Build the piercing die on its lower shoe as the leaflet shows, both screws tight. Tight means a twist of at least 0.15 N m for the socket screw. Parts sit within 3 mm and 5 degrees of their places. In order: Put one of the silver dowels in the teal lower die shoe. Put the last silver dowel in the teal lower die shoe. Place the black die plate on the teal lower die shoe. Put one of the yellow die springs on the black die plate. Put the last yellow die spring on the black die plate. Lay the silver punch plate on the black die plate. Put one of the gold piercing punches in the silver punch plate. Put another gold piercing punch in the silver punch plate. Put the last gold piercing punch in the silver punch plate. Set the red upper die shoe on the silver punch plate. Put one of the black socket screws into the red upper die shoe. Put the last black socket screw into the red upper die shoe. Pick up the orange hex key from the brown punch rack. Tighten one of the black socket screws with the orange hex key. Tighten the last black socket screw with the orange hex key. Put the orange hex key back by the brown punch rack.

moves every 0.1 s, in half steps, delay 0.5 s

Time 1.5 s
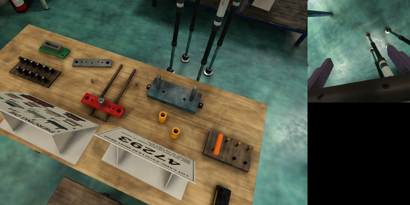C561 R585638452500600500423500563110e497581476

hold
B501501500
B503505500
B506509500
B509514500
B512519500
B514523500
B517527500
B519531500
B522534500
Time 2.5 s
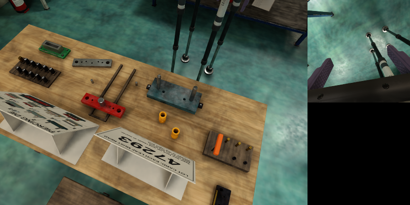C561 R585638450500600500423500563110e498581473

B523536500
B525539501
B526541501
B527542500
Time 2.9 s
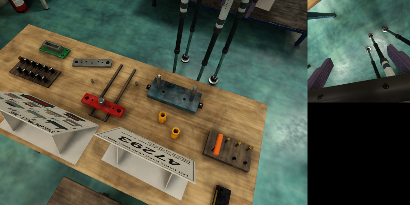C561 R589638439500600500423500563110e501581463

B527543500
B528544500
B528544500
B527543500
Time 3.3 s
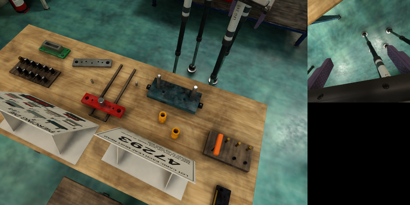C561 R596638419500600500422500563110e509581440

B526542500
B526540500
B524538500
B523535501
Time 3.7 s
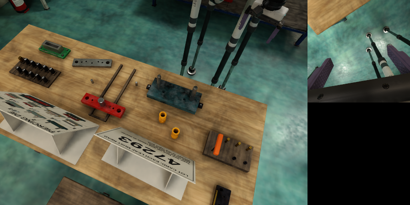C561 R603638398500600500422500563110e516581419

B521533500
B519529500
B516526500
B513521500
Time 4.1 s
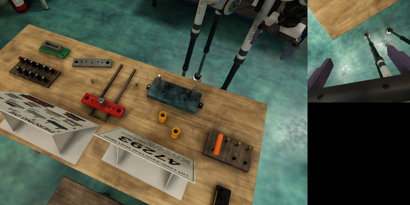C561 R609638380500600500422500563110e521581404

B511517500
B508513500
B505508500
hold
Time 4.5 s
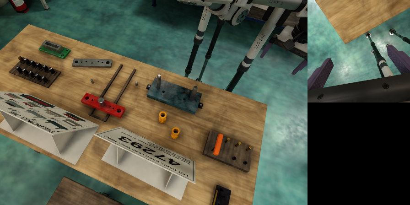C561 R614638364500600500422500563110e527581387

hold
hold
hold
hold
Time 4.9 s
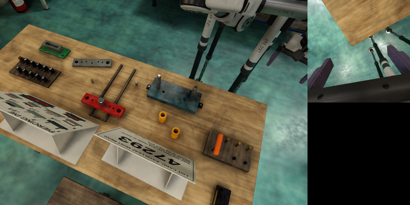C561 R617638355500600500422500563110e530581379

R488504501500498500500e486524491
R473506505500496500500e472550484
R457510506500494500500e459574485
R446514507500492500500e453574502
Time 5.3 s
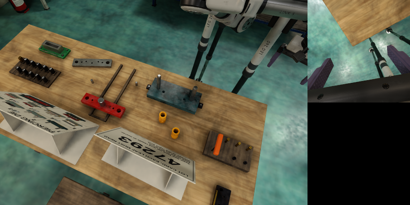C561 R617638354500600500422500563110e530581378

R431518509500490500500
R421518511500490500500e440542560
R416518513500488500500e441540574
R414520512501488503500e446540576
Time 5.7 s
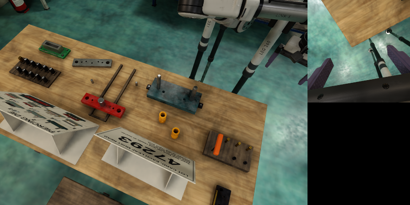C561 R613639355500600500421500562110e524591376

R413522511501488503500e452528592
R413522511500488500500e459526600
R413522511500488500500e466512612
R412524513502488501500e476508610
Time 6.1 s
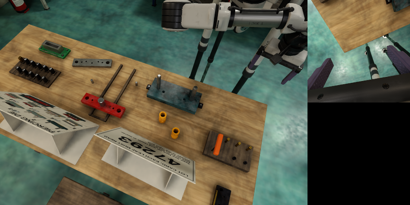C561 R600642357501600500417500556110e515600382

R413522514501488503500e484506608
R415520515499488502500e492512600
R419520521499486502500e498510601
R420520528500484500500e505512600
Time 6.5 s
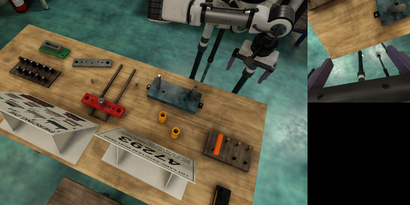C561 R582646359500600500413500549110e504608402

R420522533500484500500e513508604
R418524532500484500500e517512595
R418522532499484502500e517526581
R421522531501484503500e519516576
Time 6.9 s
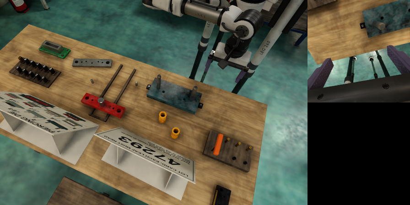C561 R561652363500600500408500539110e500611431

R432520527502486501500e523498564
R445516522500490500500e519504549
R461514517499492502500
R472510511499494502500
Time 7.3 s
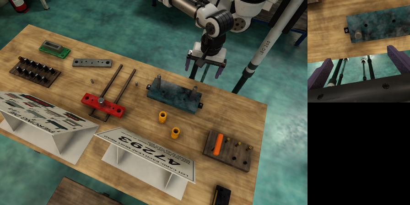C561 R545656369501600500404501529110e502613447

R486506507
hold
R500500500
hold
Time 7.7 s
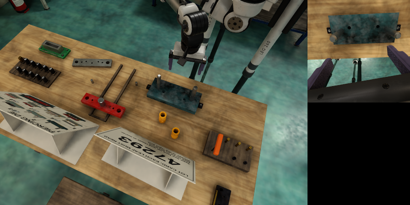C561 R530661375501600500402501518110e507617462

R497500501502498501460
R488502503502494501460
R477502507503490499460
R462504511504486500500e508488511
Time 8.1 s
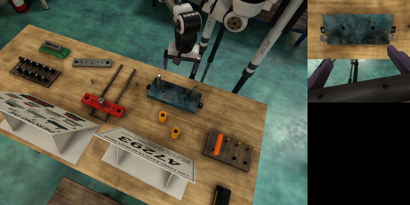C561 R527662376500600500401500516110e507618464

R449506513506480501460e513470515
R431506518508474502460e510482511
R419506521508468502464e510484511
R412508522509468500500e511474510
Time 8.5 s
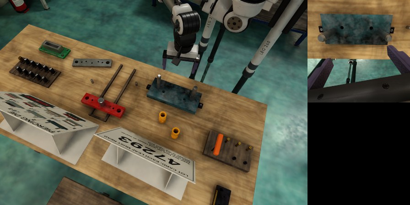C561 R525662377500600501401500513110e507618464

R414510523511468501500e505486504
R419524521510468503500e496510498
R424542519509468504500e495518497
R433560519509468504500e494526499
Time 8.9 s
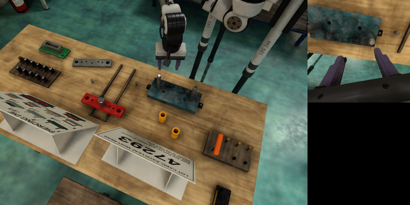C561 R513663380499600506400499497054e509616466

R442570519509472504500e494534504
R452566517507476503500e496526500
R462556515505480504500
R471540510505486504500
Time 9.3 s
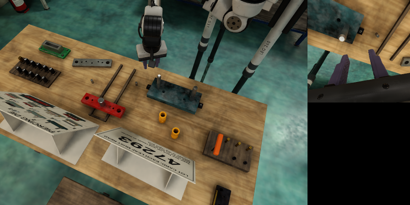C561 R495667385497599512404500473040e510614467

R480526506503490504500
R490514502
hold
R499500502500500500500
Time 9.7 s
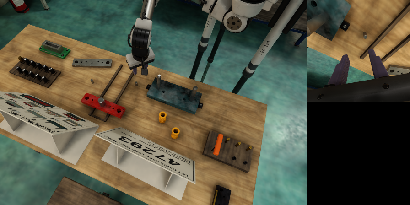C561 R483681389492598517411501454040e509620467

hold
R500500500
hold
hold
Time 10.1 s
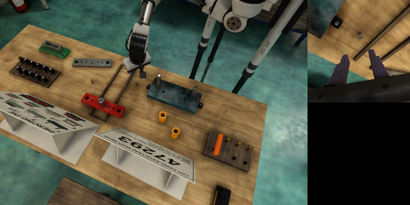C561 R479686390489598518414500449040e508622467

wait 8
R499506497500500500486
R498516495
R495526491
R496532489
R498542490
R497550492
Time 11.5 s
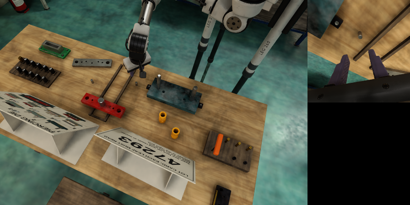C561 R479686390489598518414500449040e508623467

R498548495e495520491
R500540500e495514497
R500526500
R499518502
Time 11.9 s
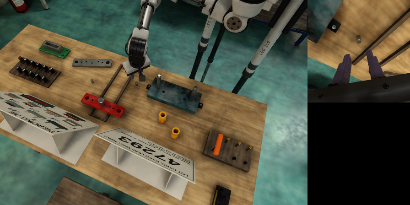C561 R478691389489598518414500449026e507625465

R500512500
hold
hold
hold
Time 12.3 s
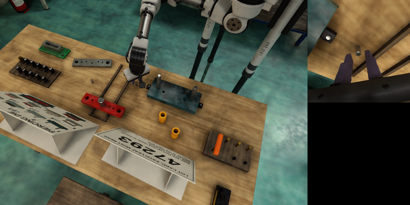C561 R478701388489598518414500449026e506630464

R500500500
R500502500500500500492
hold
hold
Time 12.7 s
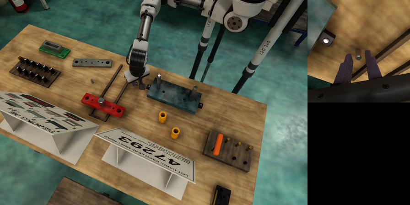C561 R478704388489598518414500449026e506631464

R500500500500500500492
hold
R500500500500500500496
hold
R500500500500500500496
hold
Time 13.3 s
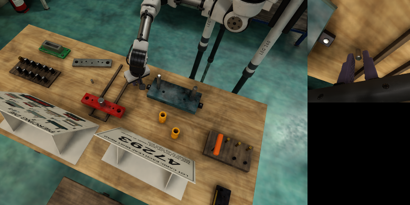C561 R478704388489598518414500449012e506632464

hold
R500488500
R500476500
R499464497
R501454494
R510442483
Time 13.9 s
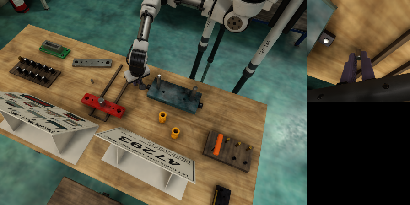C561 R478704388489598518414500449011e506632464

R521438470e493466481
R532444462e490464469
R540456457
R553474454
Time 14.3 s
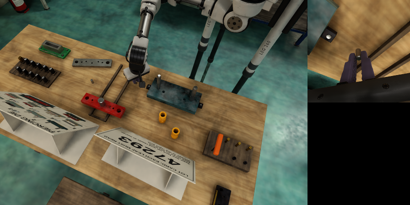C561 R478698387489598518414500449011e506630464

R559490455
R561500456
R562502459e488498461
R567504472e491496472
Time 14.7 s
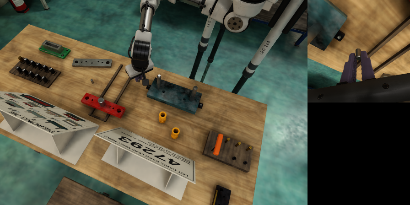C561 R483686381489598518414500449011e505623460

R567506490e496496485
R557510510
R542510524
R526510528
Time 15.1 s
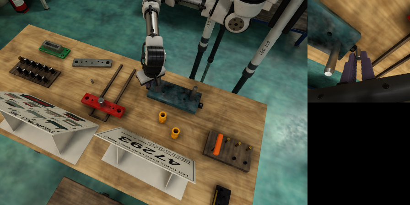C561 R496684371489598518414500449011e502622452

R516508523
R507506512
R503502504
hold
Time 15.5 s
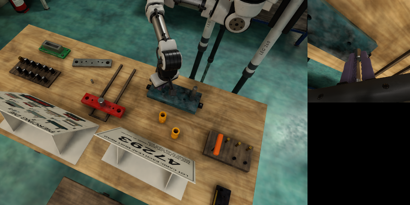C561 R509685370489598518414499449011e501621448

hold
hold
hold
hold
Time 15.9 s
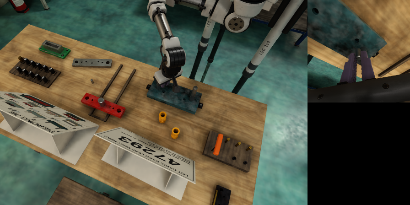C561 R512687374489598518414500449011e502623453

R497500501
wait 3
R502504501
R503510499
R503514499
R503518499
R502522501
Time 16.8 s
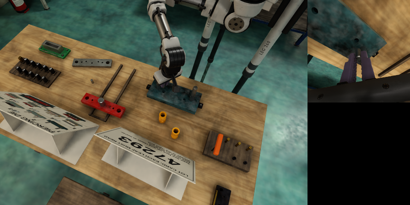C561 R511687374489598518414500449011e502623453

R502526501
R500524500
R501520498
R500514500
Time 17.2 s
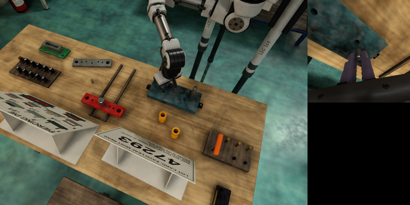C561 R512689374489598518414500449011e502624452

R500510500
hold
hold
hold
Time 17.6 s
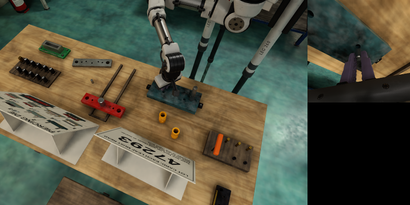C561 R512694374489598518414500449011e502626452

R500500500
R500502500
R500506500
R500506500
R500506500
R502504501
R503504499
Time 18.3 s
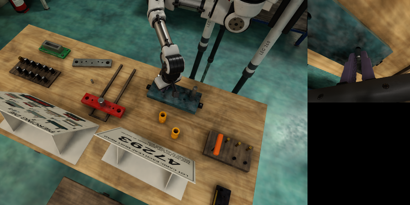C561 R512696374489598518414500449011e502628452

R501504498
R501506498
R502506501e501496498
R502504501
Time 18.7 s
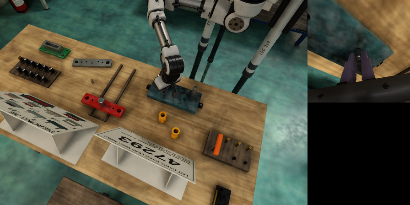C561 R512697374489598518414500449011e502628452

R500504500
R500506500
R500506500
R500504500
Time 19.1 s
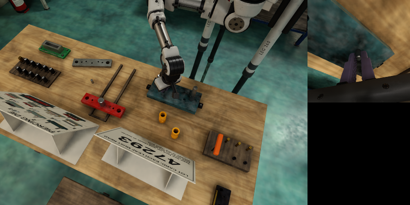C561 R512698374489598518414500449011e502629452

R500504500
R500504500
R500506500
R500506500
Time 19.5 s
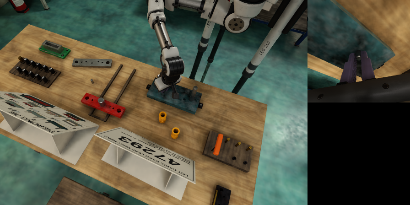C561 R512699374489598518414500449011e502629452

R500500500
hold
hold
hold
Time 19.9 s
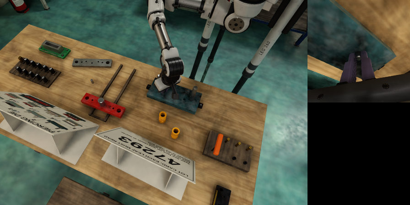C561 R512700374489598518414500449011e502629452

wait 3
R499502502
hold
R499504502
R501506503
R501508503
hold
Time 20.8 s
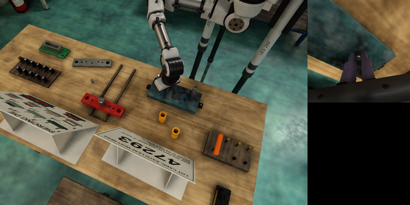C561 R512700374489598518414500449011e502629452

R499510502
R499512502
R501512503
R501514503
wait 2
R501510503
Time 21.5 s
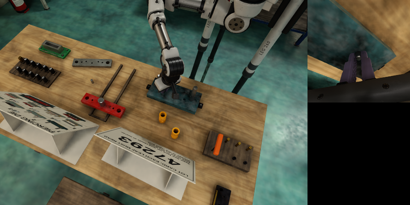C561 R512700374489598518414499449011e502629452

R501506503
R500500504501500498517
hold
hold
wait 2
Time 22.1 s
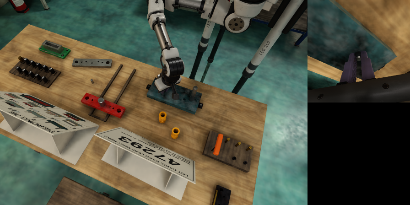C561 R512700375489598518414499449011e502629452

hold
hold
hold
hold
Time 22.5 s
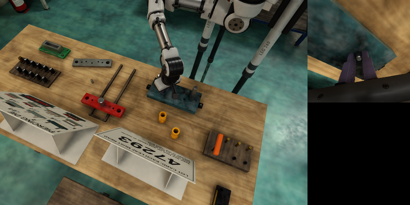C561 R512700375489598518414500449027e502630453

hold
R501500498
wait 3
R500488500
R498472499
R498456499
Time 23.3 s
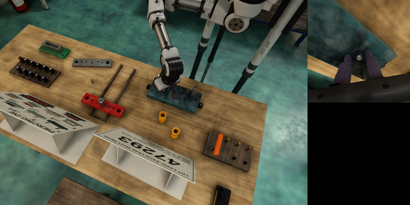C561 R512700375489598518414500449028e502629452

R498442499
R497426496500504500500e504456500
R493414492500508500500
R487412489500514500500e509434491
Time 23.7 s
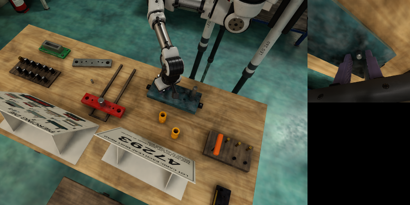C561 R512698375489598518414500449028e502629452

R482418487500522500500e512422493
R470444492500528500500e512444494
R462472502500532500500
R456492508500532500500
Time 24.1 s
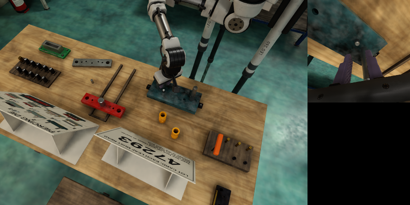C561 R512684374489598518413500451028e502623453

R455498510500532500500
R455500512500534500500
R455500512500534500500
R453502511500534500500e502498505
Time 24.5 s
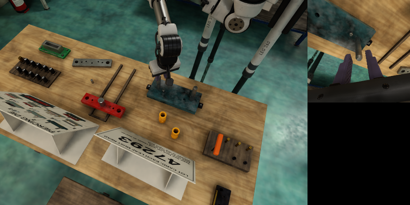C561 R507670372493598519406499466028e505609451

R453504511500534500500e501498503
R453504511500532500500e501498503
R453504511500532500500e499504502
R453506511499532502500
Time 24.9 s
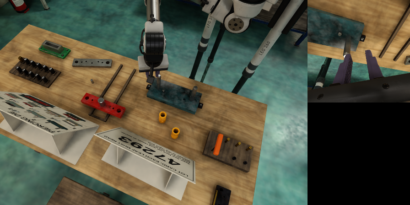C561 R497669374498598521400500491028e505609452

R455506510501532503500
R455502510502534501500
R454502509500534500500
R453502511500532500500
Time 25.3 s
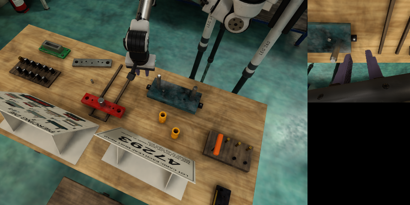C561 R485670377504598520402501519028e505610453

R454502509500532500500e497502492
R455500507499532502500e498496490
R455500505499532502500
R456504508500534500500
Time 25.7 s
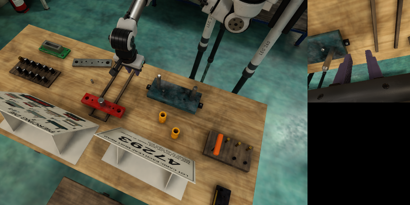C561 R476671379509598519409500542028e504611452

R455510510500534500500
R455512510500534500500
R455512510500532500500
R457514511500532500500
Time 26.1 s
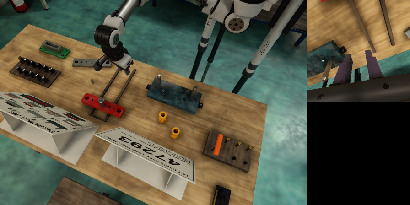C561 R467671381512598516420500561028e504612450

R457514511501534503500e495506487
R457514511501534503500e494506484
R455512510499532502500e493510481
R458514509500532500500e494514480
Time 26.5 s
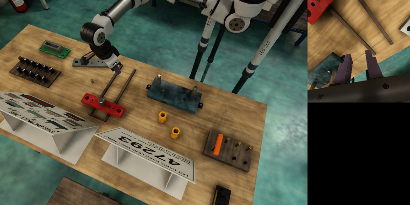C561 R457673383517598513439501579028e502614448

R459514507500532500500e493514477
R458514509500532500500
R458514509500534500500
R459516507500534500500
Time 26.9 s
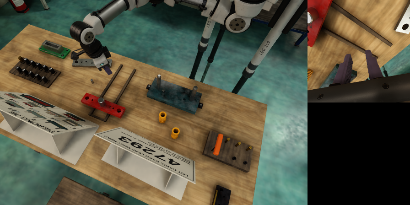C561 R448676385519598509460500592028e501616444

R457514506499532502500
R455512507499532502500
R454514509500534500500
R454516509502534501500
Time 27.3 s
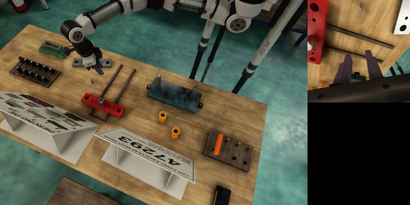C561 R439678387521598503483500599028e500620439

R458518509501532503500
R471526506501528503500
R481532502500522500500
R491536500500516500500e502524463
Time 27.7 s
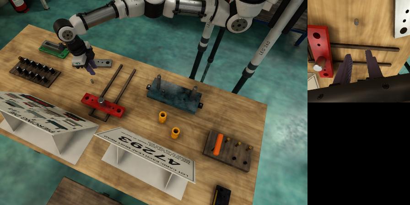C561 R429681388521598498508501600028e498624431

R496532498502512501500e498514508
R497518501e498506519
R498504499500502500500e500502504
Re499498502
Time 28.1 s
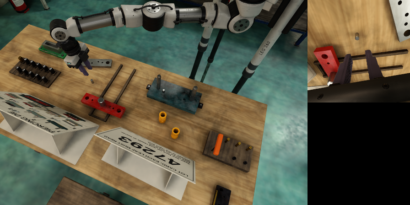C561 R421687390520598493532500595028e498631413

hold
Re499498502
Re498496513
Re498496519
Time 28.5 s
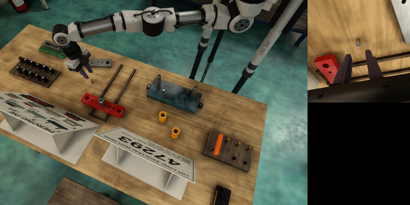C561 R421692390519598492537500593028e498633414

Re498496519
hold
R500506500e497500521
R500512500501500503500
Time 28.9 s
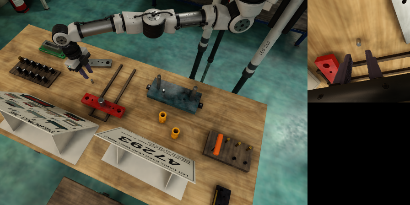C561 R421691390519598492538500593028e498633412

R499520502502500505500
R501526503502500505500
R501534503502500505500
R502538501
R502534501501500503500
R502528501
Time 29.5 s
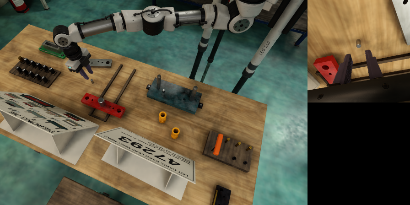C561 R421693390518598493538500593028e498633416

R502520501
R500514500
R500508500
hold
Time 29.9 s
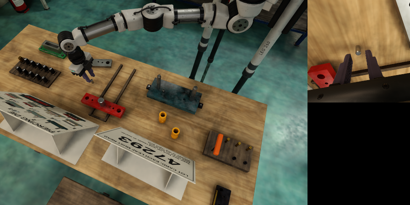C561 R421701391515599494538500593028e497635424

hold
hold
R500500500500500500492
hold
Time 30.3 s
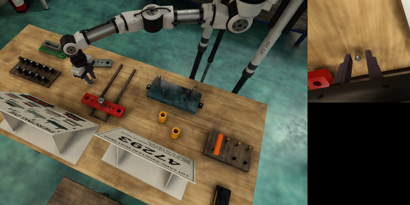C561 R421705391514599494538500593028e498637425

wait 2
R500500500500500500492
hold
R500500500500500500495
hold
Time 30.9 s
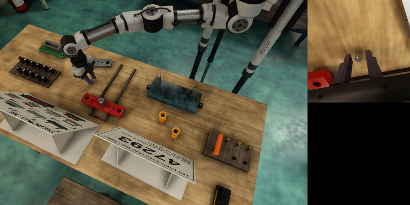C561 R421705391514599494538500593024e498638425

hold
hold
hold
hold
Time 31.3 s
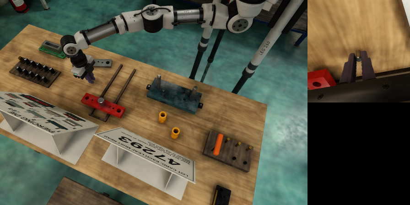C561 R421705391514599494538500593011e498638425

R500486500
R500470500
R503456499
R511448496
R535442488e506456558
R562442481e510450582
R578448480e512460581
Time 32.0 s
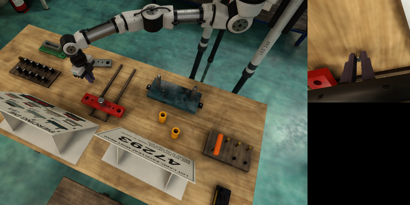C561 R421702391514599494538500593011e498636426

R582458477e517466570
R585474474e518472560
R590484474e517480552
R592492471499500497500e515486543
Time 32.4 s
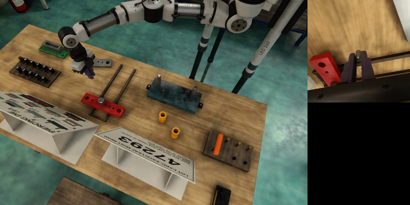C561 R426692389514599495538500593011e498631432

R590496470e513486533
R589496467
R587496466
R588496469
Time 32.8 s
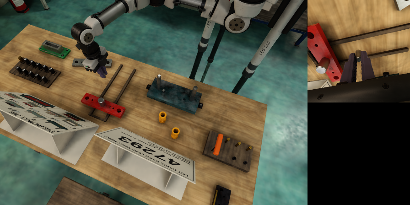C561 R447683383514599494538500593011e502621451

R588498473e507486512
R590498474e506486510
R591498472e505486507
R593498473e504488502
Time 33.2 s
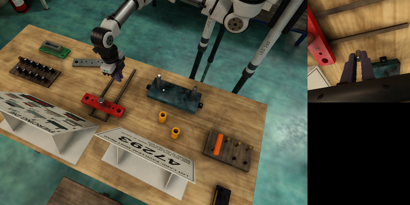C561 R463683377514599494538500593011e504619456

R593498476e503488499
R593498476e500490496
R591500477e498490490
R590506483e498492490
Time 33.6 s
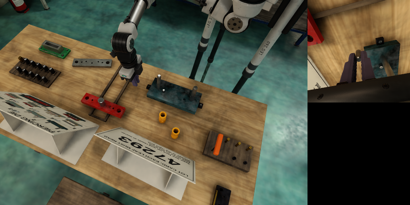C561 R483682371514599494538500593011e506617459

R591510490e498496495
R590516497e497498492
R588520498e496496489
R576518499
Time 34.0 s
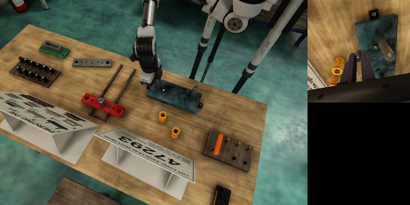C561 R503682366514599494538500593011e506614459

R564512500
R549506499
R536504499
R519502498
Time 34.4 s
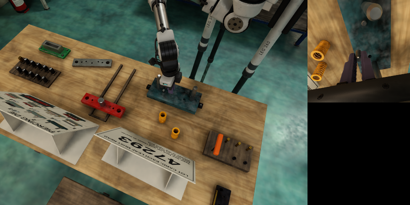C561 R522685364514599494538500593011e506613457

hold
R500500500
hold
hold
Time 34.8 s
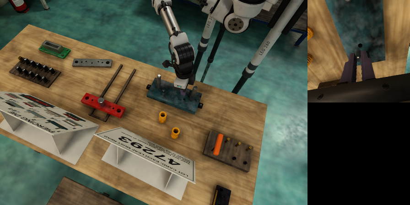C561 R536687364514599494538500593011e505612453

R500504500
R500510500
R503514499
R503518499
R500524500
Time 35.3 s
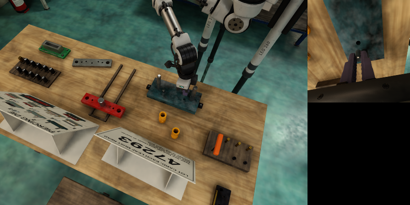C561 R537687364515599494538500593011e505612453

R500526500
R500524500
R500520500e498502495
R500514500
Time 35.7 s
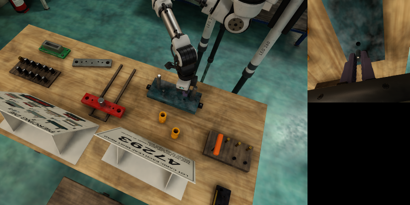C561 R537689364515599494538500593011e504613453

R502510501
hold
R500502500
hold
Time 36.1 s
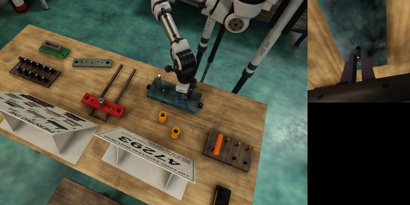C561 R537695364515599494538500593011e503616451

hold
hold
R500502500
R498504499
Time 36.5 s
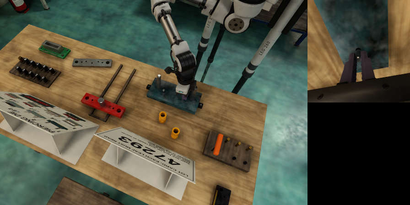C561 R537697364515599494538500593011e503616451

R498506499
R500506500
R500506500
R500506500
R500506500
R500508500
R500508500
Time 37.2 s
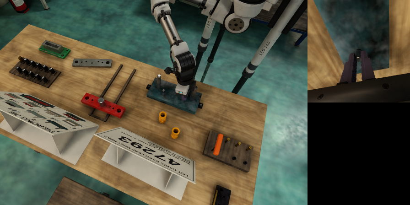C561 R537697364515599494538500593011e503617451

R500506500
R500504500
R500506500
hold
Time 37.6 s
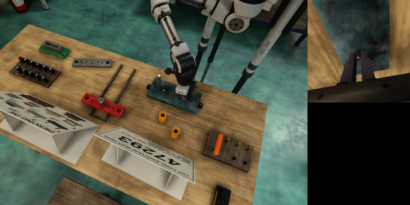C561 R537699364515599494538500593011e503618451

R500504500
R498506499
R498506499
R498508499
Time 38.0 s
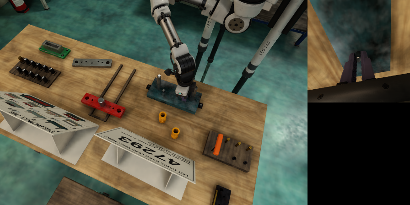C561 R537700364515599494538500593011e502618450

R498510499
R500500500
hold
hold
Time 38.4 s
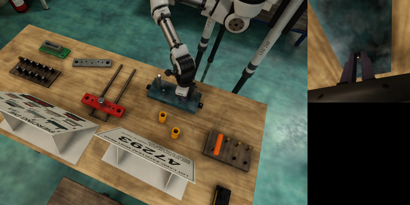C561 R537701364515599494538500593011e502619450

hold
hold
hold
R498502499500500500515
hold
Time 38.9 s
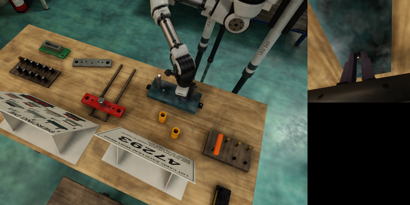C561 R537701364515599494538500593011e502619450

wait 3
R500500500
hold
hold
R500498500
R500486500
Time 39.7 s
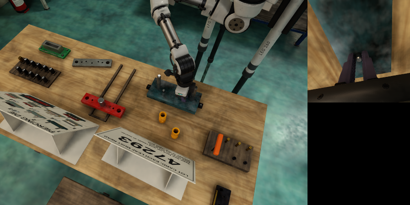C561 R537701364515599494538500593026e502619450

R499472502
R499456502
R497440501
R495424497
R495414493e513454504
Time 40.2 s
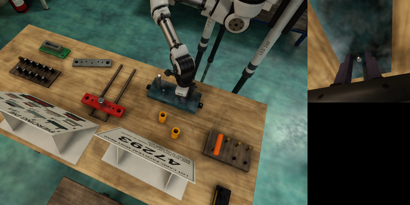C561 R537700364515599494538500593026e502619450

R493410488
R495412482502496501500
R508434470501484503500
R518458458501474503500
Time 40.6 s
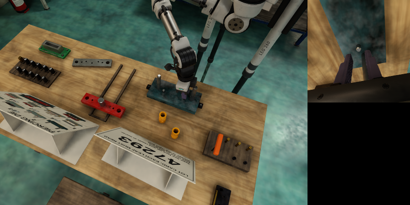C561 R536689364514599494538500593026e504615452

R525476452501468503500
R529488454501466503500
R530490457500466504500
R530488457498466504500e496492434
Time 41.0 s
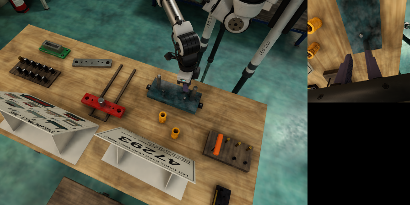C561 R535671361514599495535500594026e506606452

R530488457501466503500e499490433
R528490456501466503540
R530492455500466504540
R531492453498468504540
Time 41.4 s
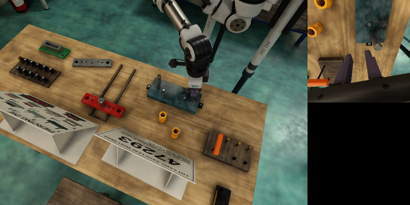C561 R541666351512599499512500599026e503604439

R531494448498468504540
R532498442498466504536
R535502437498466504500e516502419
R537504431496466503500e521502419
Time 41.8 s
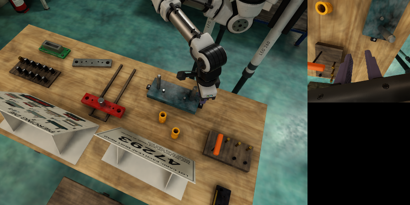C561 R548663340509600502483500599030e503602420

R538504430496466503500e524506418
R536506429496468503500e527510420
R536506429496468503500e530512423
R537506431496466503500e534514425
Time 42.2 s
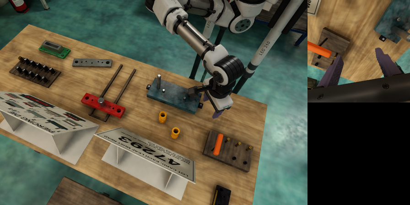C561 R555663328506600503460500591066e505603404

R537506431496466503500e535512430
R536506429496468503500e542508431
R532506424496468503500
R525508419496468503500
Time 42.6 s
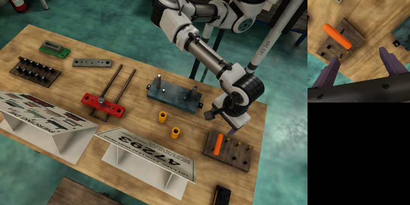C561 R562664314504600503441500581080e509604391

R512516415498470504500
R503526410499474502500
R493534412497478501500e548526445
R488540419497480501500
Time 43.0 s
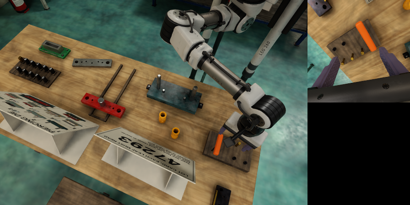C561 R570665299501600501423500563080e517607375

R483548428498486499500
R481558438
R478558448
R480550457
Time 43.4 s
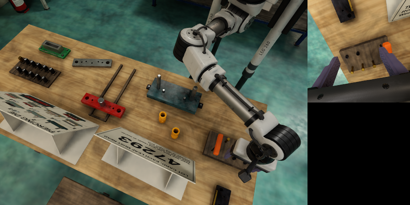C561 R573669281500600501411499545080e528612361

R484536468
R488526479499500502500
R493514488
hold
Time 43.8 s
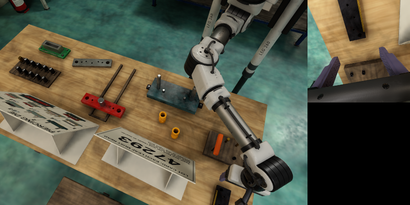C561 R569680266500600501407500537080e537620351

hold
hold
R498506495498500499492
R496514489
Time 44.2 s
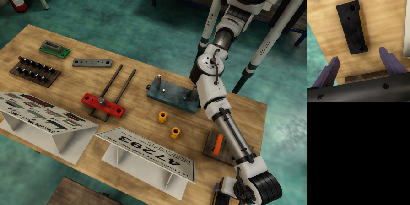C561 R566687259499600501407499537080e543626347

R494522484
R494526480e524512487
R494534475e533516482
R491540472e537526482
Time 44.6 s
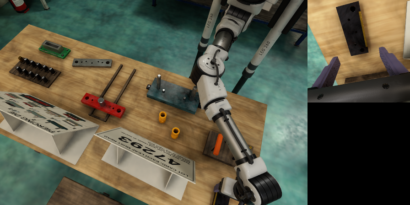C561 R566688259500600500407500538080e543627346

R493548477498502499500e533528482
R496550485
R499544493499500502497
R500536496
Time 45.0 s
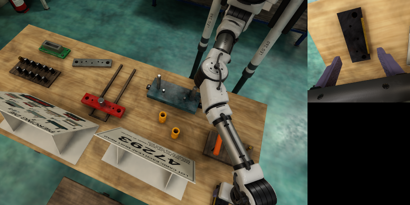C561 R565692255500600500407500537072e546629345

R499528497
R501520498
hold
R500502500
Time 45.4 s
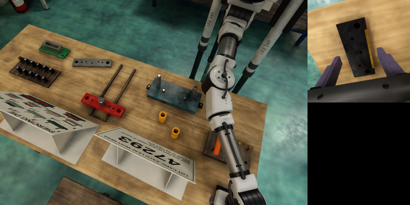C561 R564702251500600500408500538072e554634341

hold
hold
hold
hold
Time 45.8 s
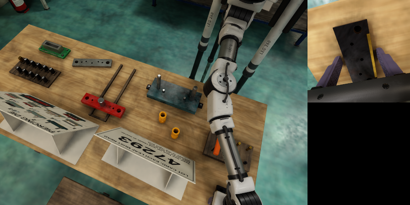C561 R564708251500600500407500538069e556638341

R500500500500500500460
R500500500500500500460
R500500500500500500460
hold
R500500500500500500460
R500500500500500500490
R500500500500500500490
R500500500501500498490
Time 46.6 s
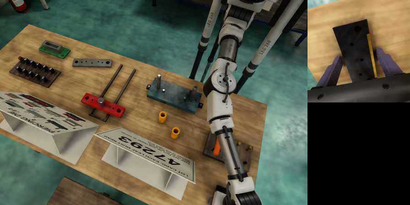C561 R564708251500600500407500538065e556638341

hold
hold
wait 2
R500488500498500499500
R500474500
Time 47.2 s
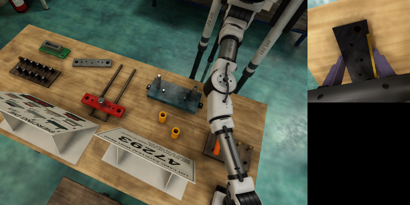C561 R564708251500600500408500538054e556638341

R500450500
R503434504
R502416514500496500500
R500414527500492500500
R503414539500490500500e448446526
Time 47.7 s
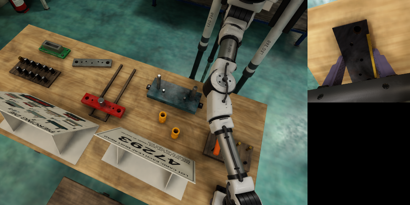C561 R564707251500600499408500538054e555637341

R508418548500488500500
R509420551500486500500
R504426553501484498500
R496440564503478499500
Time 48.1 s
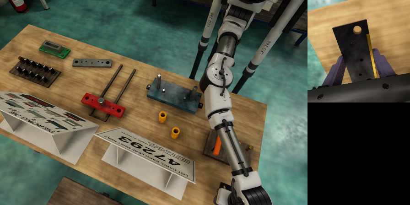C561 R564694253500600499407500536054e551632342

R491456575500472500500e437472552
R488468581500468500500e437474558
R486474584500466500500e440480560
R486478584503464499500e443490564
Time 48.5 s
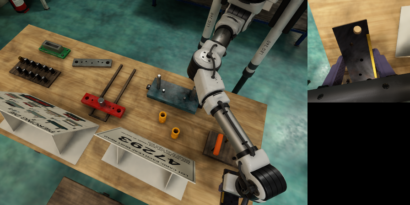C561 R565678263500600499404500527054e540622349

R485478583503464499500e450488563
R481484582500466500500e451494565
R477490580500466500500e453500566
R468498576500464500500e457502568
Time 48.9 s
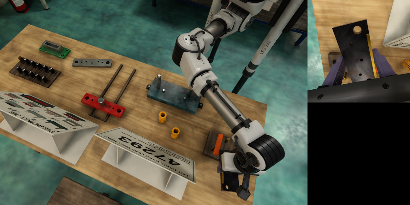C561 R563670279500600499400500507054e527616360

R459504571500464500500e460506570
R452506568501466498500e461514572
R451506565503466499500e466512572
R451506565500466500500e469512574
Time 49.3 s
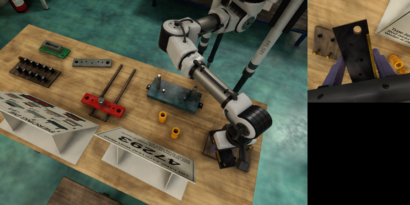C561 R560667296500600499402500481054e516615373

R454508564500466500500e474512574
R452508563500466500500e478512574
R453512562502466501500e481516573
R447516559502466501500e483518576
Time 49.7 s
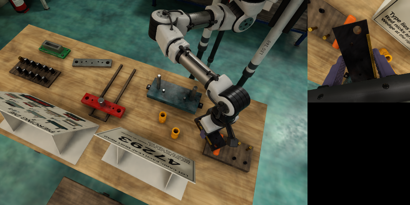C561 R550669311501600499410500456054e506617389

R442518557500466500500e488518576
R438518557500466500500e491520580
R439518557500466500500e496520573
R444520562500468500500e500520580
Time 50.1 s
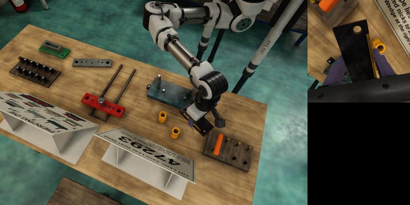C561 R540672325500600499425500434054e501620405

R452520563499472502500e504518575
R471516561501482503500e506514567
R489514555502490501500e507510554
R499510544500494500500e508508544
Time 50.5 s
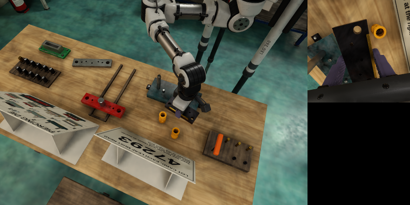C561 R526678339501600499447500415054e498626425

R501504531500496500500e506504534
R500498518e504498515
Re501496507
hold
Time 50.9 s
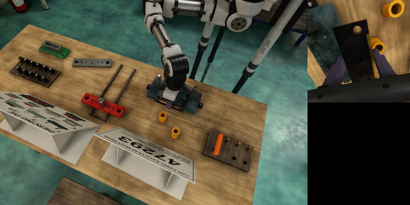C561 R519682351500600499460499408054e498629437

hold
hold
hold
R503498504
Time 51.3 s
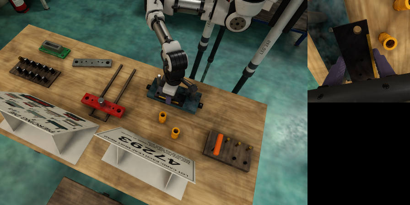C561 R519684356500600499462500407054e500630445

R506498510
R509500518
R511502523
R516506527
R518508531
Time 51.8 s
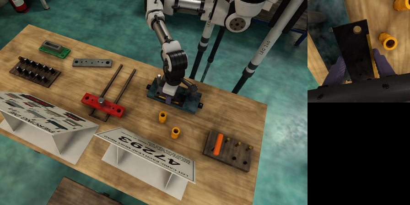C561 R519684356500600499462500408054e500630445

R518512533
R518514533e510504529
R516516532e510500529
R514516531
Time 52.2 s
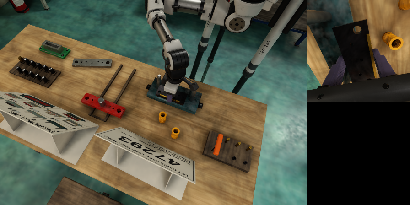C561 R521685360500600499462499408054e500631448

R509518522
R506516512
R504514506
R501508503
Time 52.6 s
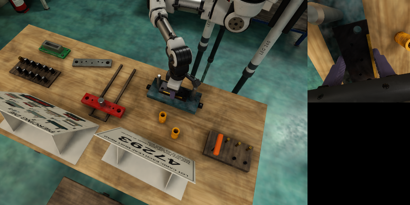C561 R524689366500600499462499408054e502633454

R499502502
hold
hold
hold
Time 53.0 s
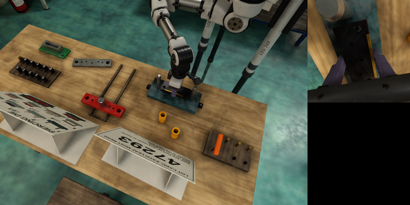C561 R527695371500600499462500408054e504636459

hold
R498498499
R498500499
R500500500
R500500500
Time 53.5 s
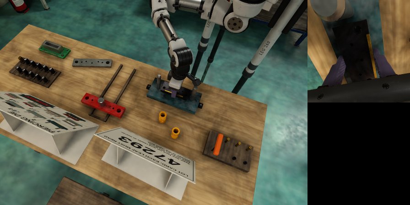C561 R526696371500600499462500408054e504636459

R500500500
R500500500
R500500500
R500500500
R502500501
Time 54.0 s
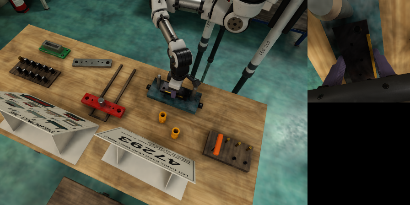C561 R526697371500600499462500408054e504637459

R502500501
R500500500
R500500500
R500500500
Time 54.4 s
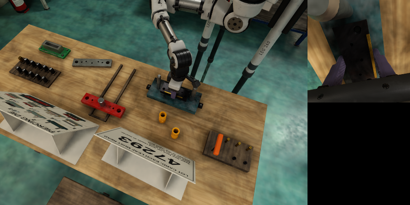C561 R526698371500600499462500408054e504637459

R500500500
R500500500
R500500500
R500500500
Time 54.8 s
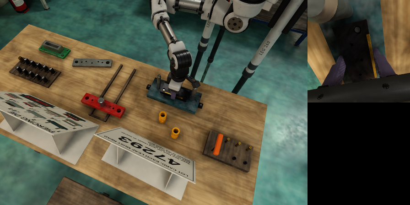C561 R526700371500600499462500408054e504638459

R499502502
R499504502
R499506502
R499508502
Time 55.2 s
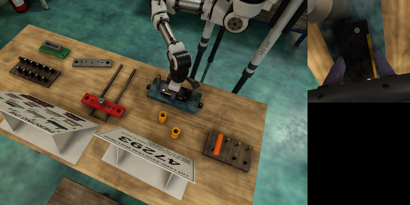C561 R526701371500600499462500408054e504639459

R500496500
hold
hold
hold
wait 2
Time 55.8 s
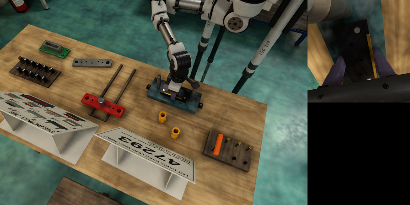C561 R526701371500600500462500408054e504639459

R499496502
R499502502500500500514
hold
hold
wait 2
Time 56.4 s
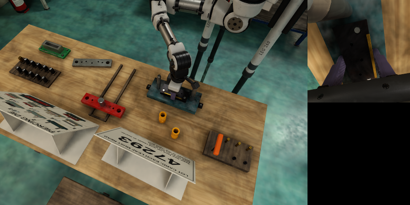C561 R526701371500600500462500408054e504639459

hold
R501492498
R501480498
R499466497
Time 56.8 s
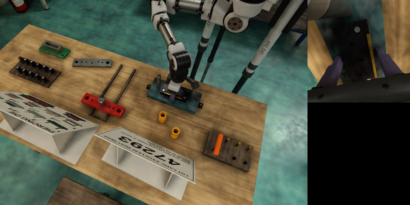C561 R526701371500600500462500408068e504639459

R496458494502500501500
R488454479
R482452463
R477460451
R471472444
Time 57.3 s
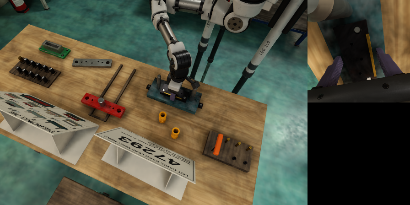C561 R526698371500600499462500408068e504637459

R471488440e486484442
R469498439
R470502437
R472504438
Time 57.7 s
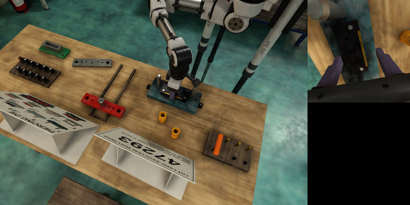C561 R524689367500600500462500408068e502634454

R475506446
R477504456
R482502467e498498472
R489502477e496496480
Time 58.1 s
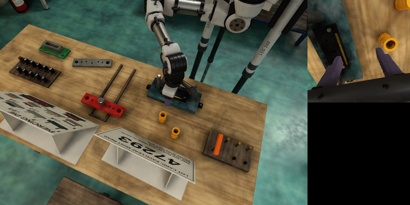C561 R518686354500600501462501408068e499631442

R494502488e500494491
Re500498500
hold
R500498500
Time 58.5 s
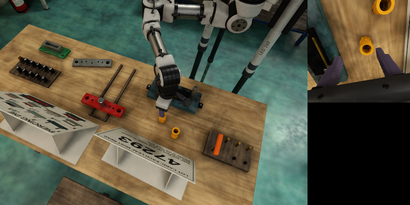C561 R512687342500600501462501408068e498632431

hold
hold
R500506500500500500480
R500512500
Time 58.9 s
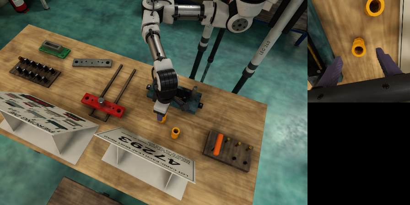C561 R510687339500600500462500408068e498631428

R500518500
R502524501
R502530501
R500532500
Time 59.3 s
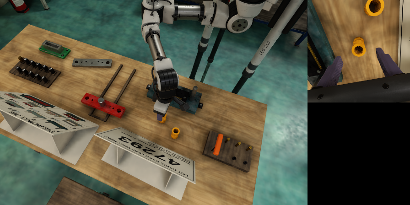C561 R510687339500600500462500408068e498631428

R500530500
R500526500
R501520498
R498512499
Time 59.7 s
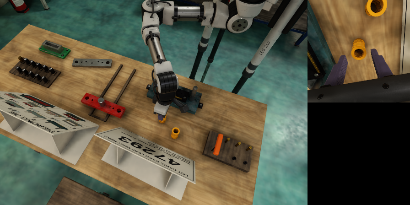C561 R511691339500600500462500408048e498633428

R500506500
hold
hold
hold
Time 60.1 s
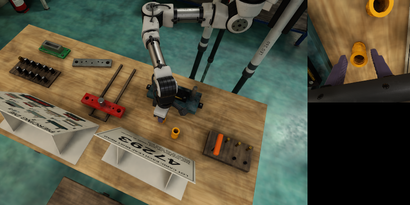C561 R511698339500600500462500408048e498637428

R500500500500500500495
hold
R500500500500500500495
hold
R500500500500500500495
hold
R500500500500500500495
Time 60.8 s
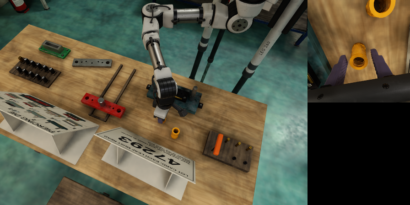C561 R511699339500600500462500408048e498638428

hold
R500500500500500500495
hold
R500500500500500500495
hold
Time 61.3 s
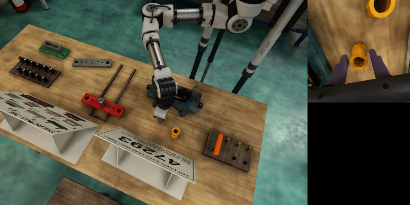C561 R511699339500600500462500408042e498638428

R500500500500500500495
hold
R500500500500500500495
R500500500500500500504
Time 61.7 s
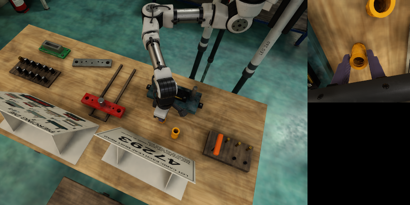C561 R511699339500600500462500408033e498638428

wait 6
R500488500
R500474500
R499460502e499474502
R501448507e499468506
R499438521
R494432537
R491430547
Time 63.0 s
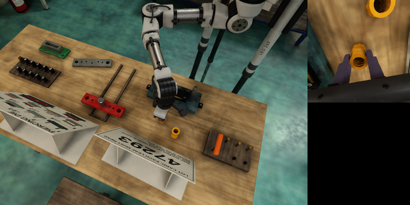C561 R511698339500600500462500408031e498637428

R491430551e508462548
R491434551e510464549
R491436551e512468550
R491440556e514472553
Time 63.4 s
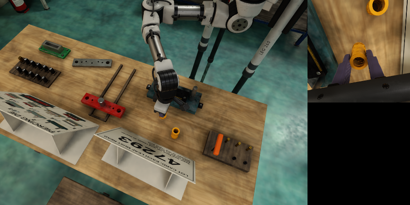C561 R510686342500600500462500408031e498630433

R490446562e521462563
R491464571e529456574
R492484576e532476577
R496500569e528500571
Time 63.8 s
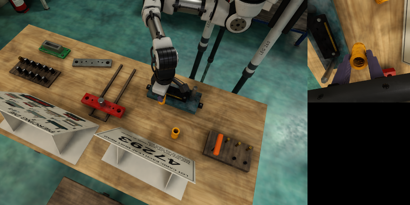C561 R509672352500600500462500408031e499624441

R497508556e523508553
R499510539
R498512528
R498508514
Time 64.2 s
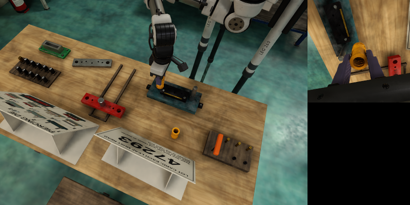C561 R506661367500600500462500408031e506616459

hold
hold
hold
R502504501
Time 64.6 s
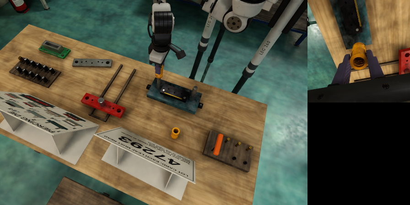C561 R506663378500600500462500408031e510618468

R503510499
R503512499
R503510499
R502510501
R500512500
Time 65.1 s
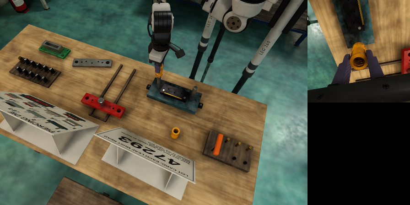C561 R506664379500600500462500408031e510618468

R500512500
R500510500
R500510500
R500510500
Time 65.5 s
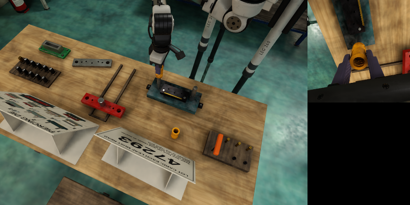C561 R506666379500600500462500408031e510620469

R500512500
R500512500
R500510500
R500510500
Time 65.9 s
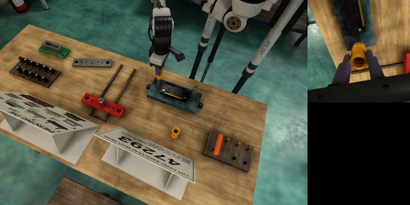C561 R506668379500600500462500408031e510621469

R500512500
R500512500e501500503
R500510500
R500510500
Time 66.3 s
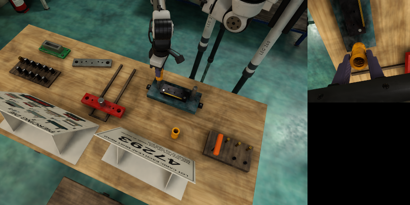C561 R506671379500600500462500408031e509623469

R500512500
R500512500
R500510500
R500510500
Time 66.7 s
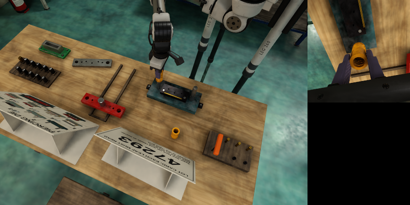C561 R506674379500600500462500408031e509624469

R500510500
R500510500
R500510500
R501512503
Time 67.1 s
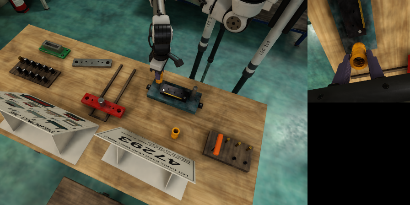C561 R506676379500600500462500408031e509625469

R501512503
R500510500
R500510500
R500510500
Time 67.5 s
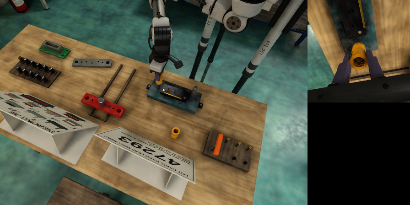C561 R506679379500600500462500408031e509626469

R500510500
R500510500
R500512500
R500512500
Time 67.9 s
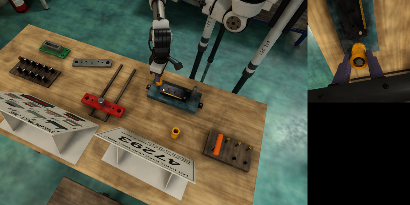C561 R506681380500600500462500408031e509628469

R500510500e501498503
R500510500
R500510500
R500510500
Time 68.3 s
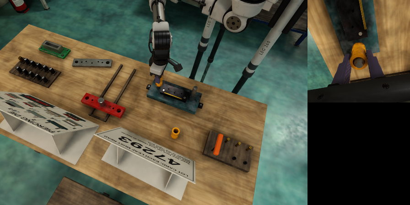C561 R506684380500600500462500408031e509629469

R500510500
R500510500
R498510499
R498508499
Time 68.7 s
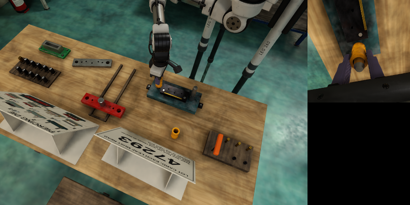C561 R506686380500600500462500408031e509629470

hold
hold
hold
hold
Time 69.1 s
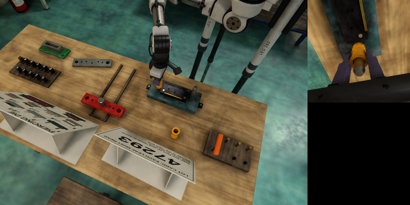C561 R506688380500600500462500408031e509631470

R500502500
R500506500
R500506500
R500504500
R500504500
R503506499
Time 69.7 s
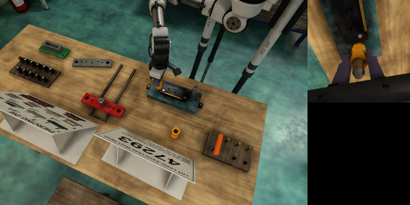C561 R506689379500600500462500408031e509631469

hold
R500504500
R500506500
R500506500
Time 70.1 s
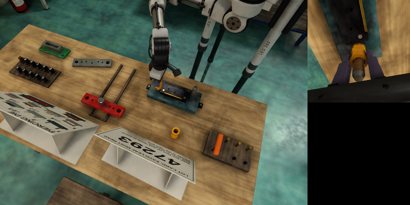C561 R506691379500600500462500408031e509632469

R500506500
R500508500
R500500500
hold
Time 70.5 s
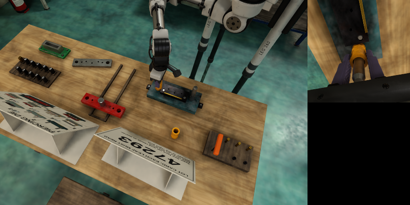C561 R506692379500600500462500408031e509633469

hold
hold
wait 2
R500500500500500500521
hold
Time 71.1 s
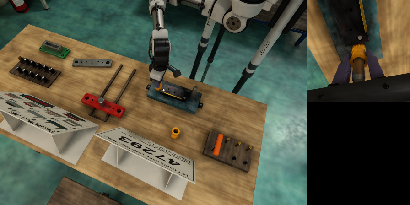C561 R506692379500600500462500408031e509633469

hold
hold
hold
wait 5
R505490498
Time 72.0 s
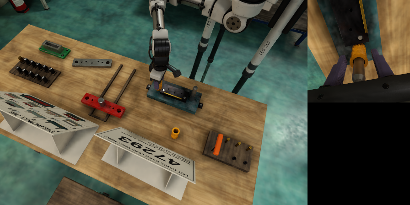C561 R506692379500600500462500408052e509633469

R512480494
R523472489
R533468482
R541468469
R542472454e476482449
R535482437e471482431
R523492424e469492421
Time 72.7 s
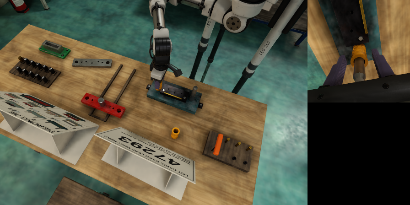C561 R508690379500600500462500408052e509632469

R515496418e472494414
R514498420498498499500e480492413
R515500423
R515500423
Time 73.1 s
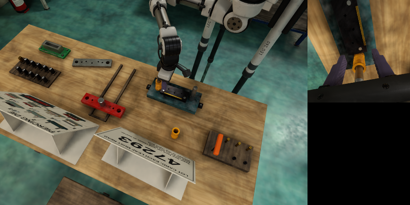C561 R516683372500600500462500408052e505629462

R513506422
R509512420
R507518419
R508522422e503506424
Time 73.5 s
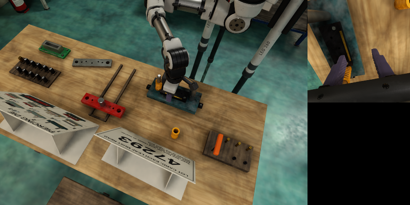C561 R520682353500600500463500407052e499626439

R505522434e506504436
R503516446
R503512461
R502506472
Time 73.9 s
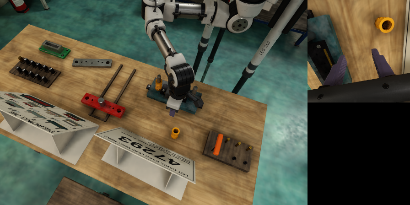C561 R522683339500600500463500407052e498627425

R501504485
hold
hold
hold
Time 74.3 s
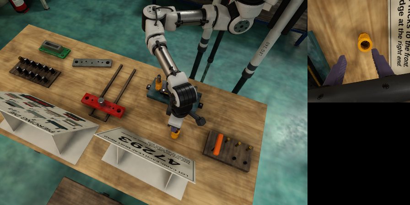C561 R524687324500600500463500407052e499629411

R500504500
R502510501
R502516501
R499520502
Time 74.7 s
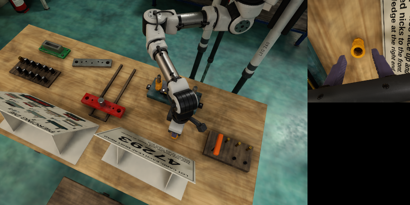C561 R524688320500600500463500407052e499630407

R500526500
R502528501500502500500
R502526501
R500522500
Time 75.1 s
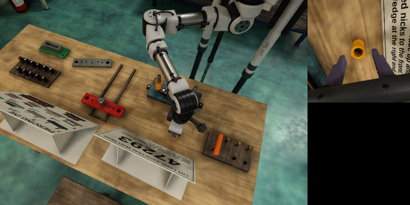C561 R524690320500600500463500407052e499630407

R500518500
R500514500
hold
hold
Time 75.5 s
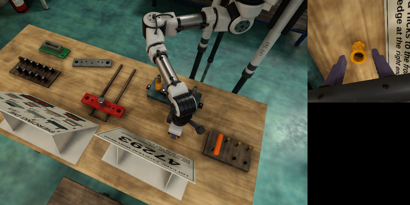C561 R524696320500600500462500408052e499634407

hold
R500500500500500500495
hold
R500500500500500500495
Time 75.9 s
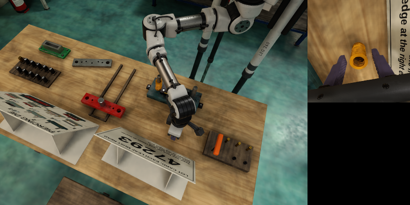C561 R524699320500600500462500408052e499636407

hold
R500500500500500500495
hold
R500500500500500500495
hold
R500500500500500500495
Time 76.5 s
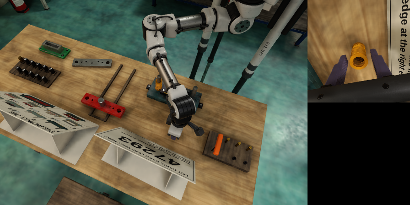C561 R524699320500600500462500408047e499636407

hold
R500500500500500500495
hold
R500500500500500500495
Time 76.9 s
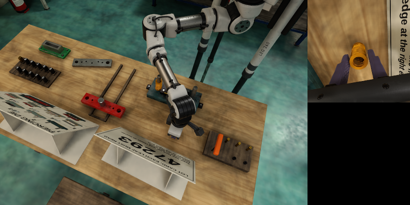C561 R524699320500600500462500408037e499636407

R500500500500500500504
hold
hold
R500488500
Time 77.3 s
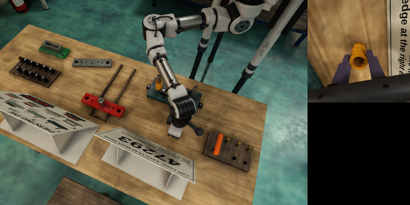C561 R524699321500600500462500408032e499636407

R500476500e498482499
R501462503
R505450507
R512440521
R517434535e498460528
R521436543
R524438547
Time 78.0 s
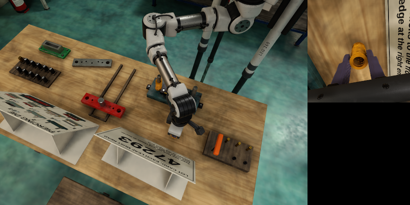C561 R524695320500600500462500408032e499634407

R525444550
R524446551
R522446551
R523446549e504470533
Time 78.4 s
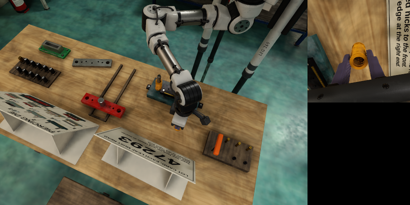C561 R528681327500600499462499408032e499626413

R525450554e506468538
R527458559e505476545
R531472566e505486549
R533486569
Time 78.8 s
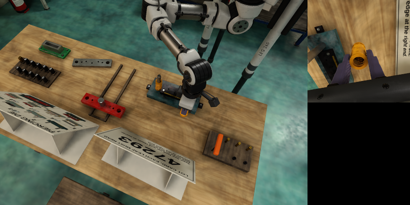C561 R533669338500600499462499408032e499621421

R531498561
R525506550
R519510535
R513512524
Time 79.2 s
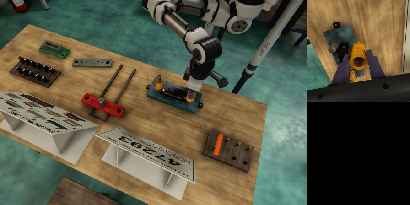C561 R538660349500600499462499408032e499616428

R506508512
hold
R500500500
hold
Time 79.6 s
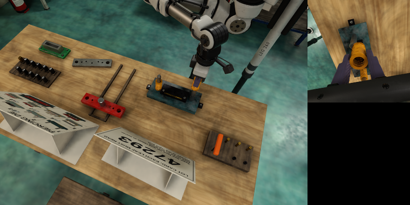C561 R544660361500600499462499408032e500616438

hold
R500504500
R499508502
R499510502
R500510500e502496501
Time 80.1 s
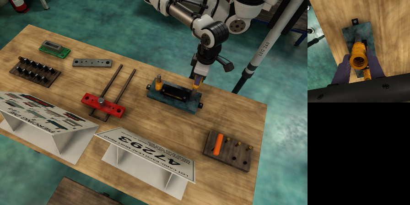C561 R545662363500600500462500408032e500618441

R502512501
R502512501
R500510500
R500510500
R500510500
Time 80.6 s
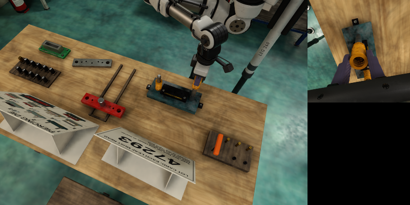C561 R545663363500600500462500408032e500619441

R500512500
R500512500
R500512500
R500510500
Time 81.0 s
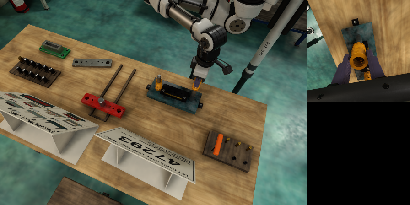C561 R545666363500600500462500408032e500619441

R500510500
R500510500
R500512500
R500512500
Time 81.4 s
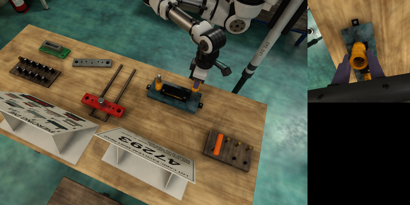C561 R545668363500600500462500408032e500620441

R500510500
R502510501
R502512501
R499512502
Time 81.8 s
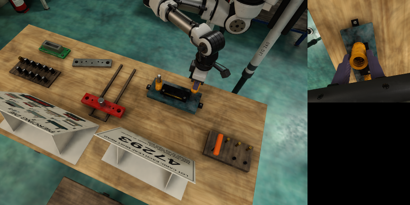C561 R545671363500600500462500408032e500622441

R497510501
R500510500
R500510500
R500510500
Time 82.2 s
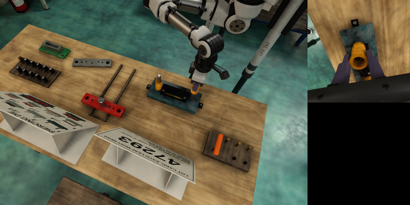C561 R545673364500600500462500408032e500623441

R498510499
R500510500
R500512500
R499512502e502498501
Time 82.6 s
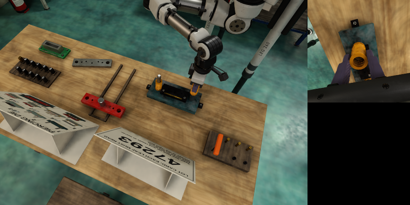C561 R545676364500600499462500408032e499625441

R500510500
R500510500
R499512502
R499512502
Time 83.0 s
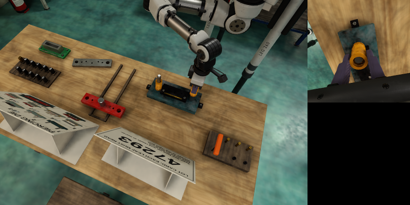C561 R545678363500600500462500408032e499626441

R499512502
R499512502
R499510502
R499510502
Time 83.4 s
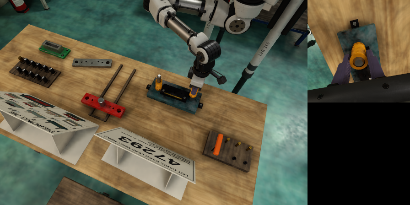C561 R545681364500600500462500408032e499626441

R499512502
R499512502
R499512502
R499512502
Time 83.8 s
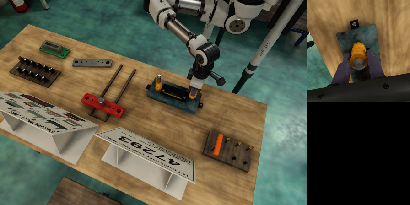C561 R545684364500600499462499408032e499628442

R499510502
R499510502
R501510503
R501506503
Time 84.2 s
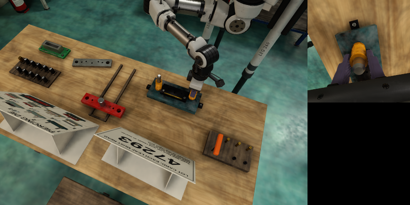C561 R545686364500600499462499408032e499629442

hold
hold
R499502502
R499504502
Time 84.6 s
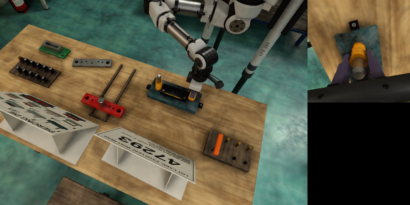C561 R545688364500600499462499408032e499630442

R500504500
R499504502
R499506502
R499506502
R499506502
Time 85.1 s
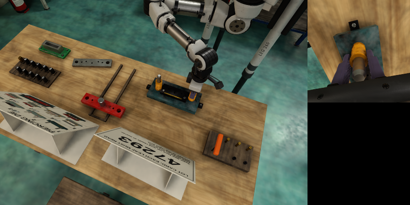C561 R545689364500600499462500408032e499631442

R497506501
R497506501
R499506502
R499506502
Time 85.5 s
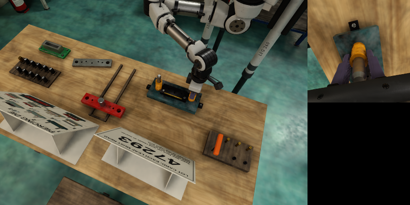C561 R545690364500600499462499408032e499632442

R500506500
R500500500
hold
hold
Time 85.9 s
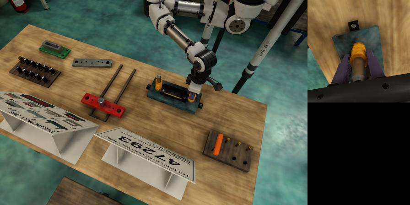C561 R545691363500600500462500408032e499632442

hold
hold
hold
R499500502500500500523
hold
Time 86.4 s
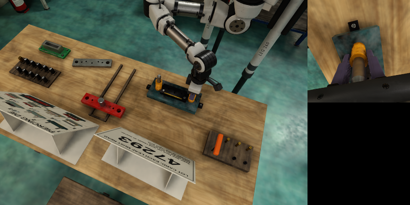C561 R545692364500600500462500408032e499633441

hold
hold
hold
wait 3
R496488500502500501515
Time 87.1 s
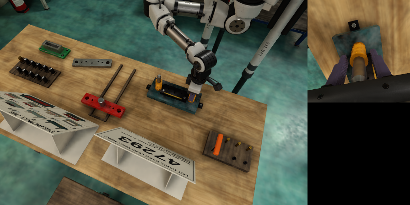C561 R545692364500600500462500408053e499633442

R490474502
R484460506
R475448510
R462438515
R451432519
R441440525500498500500e518476551
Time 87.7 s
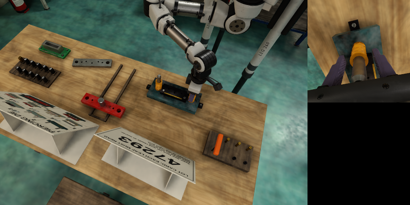C561 R545691364500600500462500408055e499632442

R431454529500496500500e521484554
R421474531500496500500e521500554
R416490533500494500500e520514552
R416498533500494500500e523492549
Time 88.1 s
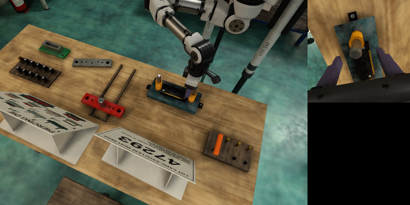C561 R539680366500600500462500408070e500628447

R417500536502494501500e525474545
R419498535502494501500e520486536
R417498534500494500500e517500530
R416500533500492500500
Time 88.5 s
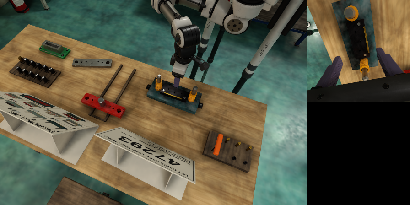C561 R525670372500600500464500407070e504625459

R417502536499492502500
R419508539499492502500
R420514542502492501500e509510518
R420516542502490501500e508506515
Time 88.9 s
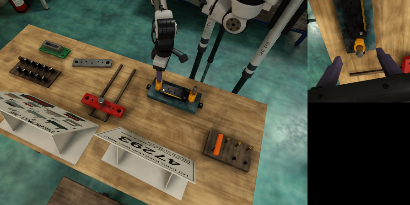C561 R505669380500600501469501405070e510623470

R420514542499490502500e504508506
R418516541499490502500e501512503
R418518541501490503500e501510503
R420520542502490501500e497508496
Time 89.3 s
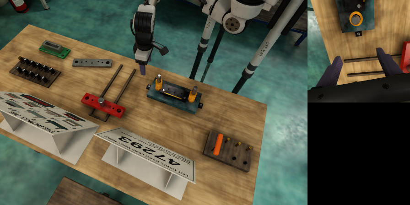C561 R489670387500600500474500403070e512626473

R420518542500490500500e495508493
R419518544499490502500e494506490
R419518544499492502500
R420520542501492503500
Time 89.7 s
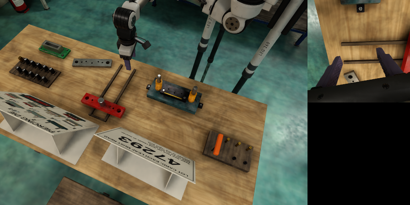C561 R469674397500600500482500402070e513629475

R421518540501490503500
R421522540500490500500e482506469
R419524539500492500500e479502461
R423534532501494503500e478510458
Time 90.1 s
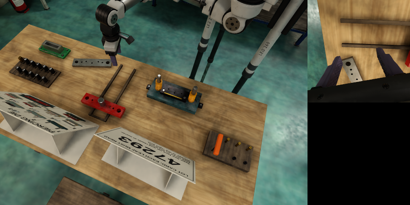C561 R452678407500600500490500401070e511631473

R428544525e476518453
R440544518e479516452
R451542514e483516456
R464532510
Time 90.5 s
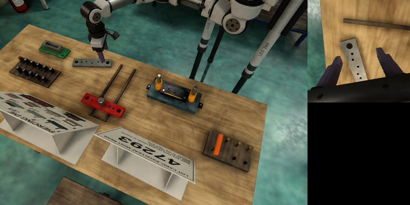C561 R435682416501600500497500400070e507632466

R475522506
R487512500
R496504500500500500500
hold
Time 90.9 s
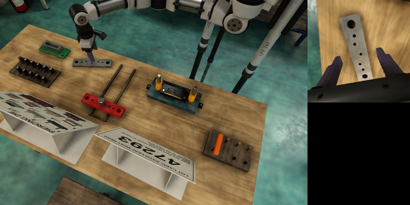C561 R421691421500600500499500400070e503636456

hold
R499506497500500500495
R499514497
R499520497
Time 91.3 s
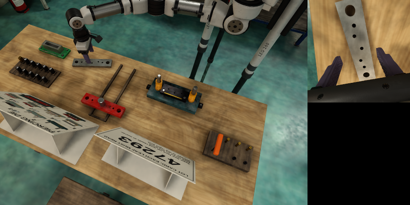C561 R416696423500600501499501400070e502637452

R500524500
R500530500499500502500
R498534499
R498532499
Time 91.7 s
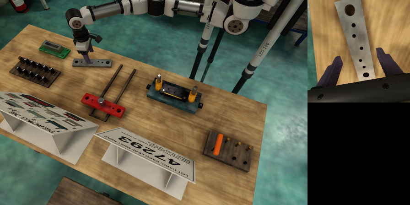C561 R416696422500600500499500400070e501638451

R498526499
R500520500
R500514500
R500508500
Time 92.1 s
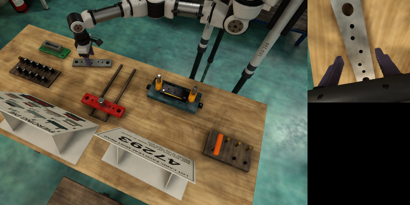C561 R416701422500600500499500400065e502640451

hold
hold
hold
R500500500500500500460
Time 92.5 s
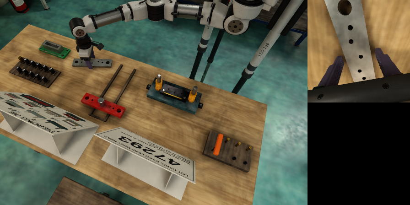C561 R416707422499600500499500400065e502643450

R500500500500500500460
R500500500500500500460
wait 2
R499500497498500499460
R501500498498500499490
R501500498500500500490
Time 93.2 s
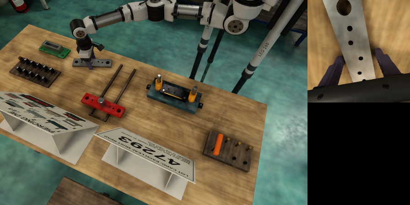C561 R416708422499600500499500400064e502644450

R500500500500500500490
hold
hold
hold
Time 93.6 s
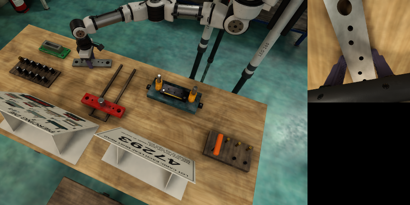C561 R416708422500600500499500400050e501644450

hold
R499488497
R499474497
R502452496e498470504
R511436496
R528426487499504502500
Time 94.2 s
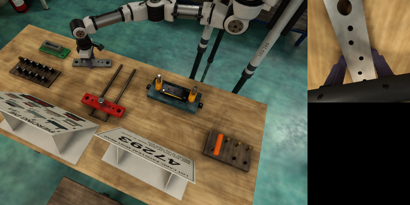C561 R416708422500600500499500400050e501644450

R548430479500508500500
R559436473500508500500
R564444473498508499500e518480546
R565446471498508499500e519478540
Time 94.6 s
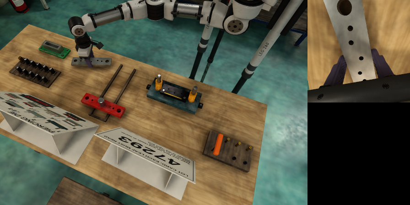C561 R416703421500600500499500400050e501642450

R565442471498510499500e517472535
R567442472500510500500e515476529
R567446470501508498500e517476526
R567450467498510499500e511478519
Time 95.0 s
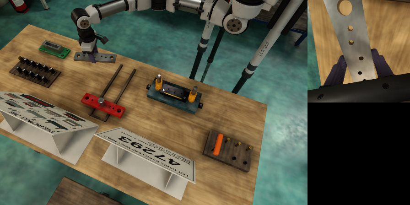C561 R426690417499600500493500400050e505636460

R567452466498512499500e510480516
R571460463500512500500e509484513
R574470462500512500500e506492510
R576478461499514497500e506494510
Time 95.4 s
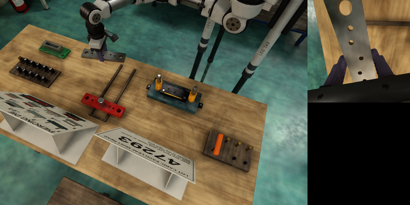C561 R440680411499600500486500401050e509632468

R577480459499514497500e505488507
R577480459500514500500e502488501
R579482460500514500500e502488501
R578486462498512499500e502490501
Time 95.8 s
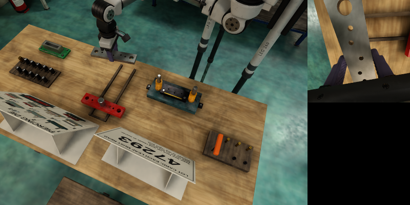C561 R455672403499600500477500403050e511628472

R577488464498508499500e499492497
R577490464e496494494
R579492465e494496490
R581494465e493494488
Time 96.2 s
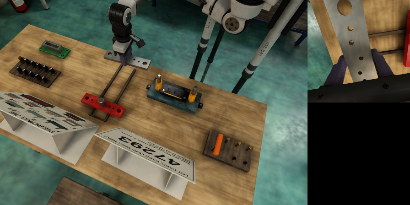C561 R471669395499600500467500406050e512626474

R580494467e492490485
R579494469e491488482
R579494469e488492479
R580494467e485490471
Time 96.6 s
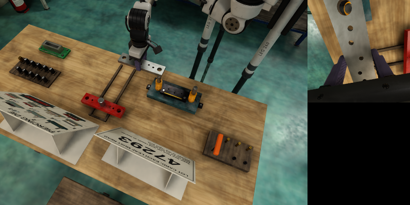C561 R488669387499600500462499407050e512625473

R578494466e483486465
R567498470e484486464
R556502476e486492469
R542506482e489498472
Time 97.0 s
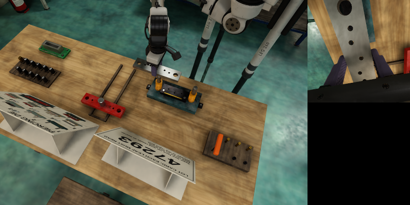C561 R505669380499600500462500407050e510623470

R528504489e493498483
R513500495e496500494
Re499500497
hold
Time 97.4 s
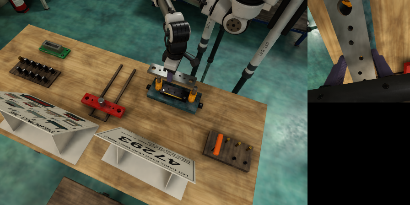C561 R522670373499600500462499407050e506621462

hold
R500494500
R500496500
R498500499
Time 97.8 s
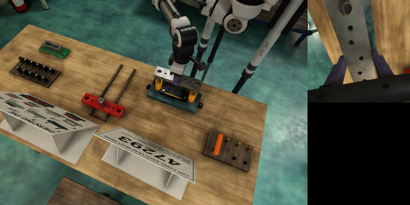C561 R526671372500600500462499407050e505621460

R497502501500502500500
R497502501
R500500500
R502500501
R502500501
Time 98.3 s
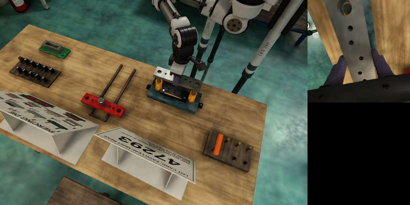C561 R526672372500600499462499407050e505622460

R501500503
R501500503
R499500502
R499500502
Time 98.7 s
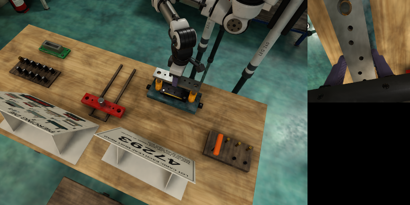C561 R525674372500600500462500408050e505623460

R499502502
R500502500
R499502502
R499502502502500501500e500492500
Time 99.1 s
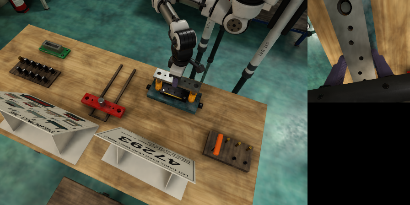C561 R525675372501600499462499408050e505624460

R499500502
R499500502
hold
hold
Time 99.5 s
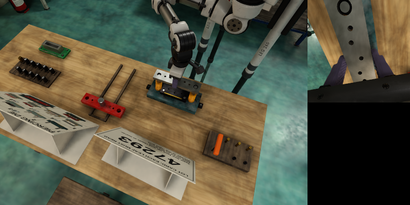C561 R525677372500600499462499408050e505625460

hold
R499496502
R500498500
R500500500
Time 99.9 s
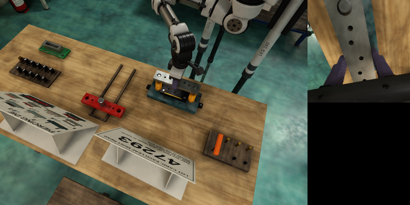C561 R525678372500600500462500408050e505624460

R499502502
R499502502
R499502502
R499500502
R499500502
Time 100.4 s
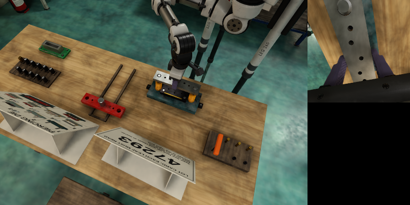C561 R525679372500600500462500408050e505625460

R499500502
R500502500
R500502500
R500502500
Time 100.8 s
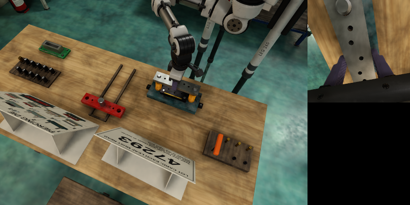C561 R525681372500600500462500408050e505626460

R500502500
R500502500
R500502500
R499502502
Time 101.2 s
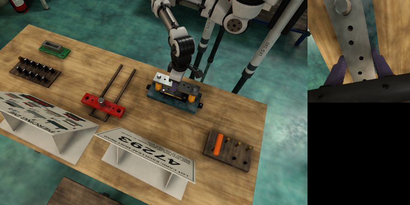C561 R525683372500600500462500408050e505627459

R499502502
R499502502
R500502500
R500502500
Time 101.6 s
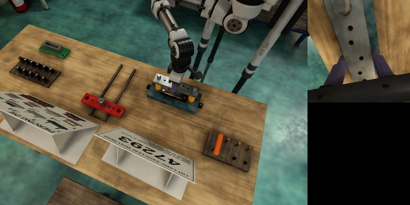C561 R525684372500600500462500408050e504627459

R500506500
R500510500
R500494500
hold
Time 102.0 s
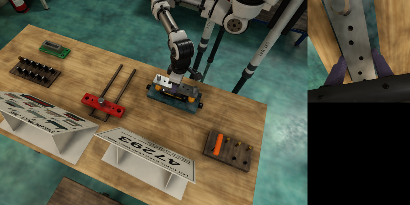C561 R525686372500600500462500408050e504629459

hold
hold
hold
hold
R499496502
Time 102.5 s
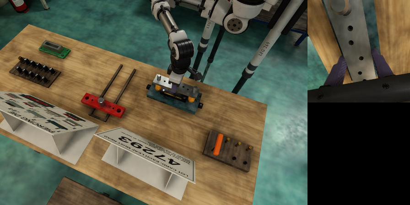C561 R525686372500600500462500408050e504629459

R499504502500500500514
hold
hold
hold
hold
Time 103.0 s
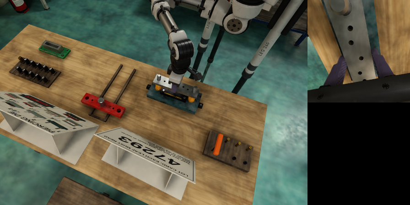C561 R525686372500600500462500408050e504629459

hold
R501488498
R501472498
R504456497
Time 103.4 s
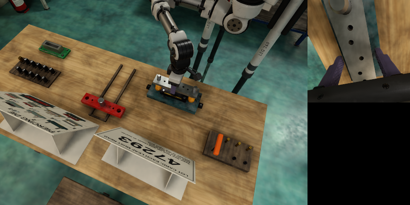C561 R525686372500600500462500408064e504629459

R509446491
R518440471498500499500e492462465
R531440453
R551458445
R565478442500500500468
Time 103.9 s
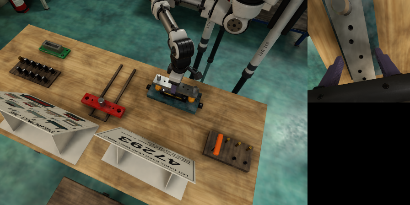C561 R525684372500600500462500408064e504628459

R571492443e488474405
R575500445e494470406
R575502445
R574504442
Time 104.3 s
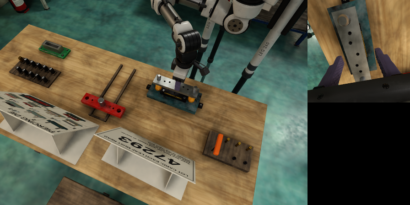C561 R529671366500600499462499408064e503621452

R572510441
R568516442e514492400
R566518441e520492403
R568518442e523498405
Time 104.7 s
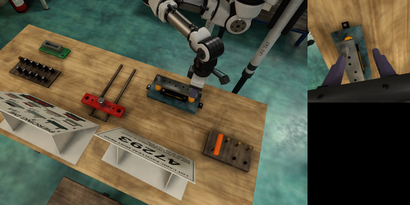C561 R544668354499600500462500408048e500614432

R568518442e530500406
R566520441e534502410
R555526435e536510415
R541534433e533518427
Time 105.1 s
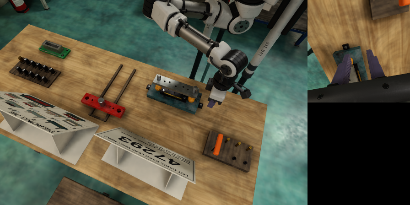C561 R560671341500600500462500408032e501612410

R518538440
R500538449
R494530462
R494522475
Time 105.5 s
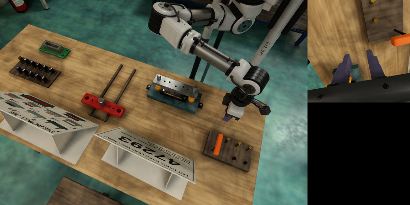C561 R576675327500600500462500408032e510613385

R497510488
hold
R500500500
hold
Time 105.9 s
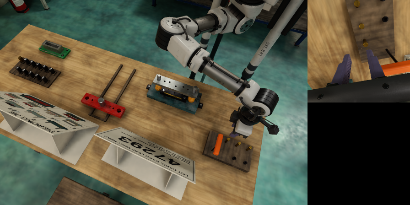C561 R579683314500600500462500408032e514618376

R500502500500500500494
R498504499
R498510499
R500516500
R500520500
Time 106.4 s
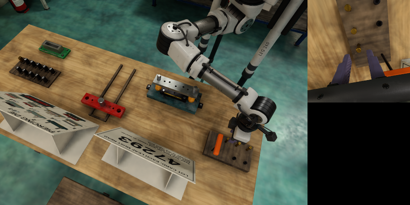C561 R579685312500600499462499408032e514619375

R500524500e502504496
R500526500
R500524500
R500522500
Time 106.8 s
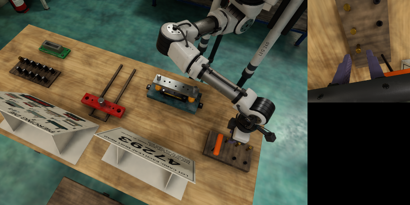C561 R578687312500600499462499408026e514620375

R500516500
R500510500
hold
hold
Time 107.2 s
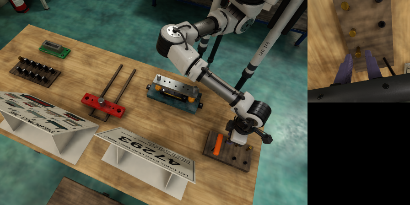C561 R578692312500600499462499408026e514621374

R500500500
hold
R500500500502498501494
hold
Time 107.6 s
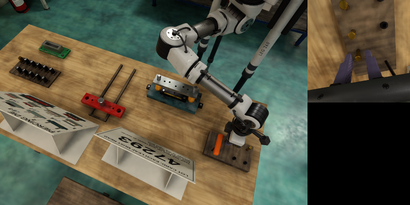C561 R578695312500600499462499408026e514623374

R500500500500500500500
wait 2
R500500500500500500494
hold
R500500500500500500495
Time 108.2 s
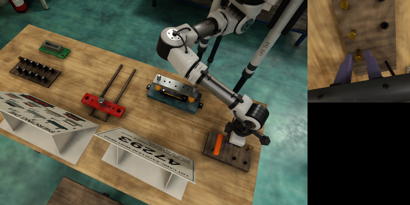C561 R578695312500600500463500407026e514623374

hold
R500500500500500500496
hold
hold
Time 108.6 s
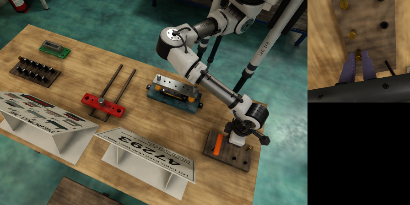C561 R578695312500600500462500407014e514623374

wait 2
R498488499
R498474499
R499460502
R500452504e501470507
R499440511
R498430519
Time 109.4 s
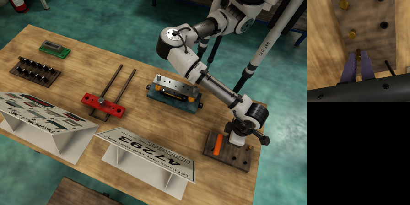C561 R578694312500600500462500407011e514623374

R496430536
R495438548e486464540
R482452556e479470552
R468464558e474480563
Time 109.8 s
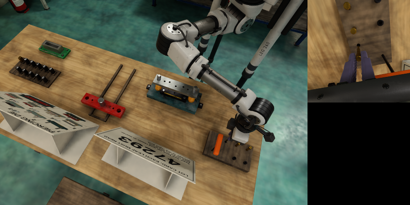C561 R578686312500600500462500407011e514619375

R454476555e471492570
R444486553e470498577
R439490549
R437490548
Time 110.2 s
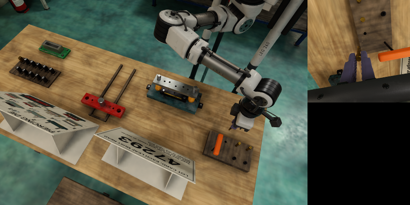C561 R577672321499600499462499407011e512612381

R436488547
R435490549e484506585
R436492549e488506585
R438492550e492510582
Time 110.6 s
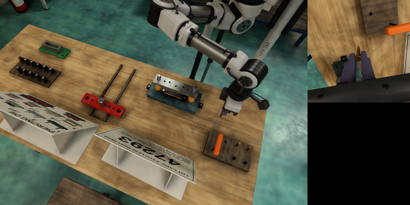C561 R567667333500600500462499407011e506609397

R438492550e496512582
R439494553e501514582
R448498562e505516587
R461502568e509518588
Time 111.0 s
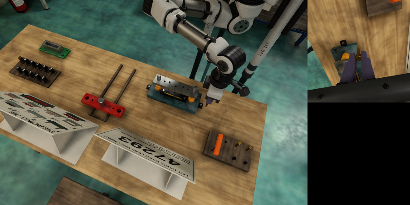C561 R553665343500600500462500407011e501611414

R472504564e512514581
R478502551
R484502539
R491504529
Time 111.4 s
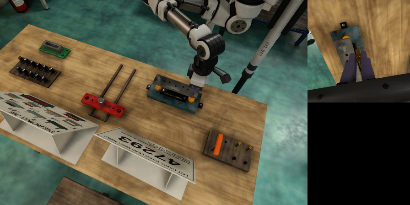C561 R538663356500600500462500407011e500615438

R495502515
hold
hold
hold
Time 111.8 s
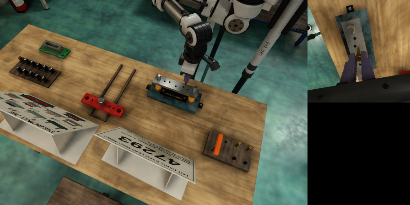C561 R533664368500600500462500407011e503618452

R501502498
R502506496
R504510497
R503510499
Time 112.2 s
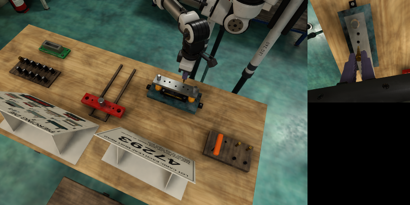C561 R533664370500600500462500407011e504619454

R503514499
R505516498
R504514497
R501512498
R500508500
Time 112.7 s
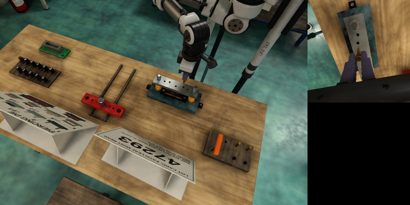C561 R533665369500600500462500407011e503619454

R500506500
hold
hold
hold
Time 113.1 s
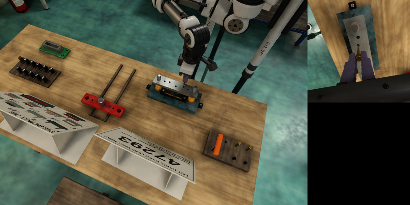C561 R534669369500600500462500407011e503621453

R500502500
R499504502
R499506502
R500506500
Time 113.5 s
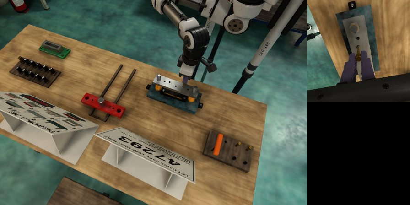C561 R534670369500600500462500407011e503622453

R500506500
hold
R499506502
R499508502
R502508501
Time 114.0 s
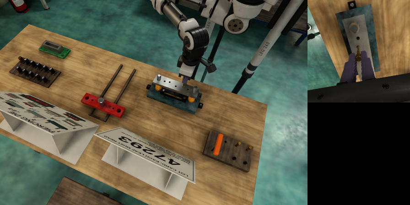C561 R534671369500600500462500407011e503622453

R500506500
R500506500
R500506500
R500508500
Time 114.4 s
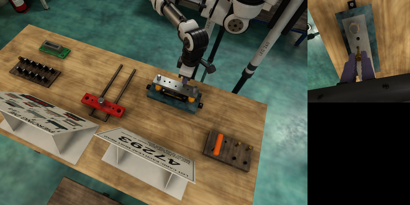C561 R534672369500600500462500407011e503623454

R500508500e501496503
R502506501
R502506501
R500506500
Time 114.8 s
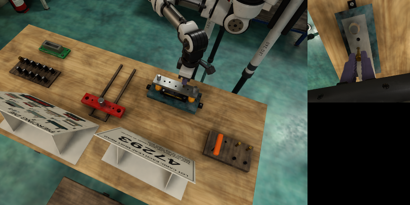C561 R534673369500600500462500407011e503624454

R501506498
R501506498
R501508498
R502508501
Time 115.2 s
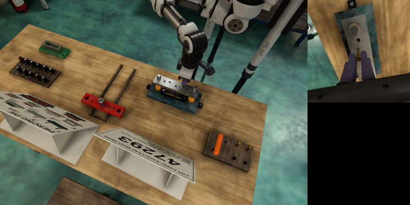C561 R534675369500600500462500407011e503623454

R502506501
R502506501
R502508501
R500508500
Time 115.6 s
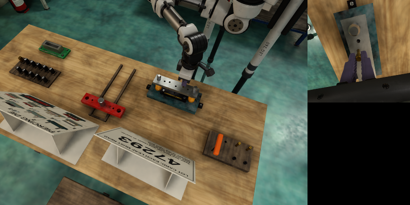C561 R534677369499600500462500407011e503624453

R501506498
R500506500
R500508500
R500508500
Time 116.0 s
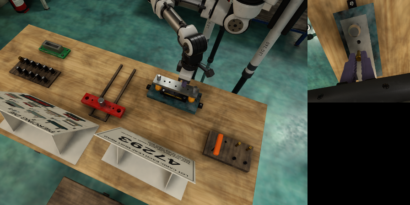C561 R534678369499600500462500407011e503625454

R500506500
R500506500
R499508497
R499508497
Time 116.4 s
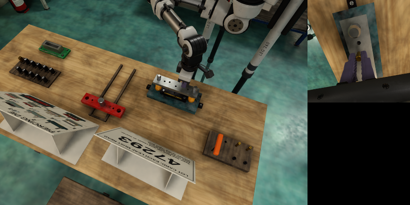C561 R534679369500600500462500407011e503626454

R500506500
R500506500
R500506500
R500506500
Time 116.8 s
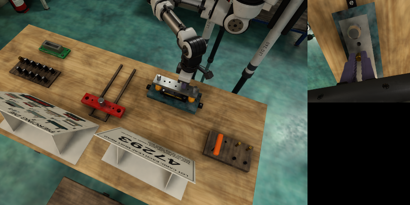C561 R534681369500600500462500407011e502627454

R500508500
R500500500
hold
hold
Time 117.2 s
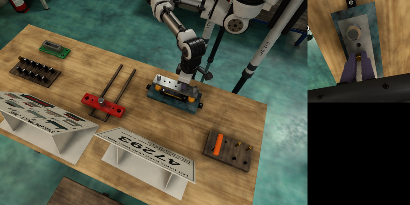C561 R534683369500600500462500407011e502628454

hold
hold
hold
R500500500500500500519
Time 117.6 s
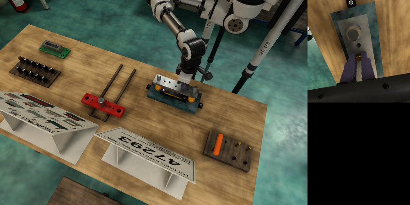C561 R534683369500600500462500407011e502628454

hold
hold
hold
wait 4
R500486500
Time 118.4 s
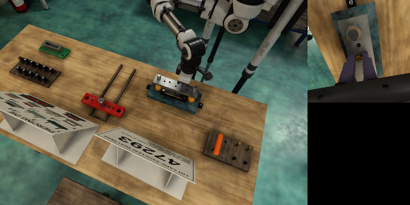C561 R534683369500600500462500407022e502628454

R501472498
R501458489500502500500
R501452479
R510452456
R522458435e485466420
R543474432e487466412
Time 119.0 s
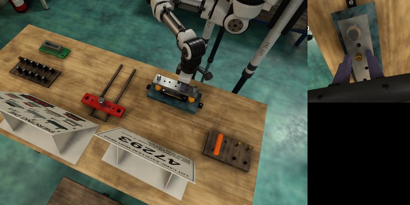C561 R534682369500600500462500407030e502628454

R561490438e491474407
R570498442e495484404
R571502443e501484405
R572508446e507486406
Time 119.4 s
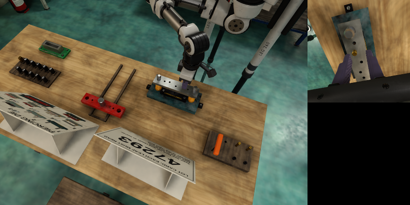C561 R535672364500600500461500408030e501623447

R572512446e512490406
R572516446e516494406
R572516448e522494407
R568518450e523502414
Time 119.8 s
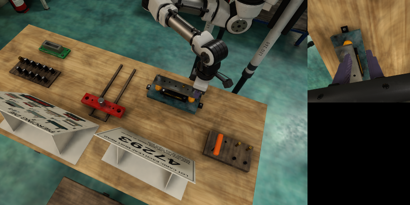C561 R548668349500600500462500408030e499616422

R565520451e529504416
R564522449e532504420
R561526443e536510420
R551534436e539516423
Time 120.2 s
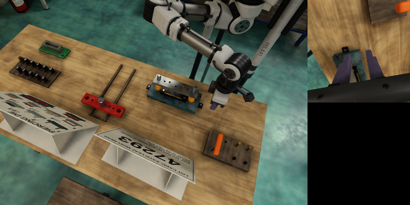C561 R564671337500600500461500408030e503614401

R539542432e536522433
R527540438e533524445
R521532448498500499500e526520459
R514522460e521514470
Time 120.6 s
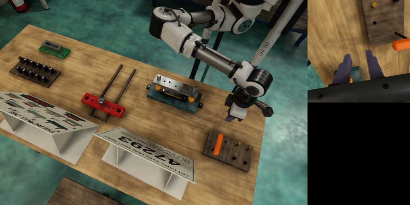C561 R576675328500600500462500408030e508614387

R511516472e514510480
R507510486
hold
hold
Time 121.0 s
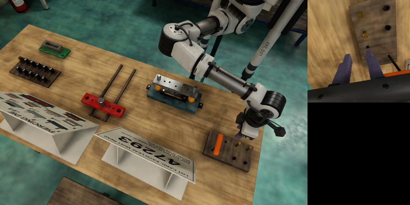C561 R586683314500600500461500408030e517619372

hold
hold
R500504500
R500512500
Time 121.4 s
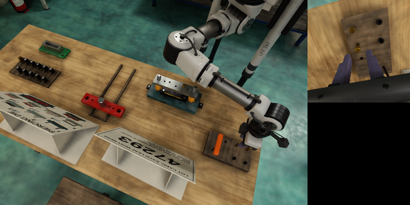C561 R588687307500600500462500408030e520621367

R502520501
R504524502
R504526502500498500500
R502526501
R503522499
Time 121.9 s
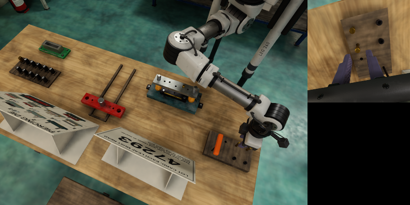C561 R588687307500600500461500408030e520621367

R503514499
R502508501
hold
R500500500
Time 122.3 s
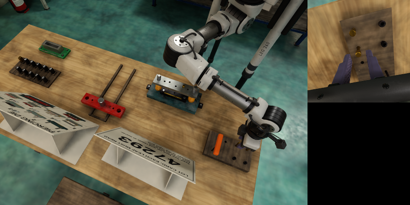C561 R589692308500600500462500408030e520624366

hold
hold
hold
R499500497500500500494
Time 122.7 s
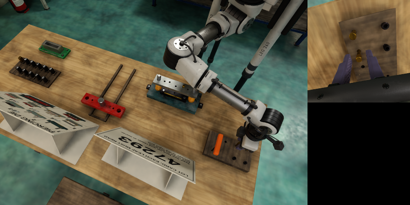C561 R589696308500600500462500407030e520626365

hold
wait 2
R500500500500500500494
hold
R500500500500500500494
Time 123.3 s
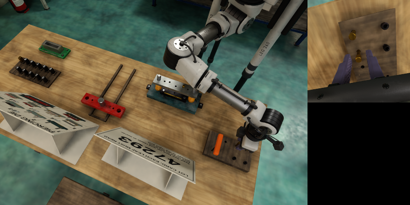C561 R589696307500600500462500407030e520626365

hold
R500500500500500500496
hold
R500500500500500500497
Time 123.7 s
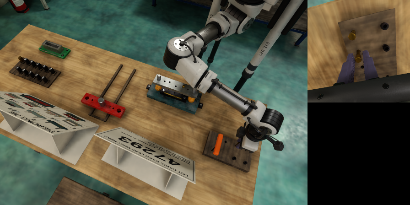C561 R589696307500600500462500407018e520626365

R500500500500500500497
R500500500500500500497
R500500500500500500497
R500500500500500500497
R500498500500500500497
R500488500500500500497e498486504
R500474500500500500497
R500456500500500500497
R499444502500500500497
R496436513500500500497e492466516
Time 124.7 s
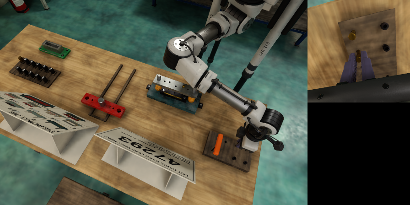C561 R589696307500600500462500407011e520626365

R489432528500500500497e488460525
R483436545500500500497e477464540
R479444559500500500497e472470549
R470454563502500501497e465476559
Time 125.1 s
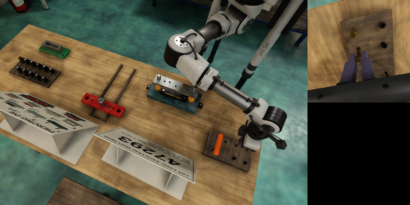C561 R589689307500600500462500407011e520621366

R459464562502500501497e465482565
R446478556502500501497e461492572
R436488551501500498497e460504579
R428490550501500498497e461508586
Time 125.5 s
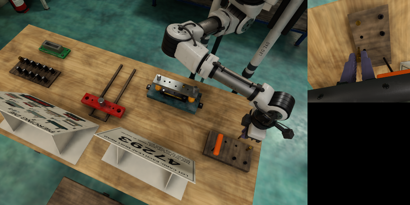C561 R587676313500600499462499407011e517615371

R426490549502500501497e468504585
R429490550502500501497e472508586
R432490550500500500497e478508587
R433490548500500500497e483508587
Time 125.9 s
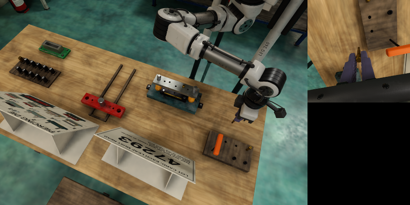C561 R578668326500600499462499407011e510611385

R433490548502500501497e486510584
R432490550502500501497e491514584
R432490550500500500497e497514585
R433494552500500500497e501516587
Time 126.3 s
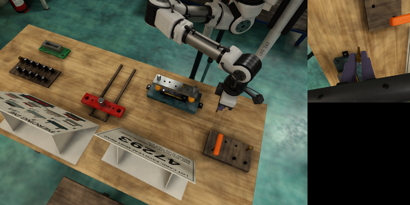C561 R563666337500600500462500407011e502613404

R433502557502500501497e505516587
R438510559502502501497
R442516561502500501497
R450514554500500500497
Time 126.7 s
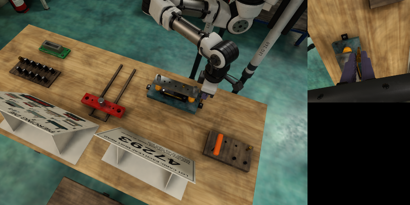C561 R548664348500600500462500407011e499616423

R460514543500500500497
R474516527500500500497e511512536
R486518515501500503497
R495512506501500503497
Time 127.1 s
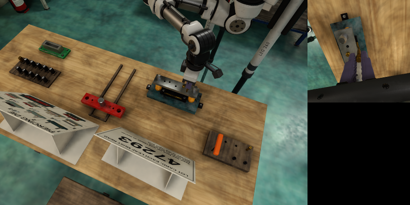C561 R533665361500600500462500408011e501622447

R499504502500500500497
R500500500
hold
R500500500500500500497
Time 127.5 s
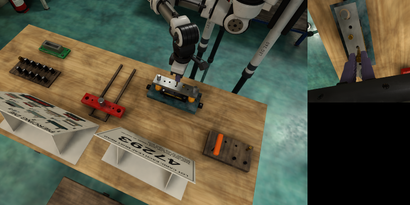C561 R525668369501600500462500407011e503625455

R502502501500500500497
R503504504499500497497
R503506504499500497497
R504504502499500497497
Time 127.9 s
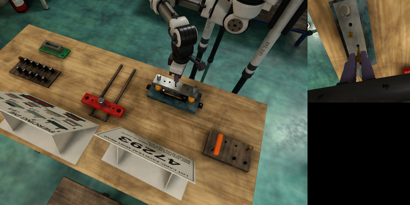C561 R525669370500600500462500407011e504626456

R502502501498500499497
R500500500500500500497
R500500500500500500497
hold
R500500500500500500497
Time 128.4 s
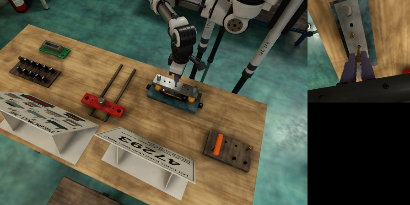C561 R525670370502600499462500407011e504627457

R501500498500500500497
R501502498500500500497
R500504500500500500497
R500506500500500500497
R500506500500500500497
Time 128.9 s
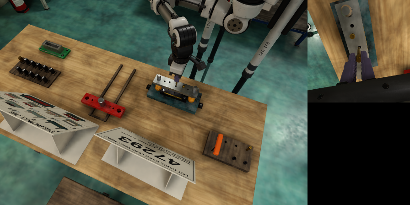C561 R525670371502600499462500407011e504628458

R500506500500500500497
R500506500500500500497
R500506500500500500497
R500506500500500500497
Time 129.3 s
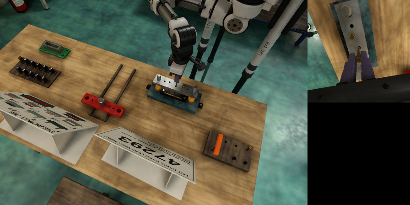C561 R526671370502600499462500407011e504628457

R500506500500500500497
R500506500500500500497
R500506500500500500497
R500506500500500500497
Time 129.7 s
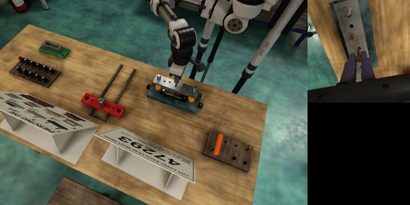C561 R525672370502600499462500407011e504629458

R500506500500500500497
R500506500500500500497
R500506500500500500497
R500508500
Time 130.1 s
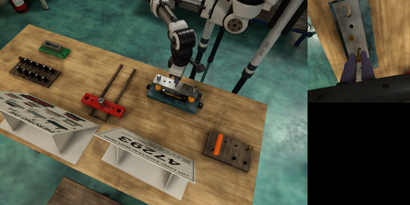C561 R526674370502600499462500407011e504630458

R500508500500500500497
R500508500500500500497
R500506500500500500497
R500506500500500500497
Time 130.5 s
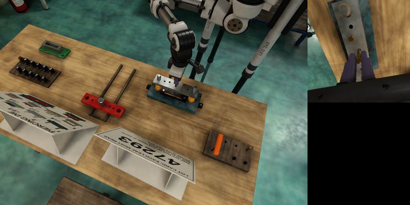C561 R525675370502600499462500407011e504630458

R500506500500500500497
R500506500500500500497
R500506500500500500497
R500506500500500500497
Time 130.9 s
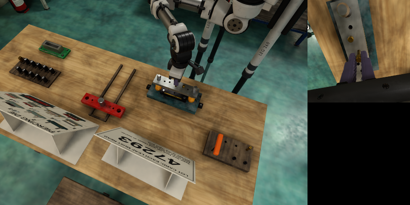C561 R525677370502600499462500407011e504631458

R500506500500500500497
R500506500500500500497
R501506498500500500497
R501508498500500500497
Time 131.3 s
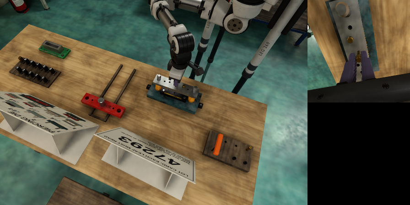C561 R525678370502600499462499407011e504632458

R502508501500500500497e501496503
R502506501500500500497
R502506501
R502506501500500500497
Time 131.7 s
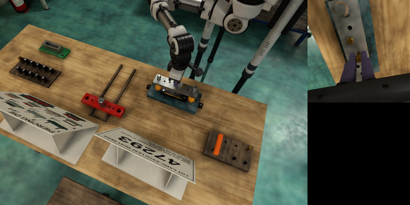C561 R525679370502600499462500407011e504633458

R502506501
R502506501501500498497
R500508500501500498497
R500508500
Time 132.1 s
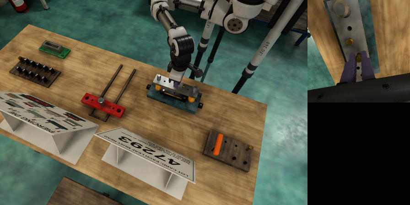C561 R525681370501600499462499407011e504632458

R500506500500500500497
R500506500500500500497
R500506500500500500497
R500506500
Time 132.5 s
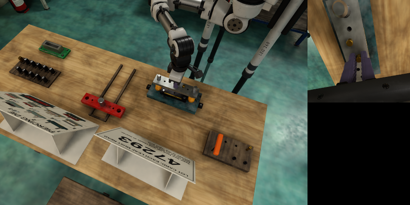C561 R526682370502600499462500407011e504633458

R500500500500500500497
R500500500500500500497
hold
hold
hold
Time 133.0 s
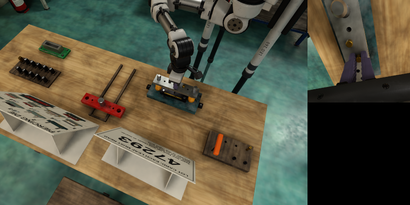C561 R526683370501600499462499407011e504634458

hold
R500500500501500498519
hold
hold
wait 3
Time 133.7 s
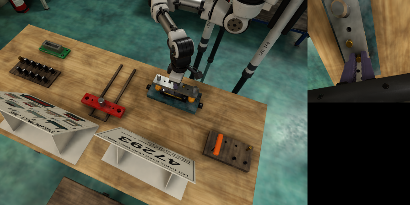C561 R526683370501600499462500407011e504634458

hold
hold
R500486500499500502500
R499472497
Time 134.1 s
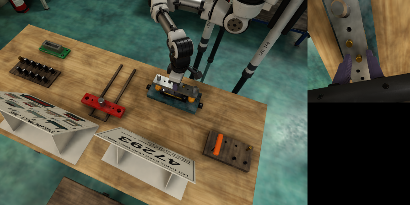C561 R526683370502600499462500407030e504634458

R499458488501500503500
R503452475501500503500
R517454455501500503500
R533462440e482460423
R556478438
R574492447
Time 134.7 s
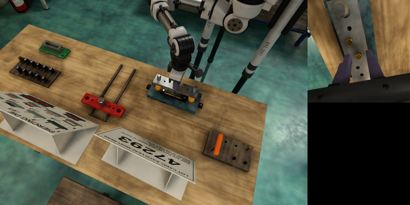C561 R525679370501600499462499407030e504633458

R581498452
R579498451e497480410
R578502448e502478408
R578506448e508482404
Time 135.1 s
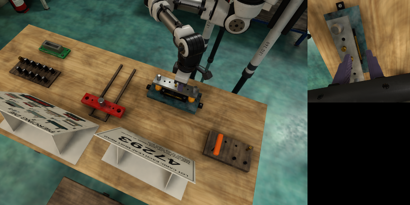C561 R530670360499600500462499407030e500625446

R578512448e513488402
R579516447
R579518447
R577518446
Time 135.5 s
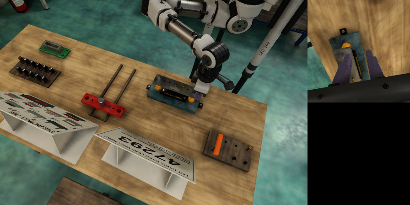C561 R547669349499600500462499407030e498621426

R576518443e537498405
R574520442e541498409
R567524439e542508416
R561528436e547510420
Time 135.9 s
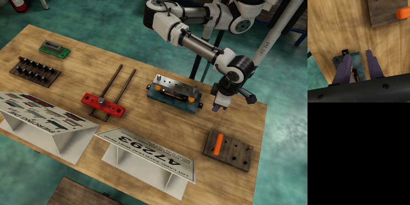C561 R567673336499600500462500407030e503618399

R558530435
R556530434
R551528440
R541524451
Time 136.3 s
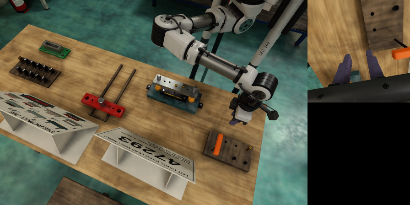C561 R581676325499600500462500407030e509618384

R531518464e531506468
R521514475
R511506487
hold
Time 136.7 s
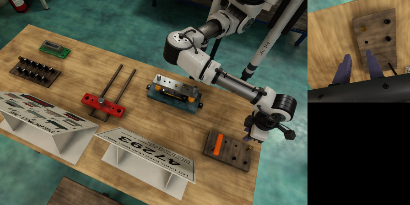C561 R594684309499600500462500407030e522622364

R500500500
hold
R500502500
R500506500
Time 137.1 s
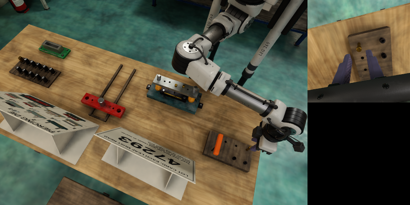C561 R599687304499600500462500407030e528624358

R500514500
R500522500
R500526500
R500528500
R500526500
R500522500
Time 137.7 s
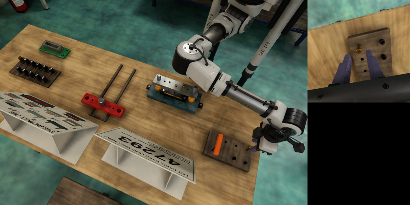C561 R599687304500600499462499407030e527624358

R499516497
R501510498
R500504500
hold
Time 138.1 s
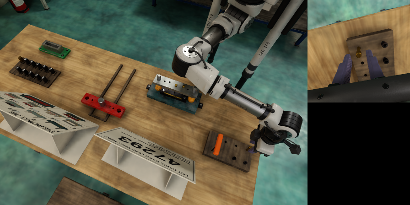C561 R599692304500600500462499407030e527627358

hold
R500498500501500498494
hold
R500500500
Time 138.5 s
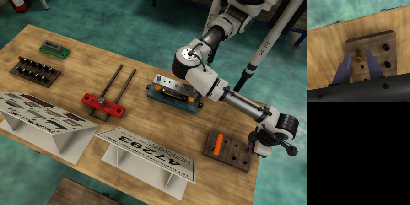C561 R599696303500600500462499407030e528629358

R500500500500500500494
R500500500500500500494
R500500500500500500494
R500500500500500500494
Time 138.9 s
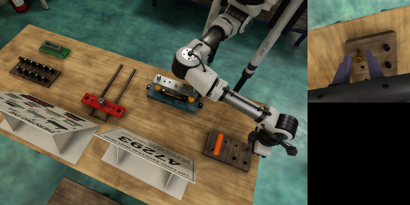C561 R599696303500600500462500407030e527629358

R500500500499500502494
R500500500499500502496
hold
R500500500501500498497
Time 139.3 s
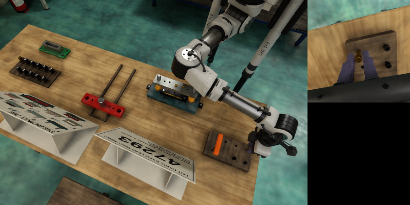C561 R599696303500600500462500407015e527629358

R500500500501500498497
R500500500500502500497
R500500500500500500497
R500500500500500500497
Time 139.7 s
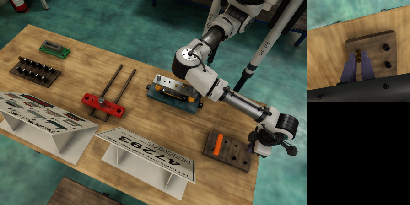C561 R599696303500600499462499407011e527629358

R500498500500500500497e503488499
R502488501500500500497e503484499
R502474501500500500497
R500456500500500500497
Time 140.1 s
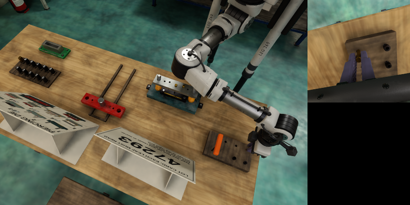C561 R599696303500600500462500408011e527629358

R499446502500500500497
R489436515500500500497
R475432530500500500497e477462529
R459440545500500500497e462462546
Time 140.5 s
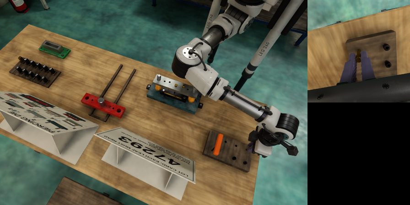C561 R600693303500600500462500408011e527627358

R451452556
R448460562502500501497
R447462564502498501497
R441472563e453486575
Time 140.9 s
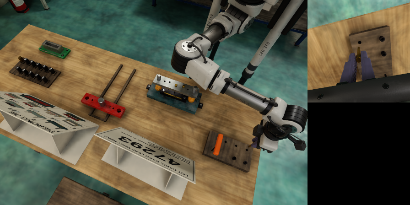C561 R598682306500600500462500408011e526623360

R434480559502500501497
R428486554502500501497
R424486552502500501497
R425488551502500501497e467500588
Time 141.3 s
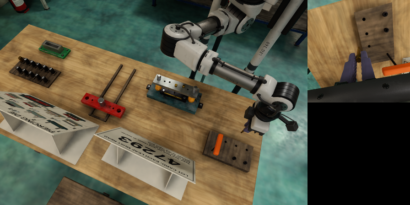C561 R587672318500600499462500408011e517617371

R427488551
R427488551
R427490551500500500497
R427492551500500500497e486510593
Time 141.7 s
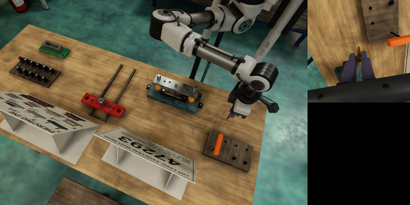C561 R573667330500600500463500407011e507616388

R427490551500500500497e494506592
R426490553e499504595
R426494558e509486602
R430504562502502501497e513488602
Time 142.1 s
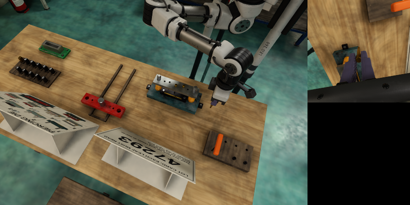C561 R557665341500600500463500407011e501617408

R437510567502502501497e516508596
R439514566500500500497e519524591
R441512563500500500497e521526585
R447510555502500501497e523510573
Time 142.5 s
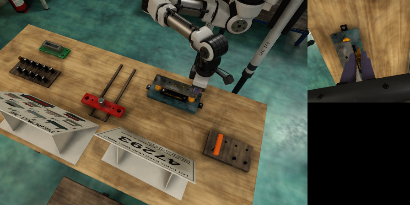C561 R539663354500600499463499407011e499618435

R454512545e527482564
R469516527e520482543
R484518515e509500522
R495512506e503506508
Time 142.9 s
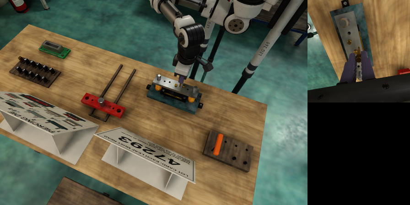C561 R527665367500600499462500407011e502621450

R499506502e501502507
hold
hold
hold
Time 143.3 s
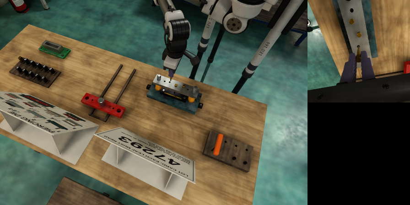C561 R519668375500600500462500407011e507621464

hold
R498500499500500500497
R498504499500500500497
R500506500500500500497
R502508501500500500497
R502508501500500500497
R500506500500500500497
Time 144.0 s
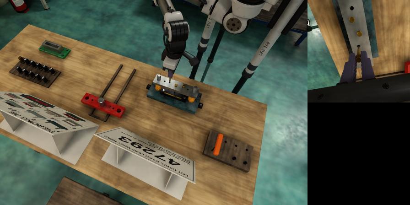C561 R519669376500600500462500407011e508621464

R498506499500500500497
R500506500500500500497
R502506501500500500497
R502506501500500500497
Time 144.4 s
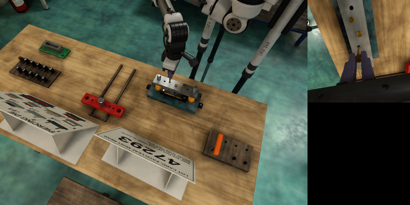C561 R519671376500600500462500407011e507622465

R500508500500500500497
R500508500500500500497
R500506500500500500497
R500504500500500500497
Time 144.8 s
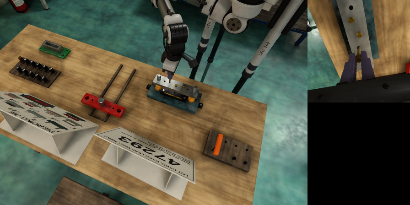C561 R519672376500600500462500407011e507622465

R500506500500500500497
R500506500500500500497
R500506500500500500497
R500506500500500500497
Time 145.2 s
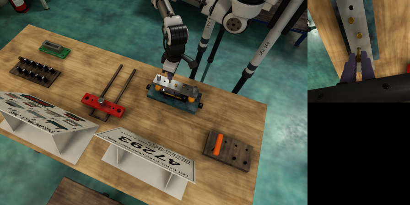C561 R519674376500600500462500407011e507623465

R500506500500500500497
R500506500500500500497
R500506500500500500497
R500508500500500500497
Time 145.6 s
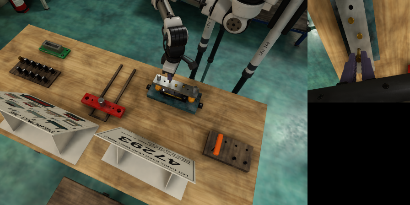C561 R519675376500600500462500407011e507624465

R500508500500500500497
R500506500499500502497
R500506500499500502497
R500506500500500500497
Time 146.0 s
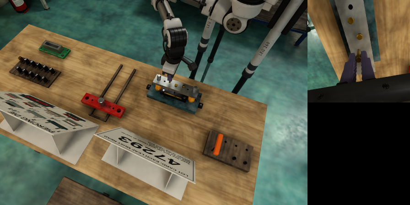C561 R519676376500600500462500407011e507625465

R500506500
R500508500
R500508500500500500497
R500508500500500500497
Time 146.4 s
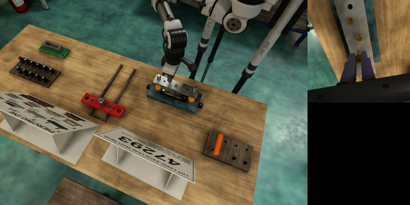C561 R519678376499600500462500407011e507626465

R500506500500500500497
R500506500500500500497
R501506498500500500497
R501506498500500500497e500494500
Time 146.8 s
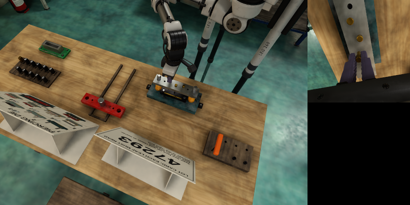C561 R519679376499600500462500407011e507627465

R500506500
R500506500
R500506500498500499497
R500508500498500499497
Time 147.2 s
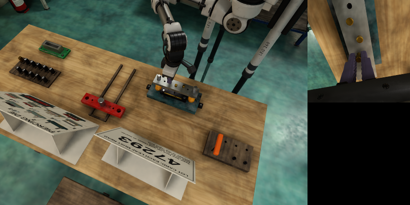C561 R519681376499600500462500407011e507627465

R500508500500500500497
R498506499500500500497
R500506500
R500506500500500500500
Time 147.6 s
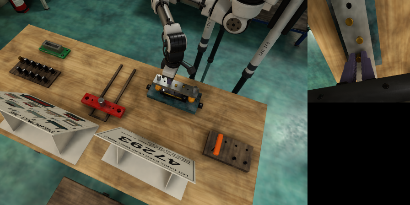C561 R519682376499600500462500407011e507627465

R500500500
R500500500500500500497
hold
hold
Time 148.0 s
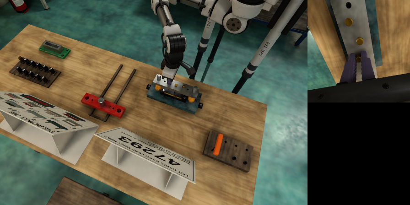C561 R519683376500600500462500407011e507628465

hold
hold
R500500500500500500519
hold
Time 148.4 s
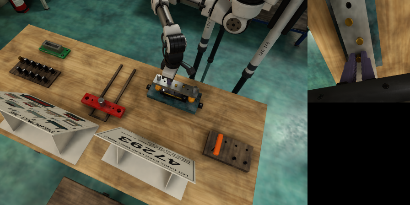C561 R519683376500600500462500407011e507628465

hold
hold
hold
hold
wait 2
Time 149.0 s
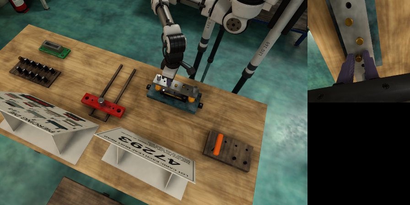C561 R519683376500600500462500407026e507628465

R498488499
R497474496
R492460489
R484452481503500499540
R466454468503500499540
R447464457500500500540e486476456
R430480462500500500540e488486465
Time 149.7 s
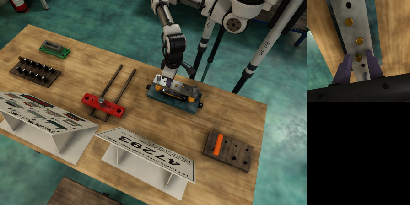C561 R518682376500600500462500407030e507628465

R417496474499500502540e492498476
R414504481499500502535e492504479
R413506483
R409508481
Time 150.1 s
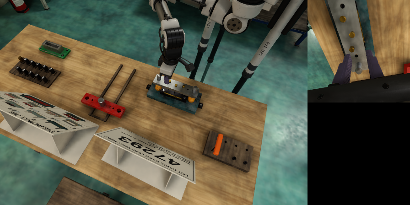C561 R514673371500600501462501407030e505623460

R407512482
R408512483e490506466
R411508482e490502464
R412508480e491500458
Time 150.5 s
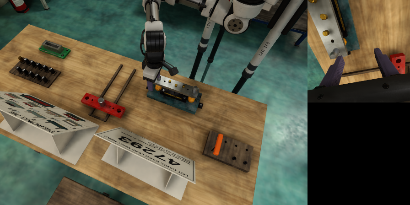C561 R495671364500600501462501407070e503622453

R412510480
R412514485
R415522488
R415530488
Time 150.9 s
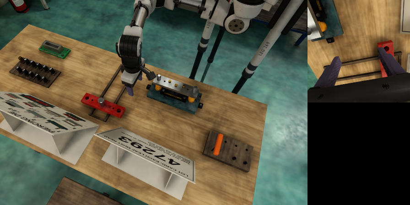C561 R478672361500600501462501407075e501624447

R417536487e495512445
R435544491
R459548498
R480544499
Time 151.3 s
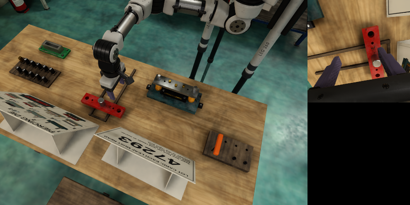C561 R459674357500600501462501407075e499625437

R493532501
R498518499
R500506500
hold
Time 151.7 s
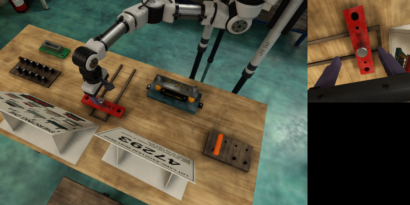C561 R443682355500600501462501407075e498628426

hold
R500508500500500500494
R500516500
R500526500
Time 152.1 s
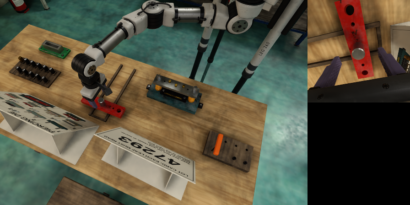C561 R440689355500600500462500407075e497632424

R502532501500502500496
R502542501
R502546501498500499500e498518499
R501542503
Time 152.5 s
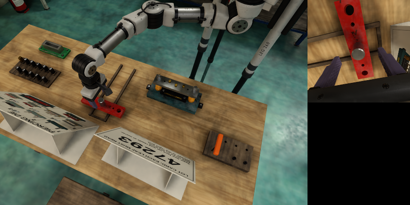C561 R440690355499600500462500407075e497633425

R501536503
R502526501
R500518500
hold
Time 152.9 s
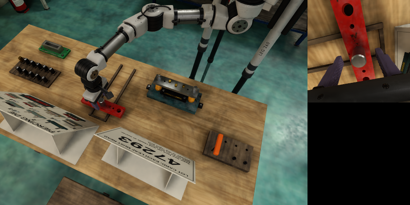C561 R441696355499600500462500408065e497637425

hold
R500500500
hold
R500500500500500500460
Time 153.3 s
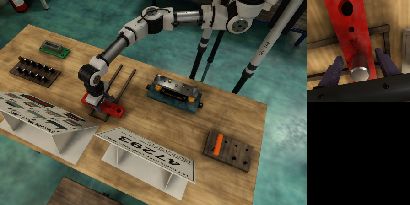C561 R441704355500600500462500408065e498640425

R500500500500500500460
R500500500500500500460
R500500500500500500460
R500500500500500500460
R500500500500500500490
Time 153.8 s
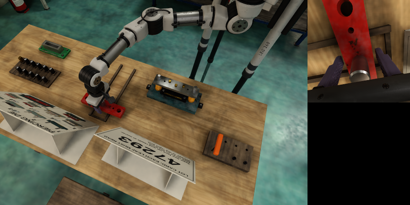C561 R441705355500600500462500408065e498641425

R500500500500500500490
R500500500500500500490
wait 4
R500488500
R500474500
R503456499
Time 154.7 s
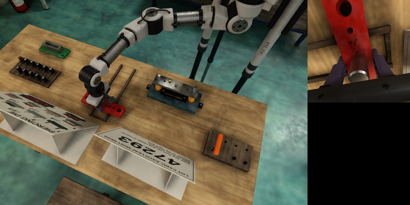C561 R441705355500600500462500408050e498641425

R509444500
R526434506e498462523
R541432511
R556436513
R562440514501500498500
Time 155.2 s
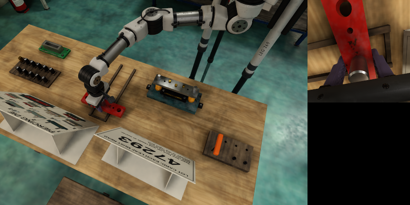C561 R441704355500600500462500408050e498640425

R564444515
R563446517e507474541
R563448517e510468540
R565450518
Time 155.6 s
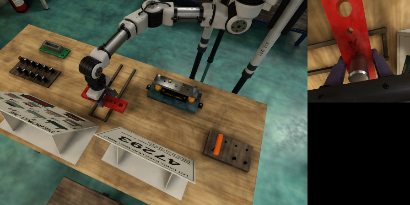C561 R446692356500600500462500408050e498633431

R572460517
R577470515
R578478513
R578480513e510490531
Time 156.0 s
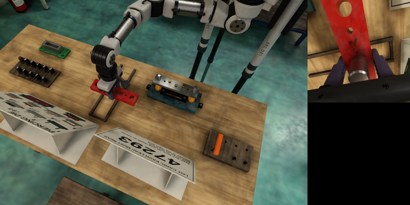C561 R459681359500600500462500408050e499629440

R578480513e509484527
R577480515e509486522
R579482516e509490522
R580484514e508490520
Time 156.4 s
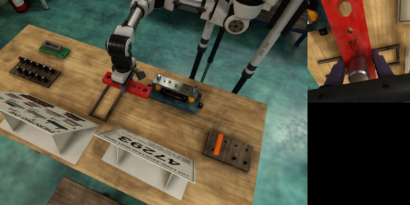C561 R474673363500600500462500408050e501624448

R581490512e507492514
R582496510e505496509
R582498510e504496506
R580498509e503492504
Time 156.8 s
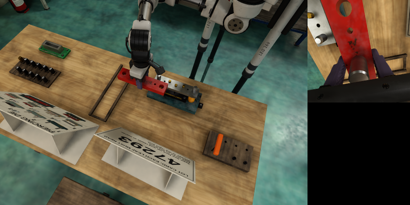C561 R490669366500600500462500408050e503622454

R569500509e502494501
R556506507e500498500
R541508506
R529506505
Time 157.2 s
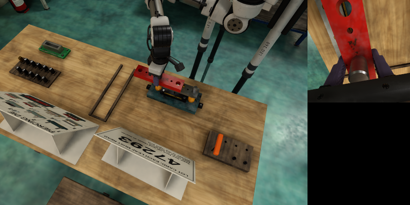C561 R508668368500600500462500408050e505621458

R516502503
hold
hold
hold
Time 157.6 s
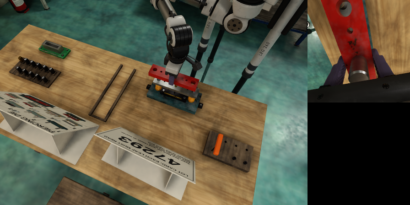C561 R522669370500600500462500408050e505620458

R500496500
R500500500
R500504500
R499504502499500502500
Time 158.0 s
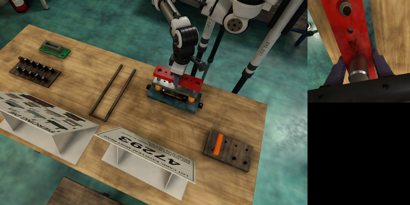C561 R526671371500600500462500408050e505620458

R499504502
R500504500
R500504500
R500502500
R499502502
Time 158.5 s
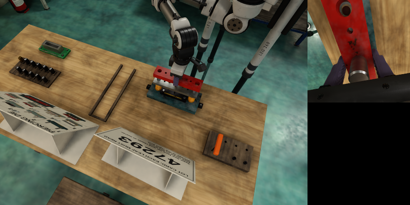C561 R526672371500600500462500408050e505621458

R500502500
R500504500
R500504500
R500504500
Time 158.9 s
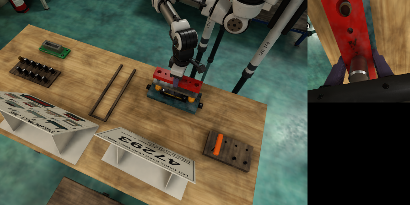C561 R526674371500600500462500408050e505622459

R500502500
R500502500
R500504500
R500504500
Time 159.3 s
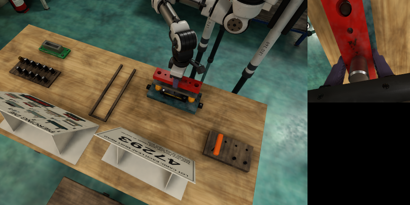C561 R526676371500600500462500407050e505623459

R500504500
R500504500
R500504500
R500504500
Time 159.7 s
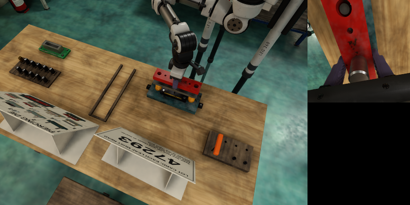C561 R526677371500600500462500408050e505624459

R498502499
R500502500e501496498
R500502500e501494503
R500504500
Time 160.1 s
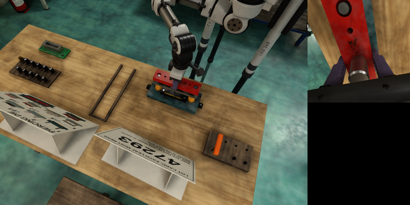C561 R526679371500600500462500408050e505625459

R500504500
R502504501
R502502501
R500502500
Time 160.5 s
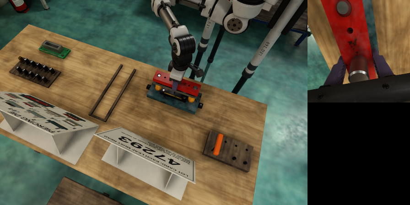C561 R526681371500600500462500408050e505625459

R500504500
R500506500
R500510500
R500496500
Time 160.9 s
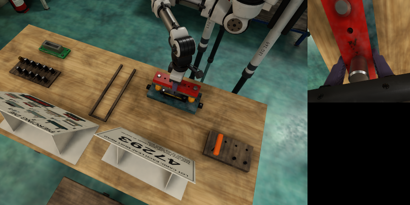C561 R526683371500600500462500408050e505626459

hold
hold
hold
hold
hold
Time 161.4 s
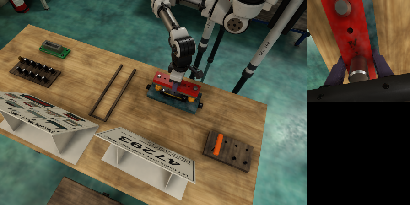C561 R526683371500600500462500408050e504626459

R500498500
R500502500500500500514
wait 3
R500502500
hold
hold
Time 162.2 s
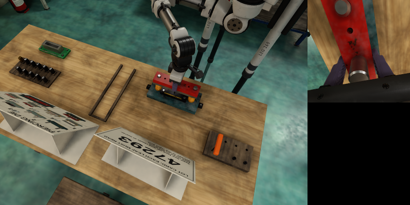C561 R526683371500600500462500408050e504626459

hold
R500488500
R500472500
R503454499
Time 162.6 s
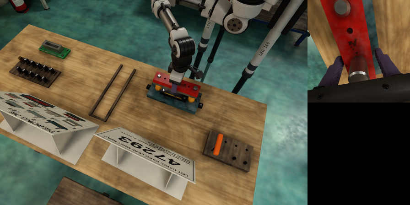C561 R526683371500600500462500408064e504627459

R507442495
R521434488e498460481
R538436481e495454469
R557456465e488460441
R566482450e482468421
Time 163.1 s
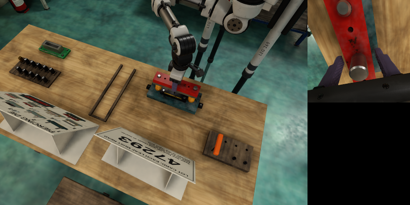C561 R526679371500600500462500408064e505625459

R568496442e484474408
R569500440500500500466e488476404
R568502442e494480402
R566506441e500480402
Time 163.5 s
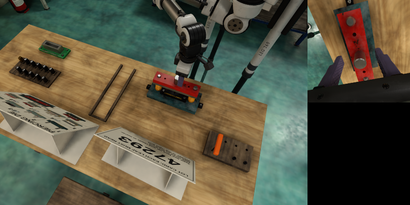C561 R532666368499600500462499408064e504618455

R562510439e504486402
R561514436e509492402
R561518436e516492401
R561520438e521494406
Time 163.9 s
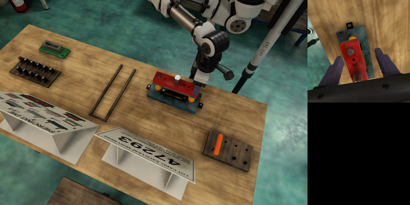C561 R549665354499600500462500408064e501610430

R561518438e524500407
R565518438e528504409
R567520439e534506410
R564524440e539508414
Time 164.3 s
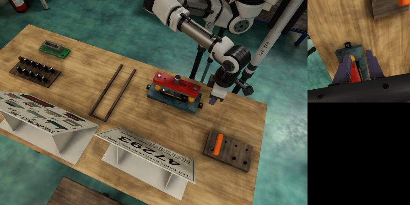C561 R560667342499600500462500408030e502608414

R555526435e541512420
R544528430e539516428
R525532423e534524439
R507538421e529530449
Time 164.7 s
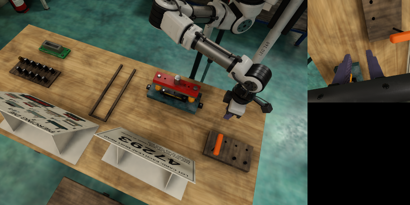C561 R576672327499600500462500408030e510608388

R496544420e528532456
R494546424e529530458
R492546438
R491544458
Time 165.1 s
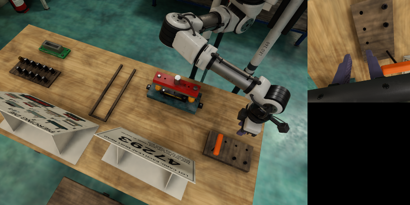C561 R585677314499600500462500408030e516610375

R491538473
R493528483
R496516494
hold
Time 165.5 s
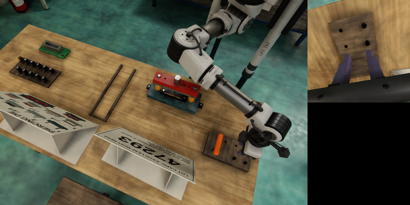C561 R585688297499600501462500408030e524618363

hold
hold
hold
R500502500
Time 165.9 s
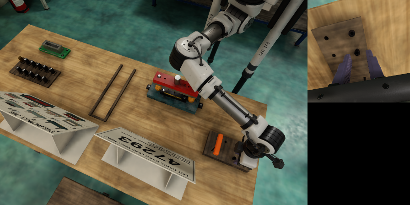C561 R583694293499600500462500408030e525622361

R499504502
R500508504
R501512507
R502516505501498498500
R501518503
R499516502e500500500
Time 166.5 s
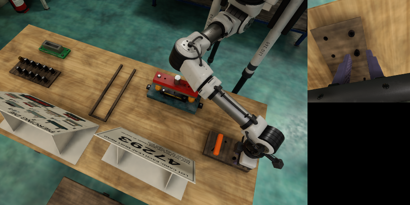C561 R583694293499600500462500408030e525623361

R499514502e500500500
R499510502
R499508502
hold
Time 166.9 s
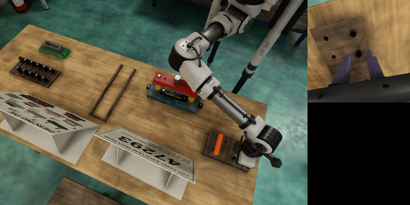C561 R583697294500600500462500407030e525624361

R500502500
hold
hold
hold
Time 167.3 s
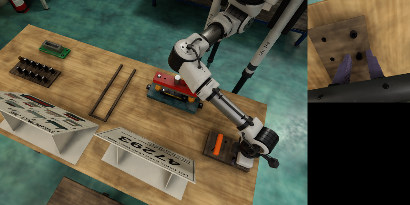C561 R583700294500600500463500407030e525625361

R499500497500500500494
hold
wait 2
R500500500500500500494
hold
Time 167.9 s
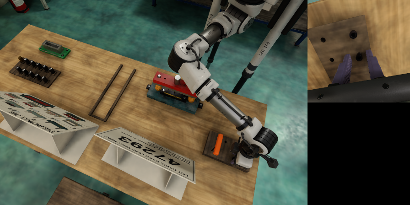C561 R583700294500600500463500407030e524625361

R500500500500500500494
hold
R500500500500500500496
hold
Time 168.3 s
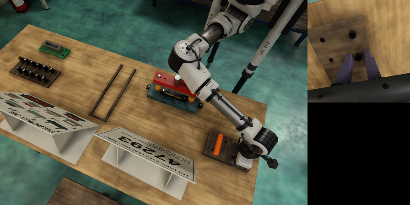C561 R583700294500600500463500407018e525625361

R500500500500500500496
hold
R500500500500500500504
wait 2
R499488502
R501474503
R502458501
R502448501e499470506
R501438512e496458513
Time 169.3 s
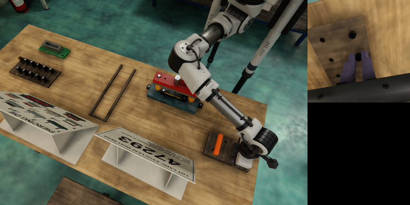C561 R583700294500600500463500407012e525625361

R502432528
R504436548
R505446564500502500500
R503452572
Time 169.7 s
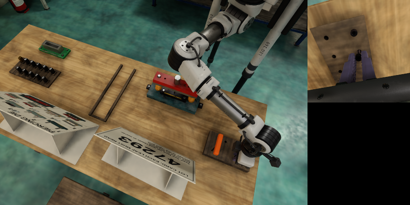C561 R583695294500600500463500407012e524623362

R500454573e476464546
R483462572502500501500
R464472567
R448482562
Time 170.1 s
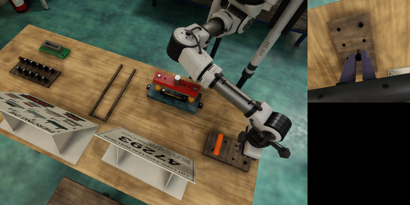C561 R584682300500600500463500407012e522615366

R438486559e461492581
R435486558e464492585
R436484556e468496586
R438484555e470504586
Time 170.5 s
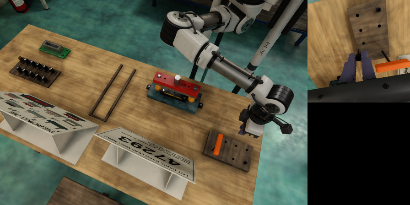C561 R583672315500600499462499408012e516608376

R438484555e477504586
R437482554e482502589
R436482556e486506591
R436484556e490508591
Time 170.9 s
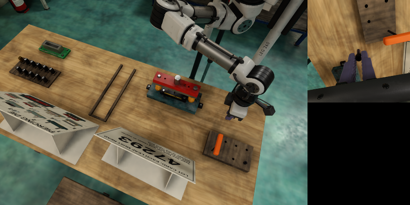C561 R570668328500600499462499408012e508606394

R437484554e494512588
R446488563e500510593
R457492571
R471498566
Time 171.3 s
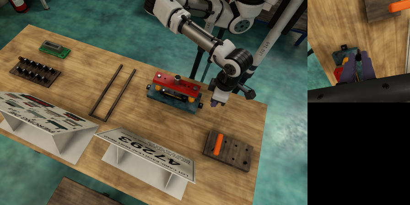C561 R555664342500600499462499408012e502608418

R482504556
R490512540
R494514526
R498510513
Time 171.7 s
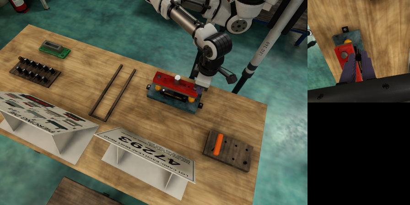C561 R544661353500600499462499408012e501609433

hold
hold
hold
R498504499
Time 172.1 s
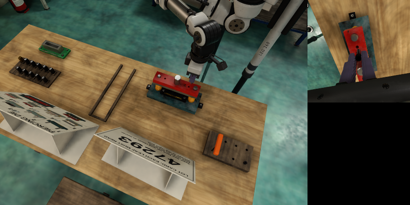C561 R539662366500600500462500408012e503614448

R498506499
R498508499
R498510499e501498503
R496514498
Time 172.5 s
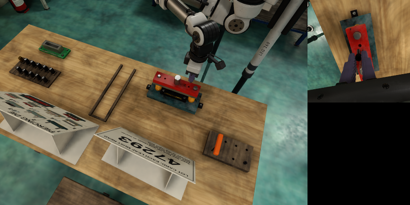C561 R539663367500600500462500408012e503614449

R496516498
R499514497
R500512500
R500508500
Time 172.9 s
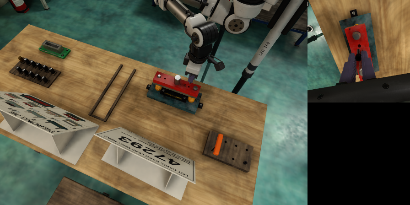C561 R539665366500600500462500408012e503615449

R500504500
hold
hold
R500500500
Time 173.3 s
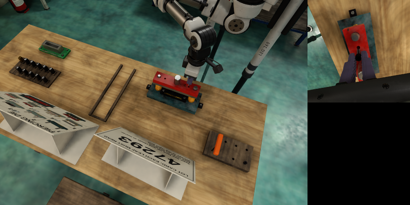C561 R538668366500600500462500408012e503616449

R500502500
R500504500
R500504500
R500504500
R502504501
R502506501
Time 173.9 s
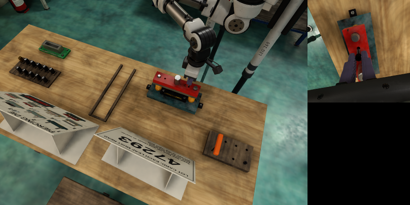C561 R538669366500600500462500408012e502616449

R500506500
R500506500
R500506500
R502506501
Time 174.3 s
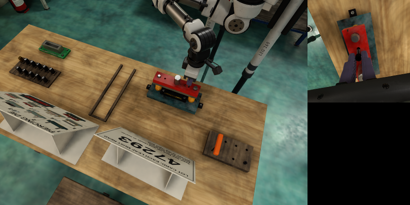C561 R538670366500600500462500408012e502617449

R502506501
R500506500
hold
R501504498
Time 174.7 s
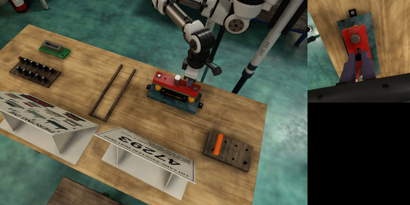C561 R538671366500600500462500408012e502618449

R500506500
R500506500
R498506499
hold
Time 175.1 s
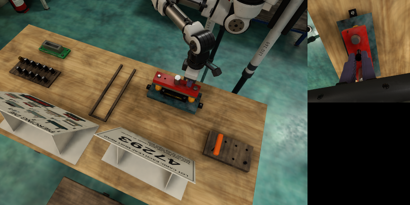C561 R538672366500600500462500408012e502618449

R500504500
R500506500
R500506500
R500504500
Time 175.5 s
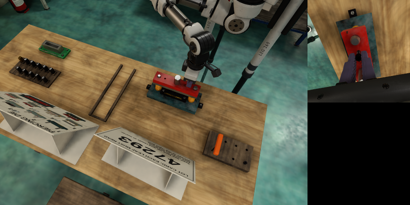C561 R538673366500600500462500408012e502619449

R500506500
R500506500
R498506499
R498506499
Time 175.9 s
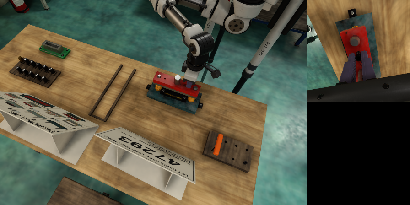C561 R538674366500600500462500408012e502619449

R500504500
R502504501
R500504500
R500506500
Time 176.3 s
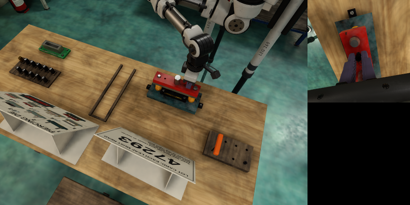C561 R538676366500600500462500408012e502620449

R500500500
hold
hold
hold
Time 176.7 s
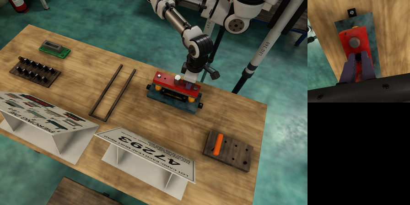C561 R538677366500600500462500408012e502621449

hold
hold
R501500498500500500518
hold
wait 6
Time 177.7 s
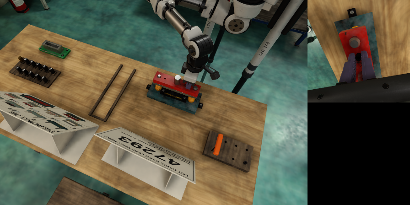C561 R538677366500600500462500408012e502621449

R500488500
R502474496
R512464488
R525464476
R539472455
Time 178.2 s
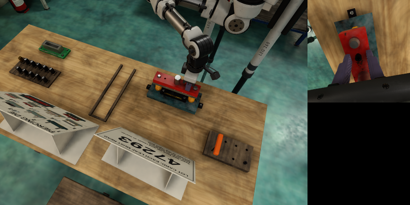C561 R538677366500600500462500408030e502621448

R550482437e491472407
R554488428e495472398
R556490429e503476397
R561500434e508480400
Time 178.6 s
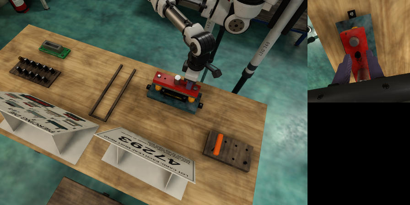C561 R539672365500600500462500408030e501619447

R566510436e512488400
R570518438e516494401
R571518439e523498400
R570516438e531496402
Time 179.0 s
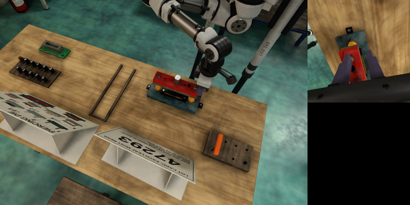C561 R551667351499600500462500408030e500611423

R568516437e536498406
R568516437e538502412
R565518438e540510417
R556524434e541512424
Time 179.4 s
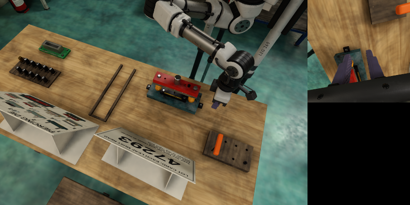C561 R563669339499600500462500408030e503610406

R547530429e543516429
R539534423e543522434
R532536420e543528438
R525540419e545530442
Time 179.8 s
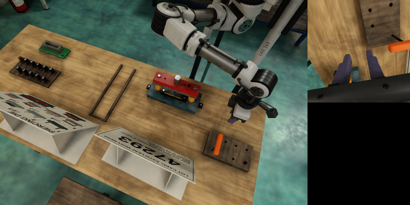C561 R578672325500600500462500408030e511609385

R520542421e545530448
R513544435e533528463
R505542453
R499536469
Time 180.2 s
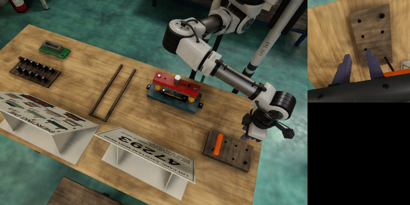C561 R589678310500600500462500408030e520613368

R498528481
R498516490
hold
hold
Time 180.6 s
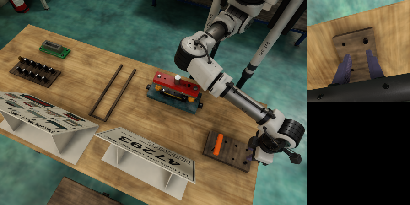C561 R593689293500600501462500408030e531621356

hold
hold
R502502501
R502506501
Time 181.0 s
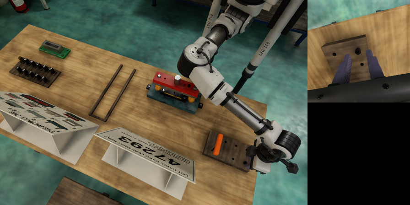C561 R593694289500600500462500408030e532623354

R501512503
R501516503
R501518503
R502518501
R502518501
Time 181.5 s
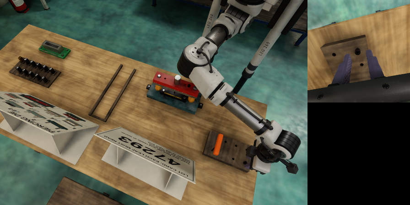C561 R593694289500600500462500408030e532623355

R502516501
R500512500
R500508500
hold
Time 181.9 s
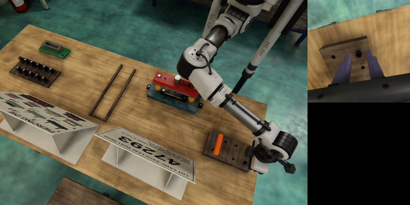C561 R594697290500600500462500408030e532625354

hold
hold
R498500499
R498500499500500500494e499492502
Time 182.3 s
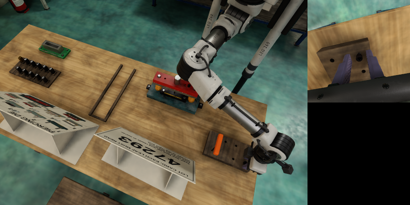C561 R594700290500600500462500408030e532627354

R498502499
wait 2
R500498500500500500494
hold
R500500500500500500494
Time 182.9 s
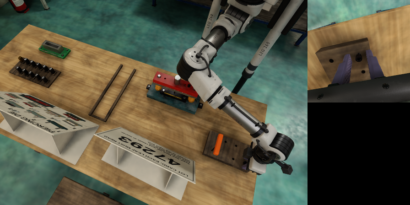C561 R593701290500600500462500408030e532627354

hold
R500500500500500500496
hold
R500500500500500500496
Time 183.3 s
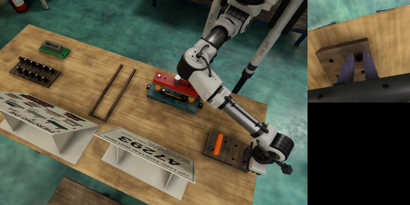C561 R593701290500600500462500408018e532627354

hold
R500502500500500500504
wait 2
R500488500
R500474500
R500458500
R501446503
R498436514e488464516
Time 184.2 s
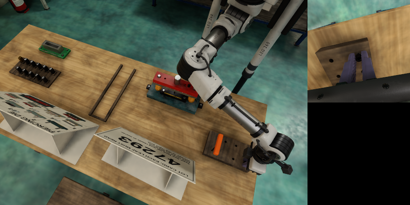C561 R593701290500600500462500408012e532627354

R490434531e479458525
R486440549501500498500e469460536
R482452565
R482460571
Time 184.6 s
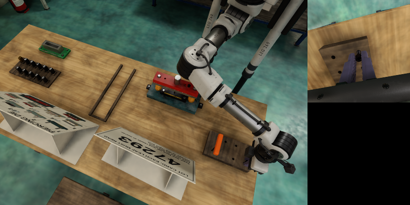C561 R594696290500600500462500408012e532625355

R480460570
R473462571e463472555
R462466570e458474564
R447474564e458484569
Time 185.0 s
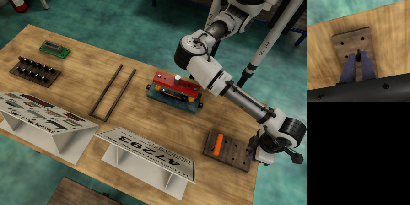C561 R592682296500600499462500408012e528617360

R437482554e456494574
R432486550e458498578
R429486550e461502581
R429484550e467500584
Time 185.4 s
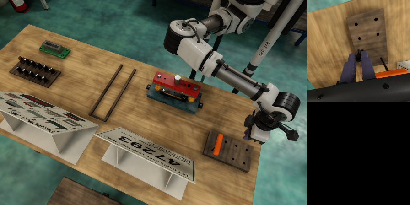C561 R587673311500600499462500408012e519611371

R431484551e471500584
R433484552e476502584
R433486552e479506585
R431486551e485504588
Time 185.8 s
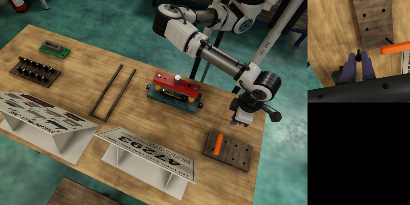C561 R574669324501600500462500408012e510609387

R429484550
R429484550
R429484550e498508583
R428490550e501510580
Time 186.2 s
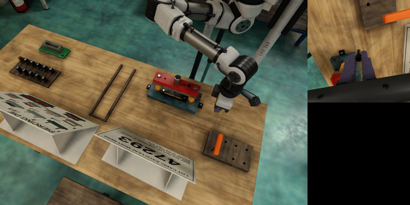C561 R560665335501600500462500408012e503609406

R428496548e504516575
R429498546e507518570
R428498543e508516566
R428498543e511514561
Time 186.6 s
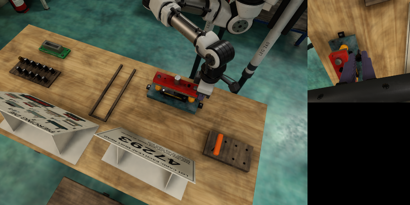C561 R543662347501600500462500408012e500612429

R431502547e514514560
R445508556
R463516564
R483526558
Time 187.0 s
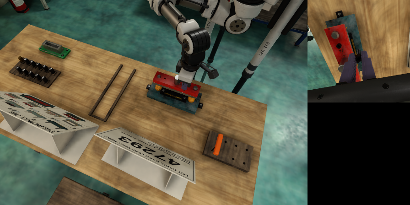C561 R529661356501600500462500408012e501615441

R496534545
R501534525
R503528508e504510511
R502516501
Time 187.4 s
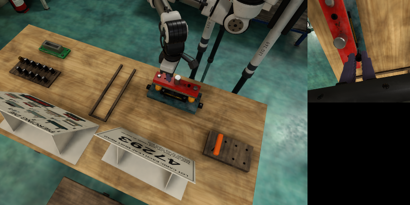C561 R515661367501600500462500408012e504618455

hold
hold
hold
hold
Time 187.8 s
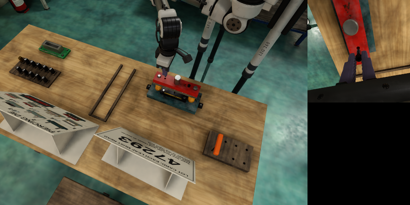C561 R513668377501600500462500408012e508625466

R498500499
R498502499
R498504499
R498506499
R498506499
R500504500
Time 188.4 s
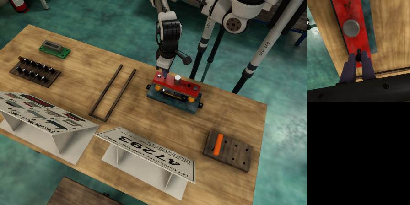C561 R513670377500600500462500408012e508625466

R500504500
R499506502
R500506500
R500506500
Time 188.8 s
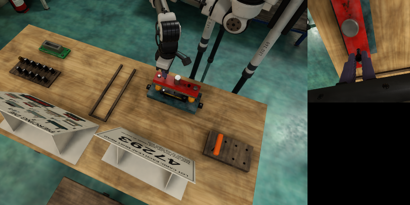C561 R513671377500600500462500408012e508625466

R500506500
R500506500
R500506500
R500506500
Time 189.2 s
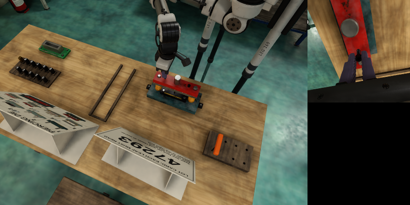C561 R512672377500600500462500408012e508626466

R500504500
R500504500
R500506500
R500506500
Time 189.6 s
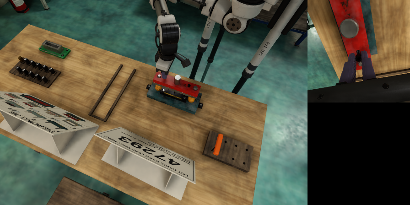C561 R512673377500600500462500408012e508627466

R500506500
R500506500
R500506500
R500506500
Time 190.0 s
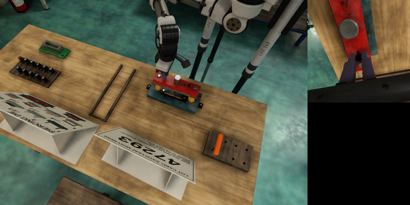C561 R512674377500600500462500408012e508627466

R500506500
R500504500
R500504500
R498504499
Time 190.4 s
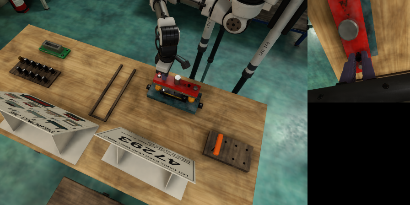C561 R512675377500600500462500408012e508628466

R498506499
R500500500
hold
hold
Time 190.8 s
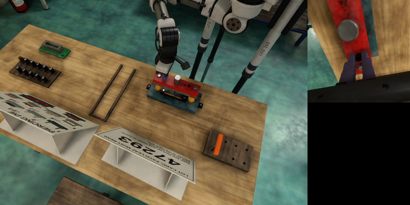C561 R513677377500600500462500408012e507629466

hold
hold
hold
R498500499500500500518
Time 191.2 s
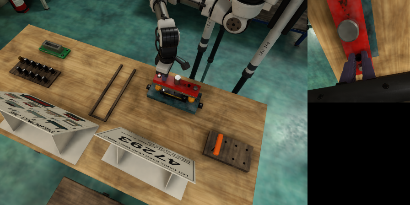C561 R513677377500600500462500408012e508629466

hold
hold
hold
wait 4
R500486500
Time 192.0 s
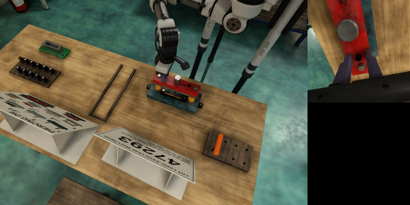C561 R512677377501600500462500408030e508629466

R499472497499500502500
R498458490499504502500
R498450481499508502516
R501448461500516500500
R505454443500526500500e482452440
R518472440500530500500
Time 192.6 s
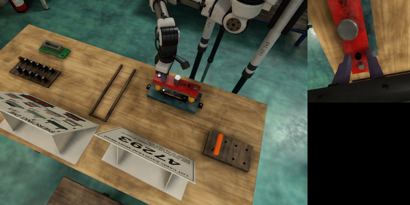C561 R512675377500600500462500408030e507629466

R530490446500532500500
R538500449500532500500
R540502448498532499500
R542502449498532499500e494476444
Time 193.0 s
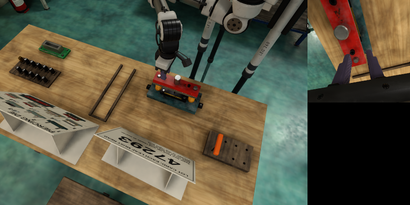C561 R512663368499600500451499413042e505620457

R542502449500532500500
R539502450500532500500
R539502450498532499500
R538502452498532499500e502478445
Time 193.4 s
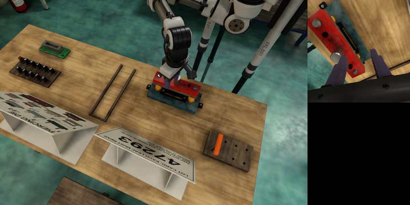C561 R519662358499600500434499425046e502616448

R540500453500532500500
R541502451500534500500
R541504451500534500500
R538502452498532499500
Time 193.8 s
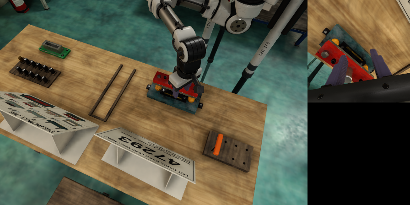C561 R529663346499600500416499446046e501611432

R538500452498530499500e513482444
R538500452500532500500
R541502451500532500500e510504436
R541502451500532500500e507522435
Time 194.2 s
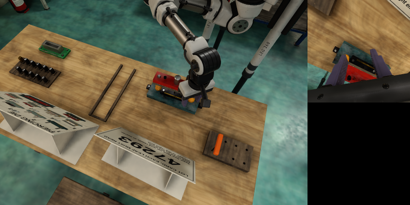C561 R537663335499600500405499468046e502606418

R541500451498532499500
R543500452498532499500
R541500451500532500500
R538510449500532500500
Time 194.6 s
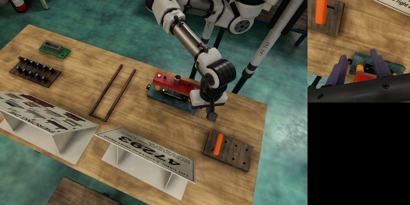C561 R545663326499600500401499489046e504604409

R536522448500530500500e526498446
R528534456498524499500
R516542466497518501500
R509540476497512501500
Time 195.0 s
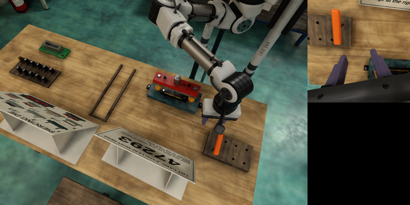C561 R554663316500600500401500513046e507606395

R506528483500508500500
R504514491
hold
hold
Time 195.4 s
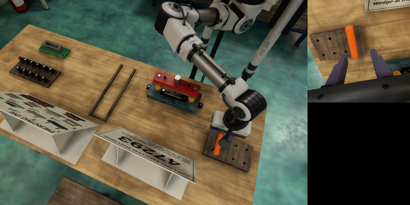C561 R561669306500600500406500533046e513606383

hold
R500506500500500500494
R500514500
R500522500
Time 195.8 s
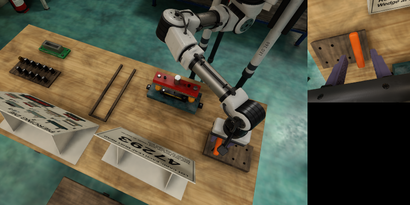C561 R562674302499600500407499538046e514609379

R500526500500500500494e497508501
R500532500e498510499
R501538498e496516498
R503544499e498518495
R503544499
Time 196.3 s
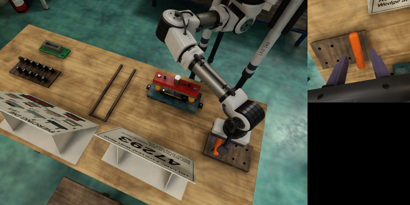C561 R562676302499600500407499538040e514610379

R500538500
R500530500
R500522500
R500514500498500499500
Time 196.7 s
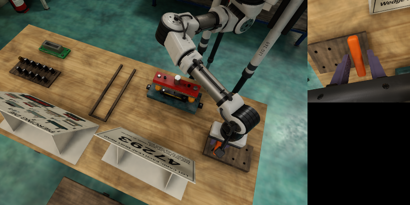C561 R562682302499600500407499538034e513613378

R500508500
hold
hold
hold
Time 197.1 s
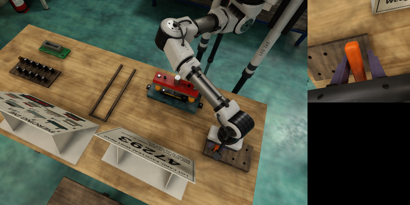C561 R562691302499600500407499538034e513618377

R501504498
R501506498500500500466
hold
R500502500
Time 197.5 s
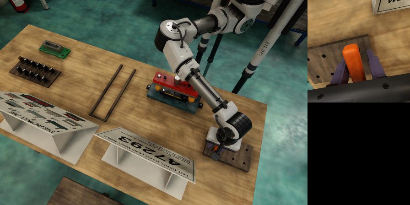C561 R562693302500600500407500538034e513618377

hold
hold
hold
hold
hold
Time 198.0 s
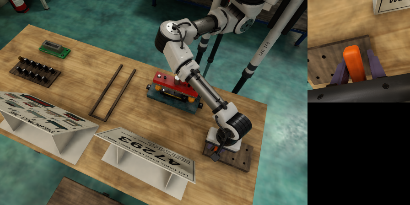C561 R562694302500600500407500538034e513619377

R500488500
R500476500
R500462500e503476504
R501452503e504470506
R496442513e499466517
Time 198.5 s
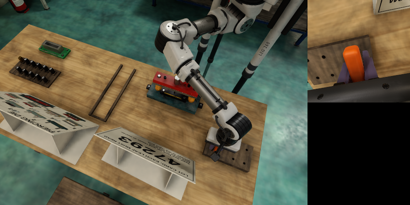C561 R562694302500600500407500538017e513619377

R492438525
R485440537
R480446546
R478448551
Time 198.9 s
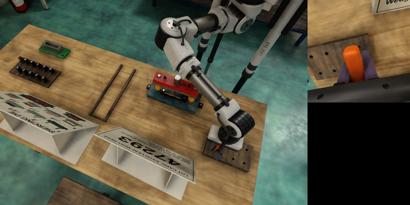C561 R562688302500600499407500538017e513616377

R479450554503502499500
R479450554e480496550
R477452553502500501500e480504550
R476456555
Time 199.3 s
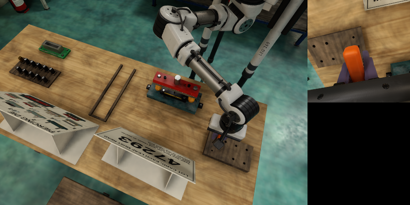C561 R559674310500600499407500538017e510608386

R476460559
R474468563
R470476568
R470478568
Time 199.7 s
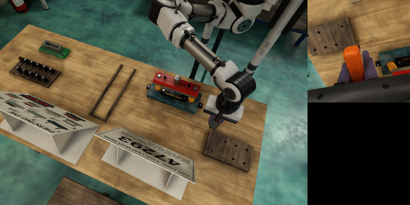C561 R555663321500600500408500538017e506606398

R472478569e494496577
R473480567e499496577
R474482568e500504575
R476488568e505498582
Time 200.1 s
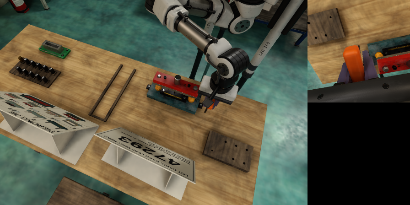C561 R549656335500600500408500538017e503605413

R478496569e511494583
R484504561e511504570
R492508549e508512553
R494510535
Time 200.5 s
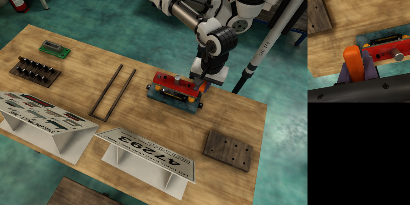C561 R544652348500600500408500538017e502605426

R496508522
R497504512
R498502504
hold
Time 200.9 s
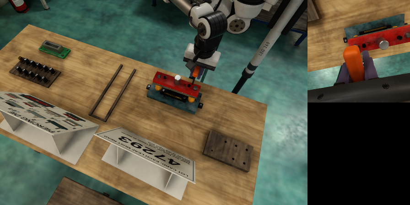C561 R540651362500600500408500538017e504605443

hold
R500502500
R500504500
R500508500
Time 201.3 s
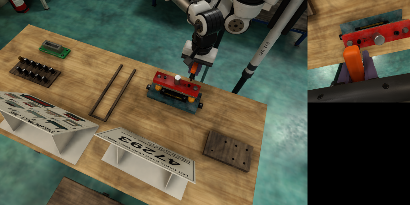C561 R539653366500600500408500538017e505608449

R500512500
R500516500
R498516499
R498514499
R500512500
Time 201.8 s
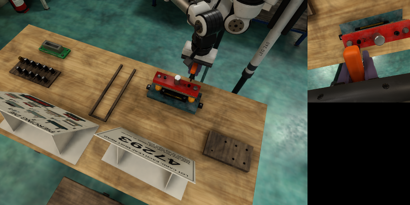C561 R539654366500600500408500538017e505608449

R500510500
R500506500
R500504500
hold
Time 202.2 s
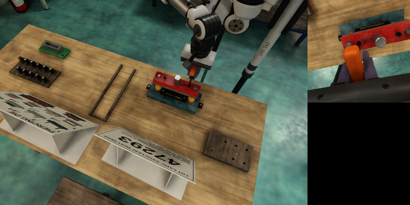C561 R538657366500600500408500538017e504609449

hold
hold
hold
hold
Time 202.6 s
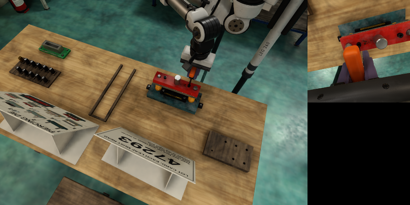C561 R539659366500600500408500538017e504611449

hold
hold
R500498500
hold
R499498502
R499498502
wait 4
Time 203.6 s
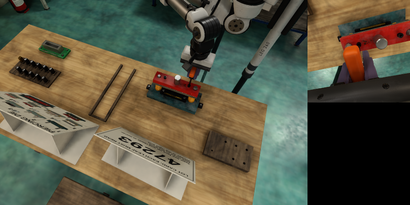C561 R538659366500600500408500538017e504611449

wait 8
R500502500
R500504500
hold
R500502500
R500502500
R500502500
R500502500
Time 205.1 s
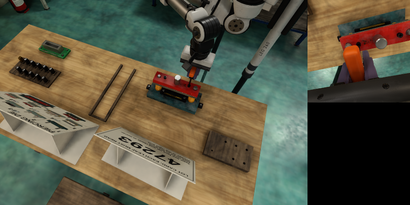C561 R538659366500600500408500538017e504611449

R500504500
hold
R500502500
R500502500
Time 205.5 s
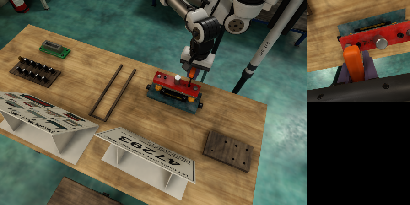C561 R538659366500600500408500538017e504611449

R500502500
R500502500
R500504500
hold
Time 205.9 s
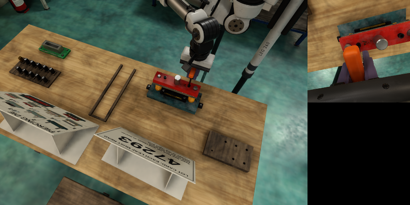C561 R538660366500600500408500538017e504611449

hold
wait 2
R500500500
hold
hold
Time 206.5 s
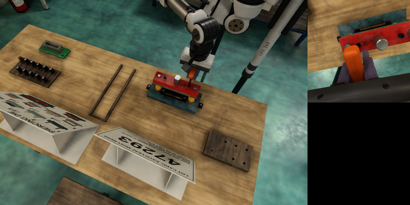C561 R538661366500600500408500538017e504612449

hold
hold
hold
R500502500
hold
R500504500
hold
hold
R500502500
hold
hold
R500504500
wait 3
R498502499
hold
R499504497
hold
R500502500
hold
R500504500
hold
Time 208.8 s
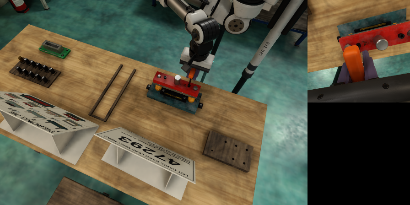C561 R538661366500600501408500538017e504612449

hold
hold
R503502499
hold
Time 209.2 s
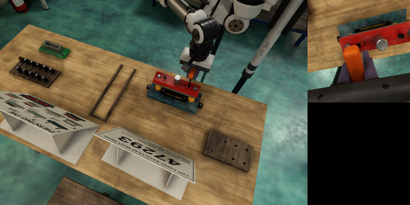C561 R538661366500600500408500538017e504612449

R500504500
hold
R499502502
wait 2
R499504502
hold
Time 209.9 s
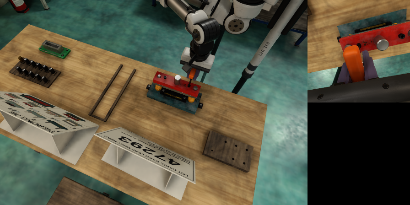C561 R538661366499600500408499538017e504612449

R497502501
hold
R499504502
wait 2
R499502502
hold
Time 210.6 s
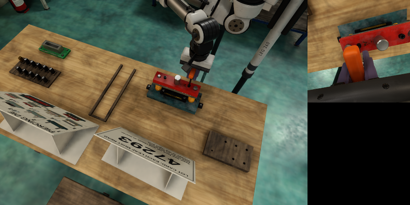C561 R538661366500600500408500538017e504612449

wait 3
R500498500500500500500
R502496501497500501500
R499496502496500500500
R499494502496500500500
hold
R499498502498500499500
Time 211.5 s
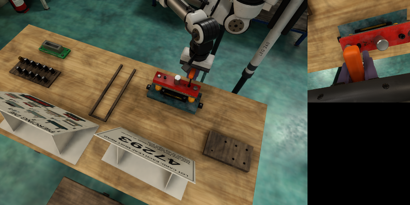C561 R538661366500600500408500538017e504612449

hold
hold
hold
hold
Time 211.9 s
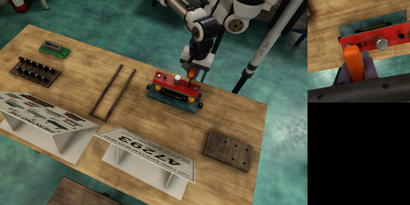C561 R538660366500600497408501538017e504613451

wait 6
R503500499
hold
hold
hold
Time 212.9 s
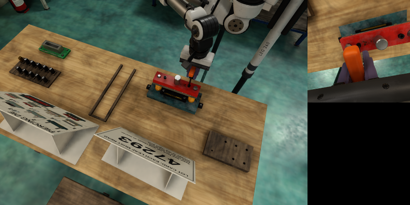C561 R538660366500600496408502538017e504613452

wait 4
R500498500
R500496500
R500492500
R500492500
R500494500
hold
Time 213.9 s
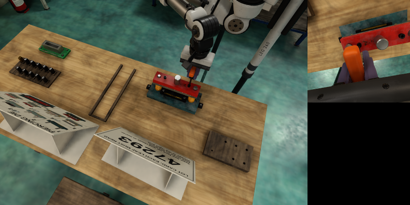C561 R539660366500600496408502538017e504613451

hold
hold
R500500500500480500500
R501500498500446500500
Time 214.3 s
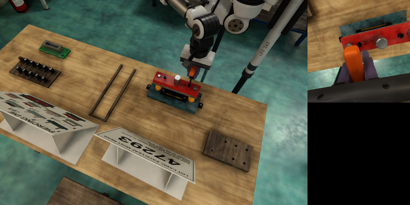C561 R539658366500600496408502538017e504613451

R500500500500424500500e488538488
R500500500500416500500e495518493
R500500500500414500500e500500496
R502500501499414502500e498506495
R502500501499414502500e500496500
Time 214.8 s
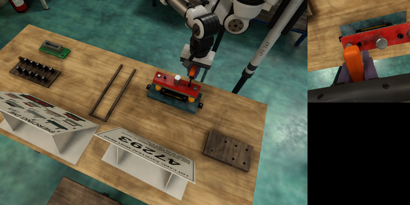C561 R539658366500600496406502533017e504614451

R500500500500414500500e500496496
R499498502500416500500e503488499
R501500503500416500500e501496494
R499500502500414500500e503486499
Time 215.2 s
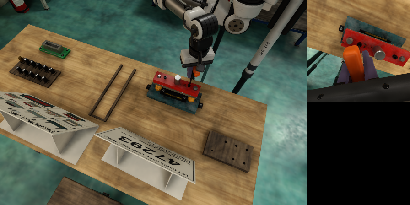C561 R539658366503600497406502466017e502619449

R500500500500414500500e500492496
R500498500500414500500e502486496
R500500500500414500500e500494496
R499500502500414500500e503486499
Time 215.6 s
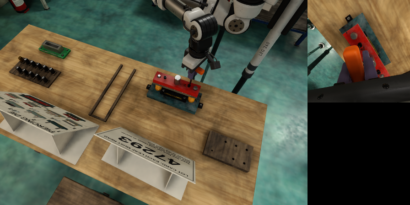C561 R539658366504600499438501421017e502618449

R500500500500414500500e498498495
R500500500500414500500e499494497
R500500500500414500500e499496497
R499498502500414500500e502488501
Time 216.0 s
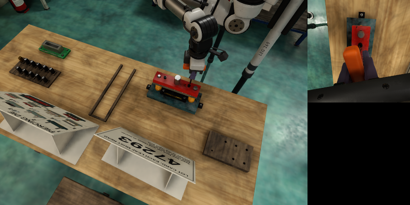C561 R539658367503600502506501400017e502615448

R500500500500414500500e500494500
R498500499500434500500
R500500500500468500500
R500500500
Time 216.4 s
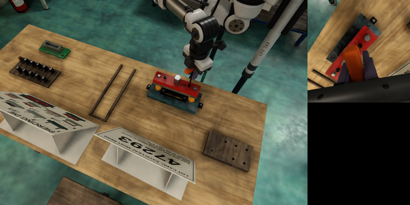C561 R539658367502600503558501419017e502614447

hold
hold
hold
hold
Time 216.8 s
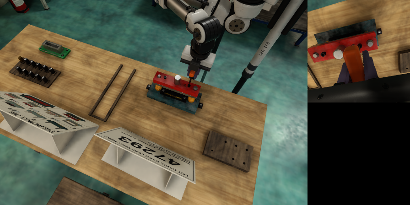C561 R538658367500600504594501465017e502614446

R500502500
R500504500
R500504500
R500504500
R500504500
R500504500
R500504500
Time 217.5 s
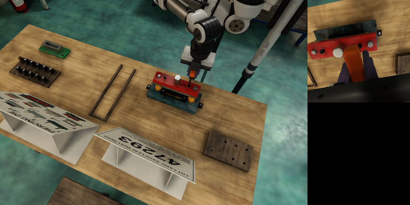C561 R538659367500600504595501468017e502615446

R500504500
R500504500
R500504500
R500504500
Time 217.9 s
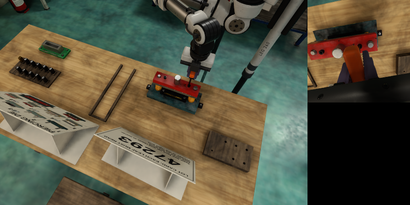C561 R538659367500600504595501468017e502615446

hold
hold
R500504500
hold
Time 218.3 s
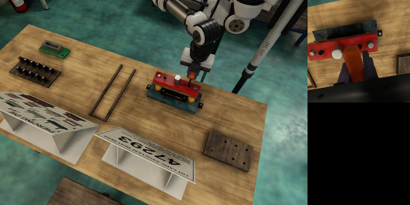C561 R538660367500600504595501468017e502616446

R500500500
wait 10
R500502500
hold
hold
R500504500500504500500
R500504500500510500500
R500504500500514500500
R500502500500516500500
R500502500500518500500
R500504500500518500500
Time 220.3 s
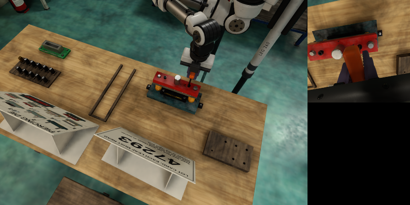C561 R538661367500600504594501467017e502616446

R500504500500516500500
R500504500500516500500
R500502500500516500500
R500502500500516500500
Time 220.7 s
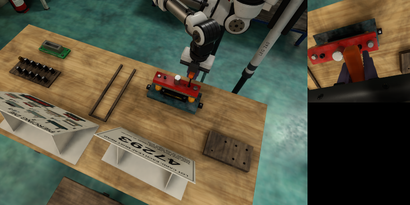C561 R538661367500600504590501456017e502615446

R500504500500518500500
R500504500500518500500
R500504500502516501500
R500504500502516501500
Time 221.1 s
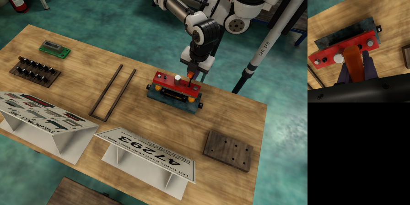C561 R539661367501600503585501447017e502614447

R500502500500516500500
R500502500500516500500
R500504500500516500500
R499504502500518500500
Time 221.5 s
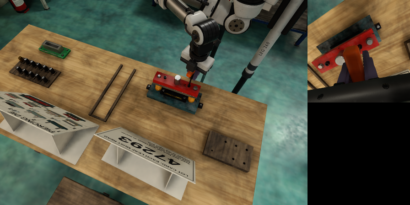C561 R539661367501600503577501436017e503613447

R499504502500518500500
R499504502500516500500
R500502500502516501500
R500504500502516501500
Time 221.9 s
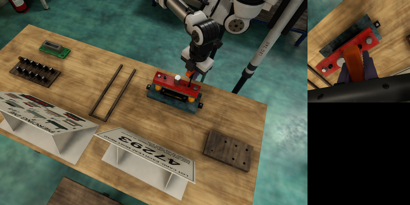C561 R539661367501600503569501427017e503612447

R500504500500516500500
R500504500500516500500
R500502500500516500500
R500502500500516500500
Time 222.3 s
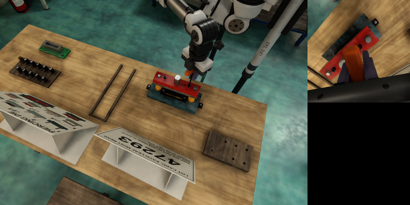C561 R539661367502600503560501420017e504611448

R500504500500518500500
R500504500500518500500
R500502500500516500500
R500502500502516501500
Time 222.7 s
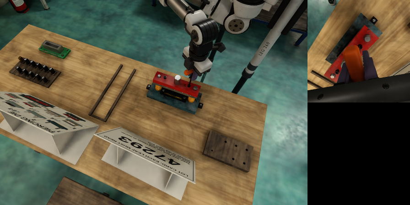C561 R539661367502600503550501413017e504610448

R500504500502516501500
R500504500500516500500
R500502500500516500500
R500502500500516500500
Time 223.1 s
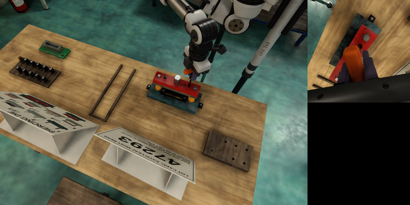C561 R539661367503600502537501407017e504609449

R500504500500516500500
R500504500500516500500
R500502500500518500500
R500502500500518500500
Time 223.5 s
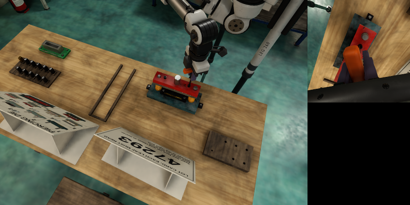C561 R539661367503600502527501404017e505608449

R500504500500516500500
R500504500500516500500
R500504500500516500500
R500502500500516500500
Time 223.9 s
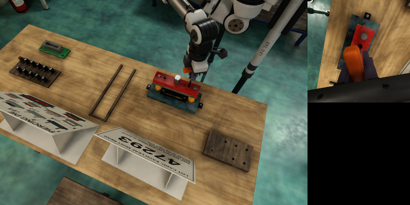C561 R539661367503600502516502401017e505607450

R499504502500516500500
R499504502500516500500
R499504502500516500500
R498502499503516499500
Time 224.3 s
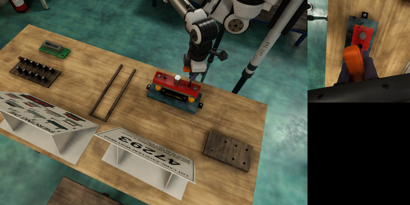C561 R539661367503600501503501400017e506606450

R498502499503518499500
R500504500500518500500
R502504501499516502500
R500502500500516500500
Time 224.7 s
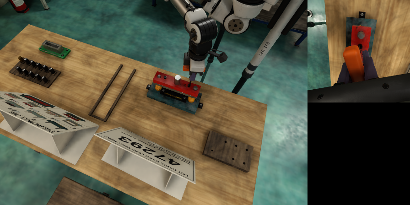C561 R539661367503600500491501400017e507605451

R500502500501516498500
R500504500500516500500
R500504500500516500500
R500502500500516500500
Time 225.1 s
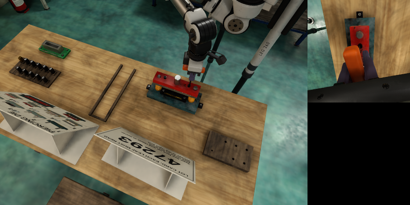C561 R539661367503600501479501402017e507603451

R500502500500516500500
R500504500500516500500
R500504500500516500500
R500502500500516500500
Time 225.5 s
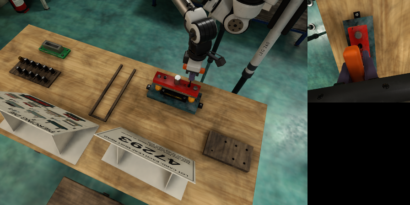C561 R539661367503600500467501405017e508602452

R500502500500516500500
R500502500500518500500
R500504500500518500500
R500504500500516500500
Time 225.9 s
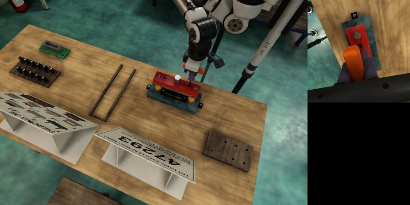C561 R539661367504600500456501410017e508601452

R500502500502516501500e476552491
R500502500502516501500e454610476
R499504497500516500500e453634469
R501504498500516500500e463632460
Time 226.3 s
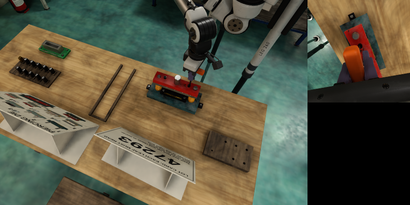C561 R539661366504600499445501416017e509600453

R501502498500516500500e476612462
R500502500498516499500e487592467
R500502500500516500500e491582467
R501504498500516500500e496580463
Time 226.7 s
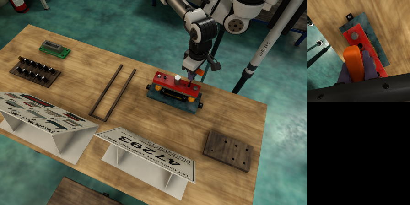C561 R539661367503600499434501425017e502617449

R501502498500516500500e499560469
R501502498500516500500
R498504499501516498500
R498504499501516498500
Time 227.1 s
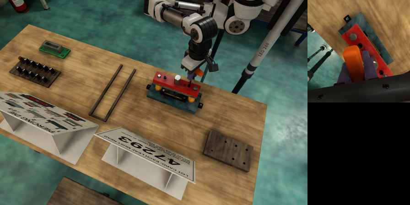C561 R539661367503600498427501432017e499633443

R500502500500518500500
R500502500499518502500
R500502500500516500500
R500504500500516500500
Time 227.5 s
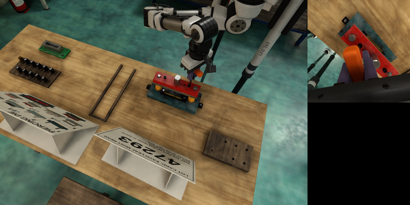C561 R539661366503600499418502442017e499645437

R500502500500516500500
R500502500500516500500
R500504500500516500500
R500504500500516500500
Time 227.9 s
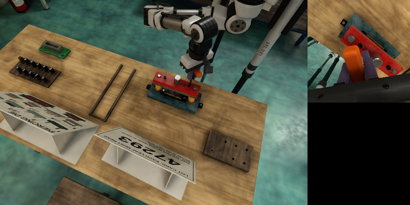C561 R539661366503600498412501452017e499644438

R500502500500516500500
R500502500500516500500
R500502500500516500500
R499504502500516500500
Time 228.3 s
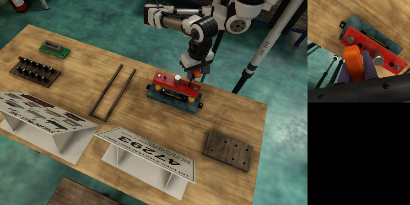C561 R539661366502600498407501463017e499643439

R497504501500516500500
R498502499502516501500
R500502500502516501500
R500504500500516500500
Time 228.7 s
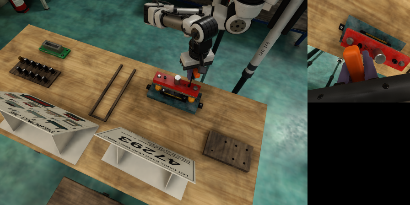C561 R539661366502600497403501474017e499642439

R500504500500516500500
R500502500500516500500
R500502500500516500500
R500502500500516500500
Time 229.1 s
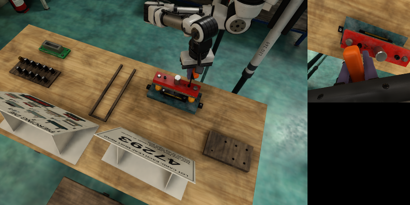C561 R539661366502600497401501488017e499640440

R500502500500516500500
R500502500500518500500
R500504500500518500500
R498504499500516500500
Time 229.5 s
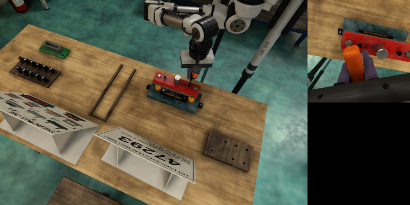C561 R539661366501600497400501498017e499640441

R498502499500516500500
R498502499500516500500
R500502500500516500500
R500504500499516502500
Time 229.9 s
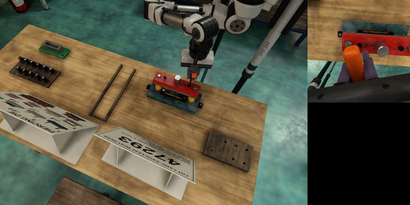C561 R539661366501600497401501511017e499639441

R500504500499516502500
R500502500500516500500
R499502502500516500500
R499504502500516500500
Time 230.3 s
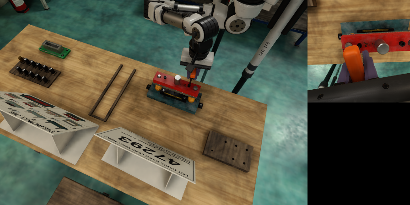C561 R539661366501600497403502523017e499637442

R500504500502516501500
R501502498502516501500
R500502500500512500500
R500502500500506500500
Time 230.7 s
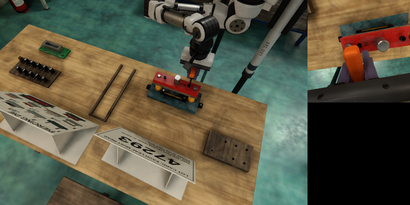C561 R539661366500600496406501534017e499636442

hold
hold
R500500500
R500496500
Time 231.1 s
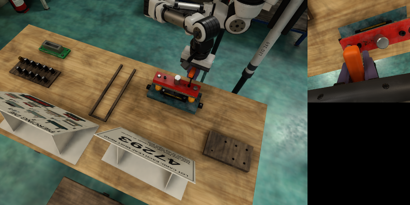C561 R539661366499600497411501545017e499635443

R500494500e500490504
R500492500e501482507
R497492501499500497500e504486506
Re504490506
hold
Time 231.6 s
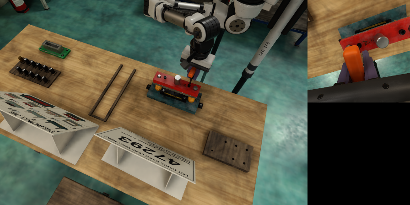C561 R539661366499600497412501547017e499634443

hold
R500498500500494500500
R500500500500464500500e503480508
R503500499500432500500e505462518
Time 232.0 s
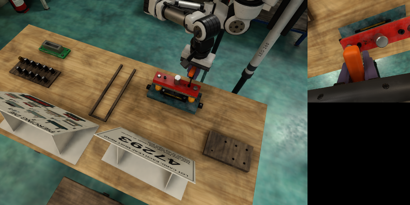C561 R538659366500600496412502547017e500631444

R504500502499416502500e508456521
R501500503499412502500e510460516
R500500500500412500500e509460513
R500500500500412500500e505476507
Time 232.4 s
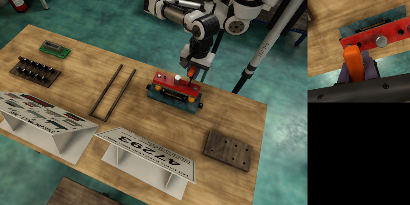C561 R538659366501600496409502542017e500630445

R500498500500414500500e503482504
R500500500500414500500e501492498
R500500500500412500500e501490498
R500500500500412500500e500494496
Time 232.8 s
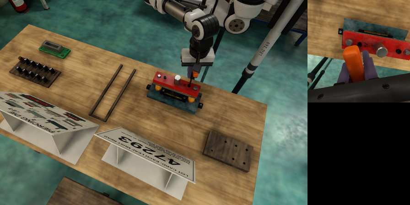C561 R539659366502600497401501490017e501623448

R500498500500412500500e501486498
R500500500500412500500e500492496
R499500502500414500500e503486499
R500502500500414500500e498500495
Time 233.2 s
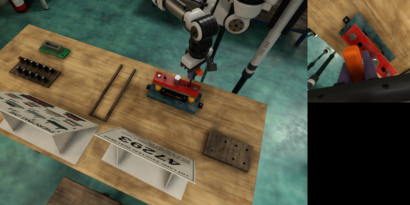C561 R539659366503600499427501432017e502619449

R500500500500412500500e500492496
R500500500500418500500e499494497
R499500502500448500500
R500500500
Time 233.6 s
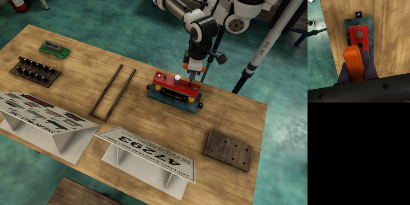C561 R539659367503600501492502400017e502616448

hold
hold
hold
hold
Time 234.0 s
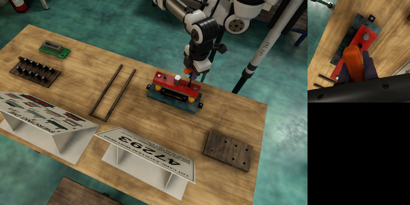C561 R539659367502600503546502411017e502615447

hold
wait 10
R499500502
hold
hold
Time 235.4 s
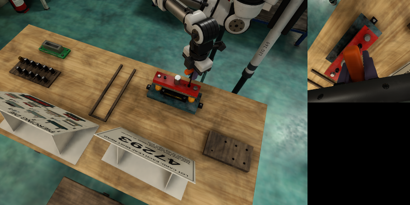C561 R539659367502600503553502415017e502616446

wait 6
R500502500
R500504500
R500504500
R500504500
R500504500
R500504500
R500504500
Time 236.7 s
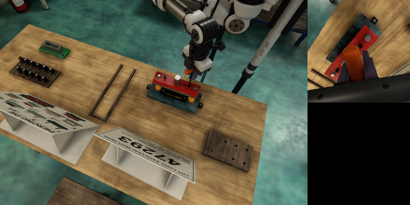C561 R539660367502600503553502415017e502616447

R500504500
hold
R500504500500498500500
hold
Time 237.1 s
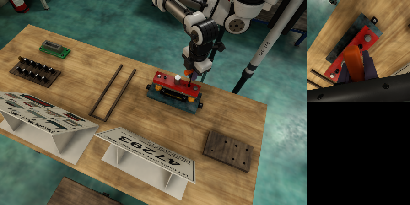C561 R539660367502600503553502415017e502617447

hold
hold
hold
hold
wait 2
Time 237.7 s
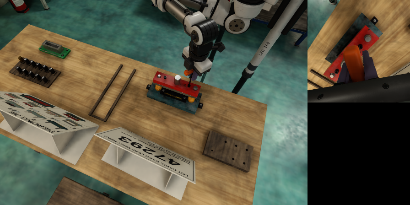C561 R539661367502600503553502415017e502617447

R500498500
R500496500
R500492500
R500492500
R500494500
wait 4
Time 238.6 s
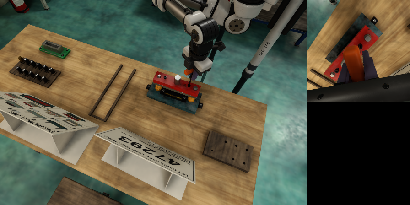C561 R539659367502600503553502415017e502617446

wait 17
R501498498
hold
hold
R502500501
hold
R500500500
hold
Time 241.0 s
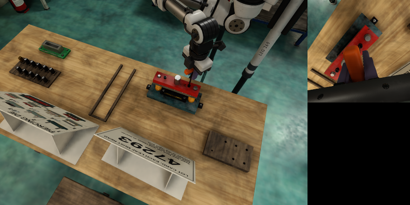C561 R539659367502600503553502415017e502616446

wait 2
R500502500
hold
R500504500
R500504500
R500504500
R500504500
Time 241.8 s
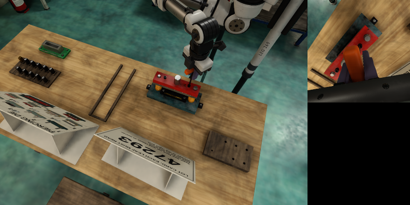C561 R539659367502600503553502415017e502616446

R500504500
R500504500
R500504500
R500504500
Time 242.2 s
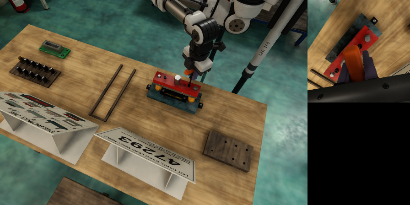C561 R539660367502600503553502415017e502617446

hold
hold
hold
hold
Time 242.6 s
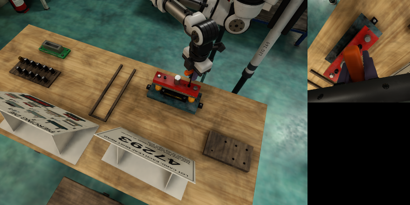C561 R539661367502600503553501415017e502617446

hold
hold
hold
R500498500
R500496500
R498494499
R500492500
R500494500
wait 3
R500500500500516500500
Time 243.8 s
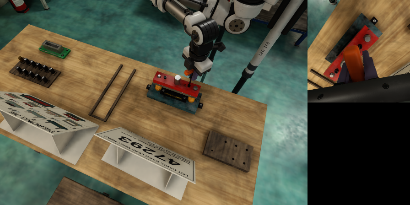C561 R539660367502600503553502415017e502617446

R500500500500544500500
R500500500500562500500e510470516
R500498500500568500500
R501498498500554500500
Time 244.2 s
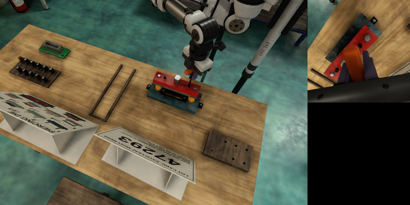C561 R539659367502600503553502415017e502617446

R500500500498526499500
hold
R500500500500500500500
hold
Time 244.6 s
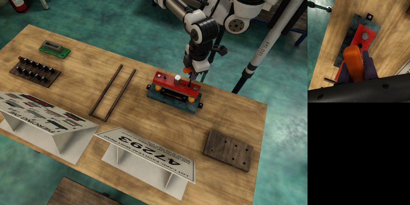C561 R539659367503600502522502403017e503614448

hold
hold
hold
hold
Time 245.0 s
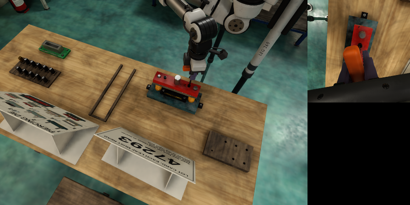C561 R539659367504600501504501400017e504611450

R502500501
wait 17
R502500501
R502502501
R500504500
R500504500
R500504500
R500504500
R500504500
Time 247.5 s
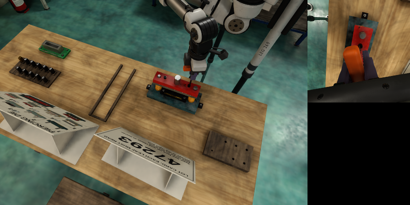C561 R539659367503600501504501400017e504611449

R500504500
R500504500
hold
hold
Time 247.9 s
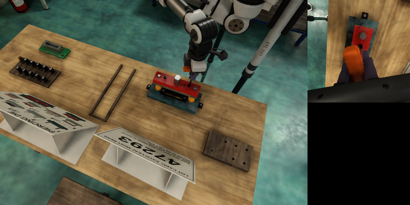C561 R539660367503600501504501400017e504612449

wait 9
R500502500
hold
R500500500
R498498499
hold
R498500499
R498500499
hold
hold
hold
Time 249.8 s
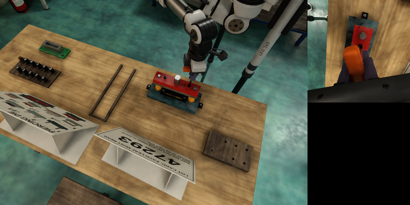C561 R539660367503600501504501400017e504612449

hold
R501502498
R501504498
R500504500
R500506500500506500500
R500504500500512500500
R500504500500516500500
R500504500500518500500
R500504500500520500500
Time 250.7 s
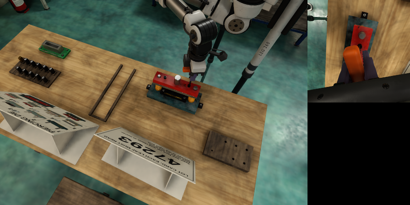C561 R539661366503600502504501400017e503612449

R500504500500520500500
R500504500500520500500
R500504500500518500500
R500504500500518500500
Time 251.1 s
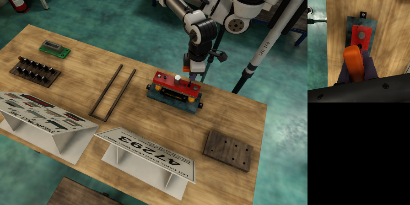C561 R539661366503600501495501400017e504611449

R500504500500520500500
R500504500500520500500
R500504500500518500500
R500504500500514500500
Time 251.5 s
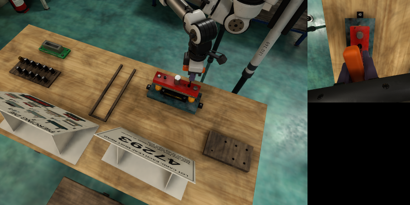C561 R539661366503600501483501402017e504610450

hold
R500502500
R500500500
hold
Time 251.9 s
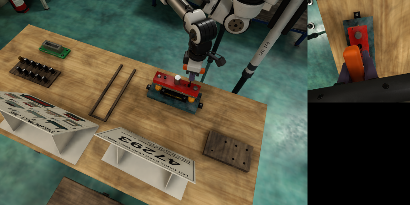C561 R539661366503600500469501405017e505609450

hold
R499500502
hold
hold
hold
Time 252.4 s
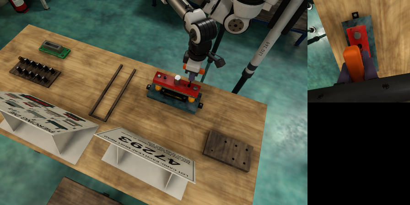C561 R539661366503600500463501407017e505608451

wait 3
R500502500
R500504500
hold
R500504500500496500500
R500504500500490500500
R500504500500484500500
R500504500500480500500
R500504500500480500500
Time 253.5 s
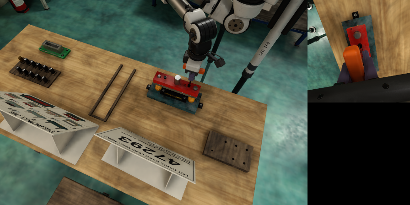C561 R539661366503600500463501407017e505608451

R500504500500482500500
R500504500501482498500
R500504500501480498500
R500504500500480500500
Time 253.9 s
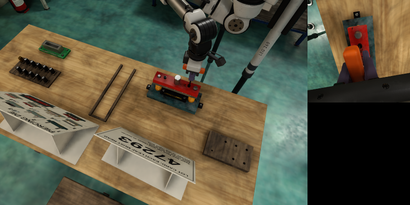C561 R539661367503600500471501404017e505609451

R500504500500482500500
R500504500500482500500
R500504500500480500500
R500504500500484500500
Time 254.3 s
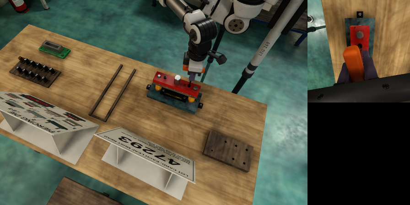C561 R539661367504600501485501401017e504612450

hold
R500502500
hold
R501500503
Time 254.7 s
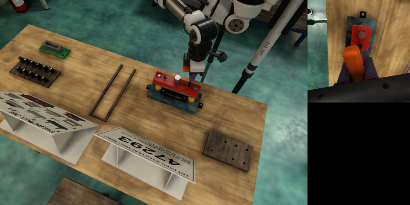C561 R539661367503600501499501400017e503614449

hold
hold
R499500502
hold
hold
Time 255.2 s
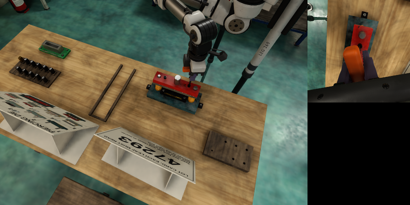C561 R539661367503600501504501400017e503615448

hold
hold
hold
R500502500
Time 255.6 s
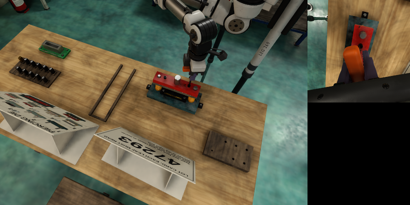C561 R539661367503600501504501400017e503615449

hold
R500504500
R500504500500504500500
R500504500500512500500
R500504500500516500500
R500504500500518500500
R500504500500520500500
R500504500500520500500
R500506500500518500500
R500504500500518500500
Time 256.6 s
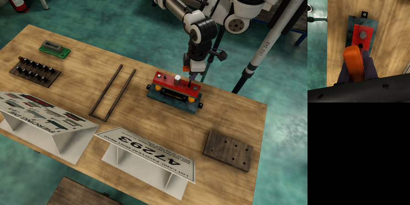C561 R539661367503600501500501400017e503615449

R500504500500520500500
R500504500500520500500
R498504499500520500500
R498504499500520500500
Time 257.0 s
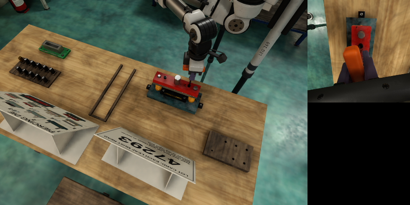C561 R539661367503600500485501401017e503613450

R498504499500514500500
R499504502500508500500
R499502502
hold
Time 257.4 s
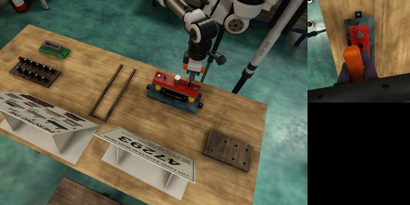C561 R539661367503600500473501404017e504613450

R498500499
hold
R500500500
hold
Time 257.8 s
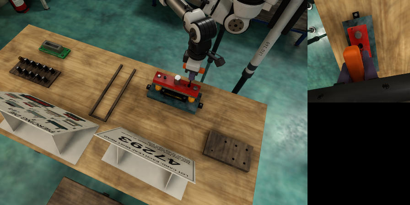C561 R539661367504600499463501407017e504612451

hold
hold
hold
hold
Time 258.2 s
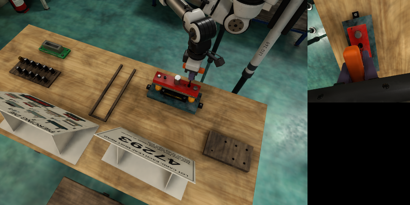C561 R539661367504600500463501407017e504612451

hold
R500502500
R502504501
hold
R502506501500494500500
R500504500501488498500
R500504500501484498500
R500504500501482498500
R500504500500480500500
R501504498500480500500
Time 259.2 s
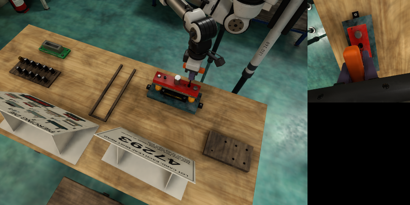C561 R539661367503600499464500407017e504612451

R500504500500480500500
R500504500500480500500
R500504500500480500500
R502504501500482500500
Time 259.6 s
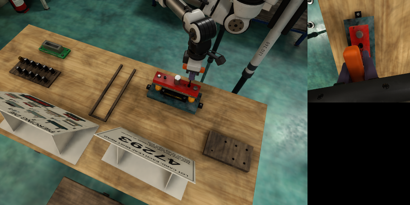C561 R539661367504600500474501403017e504614450

R503504499500482500500
R503504499500480500500
R500504500501484498500
R498502499
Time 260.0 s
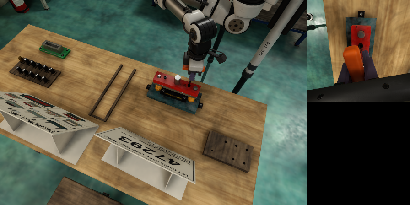C561 R539661367503600501489501401017e503616449

hold
R500500500
hold
R503500499
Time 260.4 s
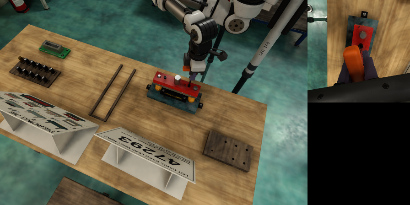C561 R539661367503600501502501400017e502617448

hold
R503500499
hold
hold
hold
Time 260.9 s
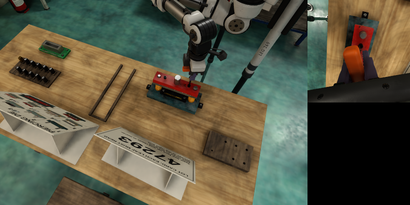C561 R539661367504600501504501400017e502618448

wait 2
R500502500
R500504500
hold
R502506501500504500500
R502504501500510500500
R502504501500516500500
R498504499501520498500
R498504499501520498500
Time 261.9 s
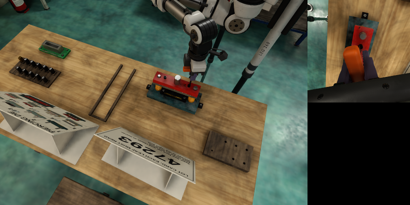C561 R539661367503600501504501400017e502618448

R500504500500518500500
R500504500500518500500
R500504500500520500500
R500504500500520500500
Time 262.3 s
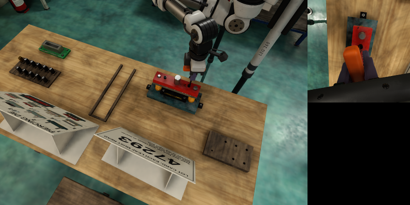C561 R539661367503600501495501400017e502618448

R500504500502518501500
R500504500502518501500
R500504500500520500500
R500504500500516500500
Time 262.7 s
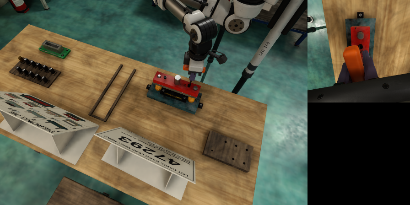C561 R539661367504600500481501402017e502617449

hold
R500502500
hold
R500500500
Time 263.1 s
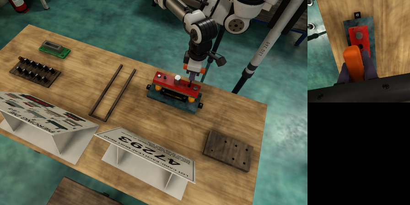C561 R539661367504600500468501405017e503615449

hold
R499498497
hold
hold
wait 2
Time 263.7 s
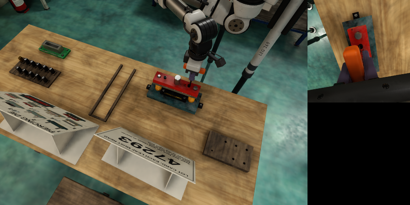C561 R539661367504600500463501407017e503614449

hold
R500502500
R500504500
R500504500
R500504500
R500504500500496500500
R500504500500488500500
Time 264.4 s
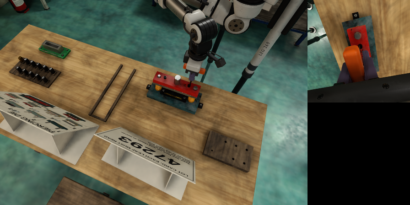C561 R539661366504600500463501407017e503614449

R500504500500484500500
R500504500500482500500
R500500500500506500500
hold
hold
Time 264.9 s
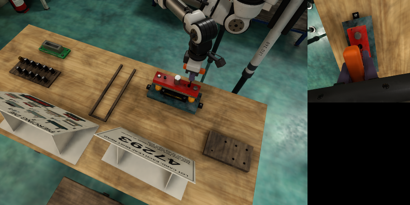C561 R539661366503600500465501406017e503615449

hold
hold
R500498500
R500496500
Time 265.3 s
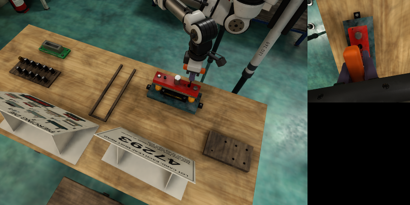C561 R539661366503600500467501405017e502616449

R498496499499500502500
R499498497500500504500
R496500498500500504500
R496500498500500504500
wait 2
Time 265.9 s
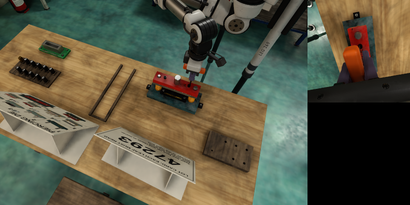C561 R539660366503600500467501406017e503615449

hold
R500504500
R500506500
R500508500
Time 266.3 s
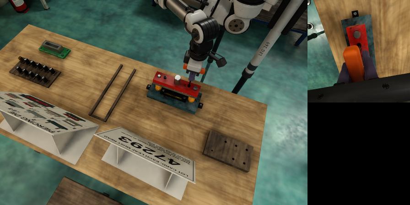C561 R539660366500600500467500406017e503614448

R500508500
R498508499500508500500
R498506499500516500500
R497506501500518500500
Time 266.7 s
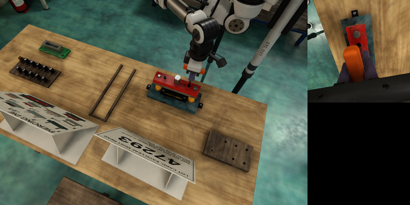C561 R539661366500600500467500406017e503614448

R497506501500518500500
R500504500501520503500
R500504500501520503500
R498506499502518501500
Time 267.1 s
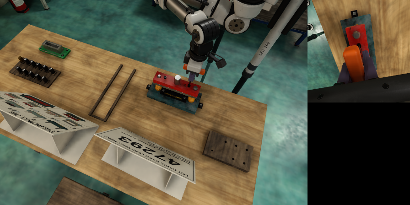C561 R539661366500600500462500408017e503614448

R497506501500518500500
R497504501500518500500
R497504501500520500500
R498506499502520501500
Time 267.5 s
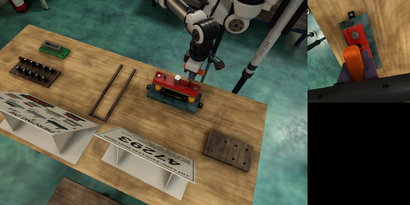C561 R539661366500600500451500413017e503613449

R500506500501518503500
R500504500501518503500
R497504501500520500500
R497506501500520500500
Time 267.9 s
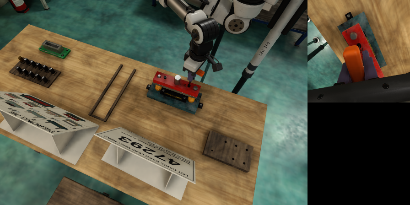C561 R539661366501600500438500421017e504612449

R498506499502520501500
R498504499502518501500
R497504501500518500500
R499504502499520502500
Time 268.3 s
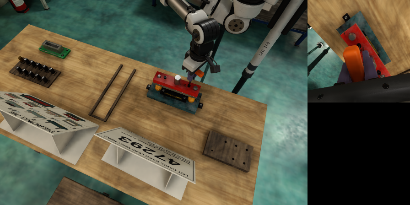C561 R539661366500600500429500430017e504610449

R500506500501520503500
R498504499502518501500
R497504501500518500500
R497506501500520500500
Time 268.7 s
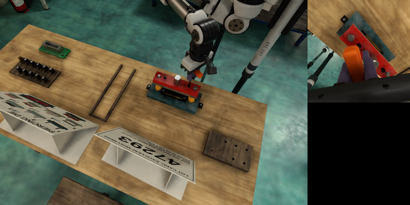C561 R539661366501600500420501440017e504609449

R497506501500520500500
R498504499502518501500
R498504499502518501500
R500506500501520503500
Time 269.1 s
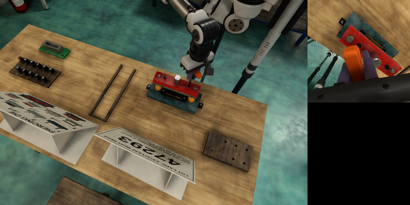C561 R539661366500600500412500453017e505607450

R499506502499520502500
R497504501500518500500
R497504501500518500500
R498506499502520501500
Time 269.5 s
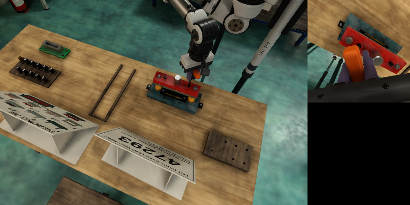C561 R538661366501600500407501464017e506606450

R500506500501520503500
R498506499502518501500
R497504501500518500500
R497504501500520500500
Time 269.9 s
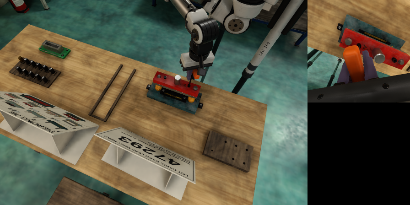C561 R538661366501600500402501479017e506604451

R499506502499518502500
R500506500501512503500
hold
hold
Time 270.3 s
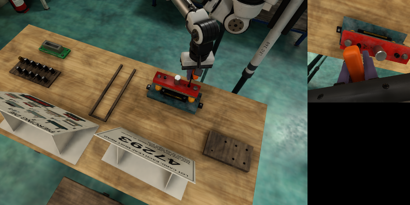C561 R538661366500600500400501492017e507603450

hold
R499506502500496500500
R499506502500490500500
R499508502500488500500
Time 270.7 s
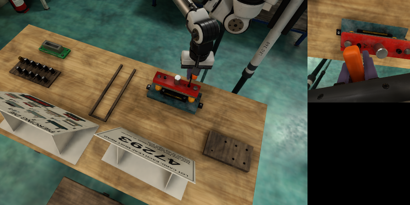C561 R539661366500600500400500502017e508601451

R500508500502486501500
R500508500502486501500
R499508502500486500500
R499510502500486500500
R499508502500484500500
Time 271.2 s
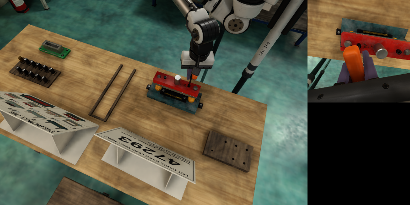C561 R538661366500600500400500499017e507602451

R500508500503484499500
R500510500503486499500
R500510500502486501500
R499508502500486500500
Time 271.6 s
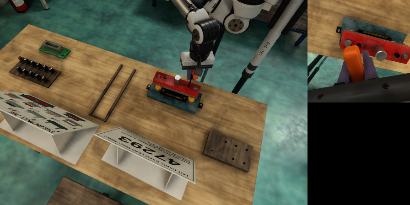C561 R539661366500600500401500489017e507604451

R499508502500484500500
R499510502500484500500
R500510500502486501500
R500508500502486501500
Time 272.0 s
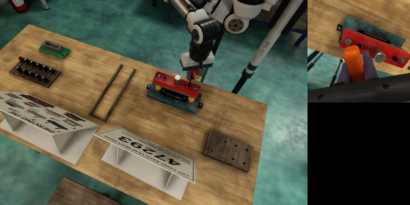C561 R539661366500600500402500479017e506605450

R500508500502486501500
R499510502500486500500
R499508502500486500500
R499508502501486498500
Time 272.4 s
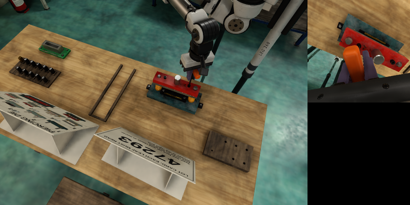C561 R539661366500600499405500468017e505607450

R500510500503484499500
R500510500502484501500
R500508500502486501500
R499508502500486500500
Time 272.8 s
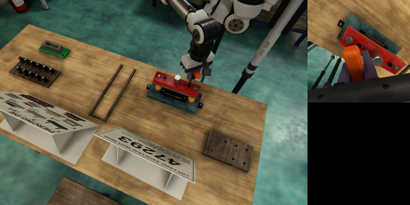C561 R539661366500600500409499459017e505609450

R499508502500486500500
R499510502500486500500
R500510500502484501500
R500508500502484501500
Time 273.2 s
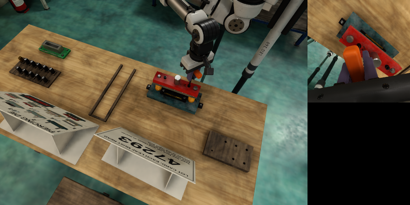C561 R539661366500600500414500449017e504611449

R500508500502486501500
R499510502500486500500
R499510502500486500500
R500508500503486499500
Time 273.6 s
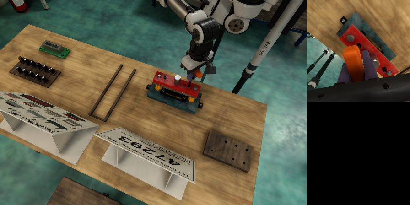C561 R539661366500600499420499440017e503613449

R500508500503484499500
R499510502500484500500
R499510502500486500500
R500508500502486501500
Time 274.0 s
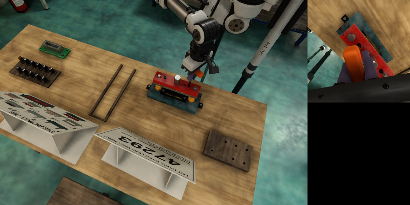C561 R539661366500600499426499433017e503614448

R500508500502486501500
R499508502500486500500
R499510502500486500500
R499510502500484500500
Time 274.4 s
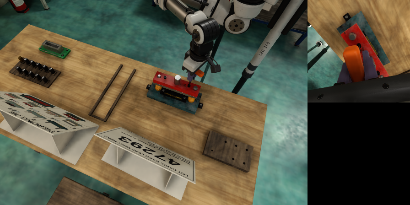C561 R539661366500600499435499424017e502616448

R498508499503484499500
R498508499503486499500
R500510500502486501500
R501510503499486502500
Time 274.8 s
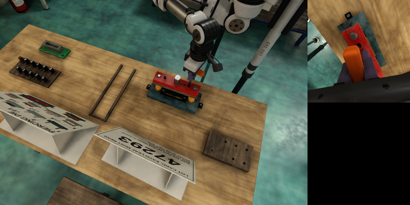C561 R539661366500600499442499419017e502617447

R499508502500486500500
R498508499503486499500
R500510500502484501500
R499510502500484500500
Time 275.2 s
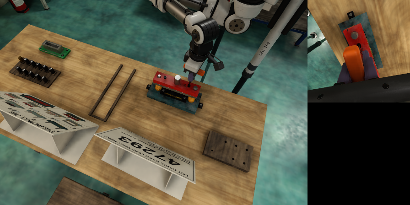C561 R539661366501600500450500413017e501619447

R499508502500486500500
R500508500502486501500
R500510500502488501500
hold
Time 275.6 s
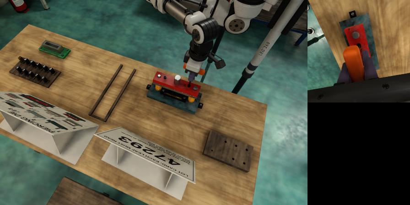C561 R539661366500600500459500409017e501620446

hold
R499506502e503492504
R499502502e505480509
R499498502e506472510
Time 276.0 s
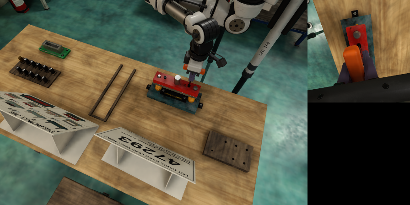C561 R539661366500600500470500405017e501622446

R500496500502496501500e505470507
R500496500500480500500e502492501
R500498500500462500500e498506499
R500500500500452500500e503490504
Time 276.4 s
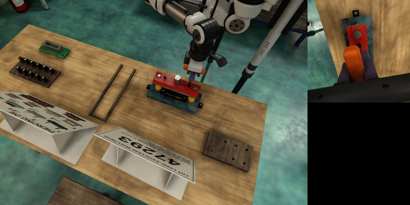C561 R539661366500600500472500404017e501622446

R500500500500450500500e505484504
R500502500500468500500
R500506500
R500508500
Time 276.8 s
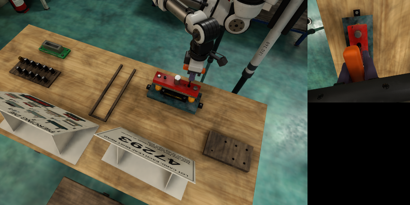C561 R539660366500600500482500402017e502618447

R500506500
R500508500
R500510500
hold
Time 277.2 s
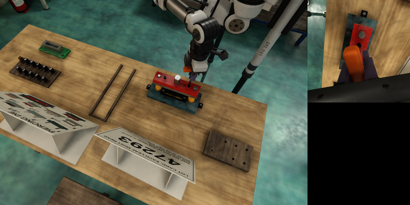C561 R539660366500600500510500400017e502616448

hold
R500502500500504500500
R500504500500522500500
R500504500500544500500
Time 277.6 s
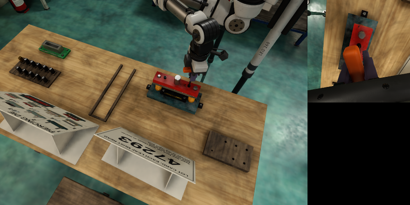C561 R539661366500600500510500400017e502617447

R499504502500556500500
R499504502500558500500
R499504502500558500500
R500504500502556501500
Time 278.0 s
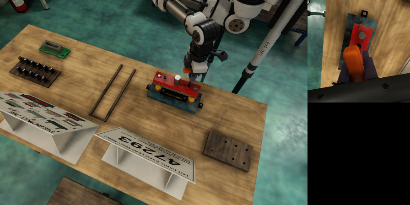C561 R539662366500600500509500400017e502617448

R502506501502556501500
R502504501502558501500
R499504502501558498500
R499504502501558498500
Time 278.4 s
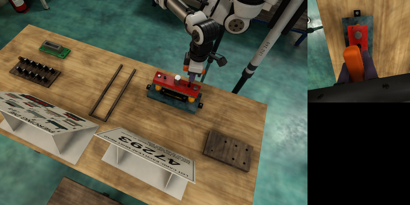C561 R539662366500600499473499404017e503614449

R500506500503558499500
R502506501502556501500
R502504501502556501500
R499504502501558498500
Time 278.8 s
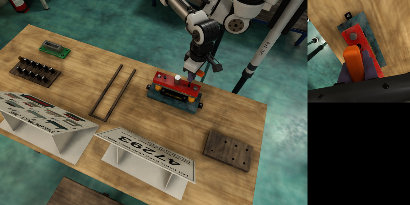C561 R539662366499600499436499423017e504609450

R501504503501558498500
R501504503500558500500
R502506501502558501500
R502504501503558499500
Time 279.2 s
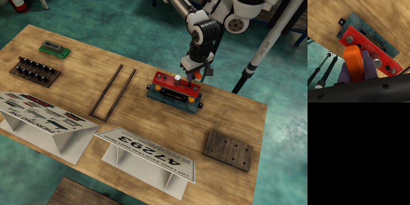C561 R539662366499600500408499460017e507604451

R501504503501556498500
R501506503501556498500
R501506503501558498500
R502504501503558499500e516468499
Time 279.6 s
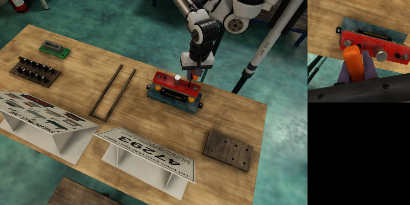C561 R539662366499600499400499496017e508600452

R502504501503558499500e510478498
R501504503501556498500
R502506501501556498500e500500500
R502506501501558498500e496504498
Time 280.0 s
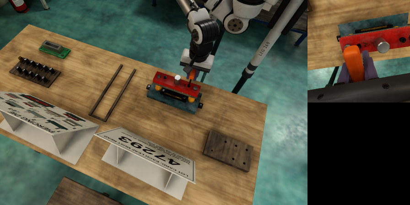C561 R538662366500600499407500536017e511596452

R502504501501558498500e496504498
R502504501501558498500e498502499
R502506501501558498500e501502498
R502506501501554498500e503498499
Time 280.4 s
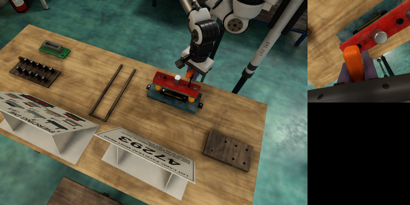C561 R538662366500600500430500571017e513591452

R502506501501534498500
hold
hold
R502500501e493512501
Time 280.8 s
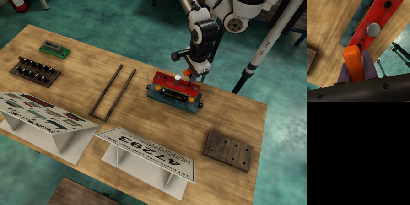C561 R538662366500600500465500594017e513591452

R502496501e488520501
R502490501e487522498
R504488500500494500500e481532498
R504492500500458500500e464568492
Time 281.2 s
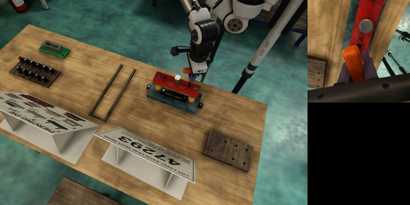C561 R538662366500600500489500599017e514590452

R500498500500420500500e462580486
R498502499500402500500
R500500500500396500500e486536491
R500500500502394501500
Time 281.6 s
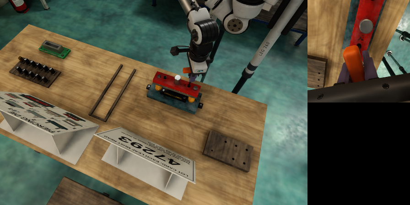C561 R538661366500600500489500599017e511595452

R500500500502394501500e485536489
R500500500500394500500
R500498500500394500500e492524494
R500500500500394500500e497508496
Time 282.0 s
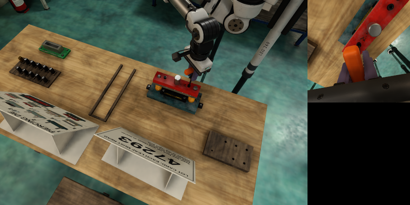C561 R539660366500600500444500583017e505608450

R500500500500394500500e499504497
R500502500500394500500e500500500
R500500500500394500500e501496503
R502500501500394500500e501496503
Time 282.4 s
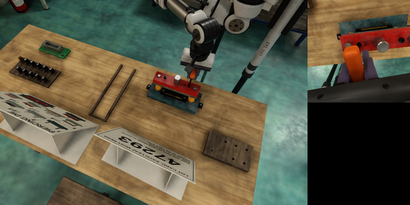C561 R539660366500600500402500518017e502616448

R502500501500394500500e499500502
R500500500500394500500e500498500
R500500500500398500500e500496504
R498500499500432500500
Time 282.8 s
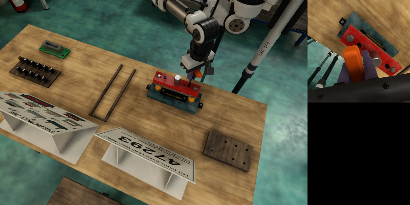C561 R539660366500600500418500443017e502617447

R498502499
R498504499
R500506500500500500500
R500508500
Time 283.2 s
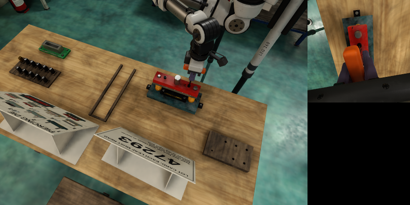C561 R539661366500600500493500400017e502616447

R500508500
R498510499
hold
hold
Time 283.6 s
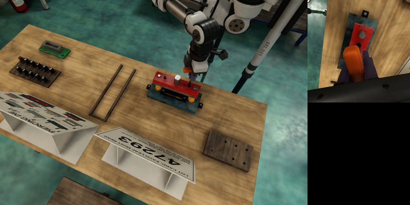C561 R538661366500600500513500401017e502617447

R500502500499502502500
R500502500499522502500
R500504500500546500500
R500504500500560500500
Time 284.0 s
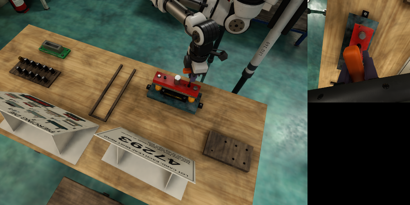C561 R539662366500600500513500401017e502618447

R499504502500562500500
R499504502500562500500
R499504502500562500500
R500504500502562501500
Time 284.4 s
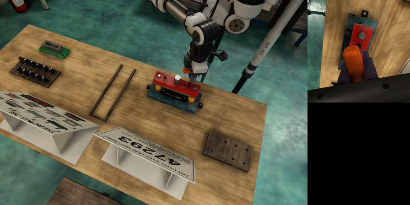C561 R539662366500600500503500400017e502617448

R500506500502562501500
R500504500502562501500
R499504502500562500500
R499504502500562500500
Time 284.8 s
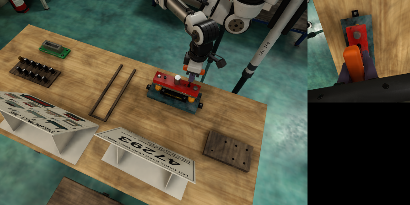C561 R539662366500600499464499407017e503614449

R499506502500562500500
R500504500503562499500
R500504500503562499500
R500506500502562501500
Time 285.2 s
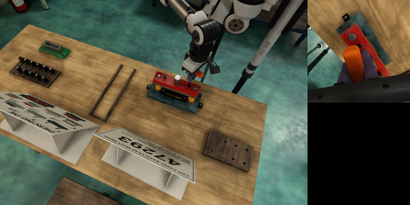C561 R539662366500600500427500432017e505609450

R499504502500562500500
R501504503500562500500
R501504503500562500500
R502506501502562501500
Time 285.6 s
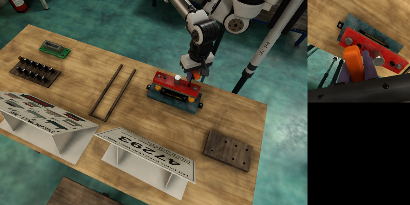C561 R539662366500600500404500471017e506604451

R500506500503562499500
R499504502501562498500
R499504502501562498500
R501504503500562500500e512482499
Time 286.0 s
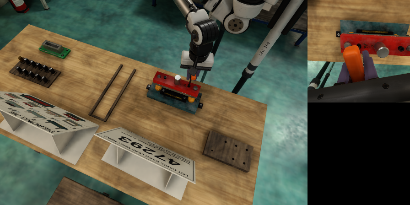C561 R539662366500600500401500516017e509599452

R502506501502562501500e504490497
R502504501500562500500e503496499
R500504500501562498500e500498500
R500506500501562498500e500498500
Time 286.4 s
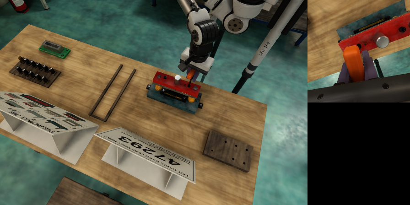C561 R538662366500600500418500558017e511594452

R500506500501560498500
R502504501500540500500e504496502
hold
hold
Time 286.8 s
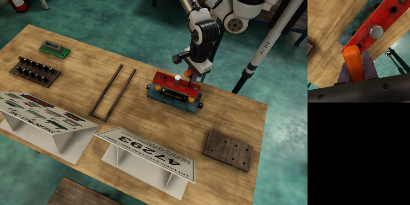C561 R538662366499600500452500588017e513591452

hold
R502500501e494508499
R503494499e489516499
R503492499e489520499
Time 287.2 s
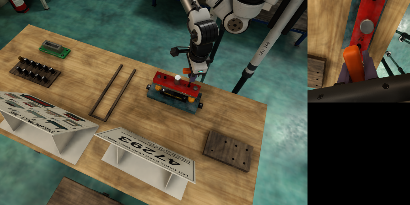C561 R538662366500600500489500599017e514590452

R503490499501494498500e480534499
R502492501499458497500e465572494
R498498499501420498500e460582492
R498502499500400500500
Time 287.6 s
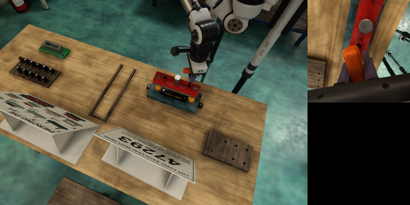C561 R538662366499600500490500599017e513590452

R500500500500396500500e485538490
R500498500500394500500e490526493
R500500500500394500500
R500500500500394500500
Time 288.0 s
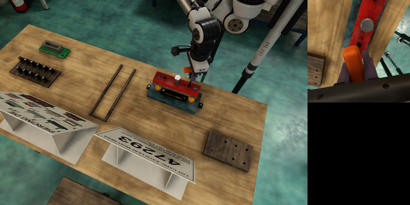C561 R539660366500600500477500597017e509599451

R500500500499394502500e488540488
R499500502499394502500e499506497
R499500502500394500500e500502500
R500500500500394500500e499504497
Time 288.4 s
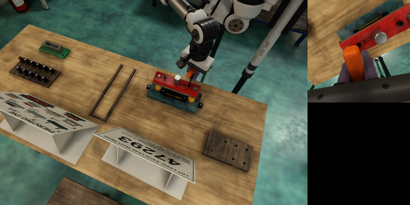C561 R539661366500600500411500546017e503613449

R500500500500394500500e504488502
R500500500500394500500e502494501
R500498500500394500500e502494501
R500498500500394500500e497508496
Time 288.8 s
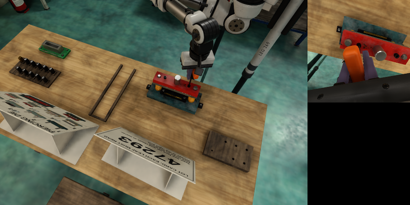C561 R538661366500600500405500469017e502618447

R500500500500398500500e500498500
R503502499500432500500e502488505
hold
R500502500
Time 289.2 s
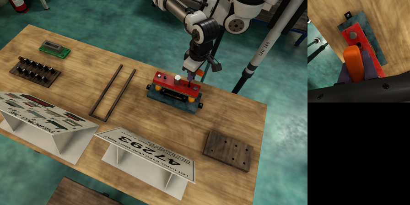C561 R538661366500600500455500411017e502617447

R500506500500500500500
R500508500
R500508500
hold
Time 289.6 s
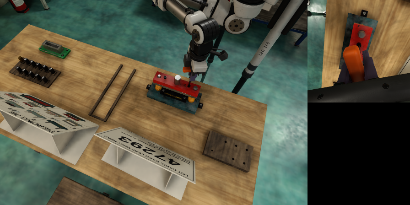C561 R538661366500600500512500401017e502616447

hold
hold
hold
R500502500500512500500
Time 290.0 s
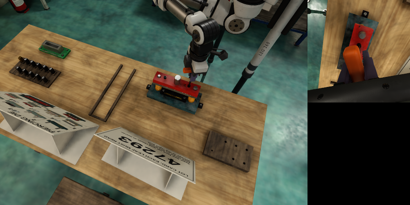C561 R539661366500600500513500401017e502616447

R500504500500534500500
R500504500500554500500
R500504500500560500500
R499504502500562500500
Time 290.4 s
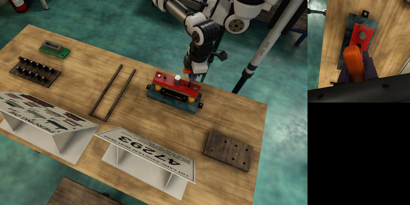C561 R539662366500600500513500401017e502617447

R499504502500562500500
R500504500502562501500
R500506500502562501500
R499504502500562500500
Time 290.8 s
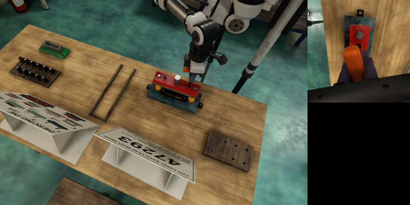C561 R539662366500600500485500401017e503615448

R499504502500562500500
R502504501502560501500
R502506501502560501500
R499506502501562498500
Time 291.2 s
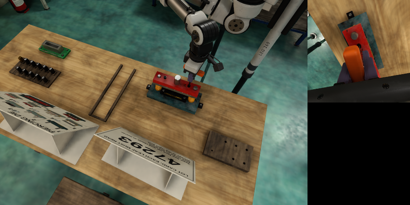C561 R539662366500600500444500417017e504611449

R499504502501562498500
R500504500503562499500
R502504501502562501500
R502506501502562501500
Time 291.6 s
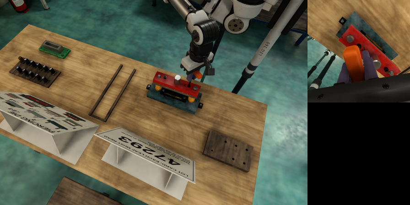C561 R539662366499600500413499450017e506606450

R501504503500562500500
R499504502501562498500
R501506503501562498500
R502506501503562499500
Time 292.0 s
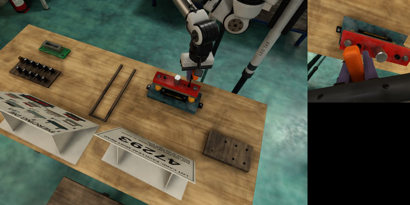C561 R539662366500600500400500493017e508601451

R502504501502560501500
R501504503501560498500e508488502
R501504503501562498500e499500502
R502506501501562498500e499502497
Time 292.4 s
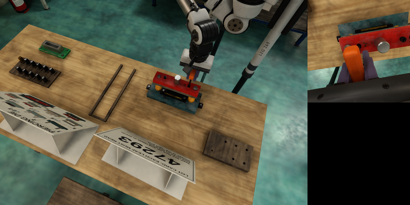C561 R538662366500600500410500543017e511594452

R502506501501562498500e499500497
R502504501501562498500e501498498
R502504501501562498500e501498498
R502504501500550500500
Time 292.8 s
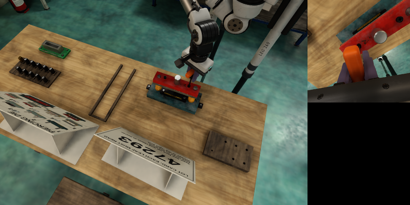C561 R538662366500600500433500574017e513591452

R502504501500526500500
hold
R502504501501502498500
hold
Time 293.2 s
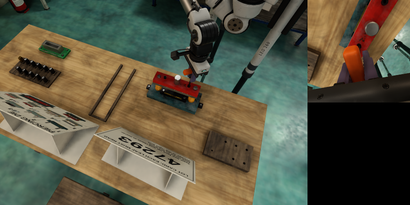C561 R538662366500600500473500596017e513590452

R502502501
R502498501e491516500
R502492501e487524500
R500490500e487524500
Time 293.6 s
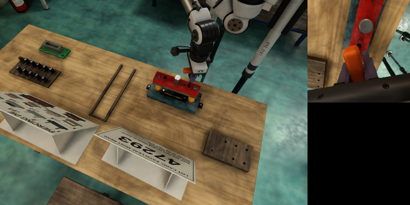C561 R538662366499600500490500599017e514589452

R500490500501480498500e472552493
R502496501500440500500e460578490
R500500500500410500500
R498500499500398500500
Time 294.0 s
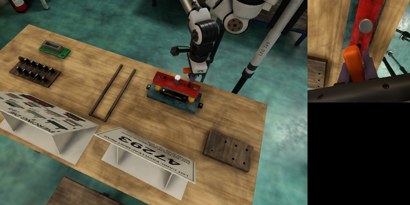C561 R538662366500600500490500600017e513590452

R500500500500396500500e488534488
R500500500500394500500e491526491
R500500500500394500500
R500500500500394500500e485548486
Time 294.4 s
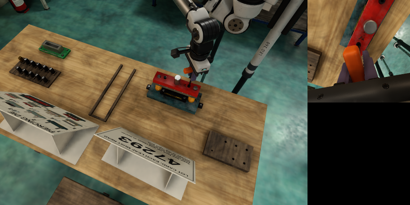C561 R538661366500600500453500588017e506605451

R502500501499394502500e494524490
R502500501499394502500e499504497
R500500500500394500500e499502497
R500500500500394500500e498508495
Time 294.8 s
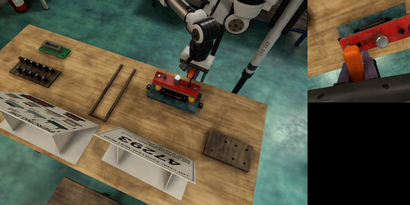C561 R539661366501600500404500529017e503614449

R500500500500394500500e501498498
R500500500500394500500e501500498
R500500500500394500500e502494501
R500500500500394500500e499500502
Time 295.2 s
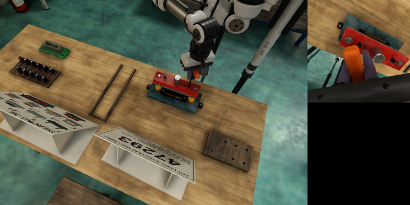C561 R539661366500600500412500453017e502618447

R500500500500410500500e503488504
R501502498500450500500
R498502499
R498504499e501498503
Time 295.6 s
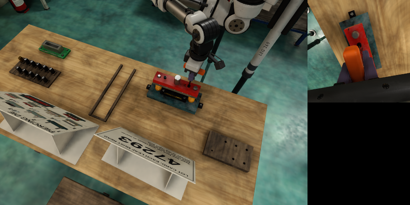C561 R539661366500600500462500407017e502618447

R500508500e501498503
R502508501e500502500
R500510500e499504502
R500508500500498500500
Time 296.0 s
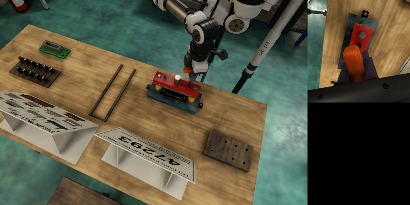C561 R539661366500600500513500401017e502616447

hold
hold
R500502500500502500500
R500504500500522500500
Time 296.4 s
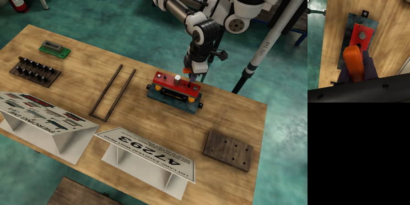C561 R539662366500600500513500401017e502616448

R500504500500546500500
R500504500500558500500
R500504500500560500500
R500504500500562500500
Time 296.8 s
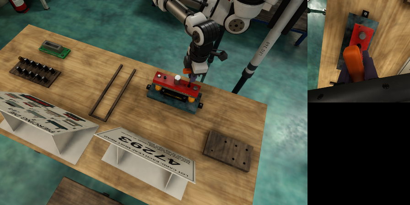C561 R539662366500600500514500401017e502616448

R499504502500562500500
R499504502500562500500
R501506503500562500500
R502504501502562501500
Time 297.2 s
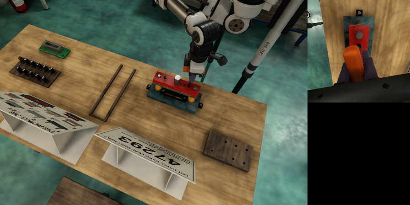C561 R539662366500600500476500403017e503613449

R500504500503562499500
R500506500503562499500
R501506503500562500500
R501504503500562500500
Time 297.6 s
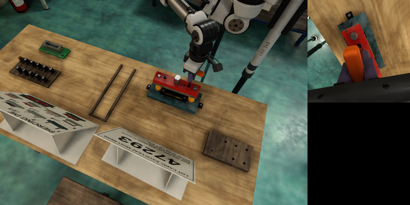C561 R539662366500600499436499423017e505609450

R499504502501562498500
R500504500503562499500
R502506501502562501500
R501504503500562500500
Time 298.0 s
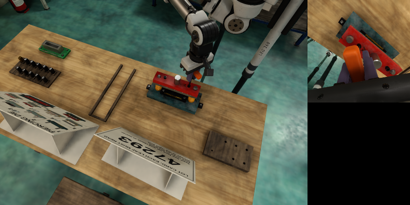C561 R539662366499600499409499459017e507604451

R501504503501562498500
R501506503501562498500
R502506501503562499500
R502504501503562499500
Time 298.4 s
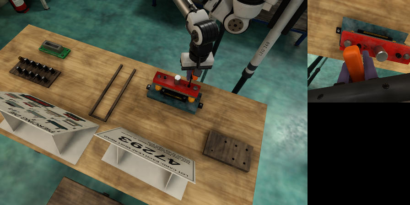C561 R539662366500600500400500498017e508600451

R501504503501562498500e512482499
R501506503500562500500e504494500
R501506503500562500500e501498498
R502504501501562498500e501498498
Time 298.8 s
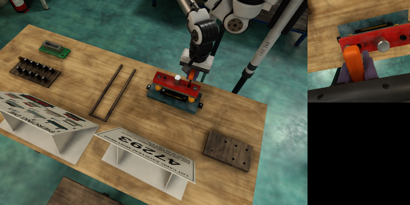C561 R538662366500600499412500547017e512594452

R502504501501562498500e501498498
R502506501501562498500e502498496
R502506501501560498500e503496499
R502506501501542498500
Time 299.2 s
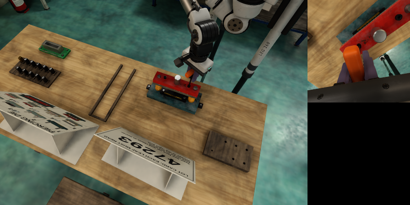C561 R538663366499600499437500577017e513591452

hold
hold
R502500501e493510501
R501496503e488520501
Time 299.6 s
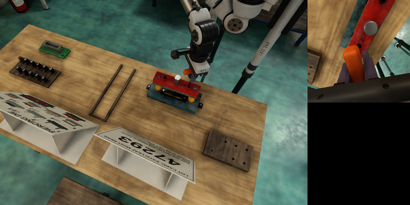C561 R538663366500600500477500597017e513590452

R502492501e487522500
R504490502500494500500e483532499
R504492502500458500500e467568491
R500498500501420498500e461580488
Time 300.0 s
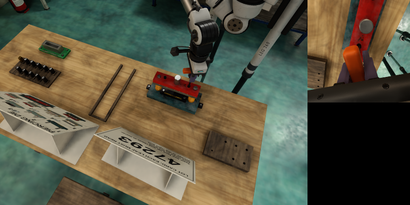C561 R538663366500600500490500599017e514589452

R498500499500402500500
R499500497502396501500e482538487
R501498498502394501500e486530487
R500498500500394500500
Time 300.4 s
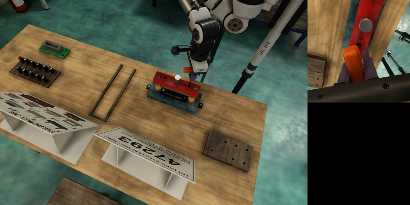C561 R539661366500600500484500599017e511594452

R500500500500394500500e485544490
R500502500500394500500
R500500500500394500500e495516496
R500500500500394500500e498506499
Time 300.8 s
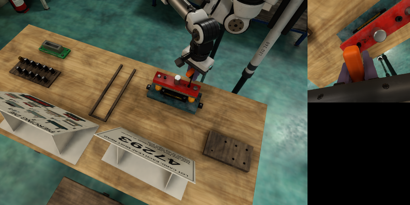C561 R539661366500600501422500563017e505608450

R501500503499394502500e500506496
R500500500500394500500e501494503
R498500499500394500500e502494501
R500500500500394500500e503490504
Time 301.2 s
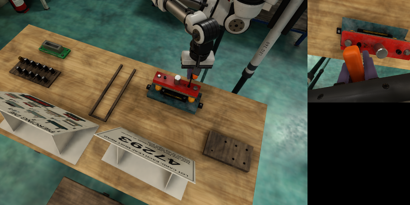C561 R539661366500600500402500479017e502618447

R500500500500392500500e499500502
R500500500500398500500e501494503
R501500498500434500500e503486504
R500502500500474500500
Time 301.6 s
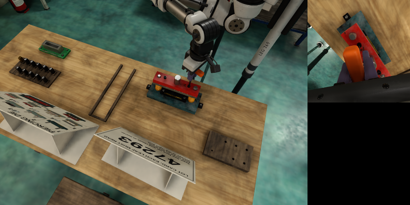C561 R539661366500600500438500421017e502618447

R499504502
R499508502
R500508500
R499510502
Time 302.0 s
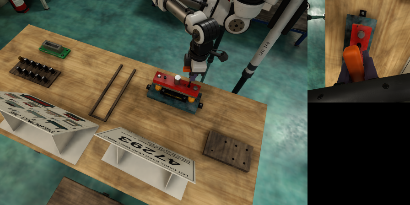C561 R539661366500600500511500401017e502616447

hold
hold
hold
R499504502500504500500
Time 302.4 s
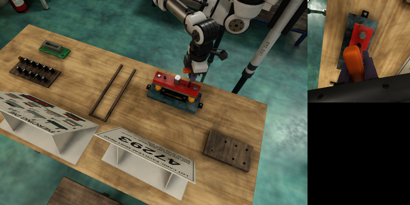C561 R539662366500600500514500401017e502616448

R500504500502522501500
R500504500502546501500
R500504500502558501500
R499504502500562500500
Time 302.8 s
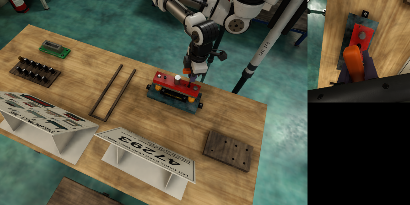C561 R538663366500600500514500401017e502617448

R499506502500562500500
R499504502502562501500
R501504503502562501500
R501504503502562501500
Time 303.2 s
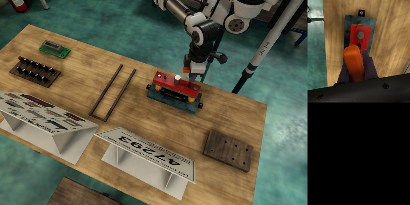C561 R539663366500600500491500400017e502615448

R501506503502562501500
R499506502503562499500
R499504502503562499500
R499504502503562499500
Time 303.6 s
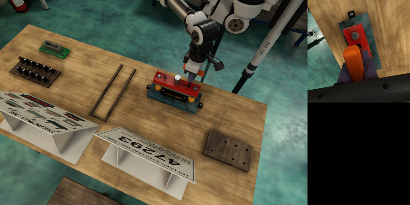C561 R539663366500600499449499414017e504611450

R501506503502562501500
R501506503502562501500
R501504503502562501500
R499504502503562499500
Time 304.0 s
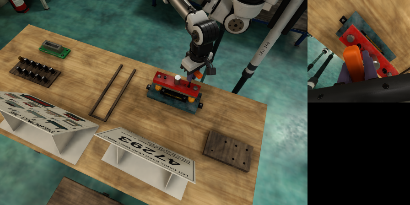C561 R539663366500600499413500450017e506605451

R499506502501562498500
R499506502501562498500
R501504503502562501500
R501504503502562501500
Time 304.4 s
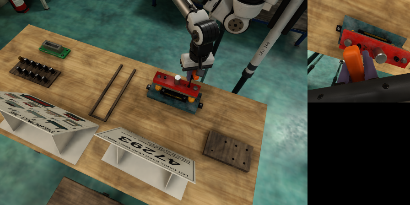C561 R539663366499600499401499488017e508602451

R501506503503562499500
R501506503503562499500e508482497
R501504503503562499500e504492497
R502504501503562499500e500496500
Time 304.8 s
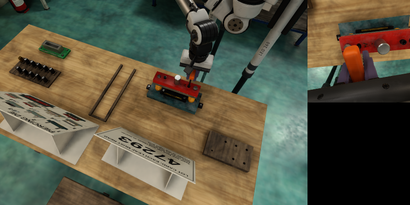C561 R538663366500600499405500532017e510597452

R501506503501562498500e501500498
R501506503500562500500e500500500
R501504503500562500500e503498499
R502504501503558499500
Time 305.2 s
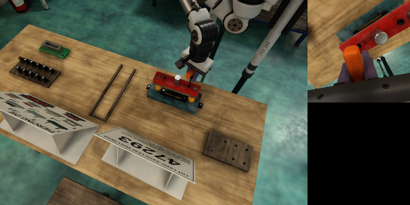C561 R538663366500600500429500571017e513592452

R502504501503540499500e502494496
hold
hold
hold
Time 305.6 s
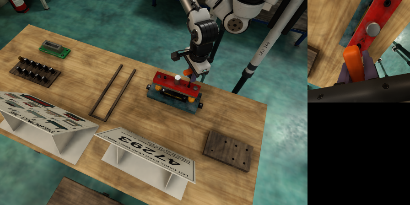C561 R538663366500600499467501595017e513591452

R501500503e495510502
R501494503e490518502
R501490503e488520501
R499490502501494498500e483530499
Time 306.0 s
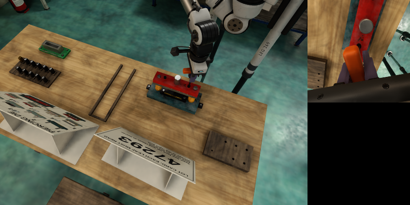C561 R538663366500600500490500599017e514590452

R499494502501458498500e465570490
R500498500500420500500
R501500498500400500500
R500500500500396500500e485538490
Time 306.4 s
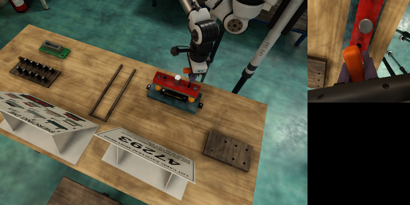C561 R538662366500600500490500599017e512593452

R501500498500394500500e489528490
R502498501499394502500
R502500501499394502500
R500500500500394500500e488538488
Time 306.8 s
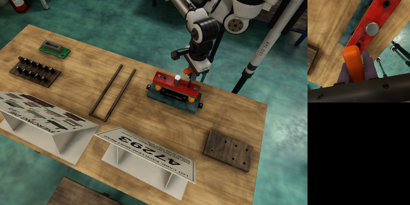C561 R538661366501600500452500588017e507604451

R500500500502394501500e496506494
R500500500502394501500e497502496
R500500500500394500500e499504497
R500500500500394500500e502492505
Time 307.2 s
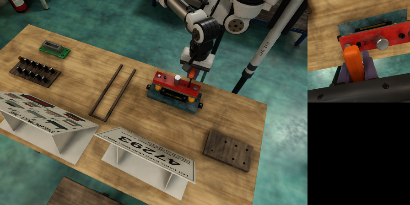C561 R539661366500600500404500528017e503613449

R500500500500394500500e499500502
R500500500500394500500e500500500
R501500498500394500500e497504501
R500500500500398500500e502494501
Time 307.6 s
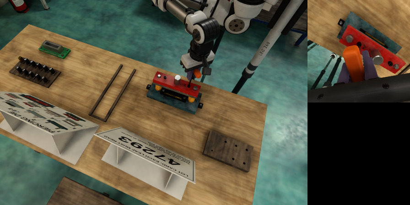C561 R539661366500600500413500451017e502618447

R501502498500432500500e504486502
hold
R500504500
R499506502
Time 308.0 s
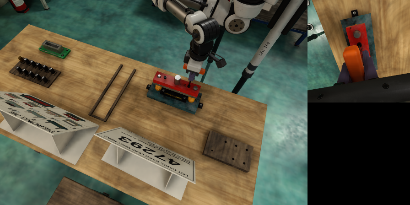C561 R539661366500600500483500401017e502618447

R500508500500500500500
R500510500
hold
hold
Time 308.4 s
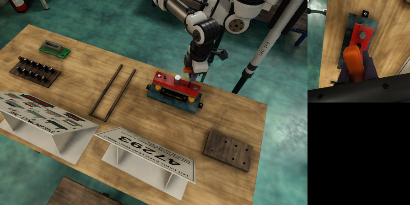C561 R539661366500600500513500401017e502616448

hold
R501502503500510500500
R501504503500534500500
R499504502501554498500
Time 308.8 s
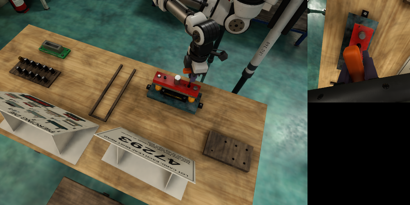C561 R539663366500600500513500401017e502617448

R500504500503562499500
R500504500503562499500
R502504501502562501500
R501504503500562500500
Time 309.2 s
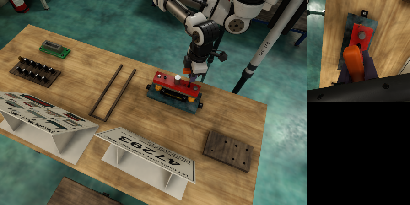C561 R539663366500600499502499400017e502616448

R501504503500562500500
R500504500503562499500
R502506501503562499500
R499504502501562498500
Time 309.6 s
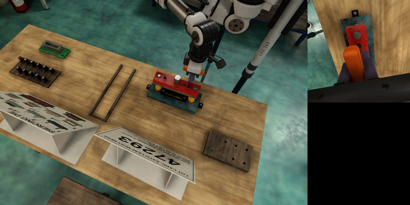C561 R539663366500600500464500407017e503613449

R501504503500562500500
R502504501502562501500
R502506501503560499500
R501504503501560498500
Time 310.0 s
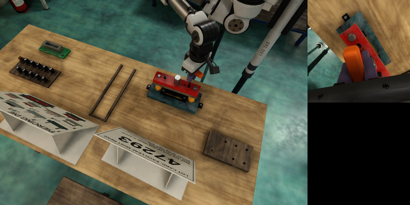C561 R539663366500600500426500432017e505608450

R501504503501562498500
R500504500503562499500
R502506501503562499500
R501504503500562500500
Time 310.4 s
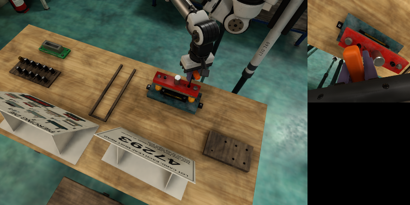C561 R539663366499600500403499476017e507602451

R501504503500562500500
R502504501503562499500
R502506501503562499500
R501504503501562498500e508488497
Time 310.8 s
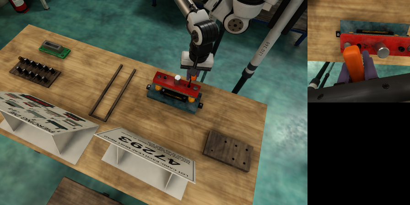C561 R539663366500600500401500516017e509599452

R501504503501562498500e499502502
R501506503501562498500
R501506503501562498500e503498495
R502504501503562499500e499500497
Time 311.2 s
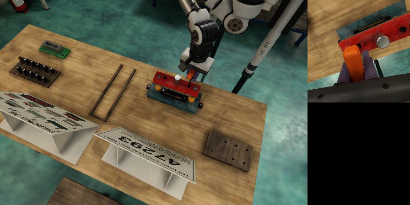C561 R539663366499600500418500558017e512593452

R502504501503562499500e498500495
R502504501501550498500
R502504501500526500500
hold
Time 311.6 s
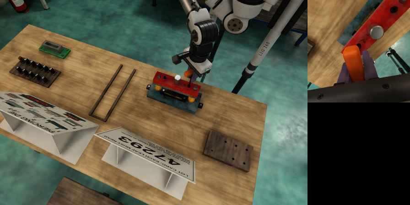C561 R538663366500600499457501590017e513591452

hold
R502500501e492512498
R502494501e487522498
R502492501e487522498
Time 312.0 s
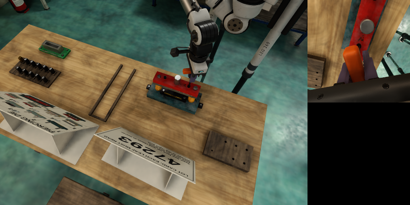C561 R538663366500600500488500599017e513590452

R502490501501494498500e483532499
R500492500501458498500e466570493
R498496499501420498500e463580489
R498500499500402500500
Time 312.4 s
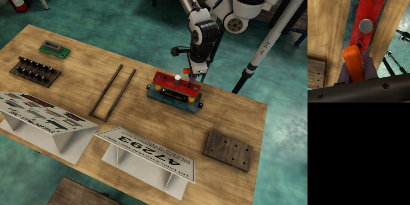C561 R538663366499600500489500599017e512592452

R500500500500396500500e484540488
R502500501500394500500e489528490
R500500500500394500500
R500502500499394502500e486544487
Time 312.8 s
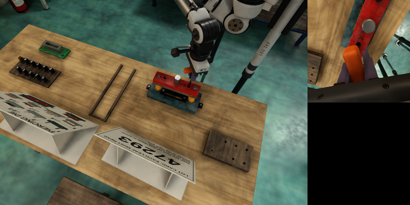C561 R539661366500600500469500595017e508600451

R500502500500394500500e488538488
R502500501500394500500e497510496
R500500500500394500500e497510496
R500500500500394500500e496510498
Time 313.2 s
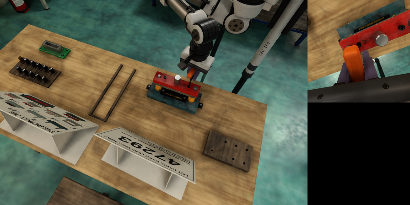C561 R539661366500600500407500537017e503613449

R501500498500394500500e500494500
R502500501499394502500e501498498
R501498503499394502500e503492504
R500500500500394500500e500500500
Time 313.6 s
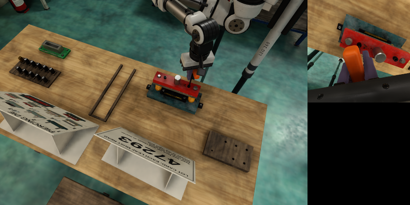C561 R539661366500600500405500469017e502618448

R500500500500398500500e503490504
R500500500500432500500e505486504
R500500500500474500500
R500504500
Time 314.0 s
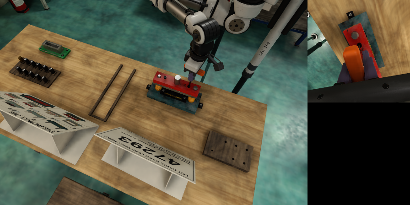C561 R539661366500600500455500411017e502618447

R498508499
R498508499
R498510499
R498512499
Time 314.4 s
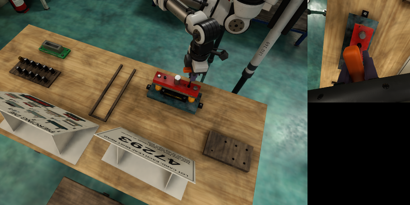C561 R539661366500600500513500401017e502616448

hold
hold
R500504500
R500496500
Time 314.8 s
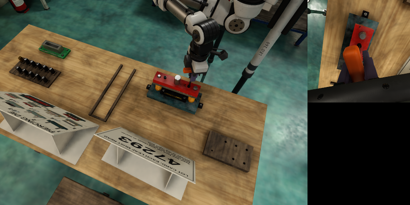C561 R539662366500600500514500401017e502617448

R500488500e504486502
R500482500
R500484500
R500490500
R500494500
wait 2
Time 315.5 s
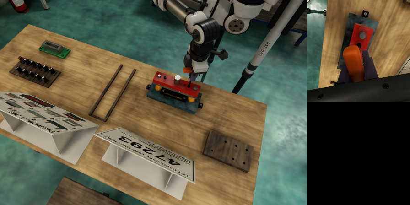C561 R539661366500600500513500401017e502616448

hold
R501500498
R500500496 B499499500
R501500494 B498498500
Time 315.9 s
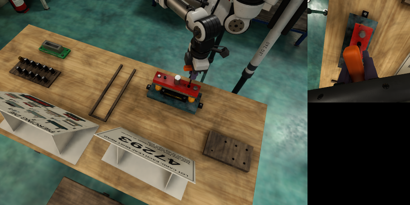C561 R539658366500600500513500401017e503614448

R503500493 B498496500
R503500490 B497495500
R502500486 B496494500
R505500485 B495494500
R506500483 B495493500
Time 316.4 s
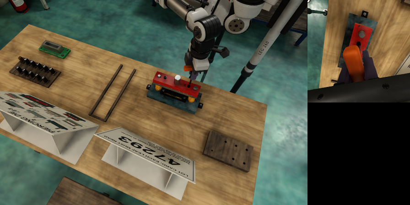C561 R539658366500600500513500401017e503614448

R506500478 B494491500
R505500476 B493490500
R507498477 B493489500
R508498475 B492489500
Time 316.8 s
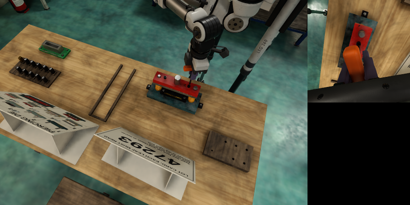C561 R539658366500600500513500401017e501614447

R507500472e499490471 B492488500
R508500470e499488469 B491488500
R508500469e499492464 B491487500
R510500469e499496464 B491487500
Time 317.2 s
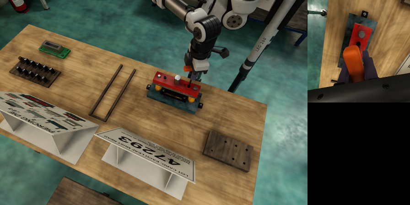C561 R539658366500600500513500401017e499613446

R508500469e500494467 B491487500
R508500469e501494465 B490486500
R509500467e501494465 B490486500
R508498469 B490486500
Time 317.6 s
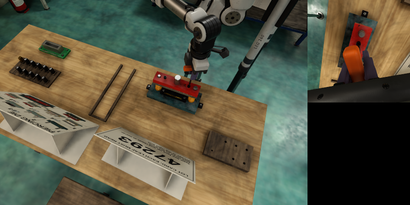C561 R539658366500600500513500401017e497611445

R508500469 B490486500
R509500467 B491487500
R508500469 B491487500
R508500469 B491487500
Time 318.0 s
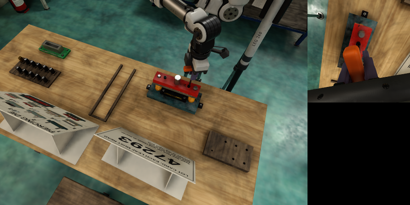C561 R539658366500600500513500401017e495610444

R509500471 B491487500
R508498475 B492488500
R508500475e507492477 B492489500
R508500475 B493490500
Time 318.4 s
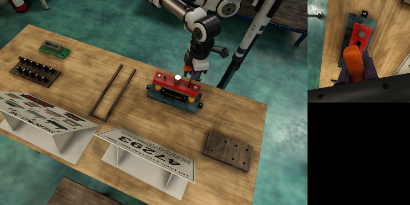C561 R538658366500600500513500401017e494609444

R507498477 B494491500
R505498480 B494492500
R504502482 B494492500
R505500485 B495493500
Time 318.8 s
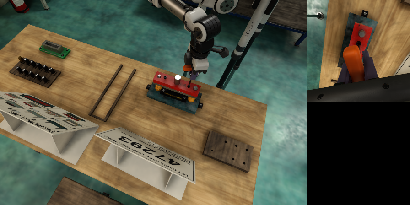C561 R538658366500600500513500401017e493608443

R503500488 B496494500
R501500489 B497496500
R502500492 B498497500
R503498495
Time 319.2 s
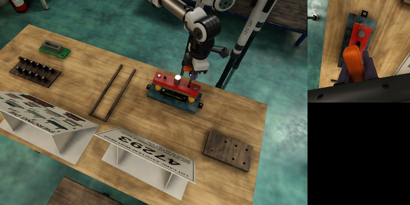C561 R538658366500600500513500401017e493608443

hold
hold
hold
hold
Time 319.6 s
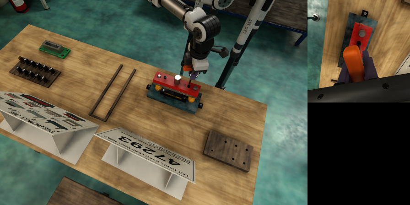C561 R538658366500600500513500401017e493608443

R502504501
R502508501
R502510501
R499510502
R500510500
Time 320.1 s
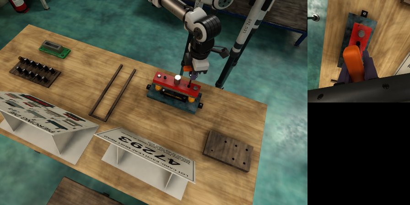C561 R538658366500600500513500401017e493608443

R500510500
hold
hold
hold
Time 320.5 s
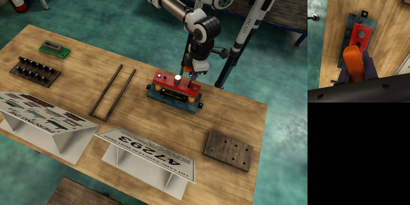C561 R539659366500600500513500401017e492609443

hold
R499500502
R499502502
R499504502
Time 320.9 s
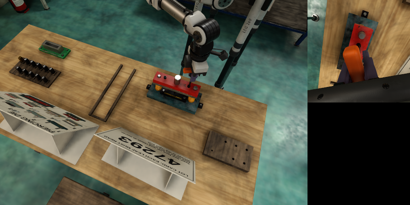C561 R539661366500600500513500401017e492610443

R500506500
R500506500
R500508500
R500510500
R500508500
hold
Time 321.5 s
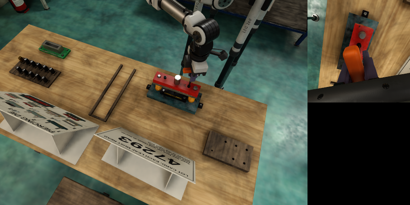C561 R539662366500600500513500401017e492610443

hold
R499504502500516500500
R499504502500530500500e503488504
R499504502500536500500
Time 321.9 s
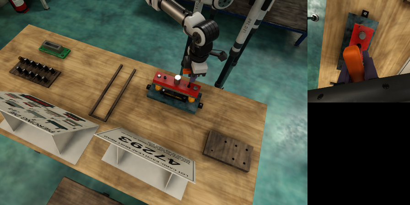C561 R539663366500600500513500401017e492611443

R502504501502538501500
R500504500503538499500
R500504500503538499500e504486500
R500504500500538500500
R500504500500538500500
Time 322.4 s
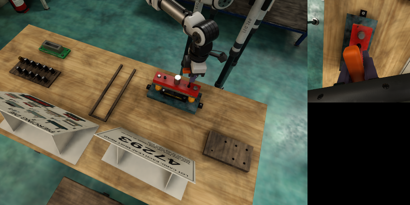C561 R539663366500600499502499400017e492610444

R500504500500538500500
R499504502501538498500e505484503
R500504500500536500500
R500504500502536501500e499504497
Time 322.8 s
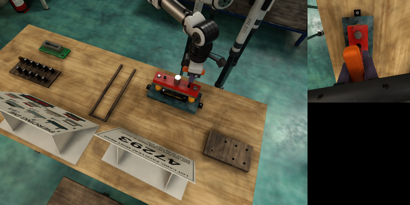C561 R539663366500600500472500404017e493606444

R500502500502538501500e494522495
R498502499501538498500
R500502500501538498500
R500502500500538500500
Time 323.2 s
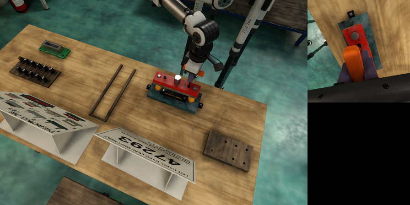C561 R539663366500600499447499415017e494604445

R500502500500538500500
R500504500500538500500
R500504500500538500500
R500504500500536500500e498504499
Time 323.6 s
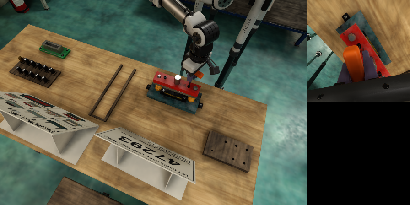C561 R539663366500600500428500430017e493606444

R500502500500536500500e495518497
R500502500500538500500
R500502500500538500500
R502502501500538500500
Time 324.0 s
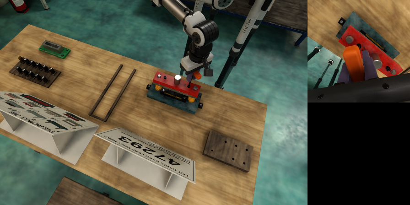C561 R539663366500600500412500453017e493605444

R502502501500536500500
R500502500501536498500
R500502500501538498500e498504499
R501502503500538500500e495518497
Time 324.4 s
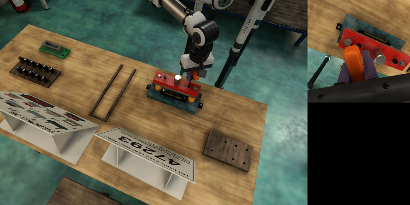C561 R539663366500600500402500479017e493606444

R501502503500536500500
R500502500501536498500
R500502500503536499500
R500502500503538499500
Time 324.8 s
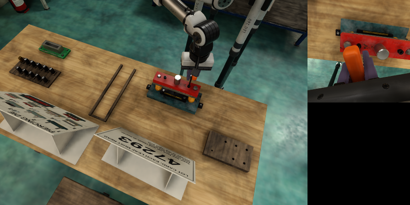C561 R539663366499600500400500506017e494604445

R499502502501538498500
R501502503500536500500e497504501
R501502503500536500500e495518497
R500502500503536499500
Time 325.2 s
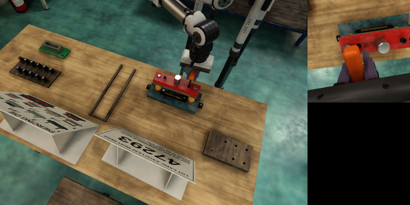C561 R539663366500600499406500533017e493606445

R500502500503538499500
R501502503500538500500
R499502502500536500500
R499502502501536498500
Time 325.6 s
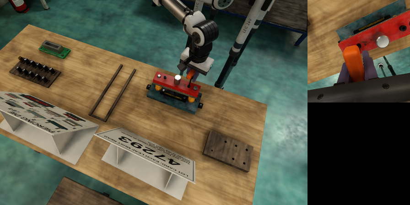C561 R539663366499600499420500561017e493606445

R500502500503536499500
R500500500502536501500e499502497
R499500502500538500500e495518496
R502502501500538500500
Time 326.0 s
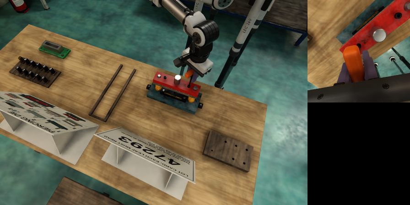C561 R538663366499600500438500578017e493605445

R502502501500536500500
R500500500501534498500
R500500500501522498500
hold
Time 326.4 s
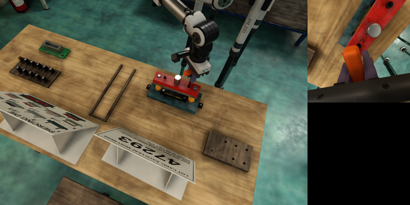C561 R538663366500600500461500592017e493604444

hold
R502496501
R502492501
R502490501
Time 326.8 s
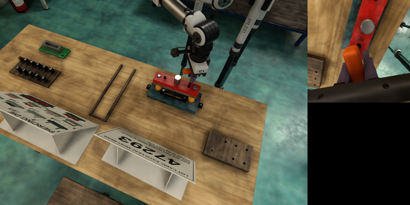C561 R538663366500600500487500599017e493605445

R502490501500492500500
R502494501500456500500
R498500499500416500500e495524493
R499502497502398501500
R501500498502394501500
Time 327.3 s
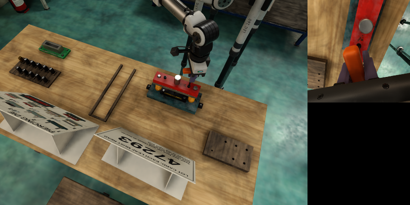C561 R538662366500600500490500600017e493604445

R502500501500394500500e493534492
R499500502500394500500
R499500502500394500500e496526494
R500500500500394500500
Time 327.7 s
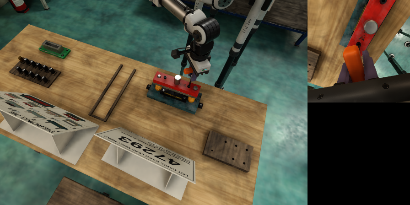C561 R539661366500600500459500591017e493607444

R498500499500394500500e497526492
R500500500500394500500e501500498
R499500502500394500500e503484504
R501498503499394502500
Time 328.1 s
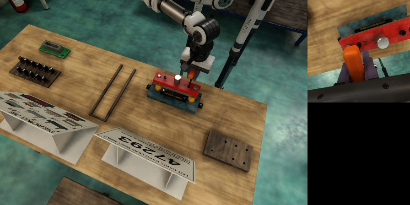C561 R539661366500600500407500536017e491615442

R500500500500394500500e499510497
R500502500500394500500e502492501
R498500499500394500500e500496500
R500500500500400500500
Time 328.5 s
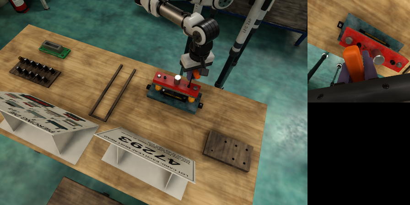C561 R539662366500600500414500450017e491617442

R500502500500436500500e500512496
R500504500
R502504501
R502506501500500500500
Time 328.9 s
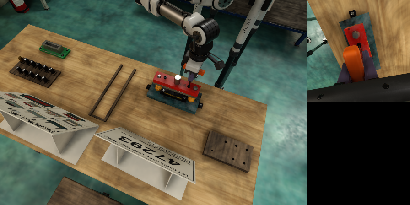C561 R539662366500600500466500406017e491618442

R500510500
R500512500
hold
hold
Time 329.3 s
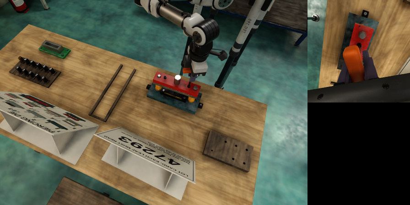C561 R538662366500600500513500401017e490620441

R500504500500516500500
R502504501500532500500
R501504503500538500500
R500504500503536499500
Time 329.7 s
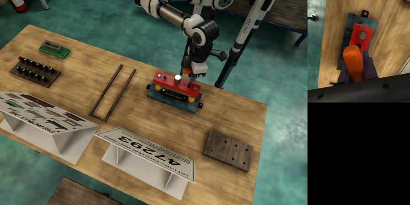C561 R538663366500600499513499401017e490621441

R500504500503538499500e502488501
R500504500501538498500
R502504501500538500500
R501504503500538500500
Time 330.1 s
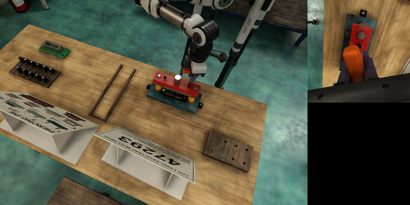C561 R539663366499600499502499400017e490620441

R499504502501538498500
R499504502501538498500e501492503
R500504500503540499500
R502504501502538501500
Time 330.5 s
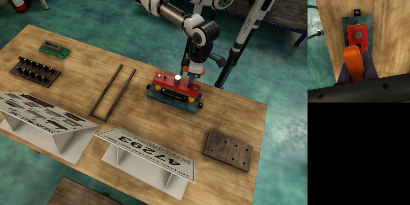C561 R539663366500600499475499403017e491618442

R500500500500498500500
hold
R500500500500492500500
hold
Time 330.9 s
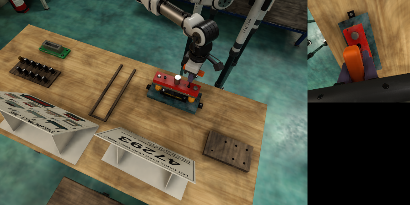C561 R539663366500600499450499413017e491617442

hold
R500500500500502500500
hold
R500500500500504500500
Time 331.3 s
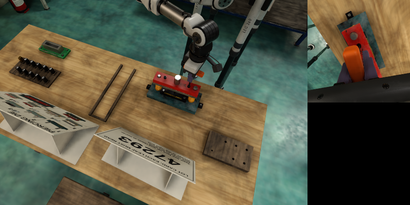C561 R539663366500600499445499416017e491617442

hold
R500500500500504500500
hold
R500500500500504500500
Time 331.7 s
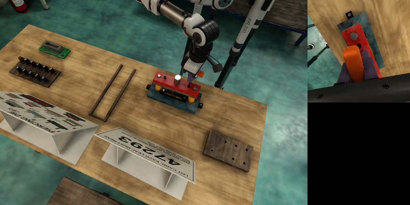C561 R539663366500600499445499416017e491617442

R500498500
hold
hold
hold
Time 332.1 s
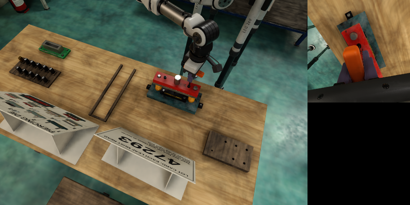C561 R539663366499600499443499418017e491616442

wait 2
R500500500500504500500
R500500500500506500500
R500500500500506500500
R500500500500506500500
R500500500500506500500e501492503
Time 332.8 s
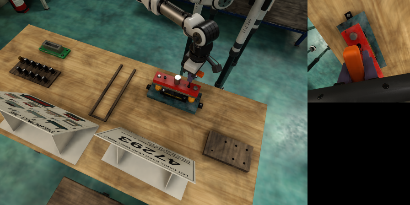C561 R539663366499600500442499419017e491616442

R500500500500506500500
R500500500500500500500
hold
hold
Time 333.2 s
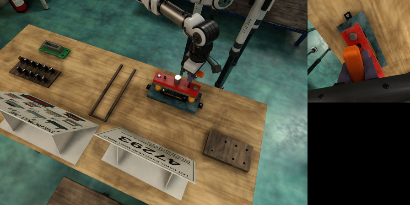C561 R539663366500600500439499421017e491616442

hold
hold
R500500500500502500500
R500500500500504500500
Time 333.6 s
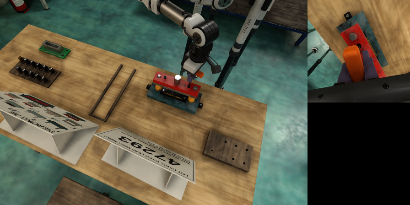C561 R539663366500600500438500421017e491615442

hold
R500500500500504500500
hold
hold
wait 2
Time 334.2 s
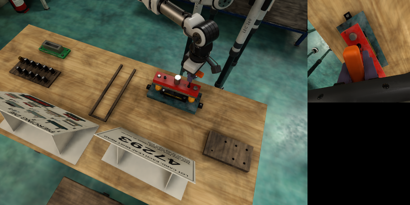C561 R539663366500600500438500422017e491615442

hold
R500500500500500500500
R500498500500498500500
R500496500
R500492500
R501484498
R501476498499498502500
R502470501497494501500
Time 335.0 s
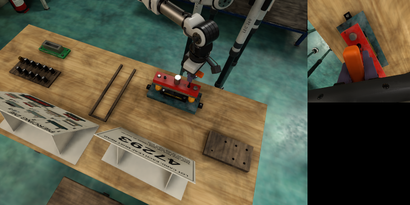C561 R539663366500600500438500422017e491616442

R502464501497488501500
R503450499499480502500
R500444500500474500500
R492464503500470500500
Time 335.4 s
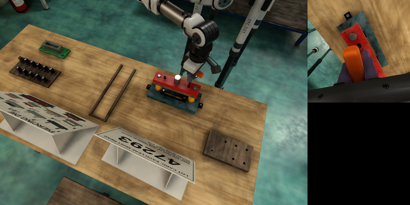C561 R538662366500600501438500421017e491615442

R483476507500466500500e502480514
R477486511502464501500e499476526
R471494515500464500500e496490527
R466500515500464500500e492508527
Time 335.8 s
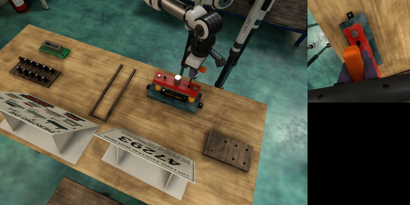C561 R539654366499600499448499415017e492613441

R464500516500464500500e494498531
R466500515502464501500e498484532
R468500516500464500500e498492528
R469500514500464500500e493510523
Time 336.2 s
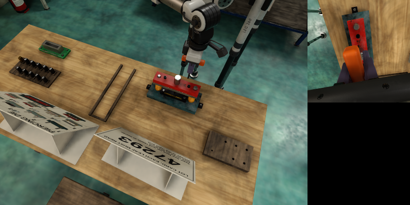C561 R535650368499600500471499404017e492610444

R467500513500464500500e493512523
R466500515500466500500e497502525
R466500515500466500500e500490527
R466500515500464500500e500490527
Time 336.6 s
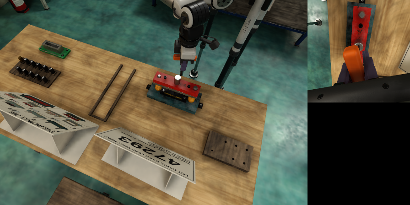C561 R527650371499600500498500400017e491609451

R469502514500464500500
R472506511500464500500
R480510508499464502500
R489518504499464502500e500500509
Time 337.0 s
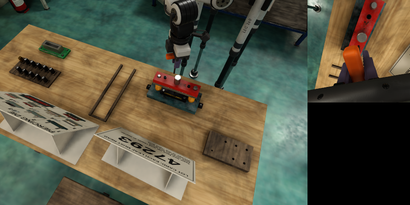C561 R519650375500600500528500404017e489610458

R498526499502466501500e503486508
R500528500500468500500e500498504
R500530500500472500500e496514505
R499528502500482500500
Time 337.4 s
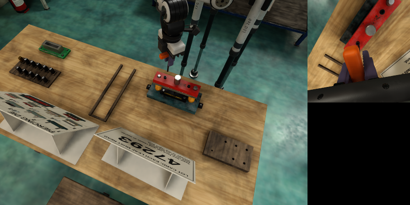C561 R514651377500600499553499415017e488613462

R500522500500490500500
R500510500
hold
hold
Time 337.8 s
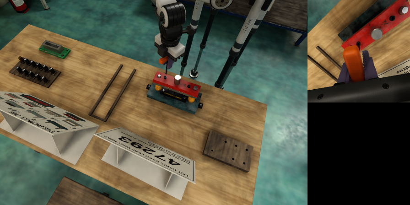C561 R513657377500600500572500430017e488613463

R500500500
R498500499
hold
R498502499
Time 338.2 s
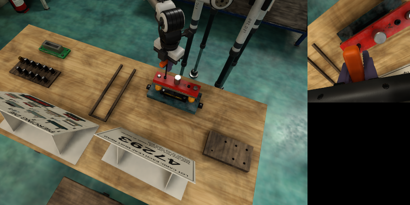C561 R513660377500600500575500433017e488615463

hold
R500502500
R500502500
R500504500
hold
R501506503
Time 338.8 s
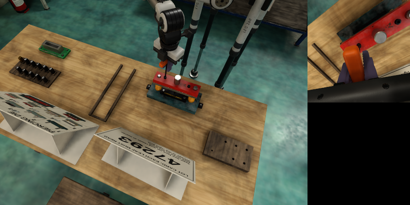C561 R513660377500600500574500433017e488615463

R500500500
hold
hold
hold
hold
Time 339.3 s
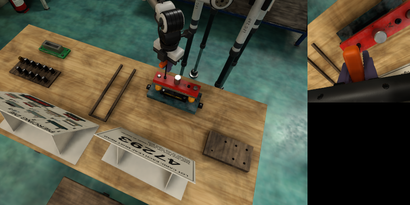C561 R513661377499600499574500433017e488615463

hold
R501500503
hold
R501500503501506498500
R501502503501512498500
R502502501503518499500
R504502502502520501500
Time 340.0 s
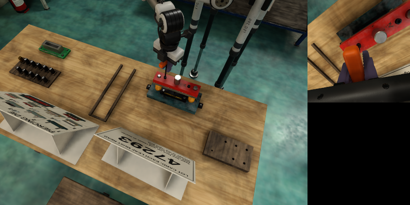C561 R513661377500600500574500433017e488615463

hold
R501502503501504498500
hold
hold
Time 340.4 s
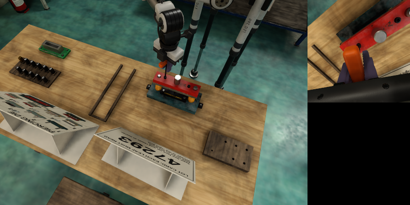C561 R513661377500600499572499430017e488616463

R500502500503522499500
R499504502501542498500e504486502
R499504502501550498500
R501504503500550500500
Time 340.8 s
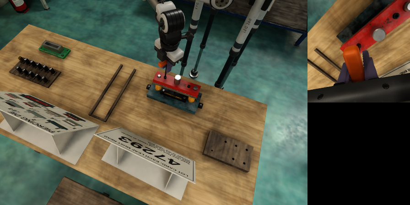C561 R513661377499600499565500424017e488615463

R502504501502550501500
R500504500503550499500e504482502
R500504500503550499500
R499504502501550498500
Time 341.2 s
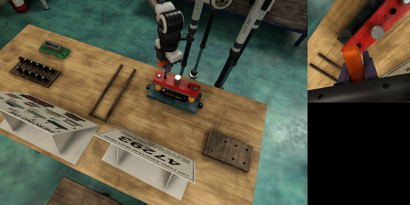C561 R513662377500600499552499415017e488614463

R499504502500550500500
R499502502500550500500e505484504
R502502501502550501500
R500502500503550499500
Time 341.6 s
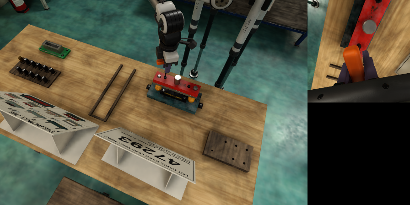C561 R513662377500600499513499401017e489610464

R500502500503548499500e504484500
R499502502501548498500
R499502502500550500500
R500502500502550501500e500498500
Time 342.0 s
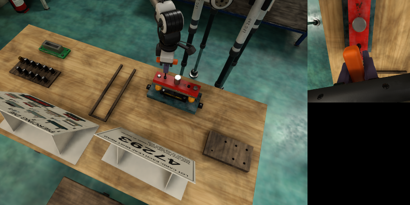C561 R513662377500600499481499402017e489608465

R500502500502550501500e495512496
R499502502500550500500
R500502500500548500500
R499502502501548498500
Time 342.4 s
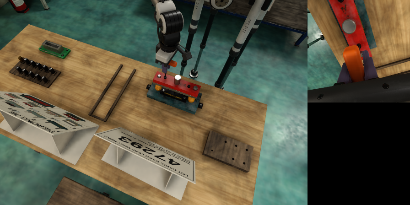C561 R513662377500600499443499418017e491605465

R500502500503550499500
R500502500502550501500e496510498
R500502500502548501500
R502502501500548500500
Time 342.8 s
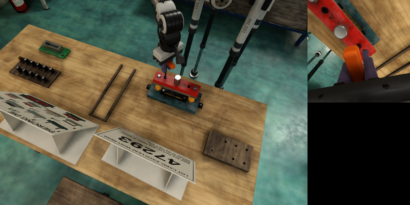C561 R513662377499600499419499441017e490606465

R502502501500550500500
R499502502501550498500
R499504502501550498500
R499504502501548498500e496514500
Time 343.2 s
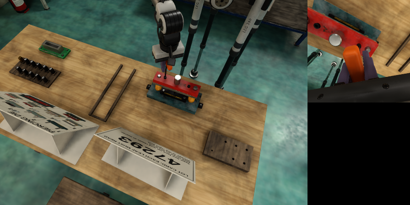C561 R513662377499600500402499478017e490606464

R501502503500548500500
R501502503500550500500
R500502500503550499500
R500502500503548499500
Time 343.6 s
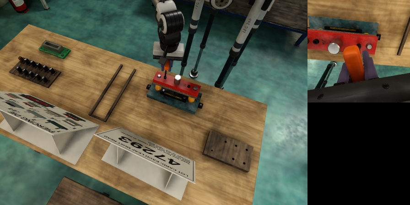C561 R513662377499600500401499511017e491604465

R499502502501548498500e495516497
R501502503500550500500
R501502503500550500500
R502502501502548501500
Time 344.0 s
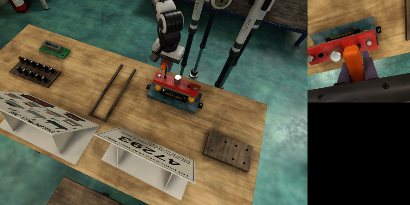C561 R513662377499600499411500546017e491605465

R500502500503548499500
R499502502501550498500
R499502502501550498500e496514500
R501502503500550500500e493524497
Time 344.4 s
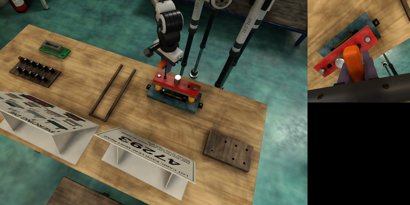C561 R513662377499600499438500578017e490605465

R499502502500548500500
R497502501501548498500
R498502499503550499500
R501502498502546501500
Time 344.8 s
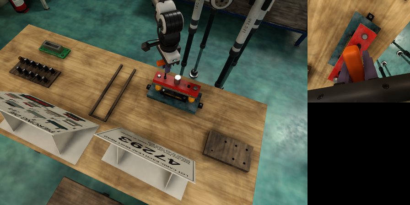C561 R512662377500600500466500594017e491603465

R501502498501528503500e499502497
R500502500500510500500
hold
hold
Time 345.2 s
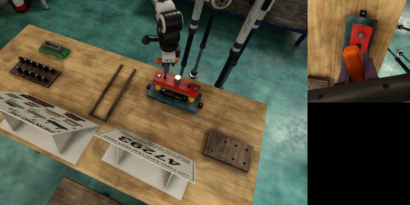C561 R512662377500600499502501600017e490605465

R500496500
R500492500
R500488500
R500488500500492500500
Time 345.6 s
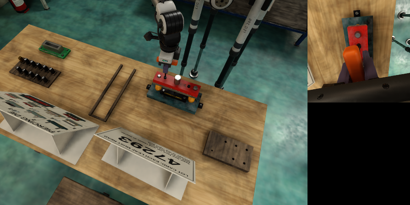C561 R512662377500600500524500597017e490605464

R500494500500458500500
R501500498500420500500e492522498
R500502500500400500500
R500500500500398500500e493526497
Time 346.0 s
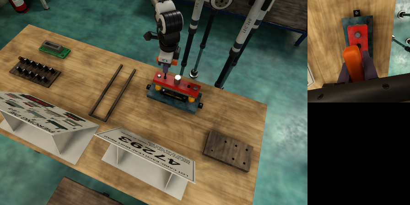C561 R512661377500600500524500597017e491605464

R500500500500398500500
R498500499500398500500
R500498500500398500500e494526495
R499500502499398502500
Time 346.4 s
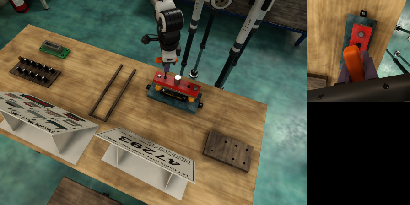C561 R512660377500600500484500599017e490607464

R500500500499396502500e496522494
R501500498502396501500e500498500
R500500500502398501500e503486499
R499498502500398500500
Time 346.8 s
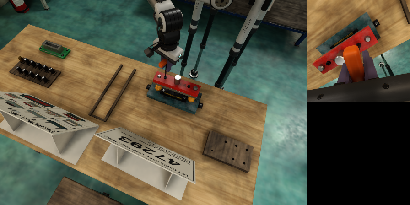C561 R512660377500600500420500560017e488614463

R501500503500396500500e496520498
R500502500500396500500e502492501
R500500500500398500500e503484504
R500498500500398500500
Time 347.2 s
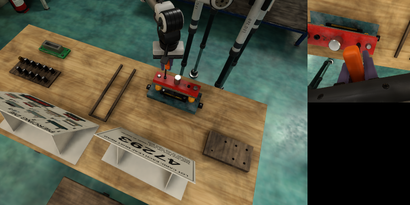C561 R513660377499600500401500488017e487617462

R500500500500398500500e498510499
R498502499500398500500e502488505
R500500500499396502500e502492501
R502498501499396502500e498510499
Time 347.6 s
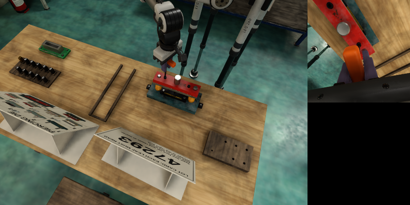C561 R513660377500600500445500417017e487617463

R500500500500398500500e501494503
R500502500500404500500e502488505
R500500500500440500500
R502502501500478500500
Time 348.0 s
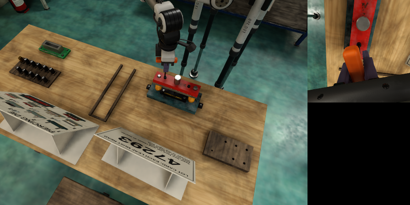C561 R512660377500600500518500402017e487617462

R500506500
R500508500
R502508501
R502510501
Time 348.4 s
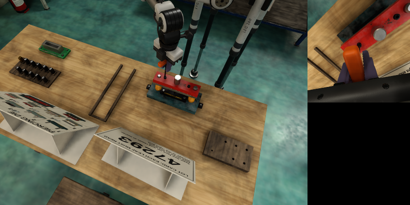C561 R512661377500600499572500430017e487616463

hold
hold
R499504502501522498500
R499504502501542498500e503490499
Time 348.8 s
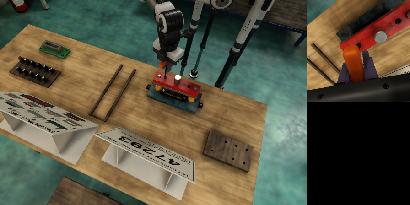C561 R513662377500600499574500433017e487618463

R500504500503550499500
R502504501502552501500
R501504503500552500500e504486502
R499504502501552498500
R499504502501554498500
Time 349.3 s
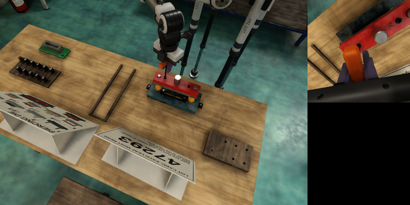C561 R513662377500600499567499426017e487617463

R500504500503554499500e504482500
R502504501502552501500
R499504502500552500500
R499504502501552498500
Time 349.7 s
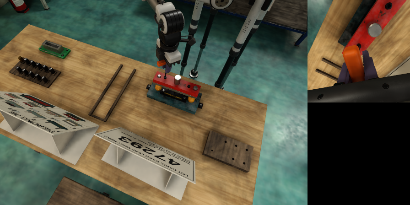C561 R513662377499600499539499408017e488615463

R499504502501552498500e504482500
R502504501502552501500
R502504501502554501500
R499504502501554498500e506484501
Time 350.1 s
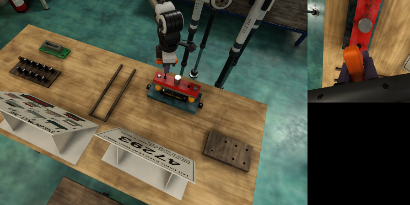C561 R513662377499600499497499400017e489611464

R499504502501552498500
R499504502501552498500
R502504501502552501500
R500504500503552499500
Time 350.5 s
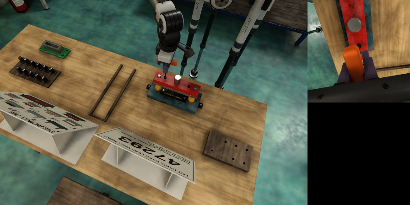C561 R513662377499600499460499408017e490608464

R499504502501552498500e497510496
R499504502501552498500
R501502503500552500500
R502502501502552501500
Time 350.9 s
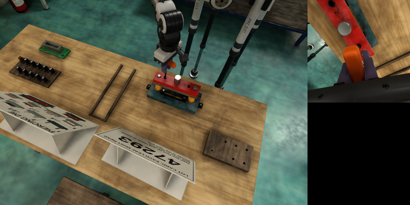C561 R513662377500600499428499430017e491605465

R500502500503552499500
R499502502501552498500e496512500
R501502503500552500500e494520499
R501502503500552500500
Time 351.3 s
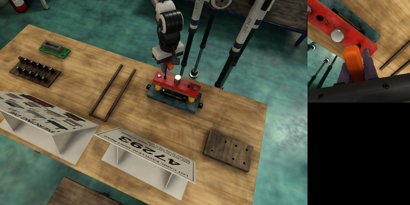C561 R513662377500600499409499458017e490606465

R500502500503552499500
R500502500503552499500
R499502502501552498500
R502502501500550500500e497506501
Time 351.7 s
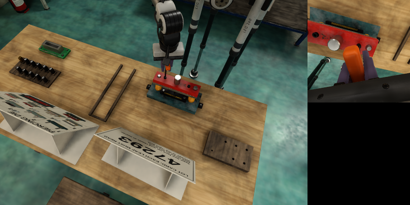C561 R513662377499600499400499500017e490606465

R502502501500550500500
R500502500501550498500
R500502500501552498500
R502504501500552500500
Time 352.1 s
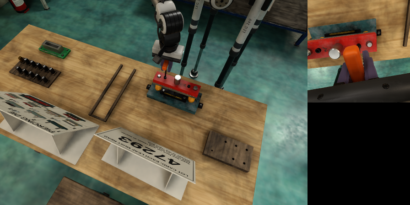C561 R513662377499600500407499538017e491604465

R502504501500550500500e498506499
R500504500501550498500e492522498
R500504500501552498500
R500502500501552498500
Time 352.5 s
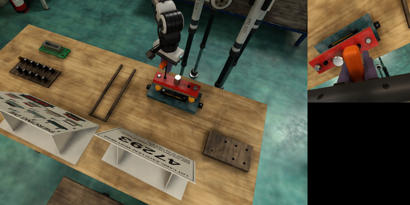C561 R513662377500600500428500569017e491604465

R502502501500550500500
R502502501500550500500
R502502501500550500500e495514502
R500502500501550498500
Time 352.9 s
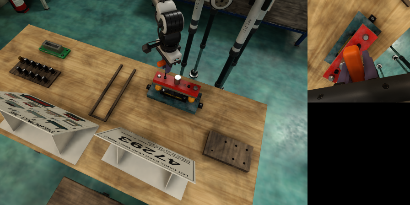C561 R513662377499600500455500589017e490605465

R501502498501548498500
R503502499500530500500
R502502501500510500500
R500502500
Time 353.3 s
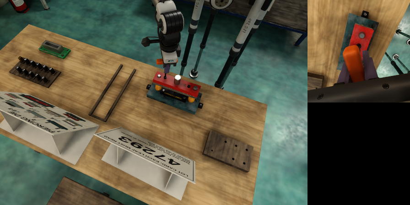C561 R513662377499600500492500600017e491603465

hold
hold
R502496501
R500492500
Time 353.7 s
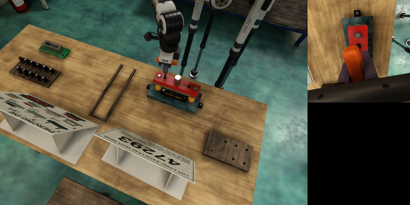C561 R513662377499600500524500597017e491604464

R500490500
R502488501500494500500
R500494500500458500500
R498498499500418500500
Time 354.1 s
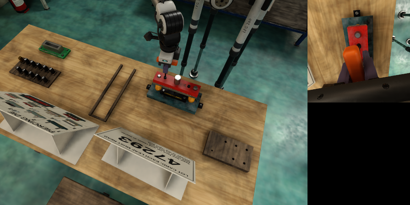C561 R512662377500600500524500597017e491604464

R499500497500400500500e491530496
R500500500500398500500
R500500500500398500500e494526495
R500502500500398500500
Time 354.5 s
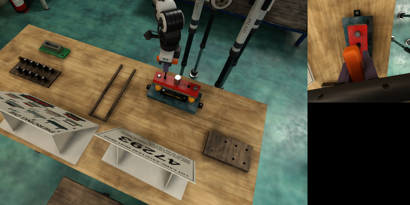C561 R513660377500600500519500598017e491604464

R500500500502398501500
R500500500502396501500e495526493
R500500500500396500500
R500500500500398500500e497510501
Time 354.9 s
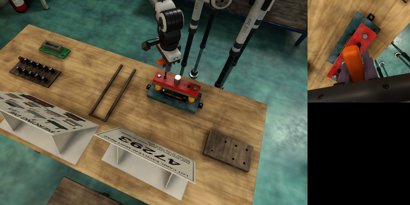C561 R513660377500600500448500586017e489611464

R499500502500398500500e502486505
R501498503499398502500e502492501
R502498501500396500500e497512501
R500500500500396500500e502492501
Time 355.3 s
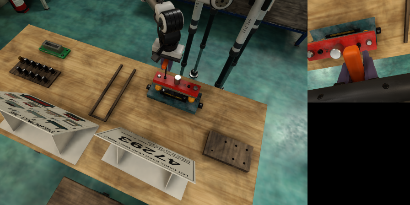C561 R513661377500600500403500525017e488617462

R498502499500398500500e503488499
R500500500500398500500
R500500500500396500500e498514495
R500500500499396502500e503486504
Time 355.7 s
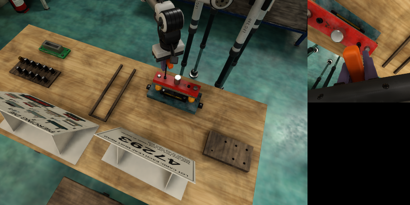C561 R513660377499600500412499452017e487617463

R502498501499398502500e502488505
R502498501500398500500
R500500500500398500500e500502500
R498502499500404500500e503484504
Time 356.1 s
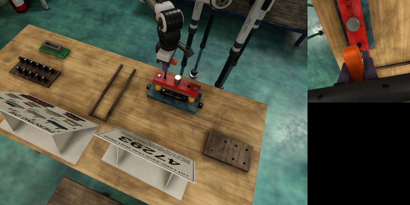C561 R513660377500600500471500404017e487618462

R500500500500440500500
R500502500500478500500
R500506500
R500508500
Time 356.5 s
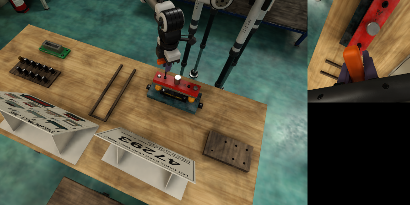C561 R513661377500600499554500416017e487618462

R500508500
R500508500
R500504500
hold
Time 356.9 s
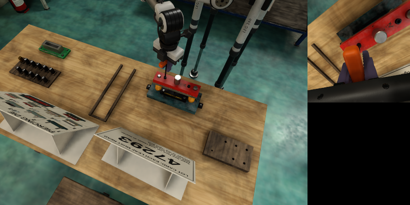C561 R512661377500600500574500433017e487617463

hold
R500502500500520500500
R500504500500542500500e503486504
R499502502500552500500
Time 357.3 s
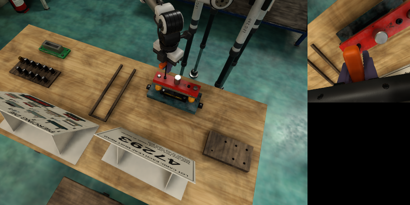C561 R513662377500600499574500433017e487618463

R499502502500552500500
R500504500502552501500
R498504499503552499500e504480502
R497504501501552498500
R499502502500552500500
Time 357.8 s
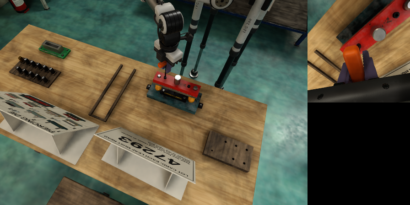C561 R513662377500600499556499417017e488616463

R500504500502550501500
R500504500502550501500
R499502502500552500500e505482503
R499502502500552500500
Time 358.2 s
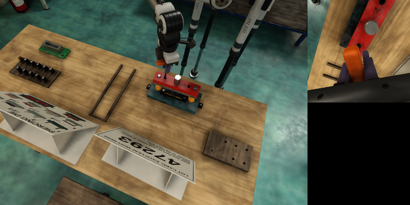C561 R513662377500600499520499402017e488613464

R500502500502552501500
R500502500502552501500e505482498
R499502502500550500500
R499502502500550500500
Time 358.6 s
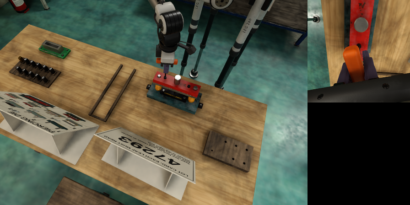C561 R513662377500600499487499401017e489612464

R499502502500552500500e506480501
R500502500503552499500
R500502500503550499500
R500502500502550501500e495514496
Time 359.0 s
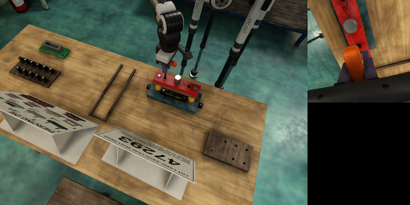C561 R513662377499600499451499413017e490608464

R499502502500552500500
R499502502500552500500
R499502502500550500500
R500502500502550501500
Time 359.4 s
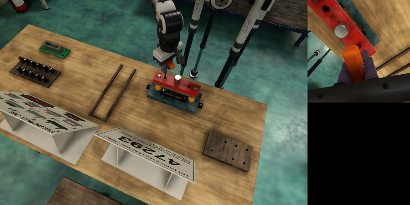C561 R513662377500600499422500438017e491604465

R500502500503552499500e497508496
R500502500503552499500
R499502502500550500500
R499502502500550500500
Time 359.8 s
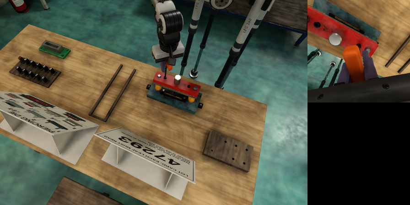C561 R513662377500600499404499472017e490605465

R501502503500550500500
R502502501502550501500e497506496
R502502501502552501500e494518495
R499502502501552498500
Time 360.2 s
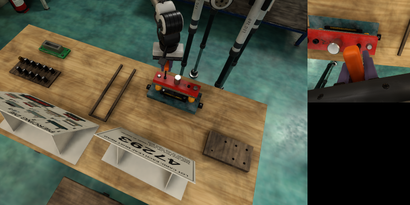C561 R513662377500600500401500515017e491605465

R500502500501550498500
R499502502501550498500
R501502503500550500500
R502502501500552500500e495516496
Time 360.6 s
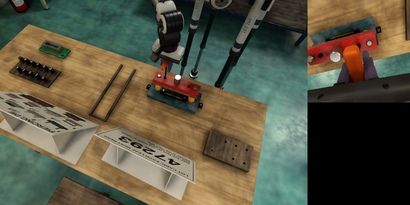C561 R513662377499600500411499546017e491604465

R500502500503552499500
R500502500501550498500
R500502500500550500500
R500502500500550500500
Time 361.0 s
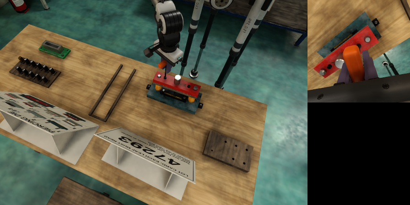C561 R513662377500600499439501579017e491604465

R502502501500550500500
R502502501500552500500e496510498
R500502500501552498500
R500502500501548498500
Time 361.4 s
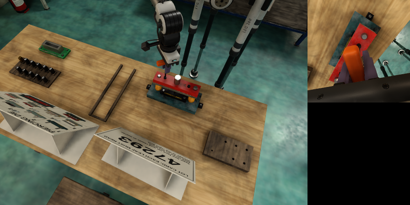C561 R513662377500600500473500596017e490605465

R502502501500528500500
R500502500500510500500
hold
hold
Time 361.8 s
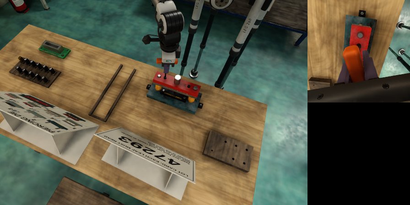C561 R513662377499600500507501600017e491605465

R500498500
R500492500
R500490500
R500488500500492500500
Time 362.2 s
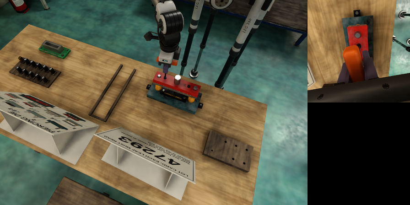C561 R512662377500600500525500597017e491605465

R500494500500456500500
R500498500500418500500
R500500500500402500500e492530494
R500500500502398501500
R500498500502398501500e494524495
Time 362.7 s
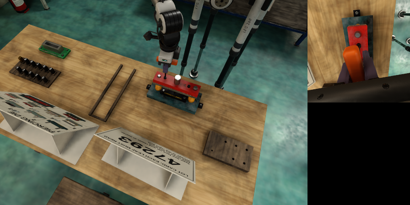C561 R512661377500600500524500597017e491604465

R500500500500398500500
R500500500500398500500e494524499
R500502500500396500500
R499500502500396500500
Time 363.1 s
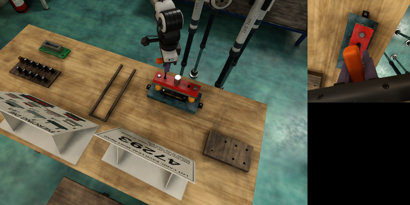C561 R512661377500600500475500597017e489609464

R500500500500398500500e497514496
R500500500499398502500e503484504
R500500500499398502500e503488499
R500498500500398500500
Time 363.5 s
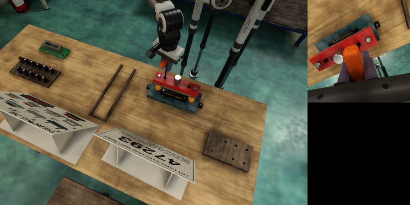C561 R513661377500600500410500544017e488617463

R500500500500396500500e501500498
R501502498502396501500e503482504
R500498500500398500500
R501498498500398500500e496516498
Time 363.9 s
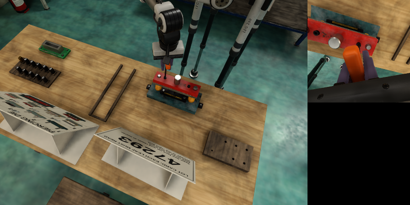C561 R513661377500600500402500478017e487617463

R498500499500396500500e501492503
R501500503499396502500e503488504
R501498503499398502500
R500500500500398500500e498514495
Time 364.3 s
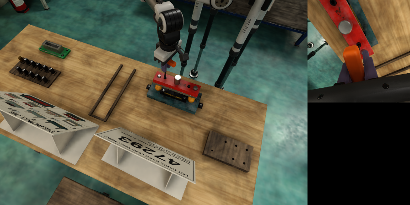C561 R513661377500600500453500412017e487618462

R500502500500404500500e504482502
R500502500500440500500
R500502500500478500500
R500506500
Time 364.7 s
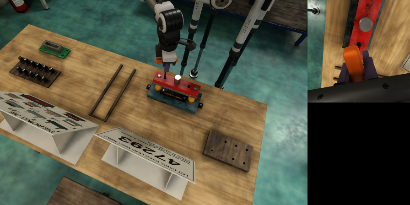C561 R513661377499600499528500404017e487619463

R500508500
R500508500
R499510502
hold
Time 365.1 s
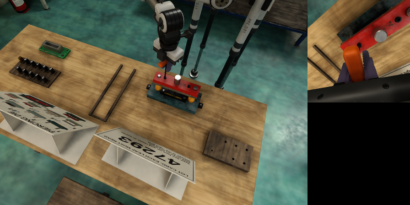C561 R512661377500600499573500432017e487617463

R499504502
hold
hold
R500504500502522501500e502488501
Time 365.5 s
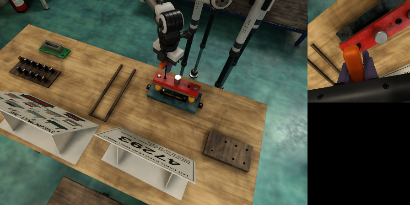C561 R513662377500600499574499433017e487618463

R500504500502542501500
R499504502500550500500
R499504502500552500500
R499504502501554498500e504484502
R500504500503554499500
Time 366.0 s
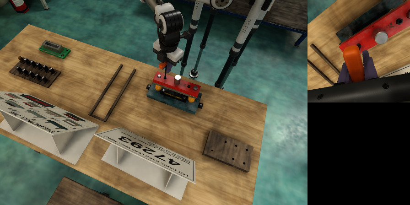C561 R513662377500600499574499433017e487618463

R500504500502552501500
R500504500502552501500
R499502502500552500500e505484504
R499502502500552500500
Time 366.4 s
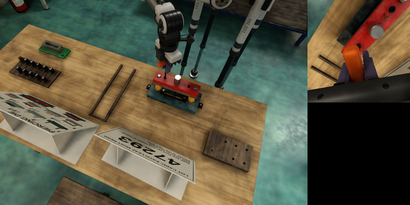C561 R513662377500600499544499410017e488615464

R499502502500554500500
R499502502501554498500e505480503
R497502501501552498500
R500502500502550501500
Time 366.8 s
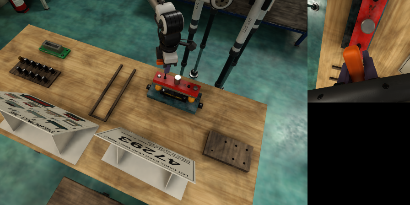C561 R513662377499600499512500401017e488613463

R500502500502552501500
R500502500502552501500e505480503
R499502502500552500500
R499502502500550500500
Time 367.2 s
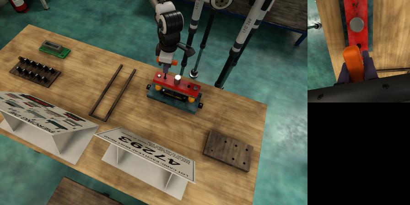C561 R513662377500600499473499404017e489609465

R499502502500550500500e496512498
R500502500502550501500
R498502499503552499500
R499502502500552500500
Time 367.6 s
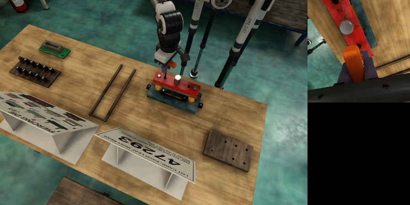C561 R513662377500600500439499421017e490606465

R499502502500550500500
R499502502500550500500e499506497
R500502500502552501500e494518495
R500502500502552501500
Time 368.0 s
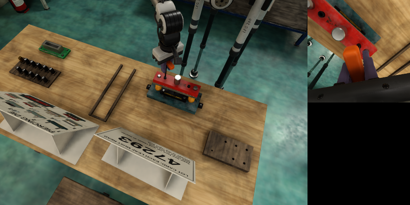C561 R513662377499600499414499450017e490606465

R499502502501550498500
R501502503500550500500
R500502500502550501500e506482501
R500502500503550499500e501498498
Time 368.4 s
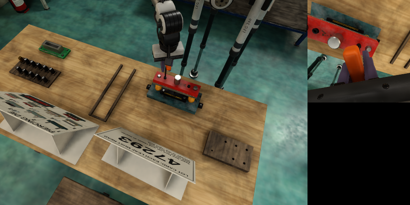C561 R513662377500600499400500491017e490606465

R499502502501552498500e495518497
R499502502500552500500
R501502503500550500500
R502502501502550501500
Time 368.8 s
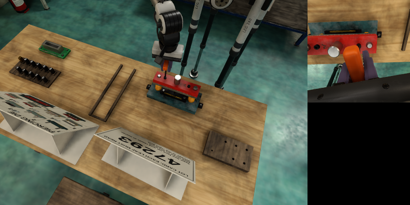C561 R513663377500600499403500524017e490605465

R502502501502550501500
R499502502501550498500e496512498
R499502502501552498500
R499502502501552498500
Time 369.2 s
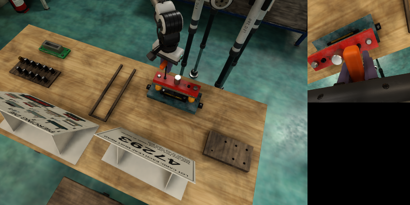C561 R513663377500600499422500563017e490605465

R502502501502550501500
R500502500502550501500
R500502500502550501500e495512496
R499502502500552500500
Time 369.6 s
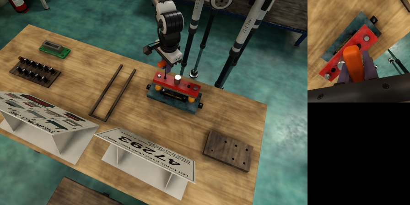C561 R513663377499600499447500585017e490605465

R500502500500552500500
R502502501500548500500
R499502502500528500500
R499502502
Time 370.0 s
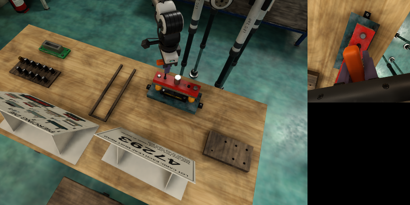C561 R512663377500600500487500599017e491605465

hold
R500502500502500501500
hold
hold
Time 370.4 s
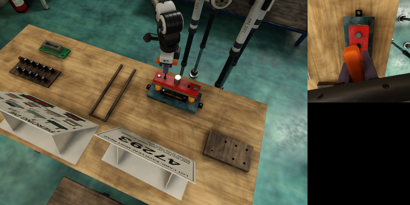C561 R513663377499600499523501597017e491604465

R500496500
R500492500
R500488500
R499488502500492500500
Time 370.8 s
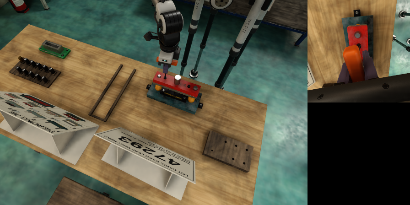C561 R512663377500600499524501597017e491604465

R499494502500456500500
R500500500500418500500
R500502500500402500500e491534491
R501500498502398501500
R501498498502398501500e493526492
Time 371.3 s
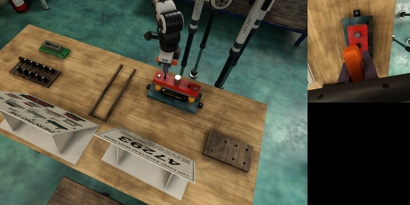C561 R512661377500600500524500597017e491604465

R499500502500398500500
R499500502500398500500e495526497
R498500499500398500500
R499500497502396501500e495522491
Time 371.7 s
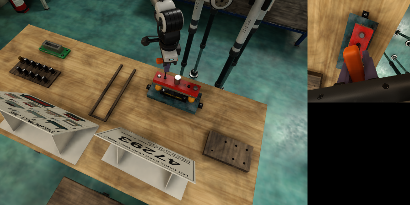C561 R512661377500600500475500597017e489609465

R500500500500396500500
R500500500500398500500e501492503
R500500500500398500500e503484504
R502498501499398502500
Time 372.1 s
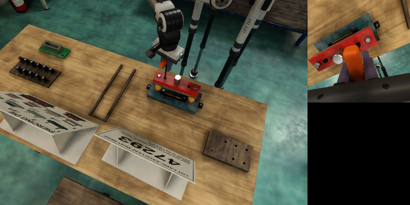C561 R513661377500600500410500544017e488617463

R501500498500396500500e498510499
R499500497502396501500e502486501
R501498498502398501500e501488503
R502498501500398500500
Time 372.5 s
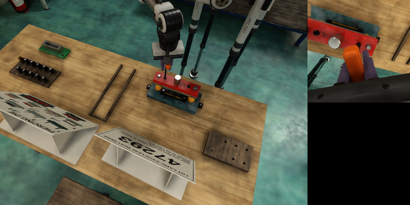C561 R512661377500600500402500478017e487618462

R500500500500396500500e499504502
R498500499500396500500e502488505
R500500500500398500500e500496504
R502500501500398500500
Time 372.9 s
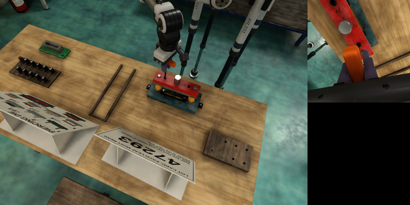C561 R512661377500600500445500416017e487617462

R500500500500404500500e501494503
R500502500500440500500e504478506
hold
R500504500500496500500
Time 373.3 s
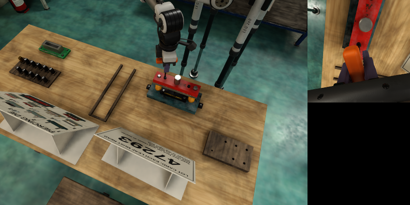C561 R512661377500600500528500404017e487617462

R499508497
R499510497
R500510500
hold
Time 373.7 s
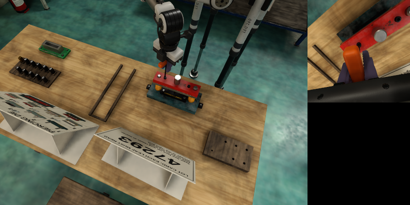C561 R513661377500600500574500433017e488616463

hold
R498502499500516500500
R497502501500532500500
R497502501500538500500e502488505
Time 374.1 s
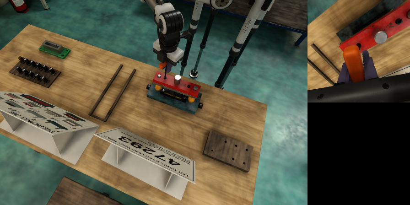C561 R513662377500600500575500433017e487617462

R499502502499538502500
R499502502499538502500
R499502502500538500500
R500502500502538501500e503486499
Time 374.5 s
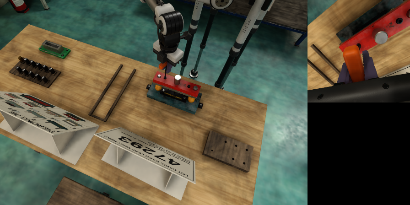C561 R513663377500600500569500428017e487617463

R500502500502538501500
R499502502500538500500
R500502500500538500500e503488504
R499502502500538500500
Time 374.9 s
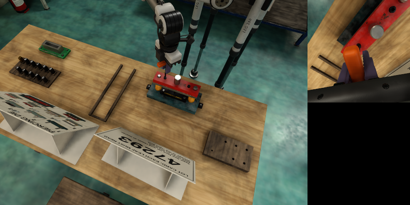C561 R513663377500600499549499413017e488615463

R500502500502536501500
R500502500502536501500
R500502500500538500500e504486500
R500502500500538500500
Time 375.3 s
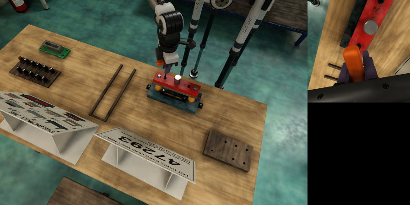C561 R513663377500600499520499402017e488612464

R499502502500538500500
R499502502500538500500
R499502502500538500500e504488502
R500502500502536501500
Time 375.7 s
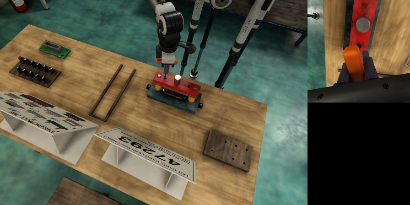C561 R513663377499600500496500400017e489611464

R500502500503536499500
R500502500501538498500e504486500
R500502500500538500500
R499502502500536500500
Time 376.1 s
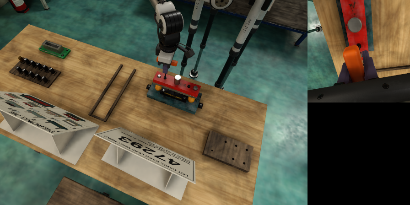C561 R513663377500600499467499406017e489609465

R499502502500536500500
R499502502500538500500e496512498
R500502500502538501500
R500502500502536501500
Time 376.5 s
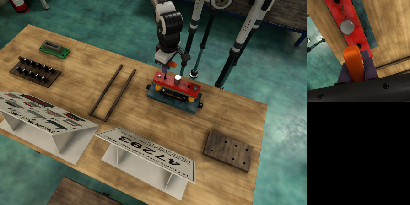C561 R513663377500600499439499420017e490605465

R501502503500536500500
R499502502500538500500
R500502500503538499500
R500502500503538499500
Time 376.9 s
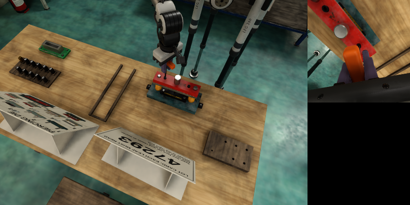C561 R513663377500600499422499437017e490605465

R499502502500536500500e497512496
R499502502500536500500e492526498
R499502502500538500500
R499502502500538500500
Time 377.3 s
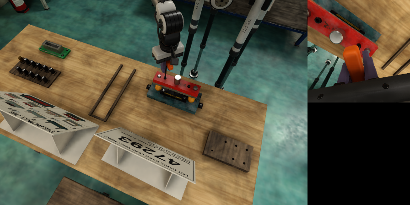C561 R513663377499600499408499461017e491605465

R500502500502536501500
R498502499503536499500
R497502501501538498500e505484503
R499502502500538500500
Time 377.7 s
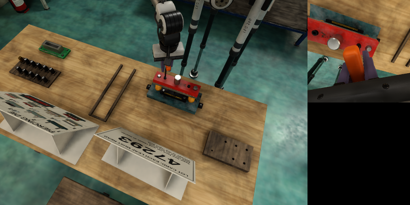C561 R513663377499600499401499488017e490606465

R502502501501538503500e499504497
R500500500502536501500e492524494
R500500500500536500500
R500502500500538500500
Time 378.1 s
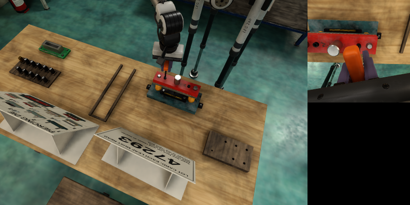C561 R513663377500600500401500516017e490606465

R500502500500538500500
R500502500500536500500
R500502500500536500500e506484501
R502502501500538500500e503494499
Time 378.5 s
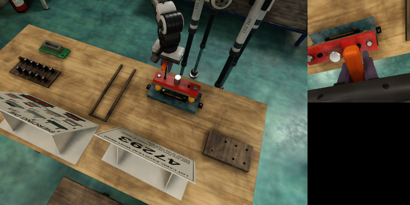C561 R513663377499600500410500543017e490606465

R502502501500538500500e495518497
R502502501500536500500
R500502500501536498500
R500502500501538498500
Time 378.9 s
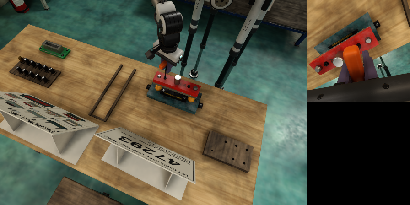C561 R513663377500600500425500567017e490605465

R500502500501538498500
R500502500500536500500
R500502500500536500500
R500502500500538500500e495516497
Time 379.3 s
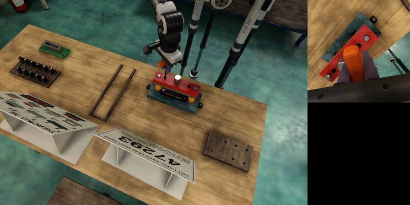C561 R513663377499600500447500585017e490606465

R500502500500538500500
R500502500500536500500
R500500500500536500500
R500500500500538500500
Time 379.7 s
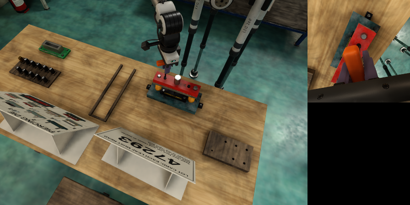C561 R513663377500600500473500596017e491604465

R500502500500536500500
R500502500500522500500
hold
hold
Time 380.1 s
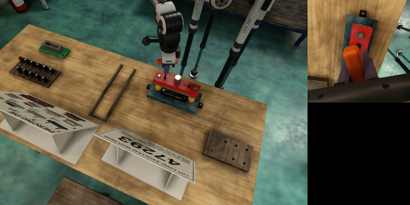C561 R512663377500600500500500600017e490605465

R500496500
R500492500
R500488500
R500488500500492500500
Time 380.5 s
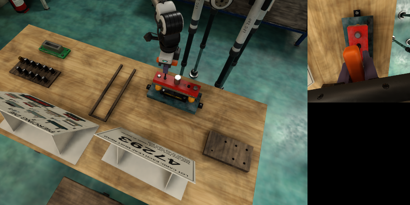C561 R512663377500600500524500597017e491604465

R500494500500456500500
R500500500500418500500
R500500500500402500500e490530497
R499500502500398500500
R500500500500398500500e494526495
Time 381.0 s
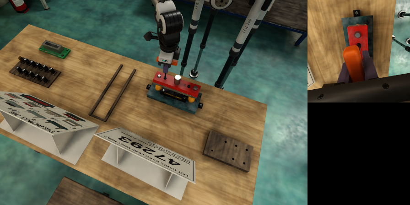C561 R512662377500600500524500597017e491603465

R501500498502398501500
R501500498502398501500
R500500500500398500500e495526493
R499500502500396500500
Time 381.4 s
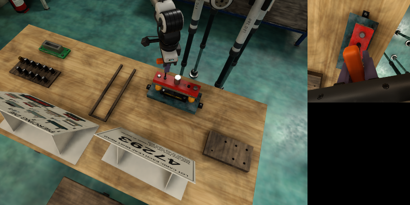C561 R512661377500600500475500597017e489608464

R500500500500396500500e495524496
R500500500500398500500e500500500
R500500500499398502500e503484504
R502498501499398502500
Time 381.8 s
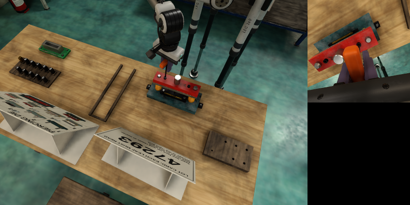C561 R513661377500600500410500544017e488616463

R500500500500396500500e497516496
R500502500500396500500e503492499
R500500500502398501500e503484504
R499498502500398500500
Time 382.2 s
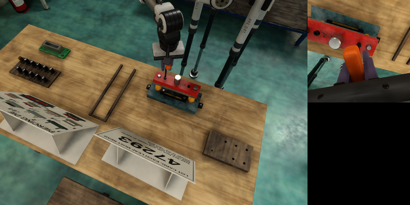C561 R513661377500600500405500469017e487617462

R500498500500398500500e498508499
R499500497500398500500e502488501
R500498500500396500500e502490501
R500500500500396500500
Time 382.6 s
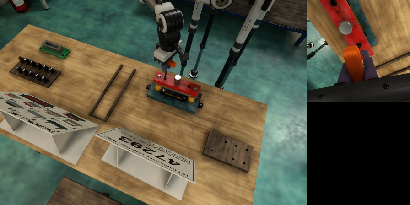C561 R513661377500600500445500416017e487618462

R500500500500404500500e499506497
R500502500500440500500e503484504
R500502500e504474511
R500504500
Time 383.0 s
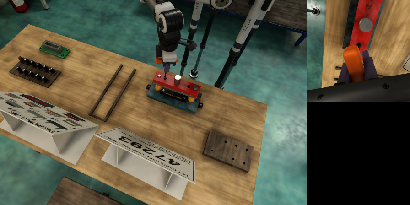C561 R513661377500600500518500402017e487618462

R500508500500500500500
R500510500
R499508502
hold
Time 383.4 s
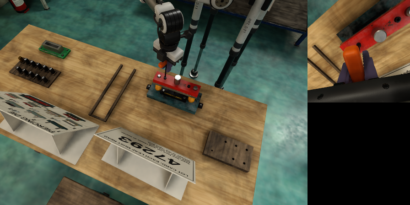C561 R512661377500600500573500432017e487617462

hold
R499502502500514500500
R500502500500530500500
R500500500502538501500
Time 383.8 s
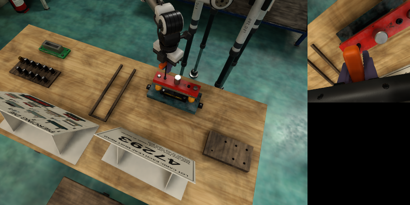C561 R512663377500600500574500433017e488616463

R500500500502538501500e503486499
R500500500500538500500
R500500500500538500500
R500500500500538500500e504486502
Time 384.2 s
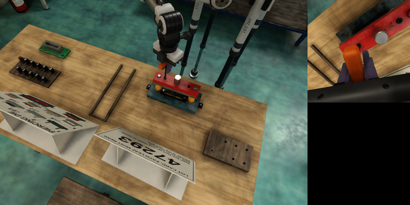C561 R512663377500600499572499430017e487617463

R500500500500536500500
R499500502500536500500
R499500502500538500500
R501500503500538500500e504486502
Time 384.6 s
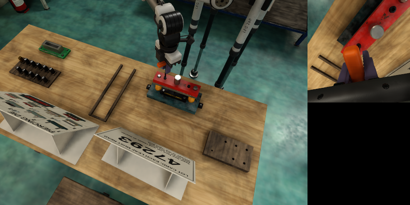C561 R513663377500600499549500413017e488615463

R502500501502538501500
R500500500503536499500
R500500500501536498500e504486502
R501500503500538500500
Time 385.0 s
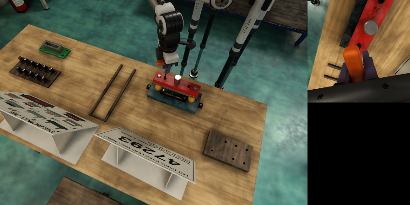C561 R513663377500600499524499403017e488613464

R501500503500538500500
R500502500502536501500
R500502500503536499500
R499502502501538498500e504486500
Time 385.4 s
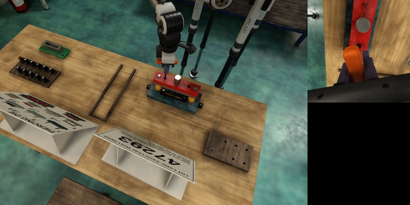C561 R513663377499600500495500400017e489610464

R500502500500538500500
R500502500502536501500
R500502500502536501500
R500502500500538500500
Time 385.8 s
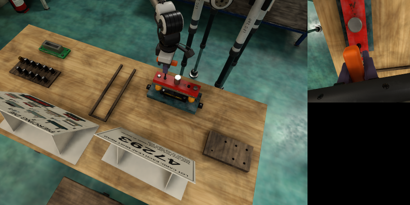C561 R513663377499600500465499406017e490607464

R500502500500538500500e499504502
R500502500500536500500e494518499
R500502500500536500500
R500502500500538500500
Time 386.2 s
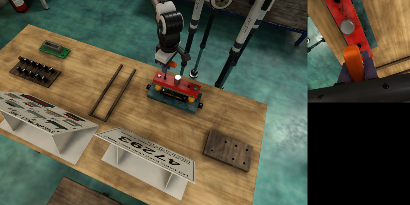C561 R513663377499600500443499418017e490605464

R500502500500538500500
R499502502500536500500
R499502502500536500500e505486503
R499502502500538500500e502496501
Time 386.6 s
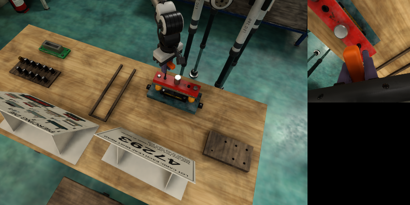C561 R513663377499600500422499437017e490606464

R500502500502538501500e495516497
R498502499503536499500
R499502502501536498500
R499502502500538500500
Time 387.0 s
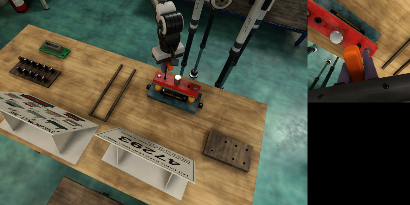C561 R513663377499600499407499464017e491604465

R499502502500538500500
R500502500502538501500
R500500500502538501500
R500500500502536501500e495514497
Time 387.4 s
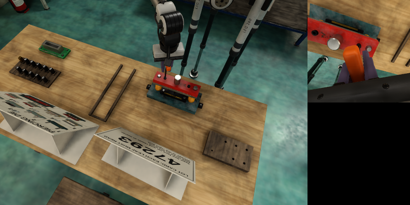C561 R513663377500600500400500492017e490606465

R499500502500536500500
R499500502500536500500
R499500502500538500500
R500500500502538501500
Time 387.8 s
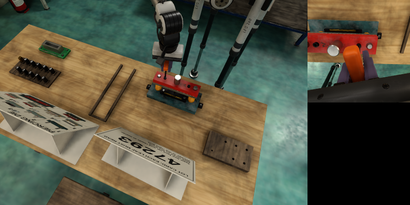C561 R513663377500600500401500517017e491604465

R500500500502538501500
R499500502500536500500
R499500502500536500500e496508503
R499500502500538500500e493524497
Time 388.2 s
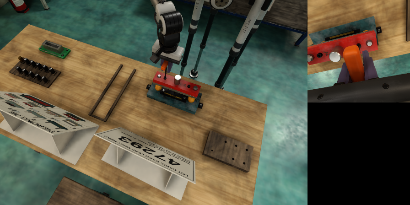C561 R513663377500600500410500543017e490606465

R500500500502538501500
R500500500500536500500
R500500500500536500500
R500500500500538500500
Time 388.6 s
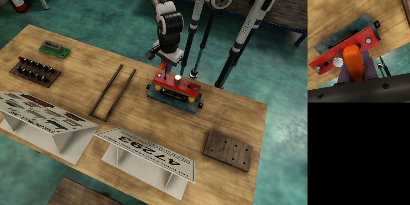C561 R513663377500600500428500569017e491605465

R500500500500538500500
R499500502500536500500
R499500502500536500500e496514498
R499500502500538500500
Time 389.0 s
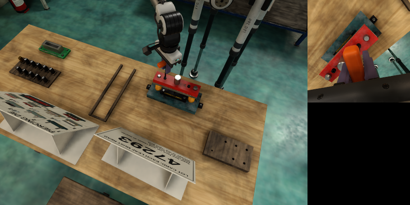C561 R513663377500600500447500585017e490606465

R500500500502538501500
R500500500502538501500
R500500500500536500500
R497500501500536500500
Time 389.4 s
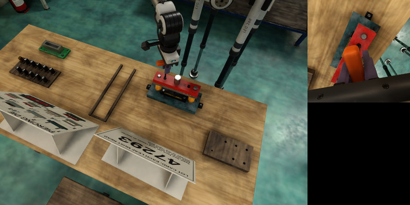C561 R513663377500600500476500597017e490606465

R497500501500534500500
R497500501500522500500
hold
R500500500501502503500
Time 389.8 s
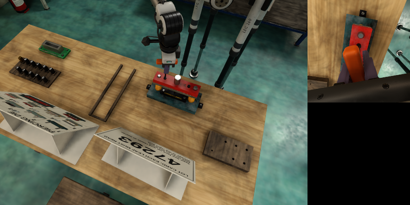C561 R513663377500600500501500600017e490605464

hold
hold
R499496502
R499492502
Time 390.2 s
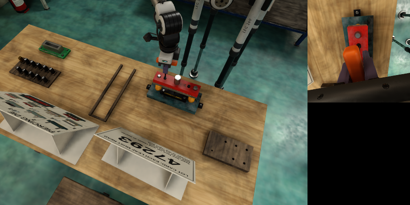C561 R512663377501600500523500597017e491604465

R500488500
R497488501500492500500
R498494499500456500500e496508498
R500498500500420500500
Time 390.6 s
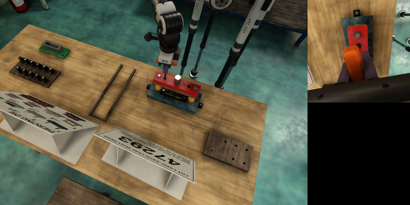C561 R512663377500600500524500597017e491604465

R503500499502402501500e491526496
R500500500500398500500
R499500502500398500500
R500500500500398500500e493526497
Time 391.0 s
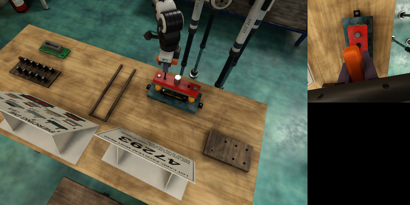C561 R512661377500600500522500598017e491603465

R501500498502396501500
R500500500502396501500
R500500500500398500500e495526497
R500500500500398500500
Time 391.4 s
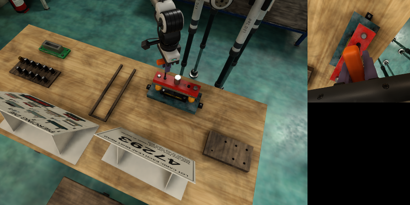C561 R512661377500600500448500586017e489611464

R500500500500398500500e498512495
R500500500500398500500e502490501
R500500500499398502500e502492501
R502500501499396502500e499510497
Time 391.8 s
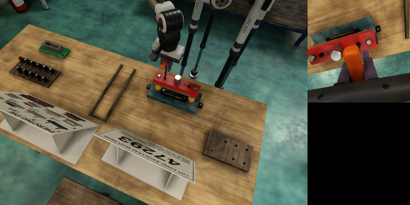C561 R513661377500600500406500534017e488616463

R500500500500396500500e500500500
R501500498502398501500e502486501
R500500500500398500500e501498498
R500500500500396500500
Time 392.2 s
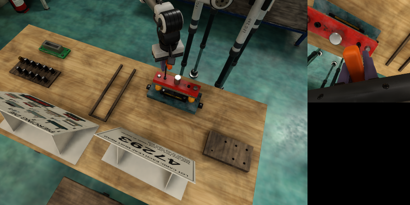C561 R513661377500600500408500460017e487618463

R498500499500396500500e499502502
R500500500500398500500e503484504
R500498500500398500500
R500500500500404500500e497516496
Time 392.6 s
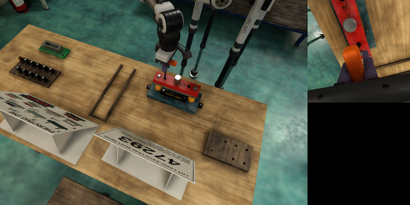C561 R513661377499600500471500404017e487618462

R500502500500440500500
R500504500500478500500
R500504500
R500508500
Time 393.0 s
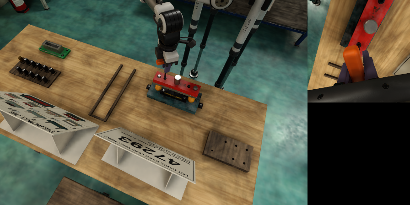C561 R512661377500600500545500411017e487619462

R500510500
R499510502
hold
hold
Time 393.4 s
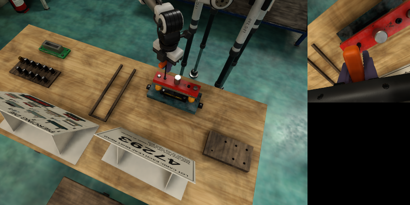C561 R512661377500600500574500433017e487620462

R500502500502516501500
R500502500502532501500
R500502500502538501500
R499502502500538500500e502488505
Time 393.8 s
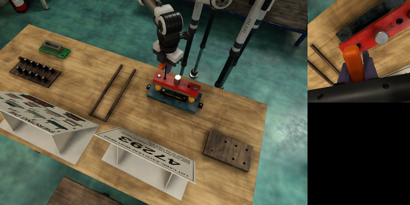C561 R512663377500600499574499433017e487621462

R499502502500538500500
R499502502500538500500
R500502500502538501500
R500500500500498500500
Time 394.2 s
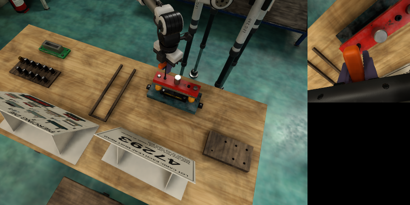C561 R512663377500600499566500425017e487621462

hold
hold
hold
hold
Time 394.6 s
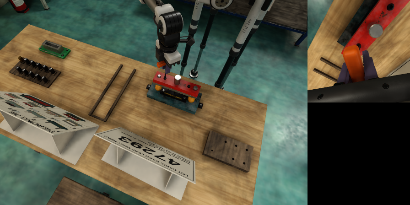C561 R513663377500600499544499410017e487619463

R500500500500502500500
R500500500500504500500
R500500500500506500500
R500500500500506500500
R500500500500504500500
R500500500500504500500
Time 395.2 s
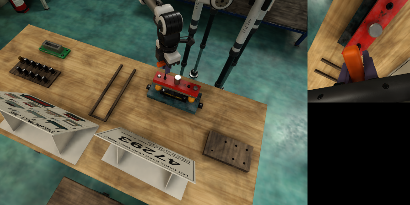C561 R512663377500600499545499411017e487620463

R500500500500506500500
R500500500500506500500e502492501
R500500500500506500500
R500500500500506500500
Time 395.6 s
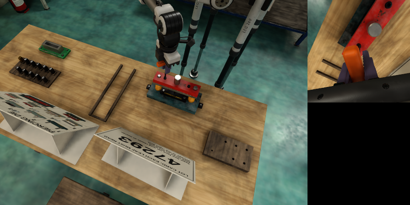C561 R512663377500600499541499409017e487620463

R500500500500508500500
R500500500500500500500
hold
hold
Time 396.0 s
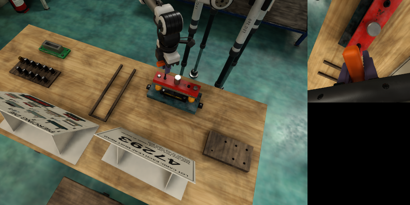C561 R512663377500600499538499408017e487619463

hold
hold
R500500500500502500500
hold
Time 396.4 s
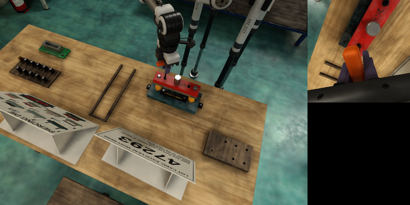C561 R513663377500600499536500407017e487618463

R500500500500504500500
hold
hold
hold
R500500500500504500500
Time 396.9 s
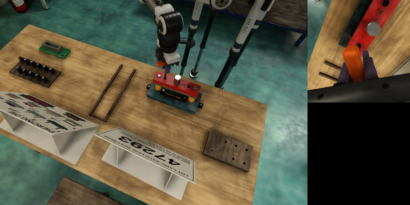C561 R513663377500600499536499407017e487619463

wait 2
R499500502498500499500
R499498502498496499500
R500494500
R500490500
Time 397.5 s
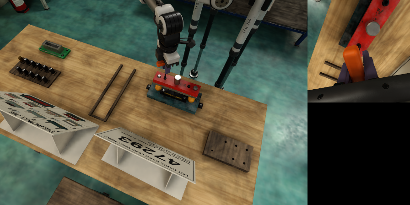C561 R513663377500600500535500406017e487618462

R502484501
R502476501
R499468497500506500500
R497462496500512500500
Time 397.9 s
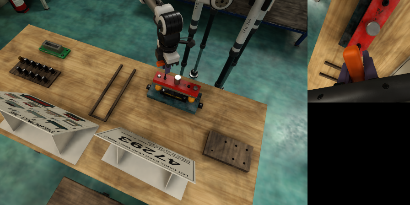C561 R512663377500600499536499407017e487619463

R497450492499518502500e508462493
R497460492500522500500
R503470479500528500500
R513476473500532500500
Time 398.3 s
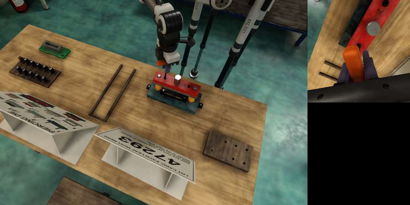C561 R513662377500600499536499407017e487618462

R523486462502536501500
R529496458500536500500
R530504455500536500500e513482455
R530504457500536500500e514482456
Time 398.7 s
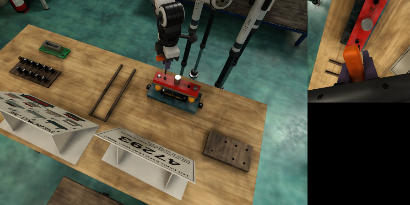C561 R512654375500600499525499403017e489613461

R530502457500536500500e515484454
R530504455498536499500e515488454
R530502455498536499500e517488455
R530502455500534500500e519488456
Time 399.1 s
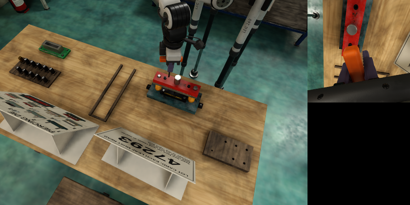C561 R516650368500600500499500400017e490609453

R530502455500534500500
R530502457500536500500
R530502457500536500500
R528502456498536499500
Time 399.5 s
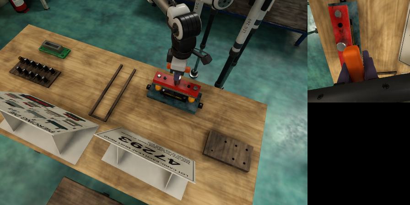C561 R523651358500600500472500404017e494605443

R527508457498536499500e524492458
R527516457500536500500e523496460
R531522459500536500500e524500458
R534524461499536502500
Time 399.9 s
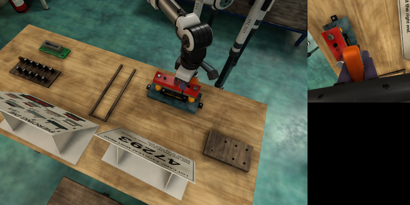C561 R529652348500600500448500415017e498603433

R532526462497536501500
R529528463498536499500
R529528458500536500500
R530526457500536500500e531508457
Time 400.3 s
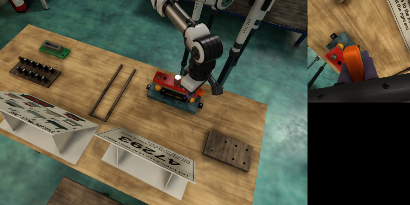C561 R536654338500600500424500434017e504602421

R530526457500534500500e532506460
R528526460498534499500
R529526458498536499500
R528526456500536500500
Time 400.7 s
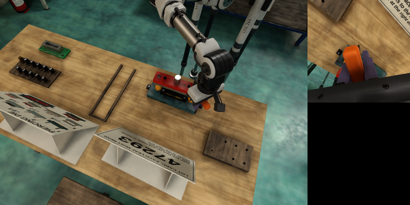C561 R542659331500600500411500454017e508604415

R529528458500536500500
R528530460500536500500e537514464
R528528460499536502500
R530526461497536501500
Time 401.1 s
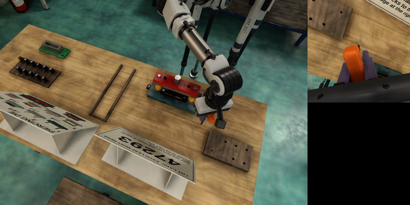C561 R548665321500600500402500479017e515606406

R528530460498536499500
R525534461500534500500
R519542474500524500500
R511546487498512499500e512518488
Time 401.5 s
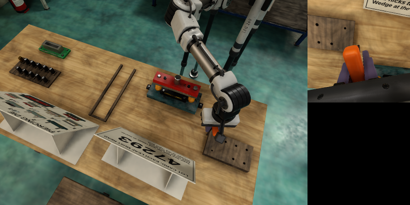C561 R554671312500600501400500507017e523610397

R502540496e503512495
R502526501e499510497
R502514501e499506497
Re497504501
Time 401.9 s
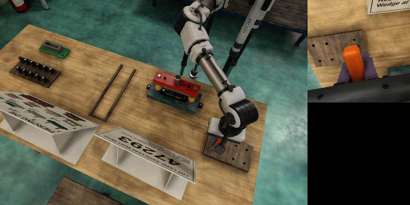C561 R560678304500600500406500533017e532615389

hold
hold
hold
R500502500
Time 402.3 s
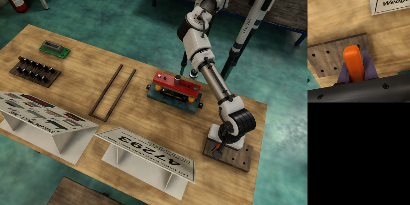C561 R562686302500600500408500538017e533619388

R500504500
R500506500
R500506500
R500504500
R502504501
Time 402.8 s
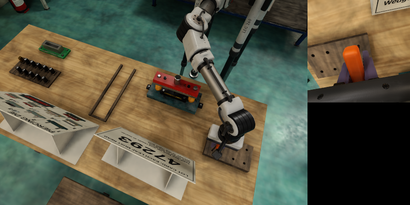C561 R562687302500600500407501538017e533619388

R502506501
R500500500
hold
hold
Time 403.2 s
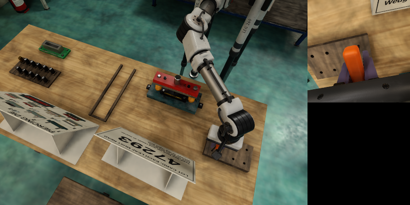C561 R562688302500600500407500538017e533620388

hold
hold
hold
hold
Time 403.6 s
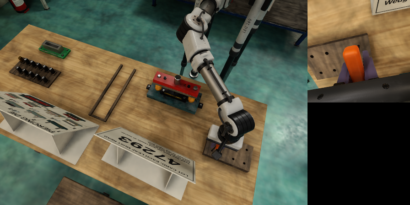C561 R562688302500600500407500538017e533620388

R502500501
hold
R502500501
hold
R501502503
R499504502
R500506500
R500506500
R500508500
R500510500
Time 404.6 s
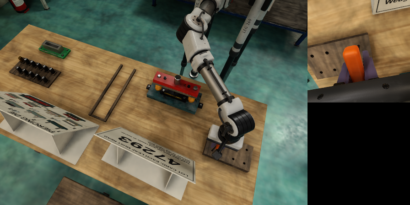C561 R562688302500600500407500538017e533620388

R500510500
R500510500
R500510500
R501510498
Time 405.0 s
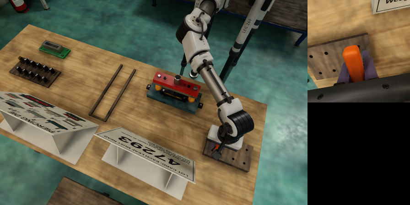C561 R562689302500600500407500538017e533621388

R499508497
R500504500
R500504500
hold
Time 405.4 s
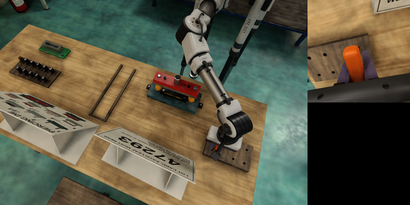C561 R562692302500600500407500538017e533622388

R498502499
hold
hold
R500502500499500502540
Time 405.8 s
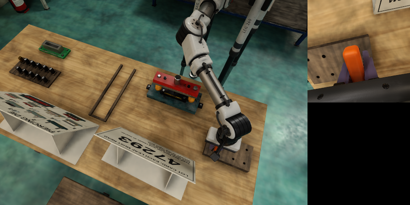C561 R562693302500600500407500538017e533623387

R500502500499500502540
R500502500500500500540
R500502500500500500540
R500502500500500500540
R500500500500500500531
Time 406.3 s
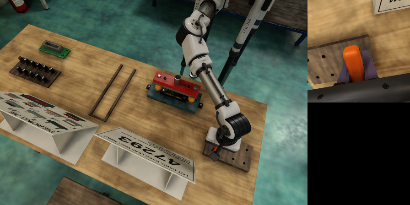C561 R562694302501600500407501538017e533623387

hold
hold
R500498500
R500488500
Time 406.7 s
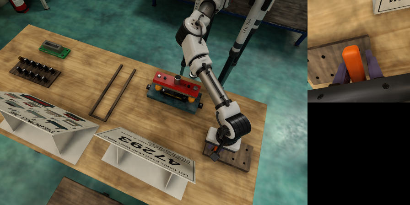C561 R562694302500600500407500538036e533623387

R500476500
R500462500
R500452500e504474500
R501438498e508464502
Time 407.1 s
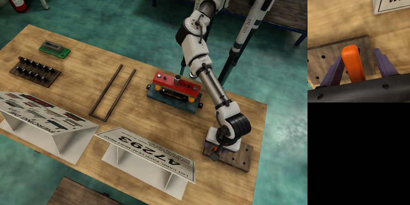C561 R562694302500600500407500538059e533623387

R501426498e510462503
R502424501e509464504
R504428506
R508434520
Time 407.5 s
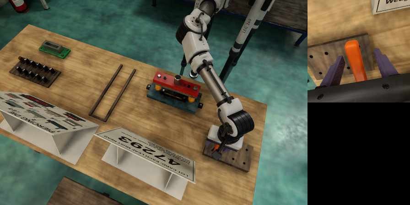C561 R562688302500600500407500538059e533621388

R515440534
R521448545
R523454553
R523456558
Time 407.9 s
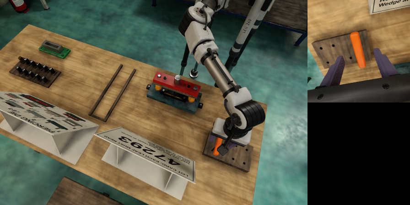C561 R562671303500600500407500538059e534612389

R521458559e469484527
R518464551e471502519
R514474540e479506512
R513480528e489500508
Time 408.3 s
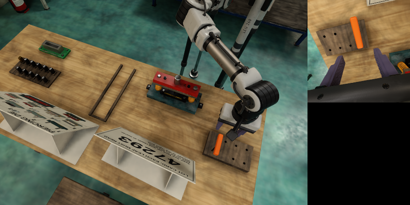C561 R567659312500600499407500538059e529604395

R510486520
R506492512502500501500
hold
hold
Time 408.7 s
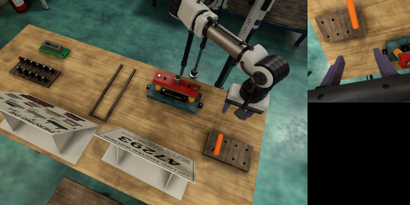C561 R570652322500600499407500538059e524602399

hold
hold
hold
hold
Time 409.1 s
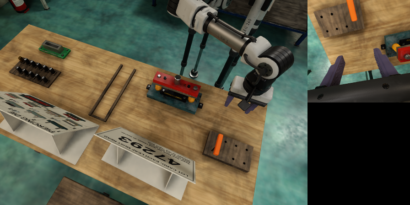C561 R572649325500600500407500538059e523602401

hold
hold
hold
hold
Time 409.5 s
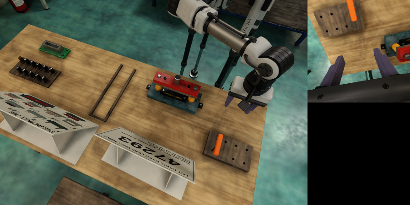C561 R572649325500600500407500538059e523602401

hold
hold
hold
hold
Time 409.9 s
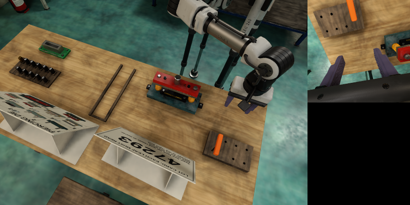C561 R572649325500600500407500538059e523602401

done
